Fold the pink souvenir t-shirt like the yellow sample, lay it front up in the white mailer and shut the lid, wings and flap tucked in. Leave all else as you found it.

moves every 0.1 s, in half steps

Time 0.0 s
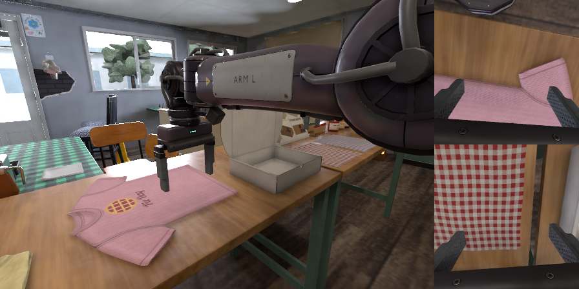C516 R609548488500600500427500431110e612490397 L483551357500600500427500432110e534498282

R499498496500500500497 L499500498500500500497
R494496487500506500500 L499496498500494500500
R486492473500516500493 L500492500500484500493
R479488464500522500500 L502488501500478500500
R478488460500524500495 L503488503500476500491
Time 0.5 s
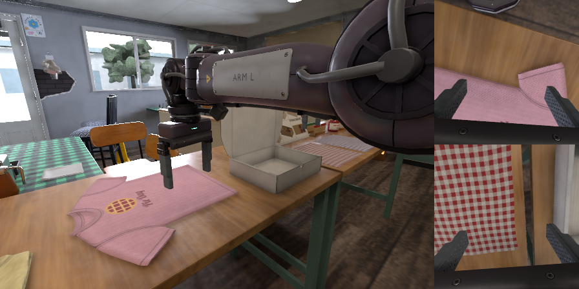C516 R605546482500600500419500441099e612492392 L483549358500600499436500423099e533498282

R478488460500526500500 L501488504502474499500
R476488461500528500500 L501486504502472499500
R482490472500520500500 L503490503500480500500
R492494486500508500500 L502496499
L501498498500498500500
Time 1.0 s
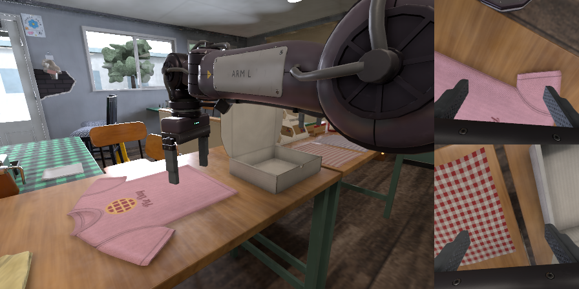C516 R601544476500600500410500456099e612495386 L484547359500600500450500413099e532498283

Re503496512
R498498492500502500496 L501498498500498500495
R487494477500514500500 L502494499500486500500
R479492464500522500491 L502488501500474500491
R486494473500516500500 L503486503500470500500
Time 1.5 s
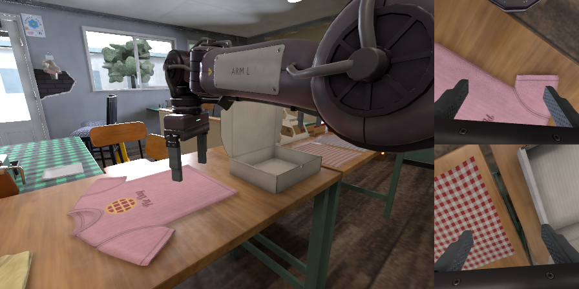C516 R598544471500600500406500465090e613495383 L484545360500600500462500407099e531498283

L503488503500472500500
L501494502500484500500
L500498500
hold
hold
hold
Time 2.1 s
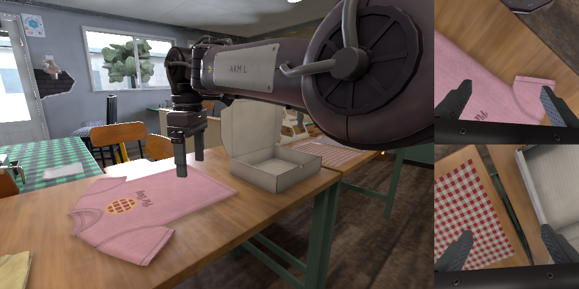C516 R598544471500600500406500467090e613495383 L485544361500600500472500404090e529498283

hold
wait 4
R501496496 L501498496
hold
hold
R499498496
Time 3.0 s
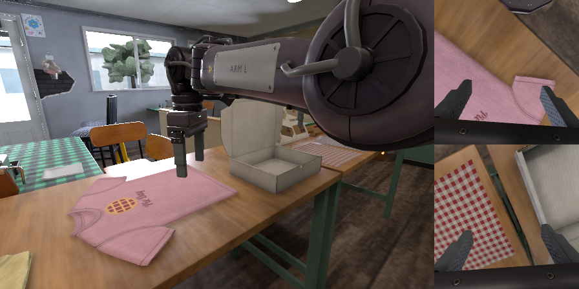C516 R599543471500600500406500466090e613495383 L485544361500600500472500404090e529498283

hold
Re503498512
hold
hold
R491498490502508501463e498500501 L499496498500492500462
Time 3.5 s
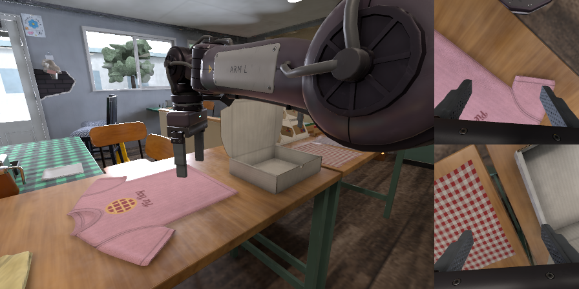C516 R598543470500600500406500467090e614495384 L485544361500600500473500404090e529498283

R482498480504518505465e495502491 L500494500500482500465
R476498474504522507500e490504480 L501494502502478501500
R475498472507524509500e490506478 L501494502502478501471
R475498472507526509479e488506474 L501492502500476500500
R475500470505526509496 L499490502500476500503
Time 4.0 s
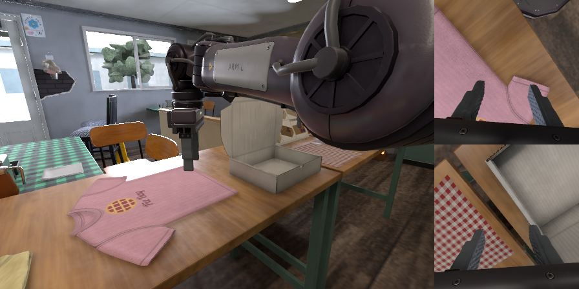C516 R592543464493600506401493489060e612497378 L484542362500600500494500400061e527498283

R474500468505526509500 L501490502500474500500
R472500467507528509504 L502492501500472500503
R469500463507530509500 L502490501500472500500
R468498461505530509500 L501490502502474499500
R469498459502530506500 L503490503502474499500
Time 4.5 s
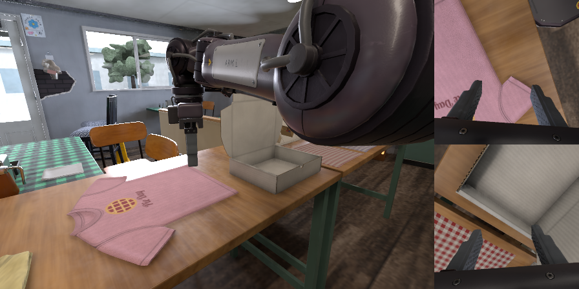C516 R583544454487598514403485517064e607498366 L485540363500600501520501402064e524497284

R469496457499530502496 L505490505500472500496
R473494456496530501500 L504490505500472500500
R475490455494530500493 L504490505500474500493
R476488453492530500500 L504488505500474500500
R475488449492530500496e557494517 L505488503500474500490
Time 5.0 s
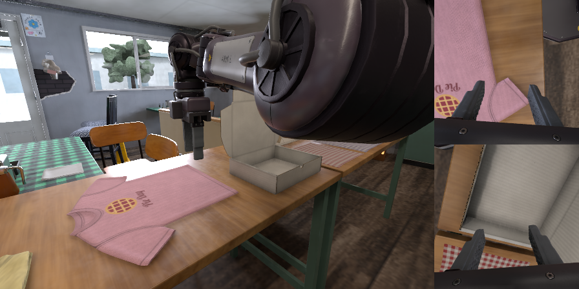C516 R576541442491599512412486545055e619498366 L486537365500600500545500411054e520497285

R475486449492528500500e552492516 L505488503500476500500
R477484450492526500497e545492520 L503488503500476500500
R477484450494526500500e540492522 L503490503500478500500
R477484450494526500500e533490520 L503490503500478500496
R480484452494524500500 L505488503500480500500
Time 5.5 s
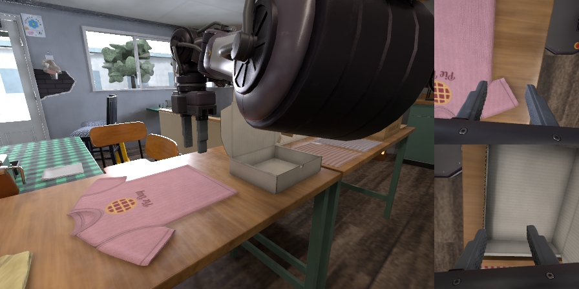C516 R570538430494599509424490565052e633495371 L486535366500600500562500422050e517496286

R483486457494522502500 L505490503500482500500
R490490474496514501500e509498508
R497496490498504501503
R501498496 L501498498
hold
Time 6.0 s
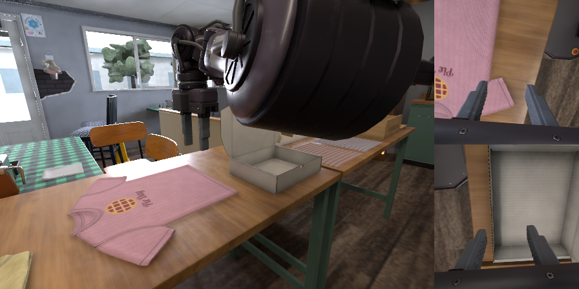C516 R567536424495600506432492572052e636494374 L487534367500600500568500427050e515496286

hold
R502500499500500500497 L501498498500498500500
hold
hold
hold
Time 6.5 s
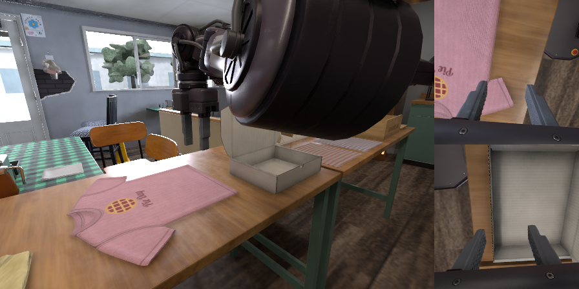C516 R567536424495600506432492572053e636494373 L487534367500600500569500427050e515496286

R499498498500500500505 B501502500
B505509498
B510519497
R495498495 B515529495
B519538494
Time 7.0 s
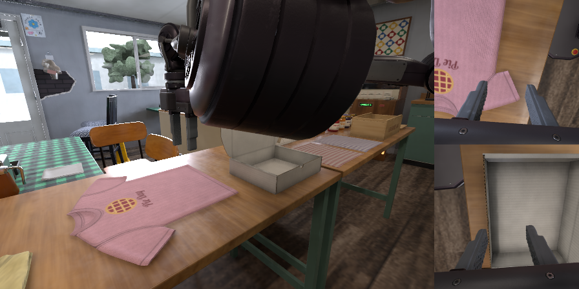C516 R559536421494600506432492573050e628494371 L478533365499600500568500426050e507496285

B523545493
L497500497 B526551492
B528555490
B529557490
B530557490
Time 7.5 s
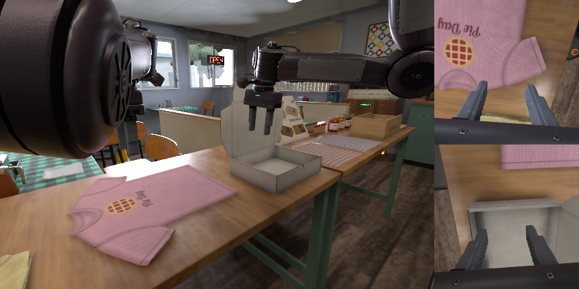C516 R530536413495600506435492576050e599494361 L447534360500600500565500424050e475496279

B529556491
B528553491
B525549492
B522543493
B518535494
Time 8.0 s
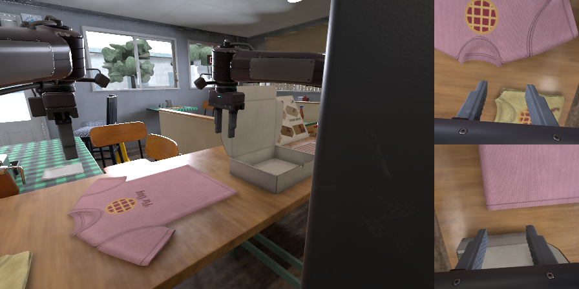C516 R503536406495600506437492578050e570494352 L418534356500600500563500422050e443496274

B513526495
B508517497
B504507499
hold
hold
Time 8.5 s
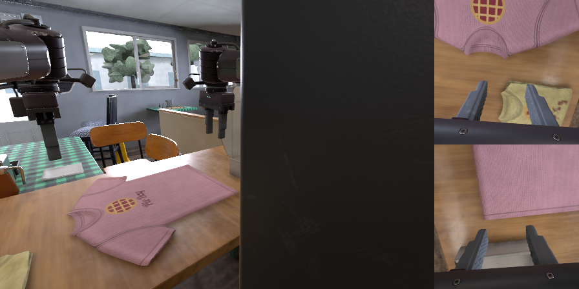C516 R498536405495600506438492578050e562494349 L413534355500600500562500422050e434496273

hold
hold
hold
hold
hold
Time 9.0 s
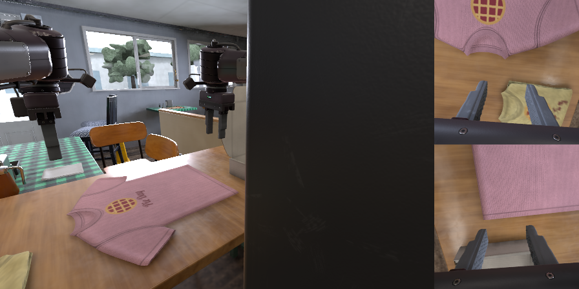C516 R498536405495600506438492578050e562494350 L413534355500600500562500422050e434496273

hold
hold
R501502498 L501502498
R499512498e496514501 L499512498e501512504
R499524498e497528503 L499526498e499528504
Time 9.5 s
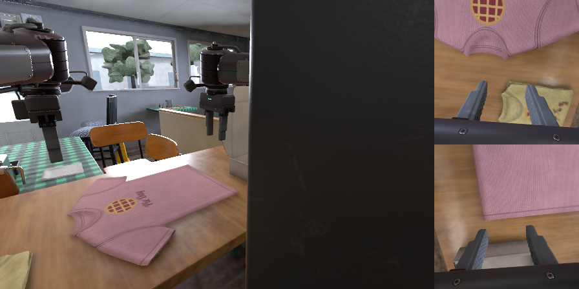C516 R498538405495600506438492578050e561495349 L413536355500600500562500422050e434497273

R499536498e496540501 L499538498e501538504
R502548499e492544494 L499548498e505542503
R501548498e492544494 L501546498e505542503
R499542498e495542497 L501542498e503540503
R501540498e496540501 L501540498e501540504
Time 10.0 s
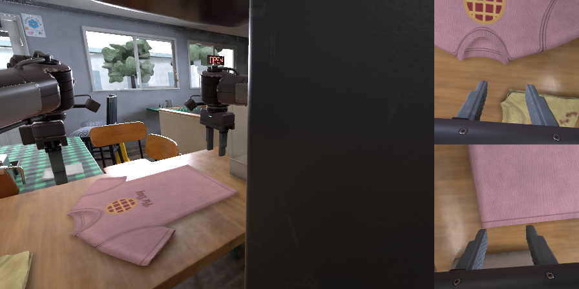C516 R498551405495600506438492578050e560506348 L413548355500600500562500422050e435508273

R501538498e499540502 L501538498e501540502
R499536498e499540504 L501536498e499540502
R501536498e499540504 L501536498e499540502
R501538498e499540502 L500538500e499540504
R501538498e499540502 L499538498e499540504
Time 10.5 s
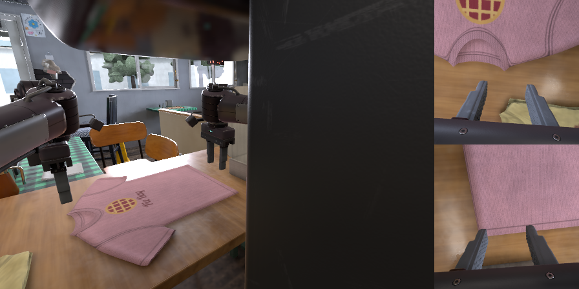C516 R498561405495600506438492578050e561517348 L413558355500600500562500422050e435519273

R499534498e500540506 L501534498e497540503
R499522498e506534513 L501522498e492536502
Re503518512
L499500498
hold
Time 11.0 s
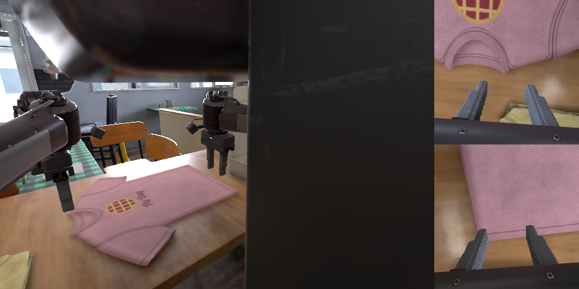C516 R498566405495600506438492578050e562524350 L413563355500600500562500422050e434526273

R501502498 L501502498
hold
R498500501 L500500500
R484498517499500498500 L493500512
R467498537500500494500 L484502525
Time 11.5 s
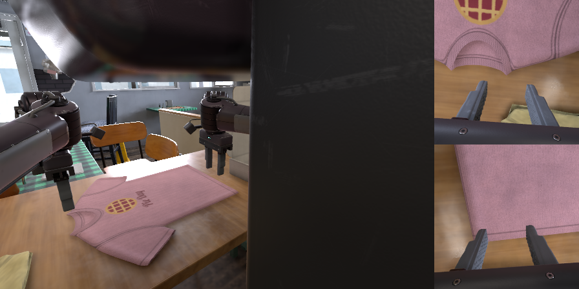C516 R495566408496600506438493578050e560524351 L412564357500600500562500422050e434526274

R459500547500502494500 L481506535
R459502551500502494500 L480508539
R459502551500500494500 L481508541
R460502555502500493500 L481510541502502499500
R460506557502500491500 L477514544
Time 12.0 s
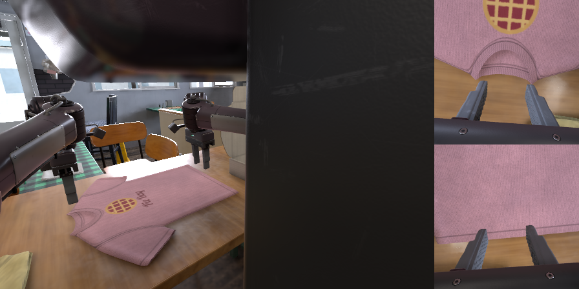C516 R484567423504600506438498579050e546524364 L406567369500600500562500421050e435525286

R463508559500502492500 L476518546
R465510558501502496500 L476518548
R467514557503500497500 L476516548
R475520557503500497500 L477520544
R484522559503500497500 L479524541
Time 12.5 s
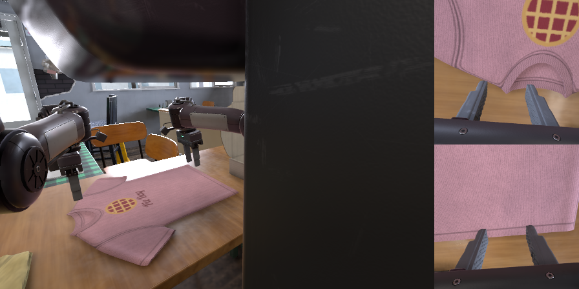C516 R475572440510599507439501579050e527521372 L399573382500600500562500421050e436520301

R491524555503500497500 L480524539
R495524547504500499500 L483522534
R499516527 L491512519
hold
L501498496
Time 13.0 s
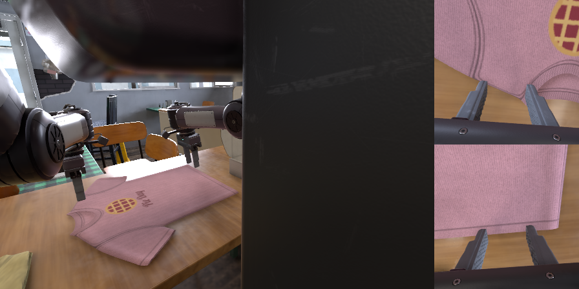C516 R474577449511599508439500579050e518517374 L396577389500600500562500421050e437516310

hold
hold
R500498500
hold
R500498500
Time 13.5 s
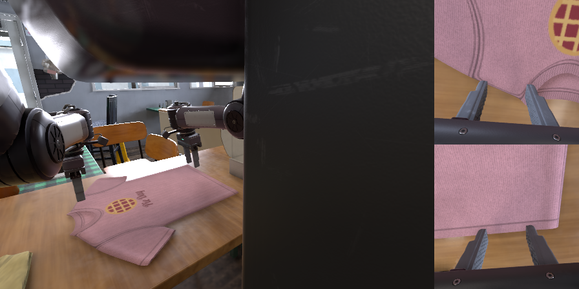C516 R474577449511599508439500579050e518517374 L396577389500600500562500421050e437516310

hold
hold
hold
R501504498499500502500 L501506498
R502512499497500505500 L502512499
R502516499495500505500 L502514501
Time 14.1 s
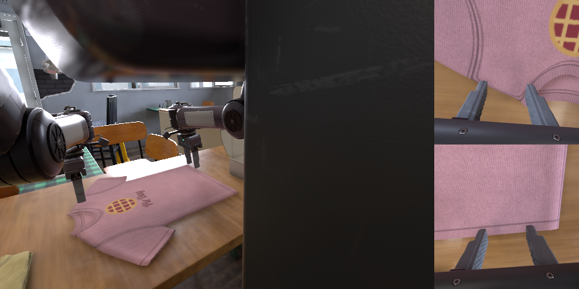C516 R474578449509599507439500579050e517517374 L396578389500600500562500421050e437516310

R502514499495500505500 L502514501
R502512499495498505500 L502516499
R503512497495500505500 L502514499
R503508497
R501500498501500502500 L501500498
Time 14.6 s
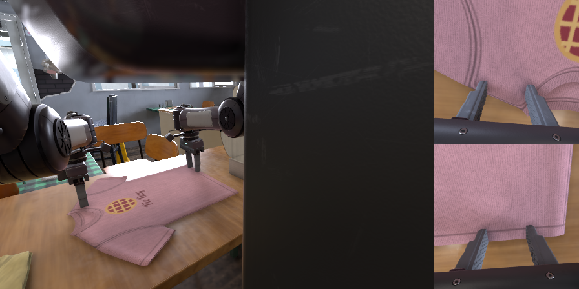C516 R474582450504600503439500579050e515517373 L397582390500600500562500421050e438515312

hold
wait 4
R501498496
hold
hold
hold
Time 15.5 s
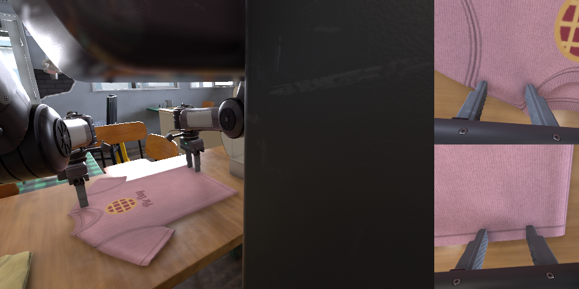C516 R474582450504600503439500579050e515517372 L397582390500600500562500421050e438515312

R501500498 L499500496
R501502498 L499504496
R501504498 L501506498
R501504498 L501504498
R501506498 L501506498
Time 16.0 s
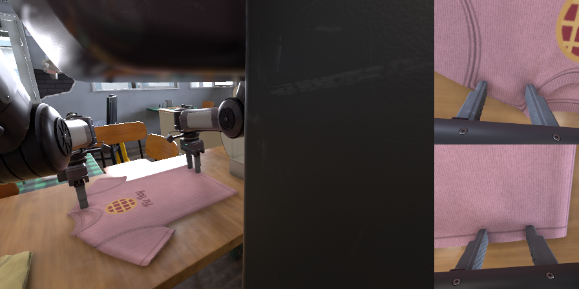C516 R474583450504600503439500579050e515517372 L396583390500600500562500421050e438515312

R499506498
R501508498
L501508498
R501506498500500500490 L501508498500500500490
R501506498500500500490 L501506498500500500490
R501506498500500500490 L501506498500500500490
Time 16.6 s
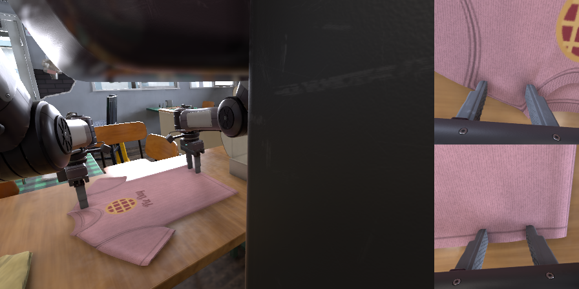C516 R474583450503600503439500579050e514517372 L396583390500600500562500421050e438515313

hold
R501506498500500500490
hold
R501506498500500500490 L501506496500500500490
R501506498500500500490 L501506496500500500490
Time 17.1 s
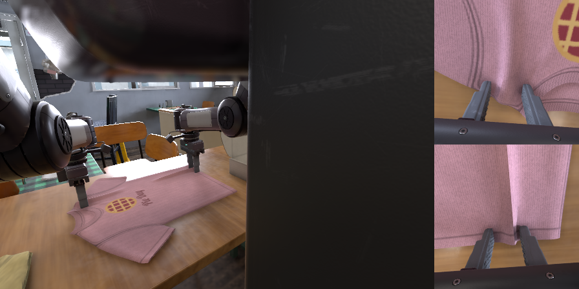C516 R474583450503600503439500579031e514517372 L396583390500600500562500421041e438515313

R501506498499500498503 L501508496500500500490
hold
L501506496
L501506496500500500503
R503504497500500500490 L499506496500500500493
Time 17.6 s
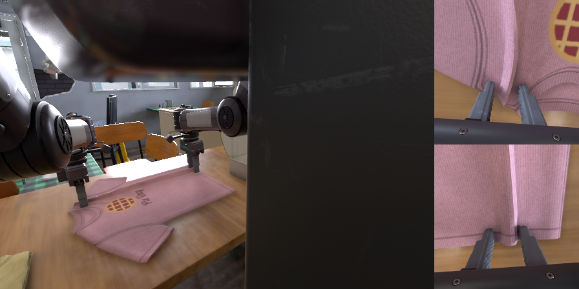C516 R474583450504600503439500579034e514517373 L397583390500600500562500421031e438515313

R503504495500500500490
R501506498500500500490 L501508496
L501506496500500500490
hold
R501506498500500500490
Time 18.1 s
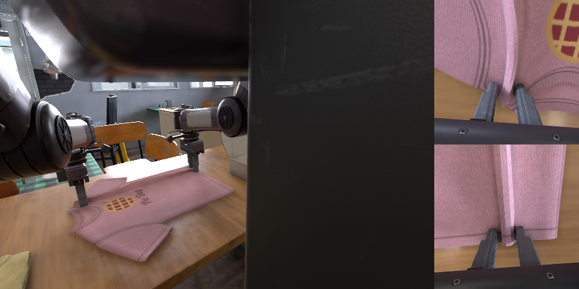C516 R474583450504600503439500579024e514517373 L396583390500600500561500421024e438515313

L501508496
hold
L501506496500500500492
hold
hold
L501508496
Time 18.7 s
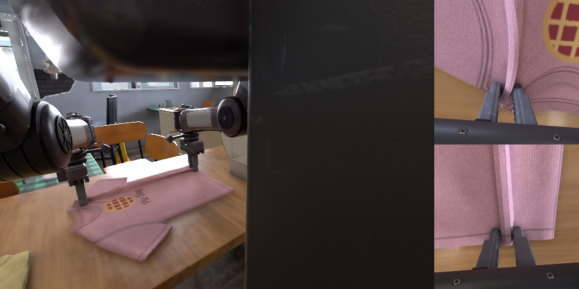C516 R474583450503600503439500579017e514517372 L396583390500600500561500421017e438515313

R503504495499500498491 L501508496500500500492
R503506495499500498491 L501508496498500501492
R501506498500500500492 L501506496
L501506496500500500500
hold
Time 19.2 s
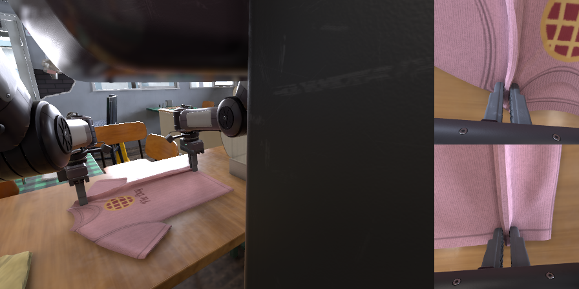C516 R474583450503600503439500579009e514517372 L396583390500600500561500421008e438515313

hold
L501508496500500500495
hold
hold
L501506496
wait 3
L501508496
hold
hold
R503508497 L501506496
hold
R503506497
L499508496
hold
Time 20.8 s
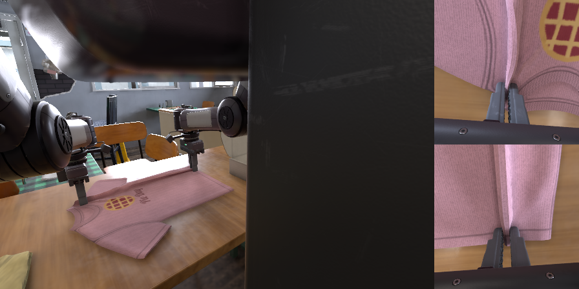C516 R474583450503600503438499579009e514517372 L397583390500600500561500421005e438515313

L501506496
hold
hold
hold
L501508496
hold
hold
L501506496
hold
hold
hold
L501508496
hold
hold
L501506496
hold
hold
hold
L501508496
hold
hold
L501506496
hold
hold
hold
L501508496
hold
hold
L501506496
hold
hold
hold
L501508496
hold
hold
L501506496
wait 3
R503502497 L501500496
R503496495499500498500 L501496496
hold
L501496496
hold
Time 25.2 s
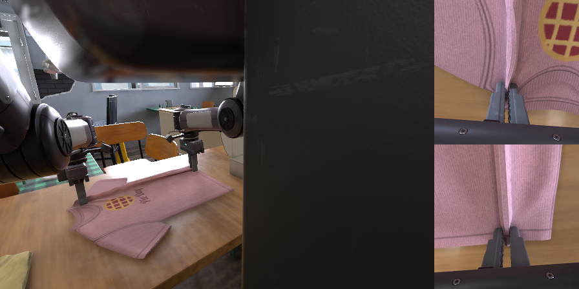C516 R474583450504600503438500579008e515517372 L397583390500600500561500421005e438515312

R501496498 L499496498
R500488500502500499500 L498490499501500502500
R500480500502500501495 L498480499503500503500
R500476500503500503500 L497474497
R498472499505500503500 L497472497502500501500
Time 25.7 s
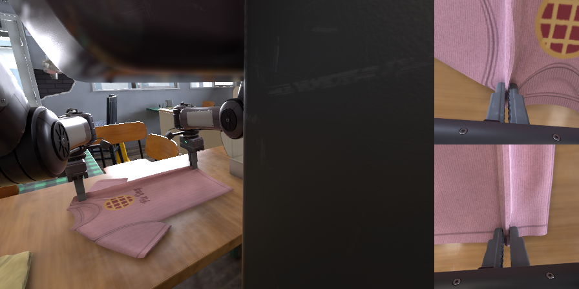C516 R474580450503600504439499579008e516518372 L396580390499600501561502421005e438516311

R494470500 L495470497503500503500
R494468502502500501500 L493470498503500503500
R492466502503500503500 L492468500503500503500
R492466502503500503500 L490466501503500503500
R494466502504500501500 L489466499502500501500
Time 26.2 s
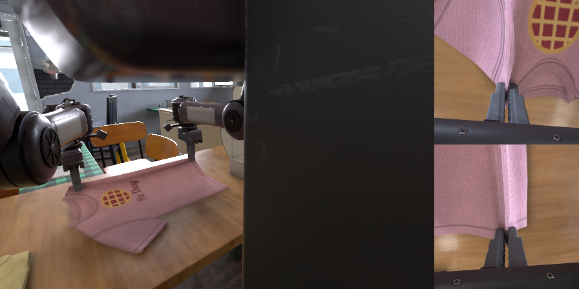C516 R472572450501600507439495579004e518518373 L394572390496600504561505421005e436517309

R494468500504500501500 L489466499504500501500
R494468500503500503500 L489468499
R494472500 L491474498502500501500
R496482501 L493482498
L497494497501500502500
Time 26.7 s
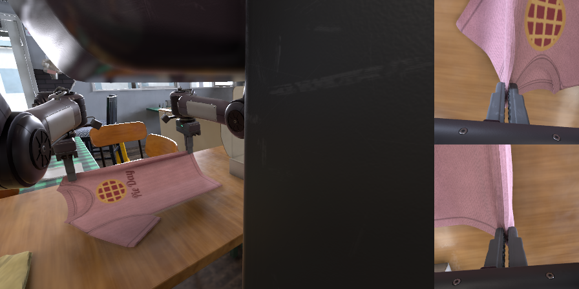C516 R470564451499600510439492578004e519517375 L391564390495600507561508421004e433516308

R501498498
hold
L501498498
hold
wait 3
R498482501502500501500 L498482501502500501500
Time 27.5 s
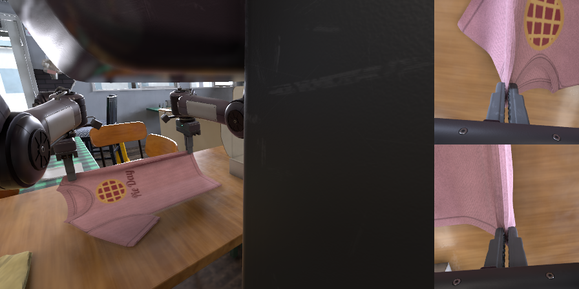C516 R470564451499600510439492578004e519517375 L391563391495600507561509421004e433516308

R494466502505500503500 L497466503503500503500
R495460504505500505500 L495460504505500503500
R495460504505500505500 L495460504505500505500
R493458506505500503500 L493458504505500505500
R491456507505500503500 L491456505505500505500
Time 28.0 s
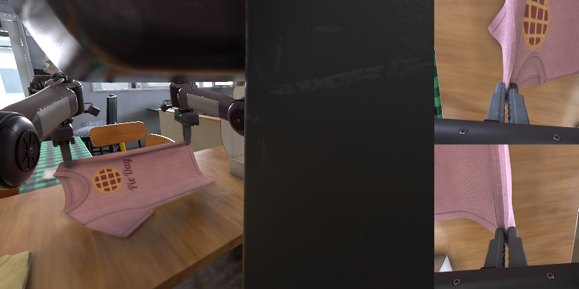C516 R468553453496599514439486578004e521516378 L390552392491599512561515422004e430516307

R491456507505500505500 L493456504505500505500
R491454507507498504500 L493456506505500505500
R493454506507498504500 L491454507505500505500
R494452508505500505500 L491452505505500505500
R493450506505500505500 L492454502507500504500
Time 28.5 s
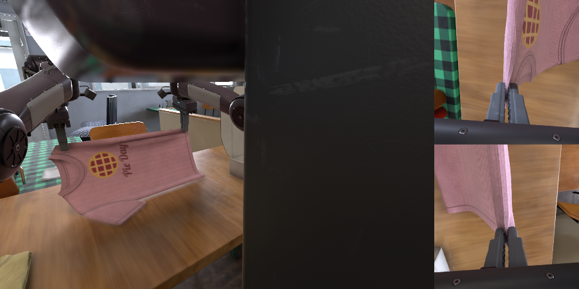C516 R466542455492598519439480577004e522514381 L388541395487598516560521423004e426514308

R493450506508500506500 L492452502507500504500
R493450506508500506500 L491450505505500505500
R491450507505500505500 L490448507506500507500
R490448507505500505500 L492448509508500506500
R491448507507500504500 L491450507507500504500
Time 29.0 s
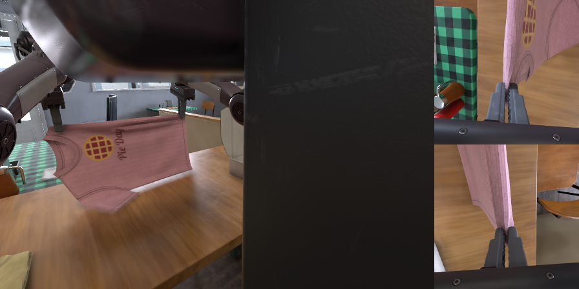C516 R463527458486596526440471575004e523511386 L385527397482596523559529424004e422511309

R493450506507500504500 L490450507505500505500
R493450504508498506500 L490448507505500505500
R495450504508498506500 L491450505507500504500
R495450505505500505500 L490452503508500506500
R493454506505500505500 L492452502506500507500
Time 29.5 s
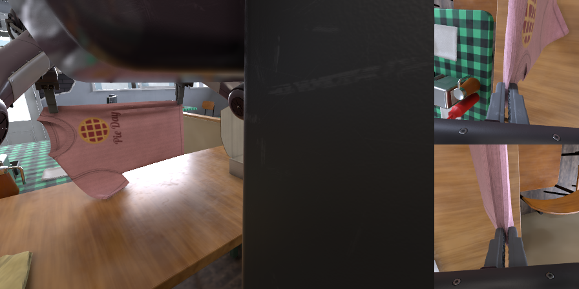C516 R461514460482593531441464572004e522508390 L382513399477593529557537426004e418508311

R491454507505500505500 L493454504505500505500
R493456506505500505500 L491456505505500505500
R493456506507500504500 L491456505505500505500
R493456504507500504500 L493456504505500505500
R493458504505500505500 L495458504505500505500
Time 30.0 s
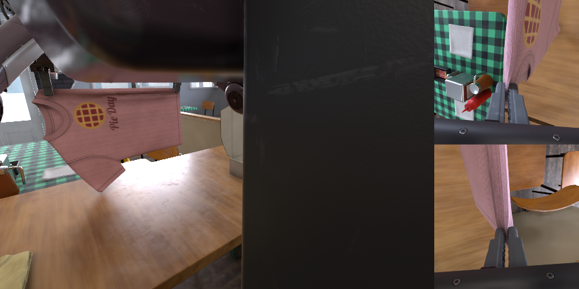C516 R459502463478590537443458570004e520504393 L380501401474591533555542428004e414503314

R495462504505500503500 L494462502505500503500
R494466502505500503500 L492466502505500503500
R498478501 L496478501
hold
L501498498
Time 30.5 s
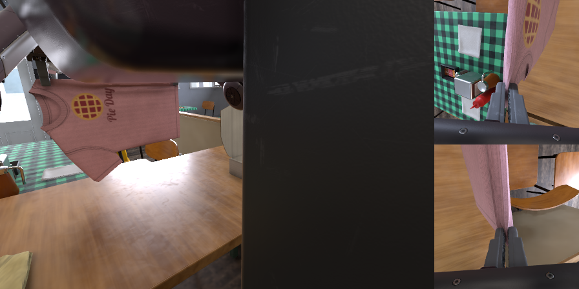C516 R458497463476589538443455569004e519502395 L379496402472589536555545429004e413500316

R501498498
hold
hold
hold
hold
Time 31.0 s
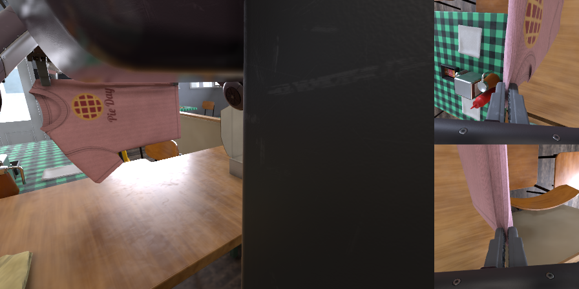C516 R458497463476589539443455569004e519502395 L379496402472589536555545429004e413500316

hold
hold
hold
hold
hold
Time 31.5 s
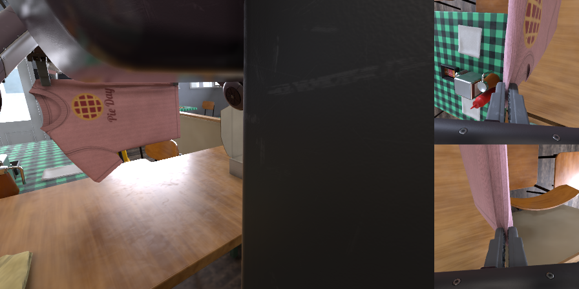C516 R458497463476589539443455569004e519502395 L379496402472589536555545429004e413500316

hold
hold
R502508493 L502510491
R503520489 L502522487
R506526484 L504528484
R508526483 L506526484
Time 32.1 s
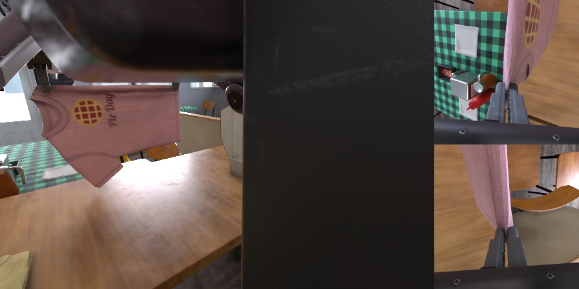C516 R459501461476589539443455569004e521504393 L380501400472589536555545429004e414503313

R510524483 L509522481
R512522482 L511522480
R515520479 L512520478
R518518476 L516520475
R521516473 L521518473
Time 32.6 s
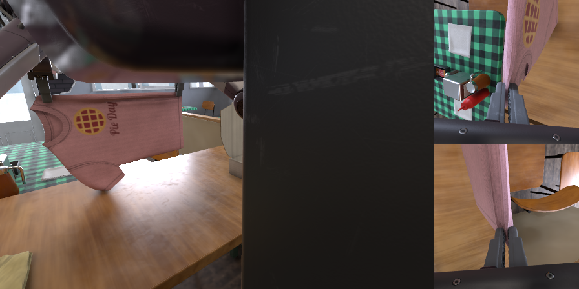C516 R463508456476589539444455569004e526509390 L383507395472589536555545429004e415509307

R523516471 L521516471
R523518471 L521518471
R521522473 L521520471
R519522474 L519520472
R521520471 L519522472
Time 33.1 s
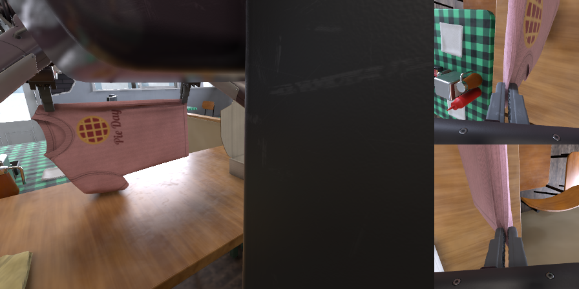C516 R468513449476589539444455569004e534514385 L389513388472589536555545429004e415513299

R521520471 L521524471
R521522473e525510485 L521522473
R521522473 L521522473
R519522474 L521524471
R519524474 L519524472
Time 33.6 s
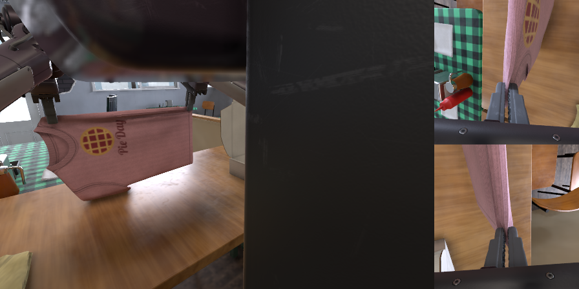C516 R474520442476589539443455569004e542518379 L395520381472589536555545429004e416517289

R519524474 L517522472
R519524474 L517522472
R519522474 L518524474
R518522474 L518524474
R518524476 L518522474
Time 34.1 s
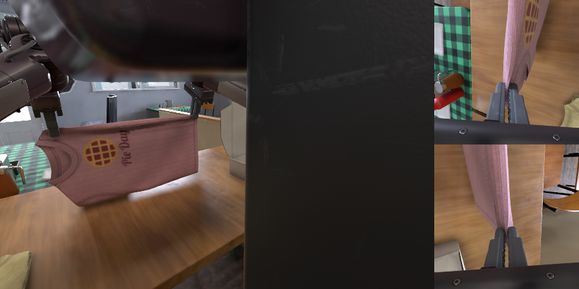C516 R479527435476589539444455569004e549521372 L400526374472589536555545429004e418520280

R518524476 L520522476
R516522477 L518524476
R515520479 L514522477
R515520479 L515522479
R515520479 L515520479
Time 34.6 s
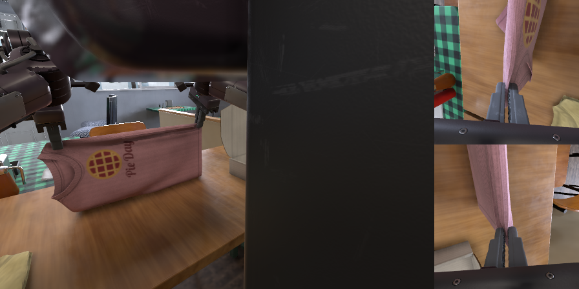C516 R483533430476589539444455569004e553523364 L404533368472589536555545429004e420521272

R515520481 L515520481
R515518481 L513518482
R514516484 L512516482
R507510490 L507510488
hold
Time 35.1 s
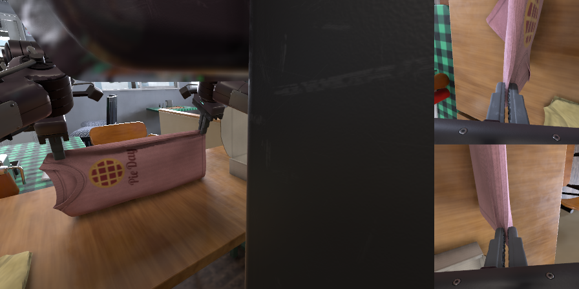C516 R486538426476589539444455569004e556524357 L407537365472589536555545429004e421522266

hold
L500498500
R502498499
hold
hold
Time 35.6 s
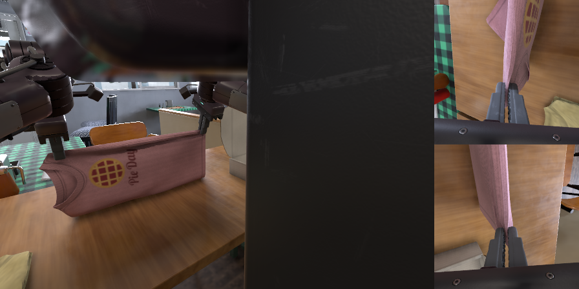C516 R486538426476589539443455569004e556524357 L407537365472589536555545429004e421522267

L501498498
L501498498
hold
L501498498
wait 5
Re489508476
Re483512457
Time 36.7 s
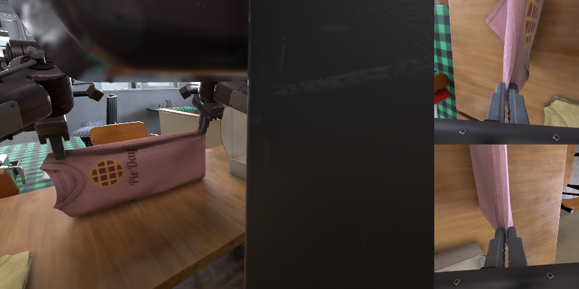C516 R486538426477589538443455569004e555525355 L407537365472589535555545429004e421522266

Re481510456
Re480508460
Re481506462
Re480504466
Re479504469
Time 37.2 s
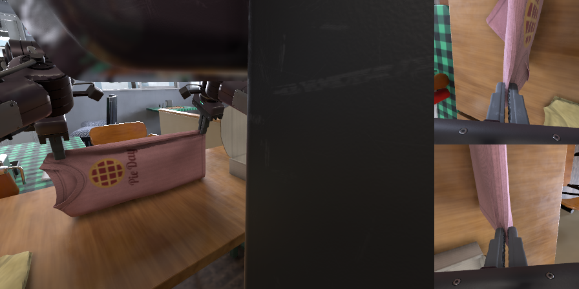C516 R486538426476589538443455569004e551527344 L407537365472589536555545429004e421521266

Re477504471
Re476502474
Re475502478
Re474502481
Re472502483
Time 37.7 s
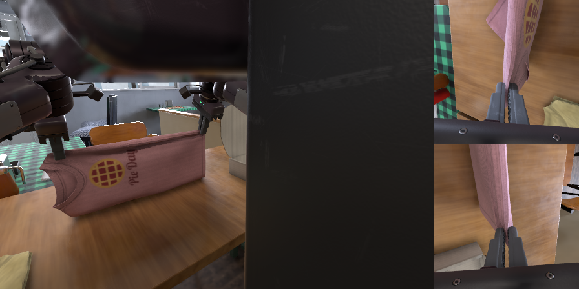C516 R486538426476589539443455569004e544528337 L407537365472589536555545429004e421522266

Re471500487
R505504495 L505504495
R511512487 L511510487
R515516481 L515516481
R517516480502500501500 L515518479502500501500
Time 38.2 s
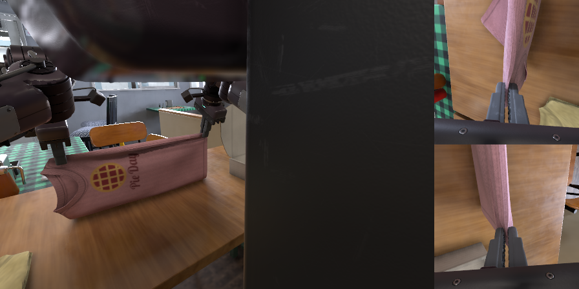C516 R488540423476589539444455569004e543527331 L409540362472589536555545429004e421521264

R517518480 L515518479
R517520480 L515520479
R517522480 L515522479501500502500
R517522479502500501500 L515522479
R519522478 L517522479
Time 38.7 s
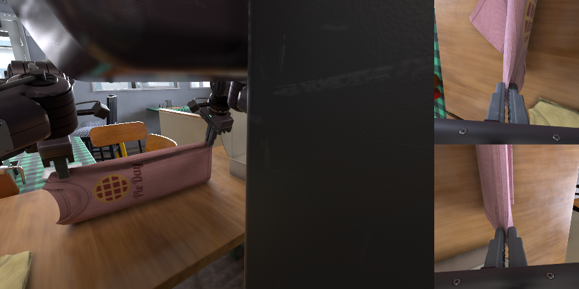C516 R492547418475588540444453568004e549525322 L413546357471589537554546430004e424521256

R518522476 L519522478502498501500
R518522476 L518522476
R518522476 L520522476
R518522476502500501500 L518522476
R518524476 L518524474501500502500
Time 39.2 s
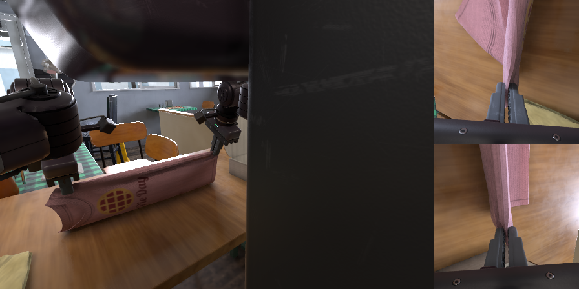C516 R497553412475588541444452568004e556520313 L418553351471588537554548431004e425519248

R520524476e523482473 L518526474
R520526476e526480476 L518526476502500501500
R518526476502500501500e529478477 L520526476
R520526476e529476477 L520524476
R520524476e527476478 L518524476501500502500
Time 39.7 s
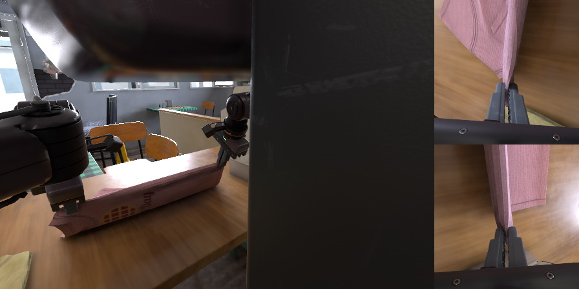C516 R502560405474587542444451567004e563514306 L423560344470587539554549431004e430518240

R519524474e525476478 L518524476
R519526474502500501500e523476479 L520526476502500501500
R520526476e523474479 L520526476
R519526478503500503500e517476480 L520524476503500503500
R517526479e515476481 L521524477
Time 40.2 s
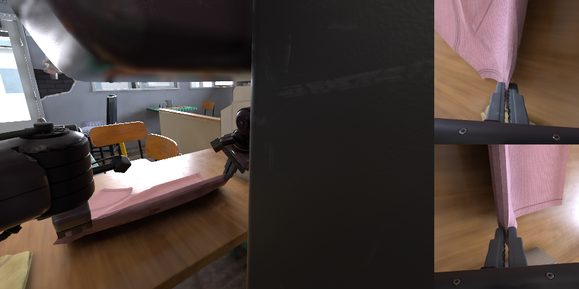C516 R507568399473586543445449566004e569508300 L429567338468586540553551432004e434515233

R519526478502500501500 L519526478502500501500
R519524480502500501500 L517526479502500501500
R517524479503500503500 L514524477503500503500
R517522479503500503500 L516522477
R517518479 L517520479502500501500
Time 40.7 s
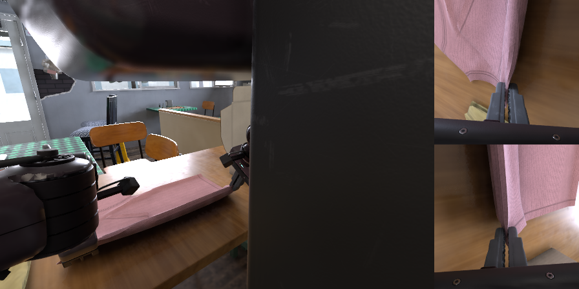C516 R512575393471584545446447565004e572501295 L433574332467585542552553433004e436512228

R515518481502500501500 L515518481502500501500
R515518481 L515518479
R515516479 L515516479
R517514479 L517514479
R517514480 L515514479
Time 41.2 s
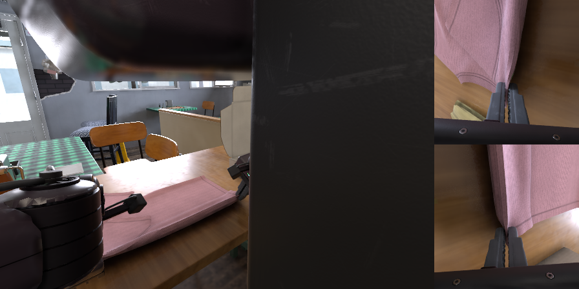C516 R516579387470584546446446565004e573497292 L437579326467584543552554434004e437509225

R513510486 L509510487
L505504495
hold
hold
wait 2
R501500502
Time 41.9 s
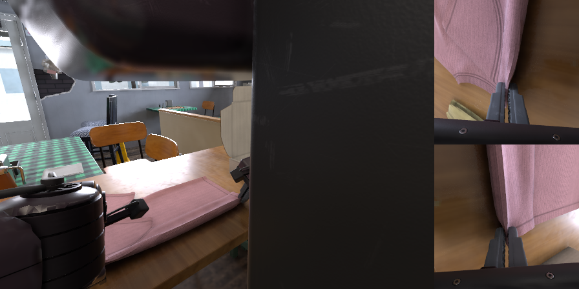C516 R517580386470584546446446565004e574495291 L438580325467584543552554434004e437509224

R501502504 L499500502
hold
hold
hold
R500498500500500500522 L500498500500500500522
R500496500 L500496500
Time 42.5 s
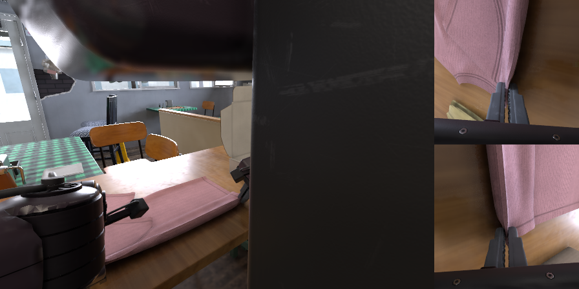C516 R517580387470584546446446565004e574496291 L438580326467584543552554434004e437509224

hold
hold
hold
hold
hold
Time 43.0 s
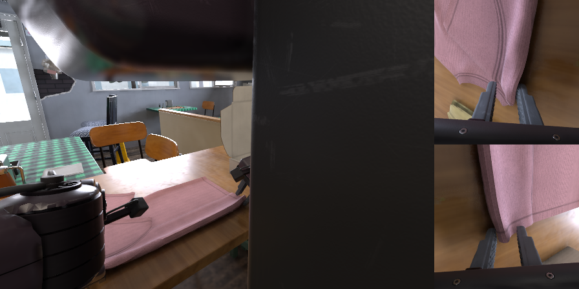C516 R517580387470584546446446565026e574496291 L438579326467584542552554434026e437509224

hold
R511484488498500499500 L509486487498500499500
R521470477495500495505 L516472475495500497505
R519464478494500493500 L517464479495500495500
R511462487492500494509 L511462488491500492510
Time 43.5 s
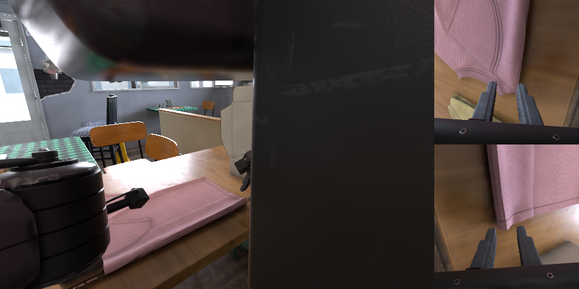C516 R520574383473587542445450567026e576491288 L441573322469587539553550432029e438507222

R496462501487500491500 L501460504487500491500
R487464512485500490500 L494462516485500490500e513538540
R489476512490502493500 L496476516490500493500e481532543
L500492508e445514534
Le432502530
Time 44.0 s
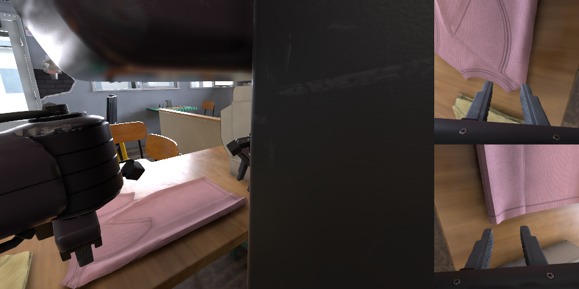C516 R518567384479591535443460571035e575494290 L441567324475591532556541428036e434513230

Le431496528
Le435494529
Le440494532
Le443492533
Le447488532
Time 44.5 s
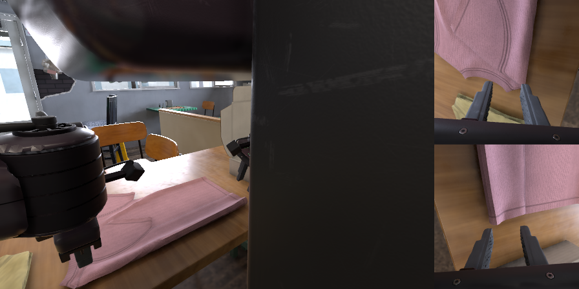C516 R518567384479591535443459571035e575494290 L440567324475591532556541428036e417511238

Le449486531
Le453486532
R497494503499500498505 L499494504497500497505e457484531
R484478515491500492500 L494478523491500492500e477490515
R473464529484500488510 L488464537484500488509e512510499
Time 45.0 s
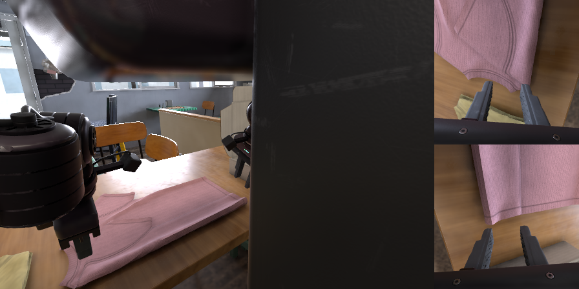C516 R516564386483593531441465573035e574498293 L439564327478593528558536426036e406507246

R470462532482500488500 L487462543482500487500e535530507
R470468532484502488500 L488466545486500487500e534536530
R471472529489502491500 L490470546491500492500e520528546
R475476530494500493500 L493474548493500496500
R475478528495500497500 L493478548495500497500
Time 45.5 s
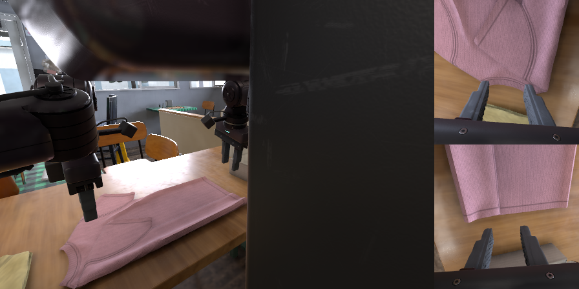C516 R508556395491597521439478576040e561515307 L436556340486598517560522423045e412515254

R473478529495500497500 L495482547495500495500
R472480527495500495500 L495482549495500495500
R474484524495500495500 L497482549497500497500
R477488523495500497500 L497484549497502497500
R479490521497500497500 L499488548495500497500
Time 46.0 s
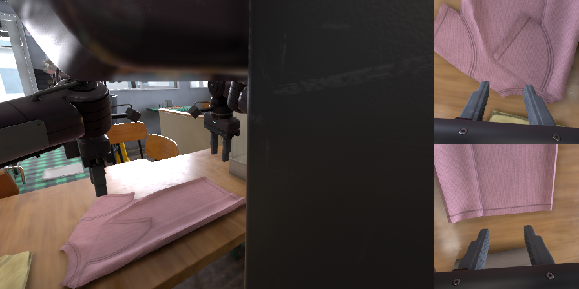C516 R500552402495599516439484577045e551524320 L434551354490599513561516422045e416519269

R477492521497500497500 L501492548497500497500
R481496520e468514534 L501496539497500497500
R491498511498500501500e477508515 L499498519
Re491502507 L501498502
hold
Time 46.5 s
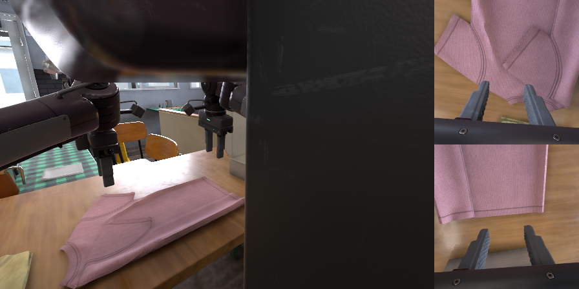C516 R497551406496599514438486578045e546526327 L434551361492599510561513422045e418520278

hold
hold
R494504508499502498503 L490504515
R488506518497502497500 L478508531498500499503
R486510523497500497500 L474510539495500497500
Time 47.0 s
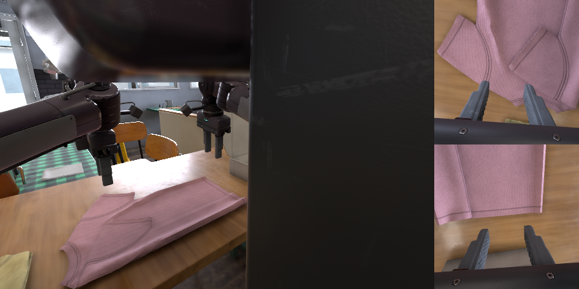C516 R495552409497599513439488578045e545527330 L431552365492599509561512422045e421521280

R486514523497500497496 L476512540497500497497
R487516520495500497500 L478514538497500497500
R487516520495500497492 L475518536497500497493
R486518523497500497500 L473520537497500497500
R486520525497500497500 L473522537497500497500
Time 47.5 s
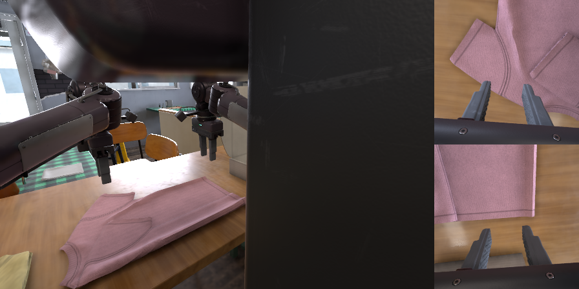C516 R491558415501600509439494579040e541528339 L424558377496600505561506421041e429522291

R486524525495500497500 L472526539498500499500
R488526522495500497497 L473528537495500497500
R487528520497500497507 L474526534495500497500
R487530520497500497500 L474526534498500499497
R490530522 L474528532498500499500
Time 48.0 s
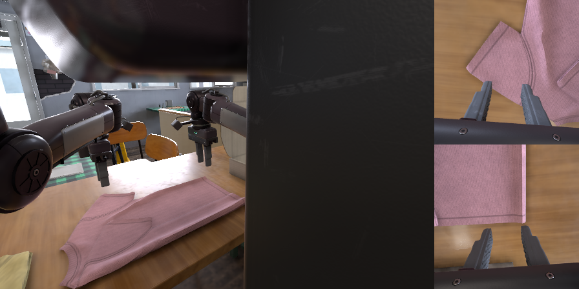C516 R487566422504600504438499579037e537528346 L416566387499600500561501421038e436520303

R489528520498500499500 L477528529498500499500
R493516510 L488518516
R498504501500500500503 L497504503502500499500e508502498
R501498496 Le504508486
R501496496502500499495
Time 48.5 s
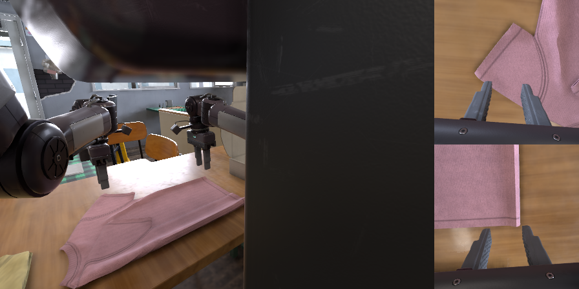C516 R486569424505600503439500579040e536528349 L414569391500600500561500421038e439518307

Le504504491
R500498500500500500500
R499498498500500500505 Le502504493
R499500498 L498498499500500500503
R497512505 L492512509
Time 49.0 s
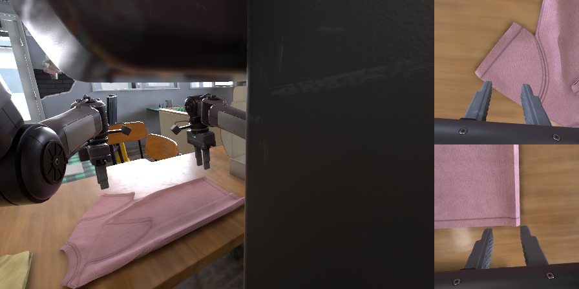C516 R486569425505600503439500579035e536527350 L414569391500600499562500421038e440520305

R492528515 L484528523
R490538517 L482536526
R491540513500500500503 L487538518502500499503e491486521
R495538504 L494538508502500499495
R499534498501500502496 L499536498
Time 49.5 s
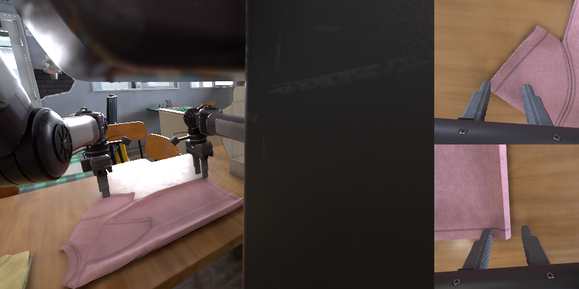C516 R484581428505600503439501579038e535527353 L410580396500600499561499421041e439516310

R501522498 L501524496
R501508498
R499500498500500500506
R499498498
hold
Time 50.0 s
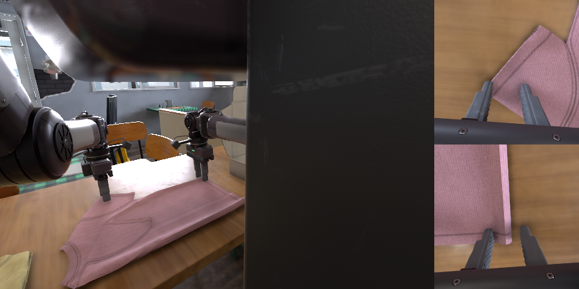C516 R484583428504600503439501579034e535527353 L410582396500600500561500421036e439516311

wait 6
R501498496
R500496494 L501498496
hold
R499498498
hold
hold
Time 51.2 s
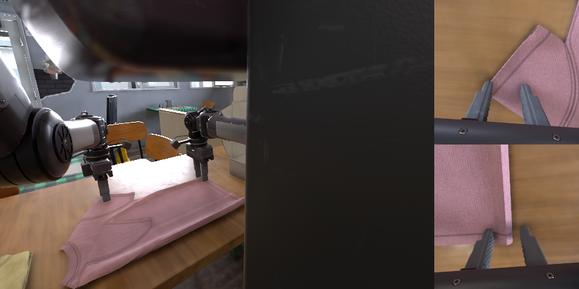C516 R484583428504600503439501579034e535527353 L410582396500600500561500421036e439516310

hold
R499500498 L499500498
R499502498 L499502498
R501504498 L501504498
R501506498 L501506496
R501506498 L501506496
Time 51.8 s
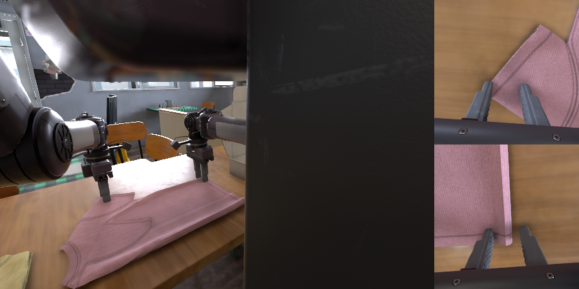C516 R484583428504600503439500579034e535527353 L410583396500600500561500421036e439516311

R501506498502500499492 L501506496500500500490
R503506495 L501508496498500501490
R504506493500500500485 L504506493498500501490
R505506490 L505506490
R505506490500500500484 L505506490500500500490
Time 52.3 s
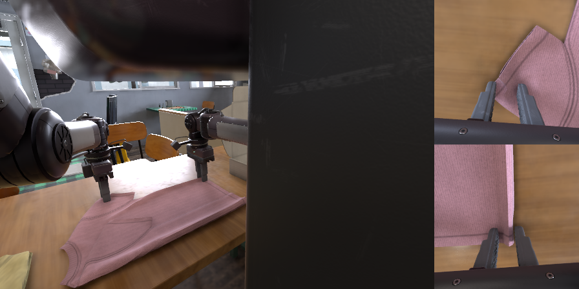C516 R485583427505600503439500579019e536527353 L411583396500600500561500421027e439516310

R505506490 L504506491500500500490
R505506490500500500494 L505506488499500498490
R507506490500500500494 L505506488498500499492
R506504492 L504508491498500501493
R504506493 L502506493
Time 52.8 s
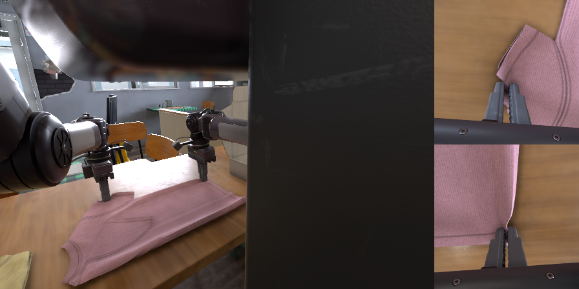C516 R486583426504600503439500579003e537527351 L412583394500600500561500421007e440517309

hold
L500506494499500498495
hold
hold
L500506494498500501500
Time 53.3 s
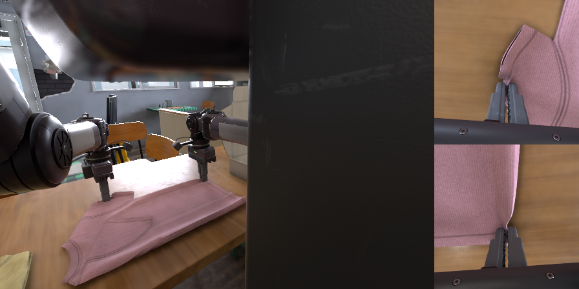C516 R486583426504600504439500579003e537527351 L412583394500600500561500421004e440517308

hold
hold
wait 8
R503498495 L501496496500500500500
R502492493500498500500 L502486493501500502500
R501492496 L503486495
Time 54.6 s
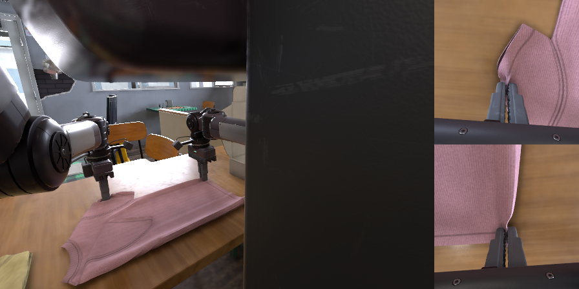C516 R486583425504600503438500579003e537527350 L412582394499600500561500421004e440518307

R501494496 L503490495
R501492498502500501500 L502484493
R503490497503500503500 L502474491502500501500
R505490496503500503500 L503470489505500503500
R505492496505500503500 L507470488505500503500
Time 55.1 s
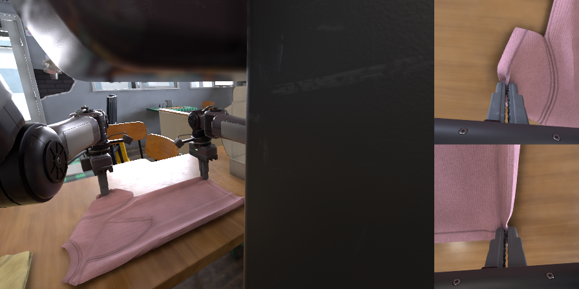C516 R487581425502600506438497578003e538528348 L413576392498600503561503421004e441520304

R503490495505500503500 L510470485503500503500
R503490495505500503500 L510470485504500505500
R503490495505500505500 L512472482505500505500
R504490493505500505500 L513470480505500503500
R504490491505500505500 L516472477505500503500
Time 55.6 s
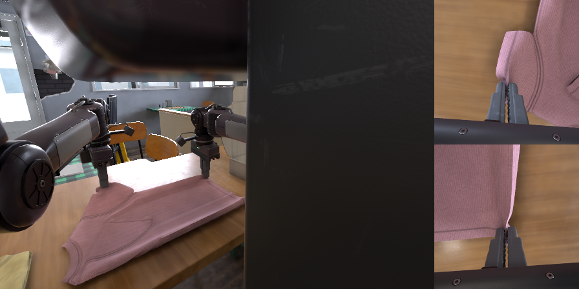C516 R488578424498599510438491578003e541528345 L416568388494600507561509421004e441523297

R504490491505500505500 L518474476505500505500
R505490490505500505500 L518478476505500505500
R505490490507500504500 L518482474505500505500
R505492490507500504500 L519484472505500505500
R506492492505500505500 L518486470505500505500
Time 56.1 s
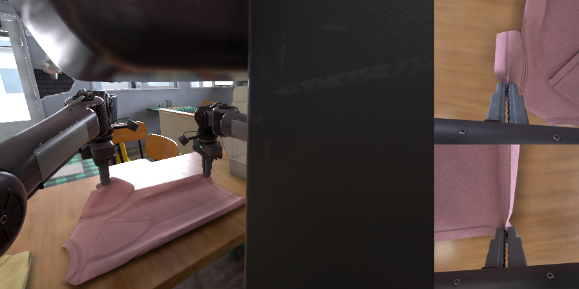C516 R489576422494598516439483577003e545528340 L421562381489599513560517422003e440526287

R508494491505498505500 L521486471507500504500
R507494490507498504500 L523486471507500504500
R507494490507500504500 L524490466505500505500
R507496490505500505500 L524492466505500505500
R507496490506500507500 L524494468505500505500
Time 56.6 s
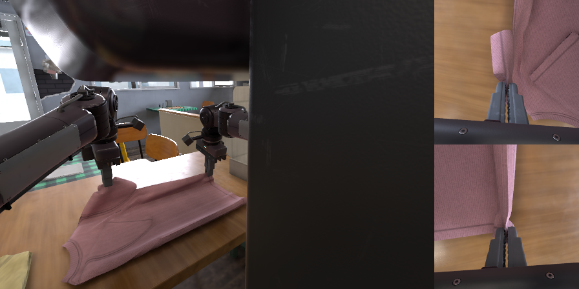C516 R491575420489597522439476576003e549527334 L428560373485597519559524423003e437527276

R507498488508500506500 L524496468507500504500
R507498488508500506500 L524498468508500506500
R507498490508500506500 L526502468508500506500
R507498490508500506500 L524504468508500506500
R508500491507498504500 L524504466507500504500
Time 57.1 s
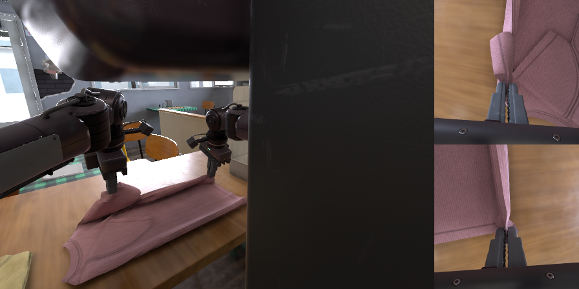C516 R493574417484595528441468574003e554525328 L434560365480595525558532425003e429524264

R508500491507498504500 L524506468507500504500
R507500490508500506500 L523508471506500507500
R507500490508500506500 L521508471506500507500
R505500490508500506500 L521510471507500504500
R506500492508500506500 L521514473508500506500
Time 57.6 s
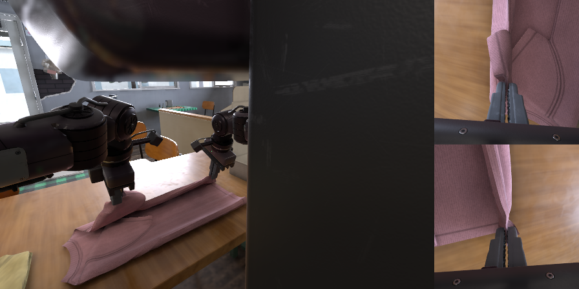C516 R495575415479591535442459571003e559522323 L441563356474591532556541428003e415518259

R506500492508500506500 L519516474508500506500
R507502494509498508500 L516520477508500506500
R505504495509498508500e519490486 L519522478508500506500
R505504495508500506500 L515522479508500506500
R505504495508500506500 L515524481507500504500
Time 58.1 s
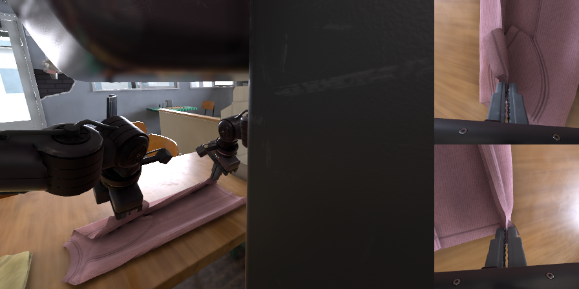C516 R496576413473587542445450567003e565519319 L444569351468586539553550432003e398506270

R505504495508500506500 L514526484507500504500
R503504495510500505500 L513526486508500506500e489480570
R503504495510500507500 L507526490507500509500e500486571
R503504497509498508500 L507526490507500509500e507490567
R503504497508498506500 L506526492508500506500e515496560
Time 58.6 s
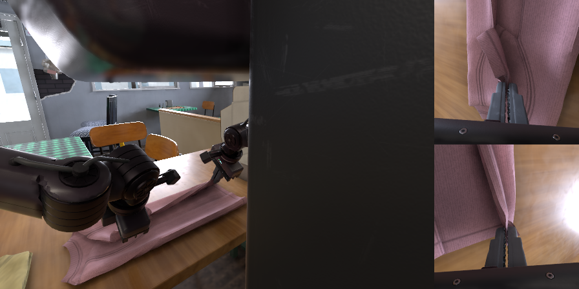C516 R497577413467581549447441562003e569517315 L447576348464581546550558436003e395500289

R501504498508500506500 L507524494508500506500e518500549
L503514495e515502529
R501500498
hold
hold
hold
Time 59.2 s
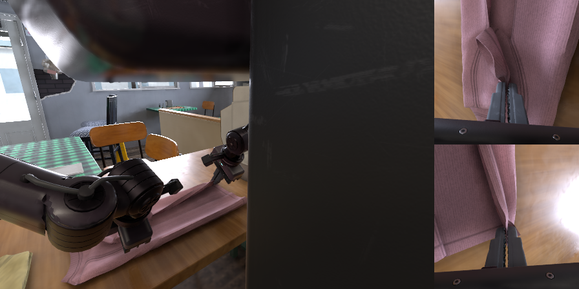C516 R497578412466579551449439560003e569516314 L447579348462579548549561438003e397500296

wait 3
R501496498500500500521 L501496498500500500521
R501494498 L501494498
hold
hold
R499498498
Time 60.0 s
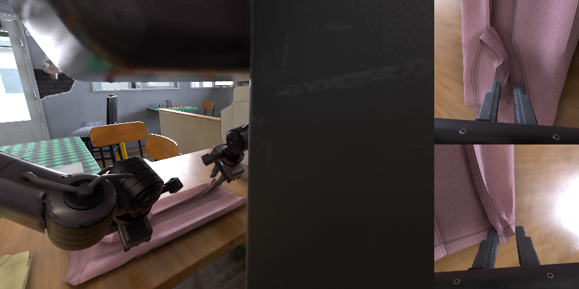C516 R497577412466579551449439560023e570515314 L447578348462579548549561438017e397499296

hold
hold
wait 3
R513494486498500499504 L512492484499500498504
R525490472497500497500 L521484471497500497500e512492534
R528486467494500493500 L521478473493500496500
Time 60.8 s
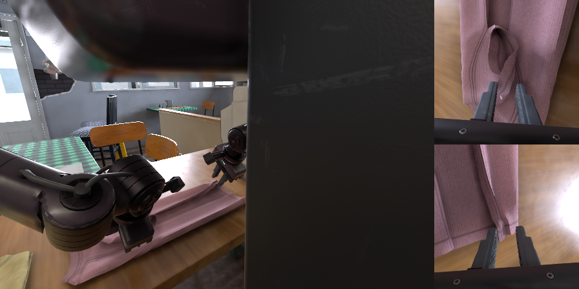C516 R499576410467580550448440561024e571513311 L449576345463580547550560437024e398498300

R524480468489500491509 L521474477487500491509
R518472468482502488500 L516466483482500487500
R513466467477502484504 L511462487479500483504
R512468469478498481500 L505466495477504484500
R509474474480496481504 L503472503477506484504e556562397
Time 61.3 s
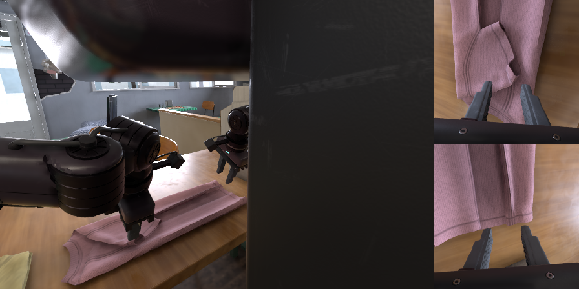C516 R504569401478591536442458570037e570513309 L453568341475592531555540427037e400508277

R508478477482494482500 L498478515477506486500
R504482478483494484503 L495484524477508486503
R499486482485494485500 L490488530477508486500
R498490484486494487500 L490492532482506487500
R499494490491496492500 L493496521490504493500
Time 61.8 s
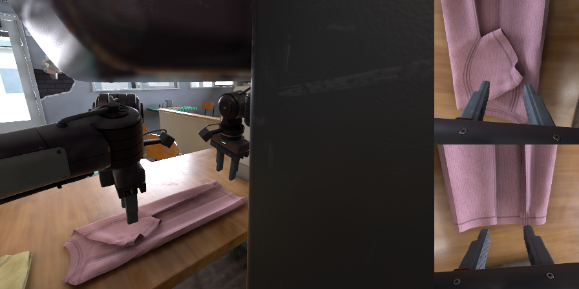C516 R505564396490597521433478571044e562517311 L452564348490599512554515417044e419521268

hold
hold
R501498496
L502498499
R500492500e497494503 L502492499e501492504
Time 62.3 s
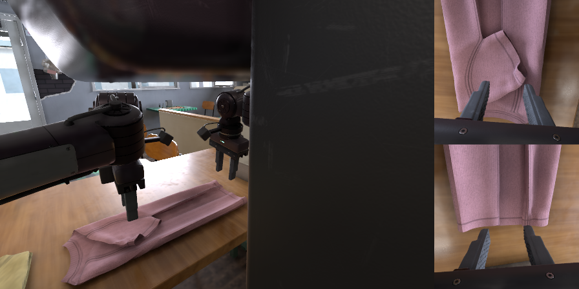C516 R505564395491598520432480571044e562518312 L451564348491599511554514417044e420521269

R500478500e497480503 L500478500e501478502
R501464498e496466501 L499462498e500464500
R501452498e496460499 L501452498e497458503
R501446498e494460500 L501446498e493456506
R499452498e496462501 L501452498e497458503
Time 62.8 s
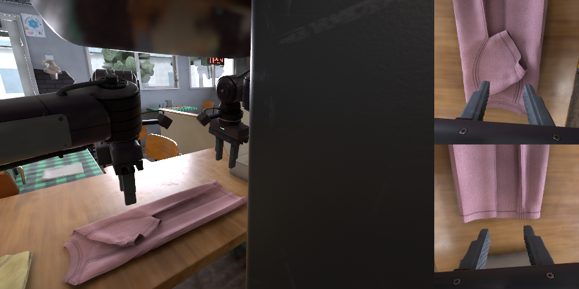C516 R505553395491598520432480571044e561509311 L451553348491599511554514417044e418512270

R499458498e499462502 L499458498e500460500
R501462498e501462504 L501462498e504462499
R502462499e501462502 L502462499e504462499
R501462498e499462502 L501462498e502462501
R499462498e499462504 L499462498e504462499
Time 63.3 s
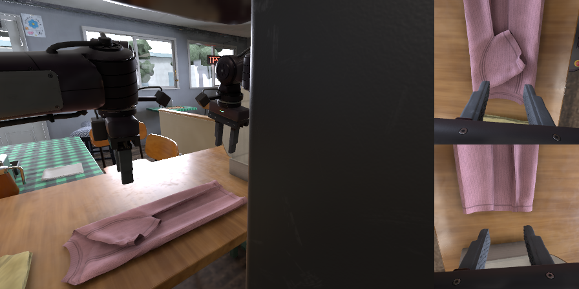C516 R505543395491598520432480571044e561498311 L452542348491599511554514417044e418501270

R499472498e506462507 L499472498e511466495
Re504478505 Le510482497
hold
hold
hold
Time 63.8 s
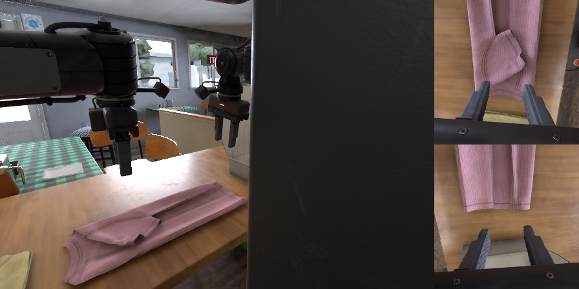C516 R505539395491598520432480571044e562493312 L451539348491599510554514417044e420496269

hold
R502504493501490498500 L496504507498508501500
R502510487503480497500 L492512515498516501500
R501512483506476498500 L490516517498518501500
R501512483506474498500 L488514518498518501500
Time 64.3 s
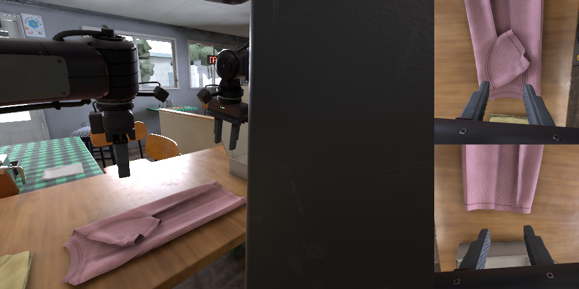C516 R505541393491597521424479561044e566491312 L450541351492599510546512412044e424498269

R501512481505474496500 L490514522498520501500
R496514480507474496503 L491516521498522501503
R494516481507472496500 L493518521498522501500
R494516481505470496500 L496520522498522501500
R494516479506470498500 L495518524498522501500
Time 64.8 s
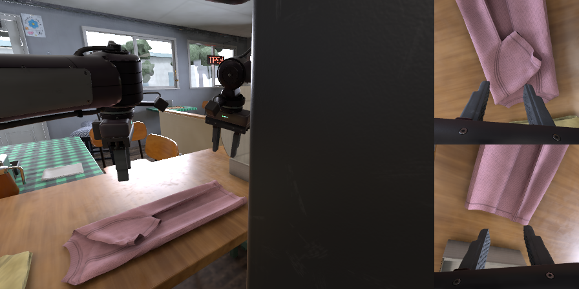C516 R504546389488596524410480538047e581487321 L447546358494599509526510404047e434501271

R490516478508470498494 L494518523496524501495
R487514477507468496500 L496516522499526502500
R487516477507468496500 L498518523498524501500
R485516475507468496505 L500518523498524501504
R485516475507466496500 L502518520498526501500
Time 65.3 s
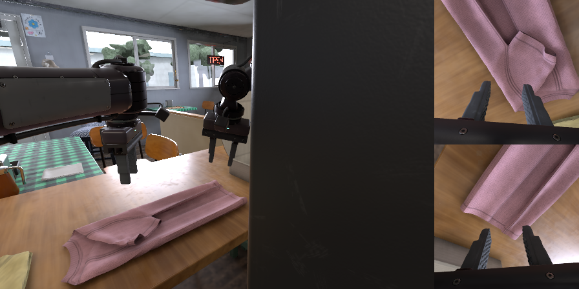C516 R501550383484595526402482508041e594479343 L447552365495600507503507400041e442502275

R482518474508466498500 L504518520498526501500
R480518474507468496500 L506518519498524501500
R478518475507468496500 L507518517498526501500
R476518476507470496503 L506518515498528501503
R476520476507474496500 L511518516498530501500
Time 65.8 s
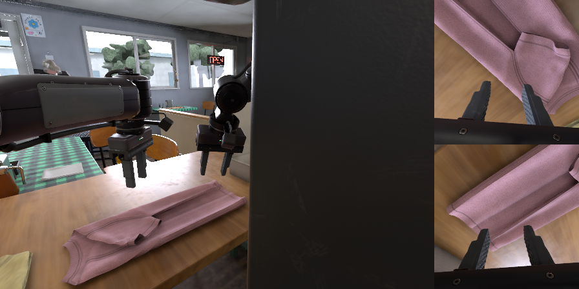C516 R495556377480594527404486476044e592477363 L448557371496600505477504403041e448502280

R476518474505480496494 L511518516498530501500
R476518474505482496500 L513516517498532499500
R473518472505482496500 L515516516498532499494
R473518472505482495500 L516514518498530499500
R471518471505482495495 L515514516498530499493
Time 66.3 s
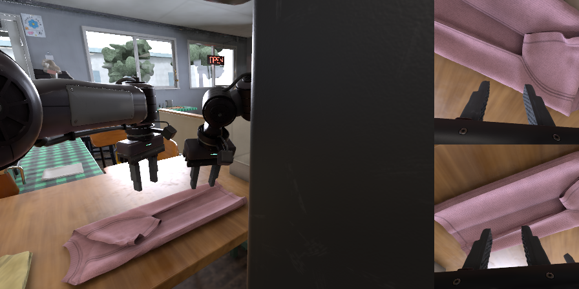C516 R488561371479594528410492458038e583481370 L452563376498600503449502414044e452502285

R469516471505482496500 L517514516498530499500
R471512473505484496500 L516512514498526499500
R483506484503490497500 L510506507500516500500
R494502493 Le494500500
L501498498500500500500
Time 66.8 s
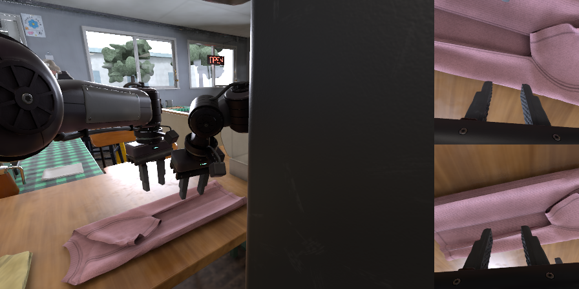C516 R483565366478593529415496448037e576485373 L455565380499600502434501425037e453501289

L499498496e492500500
R493502490502496499500 L505504503499506498500e493500504
R482510482504490499500 L511510509499518498500e499496517
R481510485503490497500 L511508509499518498500e499496519
R491504492 L505502503e495498510
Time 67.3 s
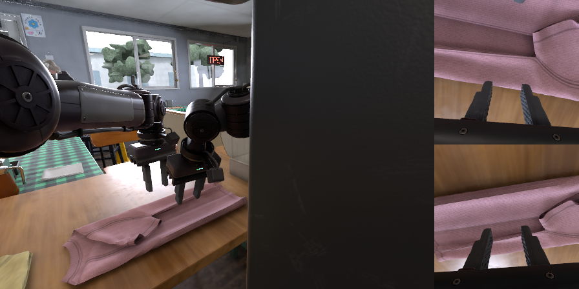C516 R480566364478593529418498443037e572487374 L457567381500600501427500431037e451500291

R498500494 Le491498507
L501498498500500500500
hold
R497500497500498500503 L501500498500502500503e489498512
R488504489502494499500 L505504505500510500500
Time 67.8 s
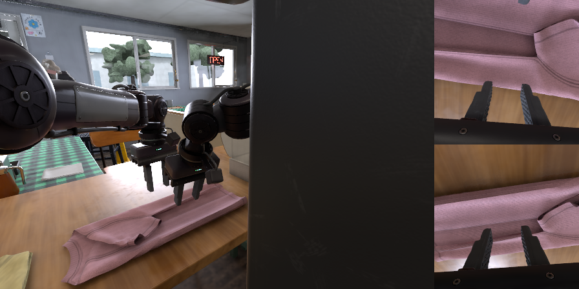C516 R480566363478593529418498443037e572487374 L458567382499600501427500432037e449500292

R478510481503490497500 L509508510498516499500
R484506486 L508504506498512499500
R494500493502498499497 L502500501500506500503
L501498498502502499496
hold
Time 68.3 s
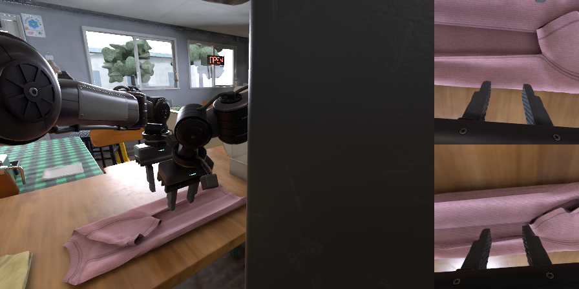C516 R477568361477593530421501439040e567489375 L459568383500600500421500439041e449499295

hold
R501500498500500500506 L499498498500500500505
hold
hold
R499498496
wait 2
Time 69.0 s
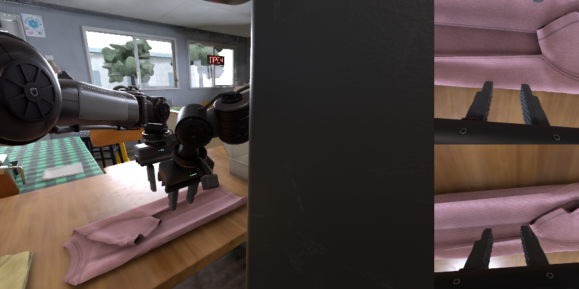C516 R477568361477593530421500439036e567489375 L459568383500600500421500439036e449499295

hold
B500497500
B500488500
B500476500
B500464500
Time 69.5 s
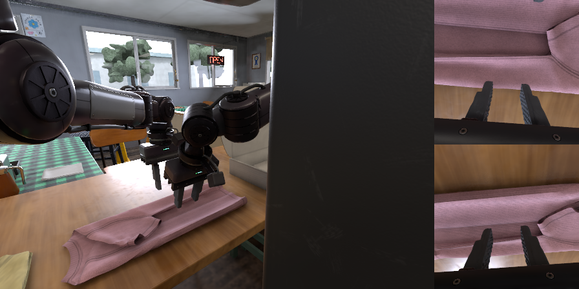C516 R481568365478593530421501439036e571489378 L464568387501600500421501439036e453499298

B499455500
B499450500
B499450500
B500454500
B500460501
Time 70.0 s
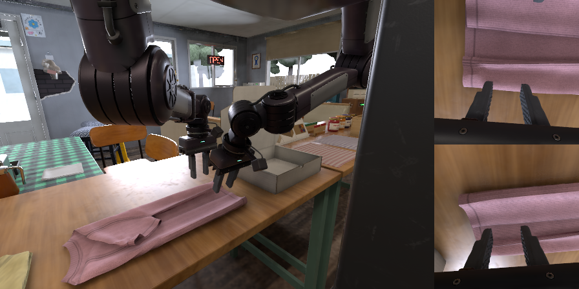C516 R504568382477593530421500439036e592489394 L486568404500600500421500439036e474499314

B500469501
B500481500
hold
hold
R496500495 L496500495 B500500500
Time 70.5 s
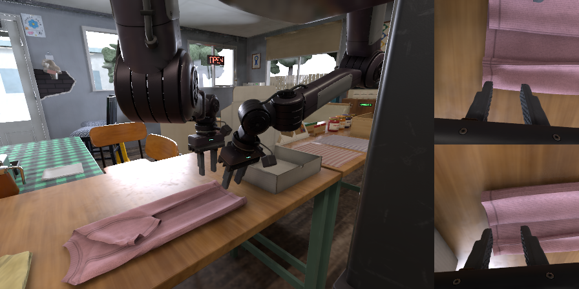C516 R508568386477593530421501439036e598489400 L491568408500600500421500439036e481499320

R499506498498500499500 L501506498
R507514502495500497500 L507512504
R509512502 L507510504
R501502498 Le489496512
Le484494515
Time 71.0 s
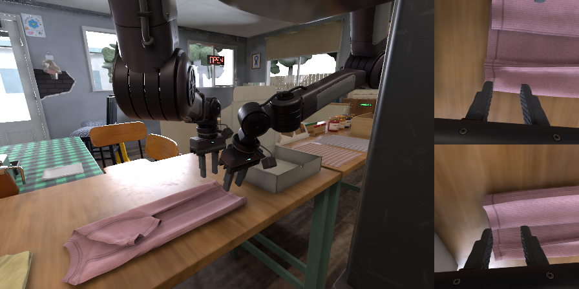C516 R509570386479594528421500439036e601490397 L492570409500600500421500439036e480499322

L496500495500500500504e484494515
R499506496499500498500 L499506498e489494513
R501518498497500497500 L502516499e493494512
R501524498495500495500 L504520501
R500524500495500495500 L504522501500500500504
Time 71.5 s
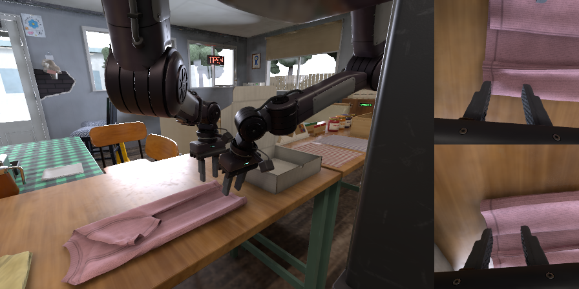C516 R509574386481595525421501439036e601491394 L492574409500600500421500439040e477497325

R499516498495500497500 L504516501502500499497
Le489494512
R499500496500500500504 L499500496
R499506498499500498500 L499506498e490492515
R500516500497500497500 L502516499
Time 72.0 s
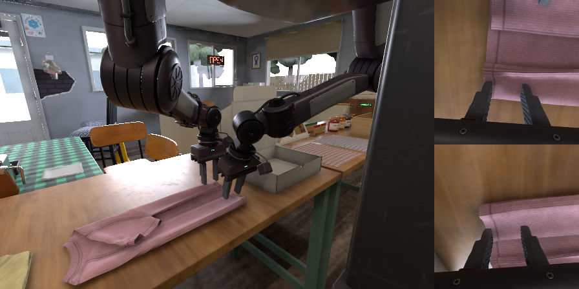C516 R509577387483596523421501439038e601493390 L492577409500600501421500439037e474496327

R501520498495500495500 L502520499
R501520498495500495497 L502518499
R501512496 L500510500500500500504
R501504498499500498496
R499500498500500500500
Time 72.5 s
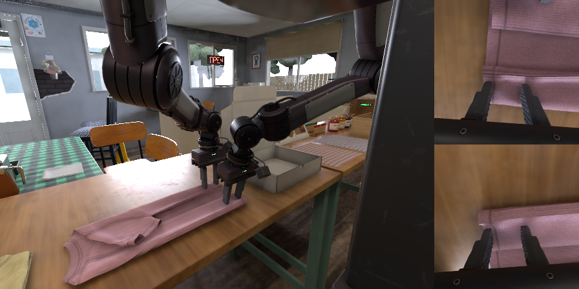C516 R509581387486597520421501439036e600494386 L493581410500600500421500439037e474495329

R499498498
L499500496500500500496
hold
hold
R499500498500500500504
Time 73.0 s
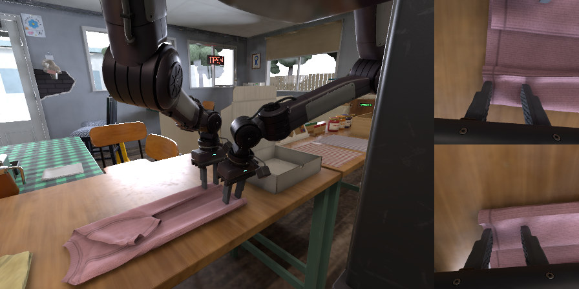C516 R509581387485597520421501439036e600494386 L493581410500600500421500439037e474495329

L499500498
R499502498 L499504498
R498504499500500500497 L501506498
R498506499 L499504498
R499506498500500500496 L499504498500500500504
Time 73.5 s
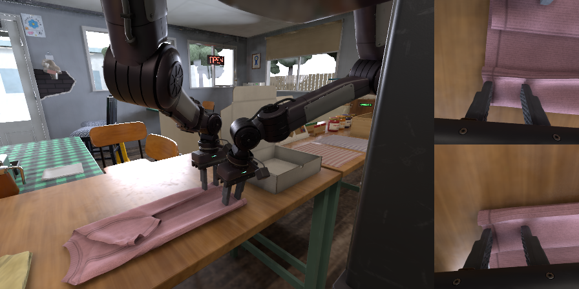C516 R509582387485597519421500439036e600494386 L493582410500600500421500439037e474495330

R499504498 L499506496
R499504498 L499506496
R499504498500500500493 L499506496500500500493
R498504499 L499506496500500500490
R497504497500500500492 L496506495500500500490
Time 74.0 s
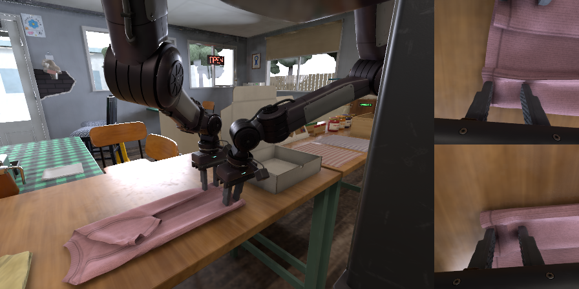C516 R508582387485597519421500439024e599495385 L493583410500600500421500439031e474494331

R496504495 L493506491500500500490
R496506495502500499493 L491506490500500500490
R495506495 L491506490498500501490
R496504495499500498493 L491506490498500501490
R496504493 L493506490500500500490
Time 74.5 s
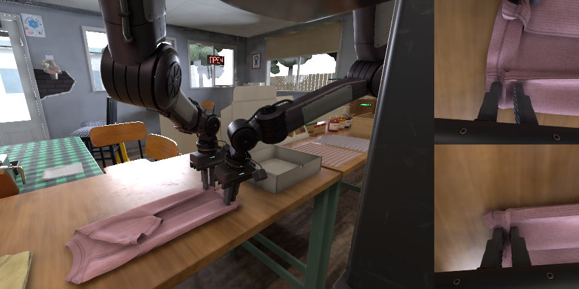C516 R507582386486597519421501439010e598495386 L491583409500600501421501439013e473495329

R496506493500500500495 L493506490500500500491
R496506493500500500495 L493506490498500501494
R496504493 L493506490
hold
hold
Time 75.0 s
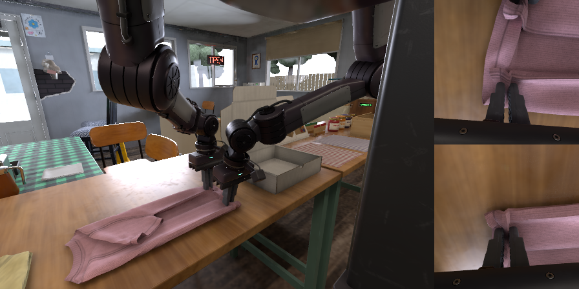C516 R506582385486597520421501439007e597496385 L491583408501600500421501439005e473495328

R499506496
L496506493500500500490
hold
hold
hold
R501496496 L496496493497500503500
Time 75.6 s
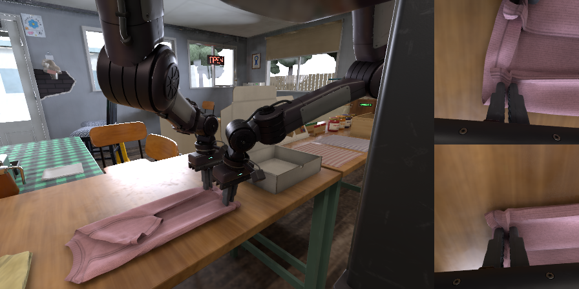C516 R506582385486597520421501439007e597496385 L491583408501600501421501439005e473495328

R500488494499500502500 L495488491
L498488494
R499494496 L501492496
R497484497 L498484494
R495474495 L496474495
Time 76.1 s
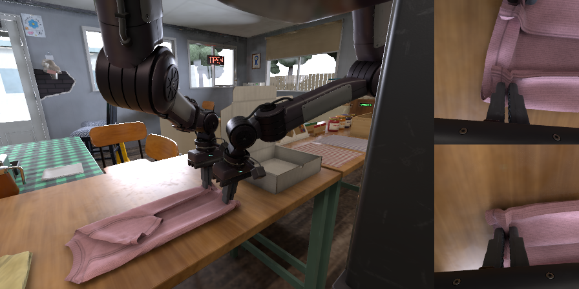C516 R506580385485597519421499439007e598495385 L490581407499600499421499439004e473496327

R494470493 L492468494
R493468490 L491468490
R491468490 L488468489
R490468488 L486468487
R488468487 L486468487
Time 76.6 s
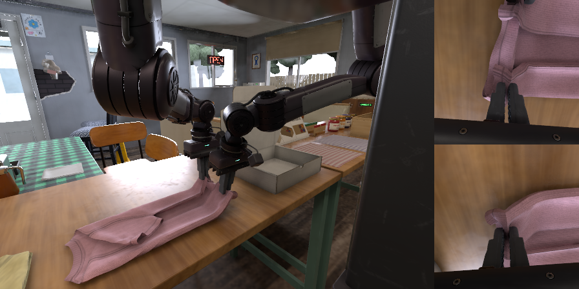C516 R503571383485597519421499439007e598495386 L487571405500600500421499439004e474498322

R486470487 L484468486
R482470487 L481470485
R479470483 L480472483
R478472481 L478474481
R480474481 L477476479
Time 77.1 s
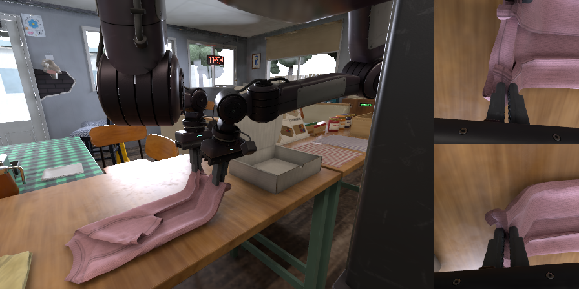C516 R498563379485597519421499439007e594496388 L482563402500600500421500439004e478500317

R480478481 L477480479
R478482481 L477484479
R478486481 L477486479
R478488481 L477486479
R477488479 L478488481
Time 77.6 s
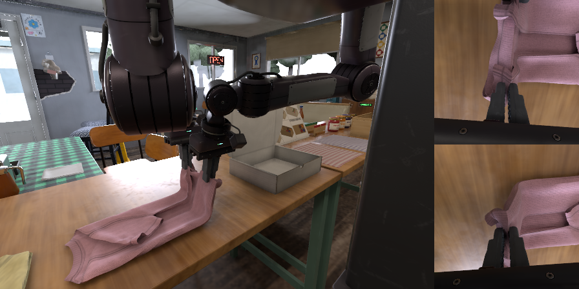C516 R492558374485597519421500439007e587498389 L475559396500600500421499439004e482501312

R477490479 L476490482
R479492479 L478492481
R482494480 L479494483
R488496489 L487498489
hold
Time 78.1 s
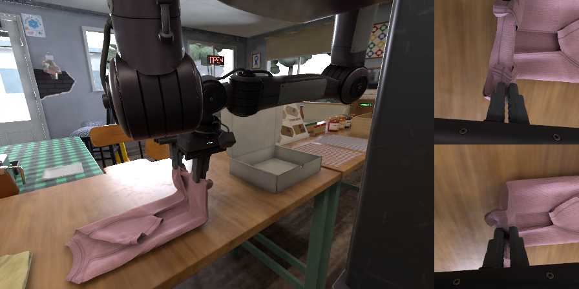C516 R487557370485597519421500439007e581499388 L469557392500600500421499439004e483502310

hold
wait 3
R501500498 L502498499
hold
hold
hold
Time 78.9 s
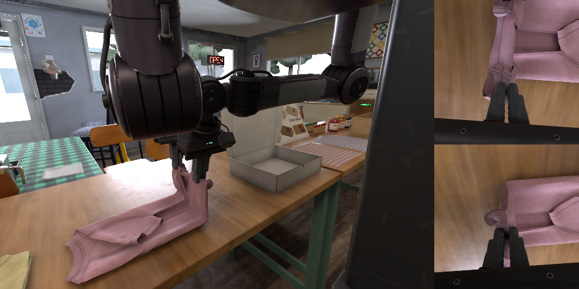C516 R487557370485597519421500439007e581499388 L470557392499600499421499439004e483502310

B500503500
R501500498 B500513500
B500526500
B501539499
B501548499
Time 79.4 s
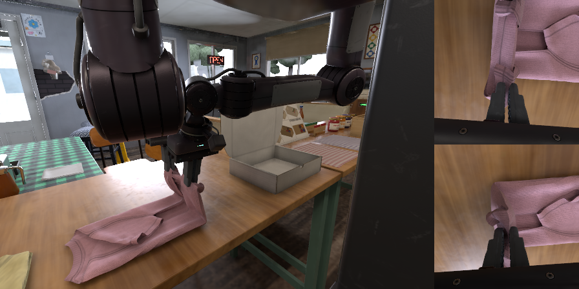C516 R480557364484597519421499439007e572499382 L463557387499600499421499439004e475502304

L494500493 B501553499
B501553500
B501550499
B500543499
B500532499
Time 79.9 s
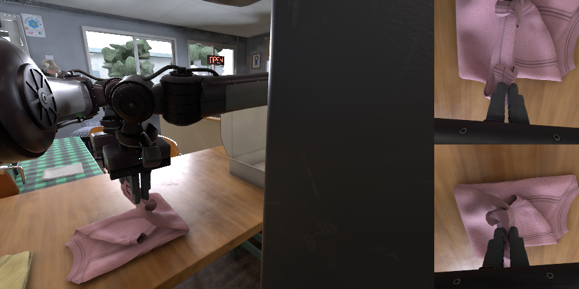C516 R457557347485597519421500439007e551499365 L439557369500600500421500439004e453502287

B500519500
hold
hold
hold
hold
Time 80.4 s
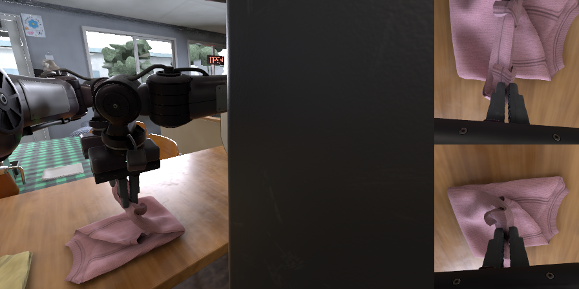C516 R454557345485597519421499439007e548499362 L437557367499600499421499439004e449502284

hold
hold
hold
hold
hold
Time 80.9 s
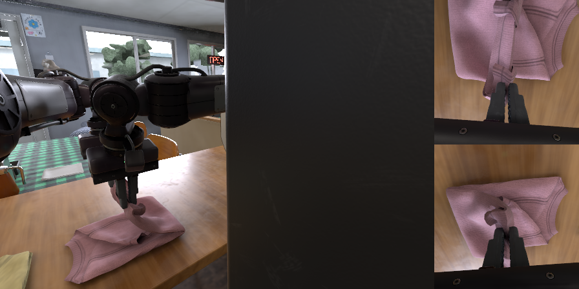C516 R453557344485597519421500439007e547499362 L436557367500600499421499439004e449502284

hold
R494504493501500498500 L495506495501500498500
R488510489505500495500 L487512489505500495500
R484514488506500492500 L484514486506500492500
R485514490506500492500 L484512486506500492500
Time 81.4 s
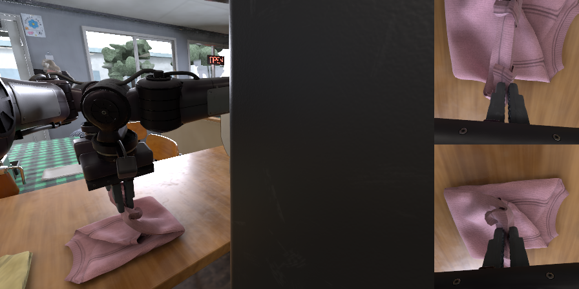C516 R451559343489597522421504439007e542500362 L434559365503600502421504439004e449502282

R487516489506500492500 L484514488507500494500
R486518487507498494500 L486518487507500494500
R486520487506498492500 L486518487508500491500
R487518489506500492500 L488518487508500491500
R487520489506500492500 L486518487506500492500
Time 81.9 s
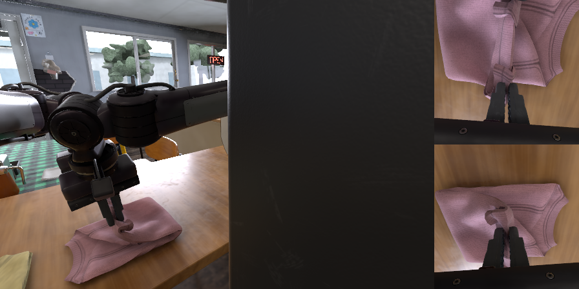C516 R447564340496596527422514439007e531500360 L430564362510599508421513440004e447502278

R487520491505500495500 L487520489504500493500
R488520489505500495500 L489522491504500493500
R488522489505500495500 L489520491507500494500
R489522491505500495500 L488520489507500494500
R491520490505500495500 L490520488505500495500
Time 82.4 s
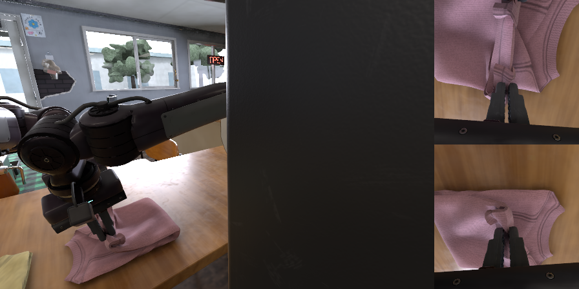C516 R443571337502595532423522440007e523500356 L426570359517598513423522441004e445503275

R493518490505500495500 L491518492505500495500
R494516493503500495500 L494518493
R497508497 L497510497501500498500
L501502498
hold
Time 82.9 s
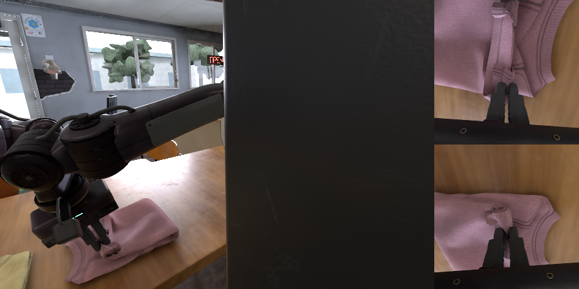C516 R441574336505594534423526441007e518499353 L424574358521597515423526441004e443503274

hold
hold
hold
hold
R499500498 L499500498
R496502495500500500519 L499500496500500500522
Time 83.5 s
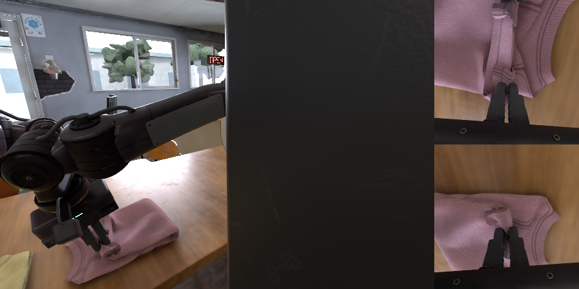C516 R441574336505594534423526441007e518499353 L424574358520597515423526441004e443503274

hold
L501500498
hold
hold
hold
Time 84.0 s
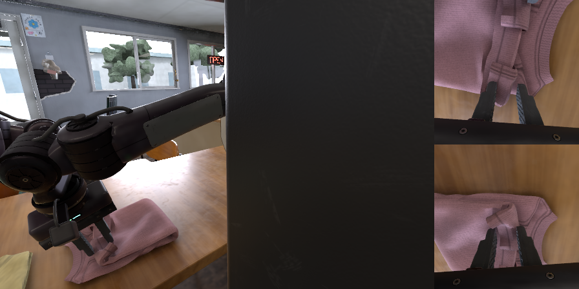C516 R441574335505594534423526441026e517499352 L423574357521597515423526441026e443503274

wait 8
R504500501
hold
hold
R502498499
hold
hold
R496498495499500504500 L496500495497500505500
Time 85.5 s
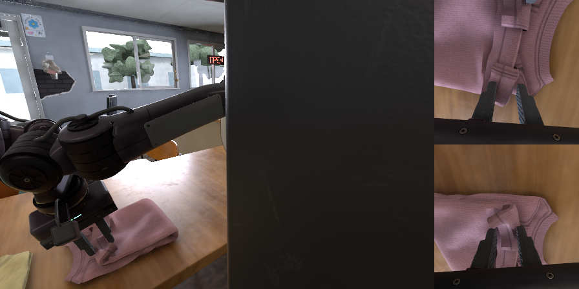C516 R441575335505594534423525441026e518499352 L423575357520597515423525441026e443503274

R488500489496500507500 L489500491494500508500
R486502487493500510500 L484500486495500510500
R484502488491500511500 L484500486493500510500
R482500487491500511500 L485502484491500511500
R480500483491500513500 L483502484491500513500
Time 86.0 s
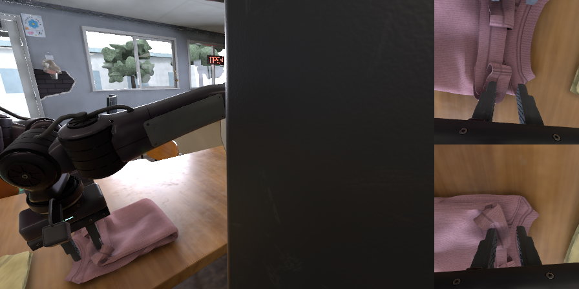C516 R436575332496596527421513440026e519500351 L418575353511599508421513440026e440502272

R480502481491500513500 L480502483491500513500
R480502483491500513500 L479500485491500513500
R484500486491500513500 L484500486491500513500
R488498489491500511500 L487498489491500511500
R494492493492498509500 L491490492492500509500
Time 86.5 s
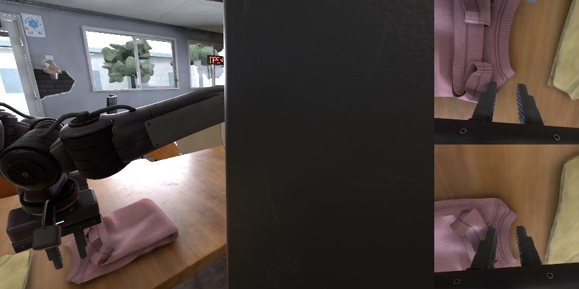C516 R431575328485597519421500439026e521501348 L413575350499600499421499439026e435502270

R499484496496498507500 L495484495496500507500
R501480498498500507500 L499480496497500505500
R501480498497500505500 L499480496497500503500
R501488498 L501486498497500503500
hold
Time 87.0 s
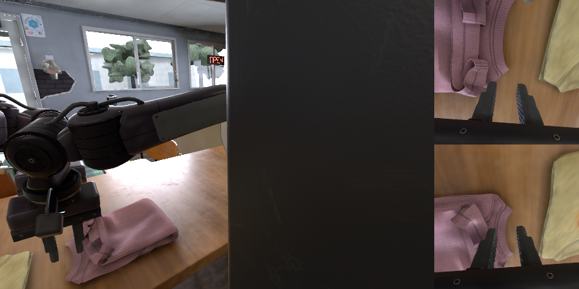C516 R430571327481597516421495439026e524501349 L412571349496600496421494439026e437502270

hold
hold
R509488504501500498503 L510490505501500498503
R517478510501500498507 L518480512503500497506
R522478512503500497500 L523478514503500497500
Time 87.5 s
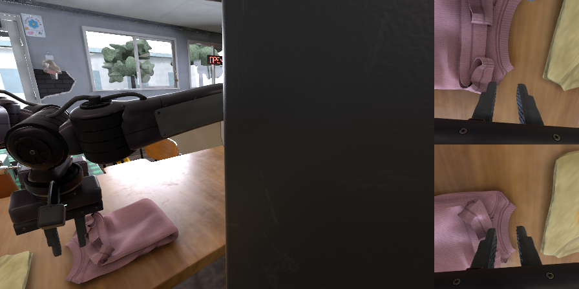C516 R432568329483597517421497439028e525501350 L414569351497600498421497439027e439502271

R527484513503500495510 L525480516503500495510
R527490515503500497500 L526488519503500497500
R530498518503500497503 L529496521501500498503
R533500522 L531500522
R536502523500502500503 L534500524502500499503
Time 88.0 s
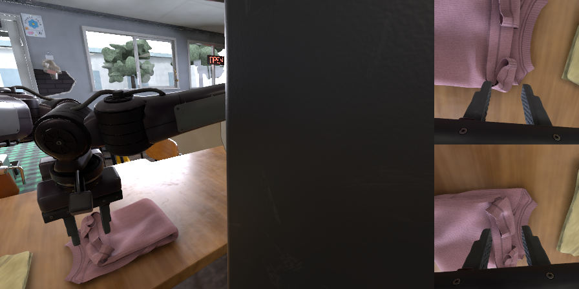C516 R440567334485597519421500439042e531501355 L422567357500600499421500439042e443502275

R533504522 L531502522
R526506518 L524504518
R517510510 L515510510
R509516504 L507516504
R504524501 L504524501500500500500
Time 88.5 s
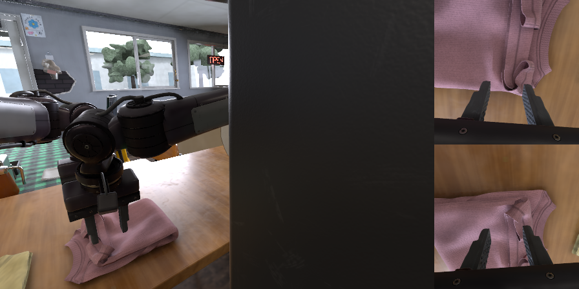C516 R445570337485597519421500439042e537501357 L426570360500600500421500439042e440502277

R502530499 L504532499
R502532499 L504536499
R502532499 L502532499e471494506
R502520499 L502520499e481496506
hold
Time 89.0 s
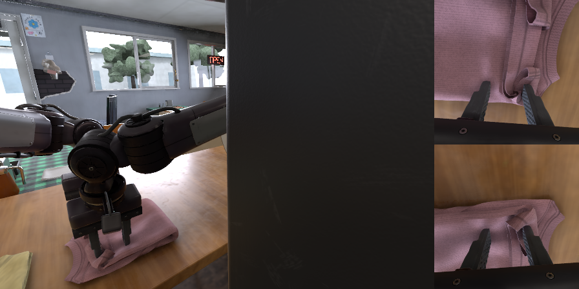C516 R445578337485597519421500439042e536501355 L426578360500600500421500439042e434501277

hold
hold
hold
hold
R502504499 L502504499
R502508499 L502508499
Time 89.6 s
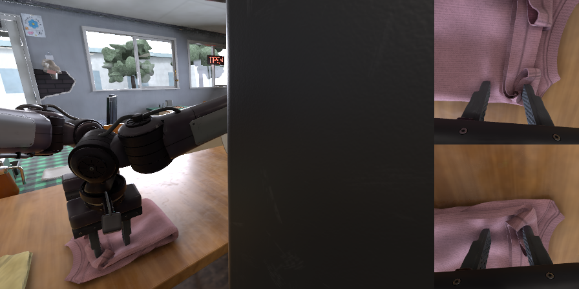C516 R445578337485597519421500439042e536501355 L427578360500600500421500439042e434501277

hold
R501500498500500500490 L501500498500500500490
R501500496500500500490 L499498498500500500490
R499500496500500500490 L499500496500500500490
R497500497 L499500496
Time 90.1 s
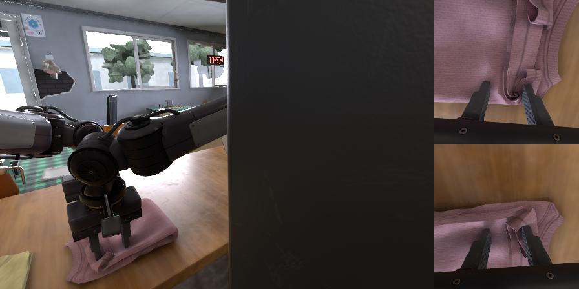C516 R445579337485597519421500439034e535502354 L426579360500600500421500439039e434501277

R497500497500500500490 L496500495500500500490
R496500495500500500490 L496498495500500500490
R497500497500500500490 L497498497501500502490
R497498497500500500490 L497498497501500502490
R499498496500500500493 L499498496500500500491
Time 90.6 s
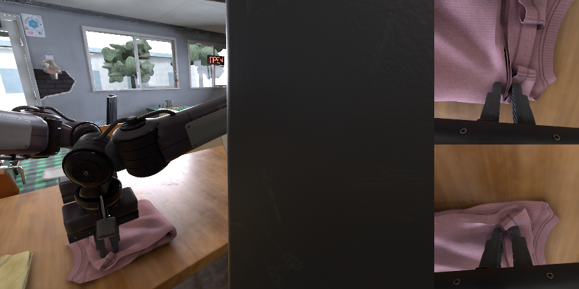C516 R444579336485597519421500439012e534502353 L425579359500600500421500439013e433501276

R499500496500500500494 L499500496500500500494
L499500498500500500495
R499500498500500500495 L499500498
hold
hold
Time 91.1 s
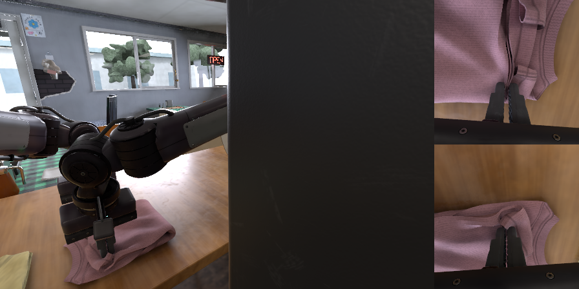C516 R443579336486597519421500439002e533502353 L425579359500600500421500439006e434501276

L499500498500500500490
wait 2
L502498499
hold
R502498499
R502492499 L502492499
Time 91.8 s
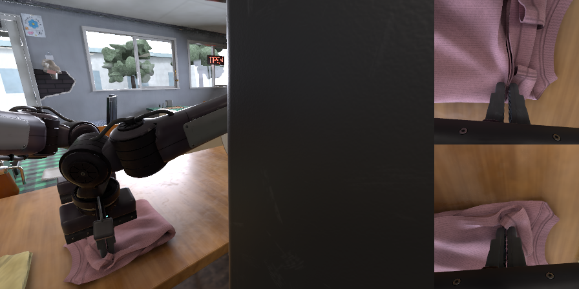C516 R443579336486597519421500439002e533502353 L425579359500600500421500439006e434501276

R502484499 L504484499
R501478498 L503480497
R501478498 L501478496
R499478498 L499478496
R497478497 L499476498
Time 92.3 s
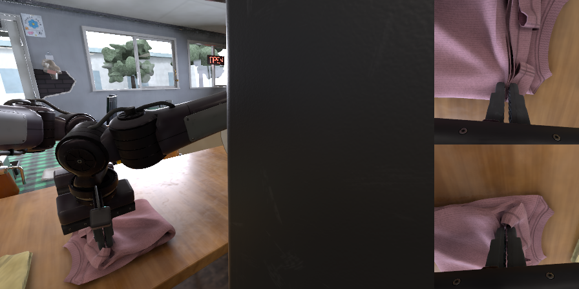C516 R443574335485597519421500439002e534501354 L425574358500600500421500439006e437502275

R497476497 L497476497
R496476495 L496478495
R496478493 L496480495
R493478491 L495478495
R494482493 L494480493
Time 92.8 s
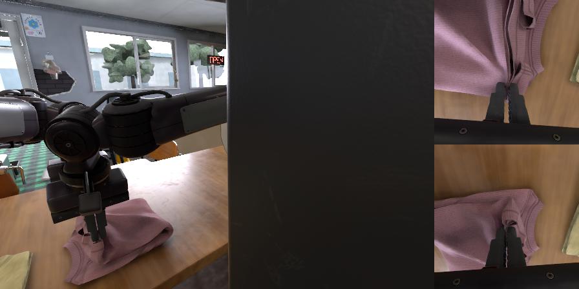C516 R441568334486597519421500439002e533501355 L423568357500600500421500439006e441502275

R495484495 L496484495
R497490497 L499492496
R499496498
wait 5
L502498499500500500514
L502498499500500500511
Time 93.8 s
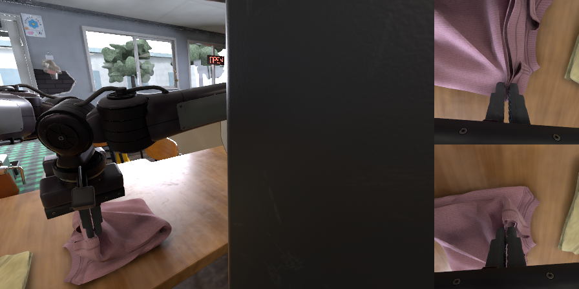C516 R440566334486597519421500439002e532501355 L422566357500600500421500439006e443502275

hold
hold
hold
hold
hold
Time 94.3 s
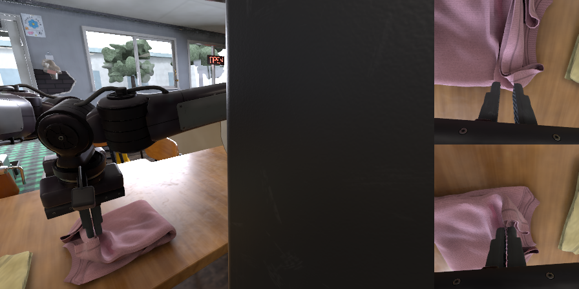C516 R440566334486597519421500439002e532501355 L422566357500600500421500439017e443502276

hold
L501498498500500500514
hold
L502500499
hold
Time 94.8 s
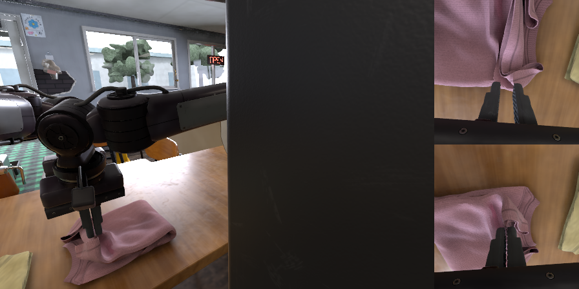C516 R440566334486597519421500439002e532501355 L422566357500600500421500439022e443502276

hold
hold
hold
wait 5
R502498499503500503500 L508502498498500499503
R502500499 L515504496495500497497
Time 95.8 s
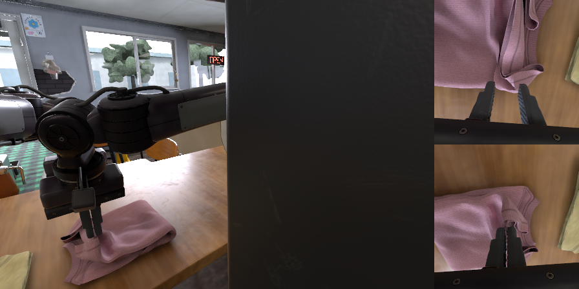C516 R440566333484597520421500439002e531501356 L423567356501600498421500439031e443502276

R502500499505500503500 L517506495495500497500
R502500499505500505500 L519510493495500495495
R500500500505500505500 L516512491494500493504
R502502499505500505500 L514512492493500496500
L510514493495500497500
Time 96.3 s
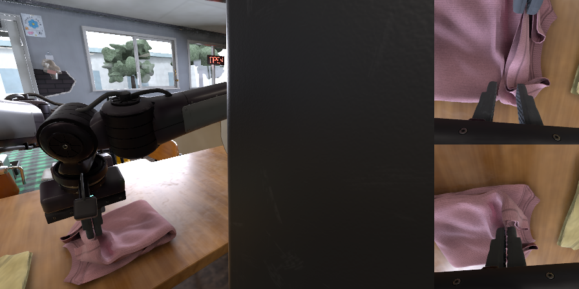C516 R440566334481595525421500439002e530500359 L427570355505600493421500439025e446502278

R501500498502500501500 L507516494497500497500
R499500496502500501500 L507518494495500497500
R499500498503500503500 L507516494
R499502498 L505516496498500499500
R501502498502500501500 L503514497497500497500
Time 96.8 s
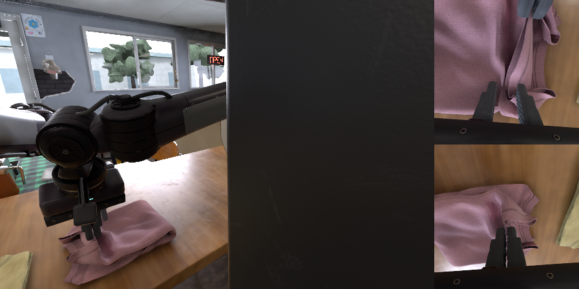C516 R439567333479594527421500439002e529499361 L428575354508599489421500439025e444502279

hold
hold
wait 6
L501500498500500500491
hold
hold
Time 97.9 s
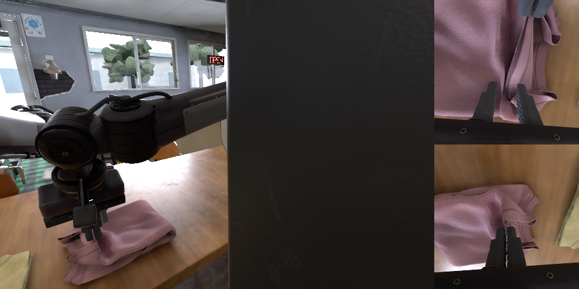C516 R440567333479594527421500439002e528499361 L428575354509599489421500439025e444502280

L502498499
hold
hold
L502498499500500500493
hold
L501500498501500502492
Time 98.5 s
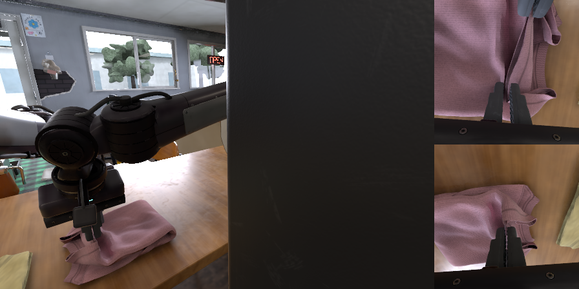C516 R440567333479594527421500439002e528499361 L428575354509599489421500439009e444502280

hold
L501498498500500500500
hold
hold
hold
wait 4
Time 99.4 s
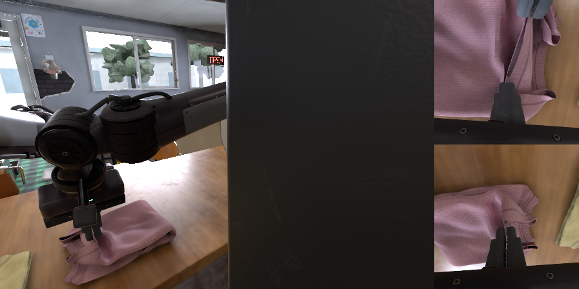C516 R440567333479594527421500439002e528499361 L428575353508599489421500439000e444502279

L503492503
L502484506502500501500
L502482508505500503500
L504486507503500503500
L505490509503500503500
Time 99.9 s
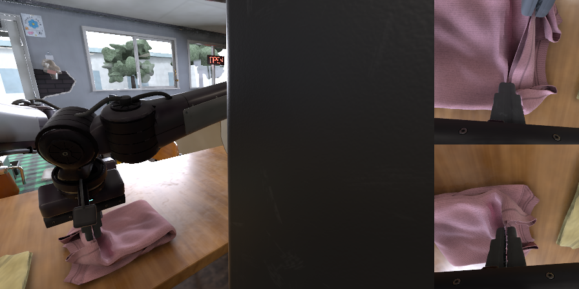C516 R440567333479594527421500439002e528499361 L429572355507599491421500439000e445502279

L506496515505500503500
L509500518505500503500
L510500520503500503500
L512500521505500505500
L514504519505500505500
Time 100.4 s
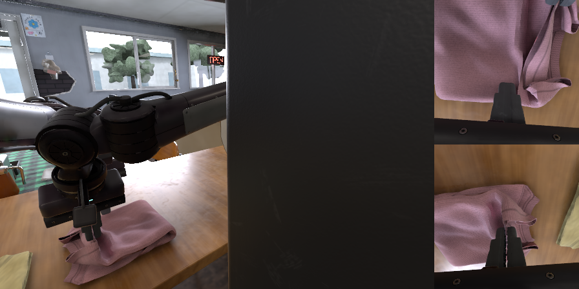C516 R440567333479594527421500439002e528499361 L431572361503600495421500439000e442502280

L510506512505500503500
L507510509505500503500
L503518503505500503500
L500524500503500503500e470496502
L500518500503500503500
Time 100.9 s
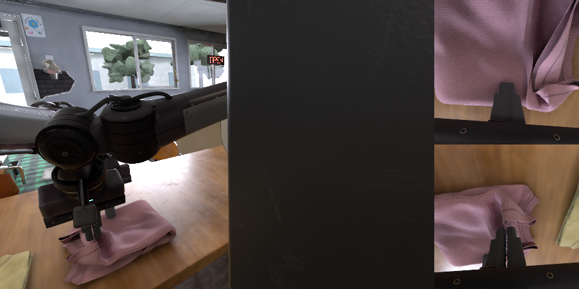C516 R440567333479594527421500439002e528499361 L432577363500600499421499439000e436501280

R499500498 L498510499
R499502496498500501500 L495502497
R496502495498500499500 L490500493
R493504491 L484498486
R493506490498500499500 L480498483
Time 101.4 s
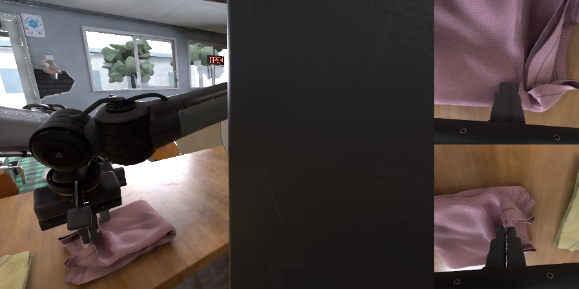C516 R438568332480594526421500439002e527500359 L428578361500600500421499439000e434501278

R493508490 L480500481
R493508491 L480500483
R491506492498500501500 L481498485
R492506494498500499500 L481498485
R494508493 L484500486
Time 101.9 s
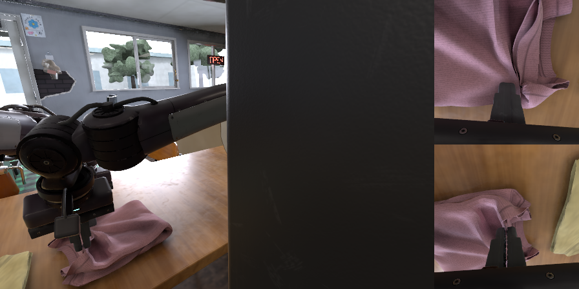C516 R436570330482595524421500439002e525500356 L423578356500600500421500439000e433501275

R496508493 L486500487
R496508493498498501500 L486498487
R496510495498498499500 L484498488
R496510495498500499500 L487500489
R495508495 L487500489
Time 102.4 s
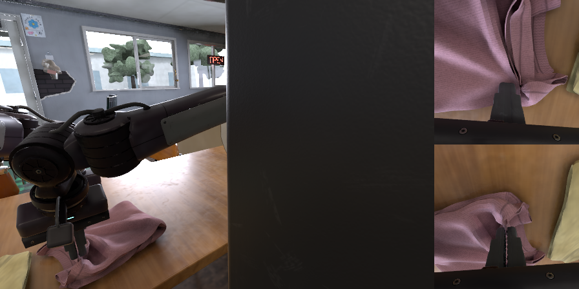C516 R434573329482596523421500439002e524501353 L418578353500600500421500439000e433501272

R496510493 L487500491
R498512492499500498500 L487498491
R496510495498500499500 L487498491
R497508497 L490500493
R499506498 L495500495
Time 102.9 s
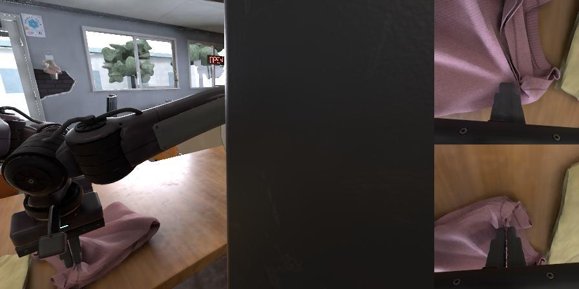C516 R432576327483596522421500439002e522501350 L415578351500600500421500439000e432501271

hold
hold
hold
R504496499 L502486501500500500514
L502476501500500500509
R502494501 L502472501
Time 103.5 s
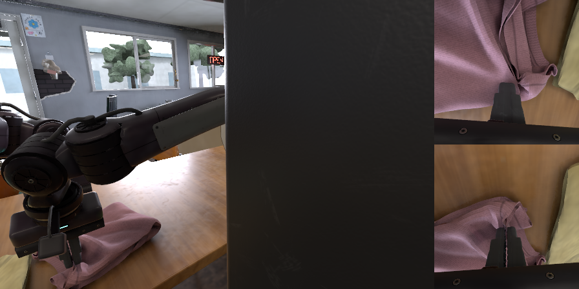C516 R432576327483596522421500439002e522501350 L414576351500600500421500439002e433501271

R502492501 L502474501500500500511
R504490501 L503474503
R507488502 L504476505500500500508
R509484504 L503476510
R510480505502500501500 L506476513500500500512
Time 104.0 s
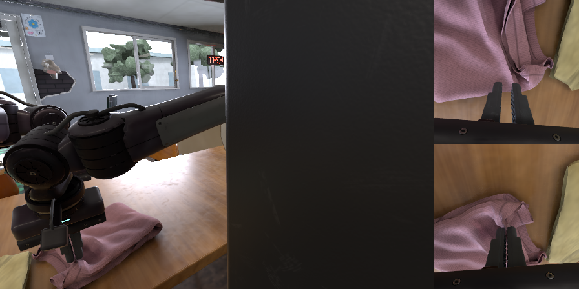C516 R433573328483596522421500439002e523501351 L414569353500600500421500439017e438502274

R513474511 L505476517
R516470514 L505476517501500502505
R519466515502500501500 L507476519
R520466517 L507476519500500500504
R520466517 L508478521
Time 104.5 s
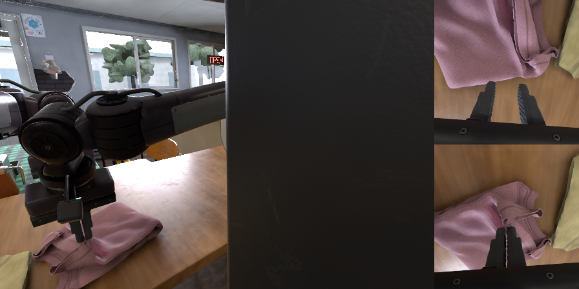C516 R437565332482595524421500439002e527500358 L416563358500600500421500439029e443502280

R518468518501500502500 L509482518
R518470518502500501500 L511484516
R517472516502500501500 L511484516
R516472514503500503500 L511484516
R519474515 L510484514498500501504
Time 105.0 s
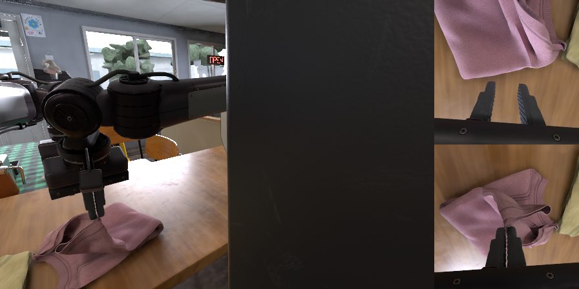C516 R442557337480595525421499439002e532499364 L418558363500600500421500439029e445502284

R519474515502500501500 L512486513
R518474513502500501500 L512488513
R518476513502502501500 L512486513502500499497
R518478513502502501500 L512486513
R518480512502500501500 L512488513
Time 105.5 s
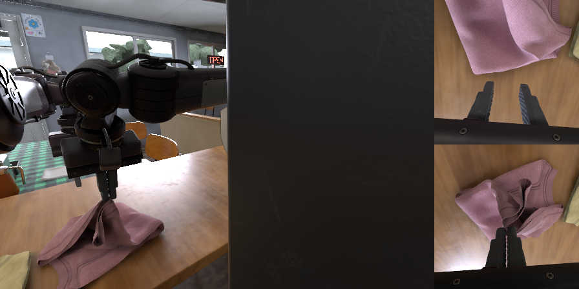C516 R446550341479594527421500439002e536497370 L421555367500600500421500439033e447501288

R516480512502500501500 L512490513501500502507
R516480512502500501500 L512492511
R516480512502500501500 L511492509500500500500
R515480510502500501500 L513492511
R515484510 L513494509
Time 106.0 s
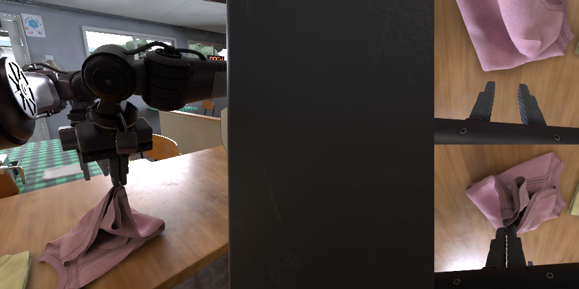C516 R450545344477593529421500439002e539494376 L423553370500600500421500439030e448500290

R510492505 L507496504
hold
hold
hold
hold
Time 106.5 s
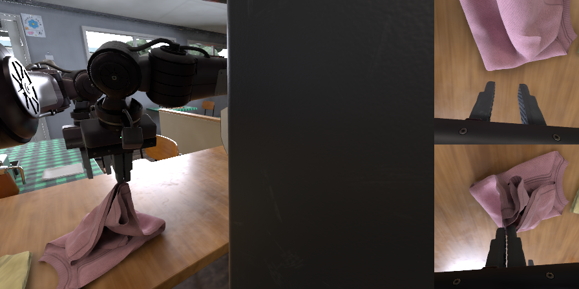C516 R452544346477593529421500439002e540494377 L425553371500600500421500439030e448500291

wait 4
R499498496
hold
R501500498
hold
hold
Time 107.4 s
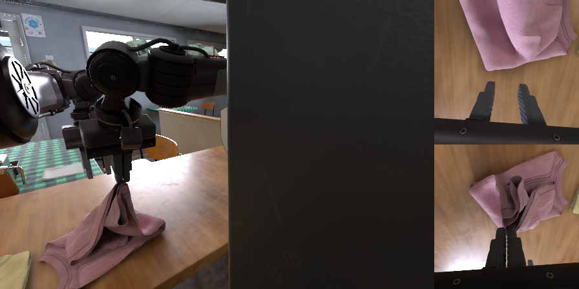C516 R452544345477593529421500439002e540494376 L425553371500600500421500439030e448500291

hold
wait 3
R513492502502500501500
R527484507
R530484510
R532486510
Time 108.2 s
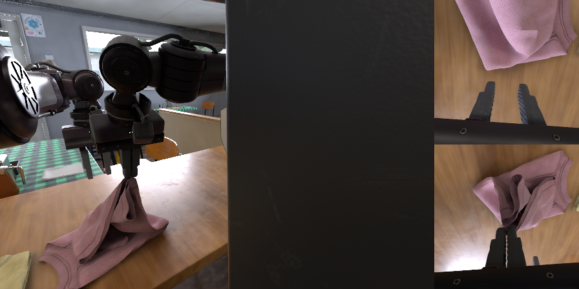C516 R455542347477592530421500439002e543491380 L424553371500600500421500439030e448500291

R534488511
R535490513502500501500e534482517
R533490513e535480519
R534490515
R535492515
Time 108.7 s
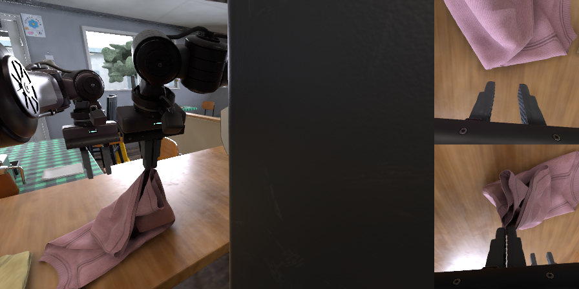C516 R465539351476592531421500439002e552486386 L425553371500600500421500439030e448500291

R535494515502500501500
R536494517
R536496517
R538500516
R538504516
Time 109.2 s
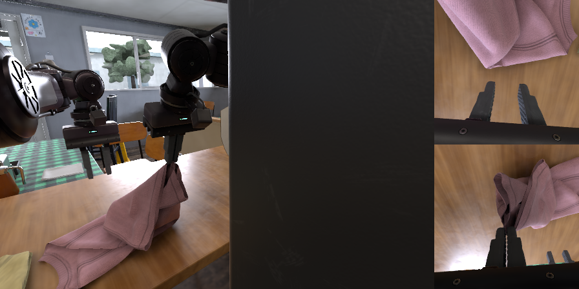C516 R475538357475592532421500439002e561478391 L425553371500600500421500439030e448500291

R538506516
R538508518
R538512518498500499500
R540516518
R540520518
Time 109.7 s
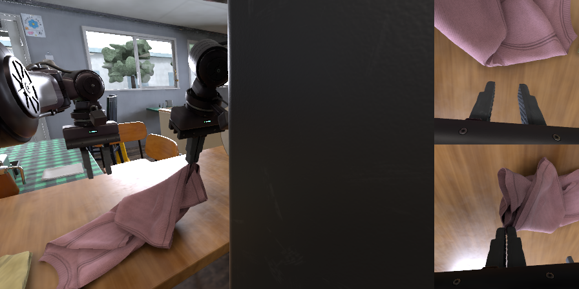C516 R484541362476592530421500439002e574470390 L425553371500600500421500439030e448500291

R535520519500500500500
R534522517499500498500
R534522517
R530520518498500501500
R528520517496500501500
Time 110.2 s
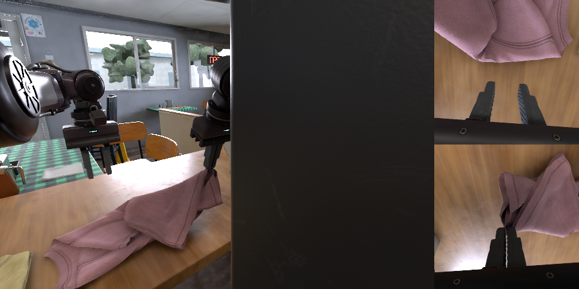C516 R494547368477593530421500439002e584464387 L425553371500600500421500439030e448500291

R527522515496500499500
R525524516496500499500
R525526516494500502500
R523526516494500502500
R521524515494500502500
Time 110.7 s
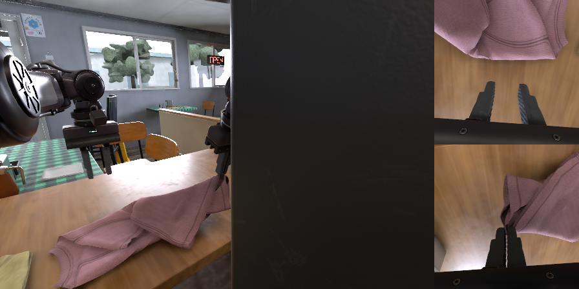C516 R502554375476594525421496439002e589458386 L425553371500600500421500439030e448500291

R518522513494500502500
R518524513496500501500
R516524512496500501500
R514524513496500501500
R514520513496500501500
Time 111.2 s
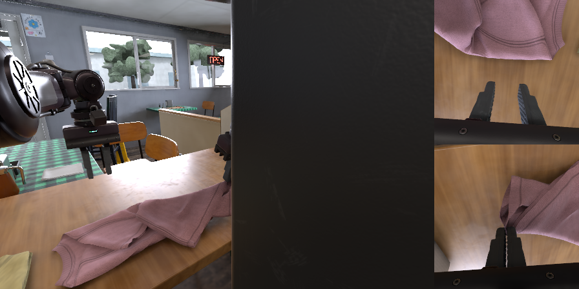C516 R506561379475595521421492439002e590455386 L425553371500600500421500439030e448500291

R510512505
hold
hold
hold
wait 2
R497498497
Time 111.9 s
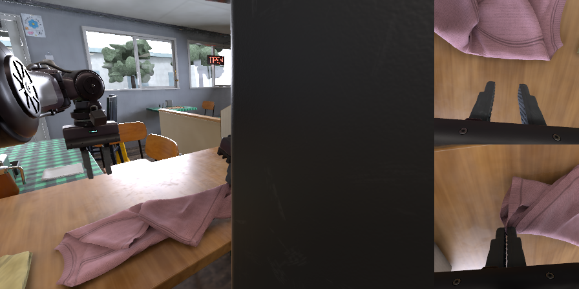C516 R508563380474595520421491439002e590455386 L425553371500600500421500439030e448500291

hold
hold
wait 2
R501504502496500501500
R504512507493500504500
R510516512493500504500
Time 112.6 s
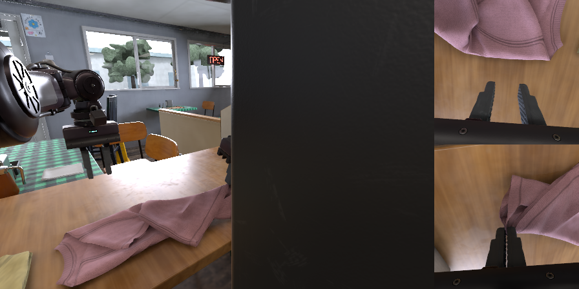C516 R508564381473595517421489439002e590455386 L425553371500600500421500439030e448500291

R510516512491500505500
R510516512491498507500
R509516510491498507500
R509518510491500505500
R508520512489500505500
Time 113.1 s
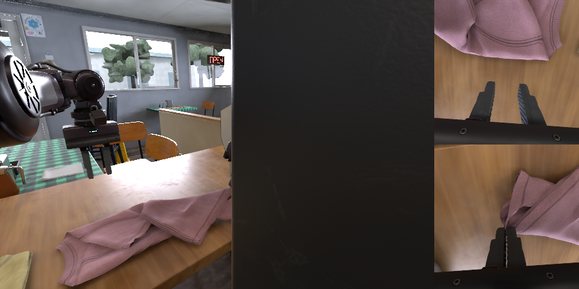C516 R510569385468594509423479440002e591453387 L425553371500600500421500439030e448500291

R508522512490498507500
R510522512490498507500
R509520510488498508500
R507520510488498508500
R507520509488498508500
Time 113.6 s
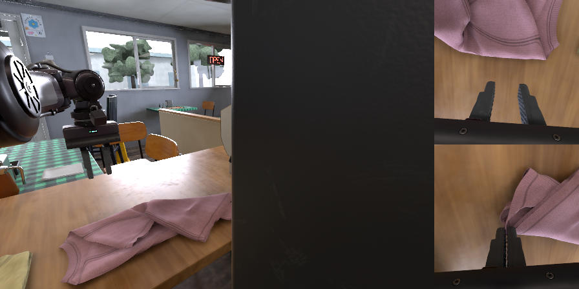C516 R512576389462592497425467442002e590455387 L425553371500600500421500439030e448500291

R506518507488498508500
R505516505490498507500
R505512503491500505500
R502506501495500504500
hold
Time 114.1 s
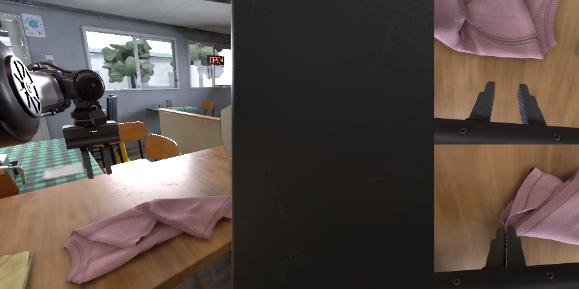C516 R514580391456589488428458445002e588457387 L425553371500600500421500439030e448500291

hold
hold
R501496496500500500520
R501494496
R501494498
hold
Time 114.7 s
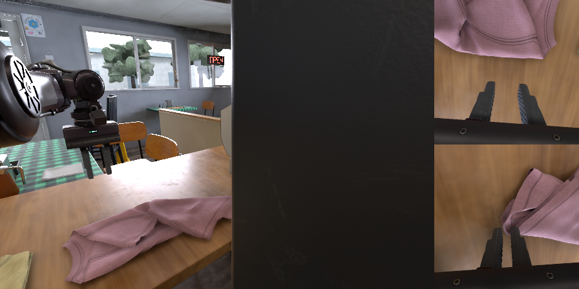C516 R514579390456589488428458445017e589457387 L425553371500600500421500439030e448500291

hold
hold
hold
R500482500505500495503
R502464501509500489506
R505458503511500487500
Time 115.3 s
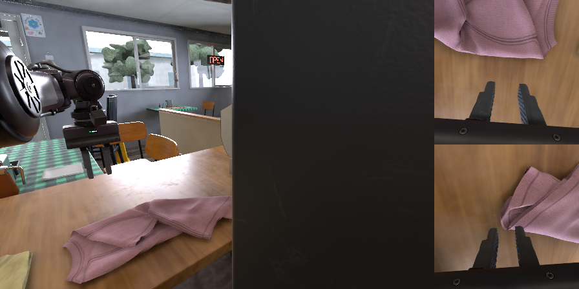C516 R514575391460591491427462443022e590454387 L425553371500600500421500439030e448500291

R502460501509500487509
R498460494506500486500
R494460487506500486504
R487460477506498486500
R481460470504498486503
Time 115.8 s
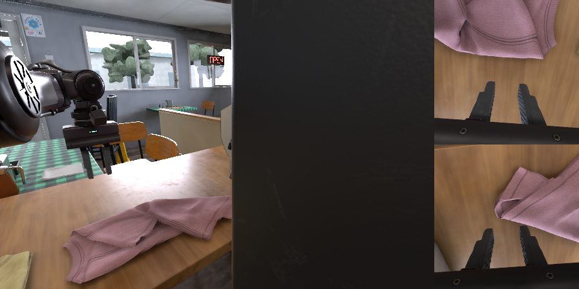C516 R513564389472596498423476441034e591448389 L425553371500600500421500439030e448500291

R479462462504500486500
R478464459506500486503
R477464457506498486500
R475466455504498486500
R474468460505500490500
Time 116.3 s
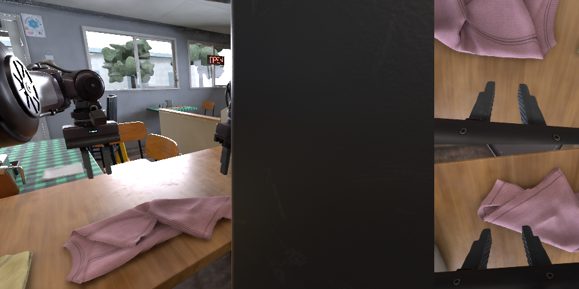C516 R507555378485599502421490439040e587455390 L425553371500600500421500439030e448500291

R475472463507500494500
R473474464505500495500
R473476464505500496500
R476478465505500496500
R477482465505500496500
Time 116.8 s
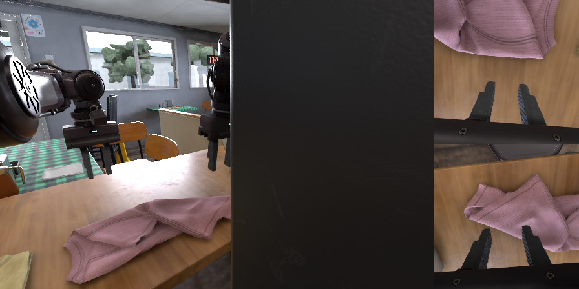C516 R501548370489599507421496439040e578467390 L425553371500600500421500439030e448500291

R476484467505500496500e438546507
R479486469505500496500e425526528
R489492482e448506528
Re481498512
hold
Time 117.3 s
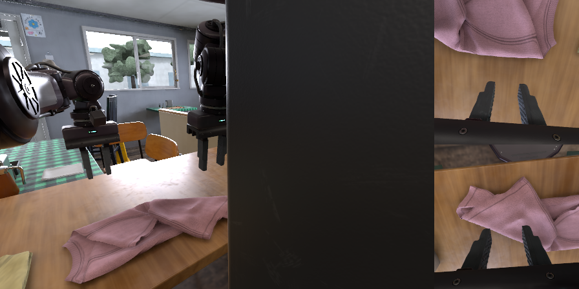C516 R496545363491599511421500439040e565473394 L424553371500600500421500439030e448500291

hold
hold
hold
R497500497
R491500492499502502500
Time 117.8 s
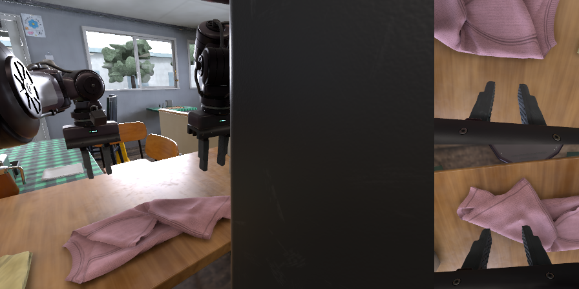C516 R496545363491599511421500439040e565473394 L425553371500600500421500439030e448500291

R482502482497502505500
R469502473496504509500
R459502466494506514500e505516480
R449500460492508517500e508524471
R440498457491512519500e503528468
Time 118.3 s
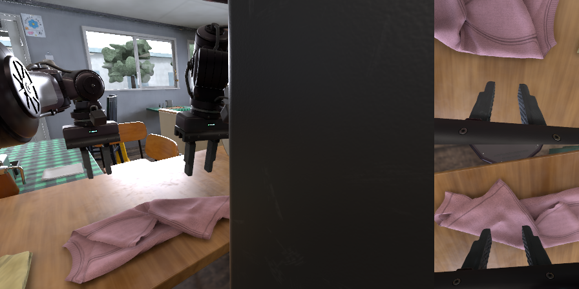C516 R487546356482598506419489443040e565478389 L425553371500600500421500439030e448500291

R436498458491516519500e505528465
R433496463491518519500e507530459
R433492471493524519500e512532453
R441492482492528517500e514532448
R452494491494532514500e517528443
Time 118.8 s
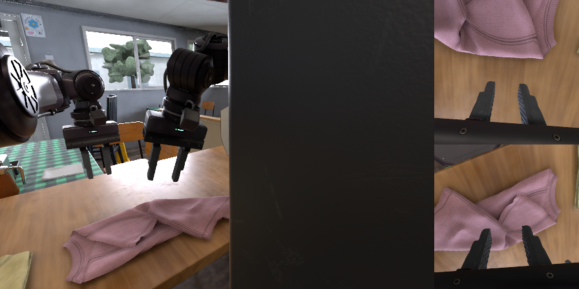C516 R469545348467594504412470462040e567486377 L425553371500600500421500439030e448500291

R465500500495536510500e518524439
R480506510495538504500e517520435
R496512516495538497500e516516433
R515520516493538491500e516512433
R534526515492540488500e516508433
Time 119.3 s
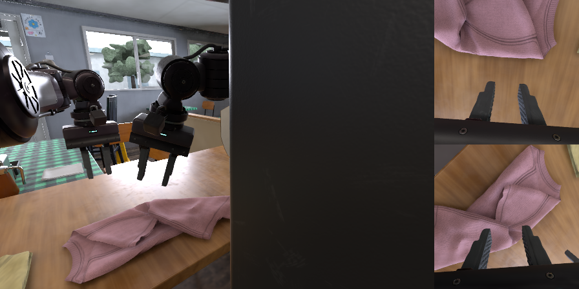C516 R466548351469595509405469496040e572492358 L425553371500600500421500439030e448500291

R548530513491538484500e517504435
R558534506491534482500e516500439
R563532501490532480500e513496444
R565530494488528481500e511494451
R561526489489524482500e511494457
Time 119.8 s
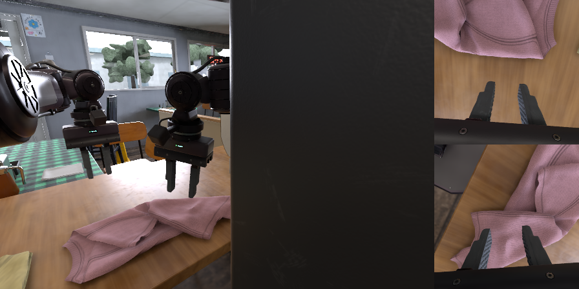C516 R481556352489599506405487529040e576492340 L425553371500600500421500439030e448500291

R554522486491520484500e507496465
R546516487492516486500e503494474
R534510488495512491500e503496482
R521506492496506495500
R509502495499502496500
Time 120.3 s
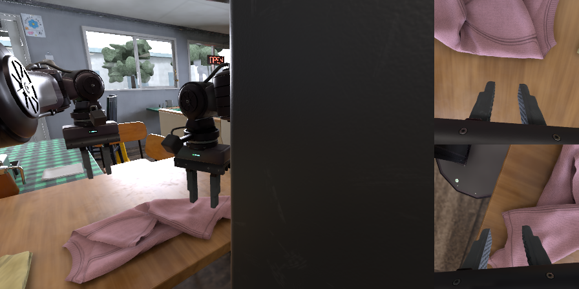C516 R492561350499600500409500542040e578490332 L425553371500600500421500439030e448500291

hold
R499500498
hold
R499500498501500502503
R501508502501498502500
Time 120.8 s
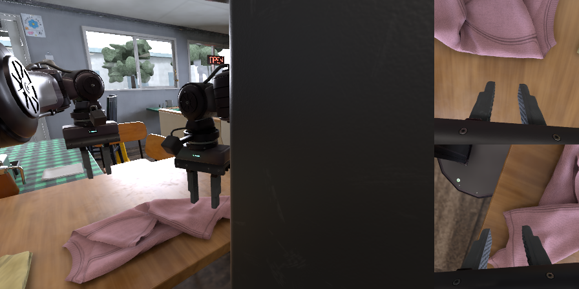C516 R492561350500600500410500543040e578490333 L425553371500600500421500439030e448500291

R503518503500496500497
R505526505500494500500
R506530507500494500495
R505532505500494500500
R504532505502494499500
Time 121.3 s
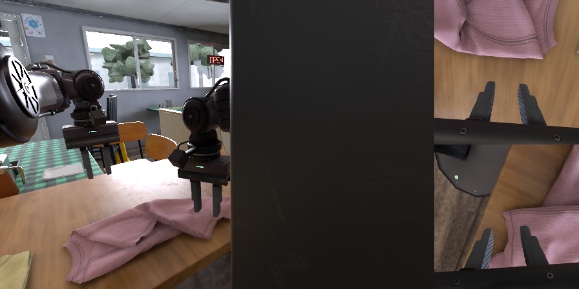C516 R493568351500600499408500538036e576490326 L425553371500600500421500439030e448500291

R503534503502494499500
R501534502501496502500
R501532498
R501530498500498500503
R499528498
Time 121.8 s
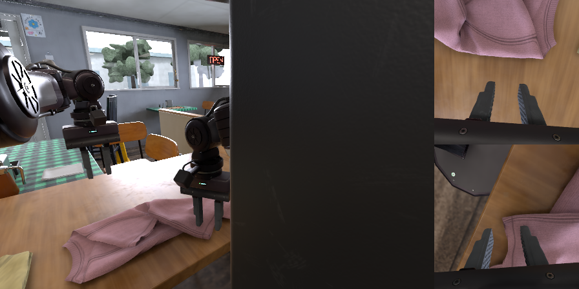C516 R494578352500600500406500535036e572491322 L425553371500600500421500439030e448500291

R499524498
R501516498
R501506498500500500495
hold
hold
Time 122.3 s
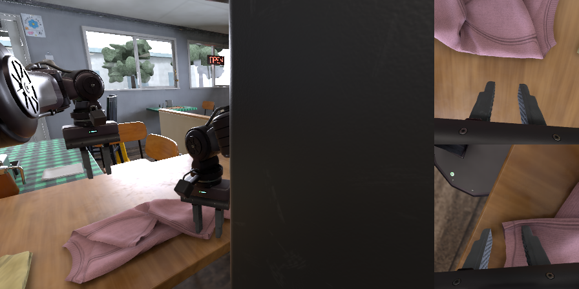C516 R494582352500600500406500534039e571492321 L425553371500600500421500439030e448500291

R499498498500500500505
hold
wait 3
R502500499
hold
R502500499
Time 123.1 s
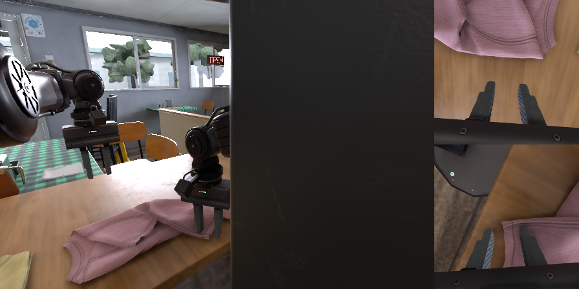C516 R494582352500600500406500534034e571492321 L425553371500600500421500439030e448500291

hold
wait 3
R499502498
R499504498
R501504498
R502504499
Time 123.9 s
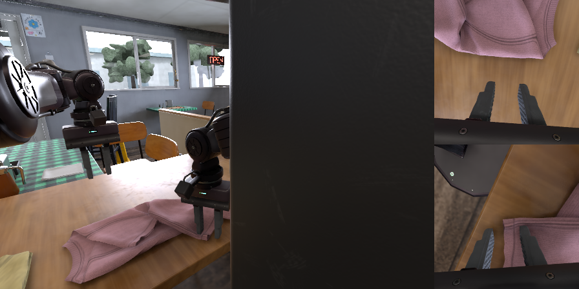C516 R494583352500600500406500534034e570492321 L425553371500600500421500439030e448500291

R501504498502500499494
R498502499
R496504501500500500488
R496502501
R496502499500500500493
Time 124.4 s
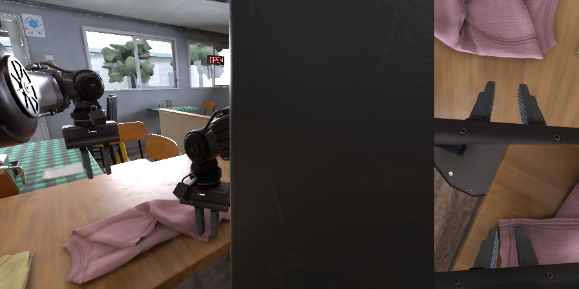C516 R493583353500600500406500534017e569493321 L425553371500600500421500439030e448500291

R494502500
R496502501500500500493
R494502502
R496502501500500500495
R496504501
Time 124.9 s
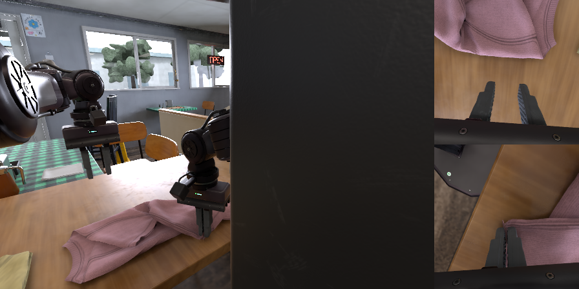C516 R491583353500600500406500534003e568494322 L425553371500600500421500439030e448500291

R498502501
hold
hold
R499504498
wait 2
R500490500
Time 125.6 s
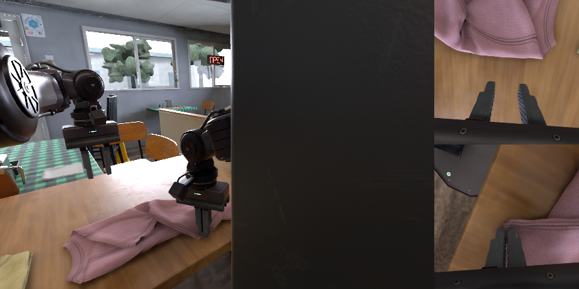C516 R491583353500600500406500535003e568494322 L425553371500600500421500439030e448500291

R500476500
R501468502500498500500
R502466506499496498500
R501464510500494500500
R499462513500494500500
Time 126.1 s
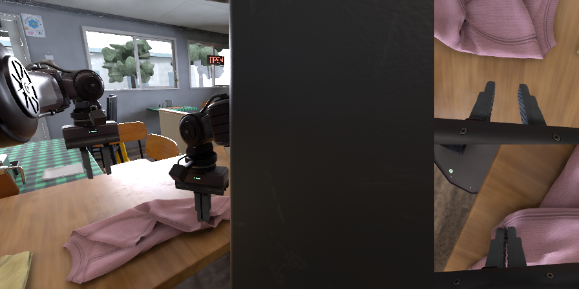C516 R491574355500600500405500531003e570493324 L425553371500600500421500439030e448500291

R499464513500494500500
R496464516500494500500
R497468520500494500500
R498470521500492500500
R499470525500490500500
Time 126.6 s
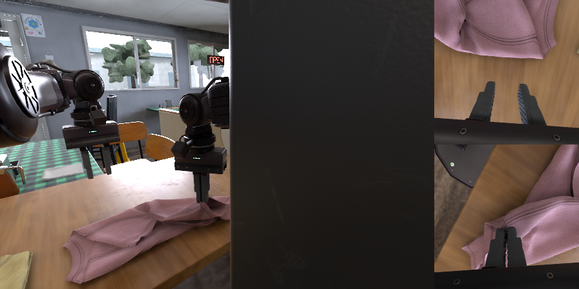C516 R490565361500600500403500525003e571493325 L425553371500600500421500439030e448500291

R499468532502490499500
R497470532502490499500
R495474535500490500500
R496478538500488500500
R496484538499488498500
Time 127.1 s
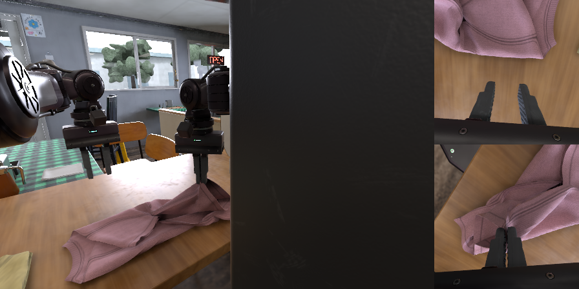C516 R489558371500600500401500514003e567495324 L425553371500600500421500439030e448500291

R497488540499488498500
R496490543500488500500
R496492543500488500500
R494494545502486499500
R496496545502486499500
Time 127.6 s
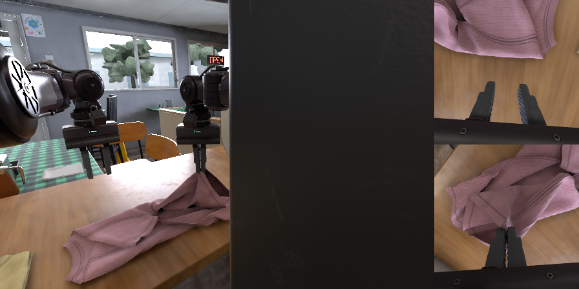C516 R487556384501600500400501502003e557498325 L425553371500600500421500439030e448500291

R496496545501488502500
R496496545501488502500
R498496544500486500500
R499498542500486500500
R499502540502490499500
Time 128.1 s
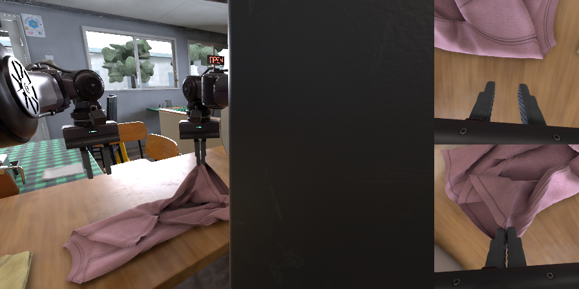C516 R487556397500600500401500490003e548501328 L425553371500600500421500439030e448500291

R499508542502490499500
R499514542500490500500
R498516538500490500500
R498518536502490499500
R500518535502490499500
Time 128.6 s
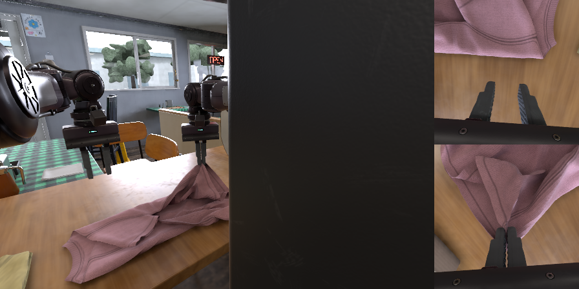C516 R486561408500600500402500480003e542503335 L425553371500600500421500439030e448500291

R501516533500490500500
R499516527500492500500
R500518523501492502500
R498520523502492501500
R498522521502494499500
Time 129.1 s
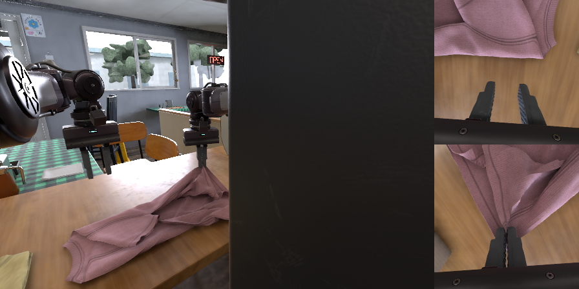C516 R486566416500600500404500472003e537503341 L425553371500600500421500439030e448500291

R498522521500494500500
R501522518500496500500
R499512511
hold
hold
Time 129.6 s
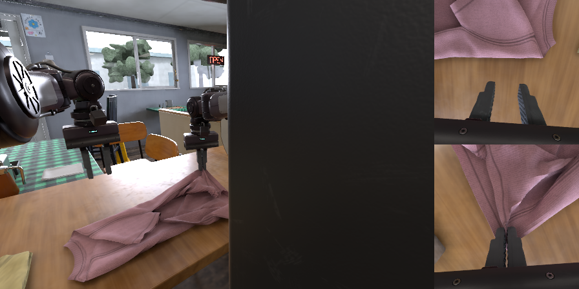C516 R485570419500600500405500470003e536503345 L425553371500600500421500439030e448500291

R501498496
hold
hold
hold
R501498498500498500500
hold
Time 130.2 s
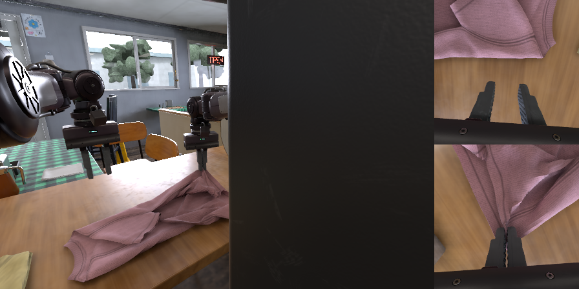C516 R486570419500600500405500469003e536503344 L425553371500600500421500439030e448500291

R499498498 L509502493500496500500
L525506485500486500500
L535510477502478501504
R501498498 L540512474502476501500
L542512471502474501500
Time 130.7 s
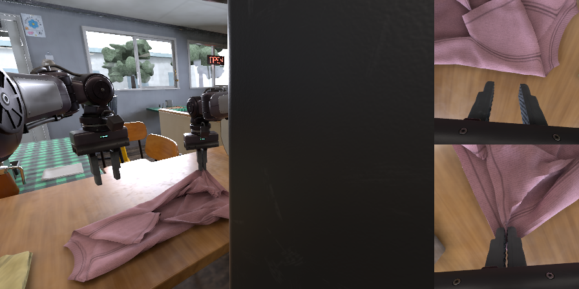C516 R486570419500600500405500469003e536503344 L433555367499600501432500427034e449502284

L544512471504472501500
L548512470504470501500
L550514471502470499500
L551516469502470499500
L553516468502468501500
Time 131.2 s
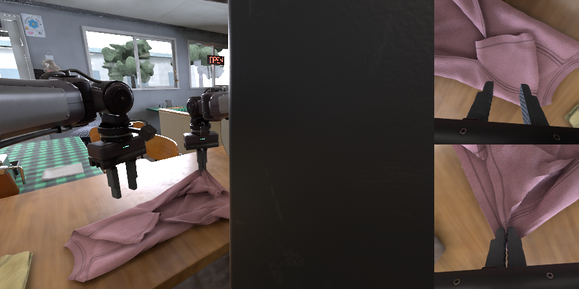C516 R486570419500600500405500469003e536503344 L446559359497600503456502410034e448503271

L553512466502468501500
L555510466501468498500
L555512466499468496500
L553514466498468499500
L551512469499470498500
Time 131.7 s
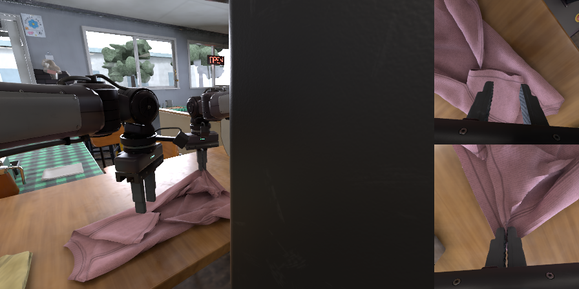C516 R486570419500600500405500469003e536503345 L461563350497600502486501401034e445502263

L551510467499472496500
L551510467499472496500
L549508467499472498500
L548506470499474498500
L542506473498476499500
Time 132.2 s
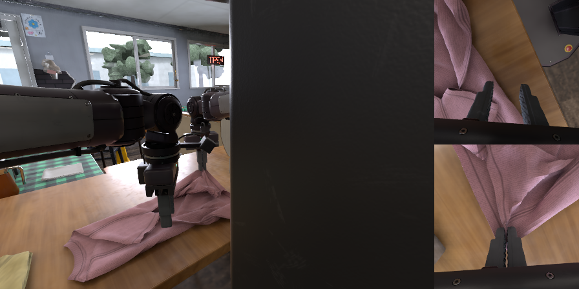C516 R486570419500600500405500469003e536503345 L473565343499600501510501400034e443502258

L534504480498482499500
L516502489499492498500
hold
hold
hold
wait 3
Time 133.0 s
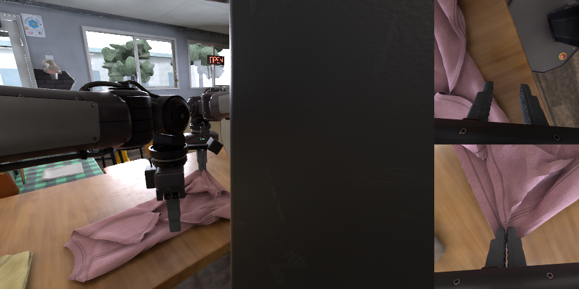C516 R486570419500600500405500469003e536503345 L478566340500600500518499402034e443501257

R497498497 B500498500
R494498493 B500497500
R494500493 B500496500
R493500491 B500494500
R491498490 B500493500
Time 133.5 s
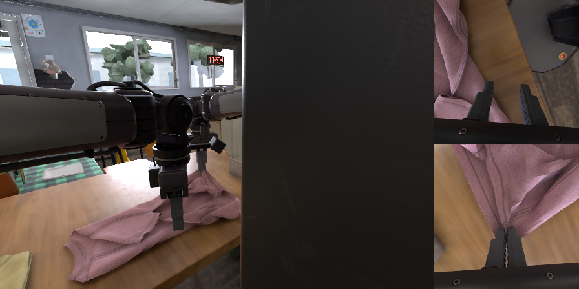C516 R485570419500600500405500469003e537503346 L479566342500600500518500402034e445501259

R488498489 B500492500
R486498487 B500491500
R484498486 B500490500
R483498484 B500489500
R483498484 B500488500
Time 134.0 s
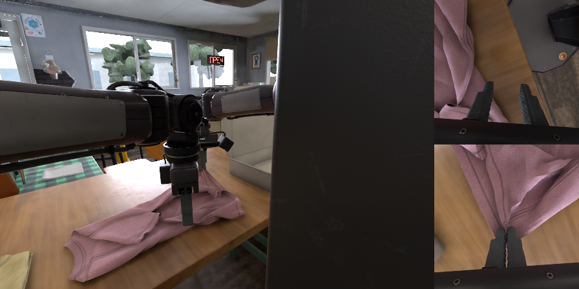C516 R485570419500600500405500469003e541503348 L483566345500600500518500402034e449501262

R480500483 B500487500
R478500481 B500486500
R478498481 B500485500
R478498481 B500485500
R477498479 B500485500
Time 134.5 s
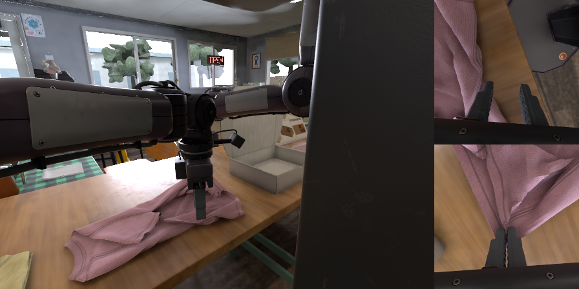C516 R485570419500600500405500470003e546503353 L490566350500600500518499402034e455501267

R475498478 B500484500
R475498478 B500484500
R475498478 B500484500
R475500478 B500484500
R475500478 B500483500
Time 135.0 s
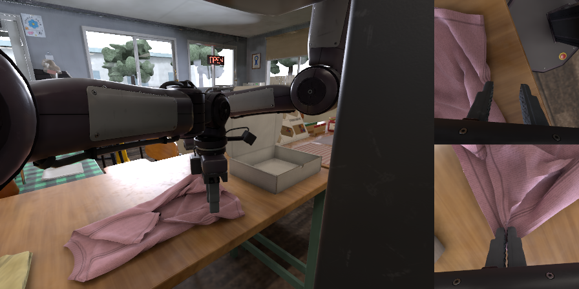C516 R485570419500600500405500469003e552503359 L497566355500600500518500402034e462501272

R475498478 B500483500
R476498480 B499483500
R476498480 B499484500
R475498478 B500485500
R476498480 B500485500
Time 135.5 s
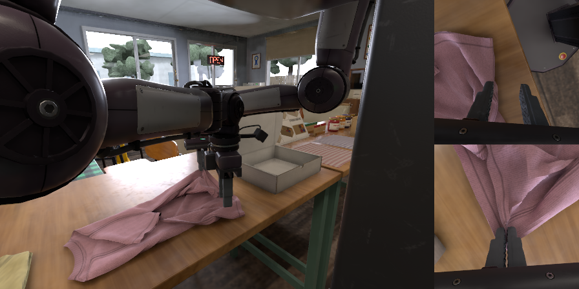C516 R486570419500600500405500469003e557502365 L504566360500600500518500402034e469501278

R476498482 B500485500
R480498481 B500486500
R482500482 B500487500
R481500485 B500487500
R481498485 B500488500
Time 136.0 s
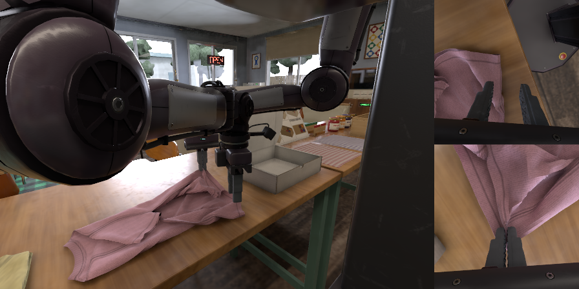C516 R486570419500600500405500469003e561502370 L510566365500600500518500402034e475501282

R484498486 B500489500
R485498485 B500491500
R488498487 B500492500
R490498488 B500493500
R491498490 B500494500
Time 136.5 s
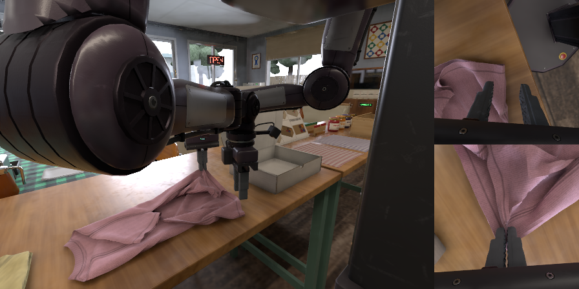C516 R486570419500600500405500469003e563502374 L513566368500600500518499402034e479501285

R492498494 B500495500
R495498495 B500496500
R497498497 B500497500
hold
hold
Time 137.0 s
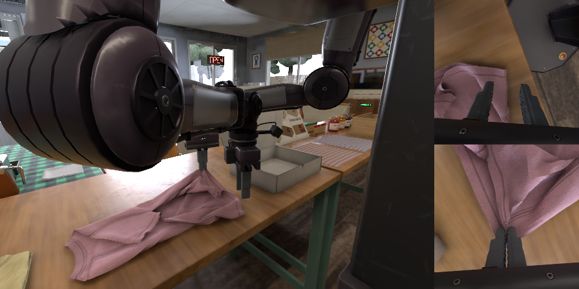C516 R486570420500600500405500469003e564502375 L515566369500600500518499402034e481501287

hold
hold
hold
hold
L498510501500496500500
L494522502500492500500
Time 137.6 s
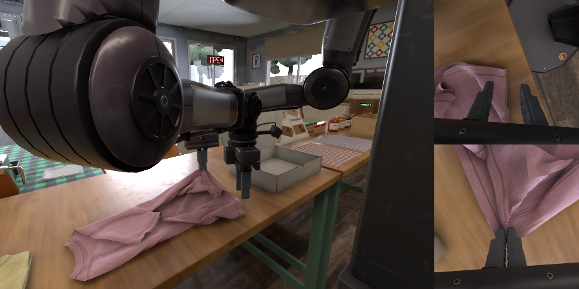C516 R486570420500600500405500469003e564502375 L515567369500600499519499402034e481501287

L493528504500488500500
L495528505502488501500
L497528505502488501500
L498530501500488500500
L500530500
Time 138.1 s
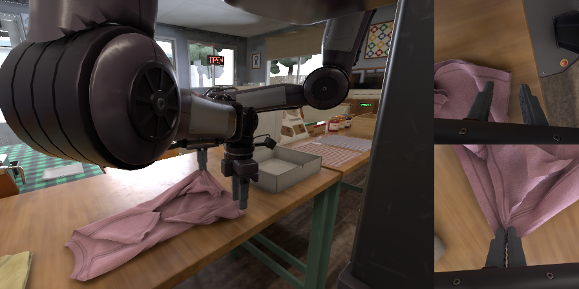C516 R486570420500600500405500469003e564502375 L513575371500600500530500405034e480502289

L500530500
L500528500
L500524500
L499514498
L501504498
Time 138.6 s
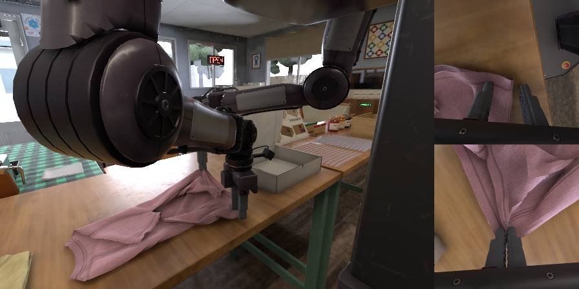C516 R486570420500600500405500469003e564502375 L513582371500600500531500405034e480502291

hold
hold
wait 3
L501504498
L501506498
L500504500
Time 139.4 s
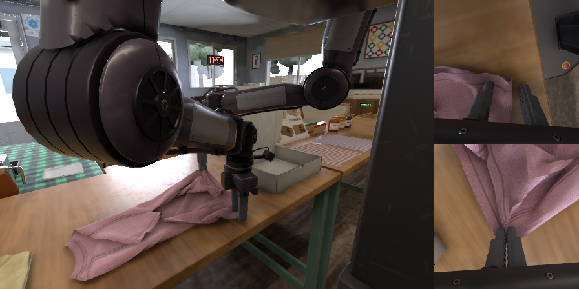C516 R486570420500600500405500469003e564502375 L513583371500600500531500405034e480502291

L500502500
L502504499500500500494
L501504502
L499504504500500500488
L499504504
L499504504500500500487
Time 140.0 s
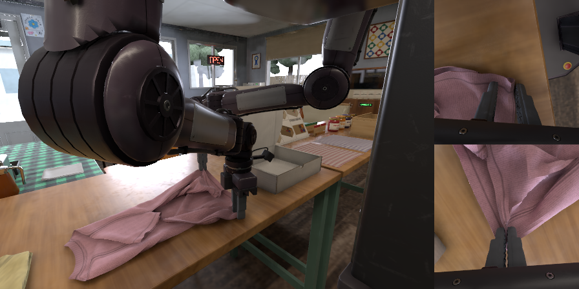C516 R486570420500600500405500469003e564502375 L513583372500600500531500405023e480502292

L499502502
L499504502500500500493
L499504504
L499504502498500501495
L497504505
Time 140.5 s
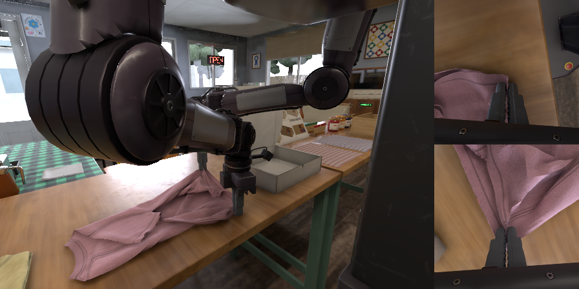C516 R486570419500600500405500469003e564502375 L512583373500600500531500405003e480502293

hold
L498502501
hold
L500504500
hold
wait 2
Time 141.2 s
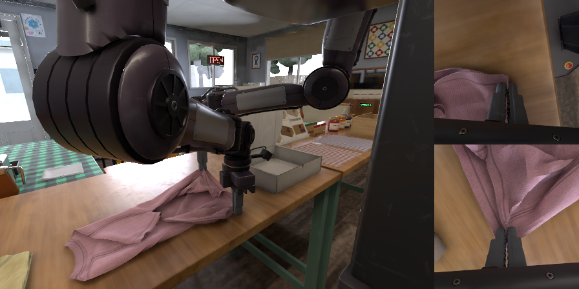C516 R486570420500600500405500469003e564502375 L512583374500600500531500405003e481502293

hold
R500498500500502500500 L501496498
R500498500500504500500 L501490498502498499500
R498498501500506500500 L504486499
R498498501500506500500 L504484499500498500500
R499498502500508500500 L508484500500496500500
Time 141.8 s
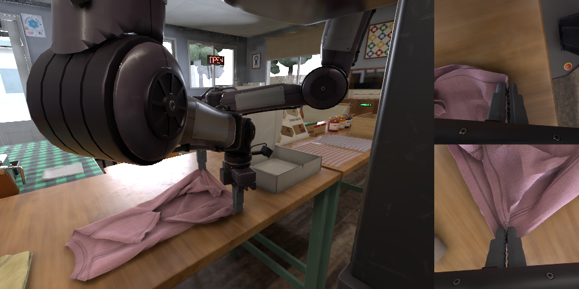C516 R485570420500600500404500473003e563502375 L512581374500600500532500405003e481502292

R499500502500512500500 L512484499500492500500
R499502502501514502500 L515484496500492500500
R499504504501516502500 L515482496500492500500
R499504504500516500500 L517484495500492500500
R497502505500516500500 L522488496500492500500
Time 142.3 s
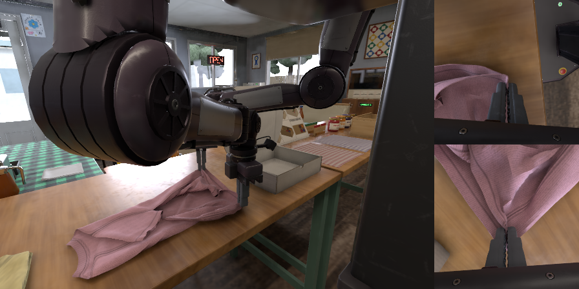C516 R485571421500600500401500485003e561501375 L515577374500600501538500408003e482502292

R497504503500516500500 L522492496500492500500
R497504503502516499500 L520494496500490500500
R497504505502516499500 L520496496500490500500
R497506505500516500500 L518498497500490500500
R497506505500514500500 L517500495500492500500
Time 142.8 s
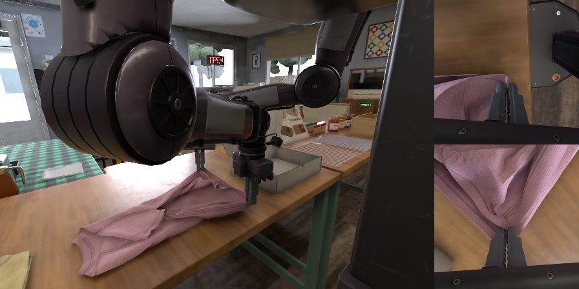C516 R484572423500600500400500502003e559501376 L521575373500600500547500412003e482502293

R497506505500514500500 L518502497500492500500
R497506505500514500500 L520502496500492500500
R497504503501512502500 L517502495500492500500
R499502502
R500500500500502500500
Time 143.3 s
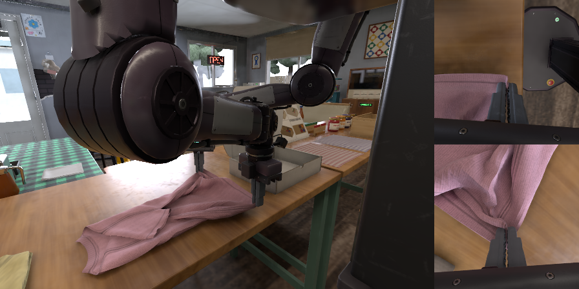C516 R483574424500600500401500513003e557500376 L525576372500600500552500415003e483503294

hold
hold
hold
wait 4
R502504499500502500500 L502504499
R502512499500504500500 L502510499
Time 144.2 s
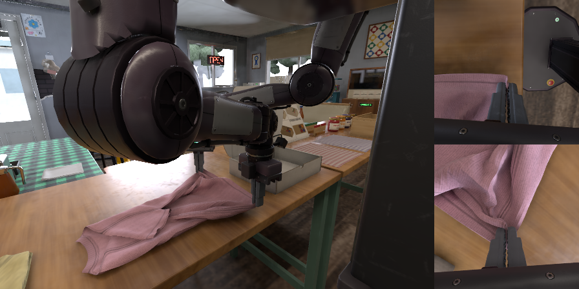C516 R483575425500600500401500513003e556500376 L525576372500600500552500415003e484503294

R499514498502506499500 L502512499
R499514498502506499500 L501512498
R500514500500506500500 L501512498
R502516499500506500500 L501512498
R502514499501506502500 L499512498
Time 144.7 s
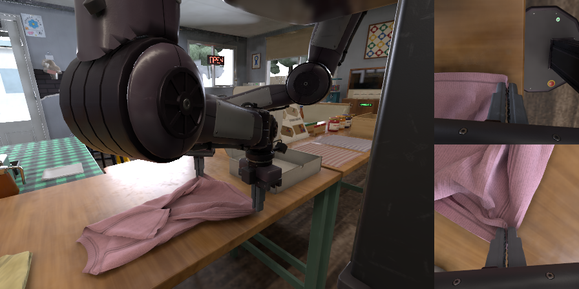C516 R483579425500600500402500519003e554500376 L525580372500600500552500415003e484503294

R502514499501506502500 L499510498
L501506498
hold
hold
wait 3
R501500498500500500517
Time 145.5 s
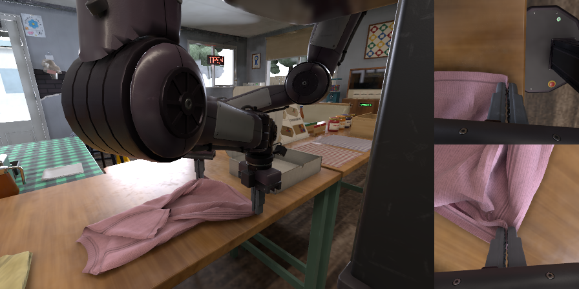C516 R483581425500600500402500522003e554500376 L525581372500600500552500415003e484503295

hold
hold
hold
hold
hold
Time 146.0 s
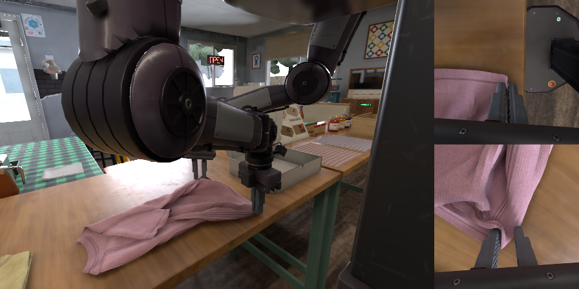C516 R483581425500600500402500522020e554500376 L525581372500600500552500415003e484503295

hold
R502498499
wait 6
R500488500500504500503
R498478501500508500506
R496472501500510500500
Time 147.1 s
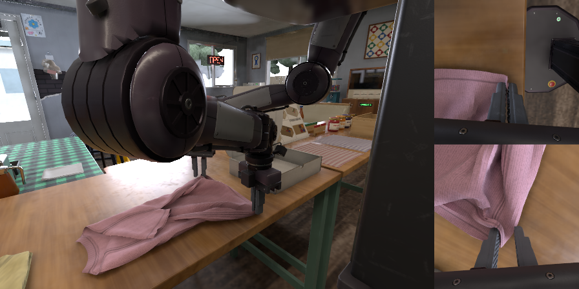C516 R482578425500600500403500525020e554500376 L525581372500600500552500415003e484503295

R498472501500512500508
R499472502501518498500
R499474502501526498500
R499474502504530499500
R498478501503532497505
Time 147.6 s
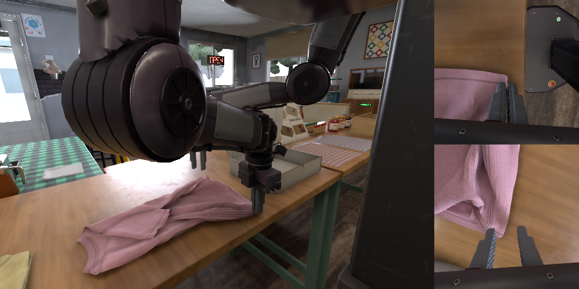C516 R482571426501600502411500546032e554500377 L525581372500600500552500415003e484503295

R498480499503532497500
R496482495503530497500
R496484495503526497500
R497488497501522498500
R499494498500514500500
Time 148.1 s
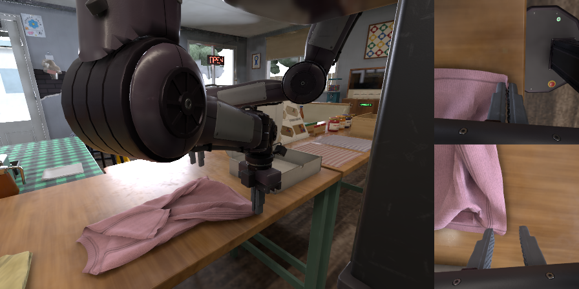C516 R481568426504600503425501566033e552499379 L525581372500600500552500415003e484503295

R501496498500504500504
R501498498
hold
hold
R502498499500500500497
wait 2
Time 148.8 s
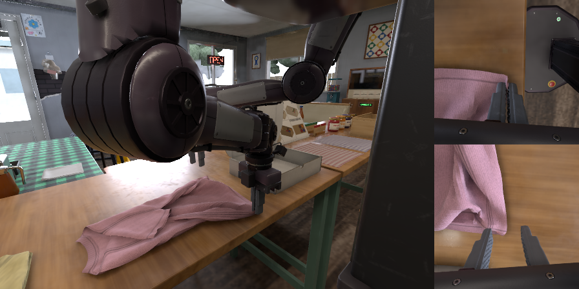C516 R481567426504600503426501568037e552499379 L525581372500600500552500415003e484503295

R499498498500500500507
hold
R506504498503502503500
R514510498505506505500
R520516498508510506500
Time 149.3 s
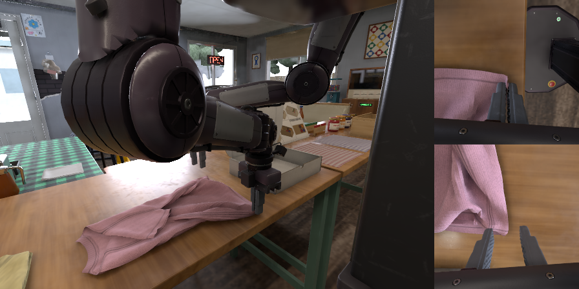C516 R482569426502600506428498570034e554499377 L525581372500600500552500415003e484503295

R520518503511512509500
R518524503511512509500
R513526502511512509500
R511526501508510506500e512504482
R508526500e510502497
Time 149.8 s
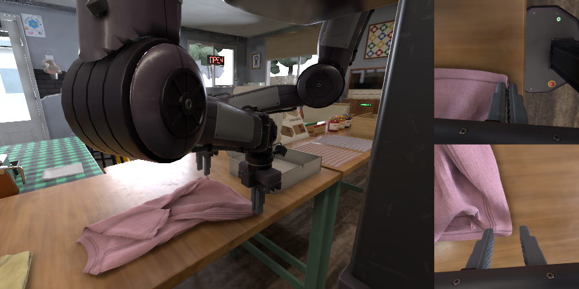C516 R486576427496599514436487576034e558501371 L525581372500600500552500415003e484503295

R506528500e505500503
R504526501
R502518499
hold
hold
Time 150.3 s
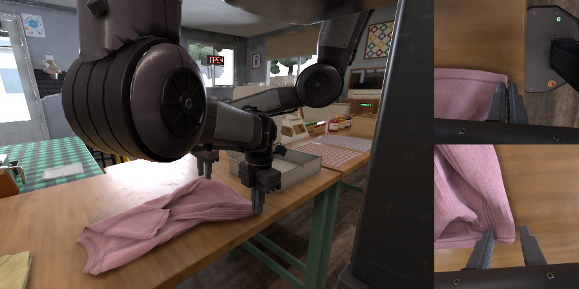C516 R486581427496599514436487576034e558501371 L525581372500600500552500415003e484503295

hold
hold
hold
R502498499
R504498499
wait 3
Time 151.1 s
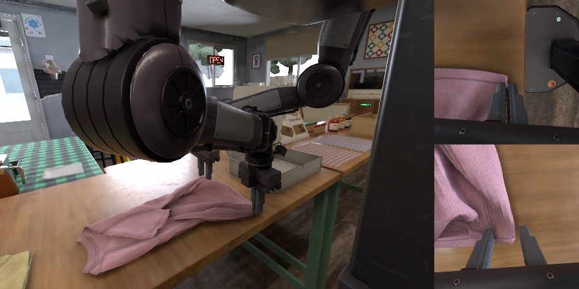C516 R487581427496599514436487576034e558501371 L525581372500600500552500415003e484503295

hold
R500500500
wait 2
R501500498
hold
R502502499
R499502502
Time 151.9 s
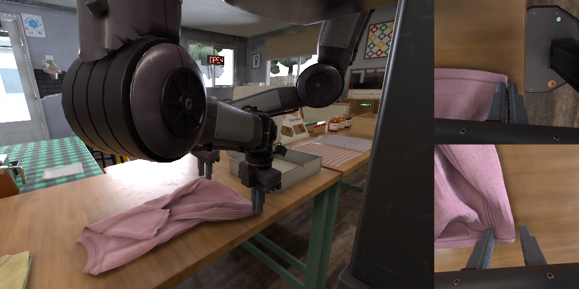C516 R487582427496599514436487576034e558501371 L525581372500600500552500415003e484503295

R495500505
R492500509
R491500511
R489500513e492498515
R489500513
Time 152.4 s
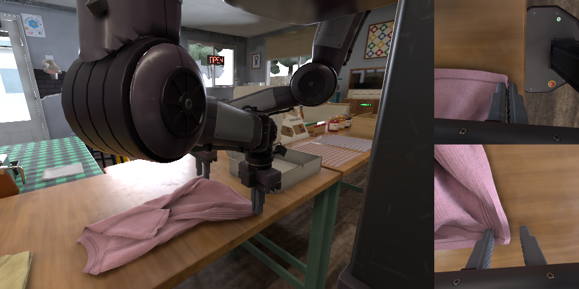C516 R484582430496599514436487576034e556500373 L525581372500600500552500415003e484503295

R491500513
R489500513
R489500513e492494517
R489498513
R491498513
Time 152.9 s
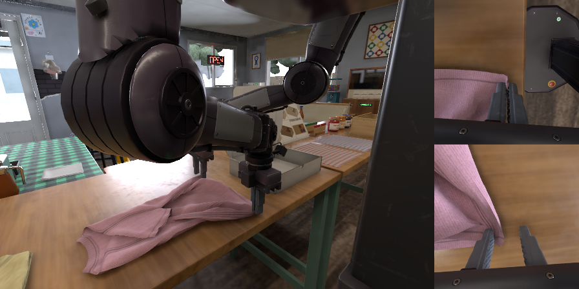C516 R482582434496599514436487576034e553499377 L525581372500600500552500415003e484503295

R489498513
R491498513
R493498510e494496514
R493498506
R497498503
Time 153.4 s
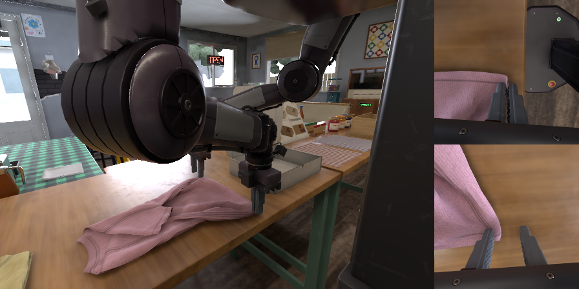C516 R479582437496599514436487576034e550498381 L525581372500600500552500415003e484503295

hold
hold
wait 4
R501492498 L502498499508500506500
R501484496498500499500 L502496499516500512500
R501484496 L502496499521500515500
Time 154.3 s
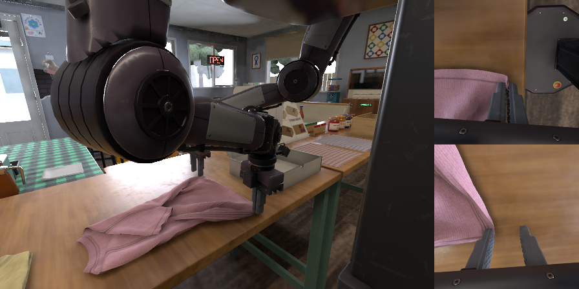C516 R479580437497599513436488576034e550498381 L525581372496600506552507415003e480503296

R501488496495502497500 L502498499521500517500e460494528
R509494487492502494500 L499498498523498516500
R513496482492500494500 L501498498524498518500e475494543
R512502484492500494500 L500498500522500519500
R508506491493500496500 L500496500521500517500e499496542
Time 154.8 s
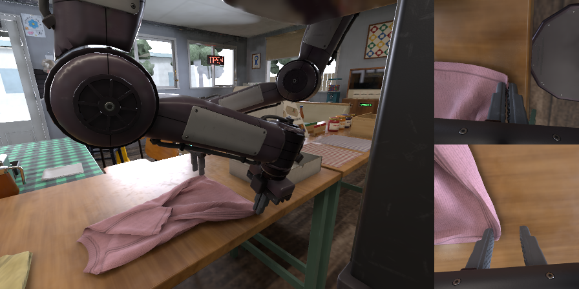C516 R481579434501600507437496577034e550498381 L525581372480594527549534420003e471501307

R503510495495500495500e494494514 L498498501519500515500
R503514495497500497500 L500498500516500512500
R503510497 L500498500509500508500e509498518
hold
hold
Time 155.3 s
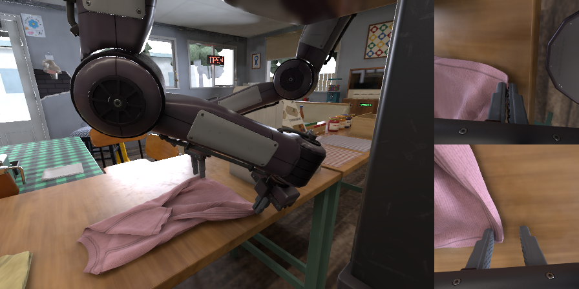C516 R481582434503600504437499577034e549497383 L525580372472588537545547424003e473500314

hold
R502500499
hold
hold
R501500498
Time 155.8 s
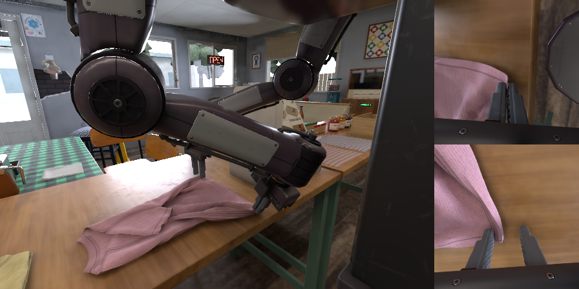C516 R481582434503600504437499577034e549497383 L525580372472588537545547424003e473500314

R501502498
R501504498
R500504500
R500504500
R501504498500500500494 L500500500
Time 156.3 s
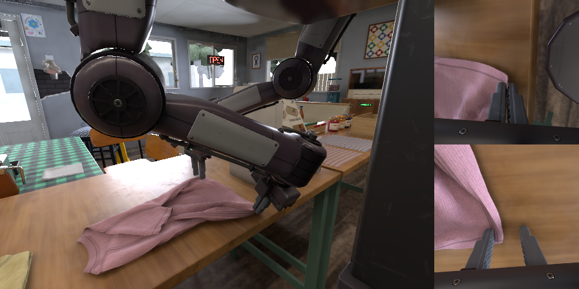C516 R481583434504600504437499577034e548497383 L525580372472588537545547424003e473500314

R503504497
R505504495500500500488
R506504492
R506504492500500500493
R506504492
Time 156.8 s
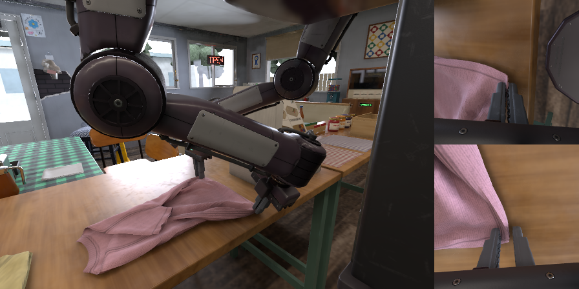C516 R482583433504600504437500577015e549497382 L525580372472588537545547424003e473500313

R507504494500500500494
R508504491
R508504491500500500495
R508504491500500500495
R507504494
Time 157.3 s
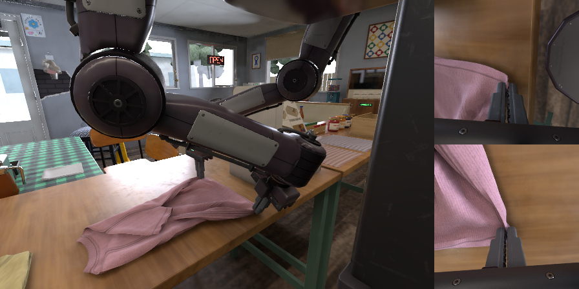C516 R483583432503600504437499577002e550498381 L525580372472588537545547424003e473500313

hold
hold
hold
R505506496
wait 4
R505498495
R505490495499500498500
R503490495
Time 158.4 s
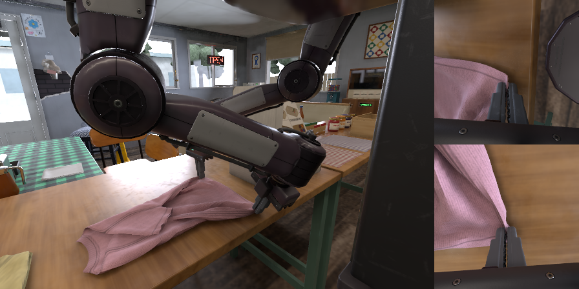C516 R483582431504600504437500577002e551498381 L525580373472588537545546424003e473500313

hold
R503490497
R505482495502500501500
R506480492505500503500
R508480491505498505500
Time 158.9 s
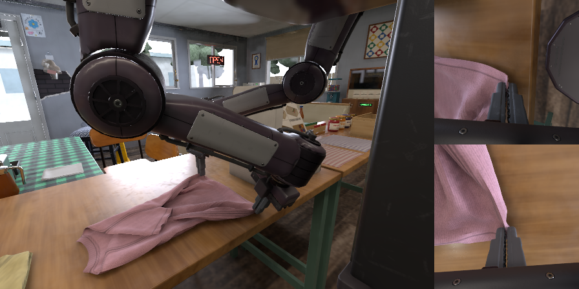C516 R484579430503600505437498577002e554499379 L525580373472588537545547424003e473500314

R512482490505498505500
R511482488505500503500
R511482487505500503500e530508496
R513482486505500505500
R515482485505500505500
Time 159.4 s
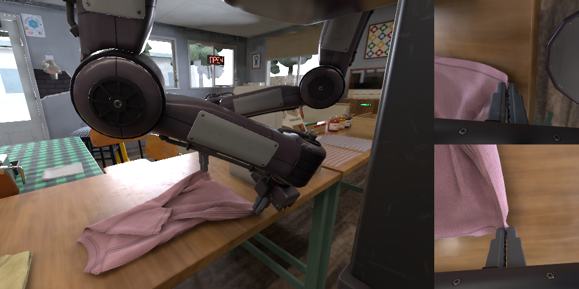C516 R486575428500600510436492576002e563502376 L525580373472588537545547424003e473500314

R516484483505500505500
R515490481505500505500
R515492481505500505500
R515494481507500504500
R517496480507500504500
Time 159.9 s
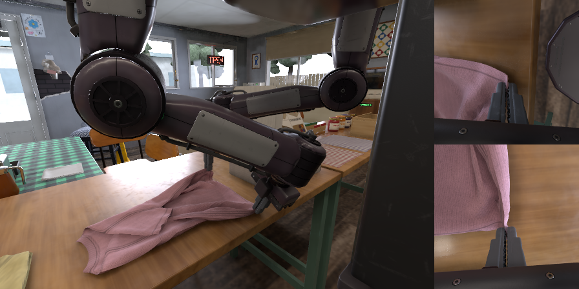C516 R491571423495599516437484576002e572503373 L525580373472588537545547424003e473500314

R517496479506498507500
R517498479508498506500
R516498477507500504500 L501498498502500499500
R517498479507500504500
R515500481508500506500
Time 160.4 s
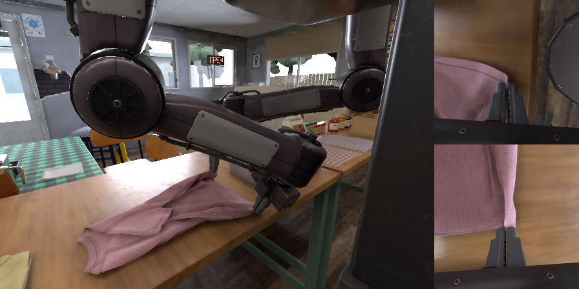C516 R495571417489597523437476574002e582503370 L525580372472588538546547424003e473500313

R515504481508500506500
R515506481508500506500
R515506481508500506500
R513508482508498506500
R513510486508498506500e523494500
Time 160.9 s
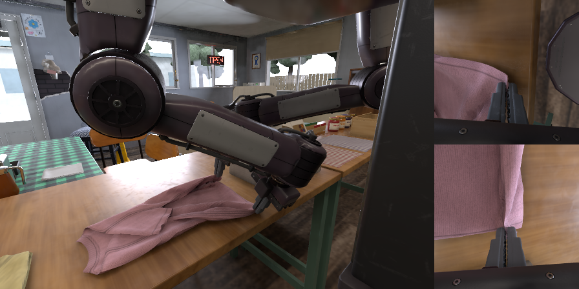C516 R500573412484594530438467571002e590501368 L525580372472588538546547424003e473500313

R509512489508500506500
R507514490508500506500
R507516490508500506500
R506514492508500506500
R505516495508500506500
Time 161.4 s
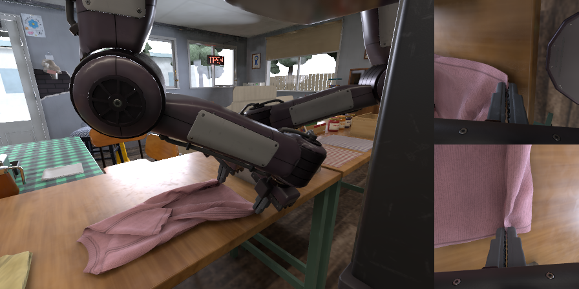C516 R502577410478591536440458569002e594500367 L525580372472588538545547424003e473500313

R505516495508498506500
R503508495505498505500
R503502497
hold
hold
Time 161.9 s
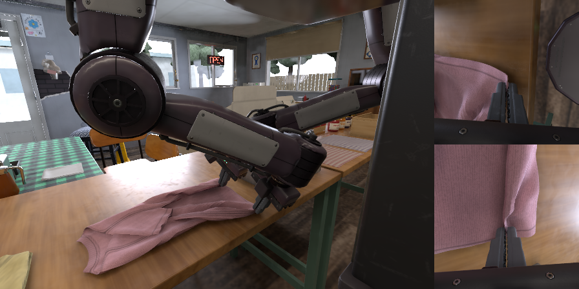C516 R502579410475588540441454566002e595500366 L525580372472588538545547424003e473500313

hold
R499498498
R498498499
hold
R498500499
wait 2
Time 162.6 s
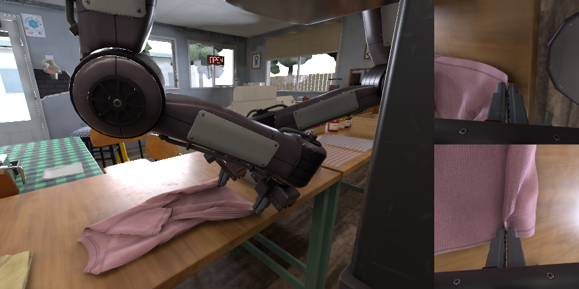C516 R502579410475588540441454566002e595500366 L525580372472588538546547424003e473500313

hold
R504498499
R509498502
R511500503
R513500502
R514500504
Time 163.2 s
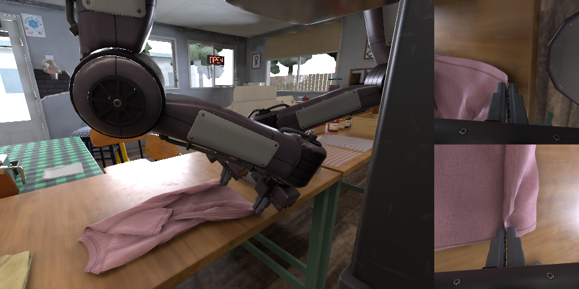C516 R504579411475588540441454566002e597499366 L525580372472588538545547424003e473500313

R512500505
R509498504
R507498502
R504500501
hold
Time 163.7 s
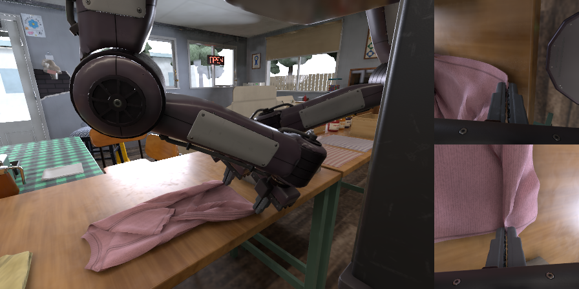C516 R506579412475588540441454566002e598499365 L525580372472588538545547424003e473500313

hold
R501498498
R501498498500502500522
R499496496
R496496495
R496496495
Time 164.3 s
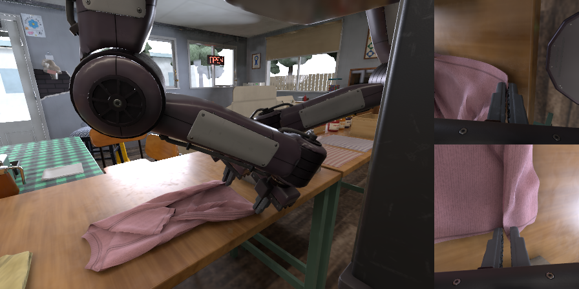C516 R506579412475588540442454567016e598499365 L525580372472588538545547424003e473500313

hold
R499498498
hold
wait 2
R510492483499500498504
R518482470497500497503e519494501
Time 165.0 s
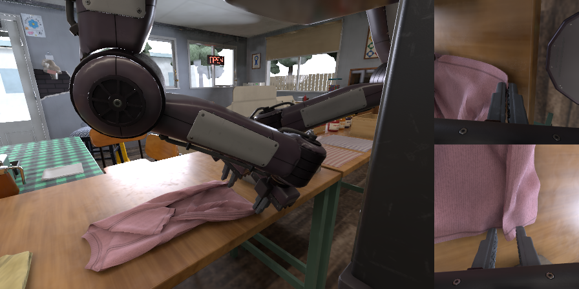C516 R507578409476589539441455567024e599499365 L525580373472588538546547424003e473500313

R516474477493498496500
R510468491490496495500
R504458501490496495500
R506452507490496495503
R509456510490492495500
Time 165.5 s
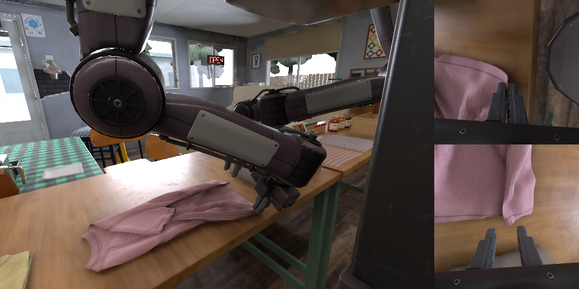C516 R510567408479593530437464569027e603497365 L525580373472588538545547424003e473500313

R513464511492486494504
R522468510496480493500
R530472510499474490505
R537476514501472489500
R542478515501470489500
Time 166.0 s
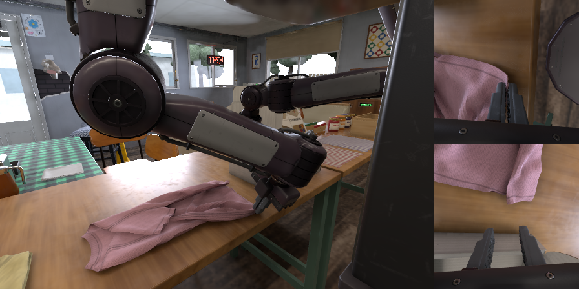C516 R518559413481595523420472553032e608495362 L525580373472588538545547424003e473500313

R544480516501470489500
R549484519501470487500
R549488519501470487505
R547490520501470489500
R547494520504470491497
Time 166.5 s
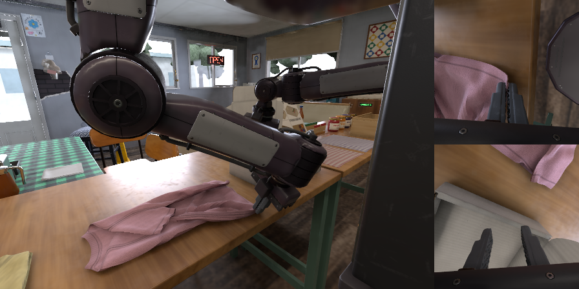C516 R531556418485597519406480527037e607493350 L525580373472588538545547424003e473500313

R547498518504470493500
R545498518505472495500e483498471
R543500519505472495500
R543500521505472495500
R543500519505474495500
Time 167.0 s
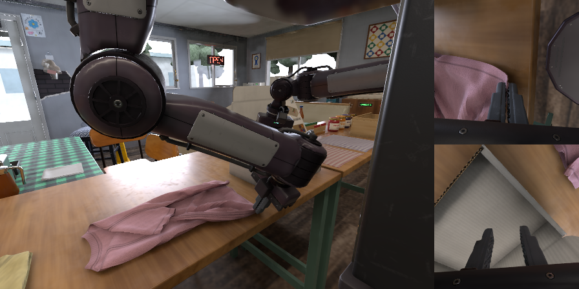C516 R543556424485597519401485499034e602492342 L525580373472588538545547424003e473501313

R538498518505476495500 L499500498
R536498517505476495500
R536498517503478495500
R535498515503480495500
R521498507501488498500
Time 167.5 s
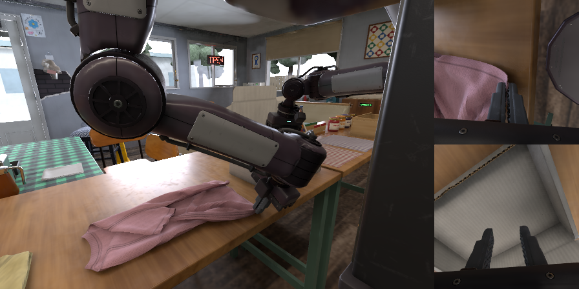C516 R553556429485597519403490478034e595494341 L525580373472588538545547424003e473501313

hold
hold
R499498498
hold
Le496496507
Le489494513
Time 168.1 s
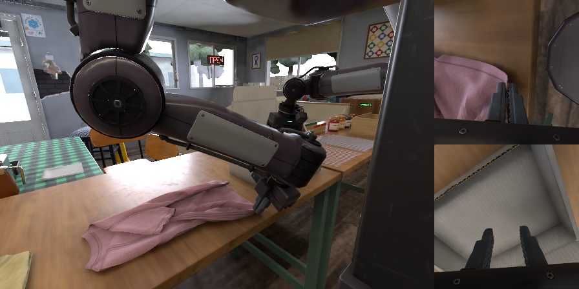C516 R553556429485597519403490478034e594494341 L525580373472588538545547424003e472500314

L499498498e487494514
L500492500497498497500
L501484502492496494500
L501482502491496490500
L497484505493496490500
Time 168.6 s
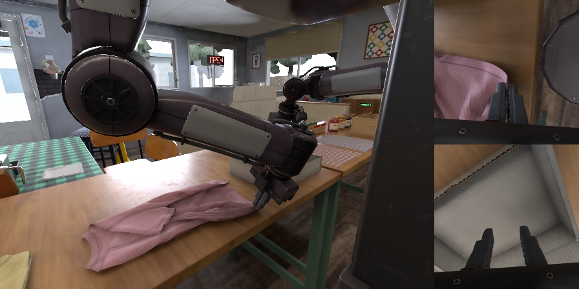C516 R553556429485597519403490478034e594494341 L525578373475591533549541423003e470500313

L496486509493496491500
L497486511494496493500
L495486512494498493500
L493484512495500495500
L490486515493500496500
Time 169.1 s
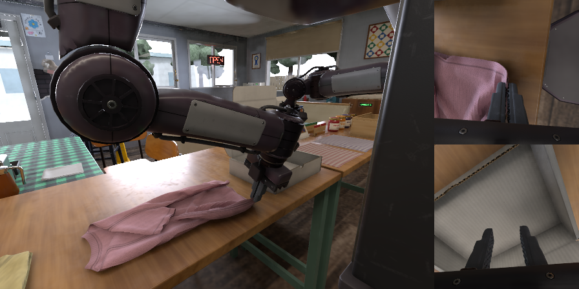C516 R553556429485597519403490478034e594494341 L524574377480594527553533422003e470501308

L488488516492500494500
L488490518494500493500
L490492517495500495500
L489494520495500495500
L487496520495500495500
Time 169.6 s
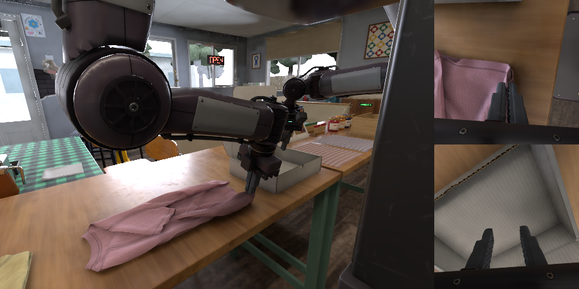C516 R553556429485597519403490478034e594494341 L521572383485597520555525420003e474502304

L489496520495500495500
L489498520495500495500
L487500518495500495500
L488498518495500495500
L488498518495500497500
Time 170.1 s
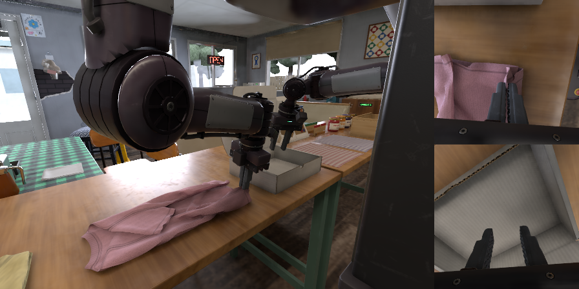C516 R553556429485597519403490478034e594494341 L518571389490598514556518419003e480502304

L489500520495500495500
L489502520495500495500
L488504518495500495500
L488508516495498495500
L488512516495500495500
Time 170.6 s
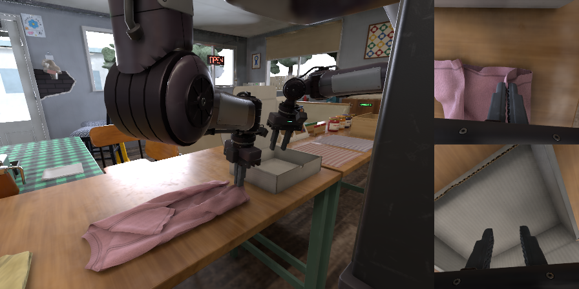C516 R553556429485597519403490478034e594494341 L515573394494599508557510418003e486502307

L492512515495500495500
L495510512495500495500
L496512509497500497500
L496516507495500495500
L498518507495500495500
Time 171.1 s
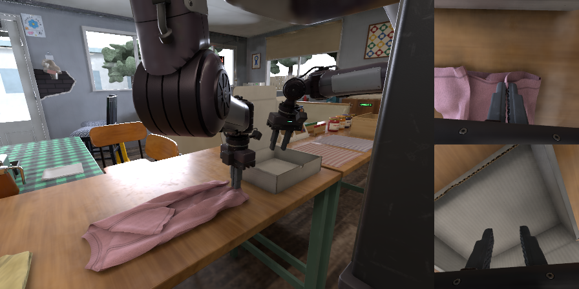C516 R553556429485597519403490478034e595494341 L513577398498600503557503418003e491502312

L499514504495500495500
L500508500
hold
hold
hold
hold
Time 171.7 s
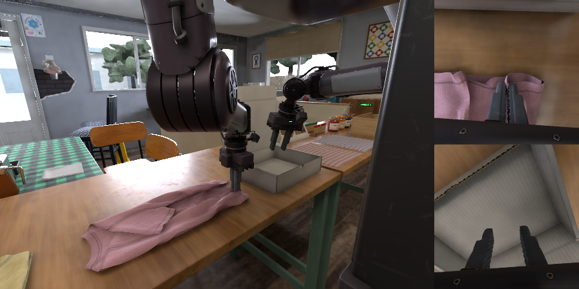C516 R553556429485597519403490478034e595494341 L513579399500600500557500418003e493501314

hold
L498500499
hold
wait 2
Le490502501
hold
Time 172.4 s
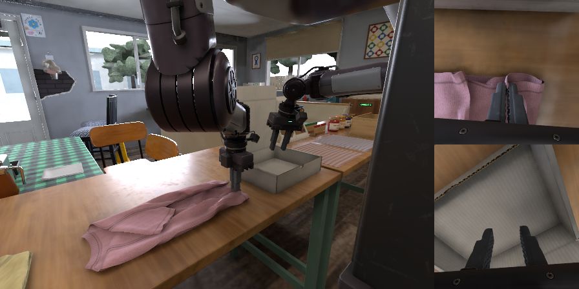C516 R553556429485597519403490478034e594494341 L513579399500600500557500418003e492501314

Le488500501
L498500499
L492506502
L493510504
hold
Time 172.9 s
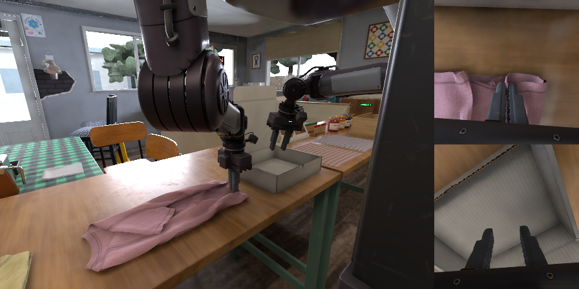C516 R553556429485597519403490478034e594494341 L512580400500600500557500418003e491501315

Le489500505
L498498501500500500522
L491496507
L491490511500500500523
L489482512
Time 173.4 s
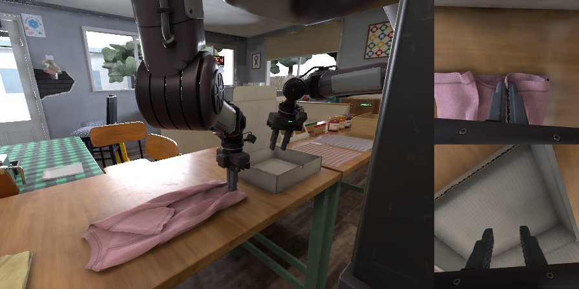C516 R553556429485597519403490478034e594494341 L510580402500600500557500418003e489501317

L488478510502502499500
L490476507502506499500
L491474505500510500500
L491470505500514500500
L490468503500516500500
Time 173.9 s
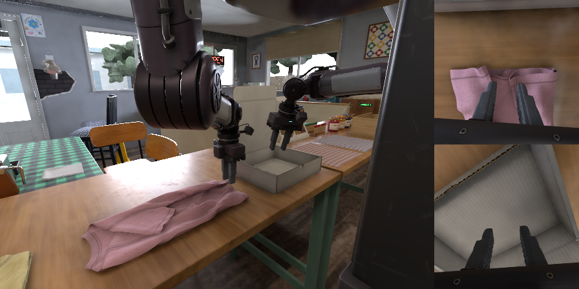C516 R553556429485597519403490478034e594494341 L508574404500600501552501415026e488501317

L490470501500516500500
L490472501500518500504
L490476501500520500500
L490478503500524500500
L490480501498528501500
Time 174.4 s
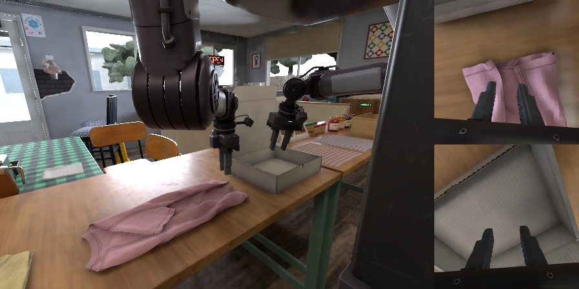C516 R553556429485597519403490478034e594494341 L505566405500600501533500406030e488501317

L490482503500530500500
L488484501500532500500
L485486500500530500500
L485488500500530500500
L487488499500530500505
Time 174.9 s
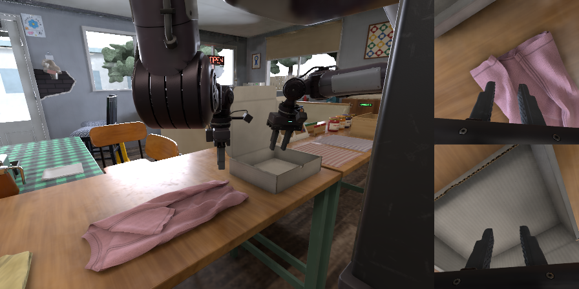C516 R553556429485597519403490478034e594494341 L501562406500600500504500400030e487501318

L487488499500528500500
L487490498500526500503
L487494498500526500500
L487496498500524500504
L489496497500522500500
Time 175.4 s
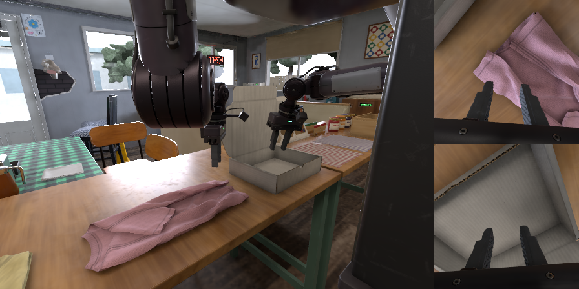C516 R553556429485597519403490478034e594494341 L498560407500600500479500402035e487501318

L491496498500518500500
L495498497500510500500
hold
hold
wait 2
B500498500
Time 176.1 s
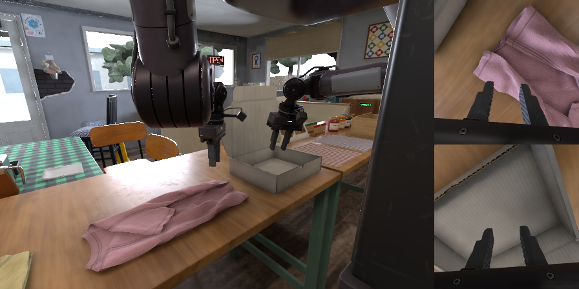C516 R553556429485597519403490478034e594494341 L497560407500600500470500405034e487501318

B500491500
B500483500
B500482500
hold
hold
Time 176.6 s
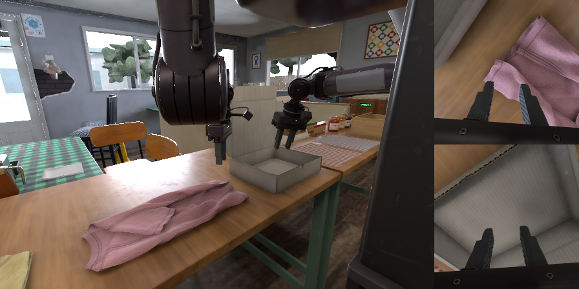C516 R559556434485597519403489478034e599494345 L503560411500600500470500405034e492501322

hold
hold
hold
R507502502500500500500
hold
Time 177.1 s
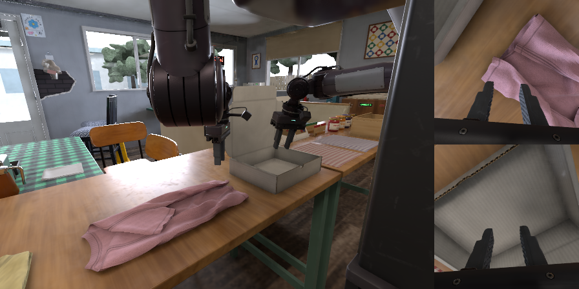C516 R558556433486597519403490478034e599494344 L501560410500600500470500405034e491501322

hold
hold
R496496495
R496498495
R487500483502496499500 L499500498500506500500
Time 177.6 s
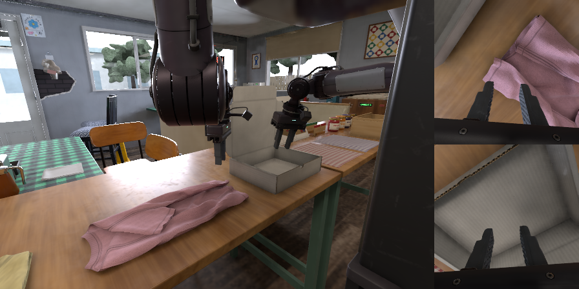C516 R558556433486597519403490478034e600494344 L501560410500600500470500405034e492501322

R475500470501492498503 L498502501500512500500
R468500459501490498500 L497504503500514500500
R463500457502488499500 L497504503500516500503
R460500455502488499497 L495506504502516499500
R458500456503488497500 L494506502502516499500
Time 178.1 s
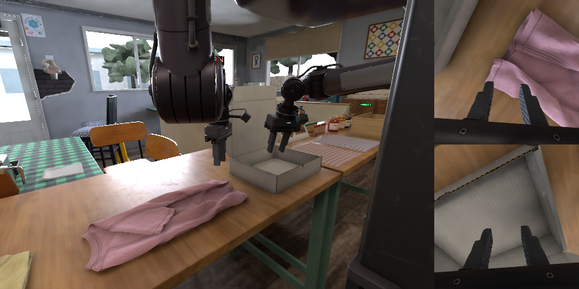C516 R549556423485597519406492468037e615489347 L501561411500600500458500409034e491500324

R456502454503488497500 L494508502500518500500
R455504453501486498494 L497510503500518500497
R455504453502486499500 L497510503500518500500
R455504453502486499500 L496510501500520500500
R457506452501486498500 L496510501500520500500
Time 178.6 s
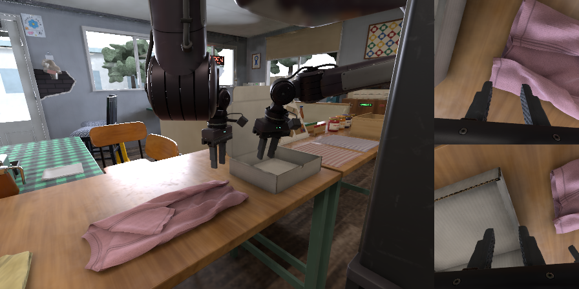C516 R537557411485597520410495456031e627486367 L500564413500600500442500418037e489500326

R458506454503486497500 L496510501502518499500
R456510456501488498500 L496512501502518499500
R457518458501488498503 L496512501500516500500
R459524460502490499500 L496514499500514500500
R462526463502490499500 L496514499500514500500
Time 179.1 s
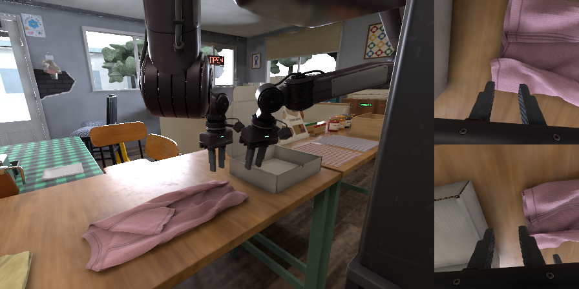C516 R525562400486597520415499447031e621489387 L499568414500600500430500429031e486499328

R463530465500490500500 L496514499500514500500
R463532467500490500496 L498514499500514500500
R466530470501492498500 L498514499500512500500
R469526473501492498500 L496512501502512499500
R480516483 L498508501
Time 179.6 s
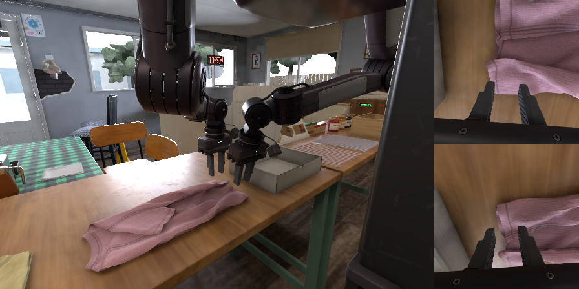C516 R516570392486597520420501440030e610494392 L498572414500600500421500439031e483498330

L499502498500502500500
hold
hold
hold
L499498498
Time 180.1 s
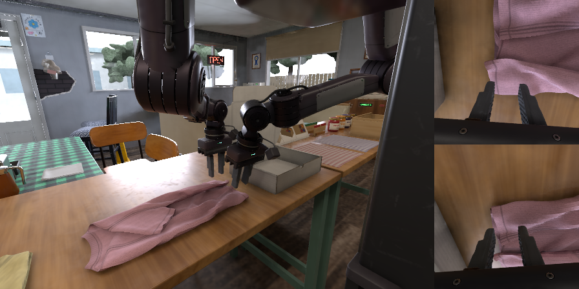C516 R515571392486597520421501439030e609494392 L498573414500600500421500439031e483498331

R499500498
L499498498
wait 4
R501500496
hold
hold
hold
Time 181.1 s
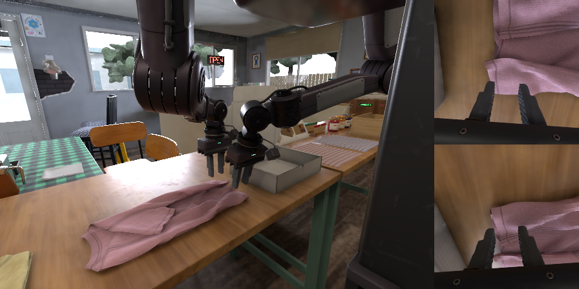C516 R515571392486597520421501439030e609494392 L498573414500600500421500439031e483498331

R499506498 L501508498
R498516499 L502516499
R496522499 L498520501
R495522497 L498520499
R497522497 L499522498
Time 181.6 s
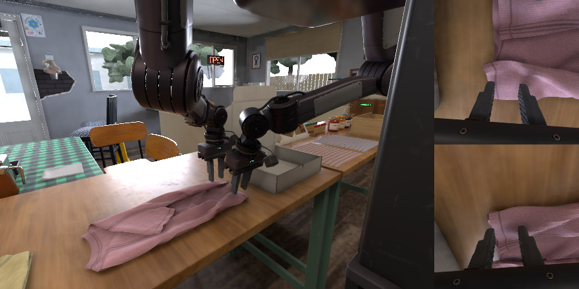C516 R515576392486597520421501439030e608495391 L498578415500600500421500439031e482497332

R498522499 L499520498
R498522499e490504501 L499518498
R498518499 L499516498
R498510499 L499510498500500500497
hold
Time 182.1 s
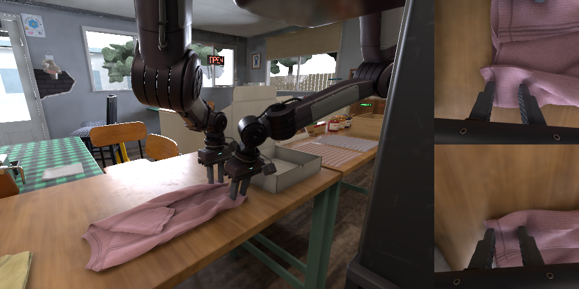C516 R514581392486597520421501439030e606496391 L498582415500600500421500439031e481496334

hold
L499498498500500500509
L499500498500500500515
L499500498
hold
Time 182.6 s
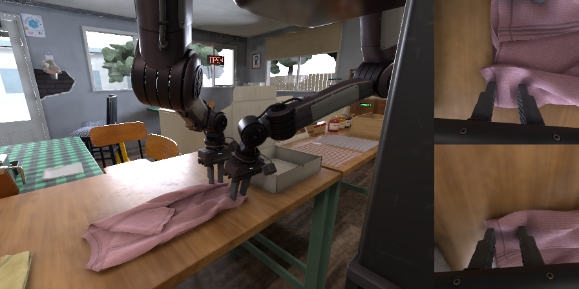C516 R514581392485597520421500439030e606496391 L497582415500600500421500439029e482496334

hold
L499500496502500499492
L499498496502500499490
L499498498500500500490
L501500498500500500490
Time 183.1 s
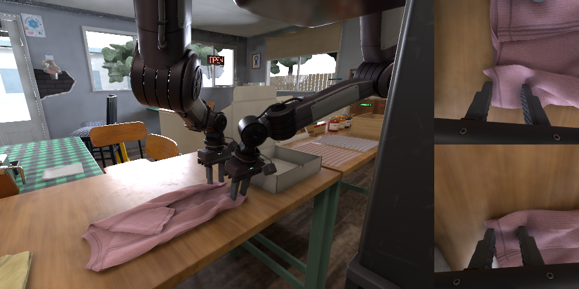C516 R514581392486597520421501439030e606496391 L497582415500600500421500439030e481496334

L501500498500500500490
hold
L499498498
hold
R499500498 L499500498
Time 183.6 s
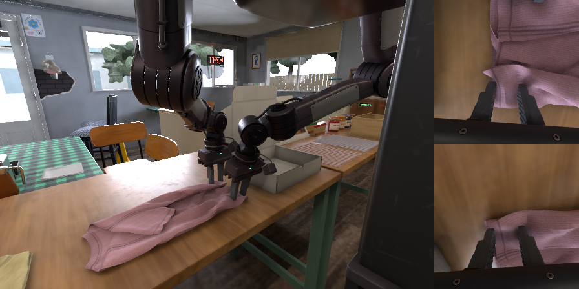C516 R514581392486597520421501439030e606496391 L497582415500600500421500439027e481496334

R499502498 L499502498
R499504498 L501504498500500500503
R500504500 L501504498
R500504500 L499504498
R499504498
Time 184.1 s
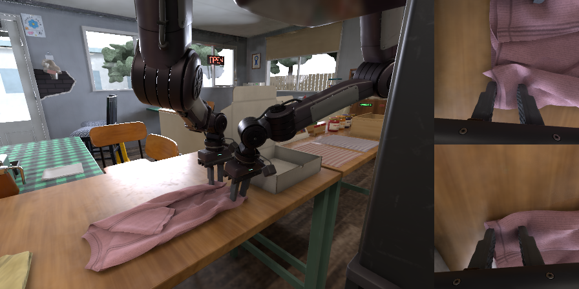C516 R514582392486597520421501439030e605496390 L498583415500600500421500439030e481496334

R499502498500500500493 L499504498502500499497
R500502500 L499504498
hold
R500504500500500500504 L499504496500500500493
hold
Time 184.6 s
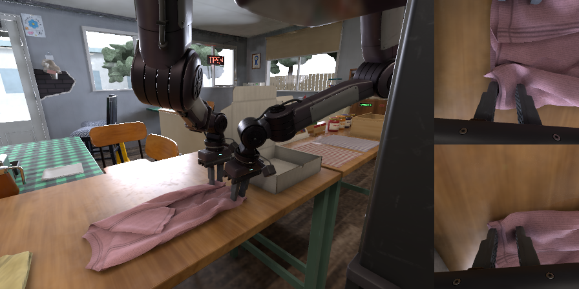C516 R514582392485597519421500439023e605496390 L497583415500600500421500439024e481496334

hold
R499504498500500500494 L499504498502500499495
hold
hold
hold
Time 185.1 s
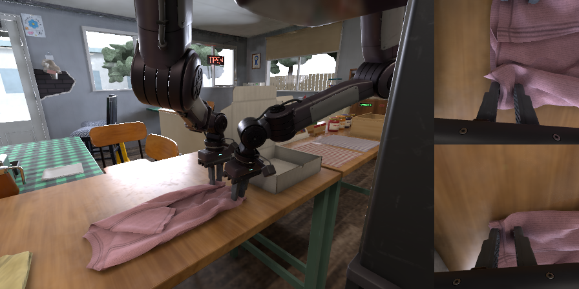C516 R514582392485597519421500439019e605496390 L497583415500600500421500439019e481496334

hold
hold
R502504499500500500494 L501504498500500500494
hold
L499504498502500499494
hold
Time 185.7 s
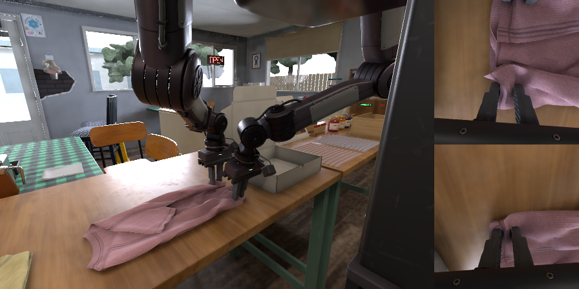C516 R514582392485597519421500439013e605496390 L497583415500600500420500439019e481496334

hold
hold
R499504498502500499504
hold
R502504499500500500495 L501504498500500500495
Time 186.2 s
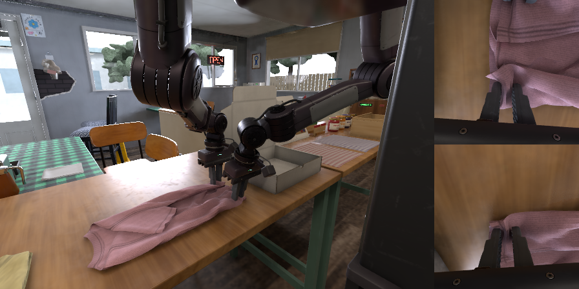C516 R514582392486597520421501439013e605496391 L497583415500600500421500439014e481496334

hold
L501504498500500500495
hold
hold
hold
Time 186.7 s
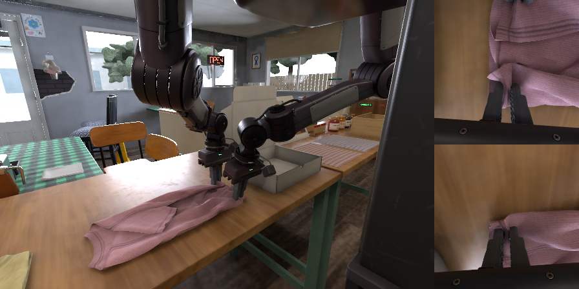C516 R514582392485597520421500439008e605496390 L497583415500600500420500439010e481496335

L499504498501500498495
L499504498501500498495
L499504496500500500495
hold
L501504498
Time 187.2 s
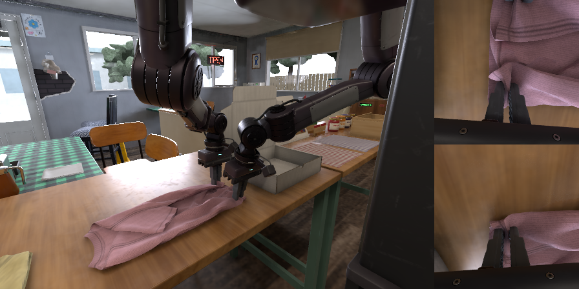C516 R514582392485597520421500439008e605496390 L497583415500600500420500439007e481496334

hold
R500504500500500500495
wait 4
R501504498 L499506496
hold
L499504496
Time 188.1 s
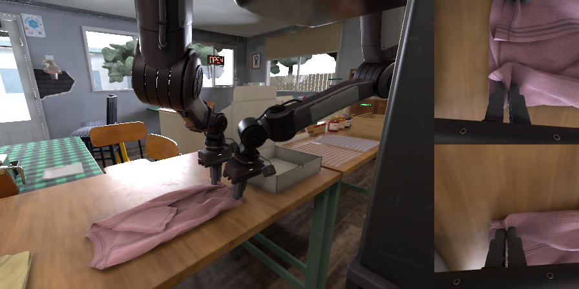C516 R514582392485597520421500439003e605496390 L497583415500600500420500439007e481496335

hold
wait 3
R499496498 L499496496
R499488498 L499486496
R499480498 L499478496
R501476496 L498474494
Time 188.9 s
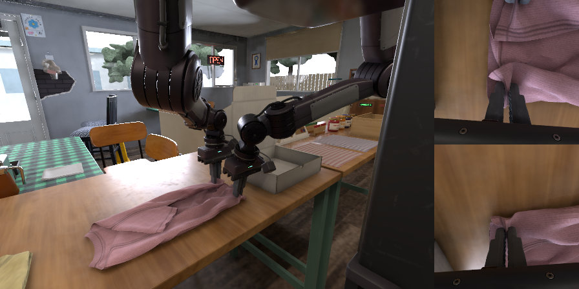C516 R514579392485597519421500439003e606496390 L497579415500600500420500439007e482497333

R501474496 L498474494502498499500
R499476496 L498476494
R499478496 L497478497
R499482496 L497480497
R499490498 L499488498
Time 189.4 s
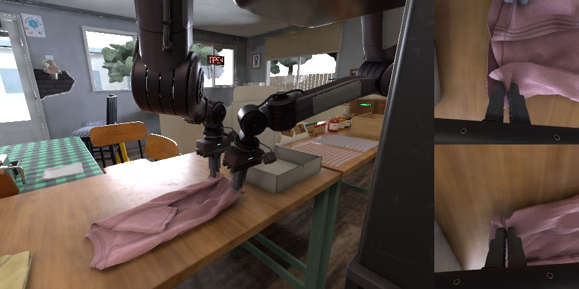C516 R514574392485597519421500439003e608495391 L497573414500600501421501439007e483498330

R499496498 L499496498
hold
L499498498
hold
R499496496 L499496498
R496486493 L496486493
R490474488 L490474488
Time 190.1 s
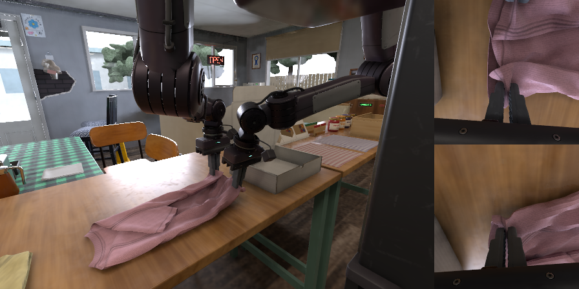C516 R513571391485597519421500439003e607495391 L496571414500600501421501439007e483498329

R485468485 L485470484
R481466485 L482470482
R479470483499500498500 L480470481
R476472482501500498500 L476470482
R474474481503500497500 L476474480501500498500
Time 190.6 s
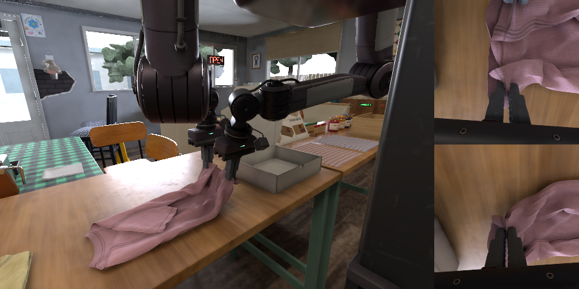C516 R507563387486597520421502439003e603496394 L490563409501600501421501439007e486500324

R474476481503500495500 L473476479503500495500
R475480478503500495500 L473478479503500495500
R475482478505500495500 L473482479503500495500
R475486478 L475486478503500497500
R478490481501500498500 L478488481503500497500
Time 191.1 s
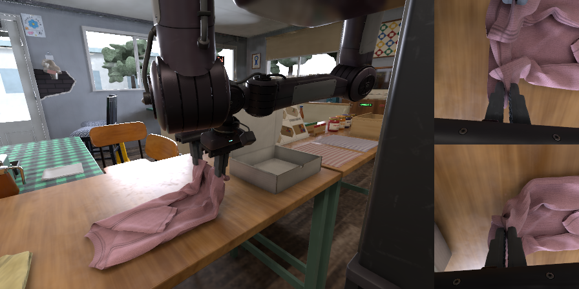C516 R500559382490597523421506439003e591498397 L483558404505600504421507439007e491502318

R488494487501500498500 L487492489
L496498495
hold
hold
hold
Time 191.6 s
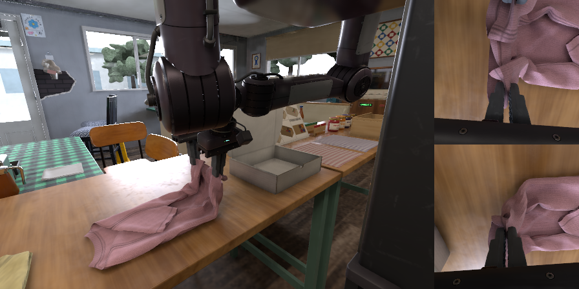C516 R499558381491597523421507439003e589499397 L482558403506600504421507439007e493502317

hold
B500503500
B500512500
B500524500
B500535500
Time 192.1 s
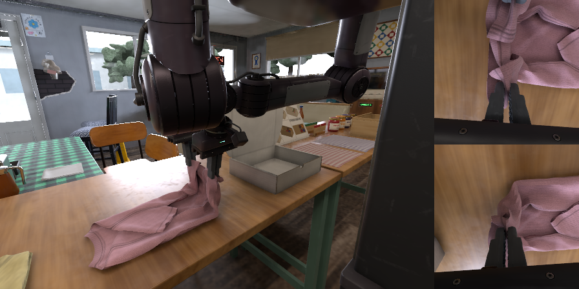C516 R494558377491597523421507439003e585499394 L477558399505600504421507439007e489502314

B501545500
B501553500
B501557500
B500557500
B500555500
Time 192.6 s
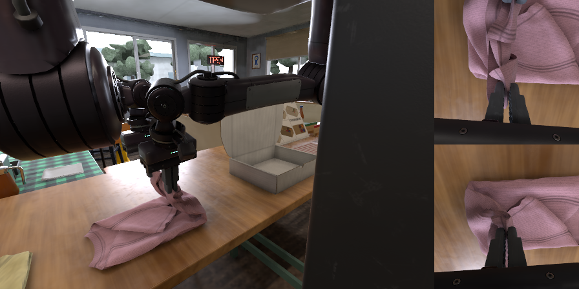C516 R469558358491597523421508439003e562499376 L452558380506600504421507439007e466502296

B500550499
B501542499
B501533500
B500521500
B500509500
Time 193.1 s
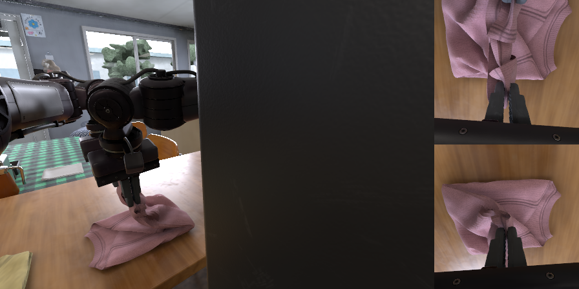C516 R454558347492597524421508439003e545498363 L437558369506600505421508439007e449502284

hold
hold
hold
hold
hold
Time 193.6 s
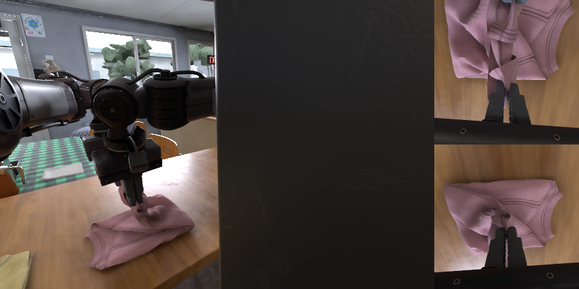C516 R455558348491597523421507439003e545499363 L438558369506600504421507439007e449502284

hold
hold
hold
R495508491503500497500 L496508493503500497500
R487516483506500492500 L488518487506500492500
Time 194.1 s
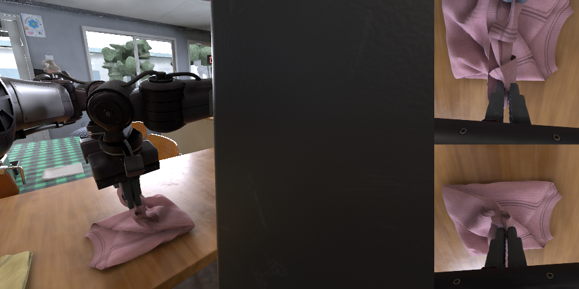C516 R454560346493597525421510440003e543499363 L437559368507600506421509439007e449502283

R479520479508500491500 L483522484507500490500
R479524479508500491500 L483524484507500490500
R484528482507500490500 L485526484508500491500
R487528483505500490500 L487528483508500491500
R489530484504500493500 L487530485506500492500
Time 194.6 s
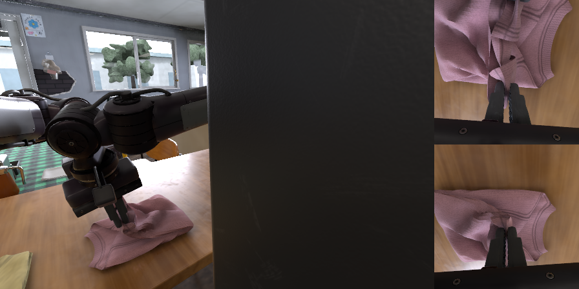C516 R449567341502595531422521441003e530500361 L433567364516598513422521440007e447503278

R488532487505500496500 L488532487505500495500
R488534489503500497500 L488534489503500497500
R491532490501500498500 L491534490503500497500
R493530491501500498500 L493530490503500497500
R496526493501500498500 L493526491503500497500
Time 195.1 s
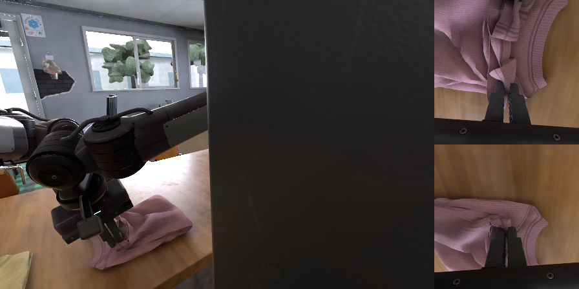C516 R446576339505594534423525442003e523500356 L429576361520597515423525441007e442503274

R499514496 L499514496
hold
L502500499
hold
R502500499
hold
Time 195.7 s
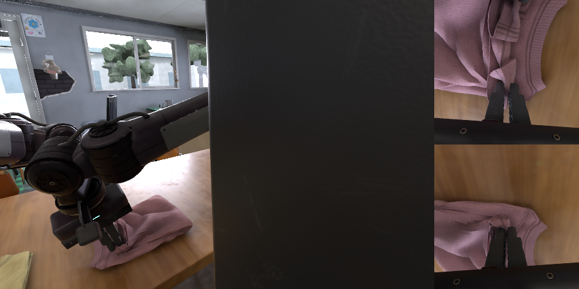C516 R446577339505594534423526441003e522500354 L429577361521597516423526441007e441503274

L502498499
L502498501
hold
hold
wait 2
R502498499499500502514 L502498499499500502506
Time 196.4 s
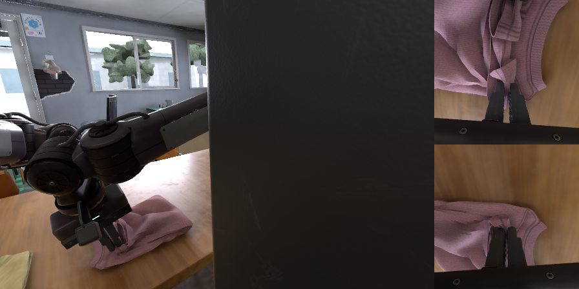C516 R446577339505594534423525441003e522500354 L429577361520597516423526441007e441503274

R502498499497500505520 L502496499495500505517
R504498501496500507500 L504496501494500508500
R506496500496500507526 L505496503496500507529
R507496502496500507500 L505496503495500505500
R505496505494500508512 L507496502495500505522
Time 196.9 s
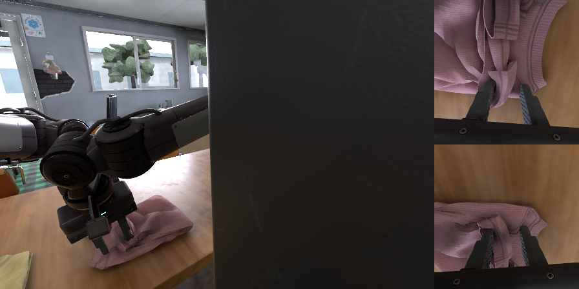C516 R447577339499595530422518441041e527501356 L430577362515598511422518440042e440502275

R505498505494500508500 L509498504496500507500
R507498502495500505510 L507498502494500508509
R506498500495500505500 L505496503496500507500
R502498501495500505500 L502496501495500505500
R502498499 L502498499
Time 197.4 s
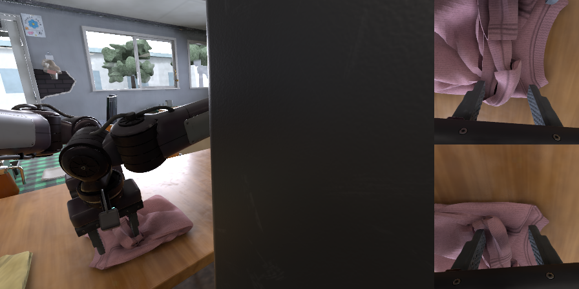C516 R448576340494597525421511440056e532501357 L431576363508599506421511440056e439502276

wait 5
R502500499
hold
R502500499
hold
hold
R504498501497500505506 L502498499497500505506
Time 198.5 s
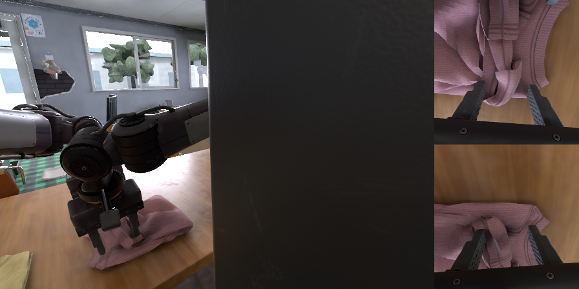C516 R448577340494597525421511440056e533501357 L431576363509599506421511440056e439502276

R505498503496500507512 L504498499496500507512
R504498505494500508500 L504498501494500508500
R503498503495500510518 L504498501494500508518
R504500501495500510500 L504498501495500510500
R502498501494500508506 L504500501495500510506
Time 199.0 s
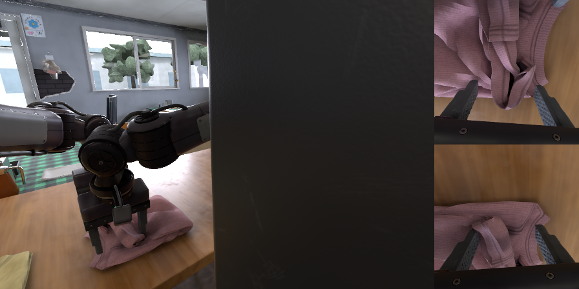C516 R448576341486597520420501440074e539501356 L432576363501600501421501439074e436502278

R504502501494500508500 L504502501494500508500
R504502499494500508500 L504502501493500506500
hold
R502500499 L502500499499500502500
L499498498
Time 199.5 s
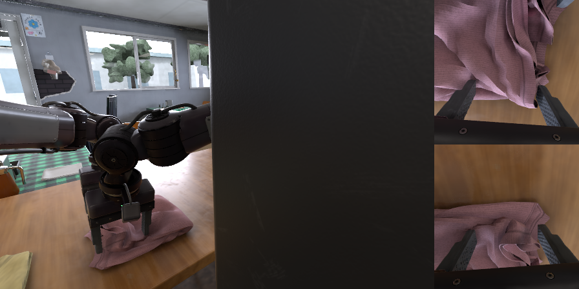C516 R449577341482597516420495440080e543501355 L433577364496600497421495439080e435501280

hold
hold
hold
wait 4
R491496492502500499500 L491496492501500498500
R484494486503500497500 L484494486503500497500
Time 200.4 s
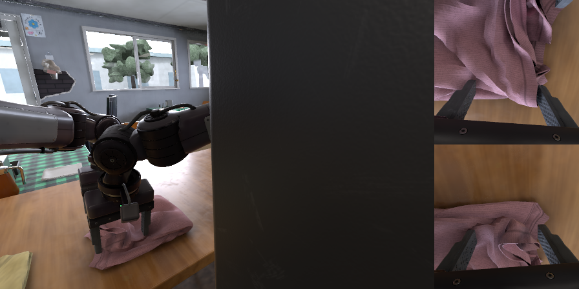C516 R448577341482597517420495440080e542501355 L432576363496600497421495439080e435501279

R480490483505500495500 L480490481505500495500
R479486483505500495495 L480486481505500495496
R480482483505500495500 L482482482505500495500
R483478484503500495490 L484478486505500495490
R486472487503500495500 L487474489505500495500
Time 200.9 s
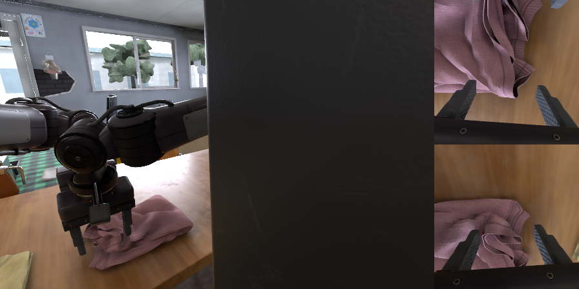C516 R442573337487597520420502440070e533501355 L426572359502600502421502439072e439502274

R491470490505500495492 L490470493503500495491
R496468493501500498500 L496470495
R501468498499500502493 L502470499499500502493
R507468502497500505500 L507468502497500505500
R510468505497500503495 L509468504495500505494
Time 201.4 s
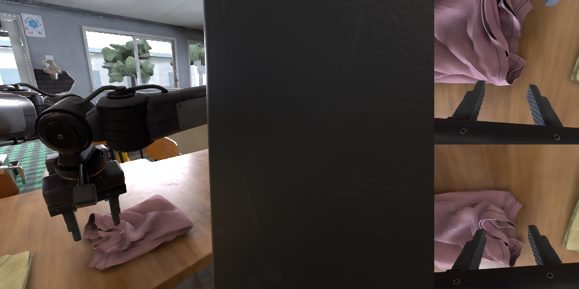C516 R441564336487597521420503440055e532501356 L425564358502600502421503439056e445503274

R513470509497500503500 L512470507
R513474509 L512474507497500503500
R510484505499500502500 L509486504499500502500
hold
hold
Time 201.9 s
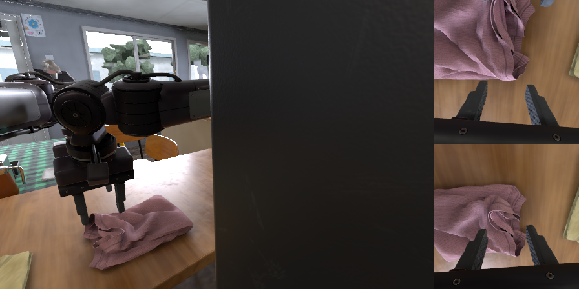C516 R444559338485597519420500440050e536501358 L427559359500600500421500439050e448503276

hold
hold
B499499500
L502498499 B493493500
B483483500
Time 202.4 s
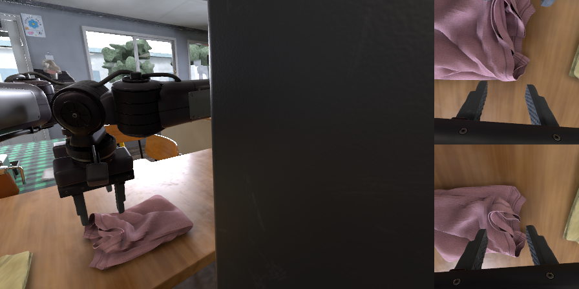C516 R444559337486597519420500440050e538501358 L428559359501600500421501439050e449503276

B473473500
R514496498 B467468500
B468468500
B475475500
B487487500
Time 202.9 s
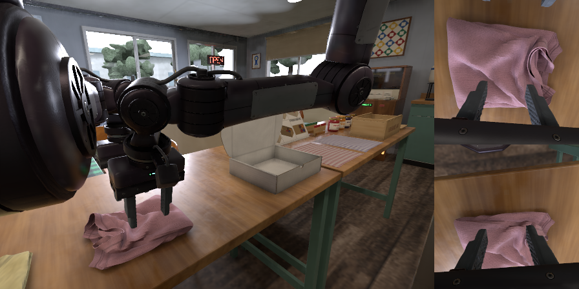C516 R469558334484597519420499439050e559501355 L452558356499600500420500439050e471503273

hold
hold
hold
hold
hold
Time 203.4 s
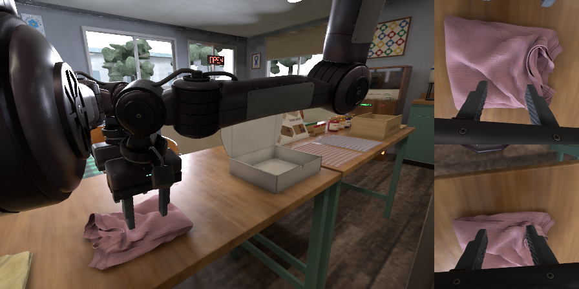C516 R466559335486597519420500440050e560501355 L450560357501600500421501439050e472503273

hold
hold
hold
L496500499
R499500498500500500503 L499500498500500500503
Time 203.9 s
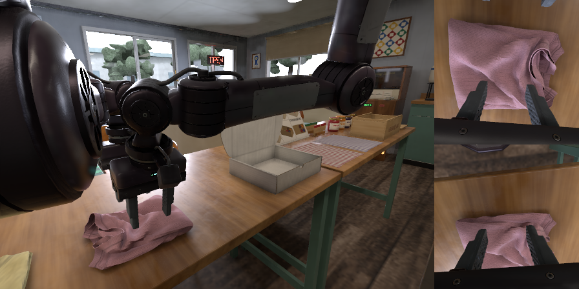C516 R468559335485597519420500440050e560501355 L451559357500600500420500439050e472503273

R507498510501500502500 L505498511501500502500
R513498530502500506497 L509500533501500504497
R513500544502500508500 L511502547500500506500
R513502552502500508492 L513502552500500508492
R514504550502500508500 L513502552502500508500
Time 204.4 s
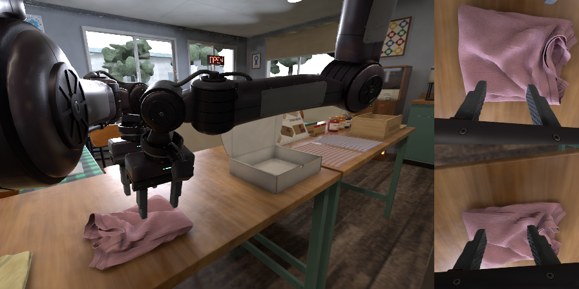C516 R470559343481596520420497440053e567500357 L453560366496600500421497439046e466502280

R514508548502500508491 L514504548502500508500
R513510546502500508500 L515506546502500508500
R514512548502500508500 L515508544502500508500
R515520546501500510500 L514514542500500508500
R515526537501500510500 L515522537498502509500
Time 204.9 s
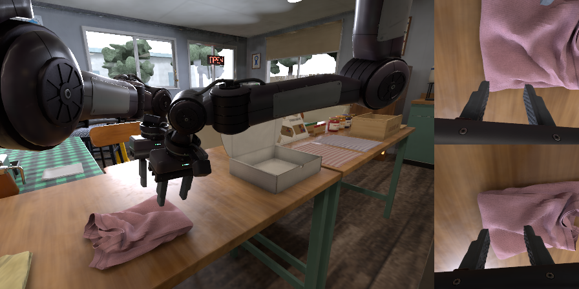C516 R473563357473594521421491439044e577499355 L456563379488599501421491439045e459498291

R513530532500500508500 L516528533500502508500
R510532528498502509500 L514530527500500506500
R507524519 L507522517499500504500
L504508505
hold
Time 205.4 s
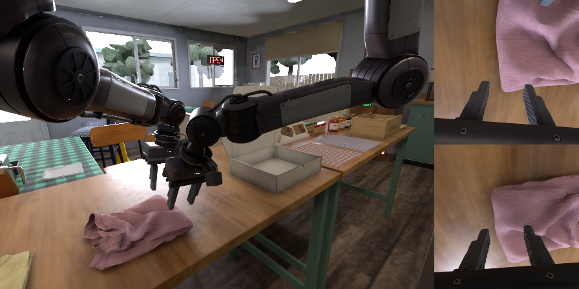C516 R476570364468593520421486440044e581498353 L459569386482598499421486440045e457494300

hold
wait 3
R499498498
hold
hold
R499500498 L499500496
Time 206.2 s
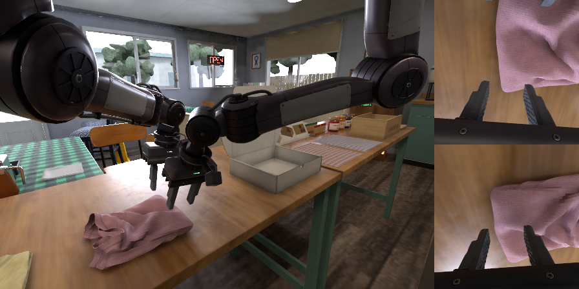C516 R475569364468592521421486440044e581498353 L459569386483598500421486440045e457494300

R501508496 L498508492
R501516496 L497518488
R500522494 L497524488
R500526494 L498524492
R500526494 L496526495
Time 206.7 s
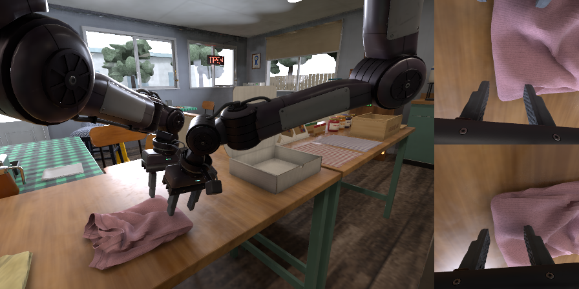C516 R476574363468593521421486440044e580498353 L458574384483598499421486440045e456494300

R499526496 L496528495
R499526498 L499526496
R501522498 L499522496
R501512498 L499512496
hold
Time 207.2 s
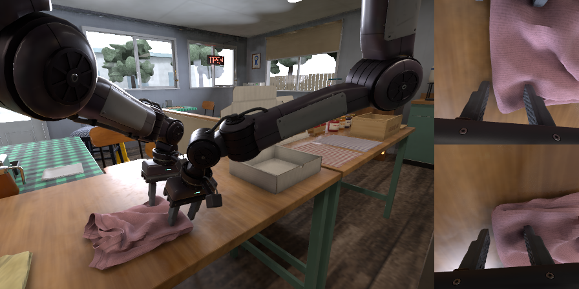C516 R475581363468592521421486440044e578499352 L458581383483598500421486440045e456493301

hold
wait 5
R499500498 L499500496
R499502498 L499504496
R498502499
R498504499 L499504498
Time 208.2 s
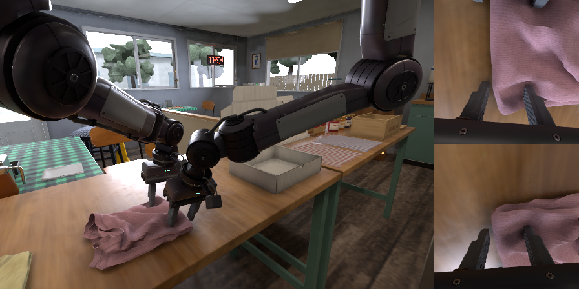C516 R475581363468592521421486440044e578499352 L458581383483598500421486440045e456493301

hold
R500504500 L499502498
R498504499500500500493 L499502496500500500493
R495502497 L496502493
R495500495500500500486 L493502491502500499486
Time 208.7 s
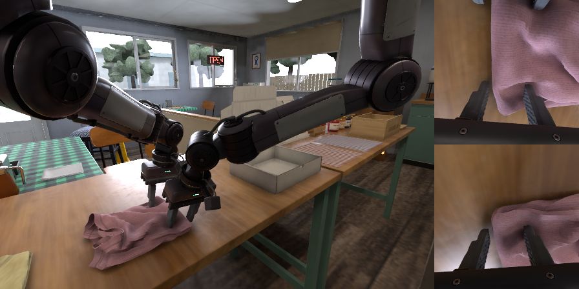C516 R474582363468592520421486440042e577499351 L457582383483598500421486440045e456493301

R494500493 L491502492
R495500495500500500489 L493502491500500500480
R496502495 L496502493
R496504495502500499490 L496504493501500502490
R495502495502500499490 L494504493501500502490
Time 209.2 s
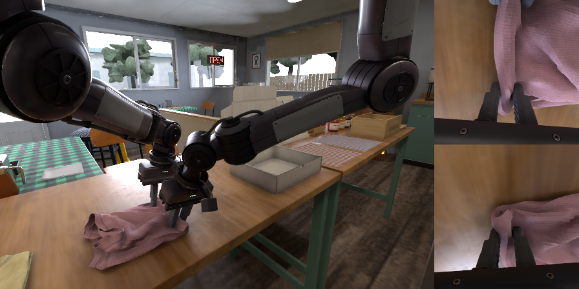C516 R473581361467592521421486440017e576500351 L456582382482598500421485440017e455493300

R496504495499500498492 L493504491500500500491
R494504493 L491504490500500500491
R494504493499500498494 L493506490500500500495
R496504495500500500495 L493506490500500500495
hold
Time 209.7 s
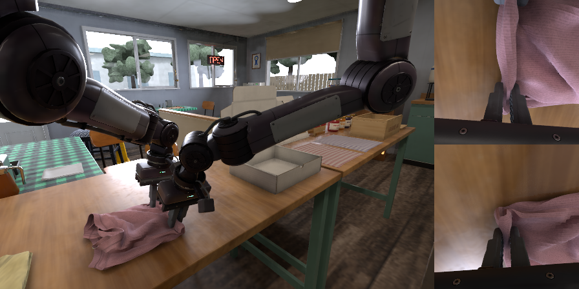C516 R472581360467592521421485440008e574500351 L454582381482598500421486440008e454494299

R499504498 L498504492
hold
hold
L498506494
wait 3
Le490494509
Le480486518
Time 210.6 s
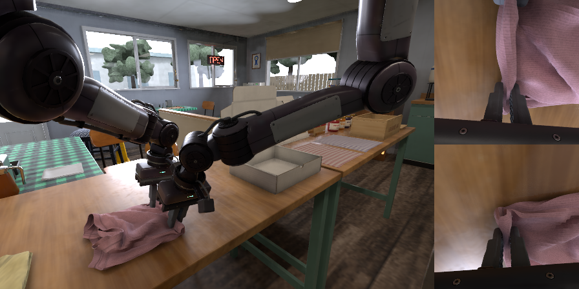C516 R471581360467592521421485440008e574500351 L454582381482598500421486440008e453493299

Le477480523
Le481478526
Le481476528
Le481476528
Le484474530
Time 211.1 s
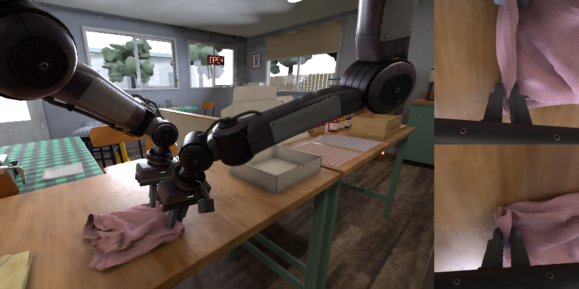C516 R471581360467592521421485440008e574500351 L454582381482598500421486440008e448488306

Le486472531
Le490472530
Le492472529
Le494470531
Le498470530
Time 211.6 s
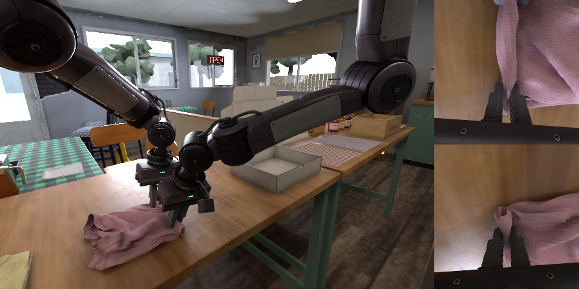C516 R471581360467592521421485440008e574500351 L454582381482598500421486440008e445480315

Le499472527
Le501474527
L498504492e500474523
R496492493501500498500 L493492491501500498500e486480508
R488478489503498495500 L491476490e467486493
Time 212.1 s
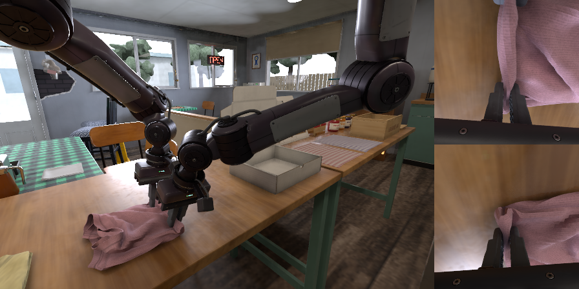C516 R471580360468592521421486440008e574500351 L454580380483599501421487440008e443473320

R485470485503498497500 L490466488503500497500e459488487
R485464485503500497500 L490460488
R490460486503500497500 L492458488503500497500
R492456488503500497500 L493458491503500497500
R495456491505500496500 L493456491503500497500
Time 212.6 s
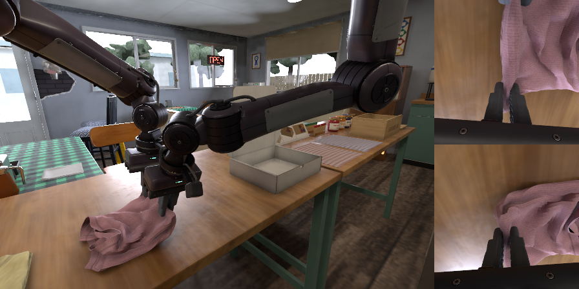C516 R468569357471593524421491439008e571500354 L451569378485599504421491439008e431470315

R494456493505500496500 L494454493503500497500
R495454495505500496500 L495454495504500499500
R496450495506500498500 L497452497506500498500
R497448497506500498500 L499450496505500496500e473474493
R497448497506500498500 L497448497503500497500e474470497
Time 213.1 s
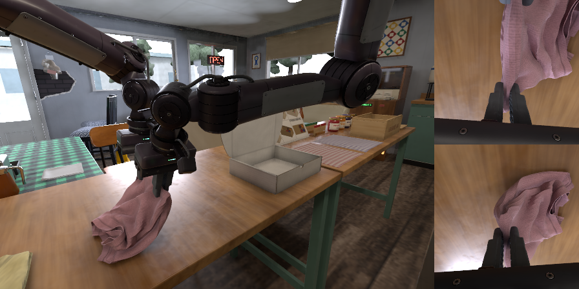C516 R466556356473592529421496439008e568498361 L450556377488599508421495439008e423465311

R497448497506500498500 L499448496503500497500e477476494
R499446496505500496500 L501450498505500496500
R501446498505500496500 L499448498
R501448498506500498500 L501448498504500499500
R504450499 L504450501504500499500e484472501
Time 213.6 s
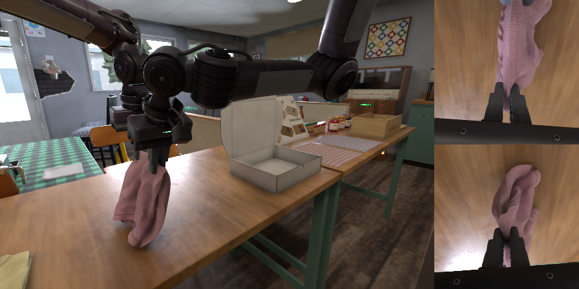C516 R466542356474591533421500439008e563495371 L450542377491599512421500439008e417459309

R506450500502500499500 L504450501e487460512
R509450504 L509452502502500501500e492456517
R511452503502500501500 L512454505e498454521
R512454505 L514456506e500454523
R516456506 L515456510502500501500e502454522
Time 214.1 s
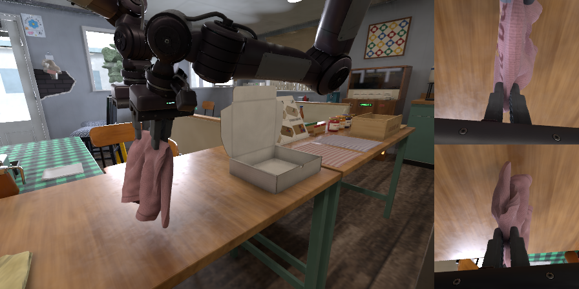C516 R469529357474590534421500439008e562491377 L452529379490599513421500439008e415447313

R519458507502500499500 L518456512e507456523
R517458510 L519458509e512456526
R520460511 L518460512501500502500e511452524
R520464513502502501500 L518464512e512456521
R520464511 L520466513502500501500e517456522
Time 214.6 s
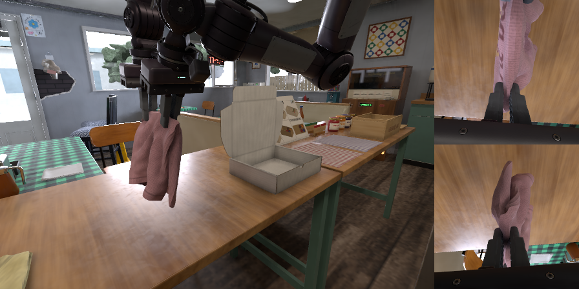C516 R474518361473589536421501439008e565489381 L457518382489598514421500439008e417435319

R519466509 L520468513e519458522
R512478505 L514478506502500501500e512472513
hold
R499498498
hold
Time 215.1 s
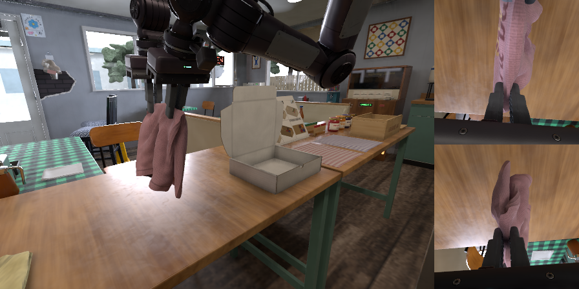C516 R476515362473589536421500439008e567488382 L459515384489598514421500439008e419428322

hold
hold
hold
hold
hold
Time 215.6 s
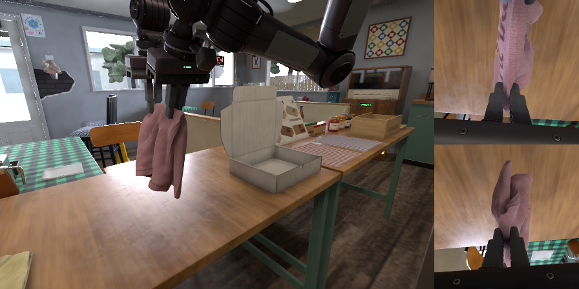C516 R476515362473589536421500439008e567488382 L459515384489598514421500439008e419428322

hold
L499500498
hold
hold
hold
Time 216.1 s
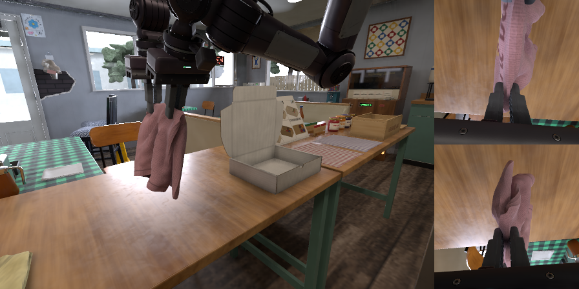C516 R476515362473589536421501439008e567488382 L459515384489598514421500439008e419428322

hold
hold
hold
hold
hold
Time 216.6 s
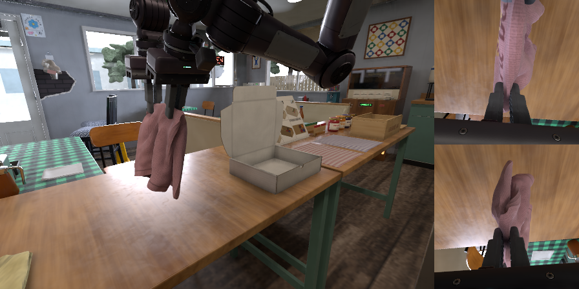C516 R476515362473589536421500439008e567488382 L459515384489598514421500439008e419428322

hold
hold
R501496496 L499498498
R501488496e502492493 L499488498e500492500
R501476498e502478493 L499476498e500478500
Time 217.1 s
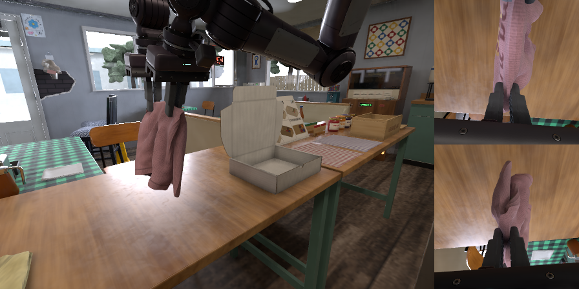C516 R476513362473589536421500439008e567487382 L459513384489598514421500439008e419428322

R501472498e501474496 L501472498e501474502
R501480498e501484496 L501482498e501482502
L501492498
hold
R501498496
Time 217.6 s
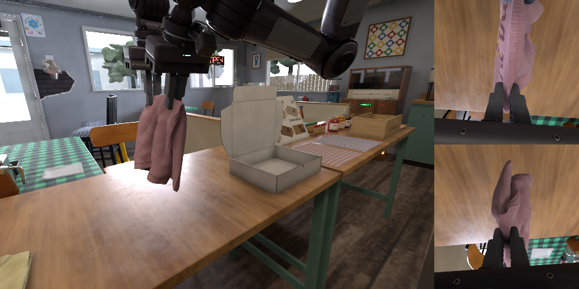C516 R476510362473589536421501439008e567482382 L459510384489598514421500439008e419423322

hold
hold
hold
B500499500
B500495500
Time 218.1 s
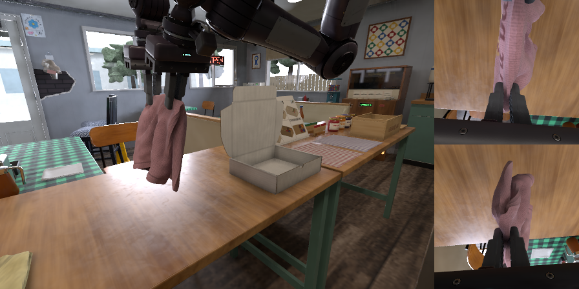C516 R476510362473589536421501439008e567482382 L459510384489598515421500439008e419423322

B500489500
B500483500
B499477500
R507498502 B499471500
B499465500
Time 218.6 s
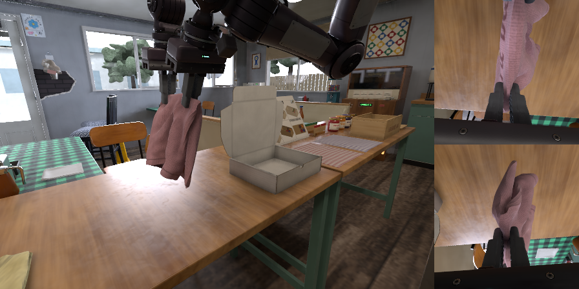C516 R485510369473589536421501439008e575482388 L469510391489598515421500439008e428423328

B500460500
B500456500
B499452500
B499448500
B499445499
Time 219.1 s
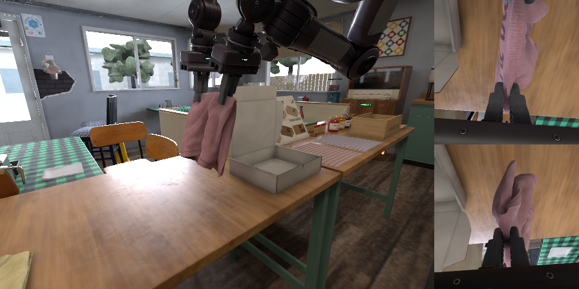C516 R506510386473589536421501439008e595482403 L490510407489598514421500439008e448423343

B499442499
B499440500
B499438500
B499438500
B499439500
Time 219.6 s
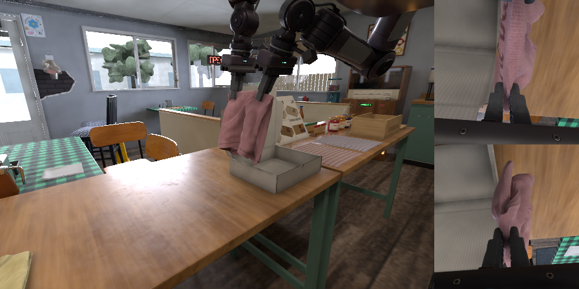C516 R534510406473589536421500439008e622482424 L517510428489598514421500439008e475423364

B499439500
B499440500
B499441500
B499444500
B500448500
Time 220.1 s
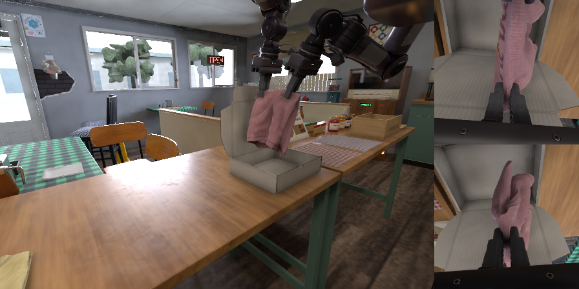C516 R558510424473589536421500439008e649482443 L541510446489598514421500439008e501423383

B500452500
B499455500
B499460500
B499465500
B499470500
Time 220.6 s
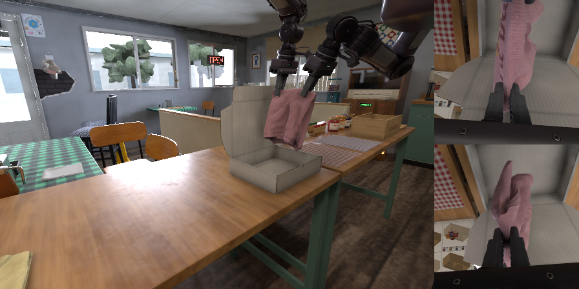C516 R578510440473589536421500439008e667482458 L561510461489598514421500439008e520423398

B500476500
B500482500
B500488500
hold
hold
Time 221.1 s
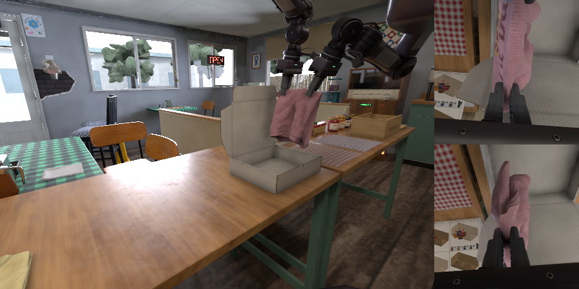C516 R584510444473589536421500439008e674482463 L567510466489598514421500439008e527423403

hold
hold
hold
hold
L502498499500500500500
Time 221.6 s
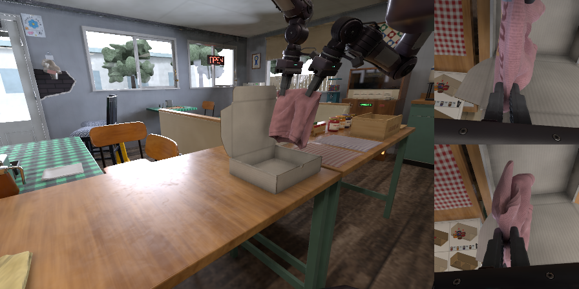C516 R583510444473589536421500439008e674482463 L567510465489598514421500439008e527423403

hold
hold
hold
hold
hold
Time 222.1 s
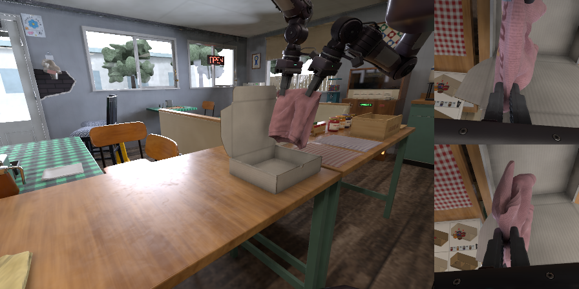C516 R583510444473589536421501439008e674483463 L566510465489598514421500439008e527423403

hold
hold
hold
hold
hold
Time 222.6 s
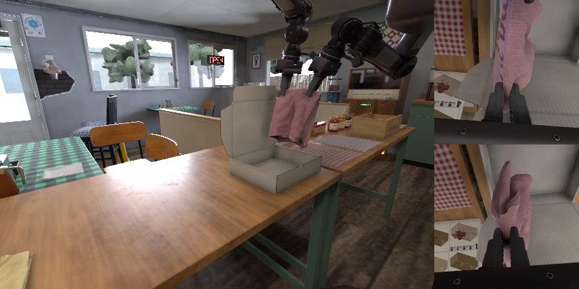C516 R583510444473589536421501439008e674483463 L566510465489598514421500439008e527423403

hold
hold
hold
hold
hold
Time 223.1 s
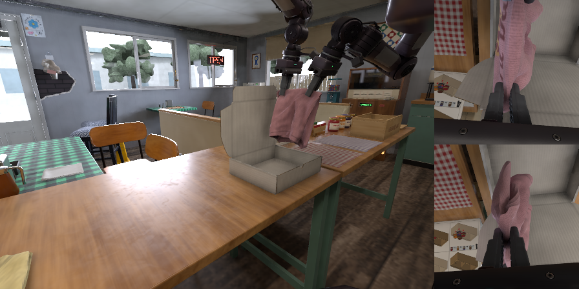C516 R583510444473589536421501439008e674483463 L566510465489598514421500439008e527423403

hold
hold
hold
hold
hold
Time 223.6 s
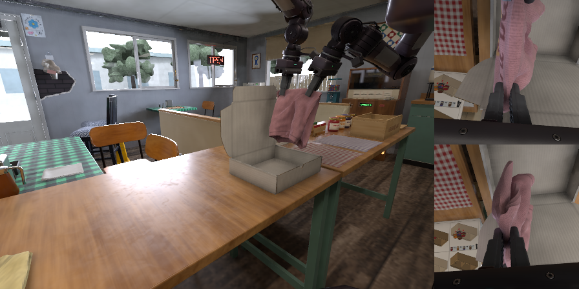C516 R583510444473589536421501439008e674483463 L566510465489598514421500439008e527423403

R502508501502500499500 L502510501
R504518505 L504520505502500499500
R504522507502500499500 L504522507504502499500
R504522505501500498500 L504522507504502499500
R505524505 L505526505504502499500
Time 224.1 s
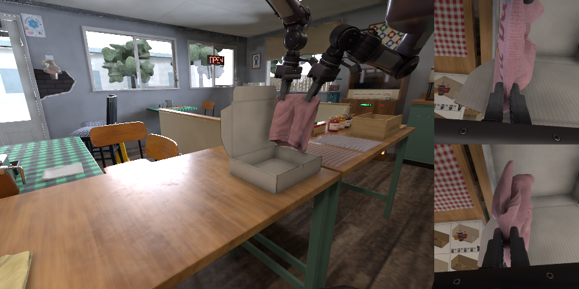C516 R584514446474589537420502439008e676482463 L567515467490598515420501440008e527426404

R505526505501502498500 L508526506
R508526506501502498500 L508528506504500499500
R510528505501500498500 L509530508506500498500
R512530505501500498500 L508530506504500499500
R512530505501500498500 L512528505504502499500
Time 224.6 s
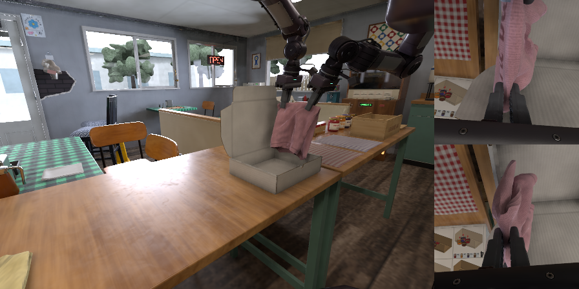C516 R586524448476589539420505440008e679482463 L570524470493598517420504440008e529431405

R509530504501500496500 L510528505506502498500
R504528501501500496500 L505528503505500496500
R494526493 L494528493e496510495
R485526485499500496500 L484526488501500498500
R482526480499500496500 L481526485
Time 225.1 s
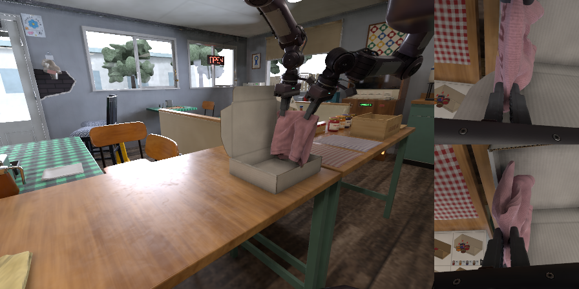C516 R585532448479589540420508440008e679483462 L569532470495598518420507440008e529435404

R483528478 L479526483501500498500
R484526482499500498500 L480524483
R483524484 L483524484
R483522484498500501500 L485524484
R483522484 L485524484500500500500
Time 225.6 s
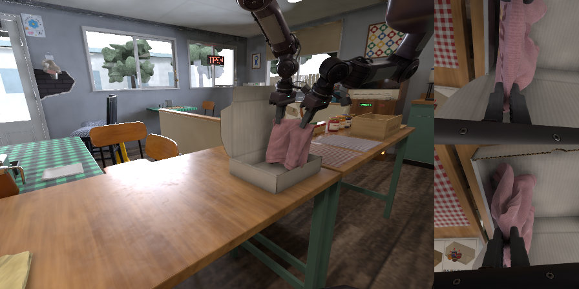C516 R580539444480590539420508440008e673486458 L564539466496598518420508440008e526439399

R483522484 L483522484
R483520484 L483522484500500500500
R483520484498500501500 L485522484
R483520484 L483520484498500501500
R485520485 L485518484
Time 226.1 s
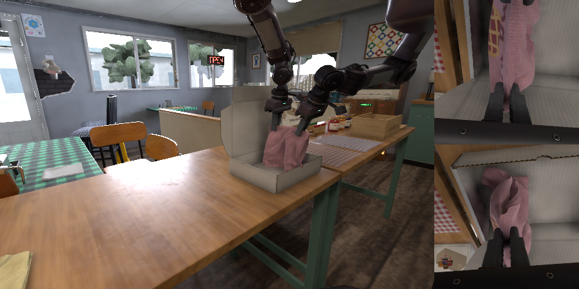C516 R575545440480590538420508440008e668488454 L559545462496598517420507440008e523442396

R487518485 L487516485e494500493
R487514485498500501500 L487516485
R487512485 L487512489
R493508490 L491506492
hold
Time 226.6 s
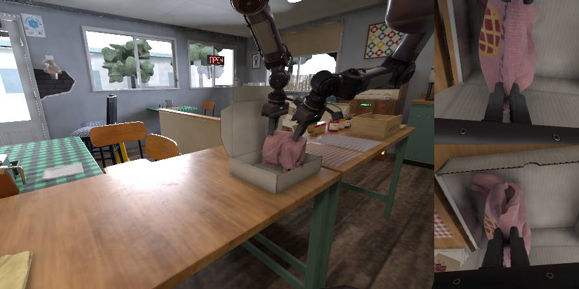C516 R572549437480590538420507440008e664490451 L555549459496598517420507440008e522442394

hold
hold
hold
hold
L502498501
R503498497
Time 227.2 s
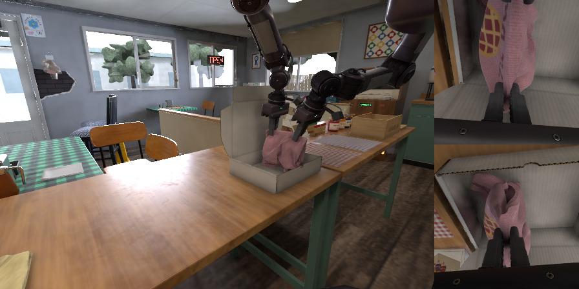C516 R572549437480590538420507440008e665490451 L556549459496598517420507440008e522442394

hold
hold
hold
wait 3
Re505498503
R499500498 L501500498
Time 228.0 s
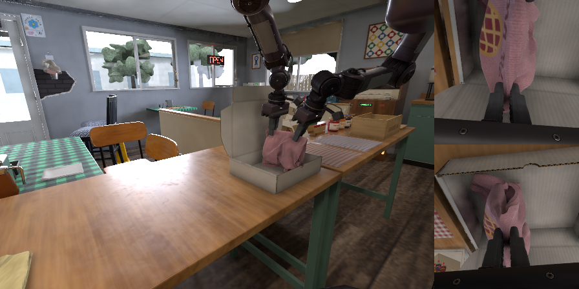C516 R572549437480590538420507440008e665490452 L556549459496598517420507440008e522442394

R495506495 L496506493498500501500
R488512489498500501500 L488512487
R485516484 L484514486501500502500
R482516482 L481514485501500502500
R481516485498500501500 L481516485
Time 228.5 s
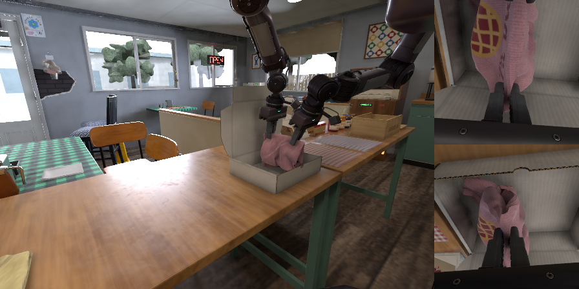C516 R568553434479591537420506440008e662491449 L552552457495599516420506440008e521443392

R484516486 L479518485499500502500
R483518484498500501500e482504488 L481520485
R481518485e480502489 L483520484
R479518483499500502500 L481520485499500502500
R480520481 L479520485
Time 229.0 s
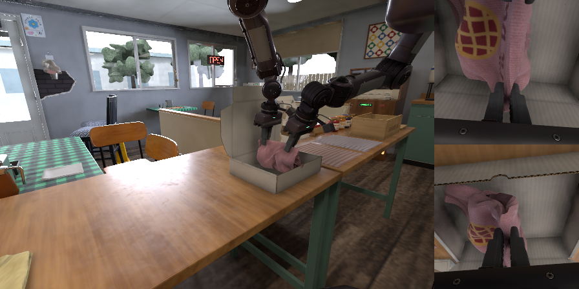C516 R563558430479591536420505440008e656492446 L546558453494599515420504440008e520446390

R480520481496500501500 L480520483
R480520481 L480520481498500501500e499504496
R480520483 L480520483
R481520485497498503500 L481520485499500502500
R481522485 L480522483
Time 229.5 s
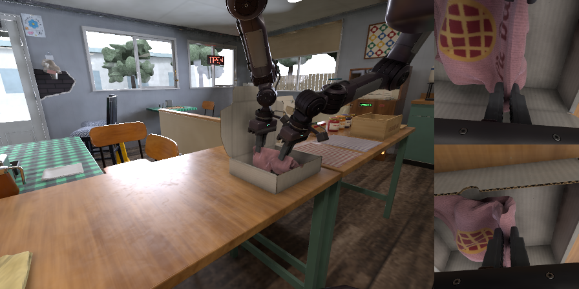C516 R556564426478592533420502440008e650493440 L540564448493599513420502440008e519447387

R483522484 L480522483499500502500
R480520483498500501500 L480520483497500503500
R480520483497500503500 L481520485
R485518484495500504500 L484520486497500503500
R485518485495500505500 L484518486497500505500
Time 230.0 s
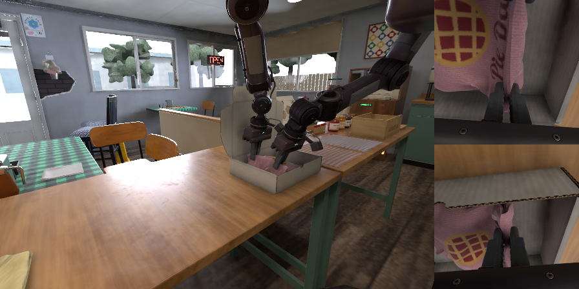C516 R551570421476592531420500440008e645493434 L534570444491599511420499440008e519450386

R484518486495500505500 L486516487497500505500
R486516487497500505500e483496490 L485516485495500505500
R486514487497500505500e482494497 L485516485495500505500
R488512489497500505500e486496496 L487514489497500505500
R494504493e493498496
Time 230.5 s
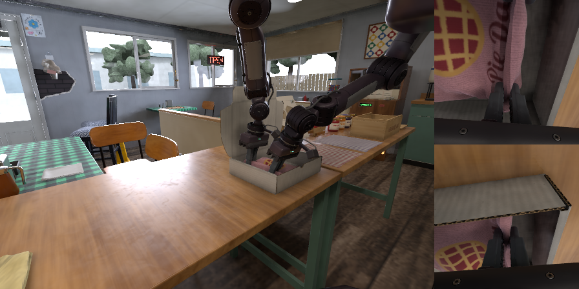C516 R546575418472592528420494440008e641492431 L530575440486599507420494440008e521453386

Re498498499 L499500498
R502498499
R504500499498500501500
hold
R502498499
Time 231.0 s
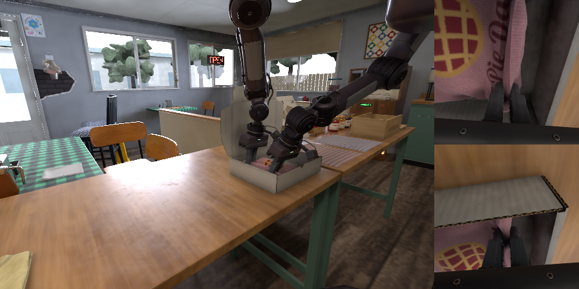C516 R546575418472592527420493440008e641492431 L530576440486599507420493440008e521453386

hold
hold
Re496496507
hold
R502498501501500502522e490494515
R501494498e489494513
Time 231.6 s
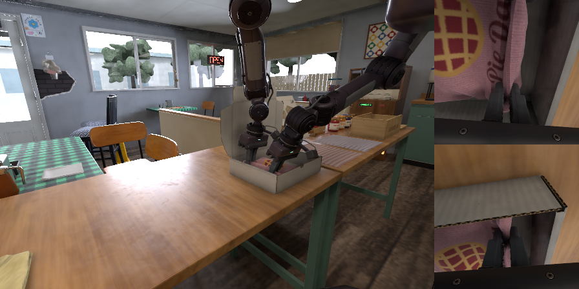C516 R546575418471592527420493440008e640491433 L530576440486599507420493440008e521453386

R496488493500500500526
R497474490
R504458493498500499500
R512448497494500500500
R517446501492500500500
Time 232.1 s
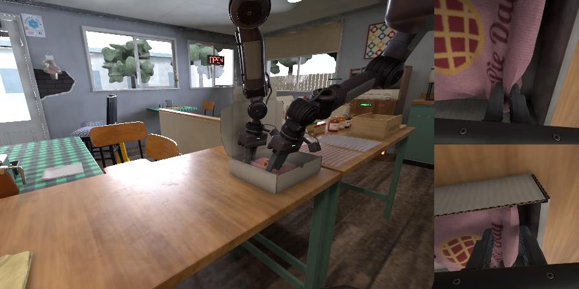C516 R546568415471592526421492440034e642491435 L529575440488599505420494440008e521452387

R519452509494500500500 L505506496504502505500
R519456515494500500500
R521462523
R525470530
R535480529
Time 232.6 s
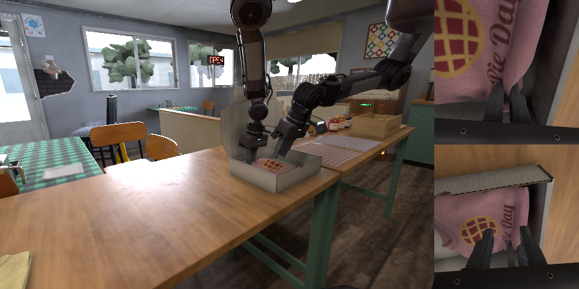C516 R552558420471593522421490440034e652493439 L530576440487599505420493440008e521453387

R540482532
R542482538 L501498502503500503500
R543484542
R543484542 L502498499
R543486540499500498500 L502498499500500500500
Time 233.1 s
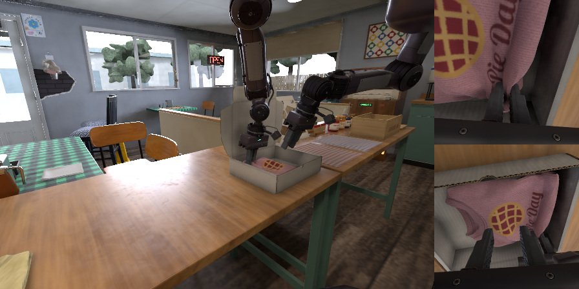C516 R563553430471593522421489440034e665493443 L530576440485599507420493440008e521453386

R538486537
R532484532498500499500
R524484533495500497500
R518486534491500496500
R513488538490500495500
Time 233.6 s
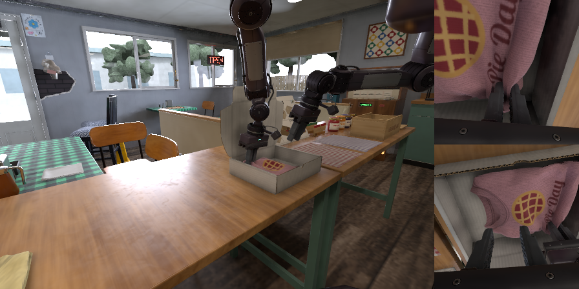C516 R570549440473595517421488440034e675495437 L530576440486599507420493440008e521453386

R509490539490498495500e488512451 L501498498
R505492540491498496500e475510455
R504494543493500496500e466510456
R502494543492500494500e459506460
R499494540493498496500e454502470
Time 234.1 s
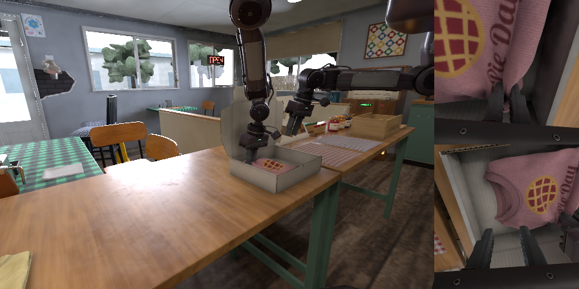C516 R572548452478597508421487440034e669498424 L530576440486599507420493440008e521453386

R499496525495500497500
hold
R502496501500500500500
hold
hold
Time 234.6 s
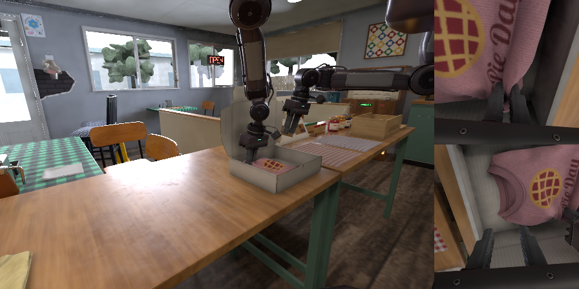C516 R571547456479598505421486440034e665498421 L530576440486599507420493440008e521453386

hold
L504500501 B500501500
L509500504 B500504500
L515498508 B501508500
L517498510 B501511500
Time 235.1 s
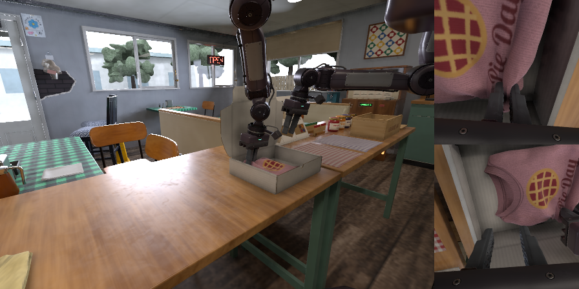C516 R570547454478598505421486440034e664498420 L530575441485599507420493440008e520453386

L520500511499500498500 B501512500
L520500511 B501513500
L520498511 B501512500
L520498511 B500511500
L515498508 B500508500
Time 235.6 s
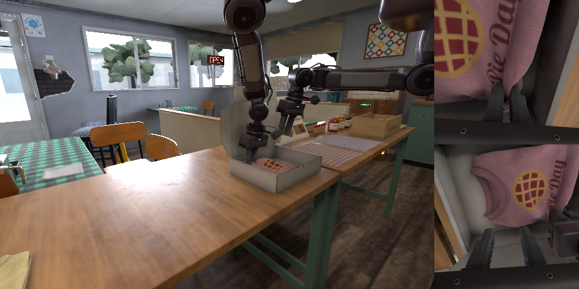C516 R564547450479598506421486440034e658498417 L530576440486599507420493440008e518455385

L512498505 B500505500
hold
R504500501
hold
hold
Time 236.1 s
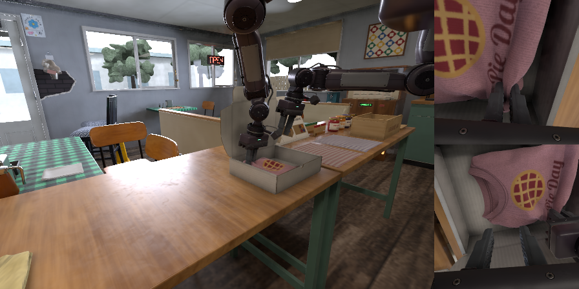C516 R563547450479598506421486440034e657498416 L530576440486599507420493440008e517455385

hold
hold
R501504481506500500505
R500510465511500501504
R500514456513502501500
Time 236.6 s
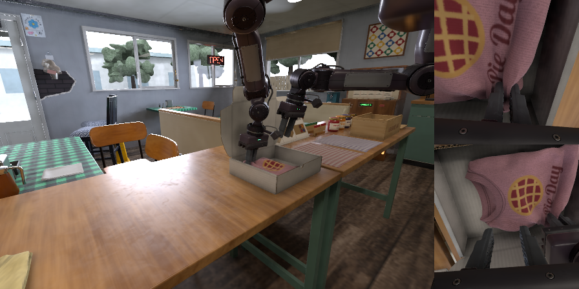C516 R563549445479597511421489440034e661497420 L530576440486599507420493440008e517455385

R497514453515502502506
R493516452517500501500
R489518453515500502504
R485518454515500502500
R481518456516500499500
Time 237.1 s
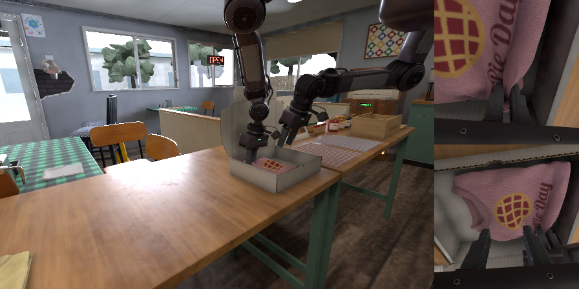C516 R560554433478594526420498440042e661493438 L530576440486599507420493440008e517455385

R476520461513500501500
R471520465
R469520463
R465520456500500500500
R460522455
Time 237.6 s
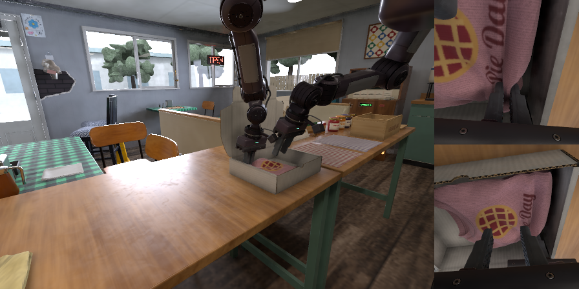C516 R553559425477593530419499441035e650492440 L527577438487598512417496445008e515455382

R458524454
R458524454
R460522455
R470516467
hold
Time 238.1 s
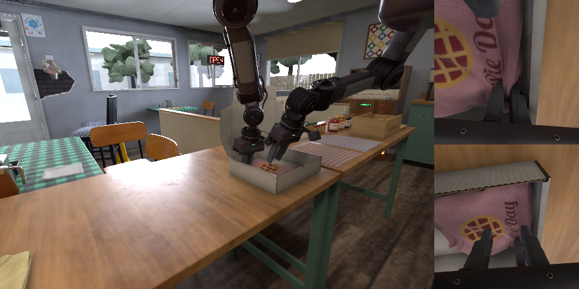C516 R546562417473592528420495440042e643492437 L527577437491599514414500449008e512454378

hold
hold
hold
hold
hold
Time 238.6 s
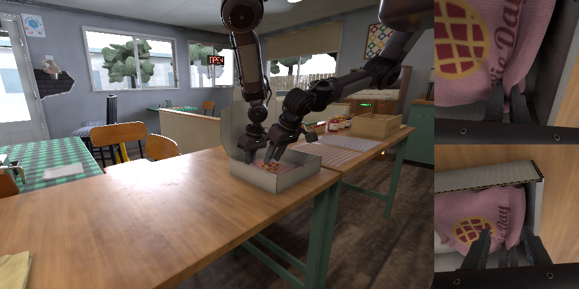C516 R545562417476592531419499441042e639491435 L529577440487599511419496442008e516455383

R507508490
R516508483
R521506479501498496500
R521504479501498498500
R519498480
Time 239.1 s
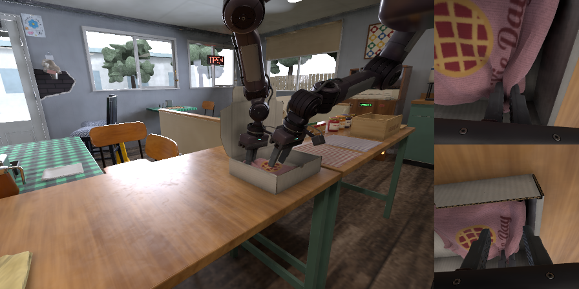C516 R548563413477592531420500440042e639492435 L530576440486599508420494440008e517455385

R518496482500500500500
R512496490
R505498496
hold
hold
L504490501501500498500
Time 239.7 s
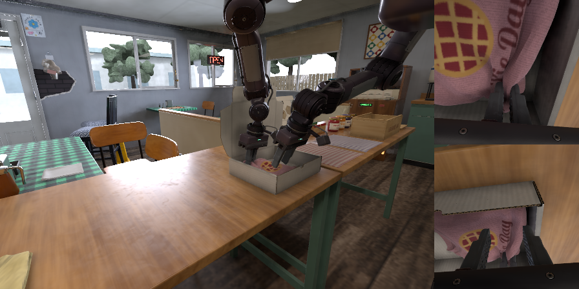C516 R550563411477592531420500440042e640492435 L530576440486599507420493440008e517455385

L507480502503500495500
L510476505505500495500
L512476507505500495500
L512476507
L513478509501500498500
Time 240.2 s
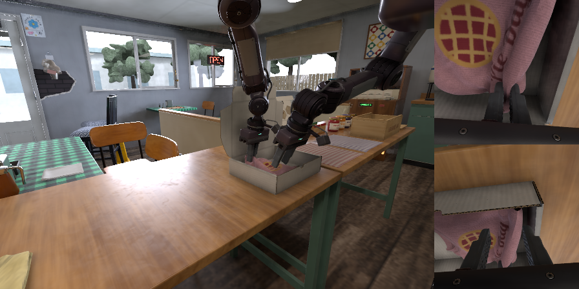C516 R550563411477592531420500440042e640492435 L532570442491599510420499440008e514452383

L515482510
L517484510
L520486511
L518488512
L512492507
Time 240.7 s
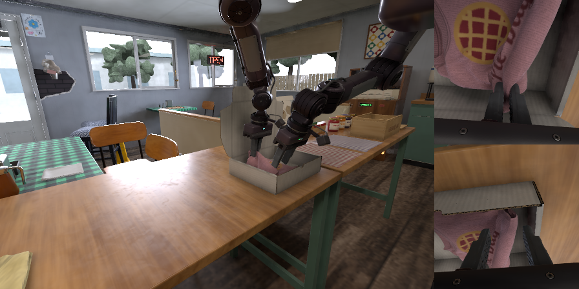C516 R550563411477592531420500440042e640492435 L536566445492599511420500440008e515451384

hold
hold
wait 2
R502500501500500500505
R501502504501500502500
R498506509501500502504
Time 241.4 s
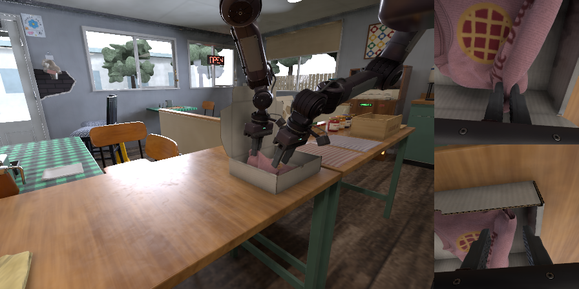C516 R550563411477592531420500440042e640492436 L536566445492599511420500440008e515451385

R498506509
R497506505
R497508505502500501500
R497508505
R499506504
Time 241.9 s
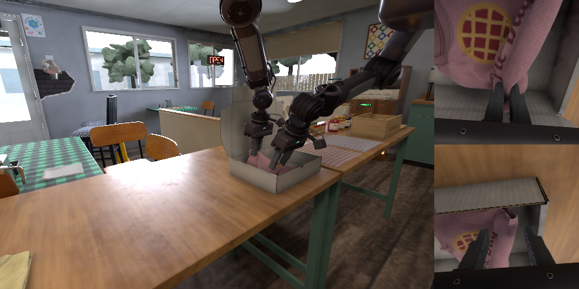C516 R549566413476591532420500440046e639491436 L536566445492599511420500440008e515451385

R500506506
R500508506
R500508506500500500505
R502508506
R501508504
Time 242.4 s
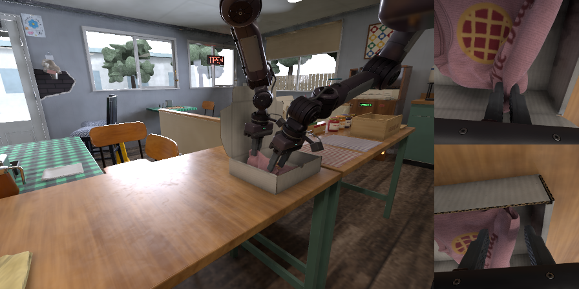C516 R548568415476592532420500440046e639491435 L536566445492599511420500440008e515451385

R499508504
R497508505501500502497
R498508507
R499508504
R499508504
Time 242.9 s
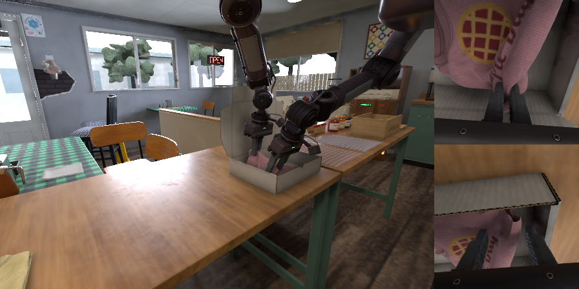C516 R547571417475591533420500440048e638491435 L536566445492599511420500440008e515451385

R499508504
hold
hold
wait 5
R502498501500500500486
hold
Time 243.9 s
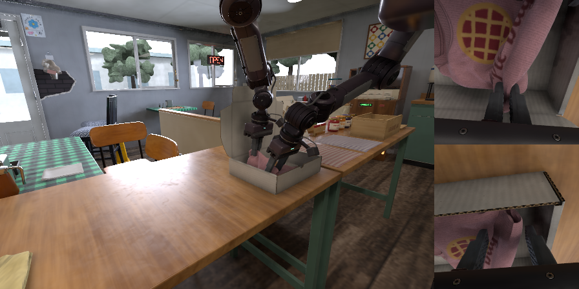C516 R546572418476591533420500440048e638491435 L536566445492599511420500440008e515451385

hold
hold
hold
hold
hold
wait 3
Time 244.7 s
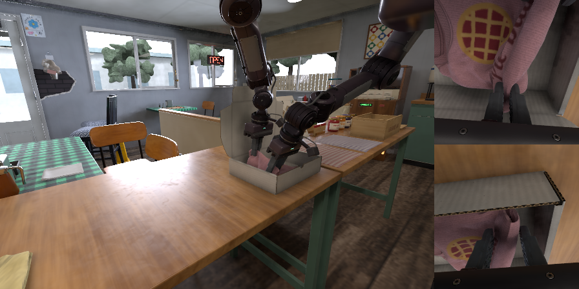C516 R547572418476591533420500440034e638491435 L536566445492599511420500440008e515451385

R502500499500500500490
R502500499500500500490
R502498499500500500495
hold
hold
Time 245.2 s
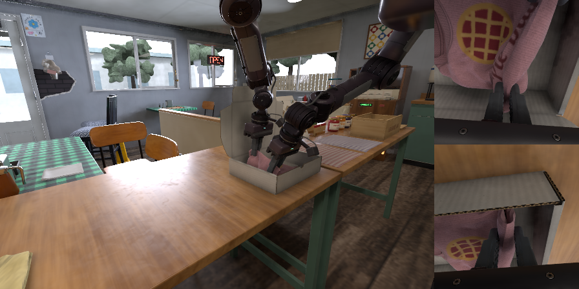C516 R546572418476591532420500440019e638491435 L536566445492599511420500440008e515451385

hold
R504500499500500500491
hold
R502498499500500500497
R502498499
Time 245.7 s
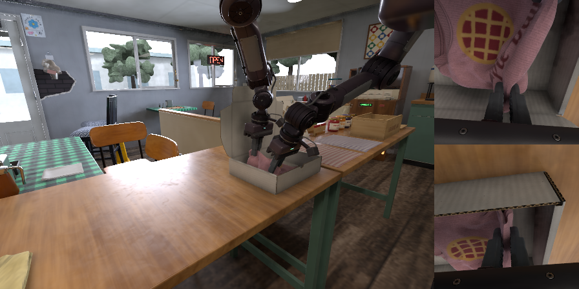C516 R547572418476591532420500440009e638491435 L536566445492599511420500440008e515451385

hold
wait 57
R512486505e506496515 L504492501
R520474511e517496524 L507486502
R525470516502500501500e526498524 L507482504
R527470515 L507480504
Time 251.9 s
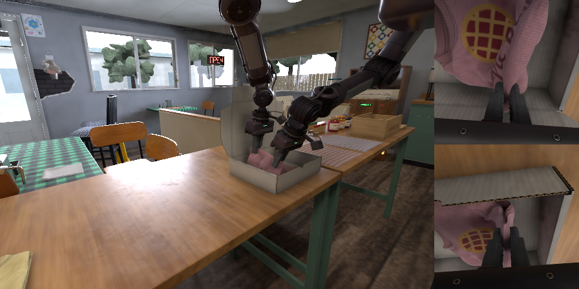C516 R550568420475591533420500440008e641491439 L537564446492599511420500440008e515450385

R525468514 L507478504
R523468514 L510478505e500486508
R523466516 L510476507
R523464516 L513474509
R523462516502500501500 L513472509
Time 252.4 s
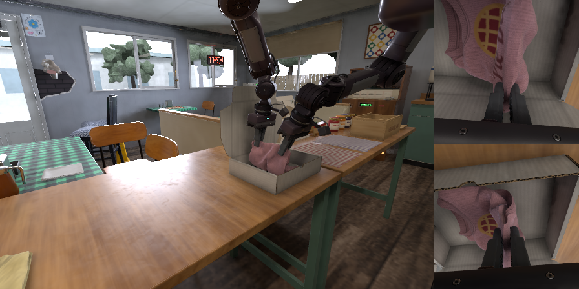C516 R557557425475591533420500440008e650490444 L540557448492599511420500440008e514447387

R523460516 L514470506
R523458516 L515466510502500501500
R525458516 L518462512
R522458512 L520458513
R520458513502500501500 L523454514502500501500e505476517
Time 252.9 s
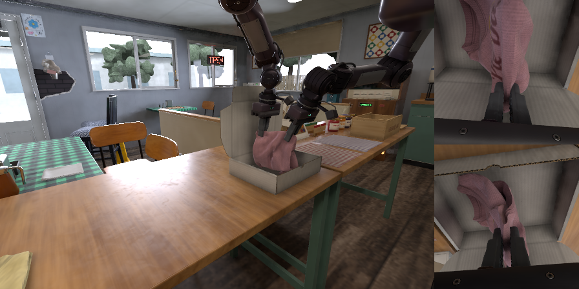C516 R562547429475591534420500440008e658489447 L544548451491599512420500440008e514443388

R521456515 L523452516
R521452515 L525450516
R525452514 L527450515501500502500
R525454516 L530450516
R525454516502500501500 L528450517502500501500
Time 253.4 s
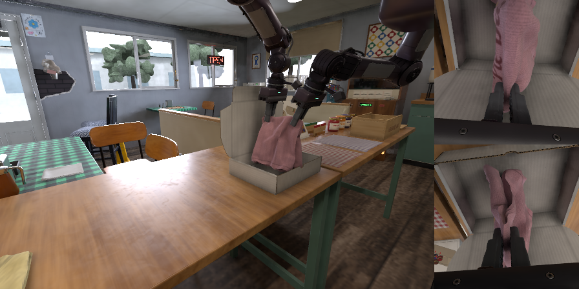C516 R569533434474590535420500440008e666489447 L551533457490599513420500440008e516437393

R525452516 L525452516
R523450516 L523450516
R525448516 L523448514
R525448514 L525446514501500502500e514470519
R525450516 L525448516e519472522
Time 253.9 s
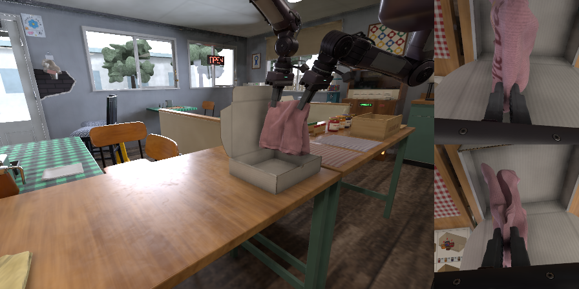C516 R575519439473590535420500440008e674489444 L558519461489598514420500440008e519431397

R528454517502502501500e522502481 L526454518e521476521
R525462516 L526462518e523470523
R528472517 L526472518502500499500e523466521
R530480518502500499500 L528482519e524480520
R531490520504500499500 L533490520502500499500e527492521
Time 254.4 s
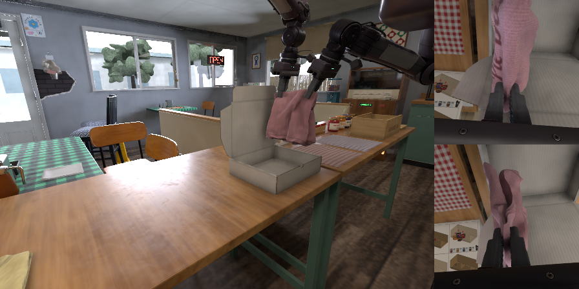C516 R583511444473589536420500440008e682488440 L565511467489598515420500440008e525424403

R531496520503500497500 L535494521504500499500
R531496520503500497500 L535496521503500497500
R531494520503500497500 L536496523503500497500
R533496522503500497500 L534496524503500497500
R536498523503500497500 L534498524503500497500
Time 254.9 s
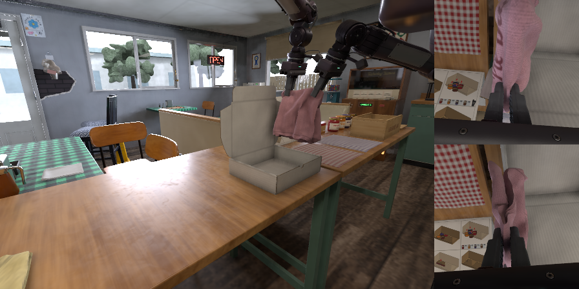C516 R592510451475589538420504440008e691487437 L575511474491598517420504440008e533424408

R538498524503500497500 L534498524503500497500
R536498525503500497500 L536498523503500497500
R536498523 L535498521
R533498520501502498500 L532498518501500498500
R520498511 L519498509
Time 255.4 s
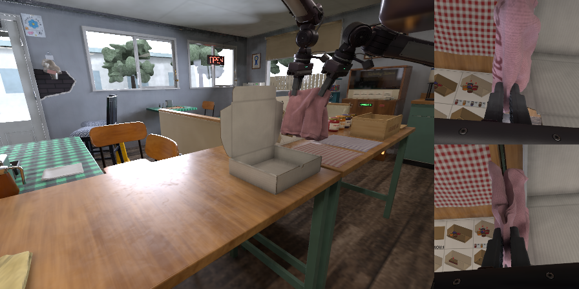C516 R602510458478589540420506440008e701483431 L584511481494598519420506440008e542426413

R504498501502500499500 L504498501
R499500496 L499498496502500499500
hold
hold
hold
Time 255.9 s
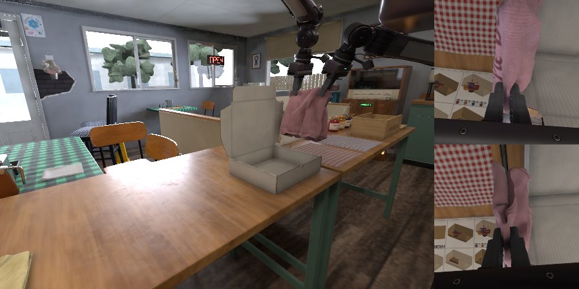C516 R602511459478589540420507440008e702482431 L584511481494598519420507440008e543426413

hold
R498498494
R496498493 L498498494
hold
hold
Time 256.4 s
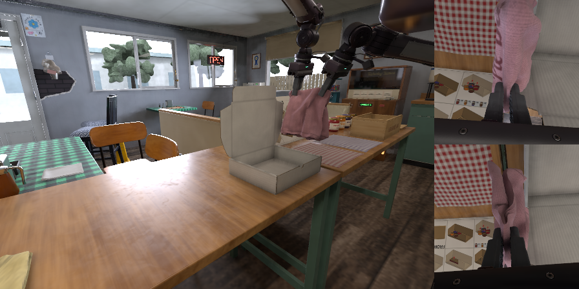C516 R602510458478589540420507440008e702482431 L584511481494598519420507440008e542426413

hold
R501498496
hold
hold
hold
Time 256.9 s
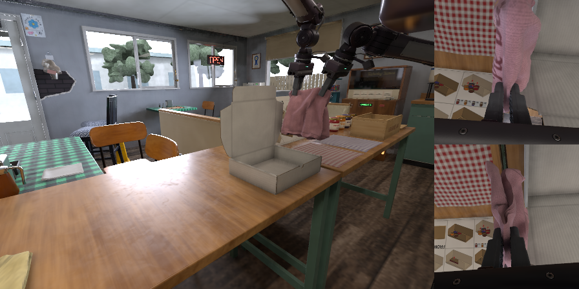C516 R602510458478589540420507440008e702482431 L585511481494598519420507440008e542426413

hold
hold
hold
hold
hold
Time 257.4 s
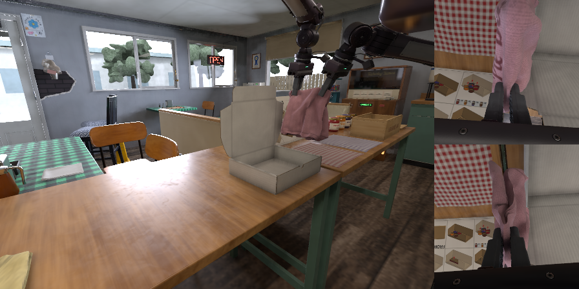C516 R602510458478589540420507440008e702482431 L584511481494598519420507440008e542426413

hold
hold
hold
hold
hold
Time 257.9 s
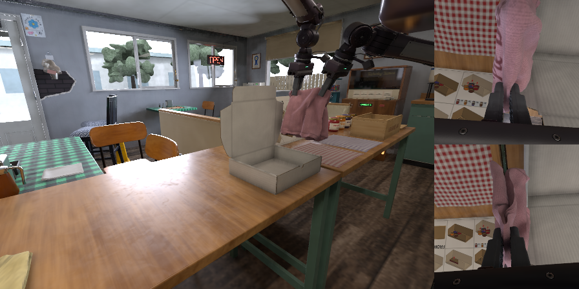C516 R602510458478589540420507440008e702482431 L584511481494598519420507440008e542426413

hold
R504508501 L504508501
R509520504501500498500 L507518504501500498500
R512524505 L510522505
R510522505502500499500 L506522507501500498500
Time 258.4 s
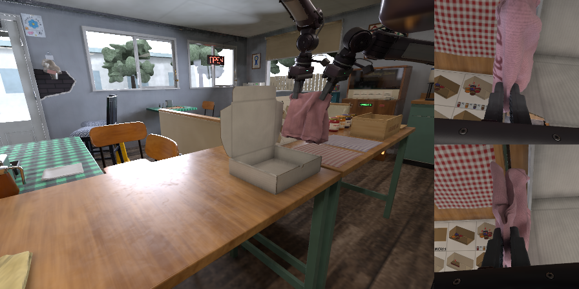C516 R604515460479589540420508440008e704481431 L586515483495598520420508440008e544428413

R507524502503500497500 L505524505503500497500
R504524501 L505524503
R502524499 L504524501e508526498
R501528496501500498500 L504526499501500498500e505534496
R501530496 L501528498e503532495
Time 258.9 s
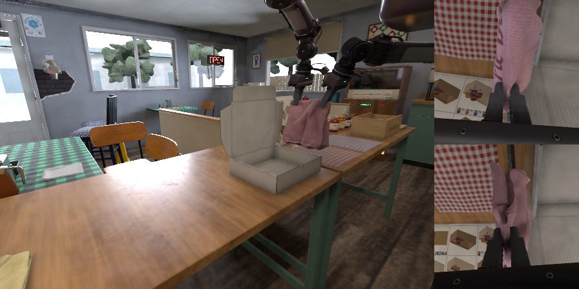C516 R605522461481589542421511440008e706476437 L587522484497598521421510440008e546434413

R499532496502500499500 L499530496502500499500e503532495
R498530494 L499530496504500499500e503534495
R498530494 L499532496e502530493
R498530492 L498530494e504532493
R498528492501500498500 L496530495501500498500e504532493
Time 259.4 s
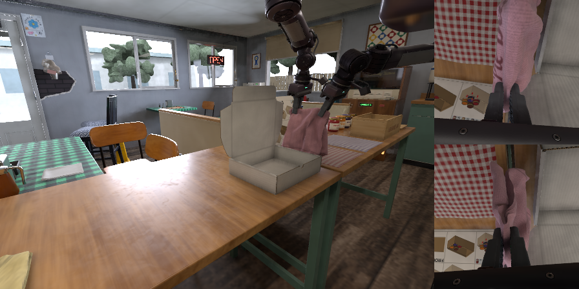C516 R605531460481588543421512440008e705473446 L587531484497597522421512440008e546443411

R495528491 L491528492e500526494
R488528487 L487526489e498526492
R482528482498500501500 L483526484500500500500e492530486
R477524479 L480524481e487524485
R474524476 L477522479499500498500
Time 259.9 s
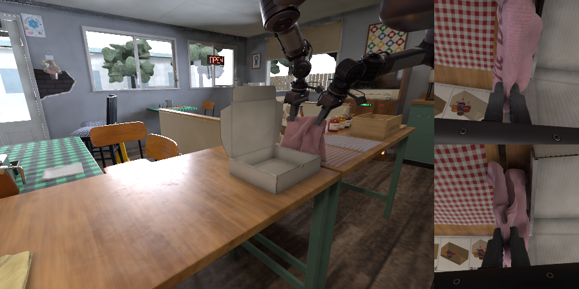C516 R601539457482589542420512441008e698473453 L583539481498598522421512440008e543450407

R473522477499500498500 L475522478
R473522479 L476522480
R477522477 L476522480
R479520477 L477522479498502501500
R479520479498500501500 L477522479
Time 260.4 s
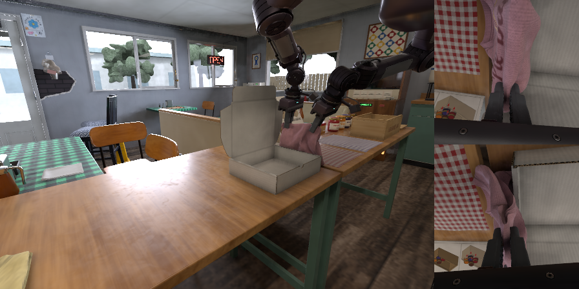C516 R594545452483589542421512441008e688477456 L576546476499598521420511441008e538453403

R477522479 L476520482
R479522477 L476520482
R477520477 L476520480499500498500
R475520478498500501500 L475520478
R476520480 L475518478498500501500
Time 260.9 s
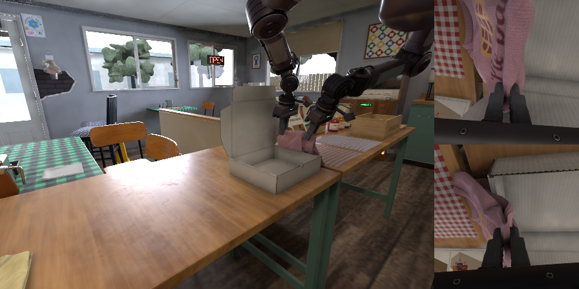C516 R587552447482590540420511440008e680481455 L569552471499598520420511441008e533456399

R477518479 L477516479
R477518479 L478516481
R476518480498500501500 L477516479e485500490
R476516482 L475516478498500501500
R478514481 L476514482
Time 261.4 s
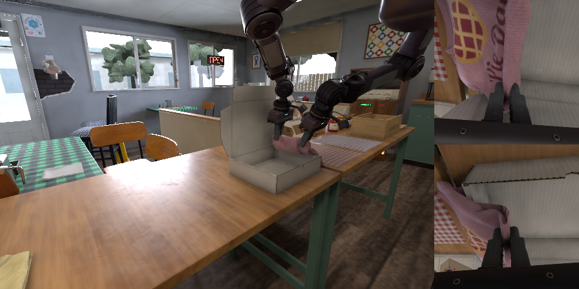C516 R581557443482590540420511440008e673485453 L563557466498598518420510440008e529457395

R477514479 L479516479
R477514479499500502500 L479516479
R478514481 L478514481499500502500
R480514483499500502500 L478512481
R481514485 L480512483
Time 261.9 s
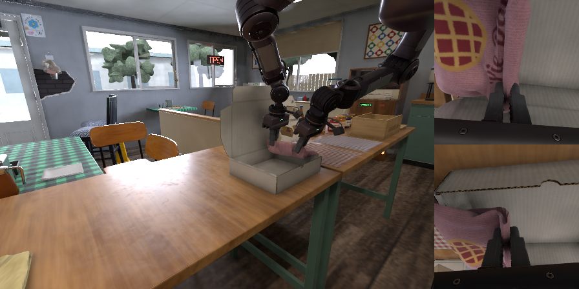C516 R575561438481590539420509440008e666487450 L558561462497598518420509440008e525458392

R483512484 L480512483
R482510482499500502500 L480510483499500502500
R482510482 L483508484
R482510482 L483510484
R483508484 L485510484
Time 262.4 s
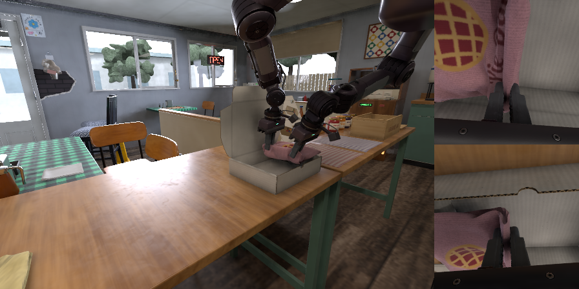C516 R570564434480590538420508440008e660489448 L552564457496599517420507440008e523459388

R489504491 L491504490
L497500497
hold
hold
hold
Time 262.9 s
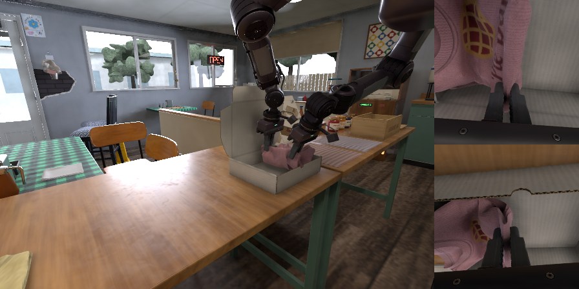C516 R569565433480590538420508440008e659490447 L551565457496599517420507440008e522459387

L501498498
hold
R502500499
hold
hold
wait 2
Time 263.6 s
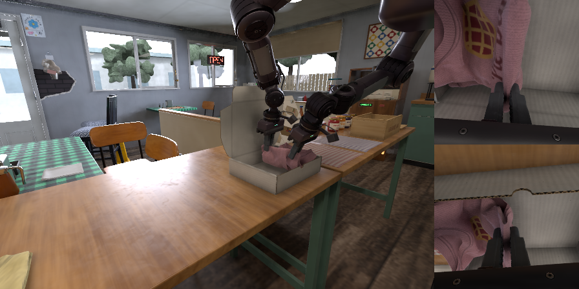C516 R569565434480590538420508440008e659490447 L551565457496599517420507440008e522459387

R494502493498500501500 L494502493498500501500e502494506
R488506489 L486506487
R483508484499500502500 L484508486
R481508485 L482510482499500502500
R480508483 L482510482
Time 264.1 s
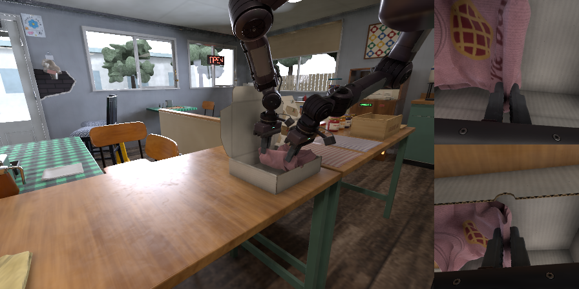C516 R565567431479591537420506440008e656491444 L547567454495599515420505440008e521459386

R480510483498500501500 L480510483498500501500
R479510483 L480510483498500501500
R481510485498500501500 L479508483498500501500
R480508483497500503500 L479510483498500501500
R478508481 L477510484499500502500
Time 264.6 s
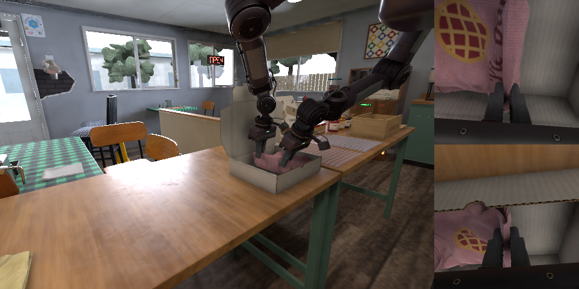C516 R558570426478591535420504440008e651492440 L541570449495599513420504440008e519460383

R479510483 L479510483499500502500
R480510481499500502500e474500489 L480508483
R480508481 L480510481499500502500
R480508483 L480510481e495496495
R480508483499500502500 L480508481499500502500
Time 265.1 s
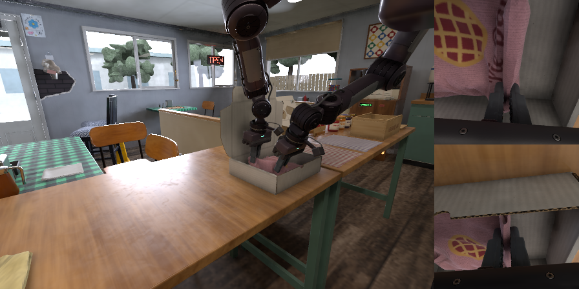C516 R552573421477591534420503440008e644492436 L535573445493599512420502440008e517459380

R481508485 L480506483
R481508485 L482506482
R484506486498498501500 L483506484498500501500
R486506487 L485506485499500502500
R488506487499500502500 L488506487
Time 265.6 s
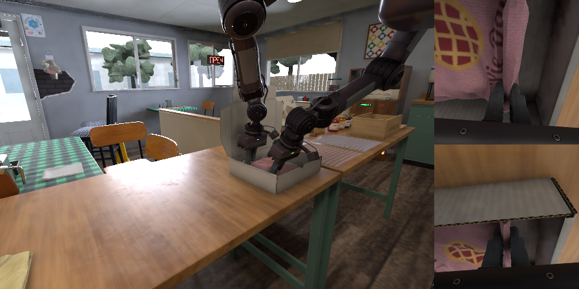C516 R547576418476591533420501440008e639492432 L530576440492599511420500440008e515459378

R493502491 L493502491
hold
hold
hold
hold
hold
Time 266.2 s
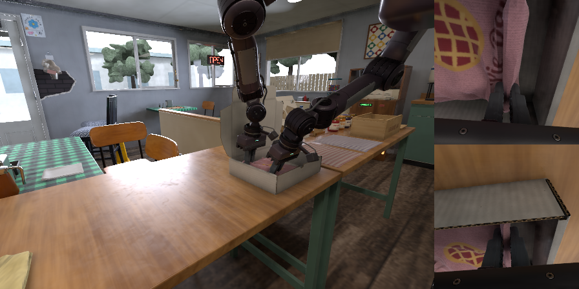C516 R546576417476591533420500440008e638492431 L529576440492599511420500440008e514459377

L502500501
R502498501
hold
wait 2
L502498499
R499496496500500500519 L499496498500500500521
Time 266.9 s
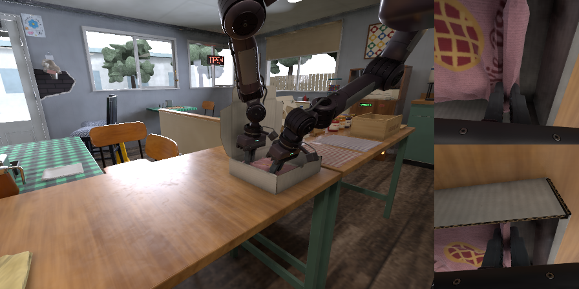C516 R546576417476591533420500440008e638492431 L529576440492599511420500440008e515460377

R495492491 L494492493
R494484487500500500521 L491482492500500500523
R496470487 L494468493
R499460490 L496460495
R502458493 L501460496e485476500
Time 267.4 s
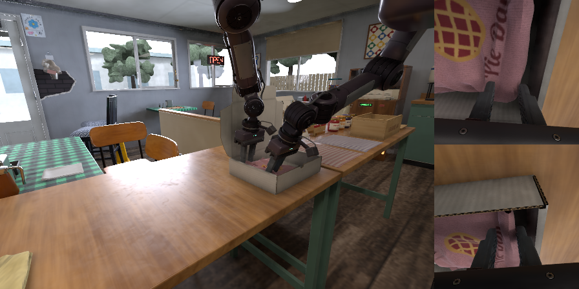C516 R545570414476591533420500440030e637492431 L527570438492599511420500440031e511456374

R505460495 L504460499
R505460496 L503460497
R510464497 L500462494498502501500
R518470497498500499500 L495466491499506502500
R529476500495500497500 L490468486499510502500
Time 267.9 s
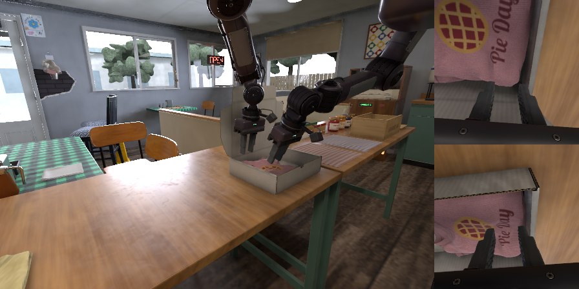C516 R547560414476592532420500440029e640492434 L526560437491599511419499442031e507450372

R539478505495500495500 L486470479498512501500
R546480510495500495500 L480472474498512501500
R551480512495500495500 L475474472499512502500
R549478517495500495500 L473474472499512502500
R543478521495500495500 L475472472500514500500
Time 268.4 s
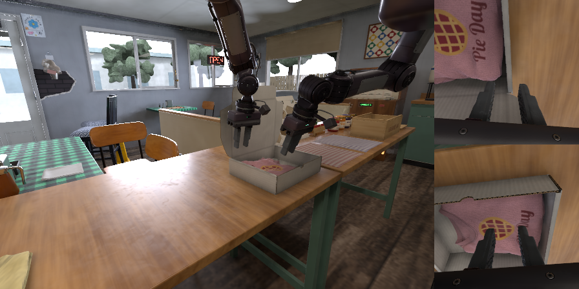C516 R558554417480594526420500439029e653494436 L520552431491599511413497452031e502444364

R535476521495498495500 L478472473498518501500e484472473
R529476521494494493500 L479472477499520502500e488472481
R526474519493490491500 L481470478499522502500
R526474518496490493500 L485468477497524503500
R524474518496492493500 L485468477497524505500
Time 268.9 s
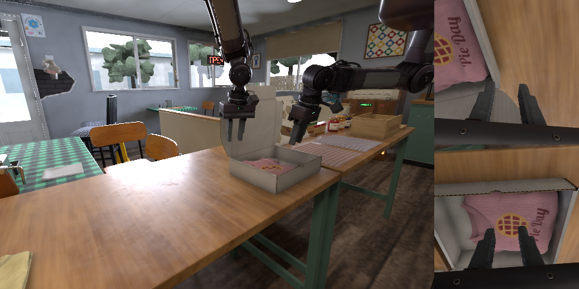C516 R566547422485597520424501435029e663495431 L514544424492599511405496470031e498437356

R522472519496492493500 L485470477499522502500
R520472517496492495500 L488470479499520502500
R517474516496492495500 L488470481497520503500
R517476516494492493500 L489472482497520503500
R517476516496494493500 L489474482499518502500
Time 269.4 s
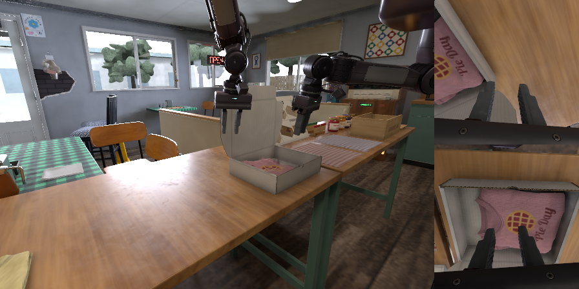C516 R571540427489598514430502429029e667497423 L509536418492599511401493490031e496432348

R512480511497496497500 L494480485499514502500
R506490507
L502496499
hold
hold
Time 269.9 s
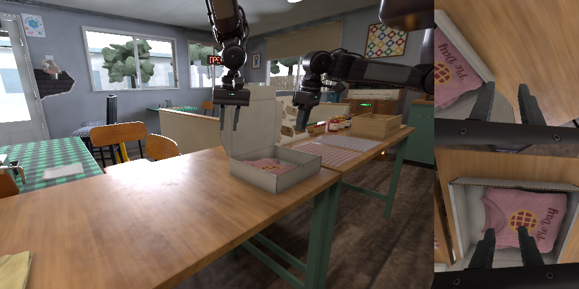C516 R572538429491599512431503427029e667497420 L508534417491599511400492496031e496430346

R491510505500502500506
R479520508499504498513
R474526512498506499500
R473528514498506501520
R472534512498506501500
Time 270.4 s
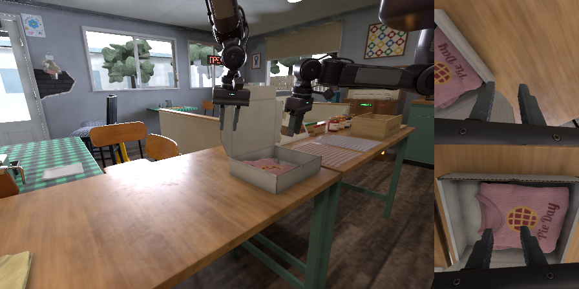C516 R566543431492599511429502430042e661497420 L508534417491599511400492496031e496430346

R472538510498506501515 L504498499
R474538510498506501500
R474536510498506501508
R474538510498506501500
R476542509498508501505
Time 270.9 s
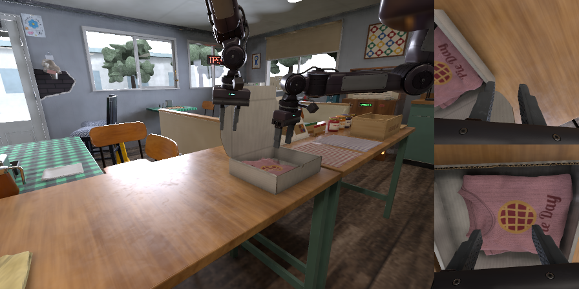C516 R558555434493599510425501434065e652497421 L508534416491599511400492496031e496430346

R480544510496508499500
R481542507
R485544506498504501500
R489546505498504501500
R489542505498502499500
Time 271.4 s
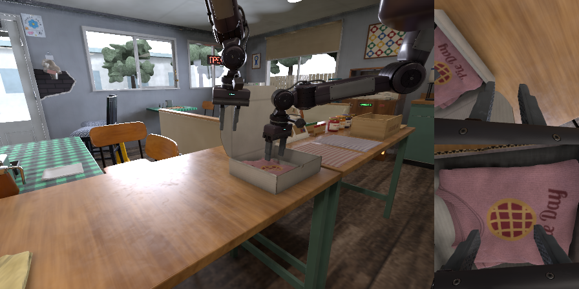C516 R552568437495600507421500438070e644496420 L508534416491599511400492496031e496430346

R491540505498502499500
R491538505498502501500
R495536504498502501500
R498520501
hold
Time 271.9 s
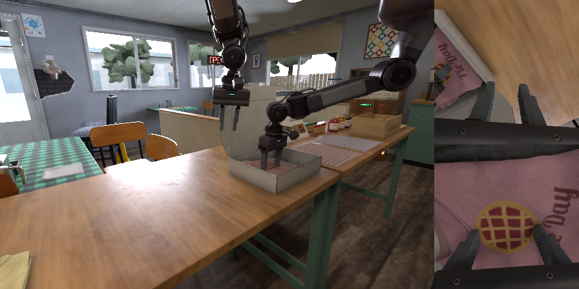C516 R550577438496600505420500440070e638494421 L508534416491599511400492496031e496430346

hold
hold
hold
R502500499
hold
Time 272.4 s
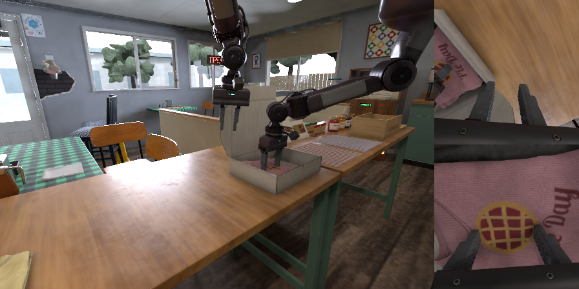C516 R550578438496600506420500440070e638494421 L508534416491599511400492496031e496430346

R502500499
hold
R504500501
R504502501
R504502501
R507500502
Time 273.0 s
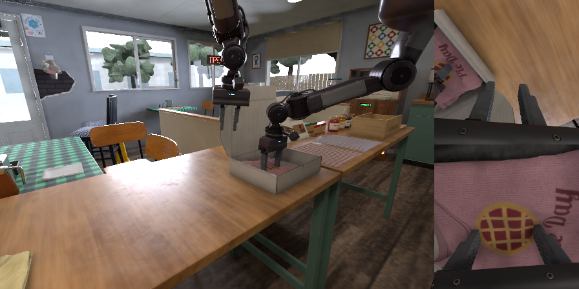C516 R550578438496600506420500440070e637494421 L508534416491599511400492496031e496430346

R510500505
R512502505
R510500505
R510500507
R510500507
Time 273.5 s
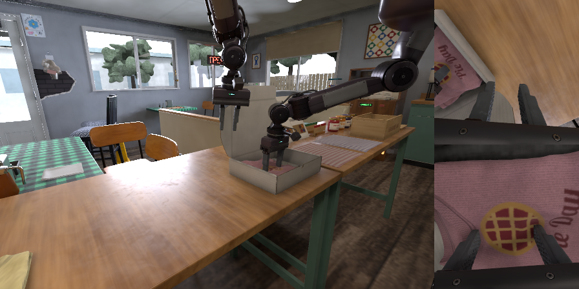C516 R552579440496600506420500440070e639495421 L508534416491599511400492496031e496430346

R510502505
R509502504
R509500504
hold
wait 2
R502500499
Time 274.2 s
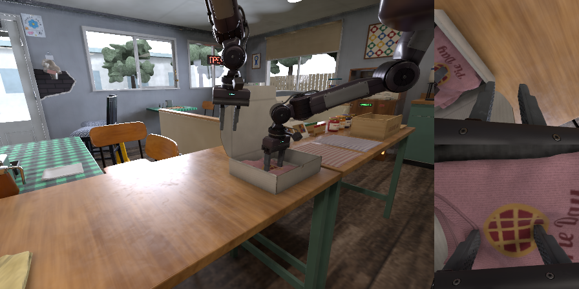C516 R554579441496600506420500440070e641495421 L508534416491599511400492496031e496430346

R502504499500502500500
R502506499
R504506501
R502506501
R502506499
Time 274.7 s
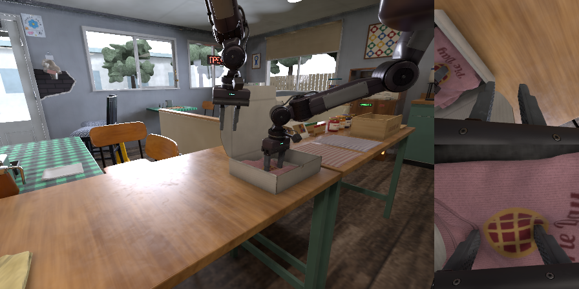C516 R554581441496600505420500440070e640495421 L508534416491599511400492496031e496430346

R502498499
hold
R504500501
hold
hold
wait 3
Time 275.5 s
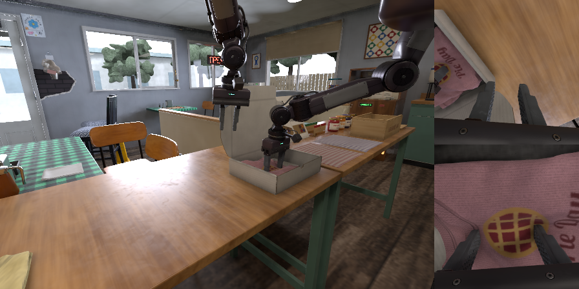C516 R554581441496600505420500440070e640495421 L508534416491599511400492496031e496430346

R502500499502500499500
hold
hold
R504500501
R505500503
R507500504
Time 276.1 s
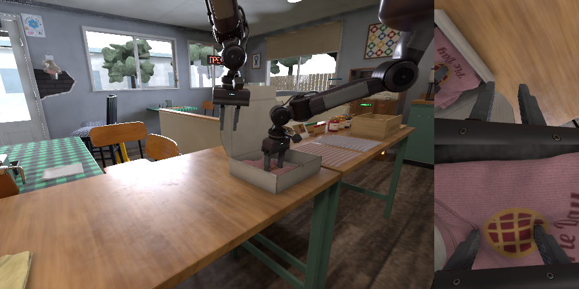C516 R554581441496600506420500440070e640495421 L508534416491599511400492496031e496430346

R509500504
R510500505
R510502505
R512502505
R510500505
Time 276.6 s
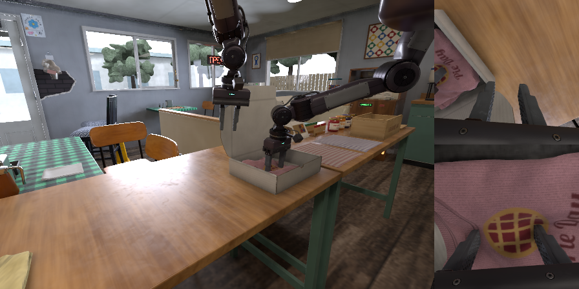C516 R555581442496600506420500440070e642495421 L508534416491599511400492496031e496430346

R509500504
R509500504
hold
hold
R504482499500498500500
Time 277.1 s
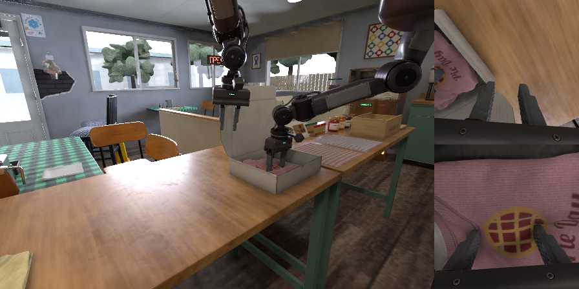C516 R556581443496600506420500440070e643495421 L508534416491599511400492496031e496430346

R506462498500498500497
R506454498500498500500
R506452498500494500495
R509452502502490499505
R515450508502488499495
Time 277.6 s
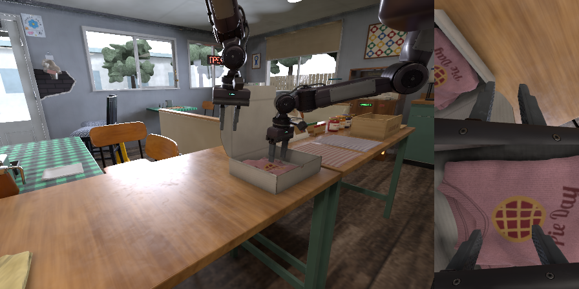C516 R558569443496600506423501436065e647496421 L508534416491599511400492496031e496430346

R524450512502486499500
R530450516502486501491
R535452521502486501500
R539454526502486499495
R537458529502486499500
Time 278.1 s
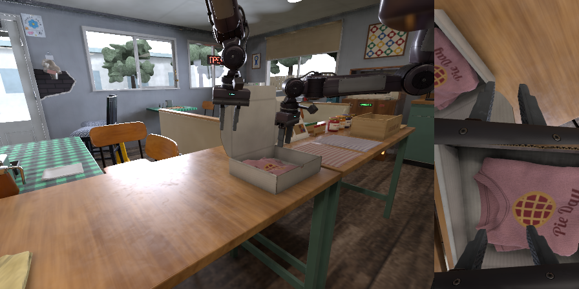C516 R566556448494600508432502426051e656497419 L508534416491599511400492496031e496430346

R535460529502484499496
R535462527504482499500
R532462526504480499496
R532466526504480499500
R532470526504478501497
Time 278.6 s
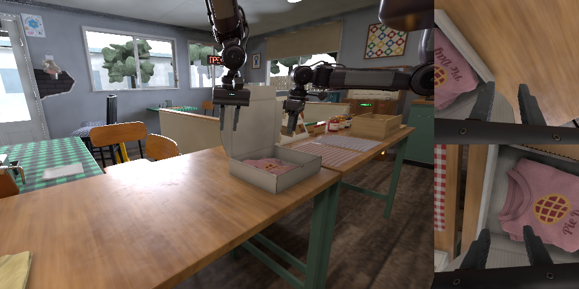C516 R574545456493599510446504416043e661498415 L508534416491599511400492496031e496430346

R530472525504478501500
R525476522504482499500
R516486514502490499500
hold
hold
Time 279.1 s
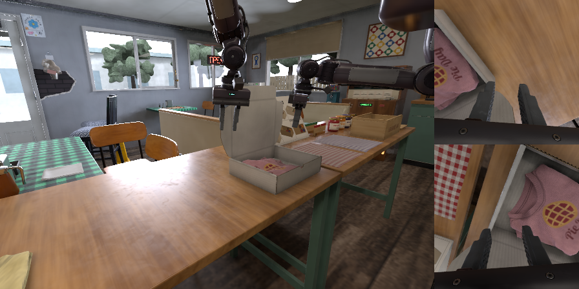C516 R579540461491599511458506409040e662498412 L508534416491599511400492496031e496430346

hold
B499501500
B492506500
B480514500
B469521500
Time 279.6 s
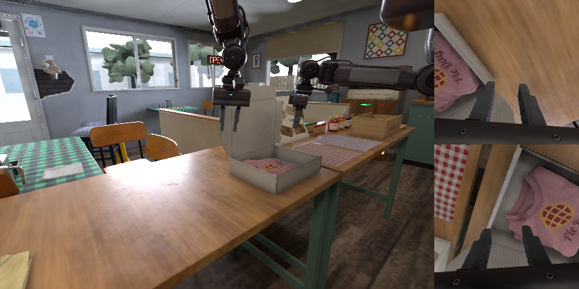C516 R580541458491599510458506410040e662498407 L508534413491599510400492496031e496430341

B466523500
R501494487 B472519500
B485511500
hold
hold
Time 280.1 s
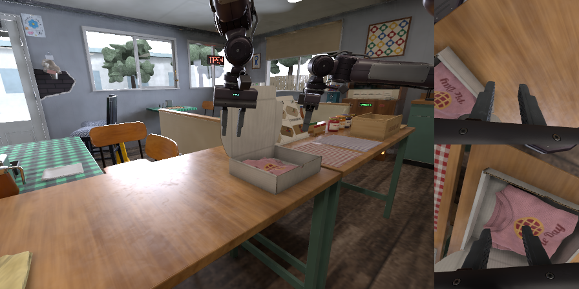C516 R580540439491599512458507410040e663498393 L509534395491599512400492496031e497430327

hold
hold
hold
hold
hold
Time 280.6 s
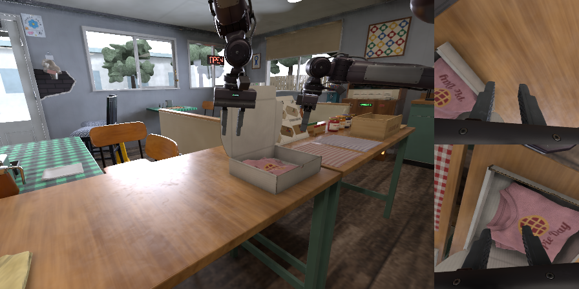C516 R580540442491599511458506410040e663498393 L509534398491599511400492496031e497430327

hold
hold
R503500503
Le500510494
Le504532484
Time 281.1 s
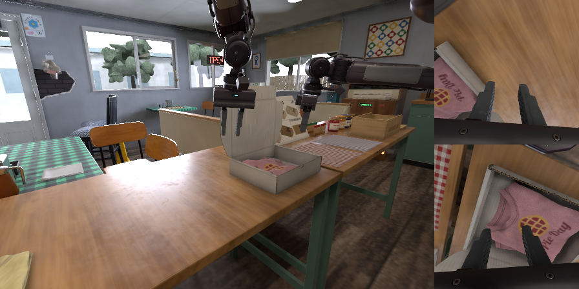C516 R580541442492599511458506410040e663498393 L509534399491599511400492496031e497431327

Le505542482
Le506540486
Le509542487
Le511542487
Le511540488
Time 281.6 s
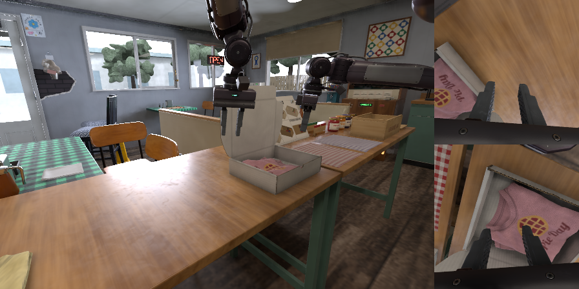C516 R580540442492599511458506410040e663498393 L509534398491599511400492496031e499442322

Le512538490
Le514540492
Le517542493
Le518542497
Le520544496
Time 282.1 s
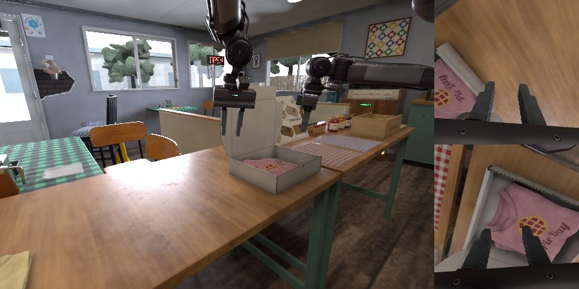C516 R580540442492599511458506410040e663498393 L509534398491599511400492496031e503453319

Le522544496
Le524544497
Le519534501
L503498497
hold
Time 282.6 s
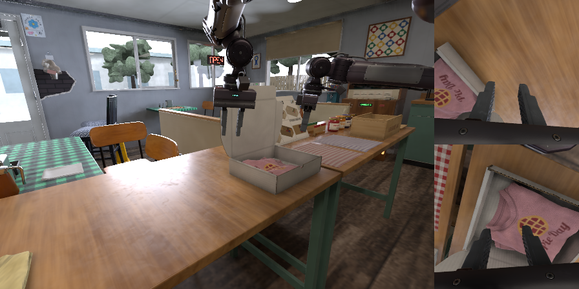C516 R580540442491599511458506410040e663498393 L509534398491599511400492496031e508462317

L502498499
hold
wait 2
Re504498507
hold
Re510500512
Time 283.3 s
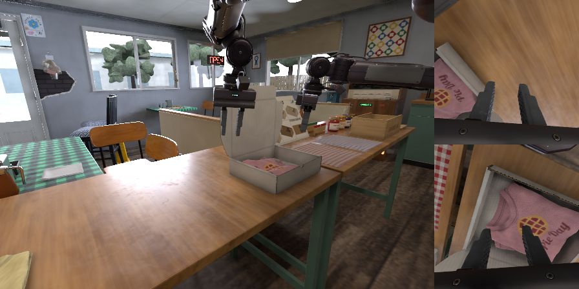C516 R580540442492599511458506410040e664498394 L509534398491599511400492496031e508462317

hold
Re507500517
hold
Re501498516
hold
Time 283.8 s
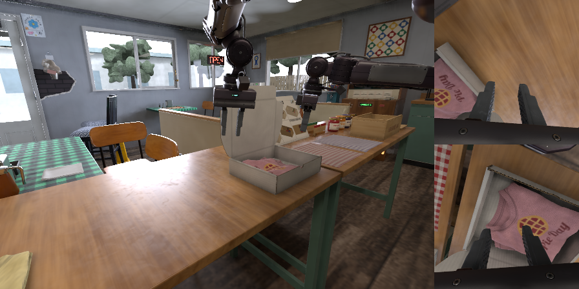C516 R580540442491599511458506410040e666497397 L509534398491599511400492496031e508462317

Re495498520
hold
R509490510500494500500e494500516 L505492505500504500500
R516472527500486500500e492500509 L513478515500512500500e488484518
R520458540500480500500e489500499 L515468525502518499504e479468527
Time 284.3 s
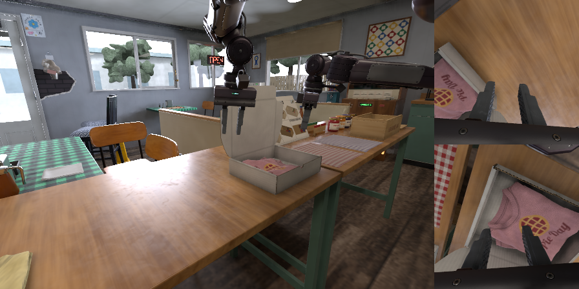C516 R582538445491599510463506407040e666497401 L510532399492599511400492501031e507461319

R523456545498476501500e484502496 L516464527501522498500e477462529
R522454548499474502503 L514462527499524498500e480464533
R516452549501472502500 L511462530500524500500e483464534
R512454551500470500500 L509462533501524498505e487466535
R508456550500470500500 L508462535501524498500e490468536
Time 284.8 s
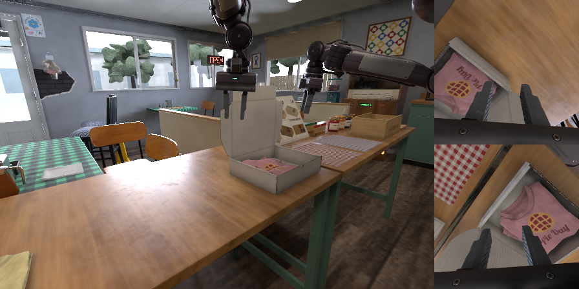C516 R586525458487599507488505401040e660497401 L513522408496599514403493522036e502450327

R504460551500470500497 L507466538499526498500e493474540
R502462549500470500500 L503468541499528498500e495476541
R497464549501468502500 L501470541501528498500e496470543
R492468546501468502500 L501472541501526498500e497468540
R484472540498468501500 L501474539501526498500e499468542
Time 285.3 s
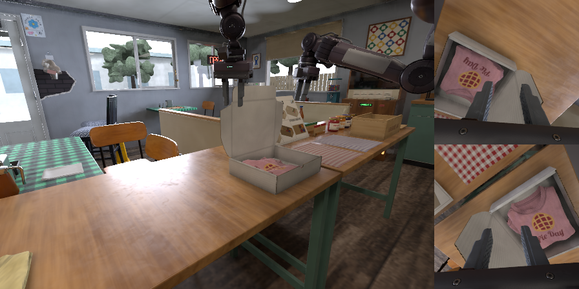C516 R585515472485599502518505402037e647495407 L513514419502599514412495547036e500442337

R479478535498470501500 L498478538501526498500e501468541
R476482534498470501500 L496482537501528498500e503470541
R476484532498472501500 L492484538501528498500e506468548
R473486529496474501503 L488486539499526496500e510466549
R472486527496474501500 L486484539499526496500e514464556
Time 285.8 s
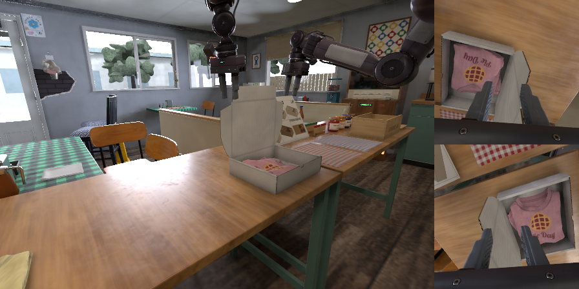C516 R578511482485599495545502411037e634490415 L510510430509599513427498568036e501433348

R472488527497474503500 L486488537501526496500e516466556
R476492526496476501496 L485492535501524496500e521474552
R484492517498484501500 L489494526499516498500e521480546
L497496511500506500500e512492528
R502498499501498502506 Le505500511
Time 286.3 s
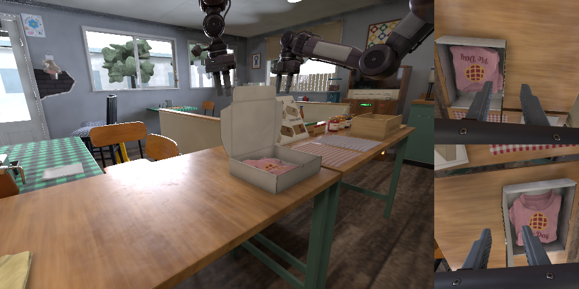C516 R572509488486598489560500420036e627484421 L506508439514598510440500580036e505426359

hold
L503498495
hold
hold
hold
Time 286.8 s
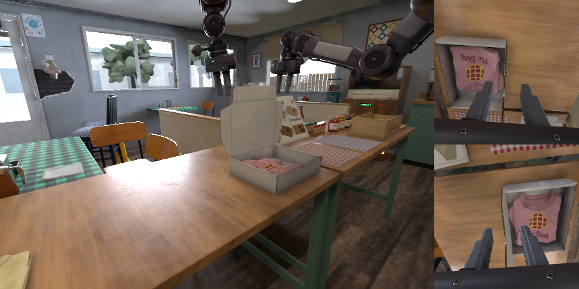C516 R572509487486598489560500420036e627484421 L506508438514598511440500580036e505427358

hold
hold
hold
hold
R503498495 L503500495
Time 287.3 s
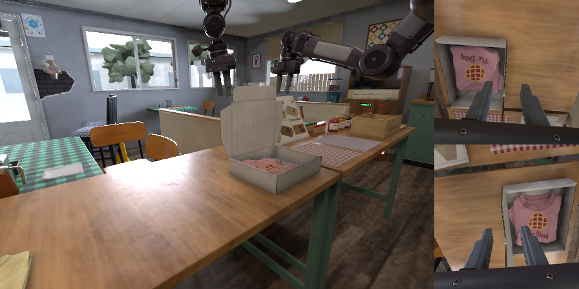C516 R572509487486598489560500420036e627484421 L506508438514598511440500580036e505427358

hold
L503498495
R501500498
hold
R502500499500500500503 L501500498500500500503
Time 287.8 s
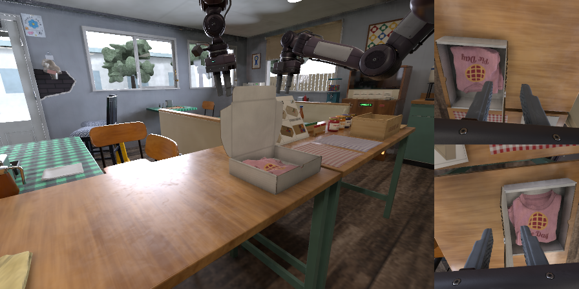C516 R572509487486598489560500420036e627484421 L507508438514598511440500580036e504427358

R502502499 L503502497
R502506499 L505508496
R499508498 L505510496e503498512
R499508498500498500496 L505508496500498500495
R500508500502498499493 L503506497501498502493
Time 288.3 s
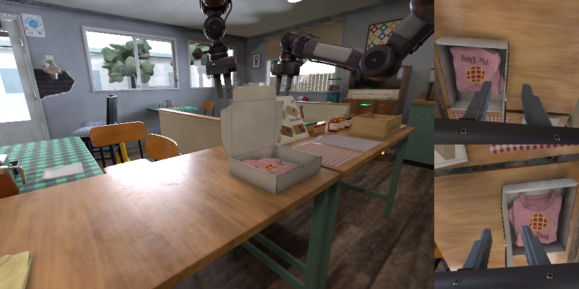C516 R571511487486598489561500421039e627485421 L507510437514598511439500579039e504427358

R500508500 L503510497
R501510498 L505512496500500500500e505496511
R501510498 L505510496e505494511
R500508500500498500500 L503508497e505496509
R500508500500498500497 L503510497500498500496
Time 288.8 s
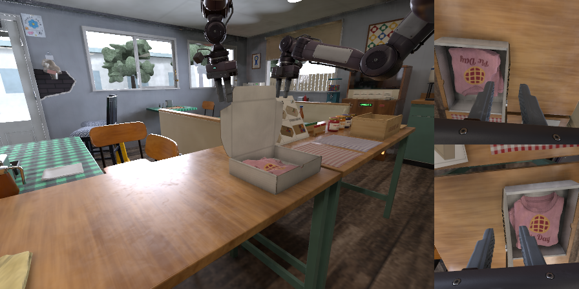C516 R571514487487599489562500421032e628485421 L507513437514598511439500579032e504426358

R501508498500498500507 L504508499
R501510498 L503510497
R501510498 L503510497
R503510497 L503510497
R504510499501500502496 L503510497500498500497
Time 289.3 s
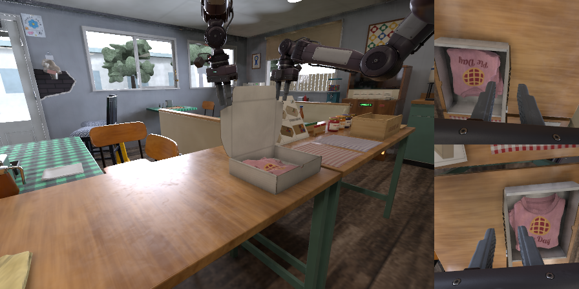C516 R570517487487599489562500422029e628485420 L507516437514598511438500579028e504427358

R502510499 L504510499500498500507
R501510498500500500500 L504510499
R503510497500500500506 L504510499
R504510499500500500500 L502508499
R502510499500500500497 L502508499500500500497
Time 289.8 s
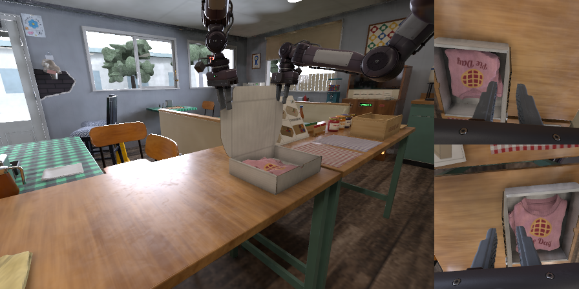C516 R570520487486598489562500422025e628486419 L508520437514598511437500578025e505429359

R502510499 L503510497500500500507
R504510499 L503510497
R504510499 L503508497
R501510498 L503508497
R501506498 L503506497
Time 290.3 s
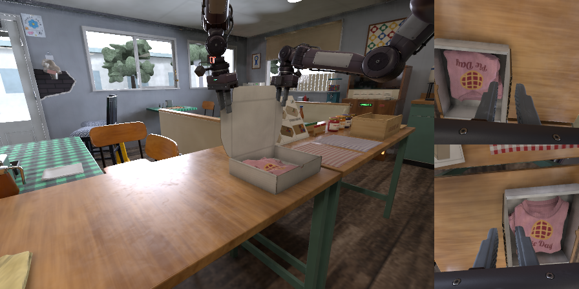C516 R571523487486598489562500422022e629486419 L508523437514598511437500578022e505431359

hold
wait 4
R502498499500500500496 L501498498500500500496
hold
hold
L504498499
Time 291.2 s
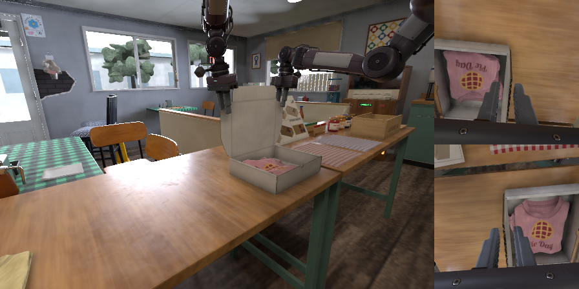C516 R570523487486598489562500422018e629486419 L508523437514598511437500578018e505431359

R503500497500500500496 L504498499501500502496
hold
R504498499500500500496 L501498498500500500496
R502498499
R502498499500500500497 L503498497500500500497
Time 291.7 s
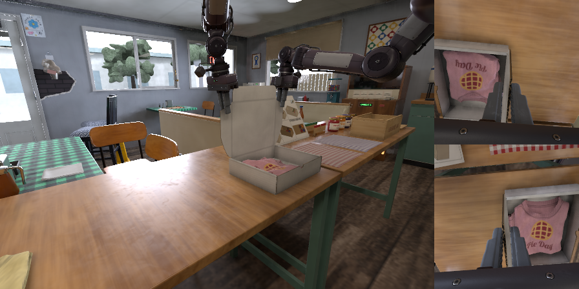C516 R570524487487598489562500422004e629486419 L508523437514598511437500578005e505431359

hold
R501498498500500500497 L503498497500500500497
hold
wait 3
R503498497500500500506 L504498499500500500506
hold
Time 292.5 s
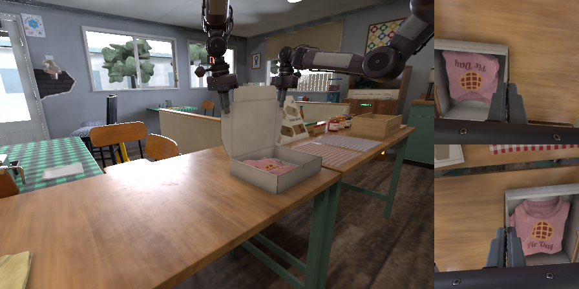C516 R571524487487598489562500422002e629486419 L508523437514598511437500578002e505431359

hold
hold
hold
hold
hold
R503498497501508502500 L505498496500494500500
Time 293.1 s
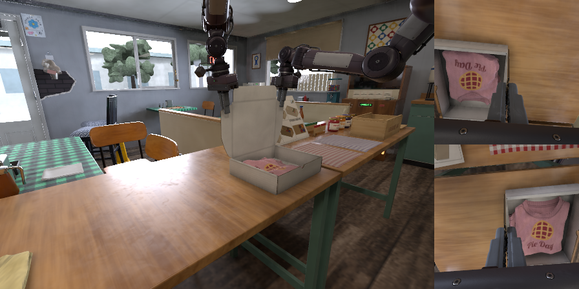C516 R571524487486598489562500421002e629486419 L508523437513598511437500578003e505431359

R505498495501516502500 L507498494502486501500
R504498493501518502500 L508498491502482501500
R506500492501518502500 L508498491502480499500
R506500492501520502500 L508498491502480499500
R506500492500522500500 L507500494502480499500
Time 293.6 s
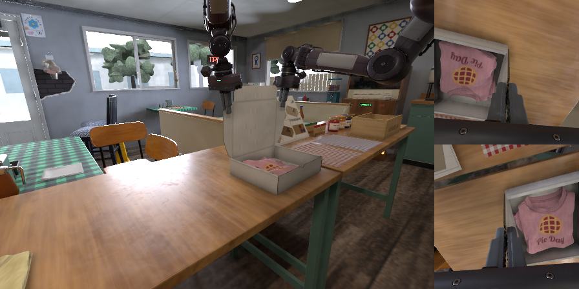C516 R571524486484598493547501412002e631488416 L509523435510598514425498566003e503432355

R506500492500522500500 L507500494502478499500
R506500492501522502500 L507498494500478500500
R506498492501522502500 L507500494500476500500
R506498492501524502500 L509500493502476501500
R506500492501524502500 L510500493502476501500
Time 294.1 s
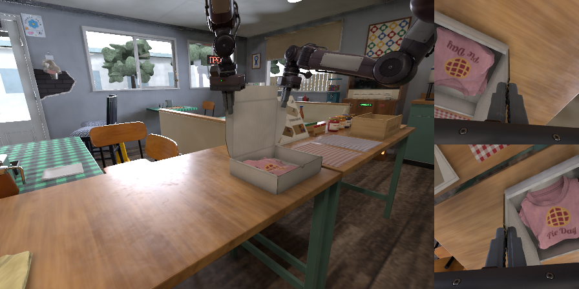C516 R573524484481598497527502404003e634490413 L511523434506598518412497548003e502434351

R504500493501524502500 L509498493502476499500
R504500491501526502500 L509500495502474499500e499500498
R505500490501526502500 L509500495502474501500
R505500490502526501500 L511500495502474501500
R505500490503526503500 L513500494502474501500
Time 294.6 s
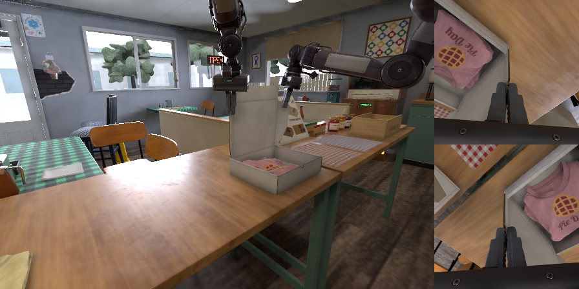C516 R573524482479598503504504400003e637492410 L512523433501598521403496526003e501435348

R505500488501526504500 L512500492504474501500
R505502488501526504500 L512500492504474501500
R505500488501526504500 L512500492504474501500
R507500488501526504500 L512500492504474501500
R507500488503526503500 L510500493504474501500
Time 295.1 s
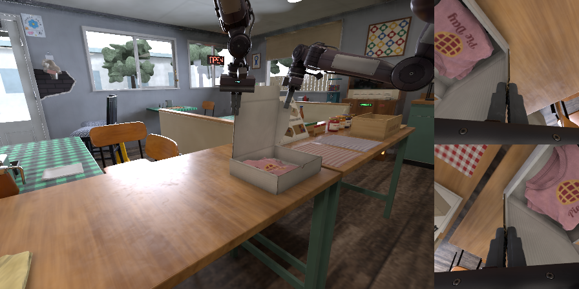C516 R574524479477597510479505402003e642494407 L515524431495597524400494502003e501437345

R506502486504526505500 L512502492506474500500
R504502486502526506500 L512502492506474500500
R505502488502526506500 L514502492506474500500
R505502488502526506500 L513502494506474500500
R505502488502526506500 L513502494506474500500
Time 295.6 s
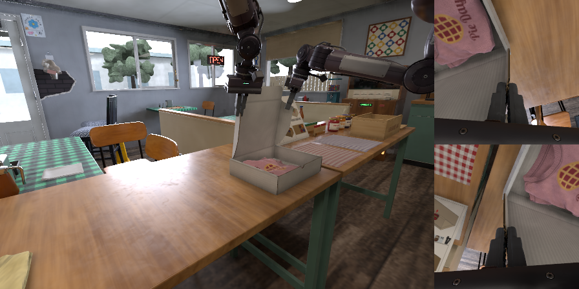C516 R575525475475595518456506410003e647496404 L518524430488595528403494477003e501440343

R505502488502526506500 L513502494506474500500
R505502488502526506500 L513500494506474500500
R505502488502526506500 L513500494506476500500
R505502488502524506500 L513502494506476500500e504506507
R505504488502524508500 L515502494509476502500e504506505
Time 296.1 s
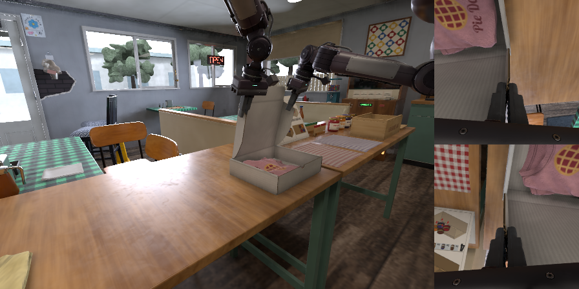C516 R575525472475593525438505422003e653497403 L521525429481593530410496457003e501442343

R505504488503522510500 L515502494509478502500e502510501
R507504488503522510500 L517502493511478501500e501512498
R506504486503522510500e503502480 L515504494511480501500e504512501
R506506486505520509500e502502479 L515504494511480501500e504512501
R508506485505520509500 L514504492511480501500
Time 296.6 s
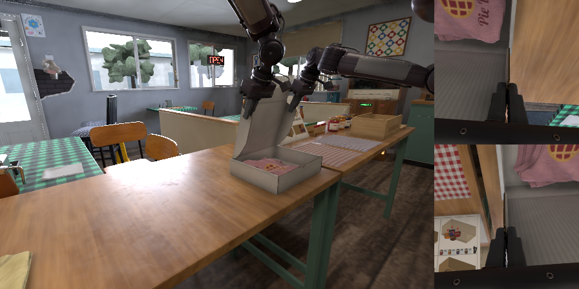C516 R576527469472590535422500437003e656497398 L525526427472589535421500438003e502445342

R510508485505518511500 L515506487511484503500
R510510485508514512500 L515508485512488505500
R513514482510508512500 L516512483514490506500
R517516480512506511500 L516516483515494508500
R519520478512504511500 L517520480515496508500
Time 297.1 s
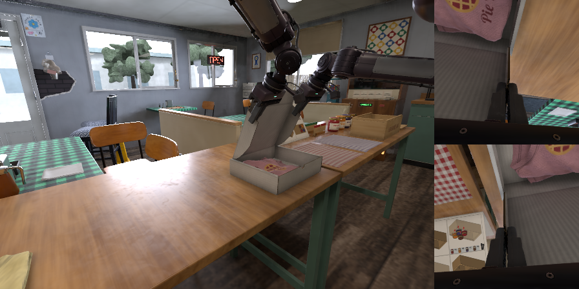C516 R580530464466582545417496444003e659497381 L529529423463582544427504432003e503449339

R519520480512504511500e526486437 L515520479513496509500
R513512488e522492469 L509514487
Re507498494 L503506495
hold
R502502501500502500500
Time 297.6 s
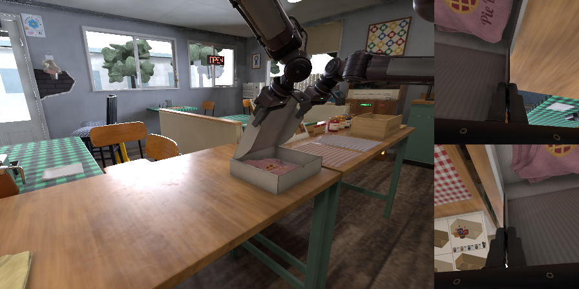C516 R581532461463579549417495445003e663494372 L531531421460579547428505431003e502449336

L499502498
hold
hold
Le503518482
Le510538462
Le515546456
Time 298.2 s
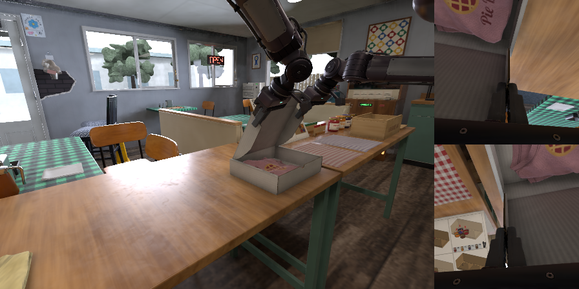C516 R581532461463579549417496445003e664494372 L531531421460579547428505431003e503453333

Le516546456
Le519544457
Le524542462
Le524538462
Le527538465
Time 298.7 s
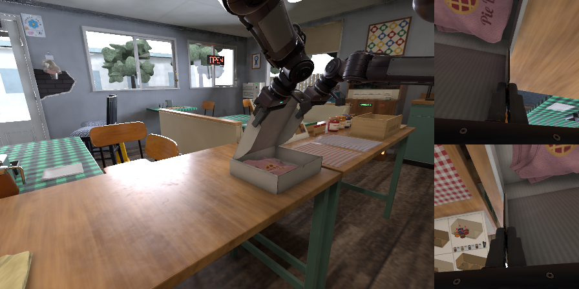C516 R581532461463579550417496445003e664494372 L531531421460579547428505431003e509464322

Le527536465
Le530536468
Le533536470
Le534536474
Le535534476
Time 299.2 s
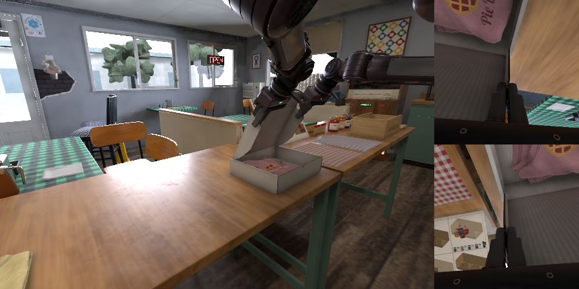C516 R581532461463579550417496445003e664494372 L531531421460579547428505431003e517473314

Le538534479
L500500500500498500500e540534480
Le543532482
Le544532485
Le547532489
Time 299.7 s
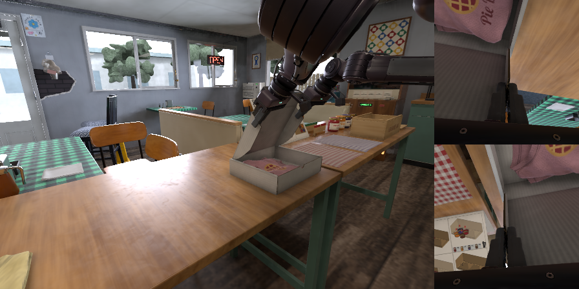C516 R581532461463579550417496445003e664494372 L531531421460579547428505431003e527481309

Le549532490
Le550532494
Le553530495
Le558530498
R506504498501502502500 L503504497502498501500e543520498
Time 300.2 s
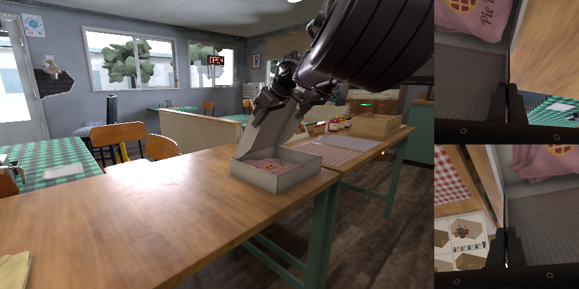C516 R581532461463579550417496445003e663494372 L531531421460579547428505431003e541489307

R510508493505502505500 L508508491507498504500
R512512490509502508500 L511512488510498505500
R511512488509502510500e529490477 L511514487510498507500
R511512487509502510500e532490482 L510514485510498507500
R513514486512502511500e530488481 L510516485513498509500
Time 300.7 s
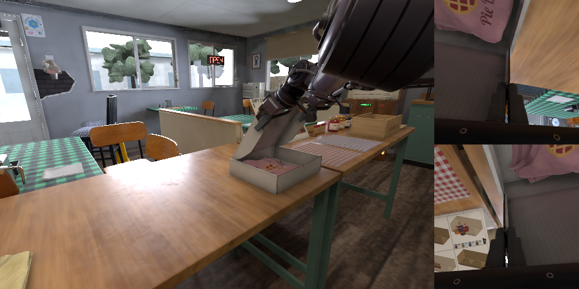C516 R583535459458572556417494445003e670492366 L533535418455572554428506431003e540488304

R513516486512502511500e529486479 L510518485513498509500
R514518484512502511500 L512520484513498509500
R512520484512502511500 L515520485513498509506
R513520486513502511500 L513520486513498509500
R513522488513500511500 L513522486513498509500
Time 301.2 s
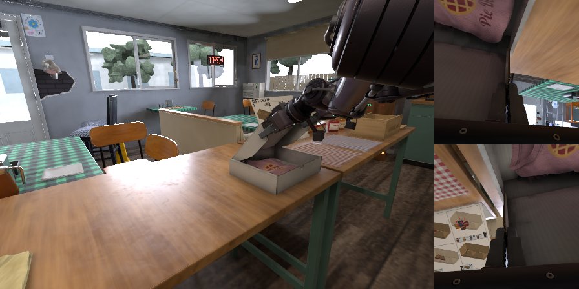C516 R586540455452559564417492445003e678488361 L536540414448559562428508432003e542488302

R511522488512500511500 L513522486513498511500
R511522488512502511500 L511522487513500511500e508504500
R511522488513502511500 L511524488513500509500
R511524488513500509500 L509524489513500509500
R512522490511500509500 L509522489513500509500
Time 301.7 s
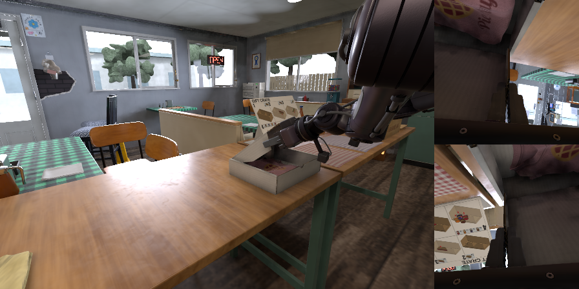C516 R589547452446545571418491443003e682486360 L538546411443545568427509433003e546489302

R510522493511500509500 L507522490513500509500
R509522493510500507500 L507520490510500507500
R509520493510500507500 L506518492509500508500
R507518494508500506500 L505516495510500507500
R505514495505500505500 L505512495508500506500
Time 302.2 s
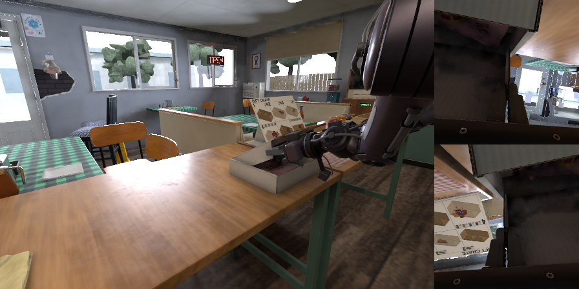C516 R590552450442532575419491442003e682487362 L540552409440532573425509434003e551492303

hold
hold
hold
R504504499502500499500 L501502498501500502500
R506506498506498498500 L501504496500502506500
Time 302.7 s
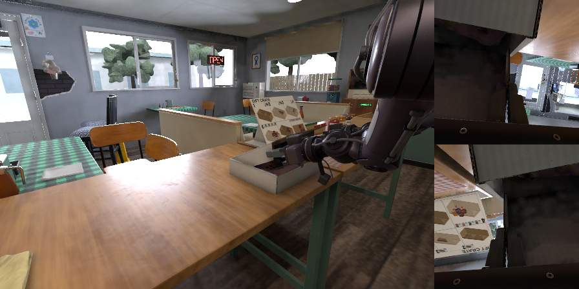C516 R591553450442530576419492441002e682487362 L540553409439530574425508435003e552492304

R506506498508498498500 L501506496500502506500
R506506498506498498500 L501504496500502506500
R506504498
hold
hold
L499500498502500499514
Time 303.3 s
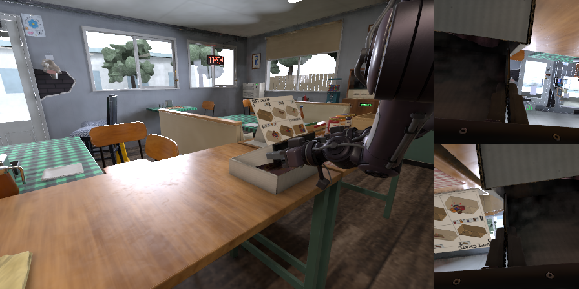C516 R591554450441527576421496439002e683488364 L540554408439528575423504436003e552493305

L499500498502500499513
hold
hold
hold
hold
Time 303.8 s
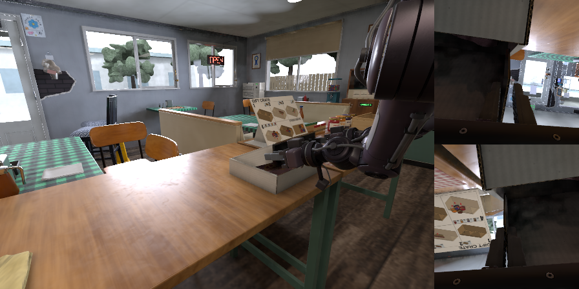C516 R591554450441527576421496439002e683488364 L540554408439527575423504436016e552492305

hold
hold
hold
L504498499
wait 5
L501498502
hold
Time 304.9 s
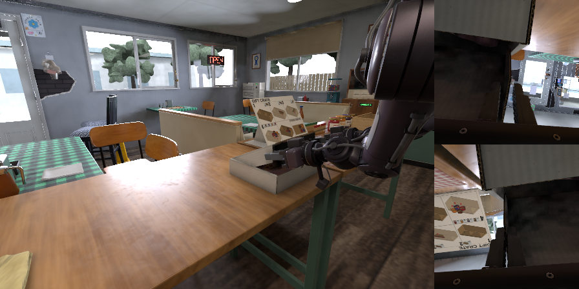C516 R591554450441527576421496439002e683488364 L540554408439527575423505436016e552493305

hold
hold
L515496485498500501500
L525492472
L528490467499502502500
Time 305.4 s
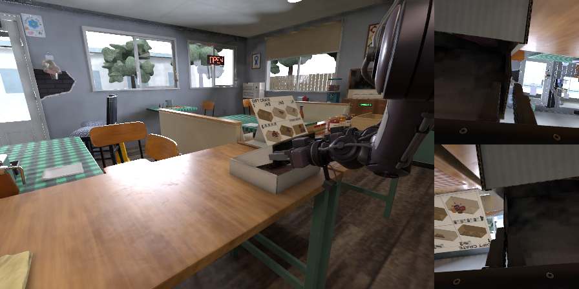C516 R591554449441527576421496439002e683488364 L543553405440528575423504436016e553492303

L521488471499502504503
L513492480498506507500
L505492488495510512507
L498492492495514518500
L493492491495518520511
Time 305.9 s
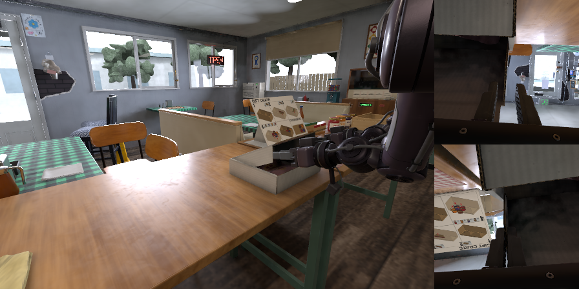C516 R591554449441527576420496440002e683488364 L545551400444524579418492444027e551490299

L491492490496520522500
L488492489496520522505
L488494487496520522500
L488494487494522523505
L488494487494522523500
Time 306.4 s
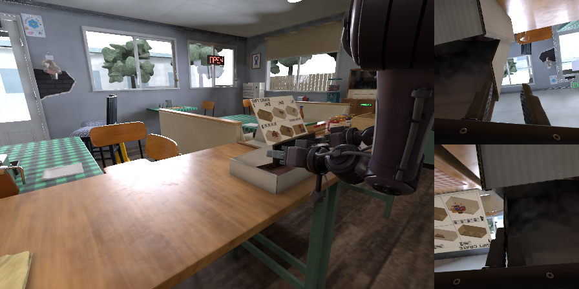C516 R591554449441527576420496440002e683488364 L541549397456518588412472462037e541485296

L490496486495522524505
L490496488495522524500
L493496490495522524504
L498496494495522524500
L501498498495522524503
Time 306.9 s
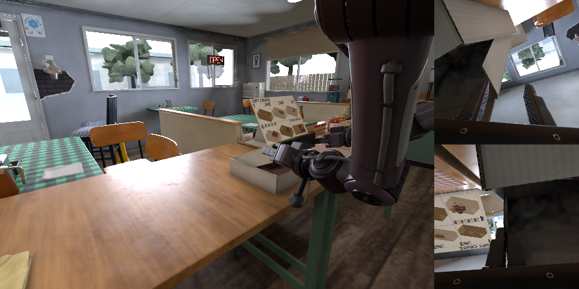C516 R591554449441527576420496440002e683488364 L539548395470515594415452480046e533479294

L504500499494524523500
L503500503494522523503
L504500505495522524500
L502500506495522524503
L502500506494522523500
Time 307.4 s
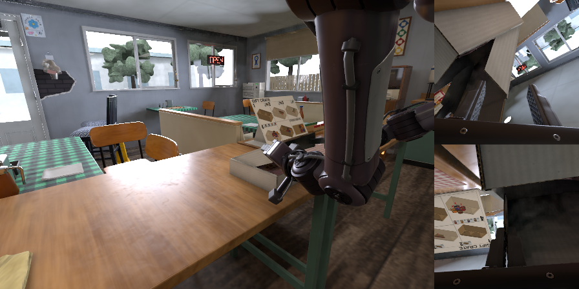C516 R591554449441528576420496440002e683488364 L539549396489516598427432503055e526475295

L500500508496522522500
L501500510496522522500
L500502508494520523505
L501502510494520523500
L501504510495520520500
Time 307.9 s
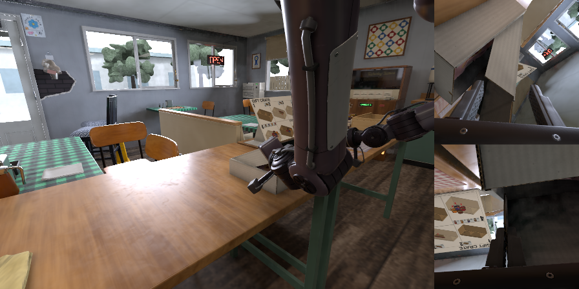C516 R591554449441528576420496440002e683488364 L539550399505520598446418520060e520470297

L499504511495518520500
L499504511495518520504
L499504513495518520500
L499506511495518518500
L499506511495516518500e482486518
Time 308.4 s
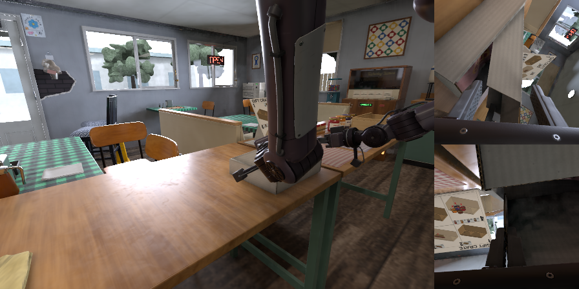C516 R591554449441528576420496440002e683488363 L538552402517527595466411531064e516467300

L501504510496514516500e484488517
L502502506498510509500
L502500501499504502505
hold
hold
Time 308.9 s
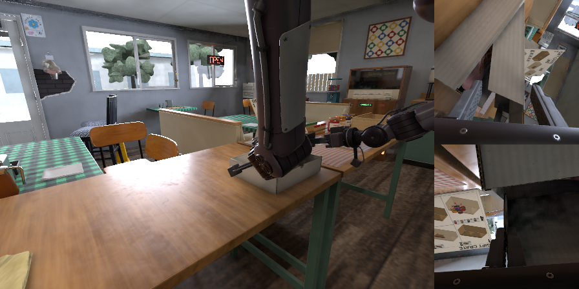C516 R591554449441528576420496440002e683488363 L537552403521529593473410534067e513465303

hold
L502498499500500500497
hold
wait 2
L503498503
L504500507
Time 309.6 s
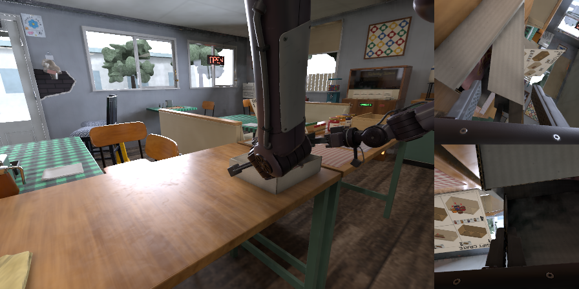C516 R591554449441528576420496440002e683488363 L537552403521529593472410534066e513465303

L505502511
L505502511
L505502509
L505502509501500502503
L505502509
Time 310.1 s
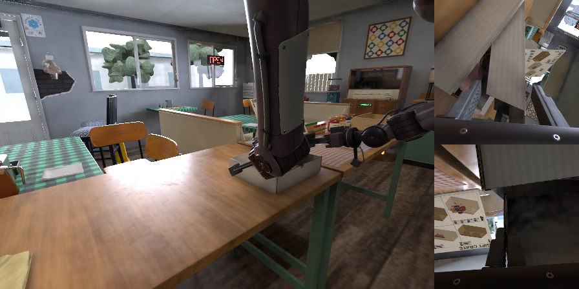C516 R591554449441528576420496440002e683488363 L538553406521529593473410534066e514466304

L505502511
L505502511500498500496
L505502511
L507502509
L507502509
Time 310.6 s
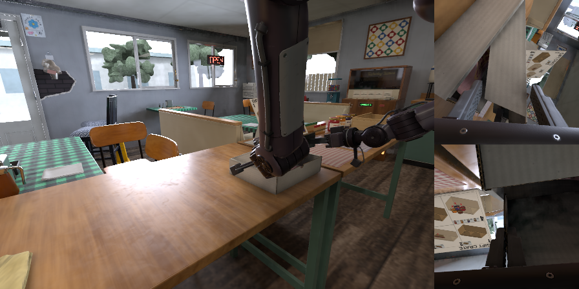C516 R591554449441528576420496440002e683488363 L539554409520529594473410534064e515468306

L505502509
L503502512
L505502511
L505502509
L505502509500500500503
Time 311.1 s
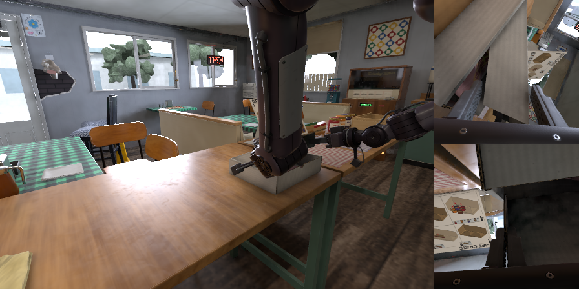C516 R591554449441528576420496440002e683488363 L540555412520529594473410534064e515470308

L505502511
L504502507
hold
L504498499500500500503
L504498499500500500496
hold
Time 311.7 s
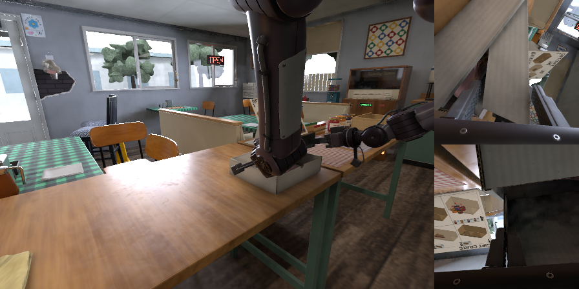C516 R591554449441528576420496440002e683488363 L540556413521529594472410534067e516471309

hold
L502498499500500500504
L502498499500500500504
L502498499500500500504
L502500499500502500504
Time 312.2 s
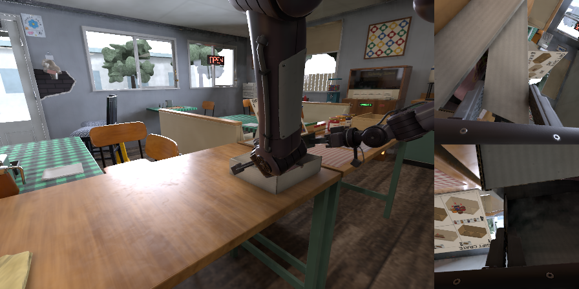C516 R591554449441528576420496440002e683488363 L540555413520529594472410534056e516471309

L502500499500502500504
hold
hold
hold
R502498499500500500514
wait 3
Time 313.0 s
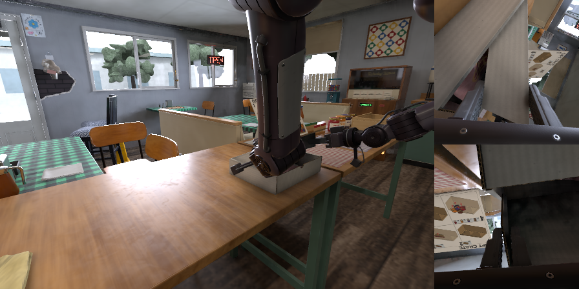C516 R591554449441527576420496440016e683488363 L540555413521529593472410534055e516470309

R502500499
hold
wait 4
R501500502
hold
hold
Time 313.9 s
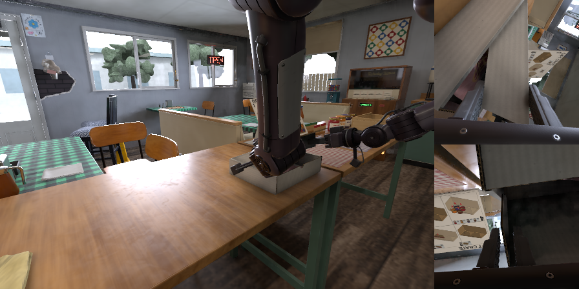C516 R591555450441528576420496440016e682488364 L540555413521529593472410534055e516470309

hold
R515496485500500500496
R525494472502498499500
R529492469503498497500
R526488474501498498508
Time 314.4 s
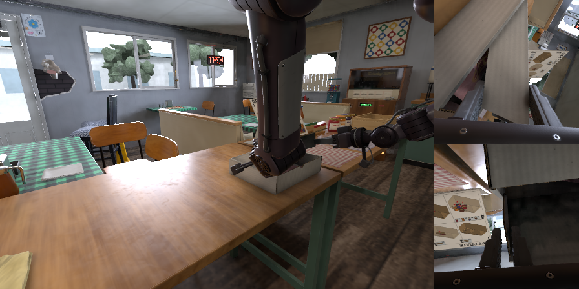C516 R596553444441528575421498439012e686485361 L540556413521529593472410534055e516470309

R520486482499500496500
R516482491496500495500
R521474500491502492500
R525466507488502489497
R526462511488502489500
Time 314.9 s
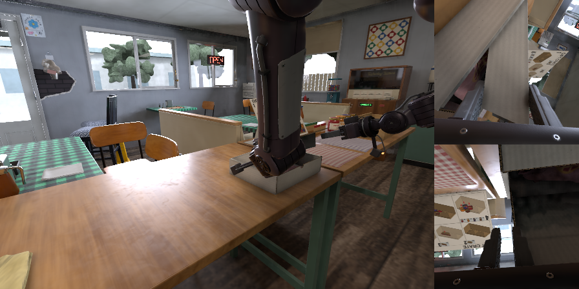C516 R601546444444538574421500439014e693480357 L540556413521529593472410534055e516471309

R522460510487502489500
R512458505482500488500
R502456499478500488497
R493454496474500489500
R486456494472500489497
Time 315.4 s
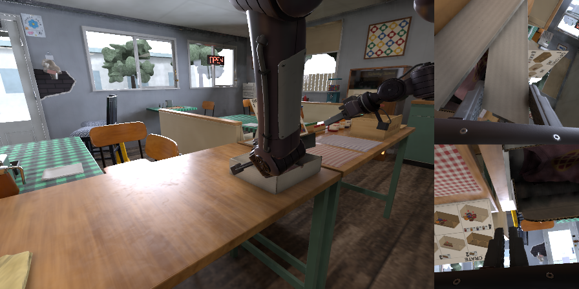C516 R602534444449558564420496440000e696476355 L540556413521529593472410534055e516471309

R483468490476498490500
R480484487481498493500
R475494484486498496500
R472496481491498498500
R467498478493498498500
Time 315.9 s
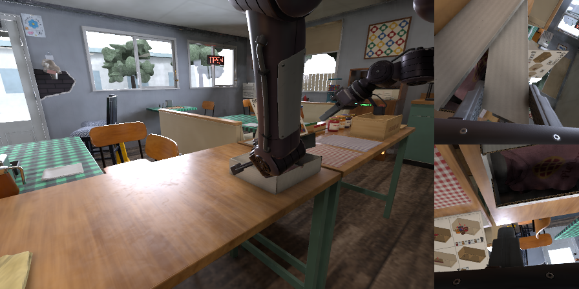C516 R594531440451569554421492439000e690479354 L540556413521529593472410534055e516470309

R462500476494500500500
R461500472494500500500
R460500468496498499500
R458500468496498499500
R458500468496498499500e471514508
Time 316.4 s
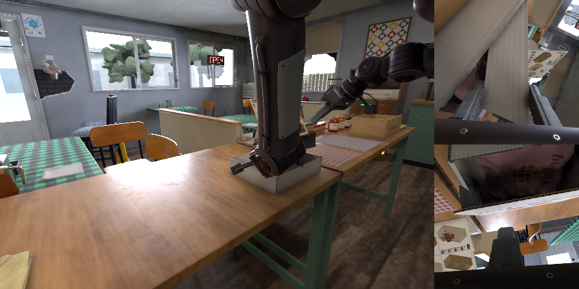C516 R582531432452572550421489439000e680482352 L540556413521529593472410534055e516470309

R459500466494498500500e481520522
R463500467494498500500e483522528
R464500469496498499500e482522530
R466500468496498499500e482522530
R471500471496498499500e481520528
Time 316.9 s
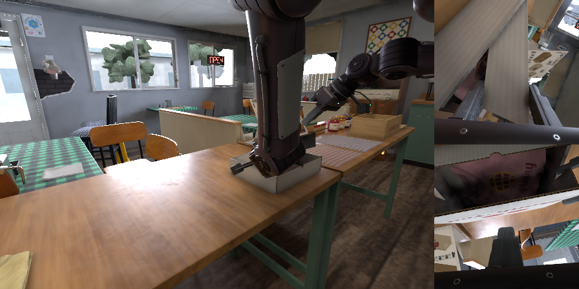C516 R572531424451574546422487438000e676487359 L540556413521529593472410534055e516470309

R475502472496500499500e480512516
R478510473e480504504
R482514474e488506510
R485518475e496512522
R490520480e497508518
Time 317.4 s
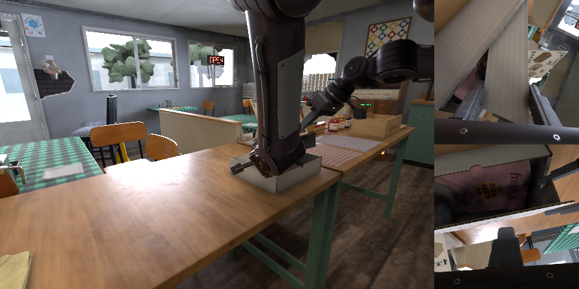C516 R566535416452576544422486439000e672490363 L540556413521529593472410534055e516470309

R496512487
R500502494
hold
hold
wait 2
R504504499
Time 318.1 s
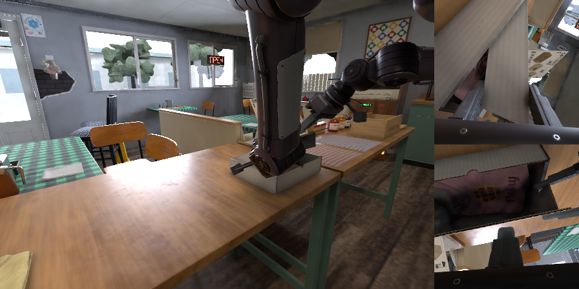C516 R565536415452576544422486439000e672490363 L540556413521529593472410534055e516470309

R505510496
R509514493
R510514493
R510516491
R510518491
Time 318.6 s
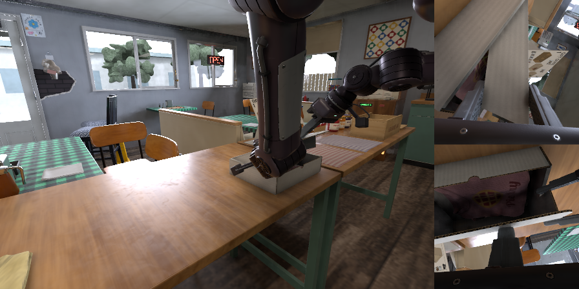C516 R566540413451575545422486439000e674490363 L540556413521528593473410534055e516471309

R510522491 L502496501
R510526491
R509528493 L503494503498498499500
R505528496
R504528499
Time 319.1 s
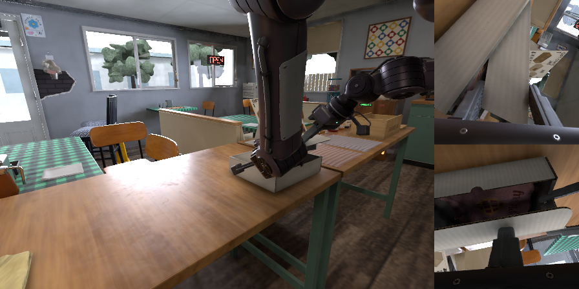C516 R567545412451575545422486439000e675490364 L540556413520528594474409533056e516471309

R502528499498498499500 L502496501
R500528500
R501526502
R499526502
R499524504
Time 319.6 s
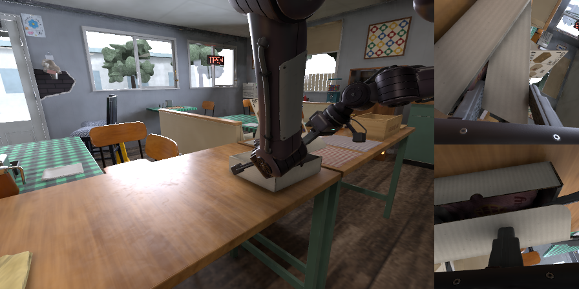C516 R566550414451575545423486438000e674490365 L540556413520528594474409533056e516471309

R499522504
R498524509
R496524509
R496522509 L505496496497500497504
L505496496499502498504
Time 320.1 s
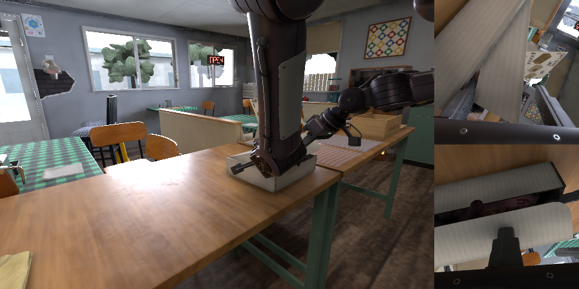C516 R564553415451575545423486438000e673491366 L540556413520529594473410534079e516471310

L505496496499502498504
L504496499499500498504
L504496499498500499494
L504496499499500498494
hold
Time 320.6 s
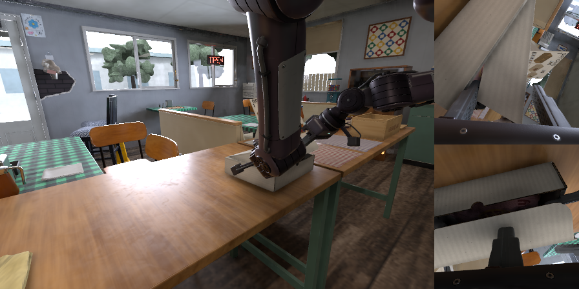C516 R564552416451575545423486438000e672491366 L540556413521529593473410534066e516471309

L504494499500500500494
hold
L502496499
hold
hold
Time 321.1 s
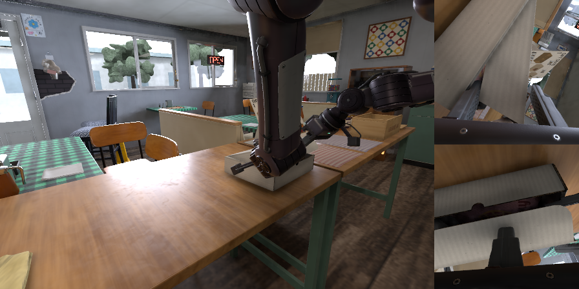C516 R564552416451575545423486438000e672491366 L540556413521529593473410534064e516471309

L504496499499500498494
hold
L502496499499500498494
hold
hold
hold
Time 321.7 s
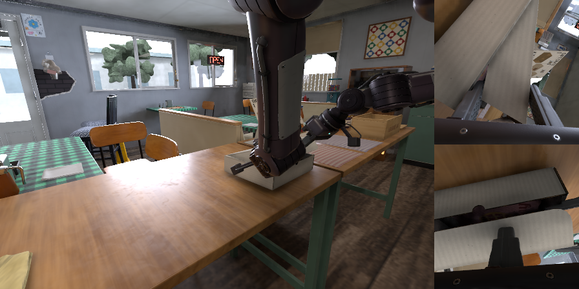C516 R564553415451575544423486438000e672491366 L540556413521529593473410534057e516471309

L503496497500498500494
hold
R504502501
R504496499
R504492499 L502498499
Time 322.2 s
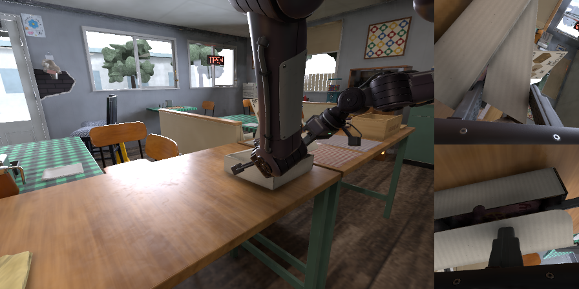C516 R565552415451575544423486438000e673491366 L540556413520529594473410533057e516471309

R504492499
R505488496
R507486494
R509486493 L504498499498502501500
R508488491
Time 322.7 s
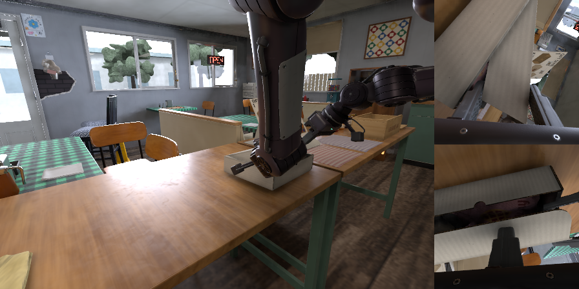C516 R566549414451576544423486438000e674491365 L540555413520529594472410533057e516471309

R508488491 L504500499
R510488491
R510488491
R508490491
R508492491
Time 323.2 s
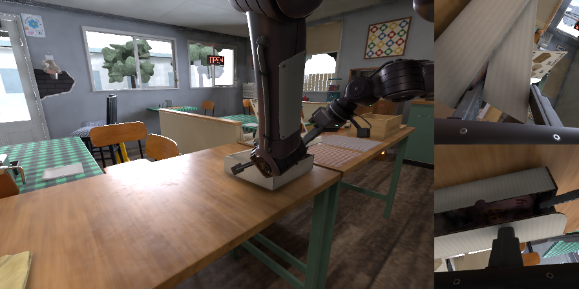C516 R567546412451576544423486438000e676490364 L540556413521528594472410533057e516471309

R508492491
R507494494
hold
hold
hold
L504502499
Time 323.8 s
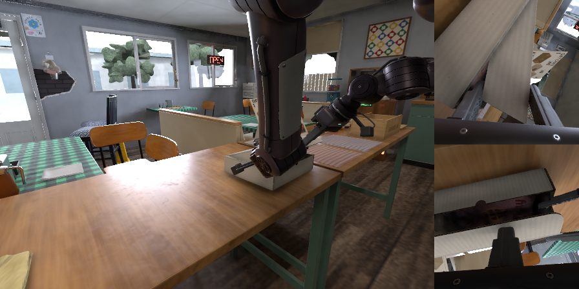C516 R568545410451576544423486438000e677489363 L540556413521528594472410533057e516471309

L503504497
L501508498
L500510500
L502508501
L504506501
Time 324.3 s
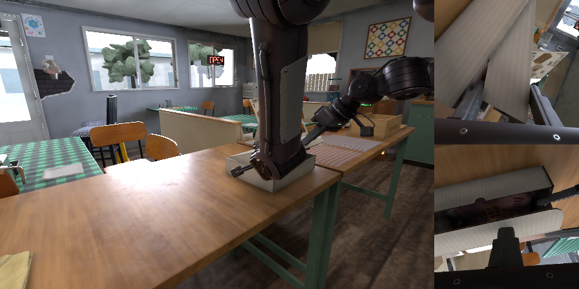C516 R568545410451576544423486438000e677489363 L540558413521528594472410533057e517472310

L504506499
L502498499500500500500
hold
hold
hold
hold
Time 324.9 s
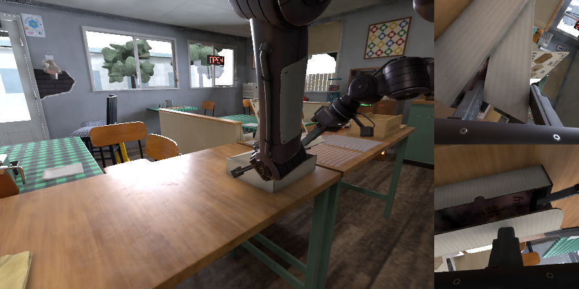C516 R568545410451576544423486438000e676489363 L540558413521528594472410533056e517472310

hold
L501494498498500501514
L501492496498500501506
L502490493
L501490489
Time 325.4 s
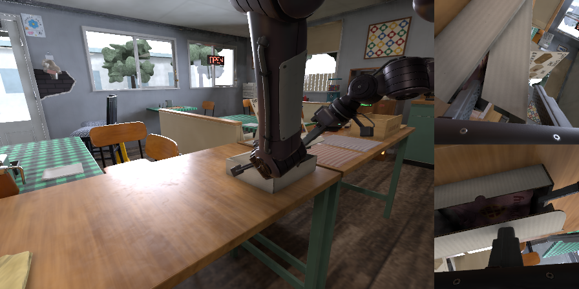C516 R568545410451576544423486438000e676489363 L540556412521529593472410534070e516471309

L499490484
L498490480
L497490474
L496492470
L495492468
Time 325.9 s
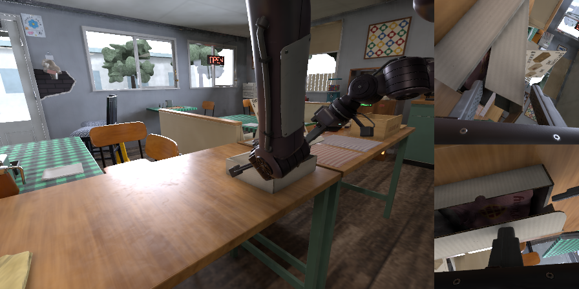C516 R568545410451576544423486438000e676489363 L538554405521529593473410534062e515467305

L498494470
L501496481
L500498494
hold
hold
hold
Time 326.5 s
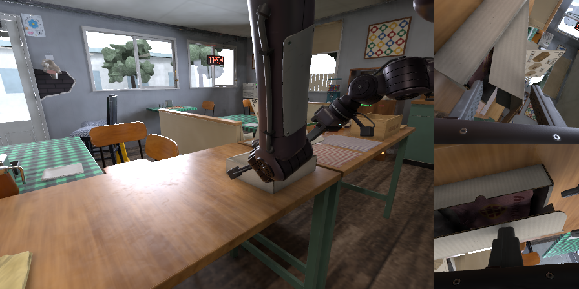C516 R568545410451576544423486438000e677489363 L537554402521529593473410534062e514466302

hold
L504498501
hold
hold
hold
R504498499503496497500 L495488495496492495505
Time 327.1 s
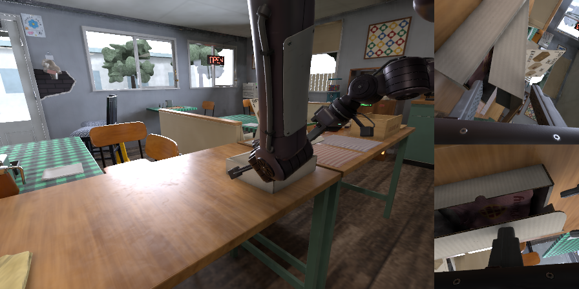C516 R568545410451576544423486438000e677489363 L537554402521529593472410534062e514466302

R506496498507492494507 L487474489495484489504
R505496496509490493500 L482468488494482487500
R505498496510490493500 L481466491494482485506
R506498498510490493500 L480466495494480485500
R506498500509490493504 L480466497492480486506
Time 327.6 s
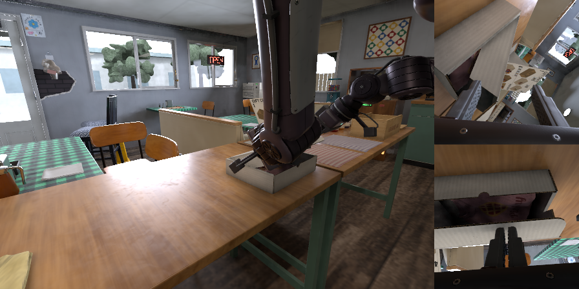C516 R569545410452575546428497430006e677490365 L531545400507534594454418533066e513459296

R504496501510490493500 L481468499492480486500
R504496499510490493503 L482468501494478485507
R504496499510490491500 L484470502493478483500
R504496499512488490500 L484474502491476484500
R502496499512488492500 L485476506491476484500
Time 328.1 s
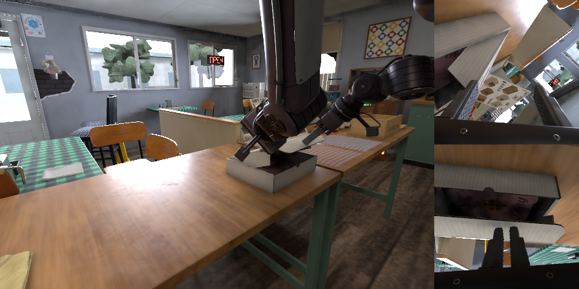C516 R569544410453574549437511423008e677491367 L526537400493541591435429527073e511453292

R502496499510488493505 L486478508491476482505
R502494499510488491500 L486482510491476482500
R504494499512488490500 L487488512491476484500
R502496501514488490500 L485494515491474482500
R502496501514486490505 L486498516491474482505
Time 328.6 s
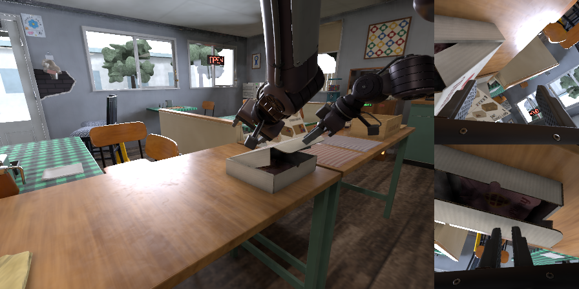C516 R569543410454572552448525418018e676492369 L521534404480551584419444515083e510451292

R503492503515482487500 L490500522491476482500
R507490509517482487503 L492500529491476482500e495512524
R506488513519482486500 L496504538491474482500e493520535
R504488515519480486503 L499506548491474482505e497530540
R506486519519480486500 L501508554490474480500
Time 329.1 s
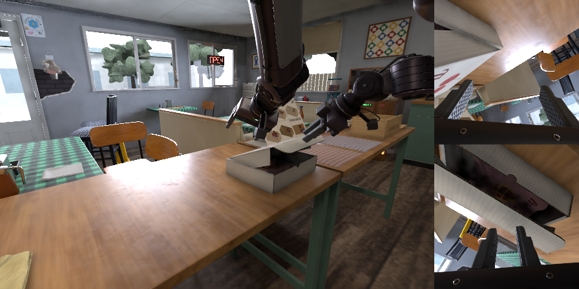C516 R570540412454570555466543417024e677493373 L519535413472561574409459500088e510456299

R507484519519482486503 L502508558490474480500
R507484519517482487500 L505508561491474482500
R506486519517482487503 L509508562491474482505
R506488519518482484500 L512508563491476482500
R503488518519482486503 L514508563491476482500
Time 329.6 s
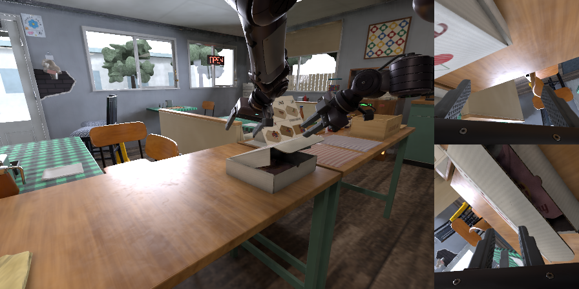C516 R571536419453566559490562422033e678494379 L520538432468574559405476477093e513468315

R502490514517482487500 L515510558491476482500
R501492512517482487503 L515514554491476482503
R502494508517482487500 L516514548491478484500
R501498504517482487500 L517514545491478484500
R501500502518482489500 L518518543491478484500
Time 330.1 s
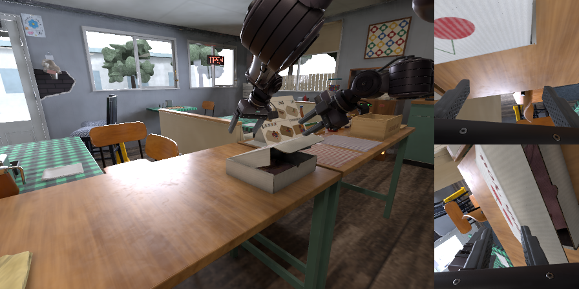C516 R570535421451562561512574434036e679495384 L524543446469584545410490458096e524480333

R499502502516484489505 L520526540492480486500
R499502502515484487500 L519530538494480487500
R498504501515484487503 L519532536494482487503
R500504500514484490500 L518532534494482487500
R500504500514486490500 L520534532494482487504
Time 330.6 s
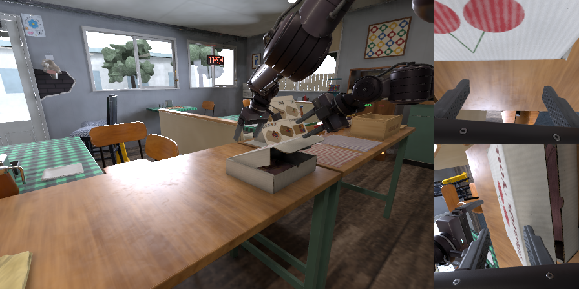C516 R570536422448559562529580448044e680495389 L528552457473590534418498442100e536484349

R500506500514486490500 L520534532494484487500
R499506498512488490500 L519530530495486489500
R499504498507492494500 L511518516496490493500
R499500498502496499505
hold
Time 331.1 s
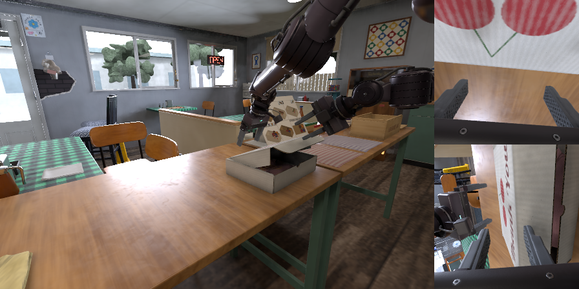C516 R569538422446557562537582456044e680495391 L531558462477593528424501435100e543482360

hold
L501498498
R502500499500502500505
R502500499500502500505
R501498498500500500505
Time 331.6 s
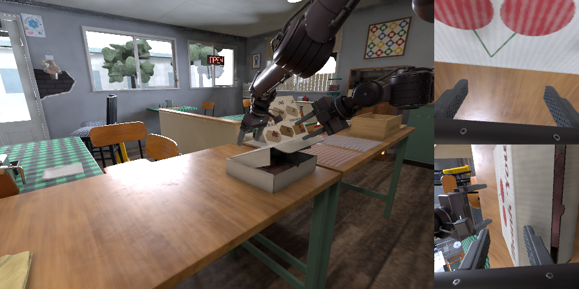C516 R569538422447558562537582456044e680495391 L531558462477593528424501435100e543482360

R501498498500500500505
R501500498500500500505
R501500498502500499497
hold
R500498500500500500500
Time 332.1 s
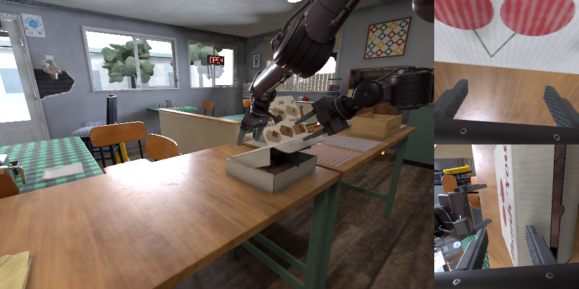C516 R569538422447557562537582457046e680495391 L531558462477593529424501435100e543482360

hold
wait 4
L501498496
hold
hold
hold
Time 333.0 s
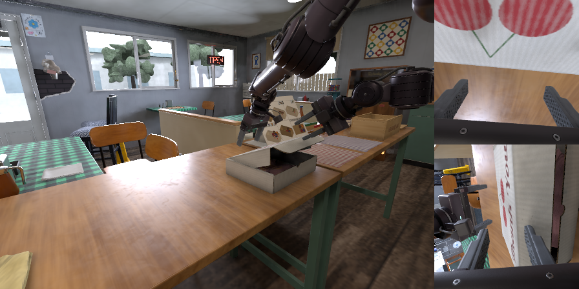C516 R569538422447557562537582456046e680495391 L531558462477593529424501435100e543482360

L499504502
R504500499 L498510507
R504500501 L496512507
R504500501 L496514507
R502502499 L498516507
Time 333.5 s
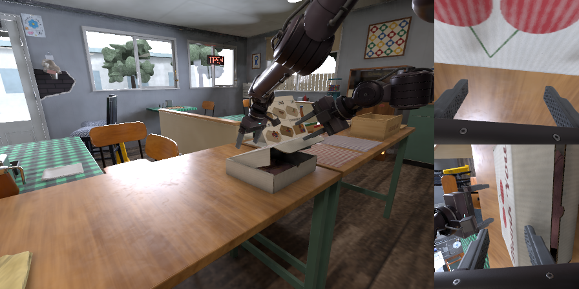C516 R570538422447558562537582456046e680495391 L530561464477593528424501435100e544481363

R502502499 L497516505
R502502499 L497516505
R502504499 L499518502
R502506501 L500520500
R501504502 L498518499
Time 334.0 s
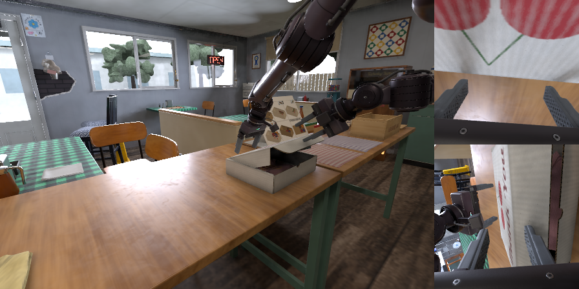C516 R570539423447557562537582456046e681495392 L529567465477593528424501435100e546479367

R500504500 L500516500
R499506498 L501516498
R500508500 L501516496
R500508500 L503514497
hold
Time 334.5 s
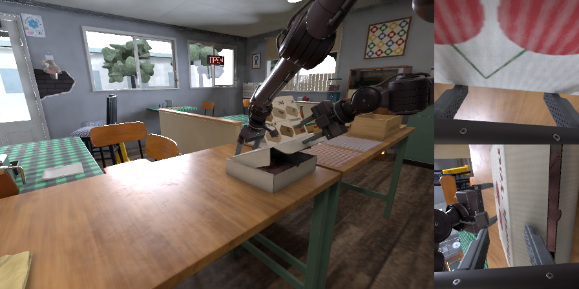C516 R570541423447557562537582456046e680495392 L530572465477593529424501435100e549478370

R500502500 L501500498
hold
hold
R500502500
R500506500
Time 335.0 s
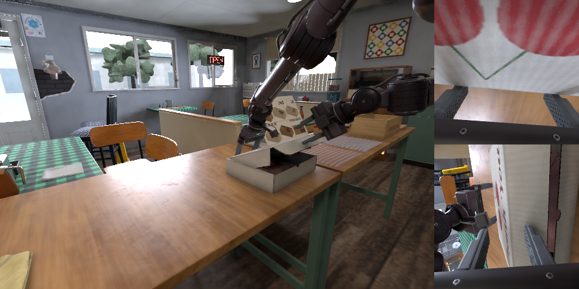C516 R570542423447558562537582456046e680495392 L530572465477593529424501435100e549477371

R500508500
R499510498
R498510501
R498508501
R497508503
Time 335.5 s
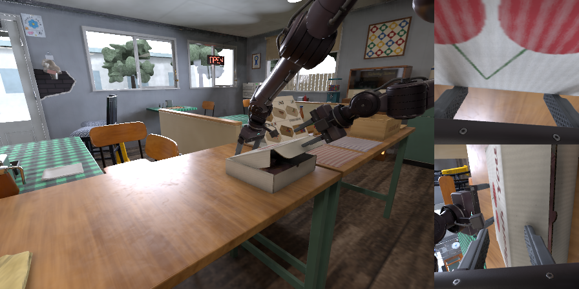C516 R570544424447558562538582456046e680495392 L530572465477593529424501435100e549477371

R497508503
R495508504
R493508506
R493506506
R493506506
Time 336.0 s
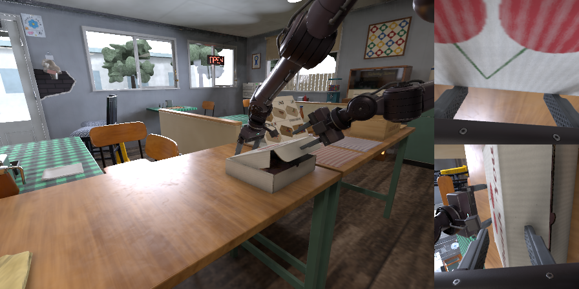C516 R569547424447558562538581456046e679495392 L529572466477593529424501435100e549477371

R494506508
R492506509
R492504509 L503500495500500500500
R493504506
R495502505 L503502495
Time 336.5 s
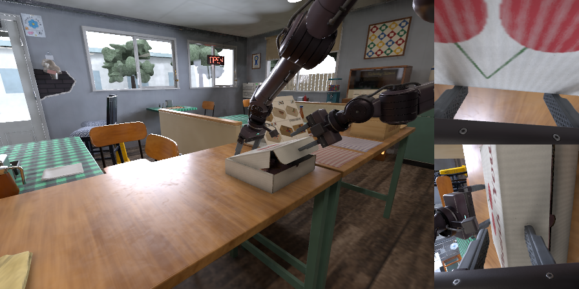C516 R568548425447558562538581456046e678496393 L529571466477593529424501435100e549477371

hold
hold
R495502505
R493506506
R493506506
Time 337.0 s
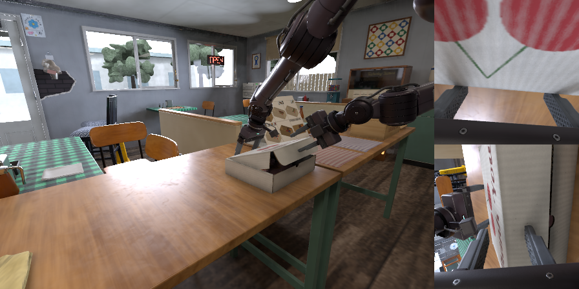C516 R568549426447558562538581456046e678496393 L529571466477593529424501435100e549477371

R494504508
R493504510
R491504511
R489504513
R489502513
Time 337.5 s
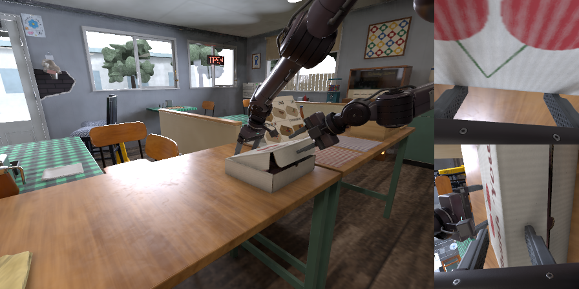C516 R567551427447559561538581456047e677496393 L529571466476593529424501435100e549477371

R489502513
R489502513
R491500511
R491500511
hold
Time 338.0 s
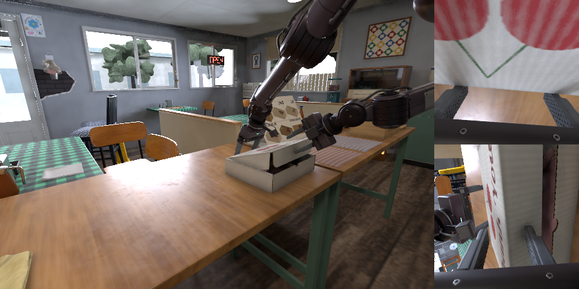C516 R565551428447559562538581456047e675496394 L529571466476593529424501435100e549477371

hold
hold
R495502505502500501503
R495506505502500501496
R495506504
R497506503
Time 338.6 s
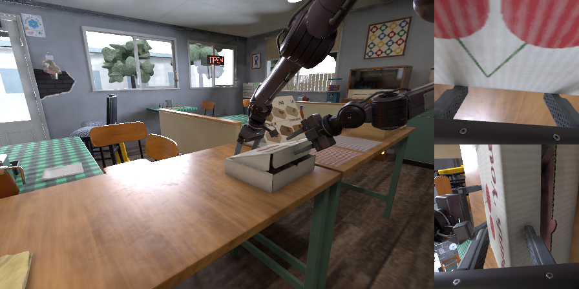C516 R565553428447559562538581456050e675496394 L529571466476593529424501435100e549477371

R497508503501500504496
R497508503501500504497
R497510503
R499510502502500501496
R499508502502500501506
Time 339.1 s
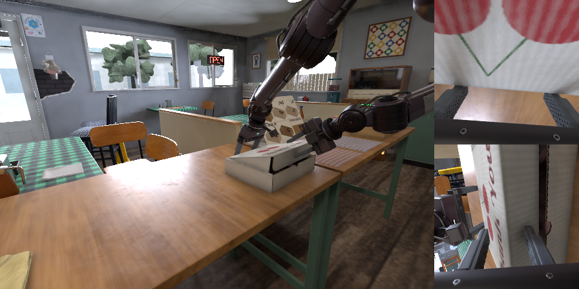C516 R566555428447558561538581456046e675496393 L529571466476593529424501435100e549477371

R498510501502500501506
R497508503
R497510503
R497510503501500502496
R499508502
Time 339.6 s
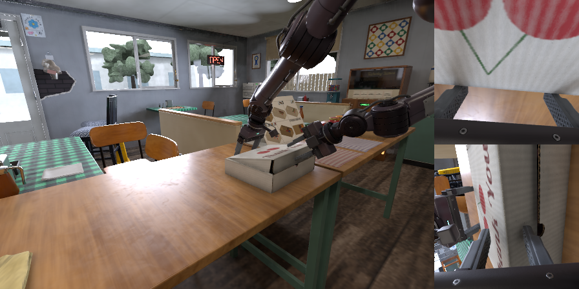C516 R566558427447558562538581456043e674496393 L529571466476593529424501435100e549477371

R499508502
R498508501
R497506503502500501500
R499506502
R499508502
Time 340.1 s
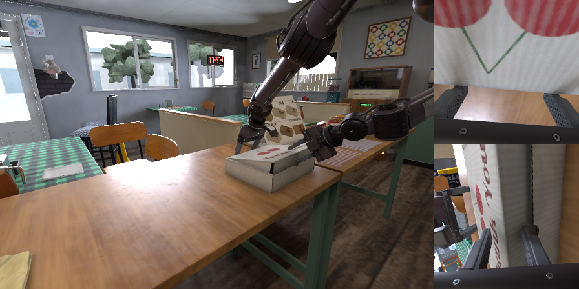C516 R567561427447558562538581456039e674496393 L529571466476593529424501435100e549477371

R499508502
Re493500510
hold
hold
hold
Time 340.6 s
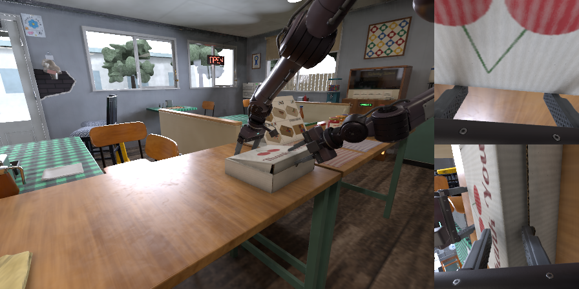C516 R567562427447558562538581456039e674496393 L529571466476593529424501435100e549477371

R507494494502500501506 L499502498
R516488483502500501508 L495498504
R524482481 L498484501
R526482482500500500510 L505466495
R529480485 L512458482e471518463
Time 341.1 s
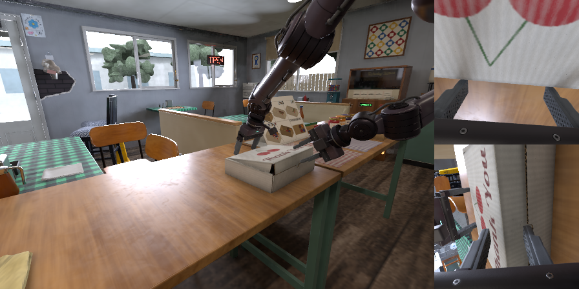C516 R570559424447558562537582456042e678495392 L529569467477593529424501435100e547478369

R530478489500500500503 L514454477e473516462
R529478494496504501500 L514460477498500499500
R530480496492508502500 L517470480495500497500
R534478501488512503500 L522474481495500495500
R538476504485514504504 L524478476494500493500
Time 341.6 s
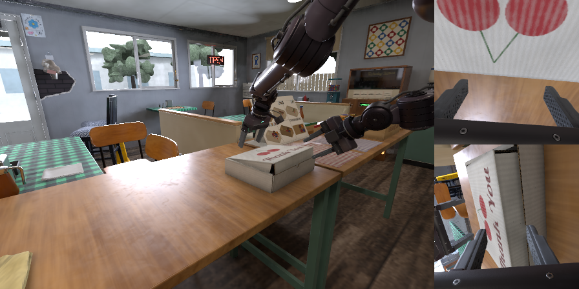C516 R580553422449561561534579450052e686493392 L534559461479594526424501435100e543482361

R543476504485516504500 L526478474494500493500
R545476506485516504500 L527478471493500496500
R546476510485514504500 L529480471493500496500
R546476514485516504503 L532486472494500493500
R544476516484516502500 L533490470494500493500
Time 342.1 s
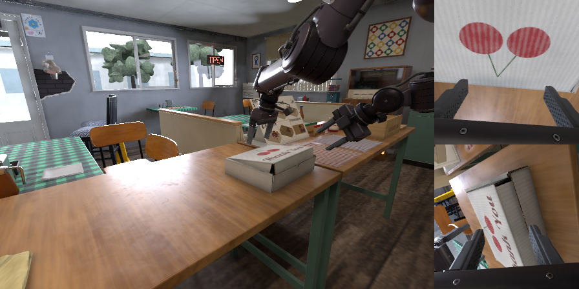C516 R592546425455568558522571434059e697488392 L541553454484597521424501435100e547486355

R540478516484516502500 L530492468492500494500
R535482515485514504500 L530496466495500495500
R534484515487512504505 L530498466497500497500
R532486516488512503500 L530498466498500499500
R530488516488512503500 L529498469
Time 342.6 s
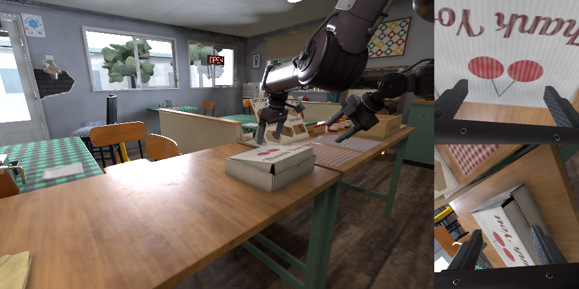C516 R602542430460574554510562422064e705483395 L550552445488598516424501435100e552491349

R527488515488510501500 L528502467
R525488516490510501503 L528504467
R523490516490510503500 L530506468
R523492514490508503500 L530506468
R522492512490508503500 L529506469
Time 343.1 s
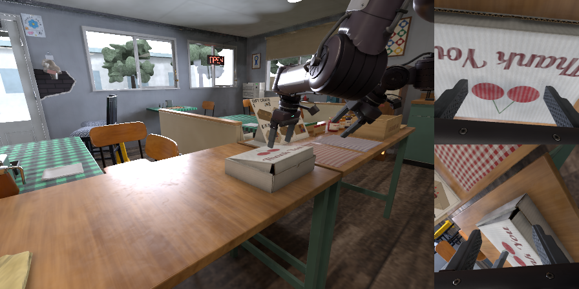C516 R608539435463579549502554416067e712477399 L557553438488598516424501435100e554494341

R520492513490508503503 L529506469
R518494512492508502500 L527506469
R515496508494508502500e512484513 L521508473
R507496504 L513506482
hold
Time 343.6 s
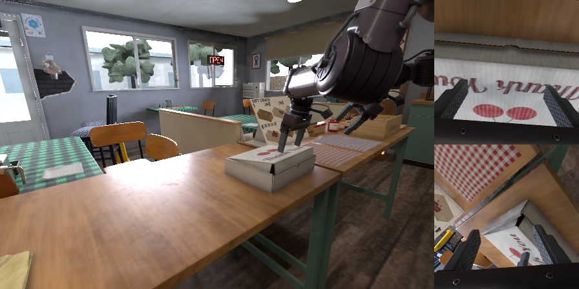C516 R613538438465582546495547412070e716472403 L564556430487598516424501435100e554495335

R499498498499500498500
hold
R499498496500500500500
hold
R501500496
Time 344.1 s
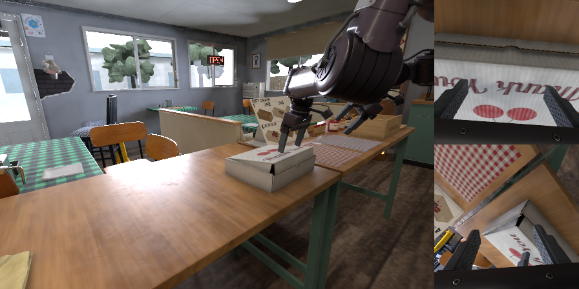C516 R613538438465582546495547412070e716472403 L564556430488598516424501435100e554495335

hold
L498500499
R499498498
hold
hold
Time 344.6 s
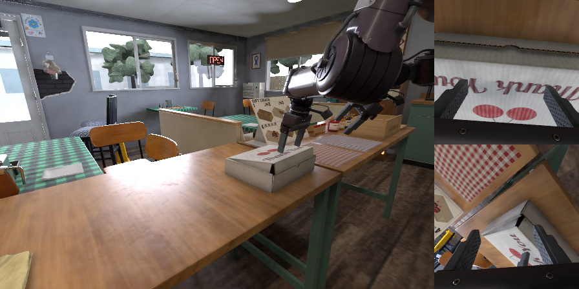C516 R613538438465582546495547412070e716472403 L564556430488598516424501435100e554495336

hold
L501500496
L501506496
L501510498
L499510498
L501510496
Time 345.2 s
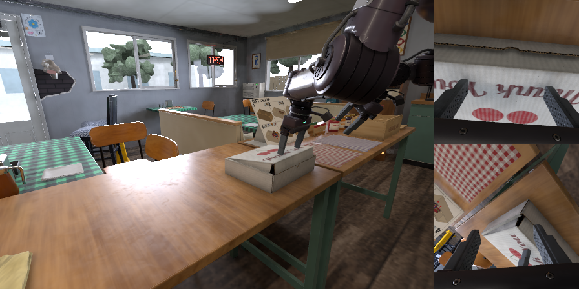C516 R613538438465582546495547412070e716472403 L564558430488598516424501435100e553494336

L501510496
L501510496
L501510498e490498507
L501512496
L499512496
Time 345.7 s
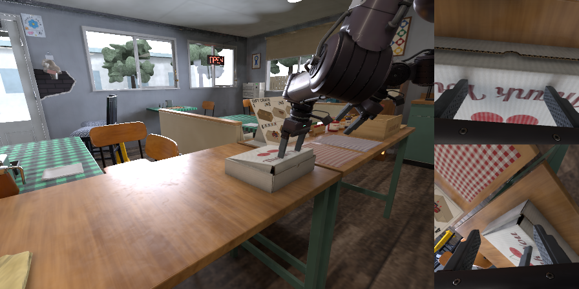C516 R613538438465582546495547412070e716472403 L565561430487598516424501435100e552494337

L499512498
L501512498
L501512498
L501512498
L501512498
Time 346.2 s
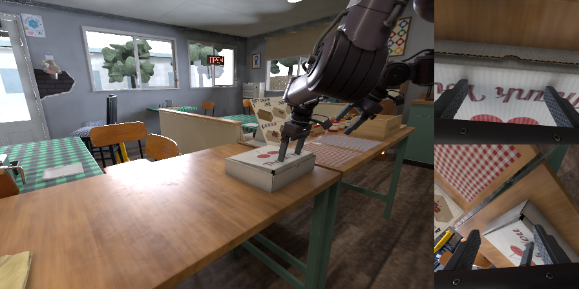C516 R613538438465582546495547412070e716472403 L565564430487598516424500435101e551494337

L501512498
L501512496
L501512496
L501510496
L501506498
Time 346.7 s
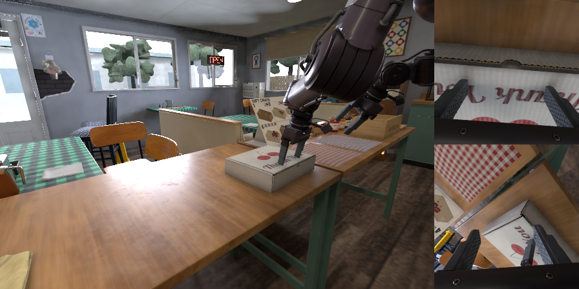C516 R613538438465582546495547412070e716472403 L565567430487598516424500436100e550493338

hold
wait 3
L501502496
L501504496
L501504498
L501504498
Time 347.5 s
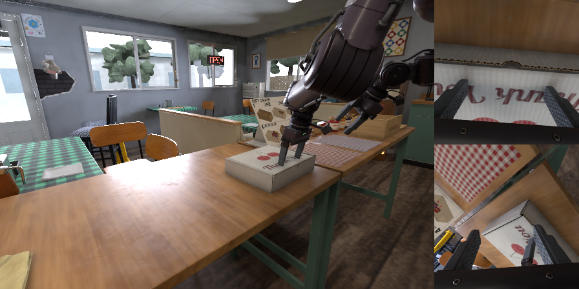C516 R613538438465582546495547412070e716472403 L565568430487598516424500436101e550493338

L501504498
hold
hold
R499498498500500500508 L501486498
R499498498500500500513 L503470497
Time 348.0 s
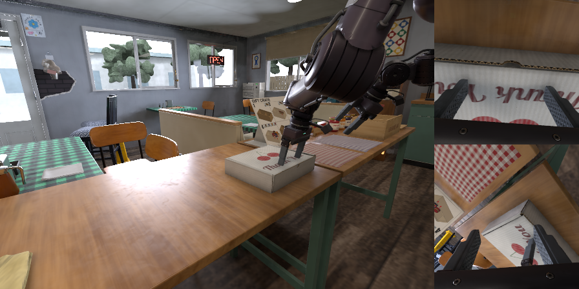C516 R613538438465582546495547412070e716472403 L565567430487598516424500436100e550493338

L503460495
R501500496500500500516 L502460491500500500505
L499460484
R499498498500500500512 L496458478500500500503
R499498498 L494458471
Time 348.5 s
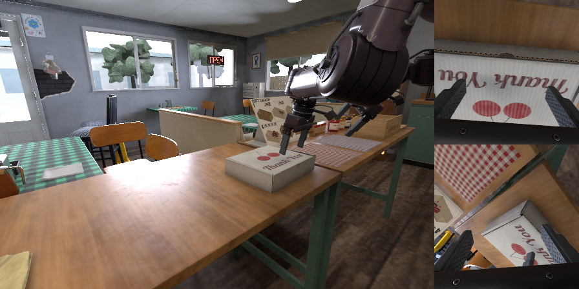C516 R613538439465582545495547412090e717472403 L565555426488598516423501436105e554495332

R499498496500500500505 L490458465
L489462462
R501498496502500499503 L489464462500500500503
L489468462
R499500498500500500503 L488470460500500500504
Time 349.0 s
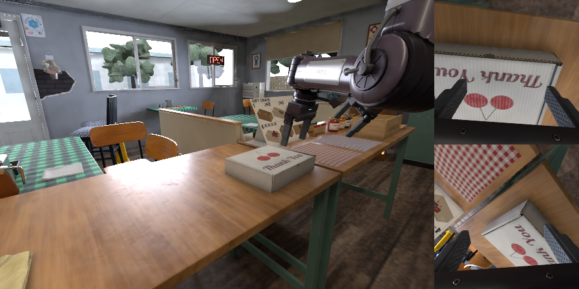C516 R613538438465582546495547412101e716472403 L562545416488598516423501436103e561497322

L488472460
L488472460
L486474458
R499498498500500500505 L483476457
L482478457e535496477
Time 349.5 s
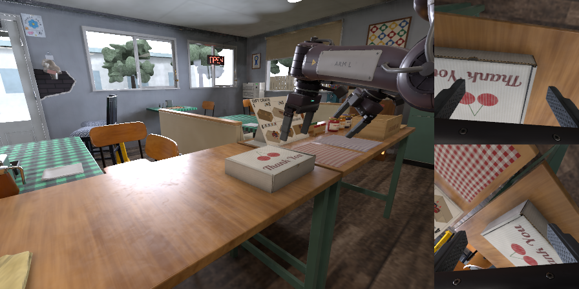C516 R613538438466582545495547412106e716472403 L558538405488598516423501436107e571497312

L482482459e534494480
L483486461e531494477
R501498498500500500504 L482488459498498501503e530494475
L484490459e528492475
L485492463e523492477
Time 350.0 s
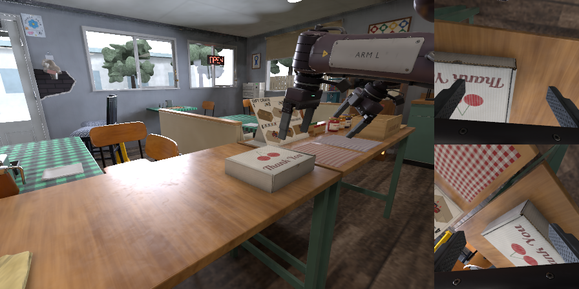C516 R613538438466582545495547412110e717471403 L553534394488598516424501435107e580495306

R499500496 L491496477e513494486
Le503498497
L499498498
hold
hold
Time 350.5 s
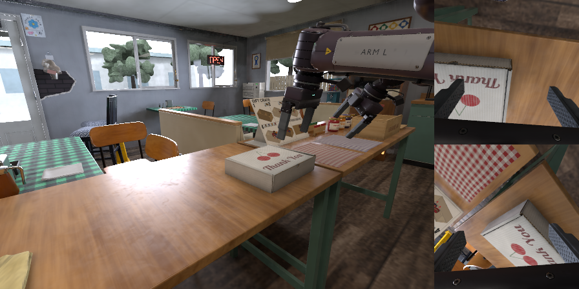C516 R613538438466582545495547412110e716472403 L553534393488598515424501435110e582494304

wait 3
R499500498
L499500498
R499500498501500502500
hold
hold
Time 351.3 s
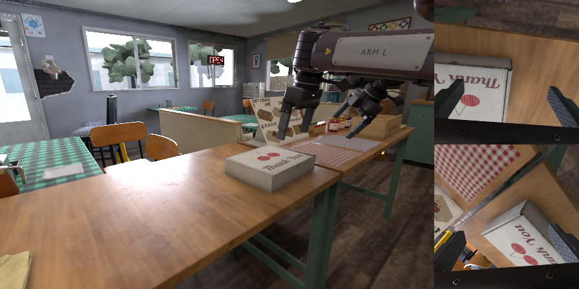C516 R613538438465582545495547412110e717472403 L553534393488598515424501435110e582494304

hold
R499498496
hold
hold
hold
hold
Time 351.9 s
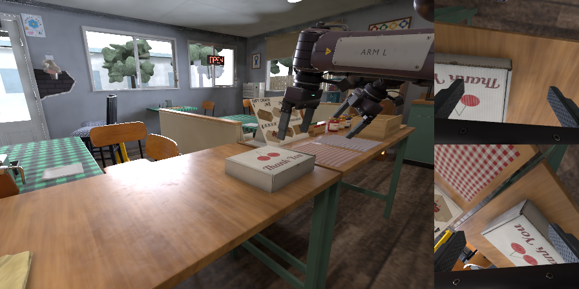C516 R613538438465582545495547412110e716472403 L553534393488598515424501435110e582494304

hold
hold
hold
hold
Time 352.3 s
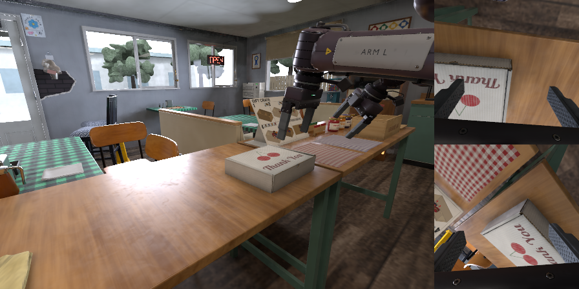C516 R613538438465582545495547412110e716472403 L553534393488598515424501435110e582494304

hold
hold
hold
hold
hold
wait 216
done
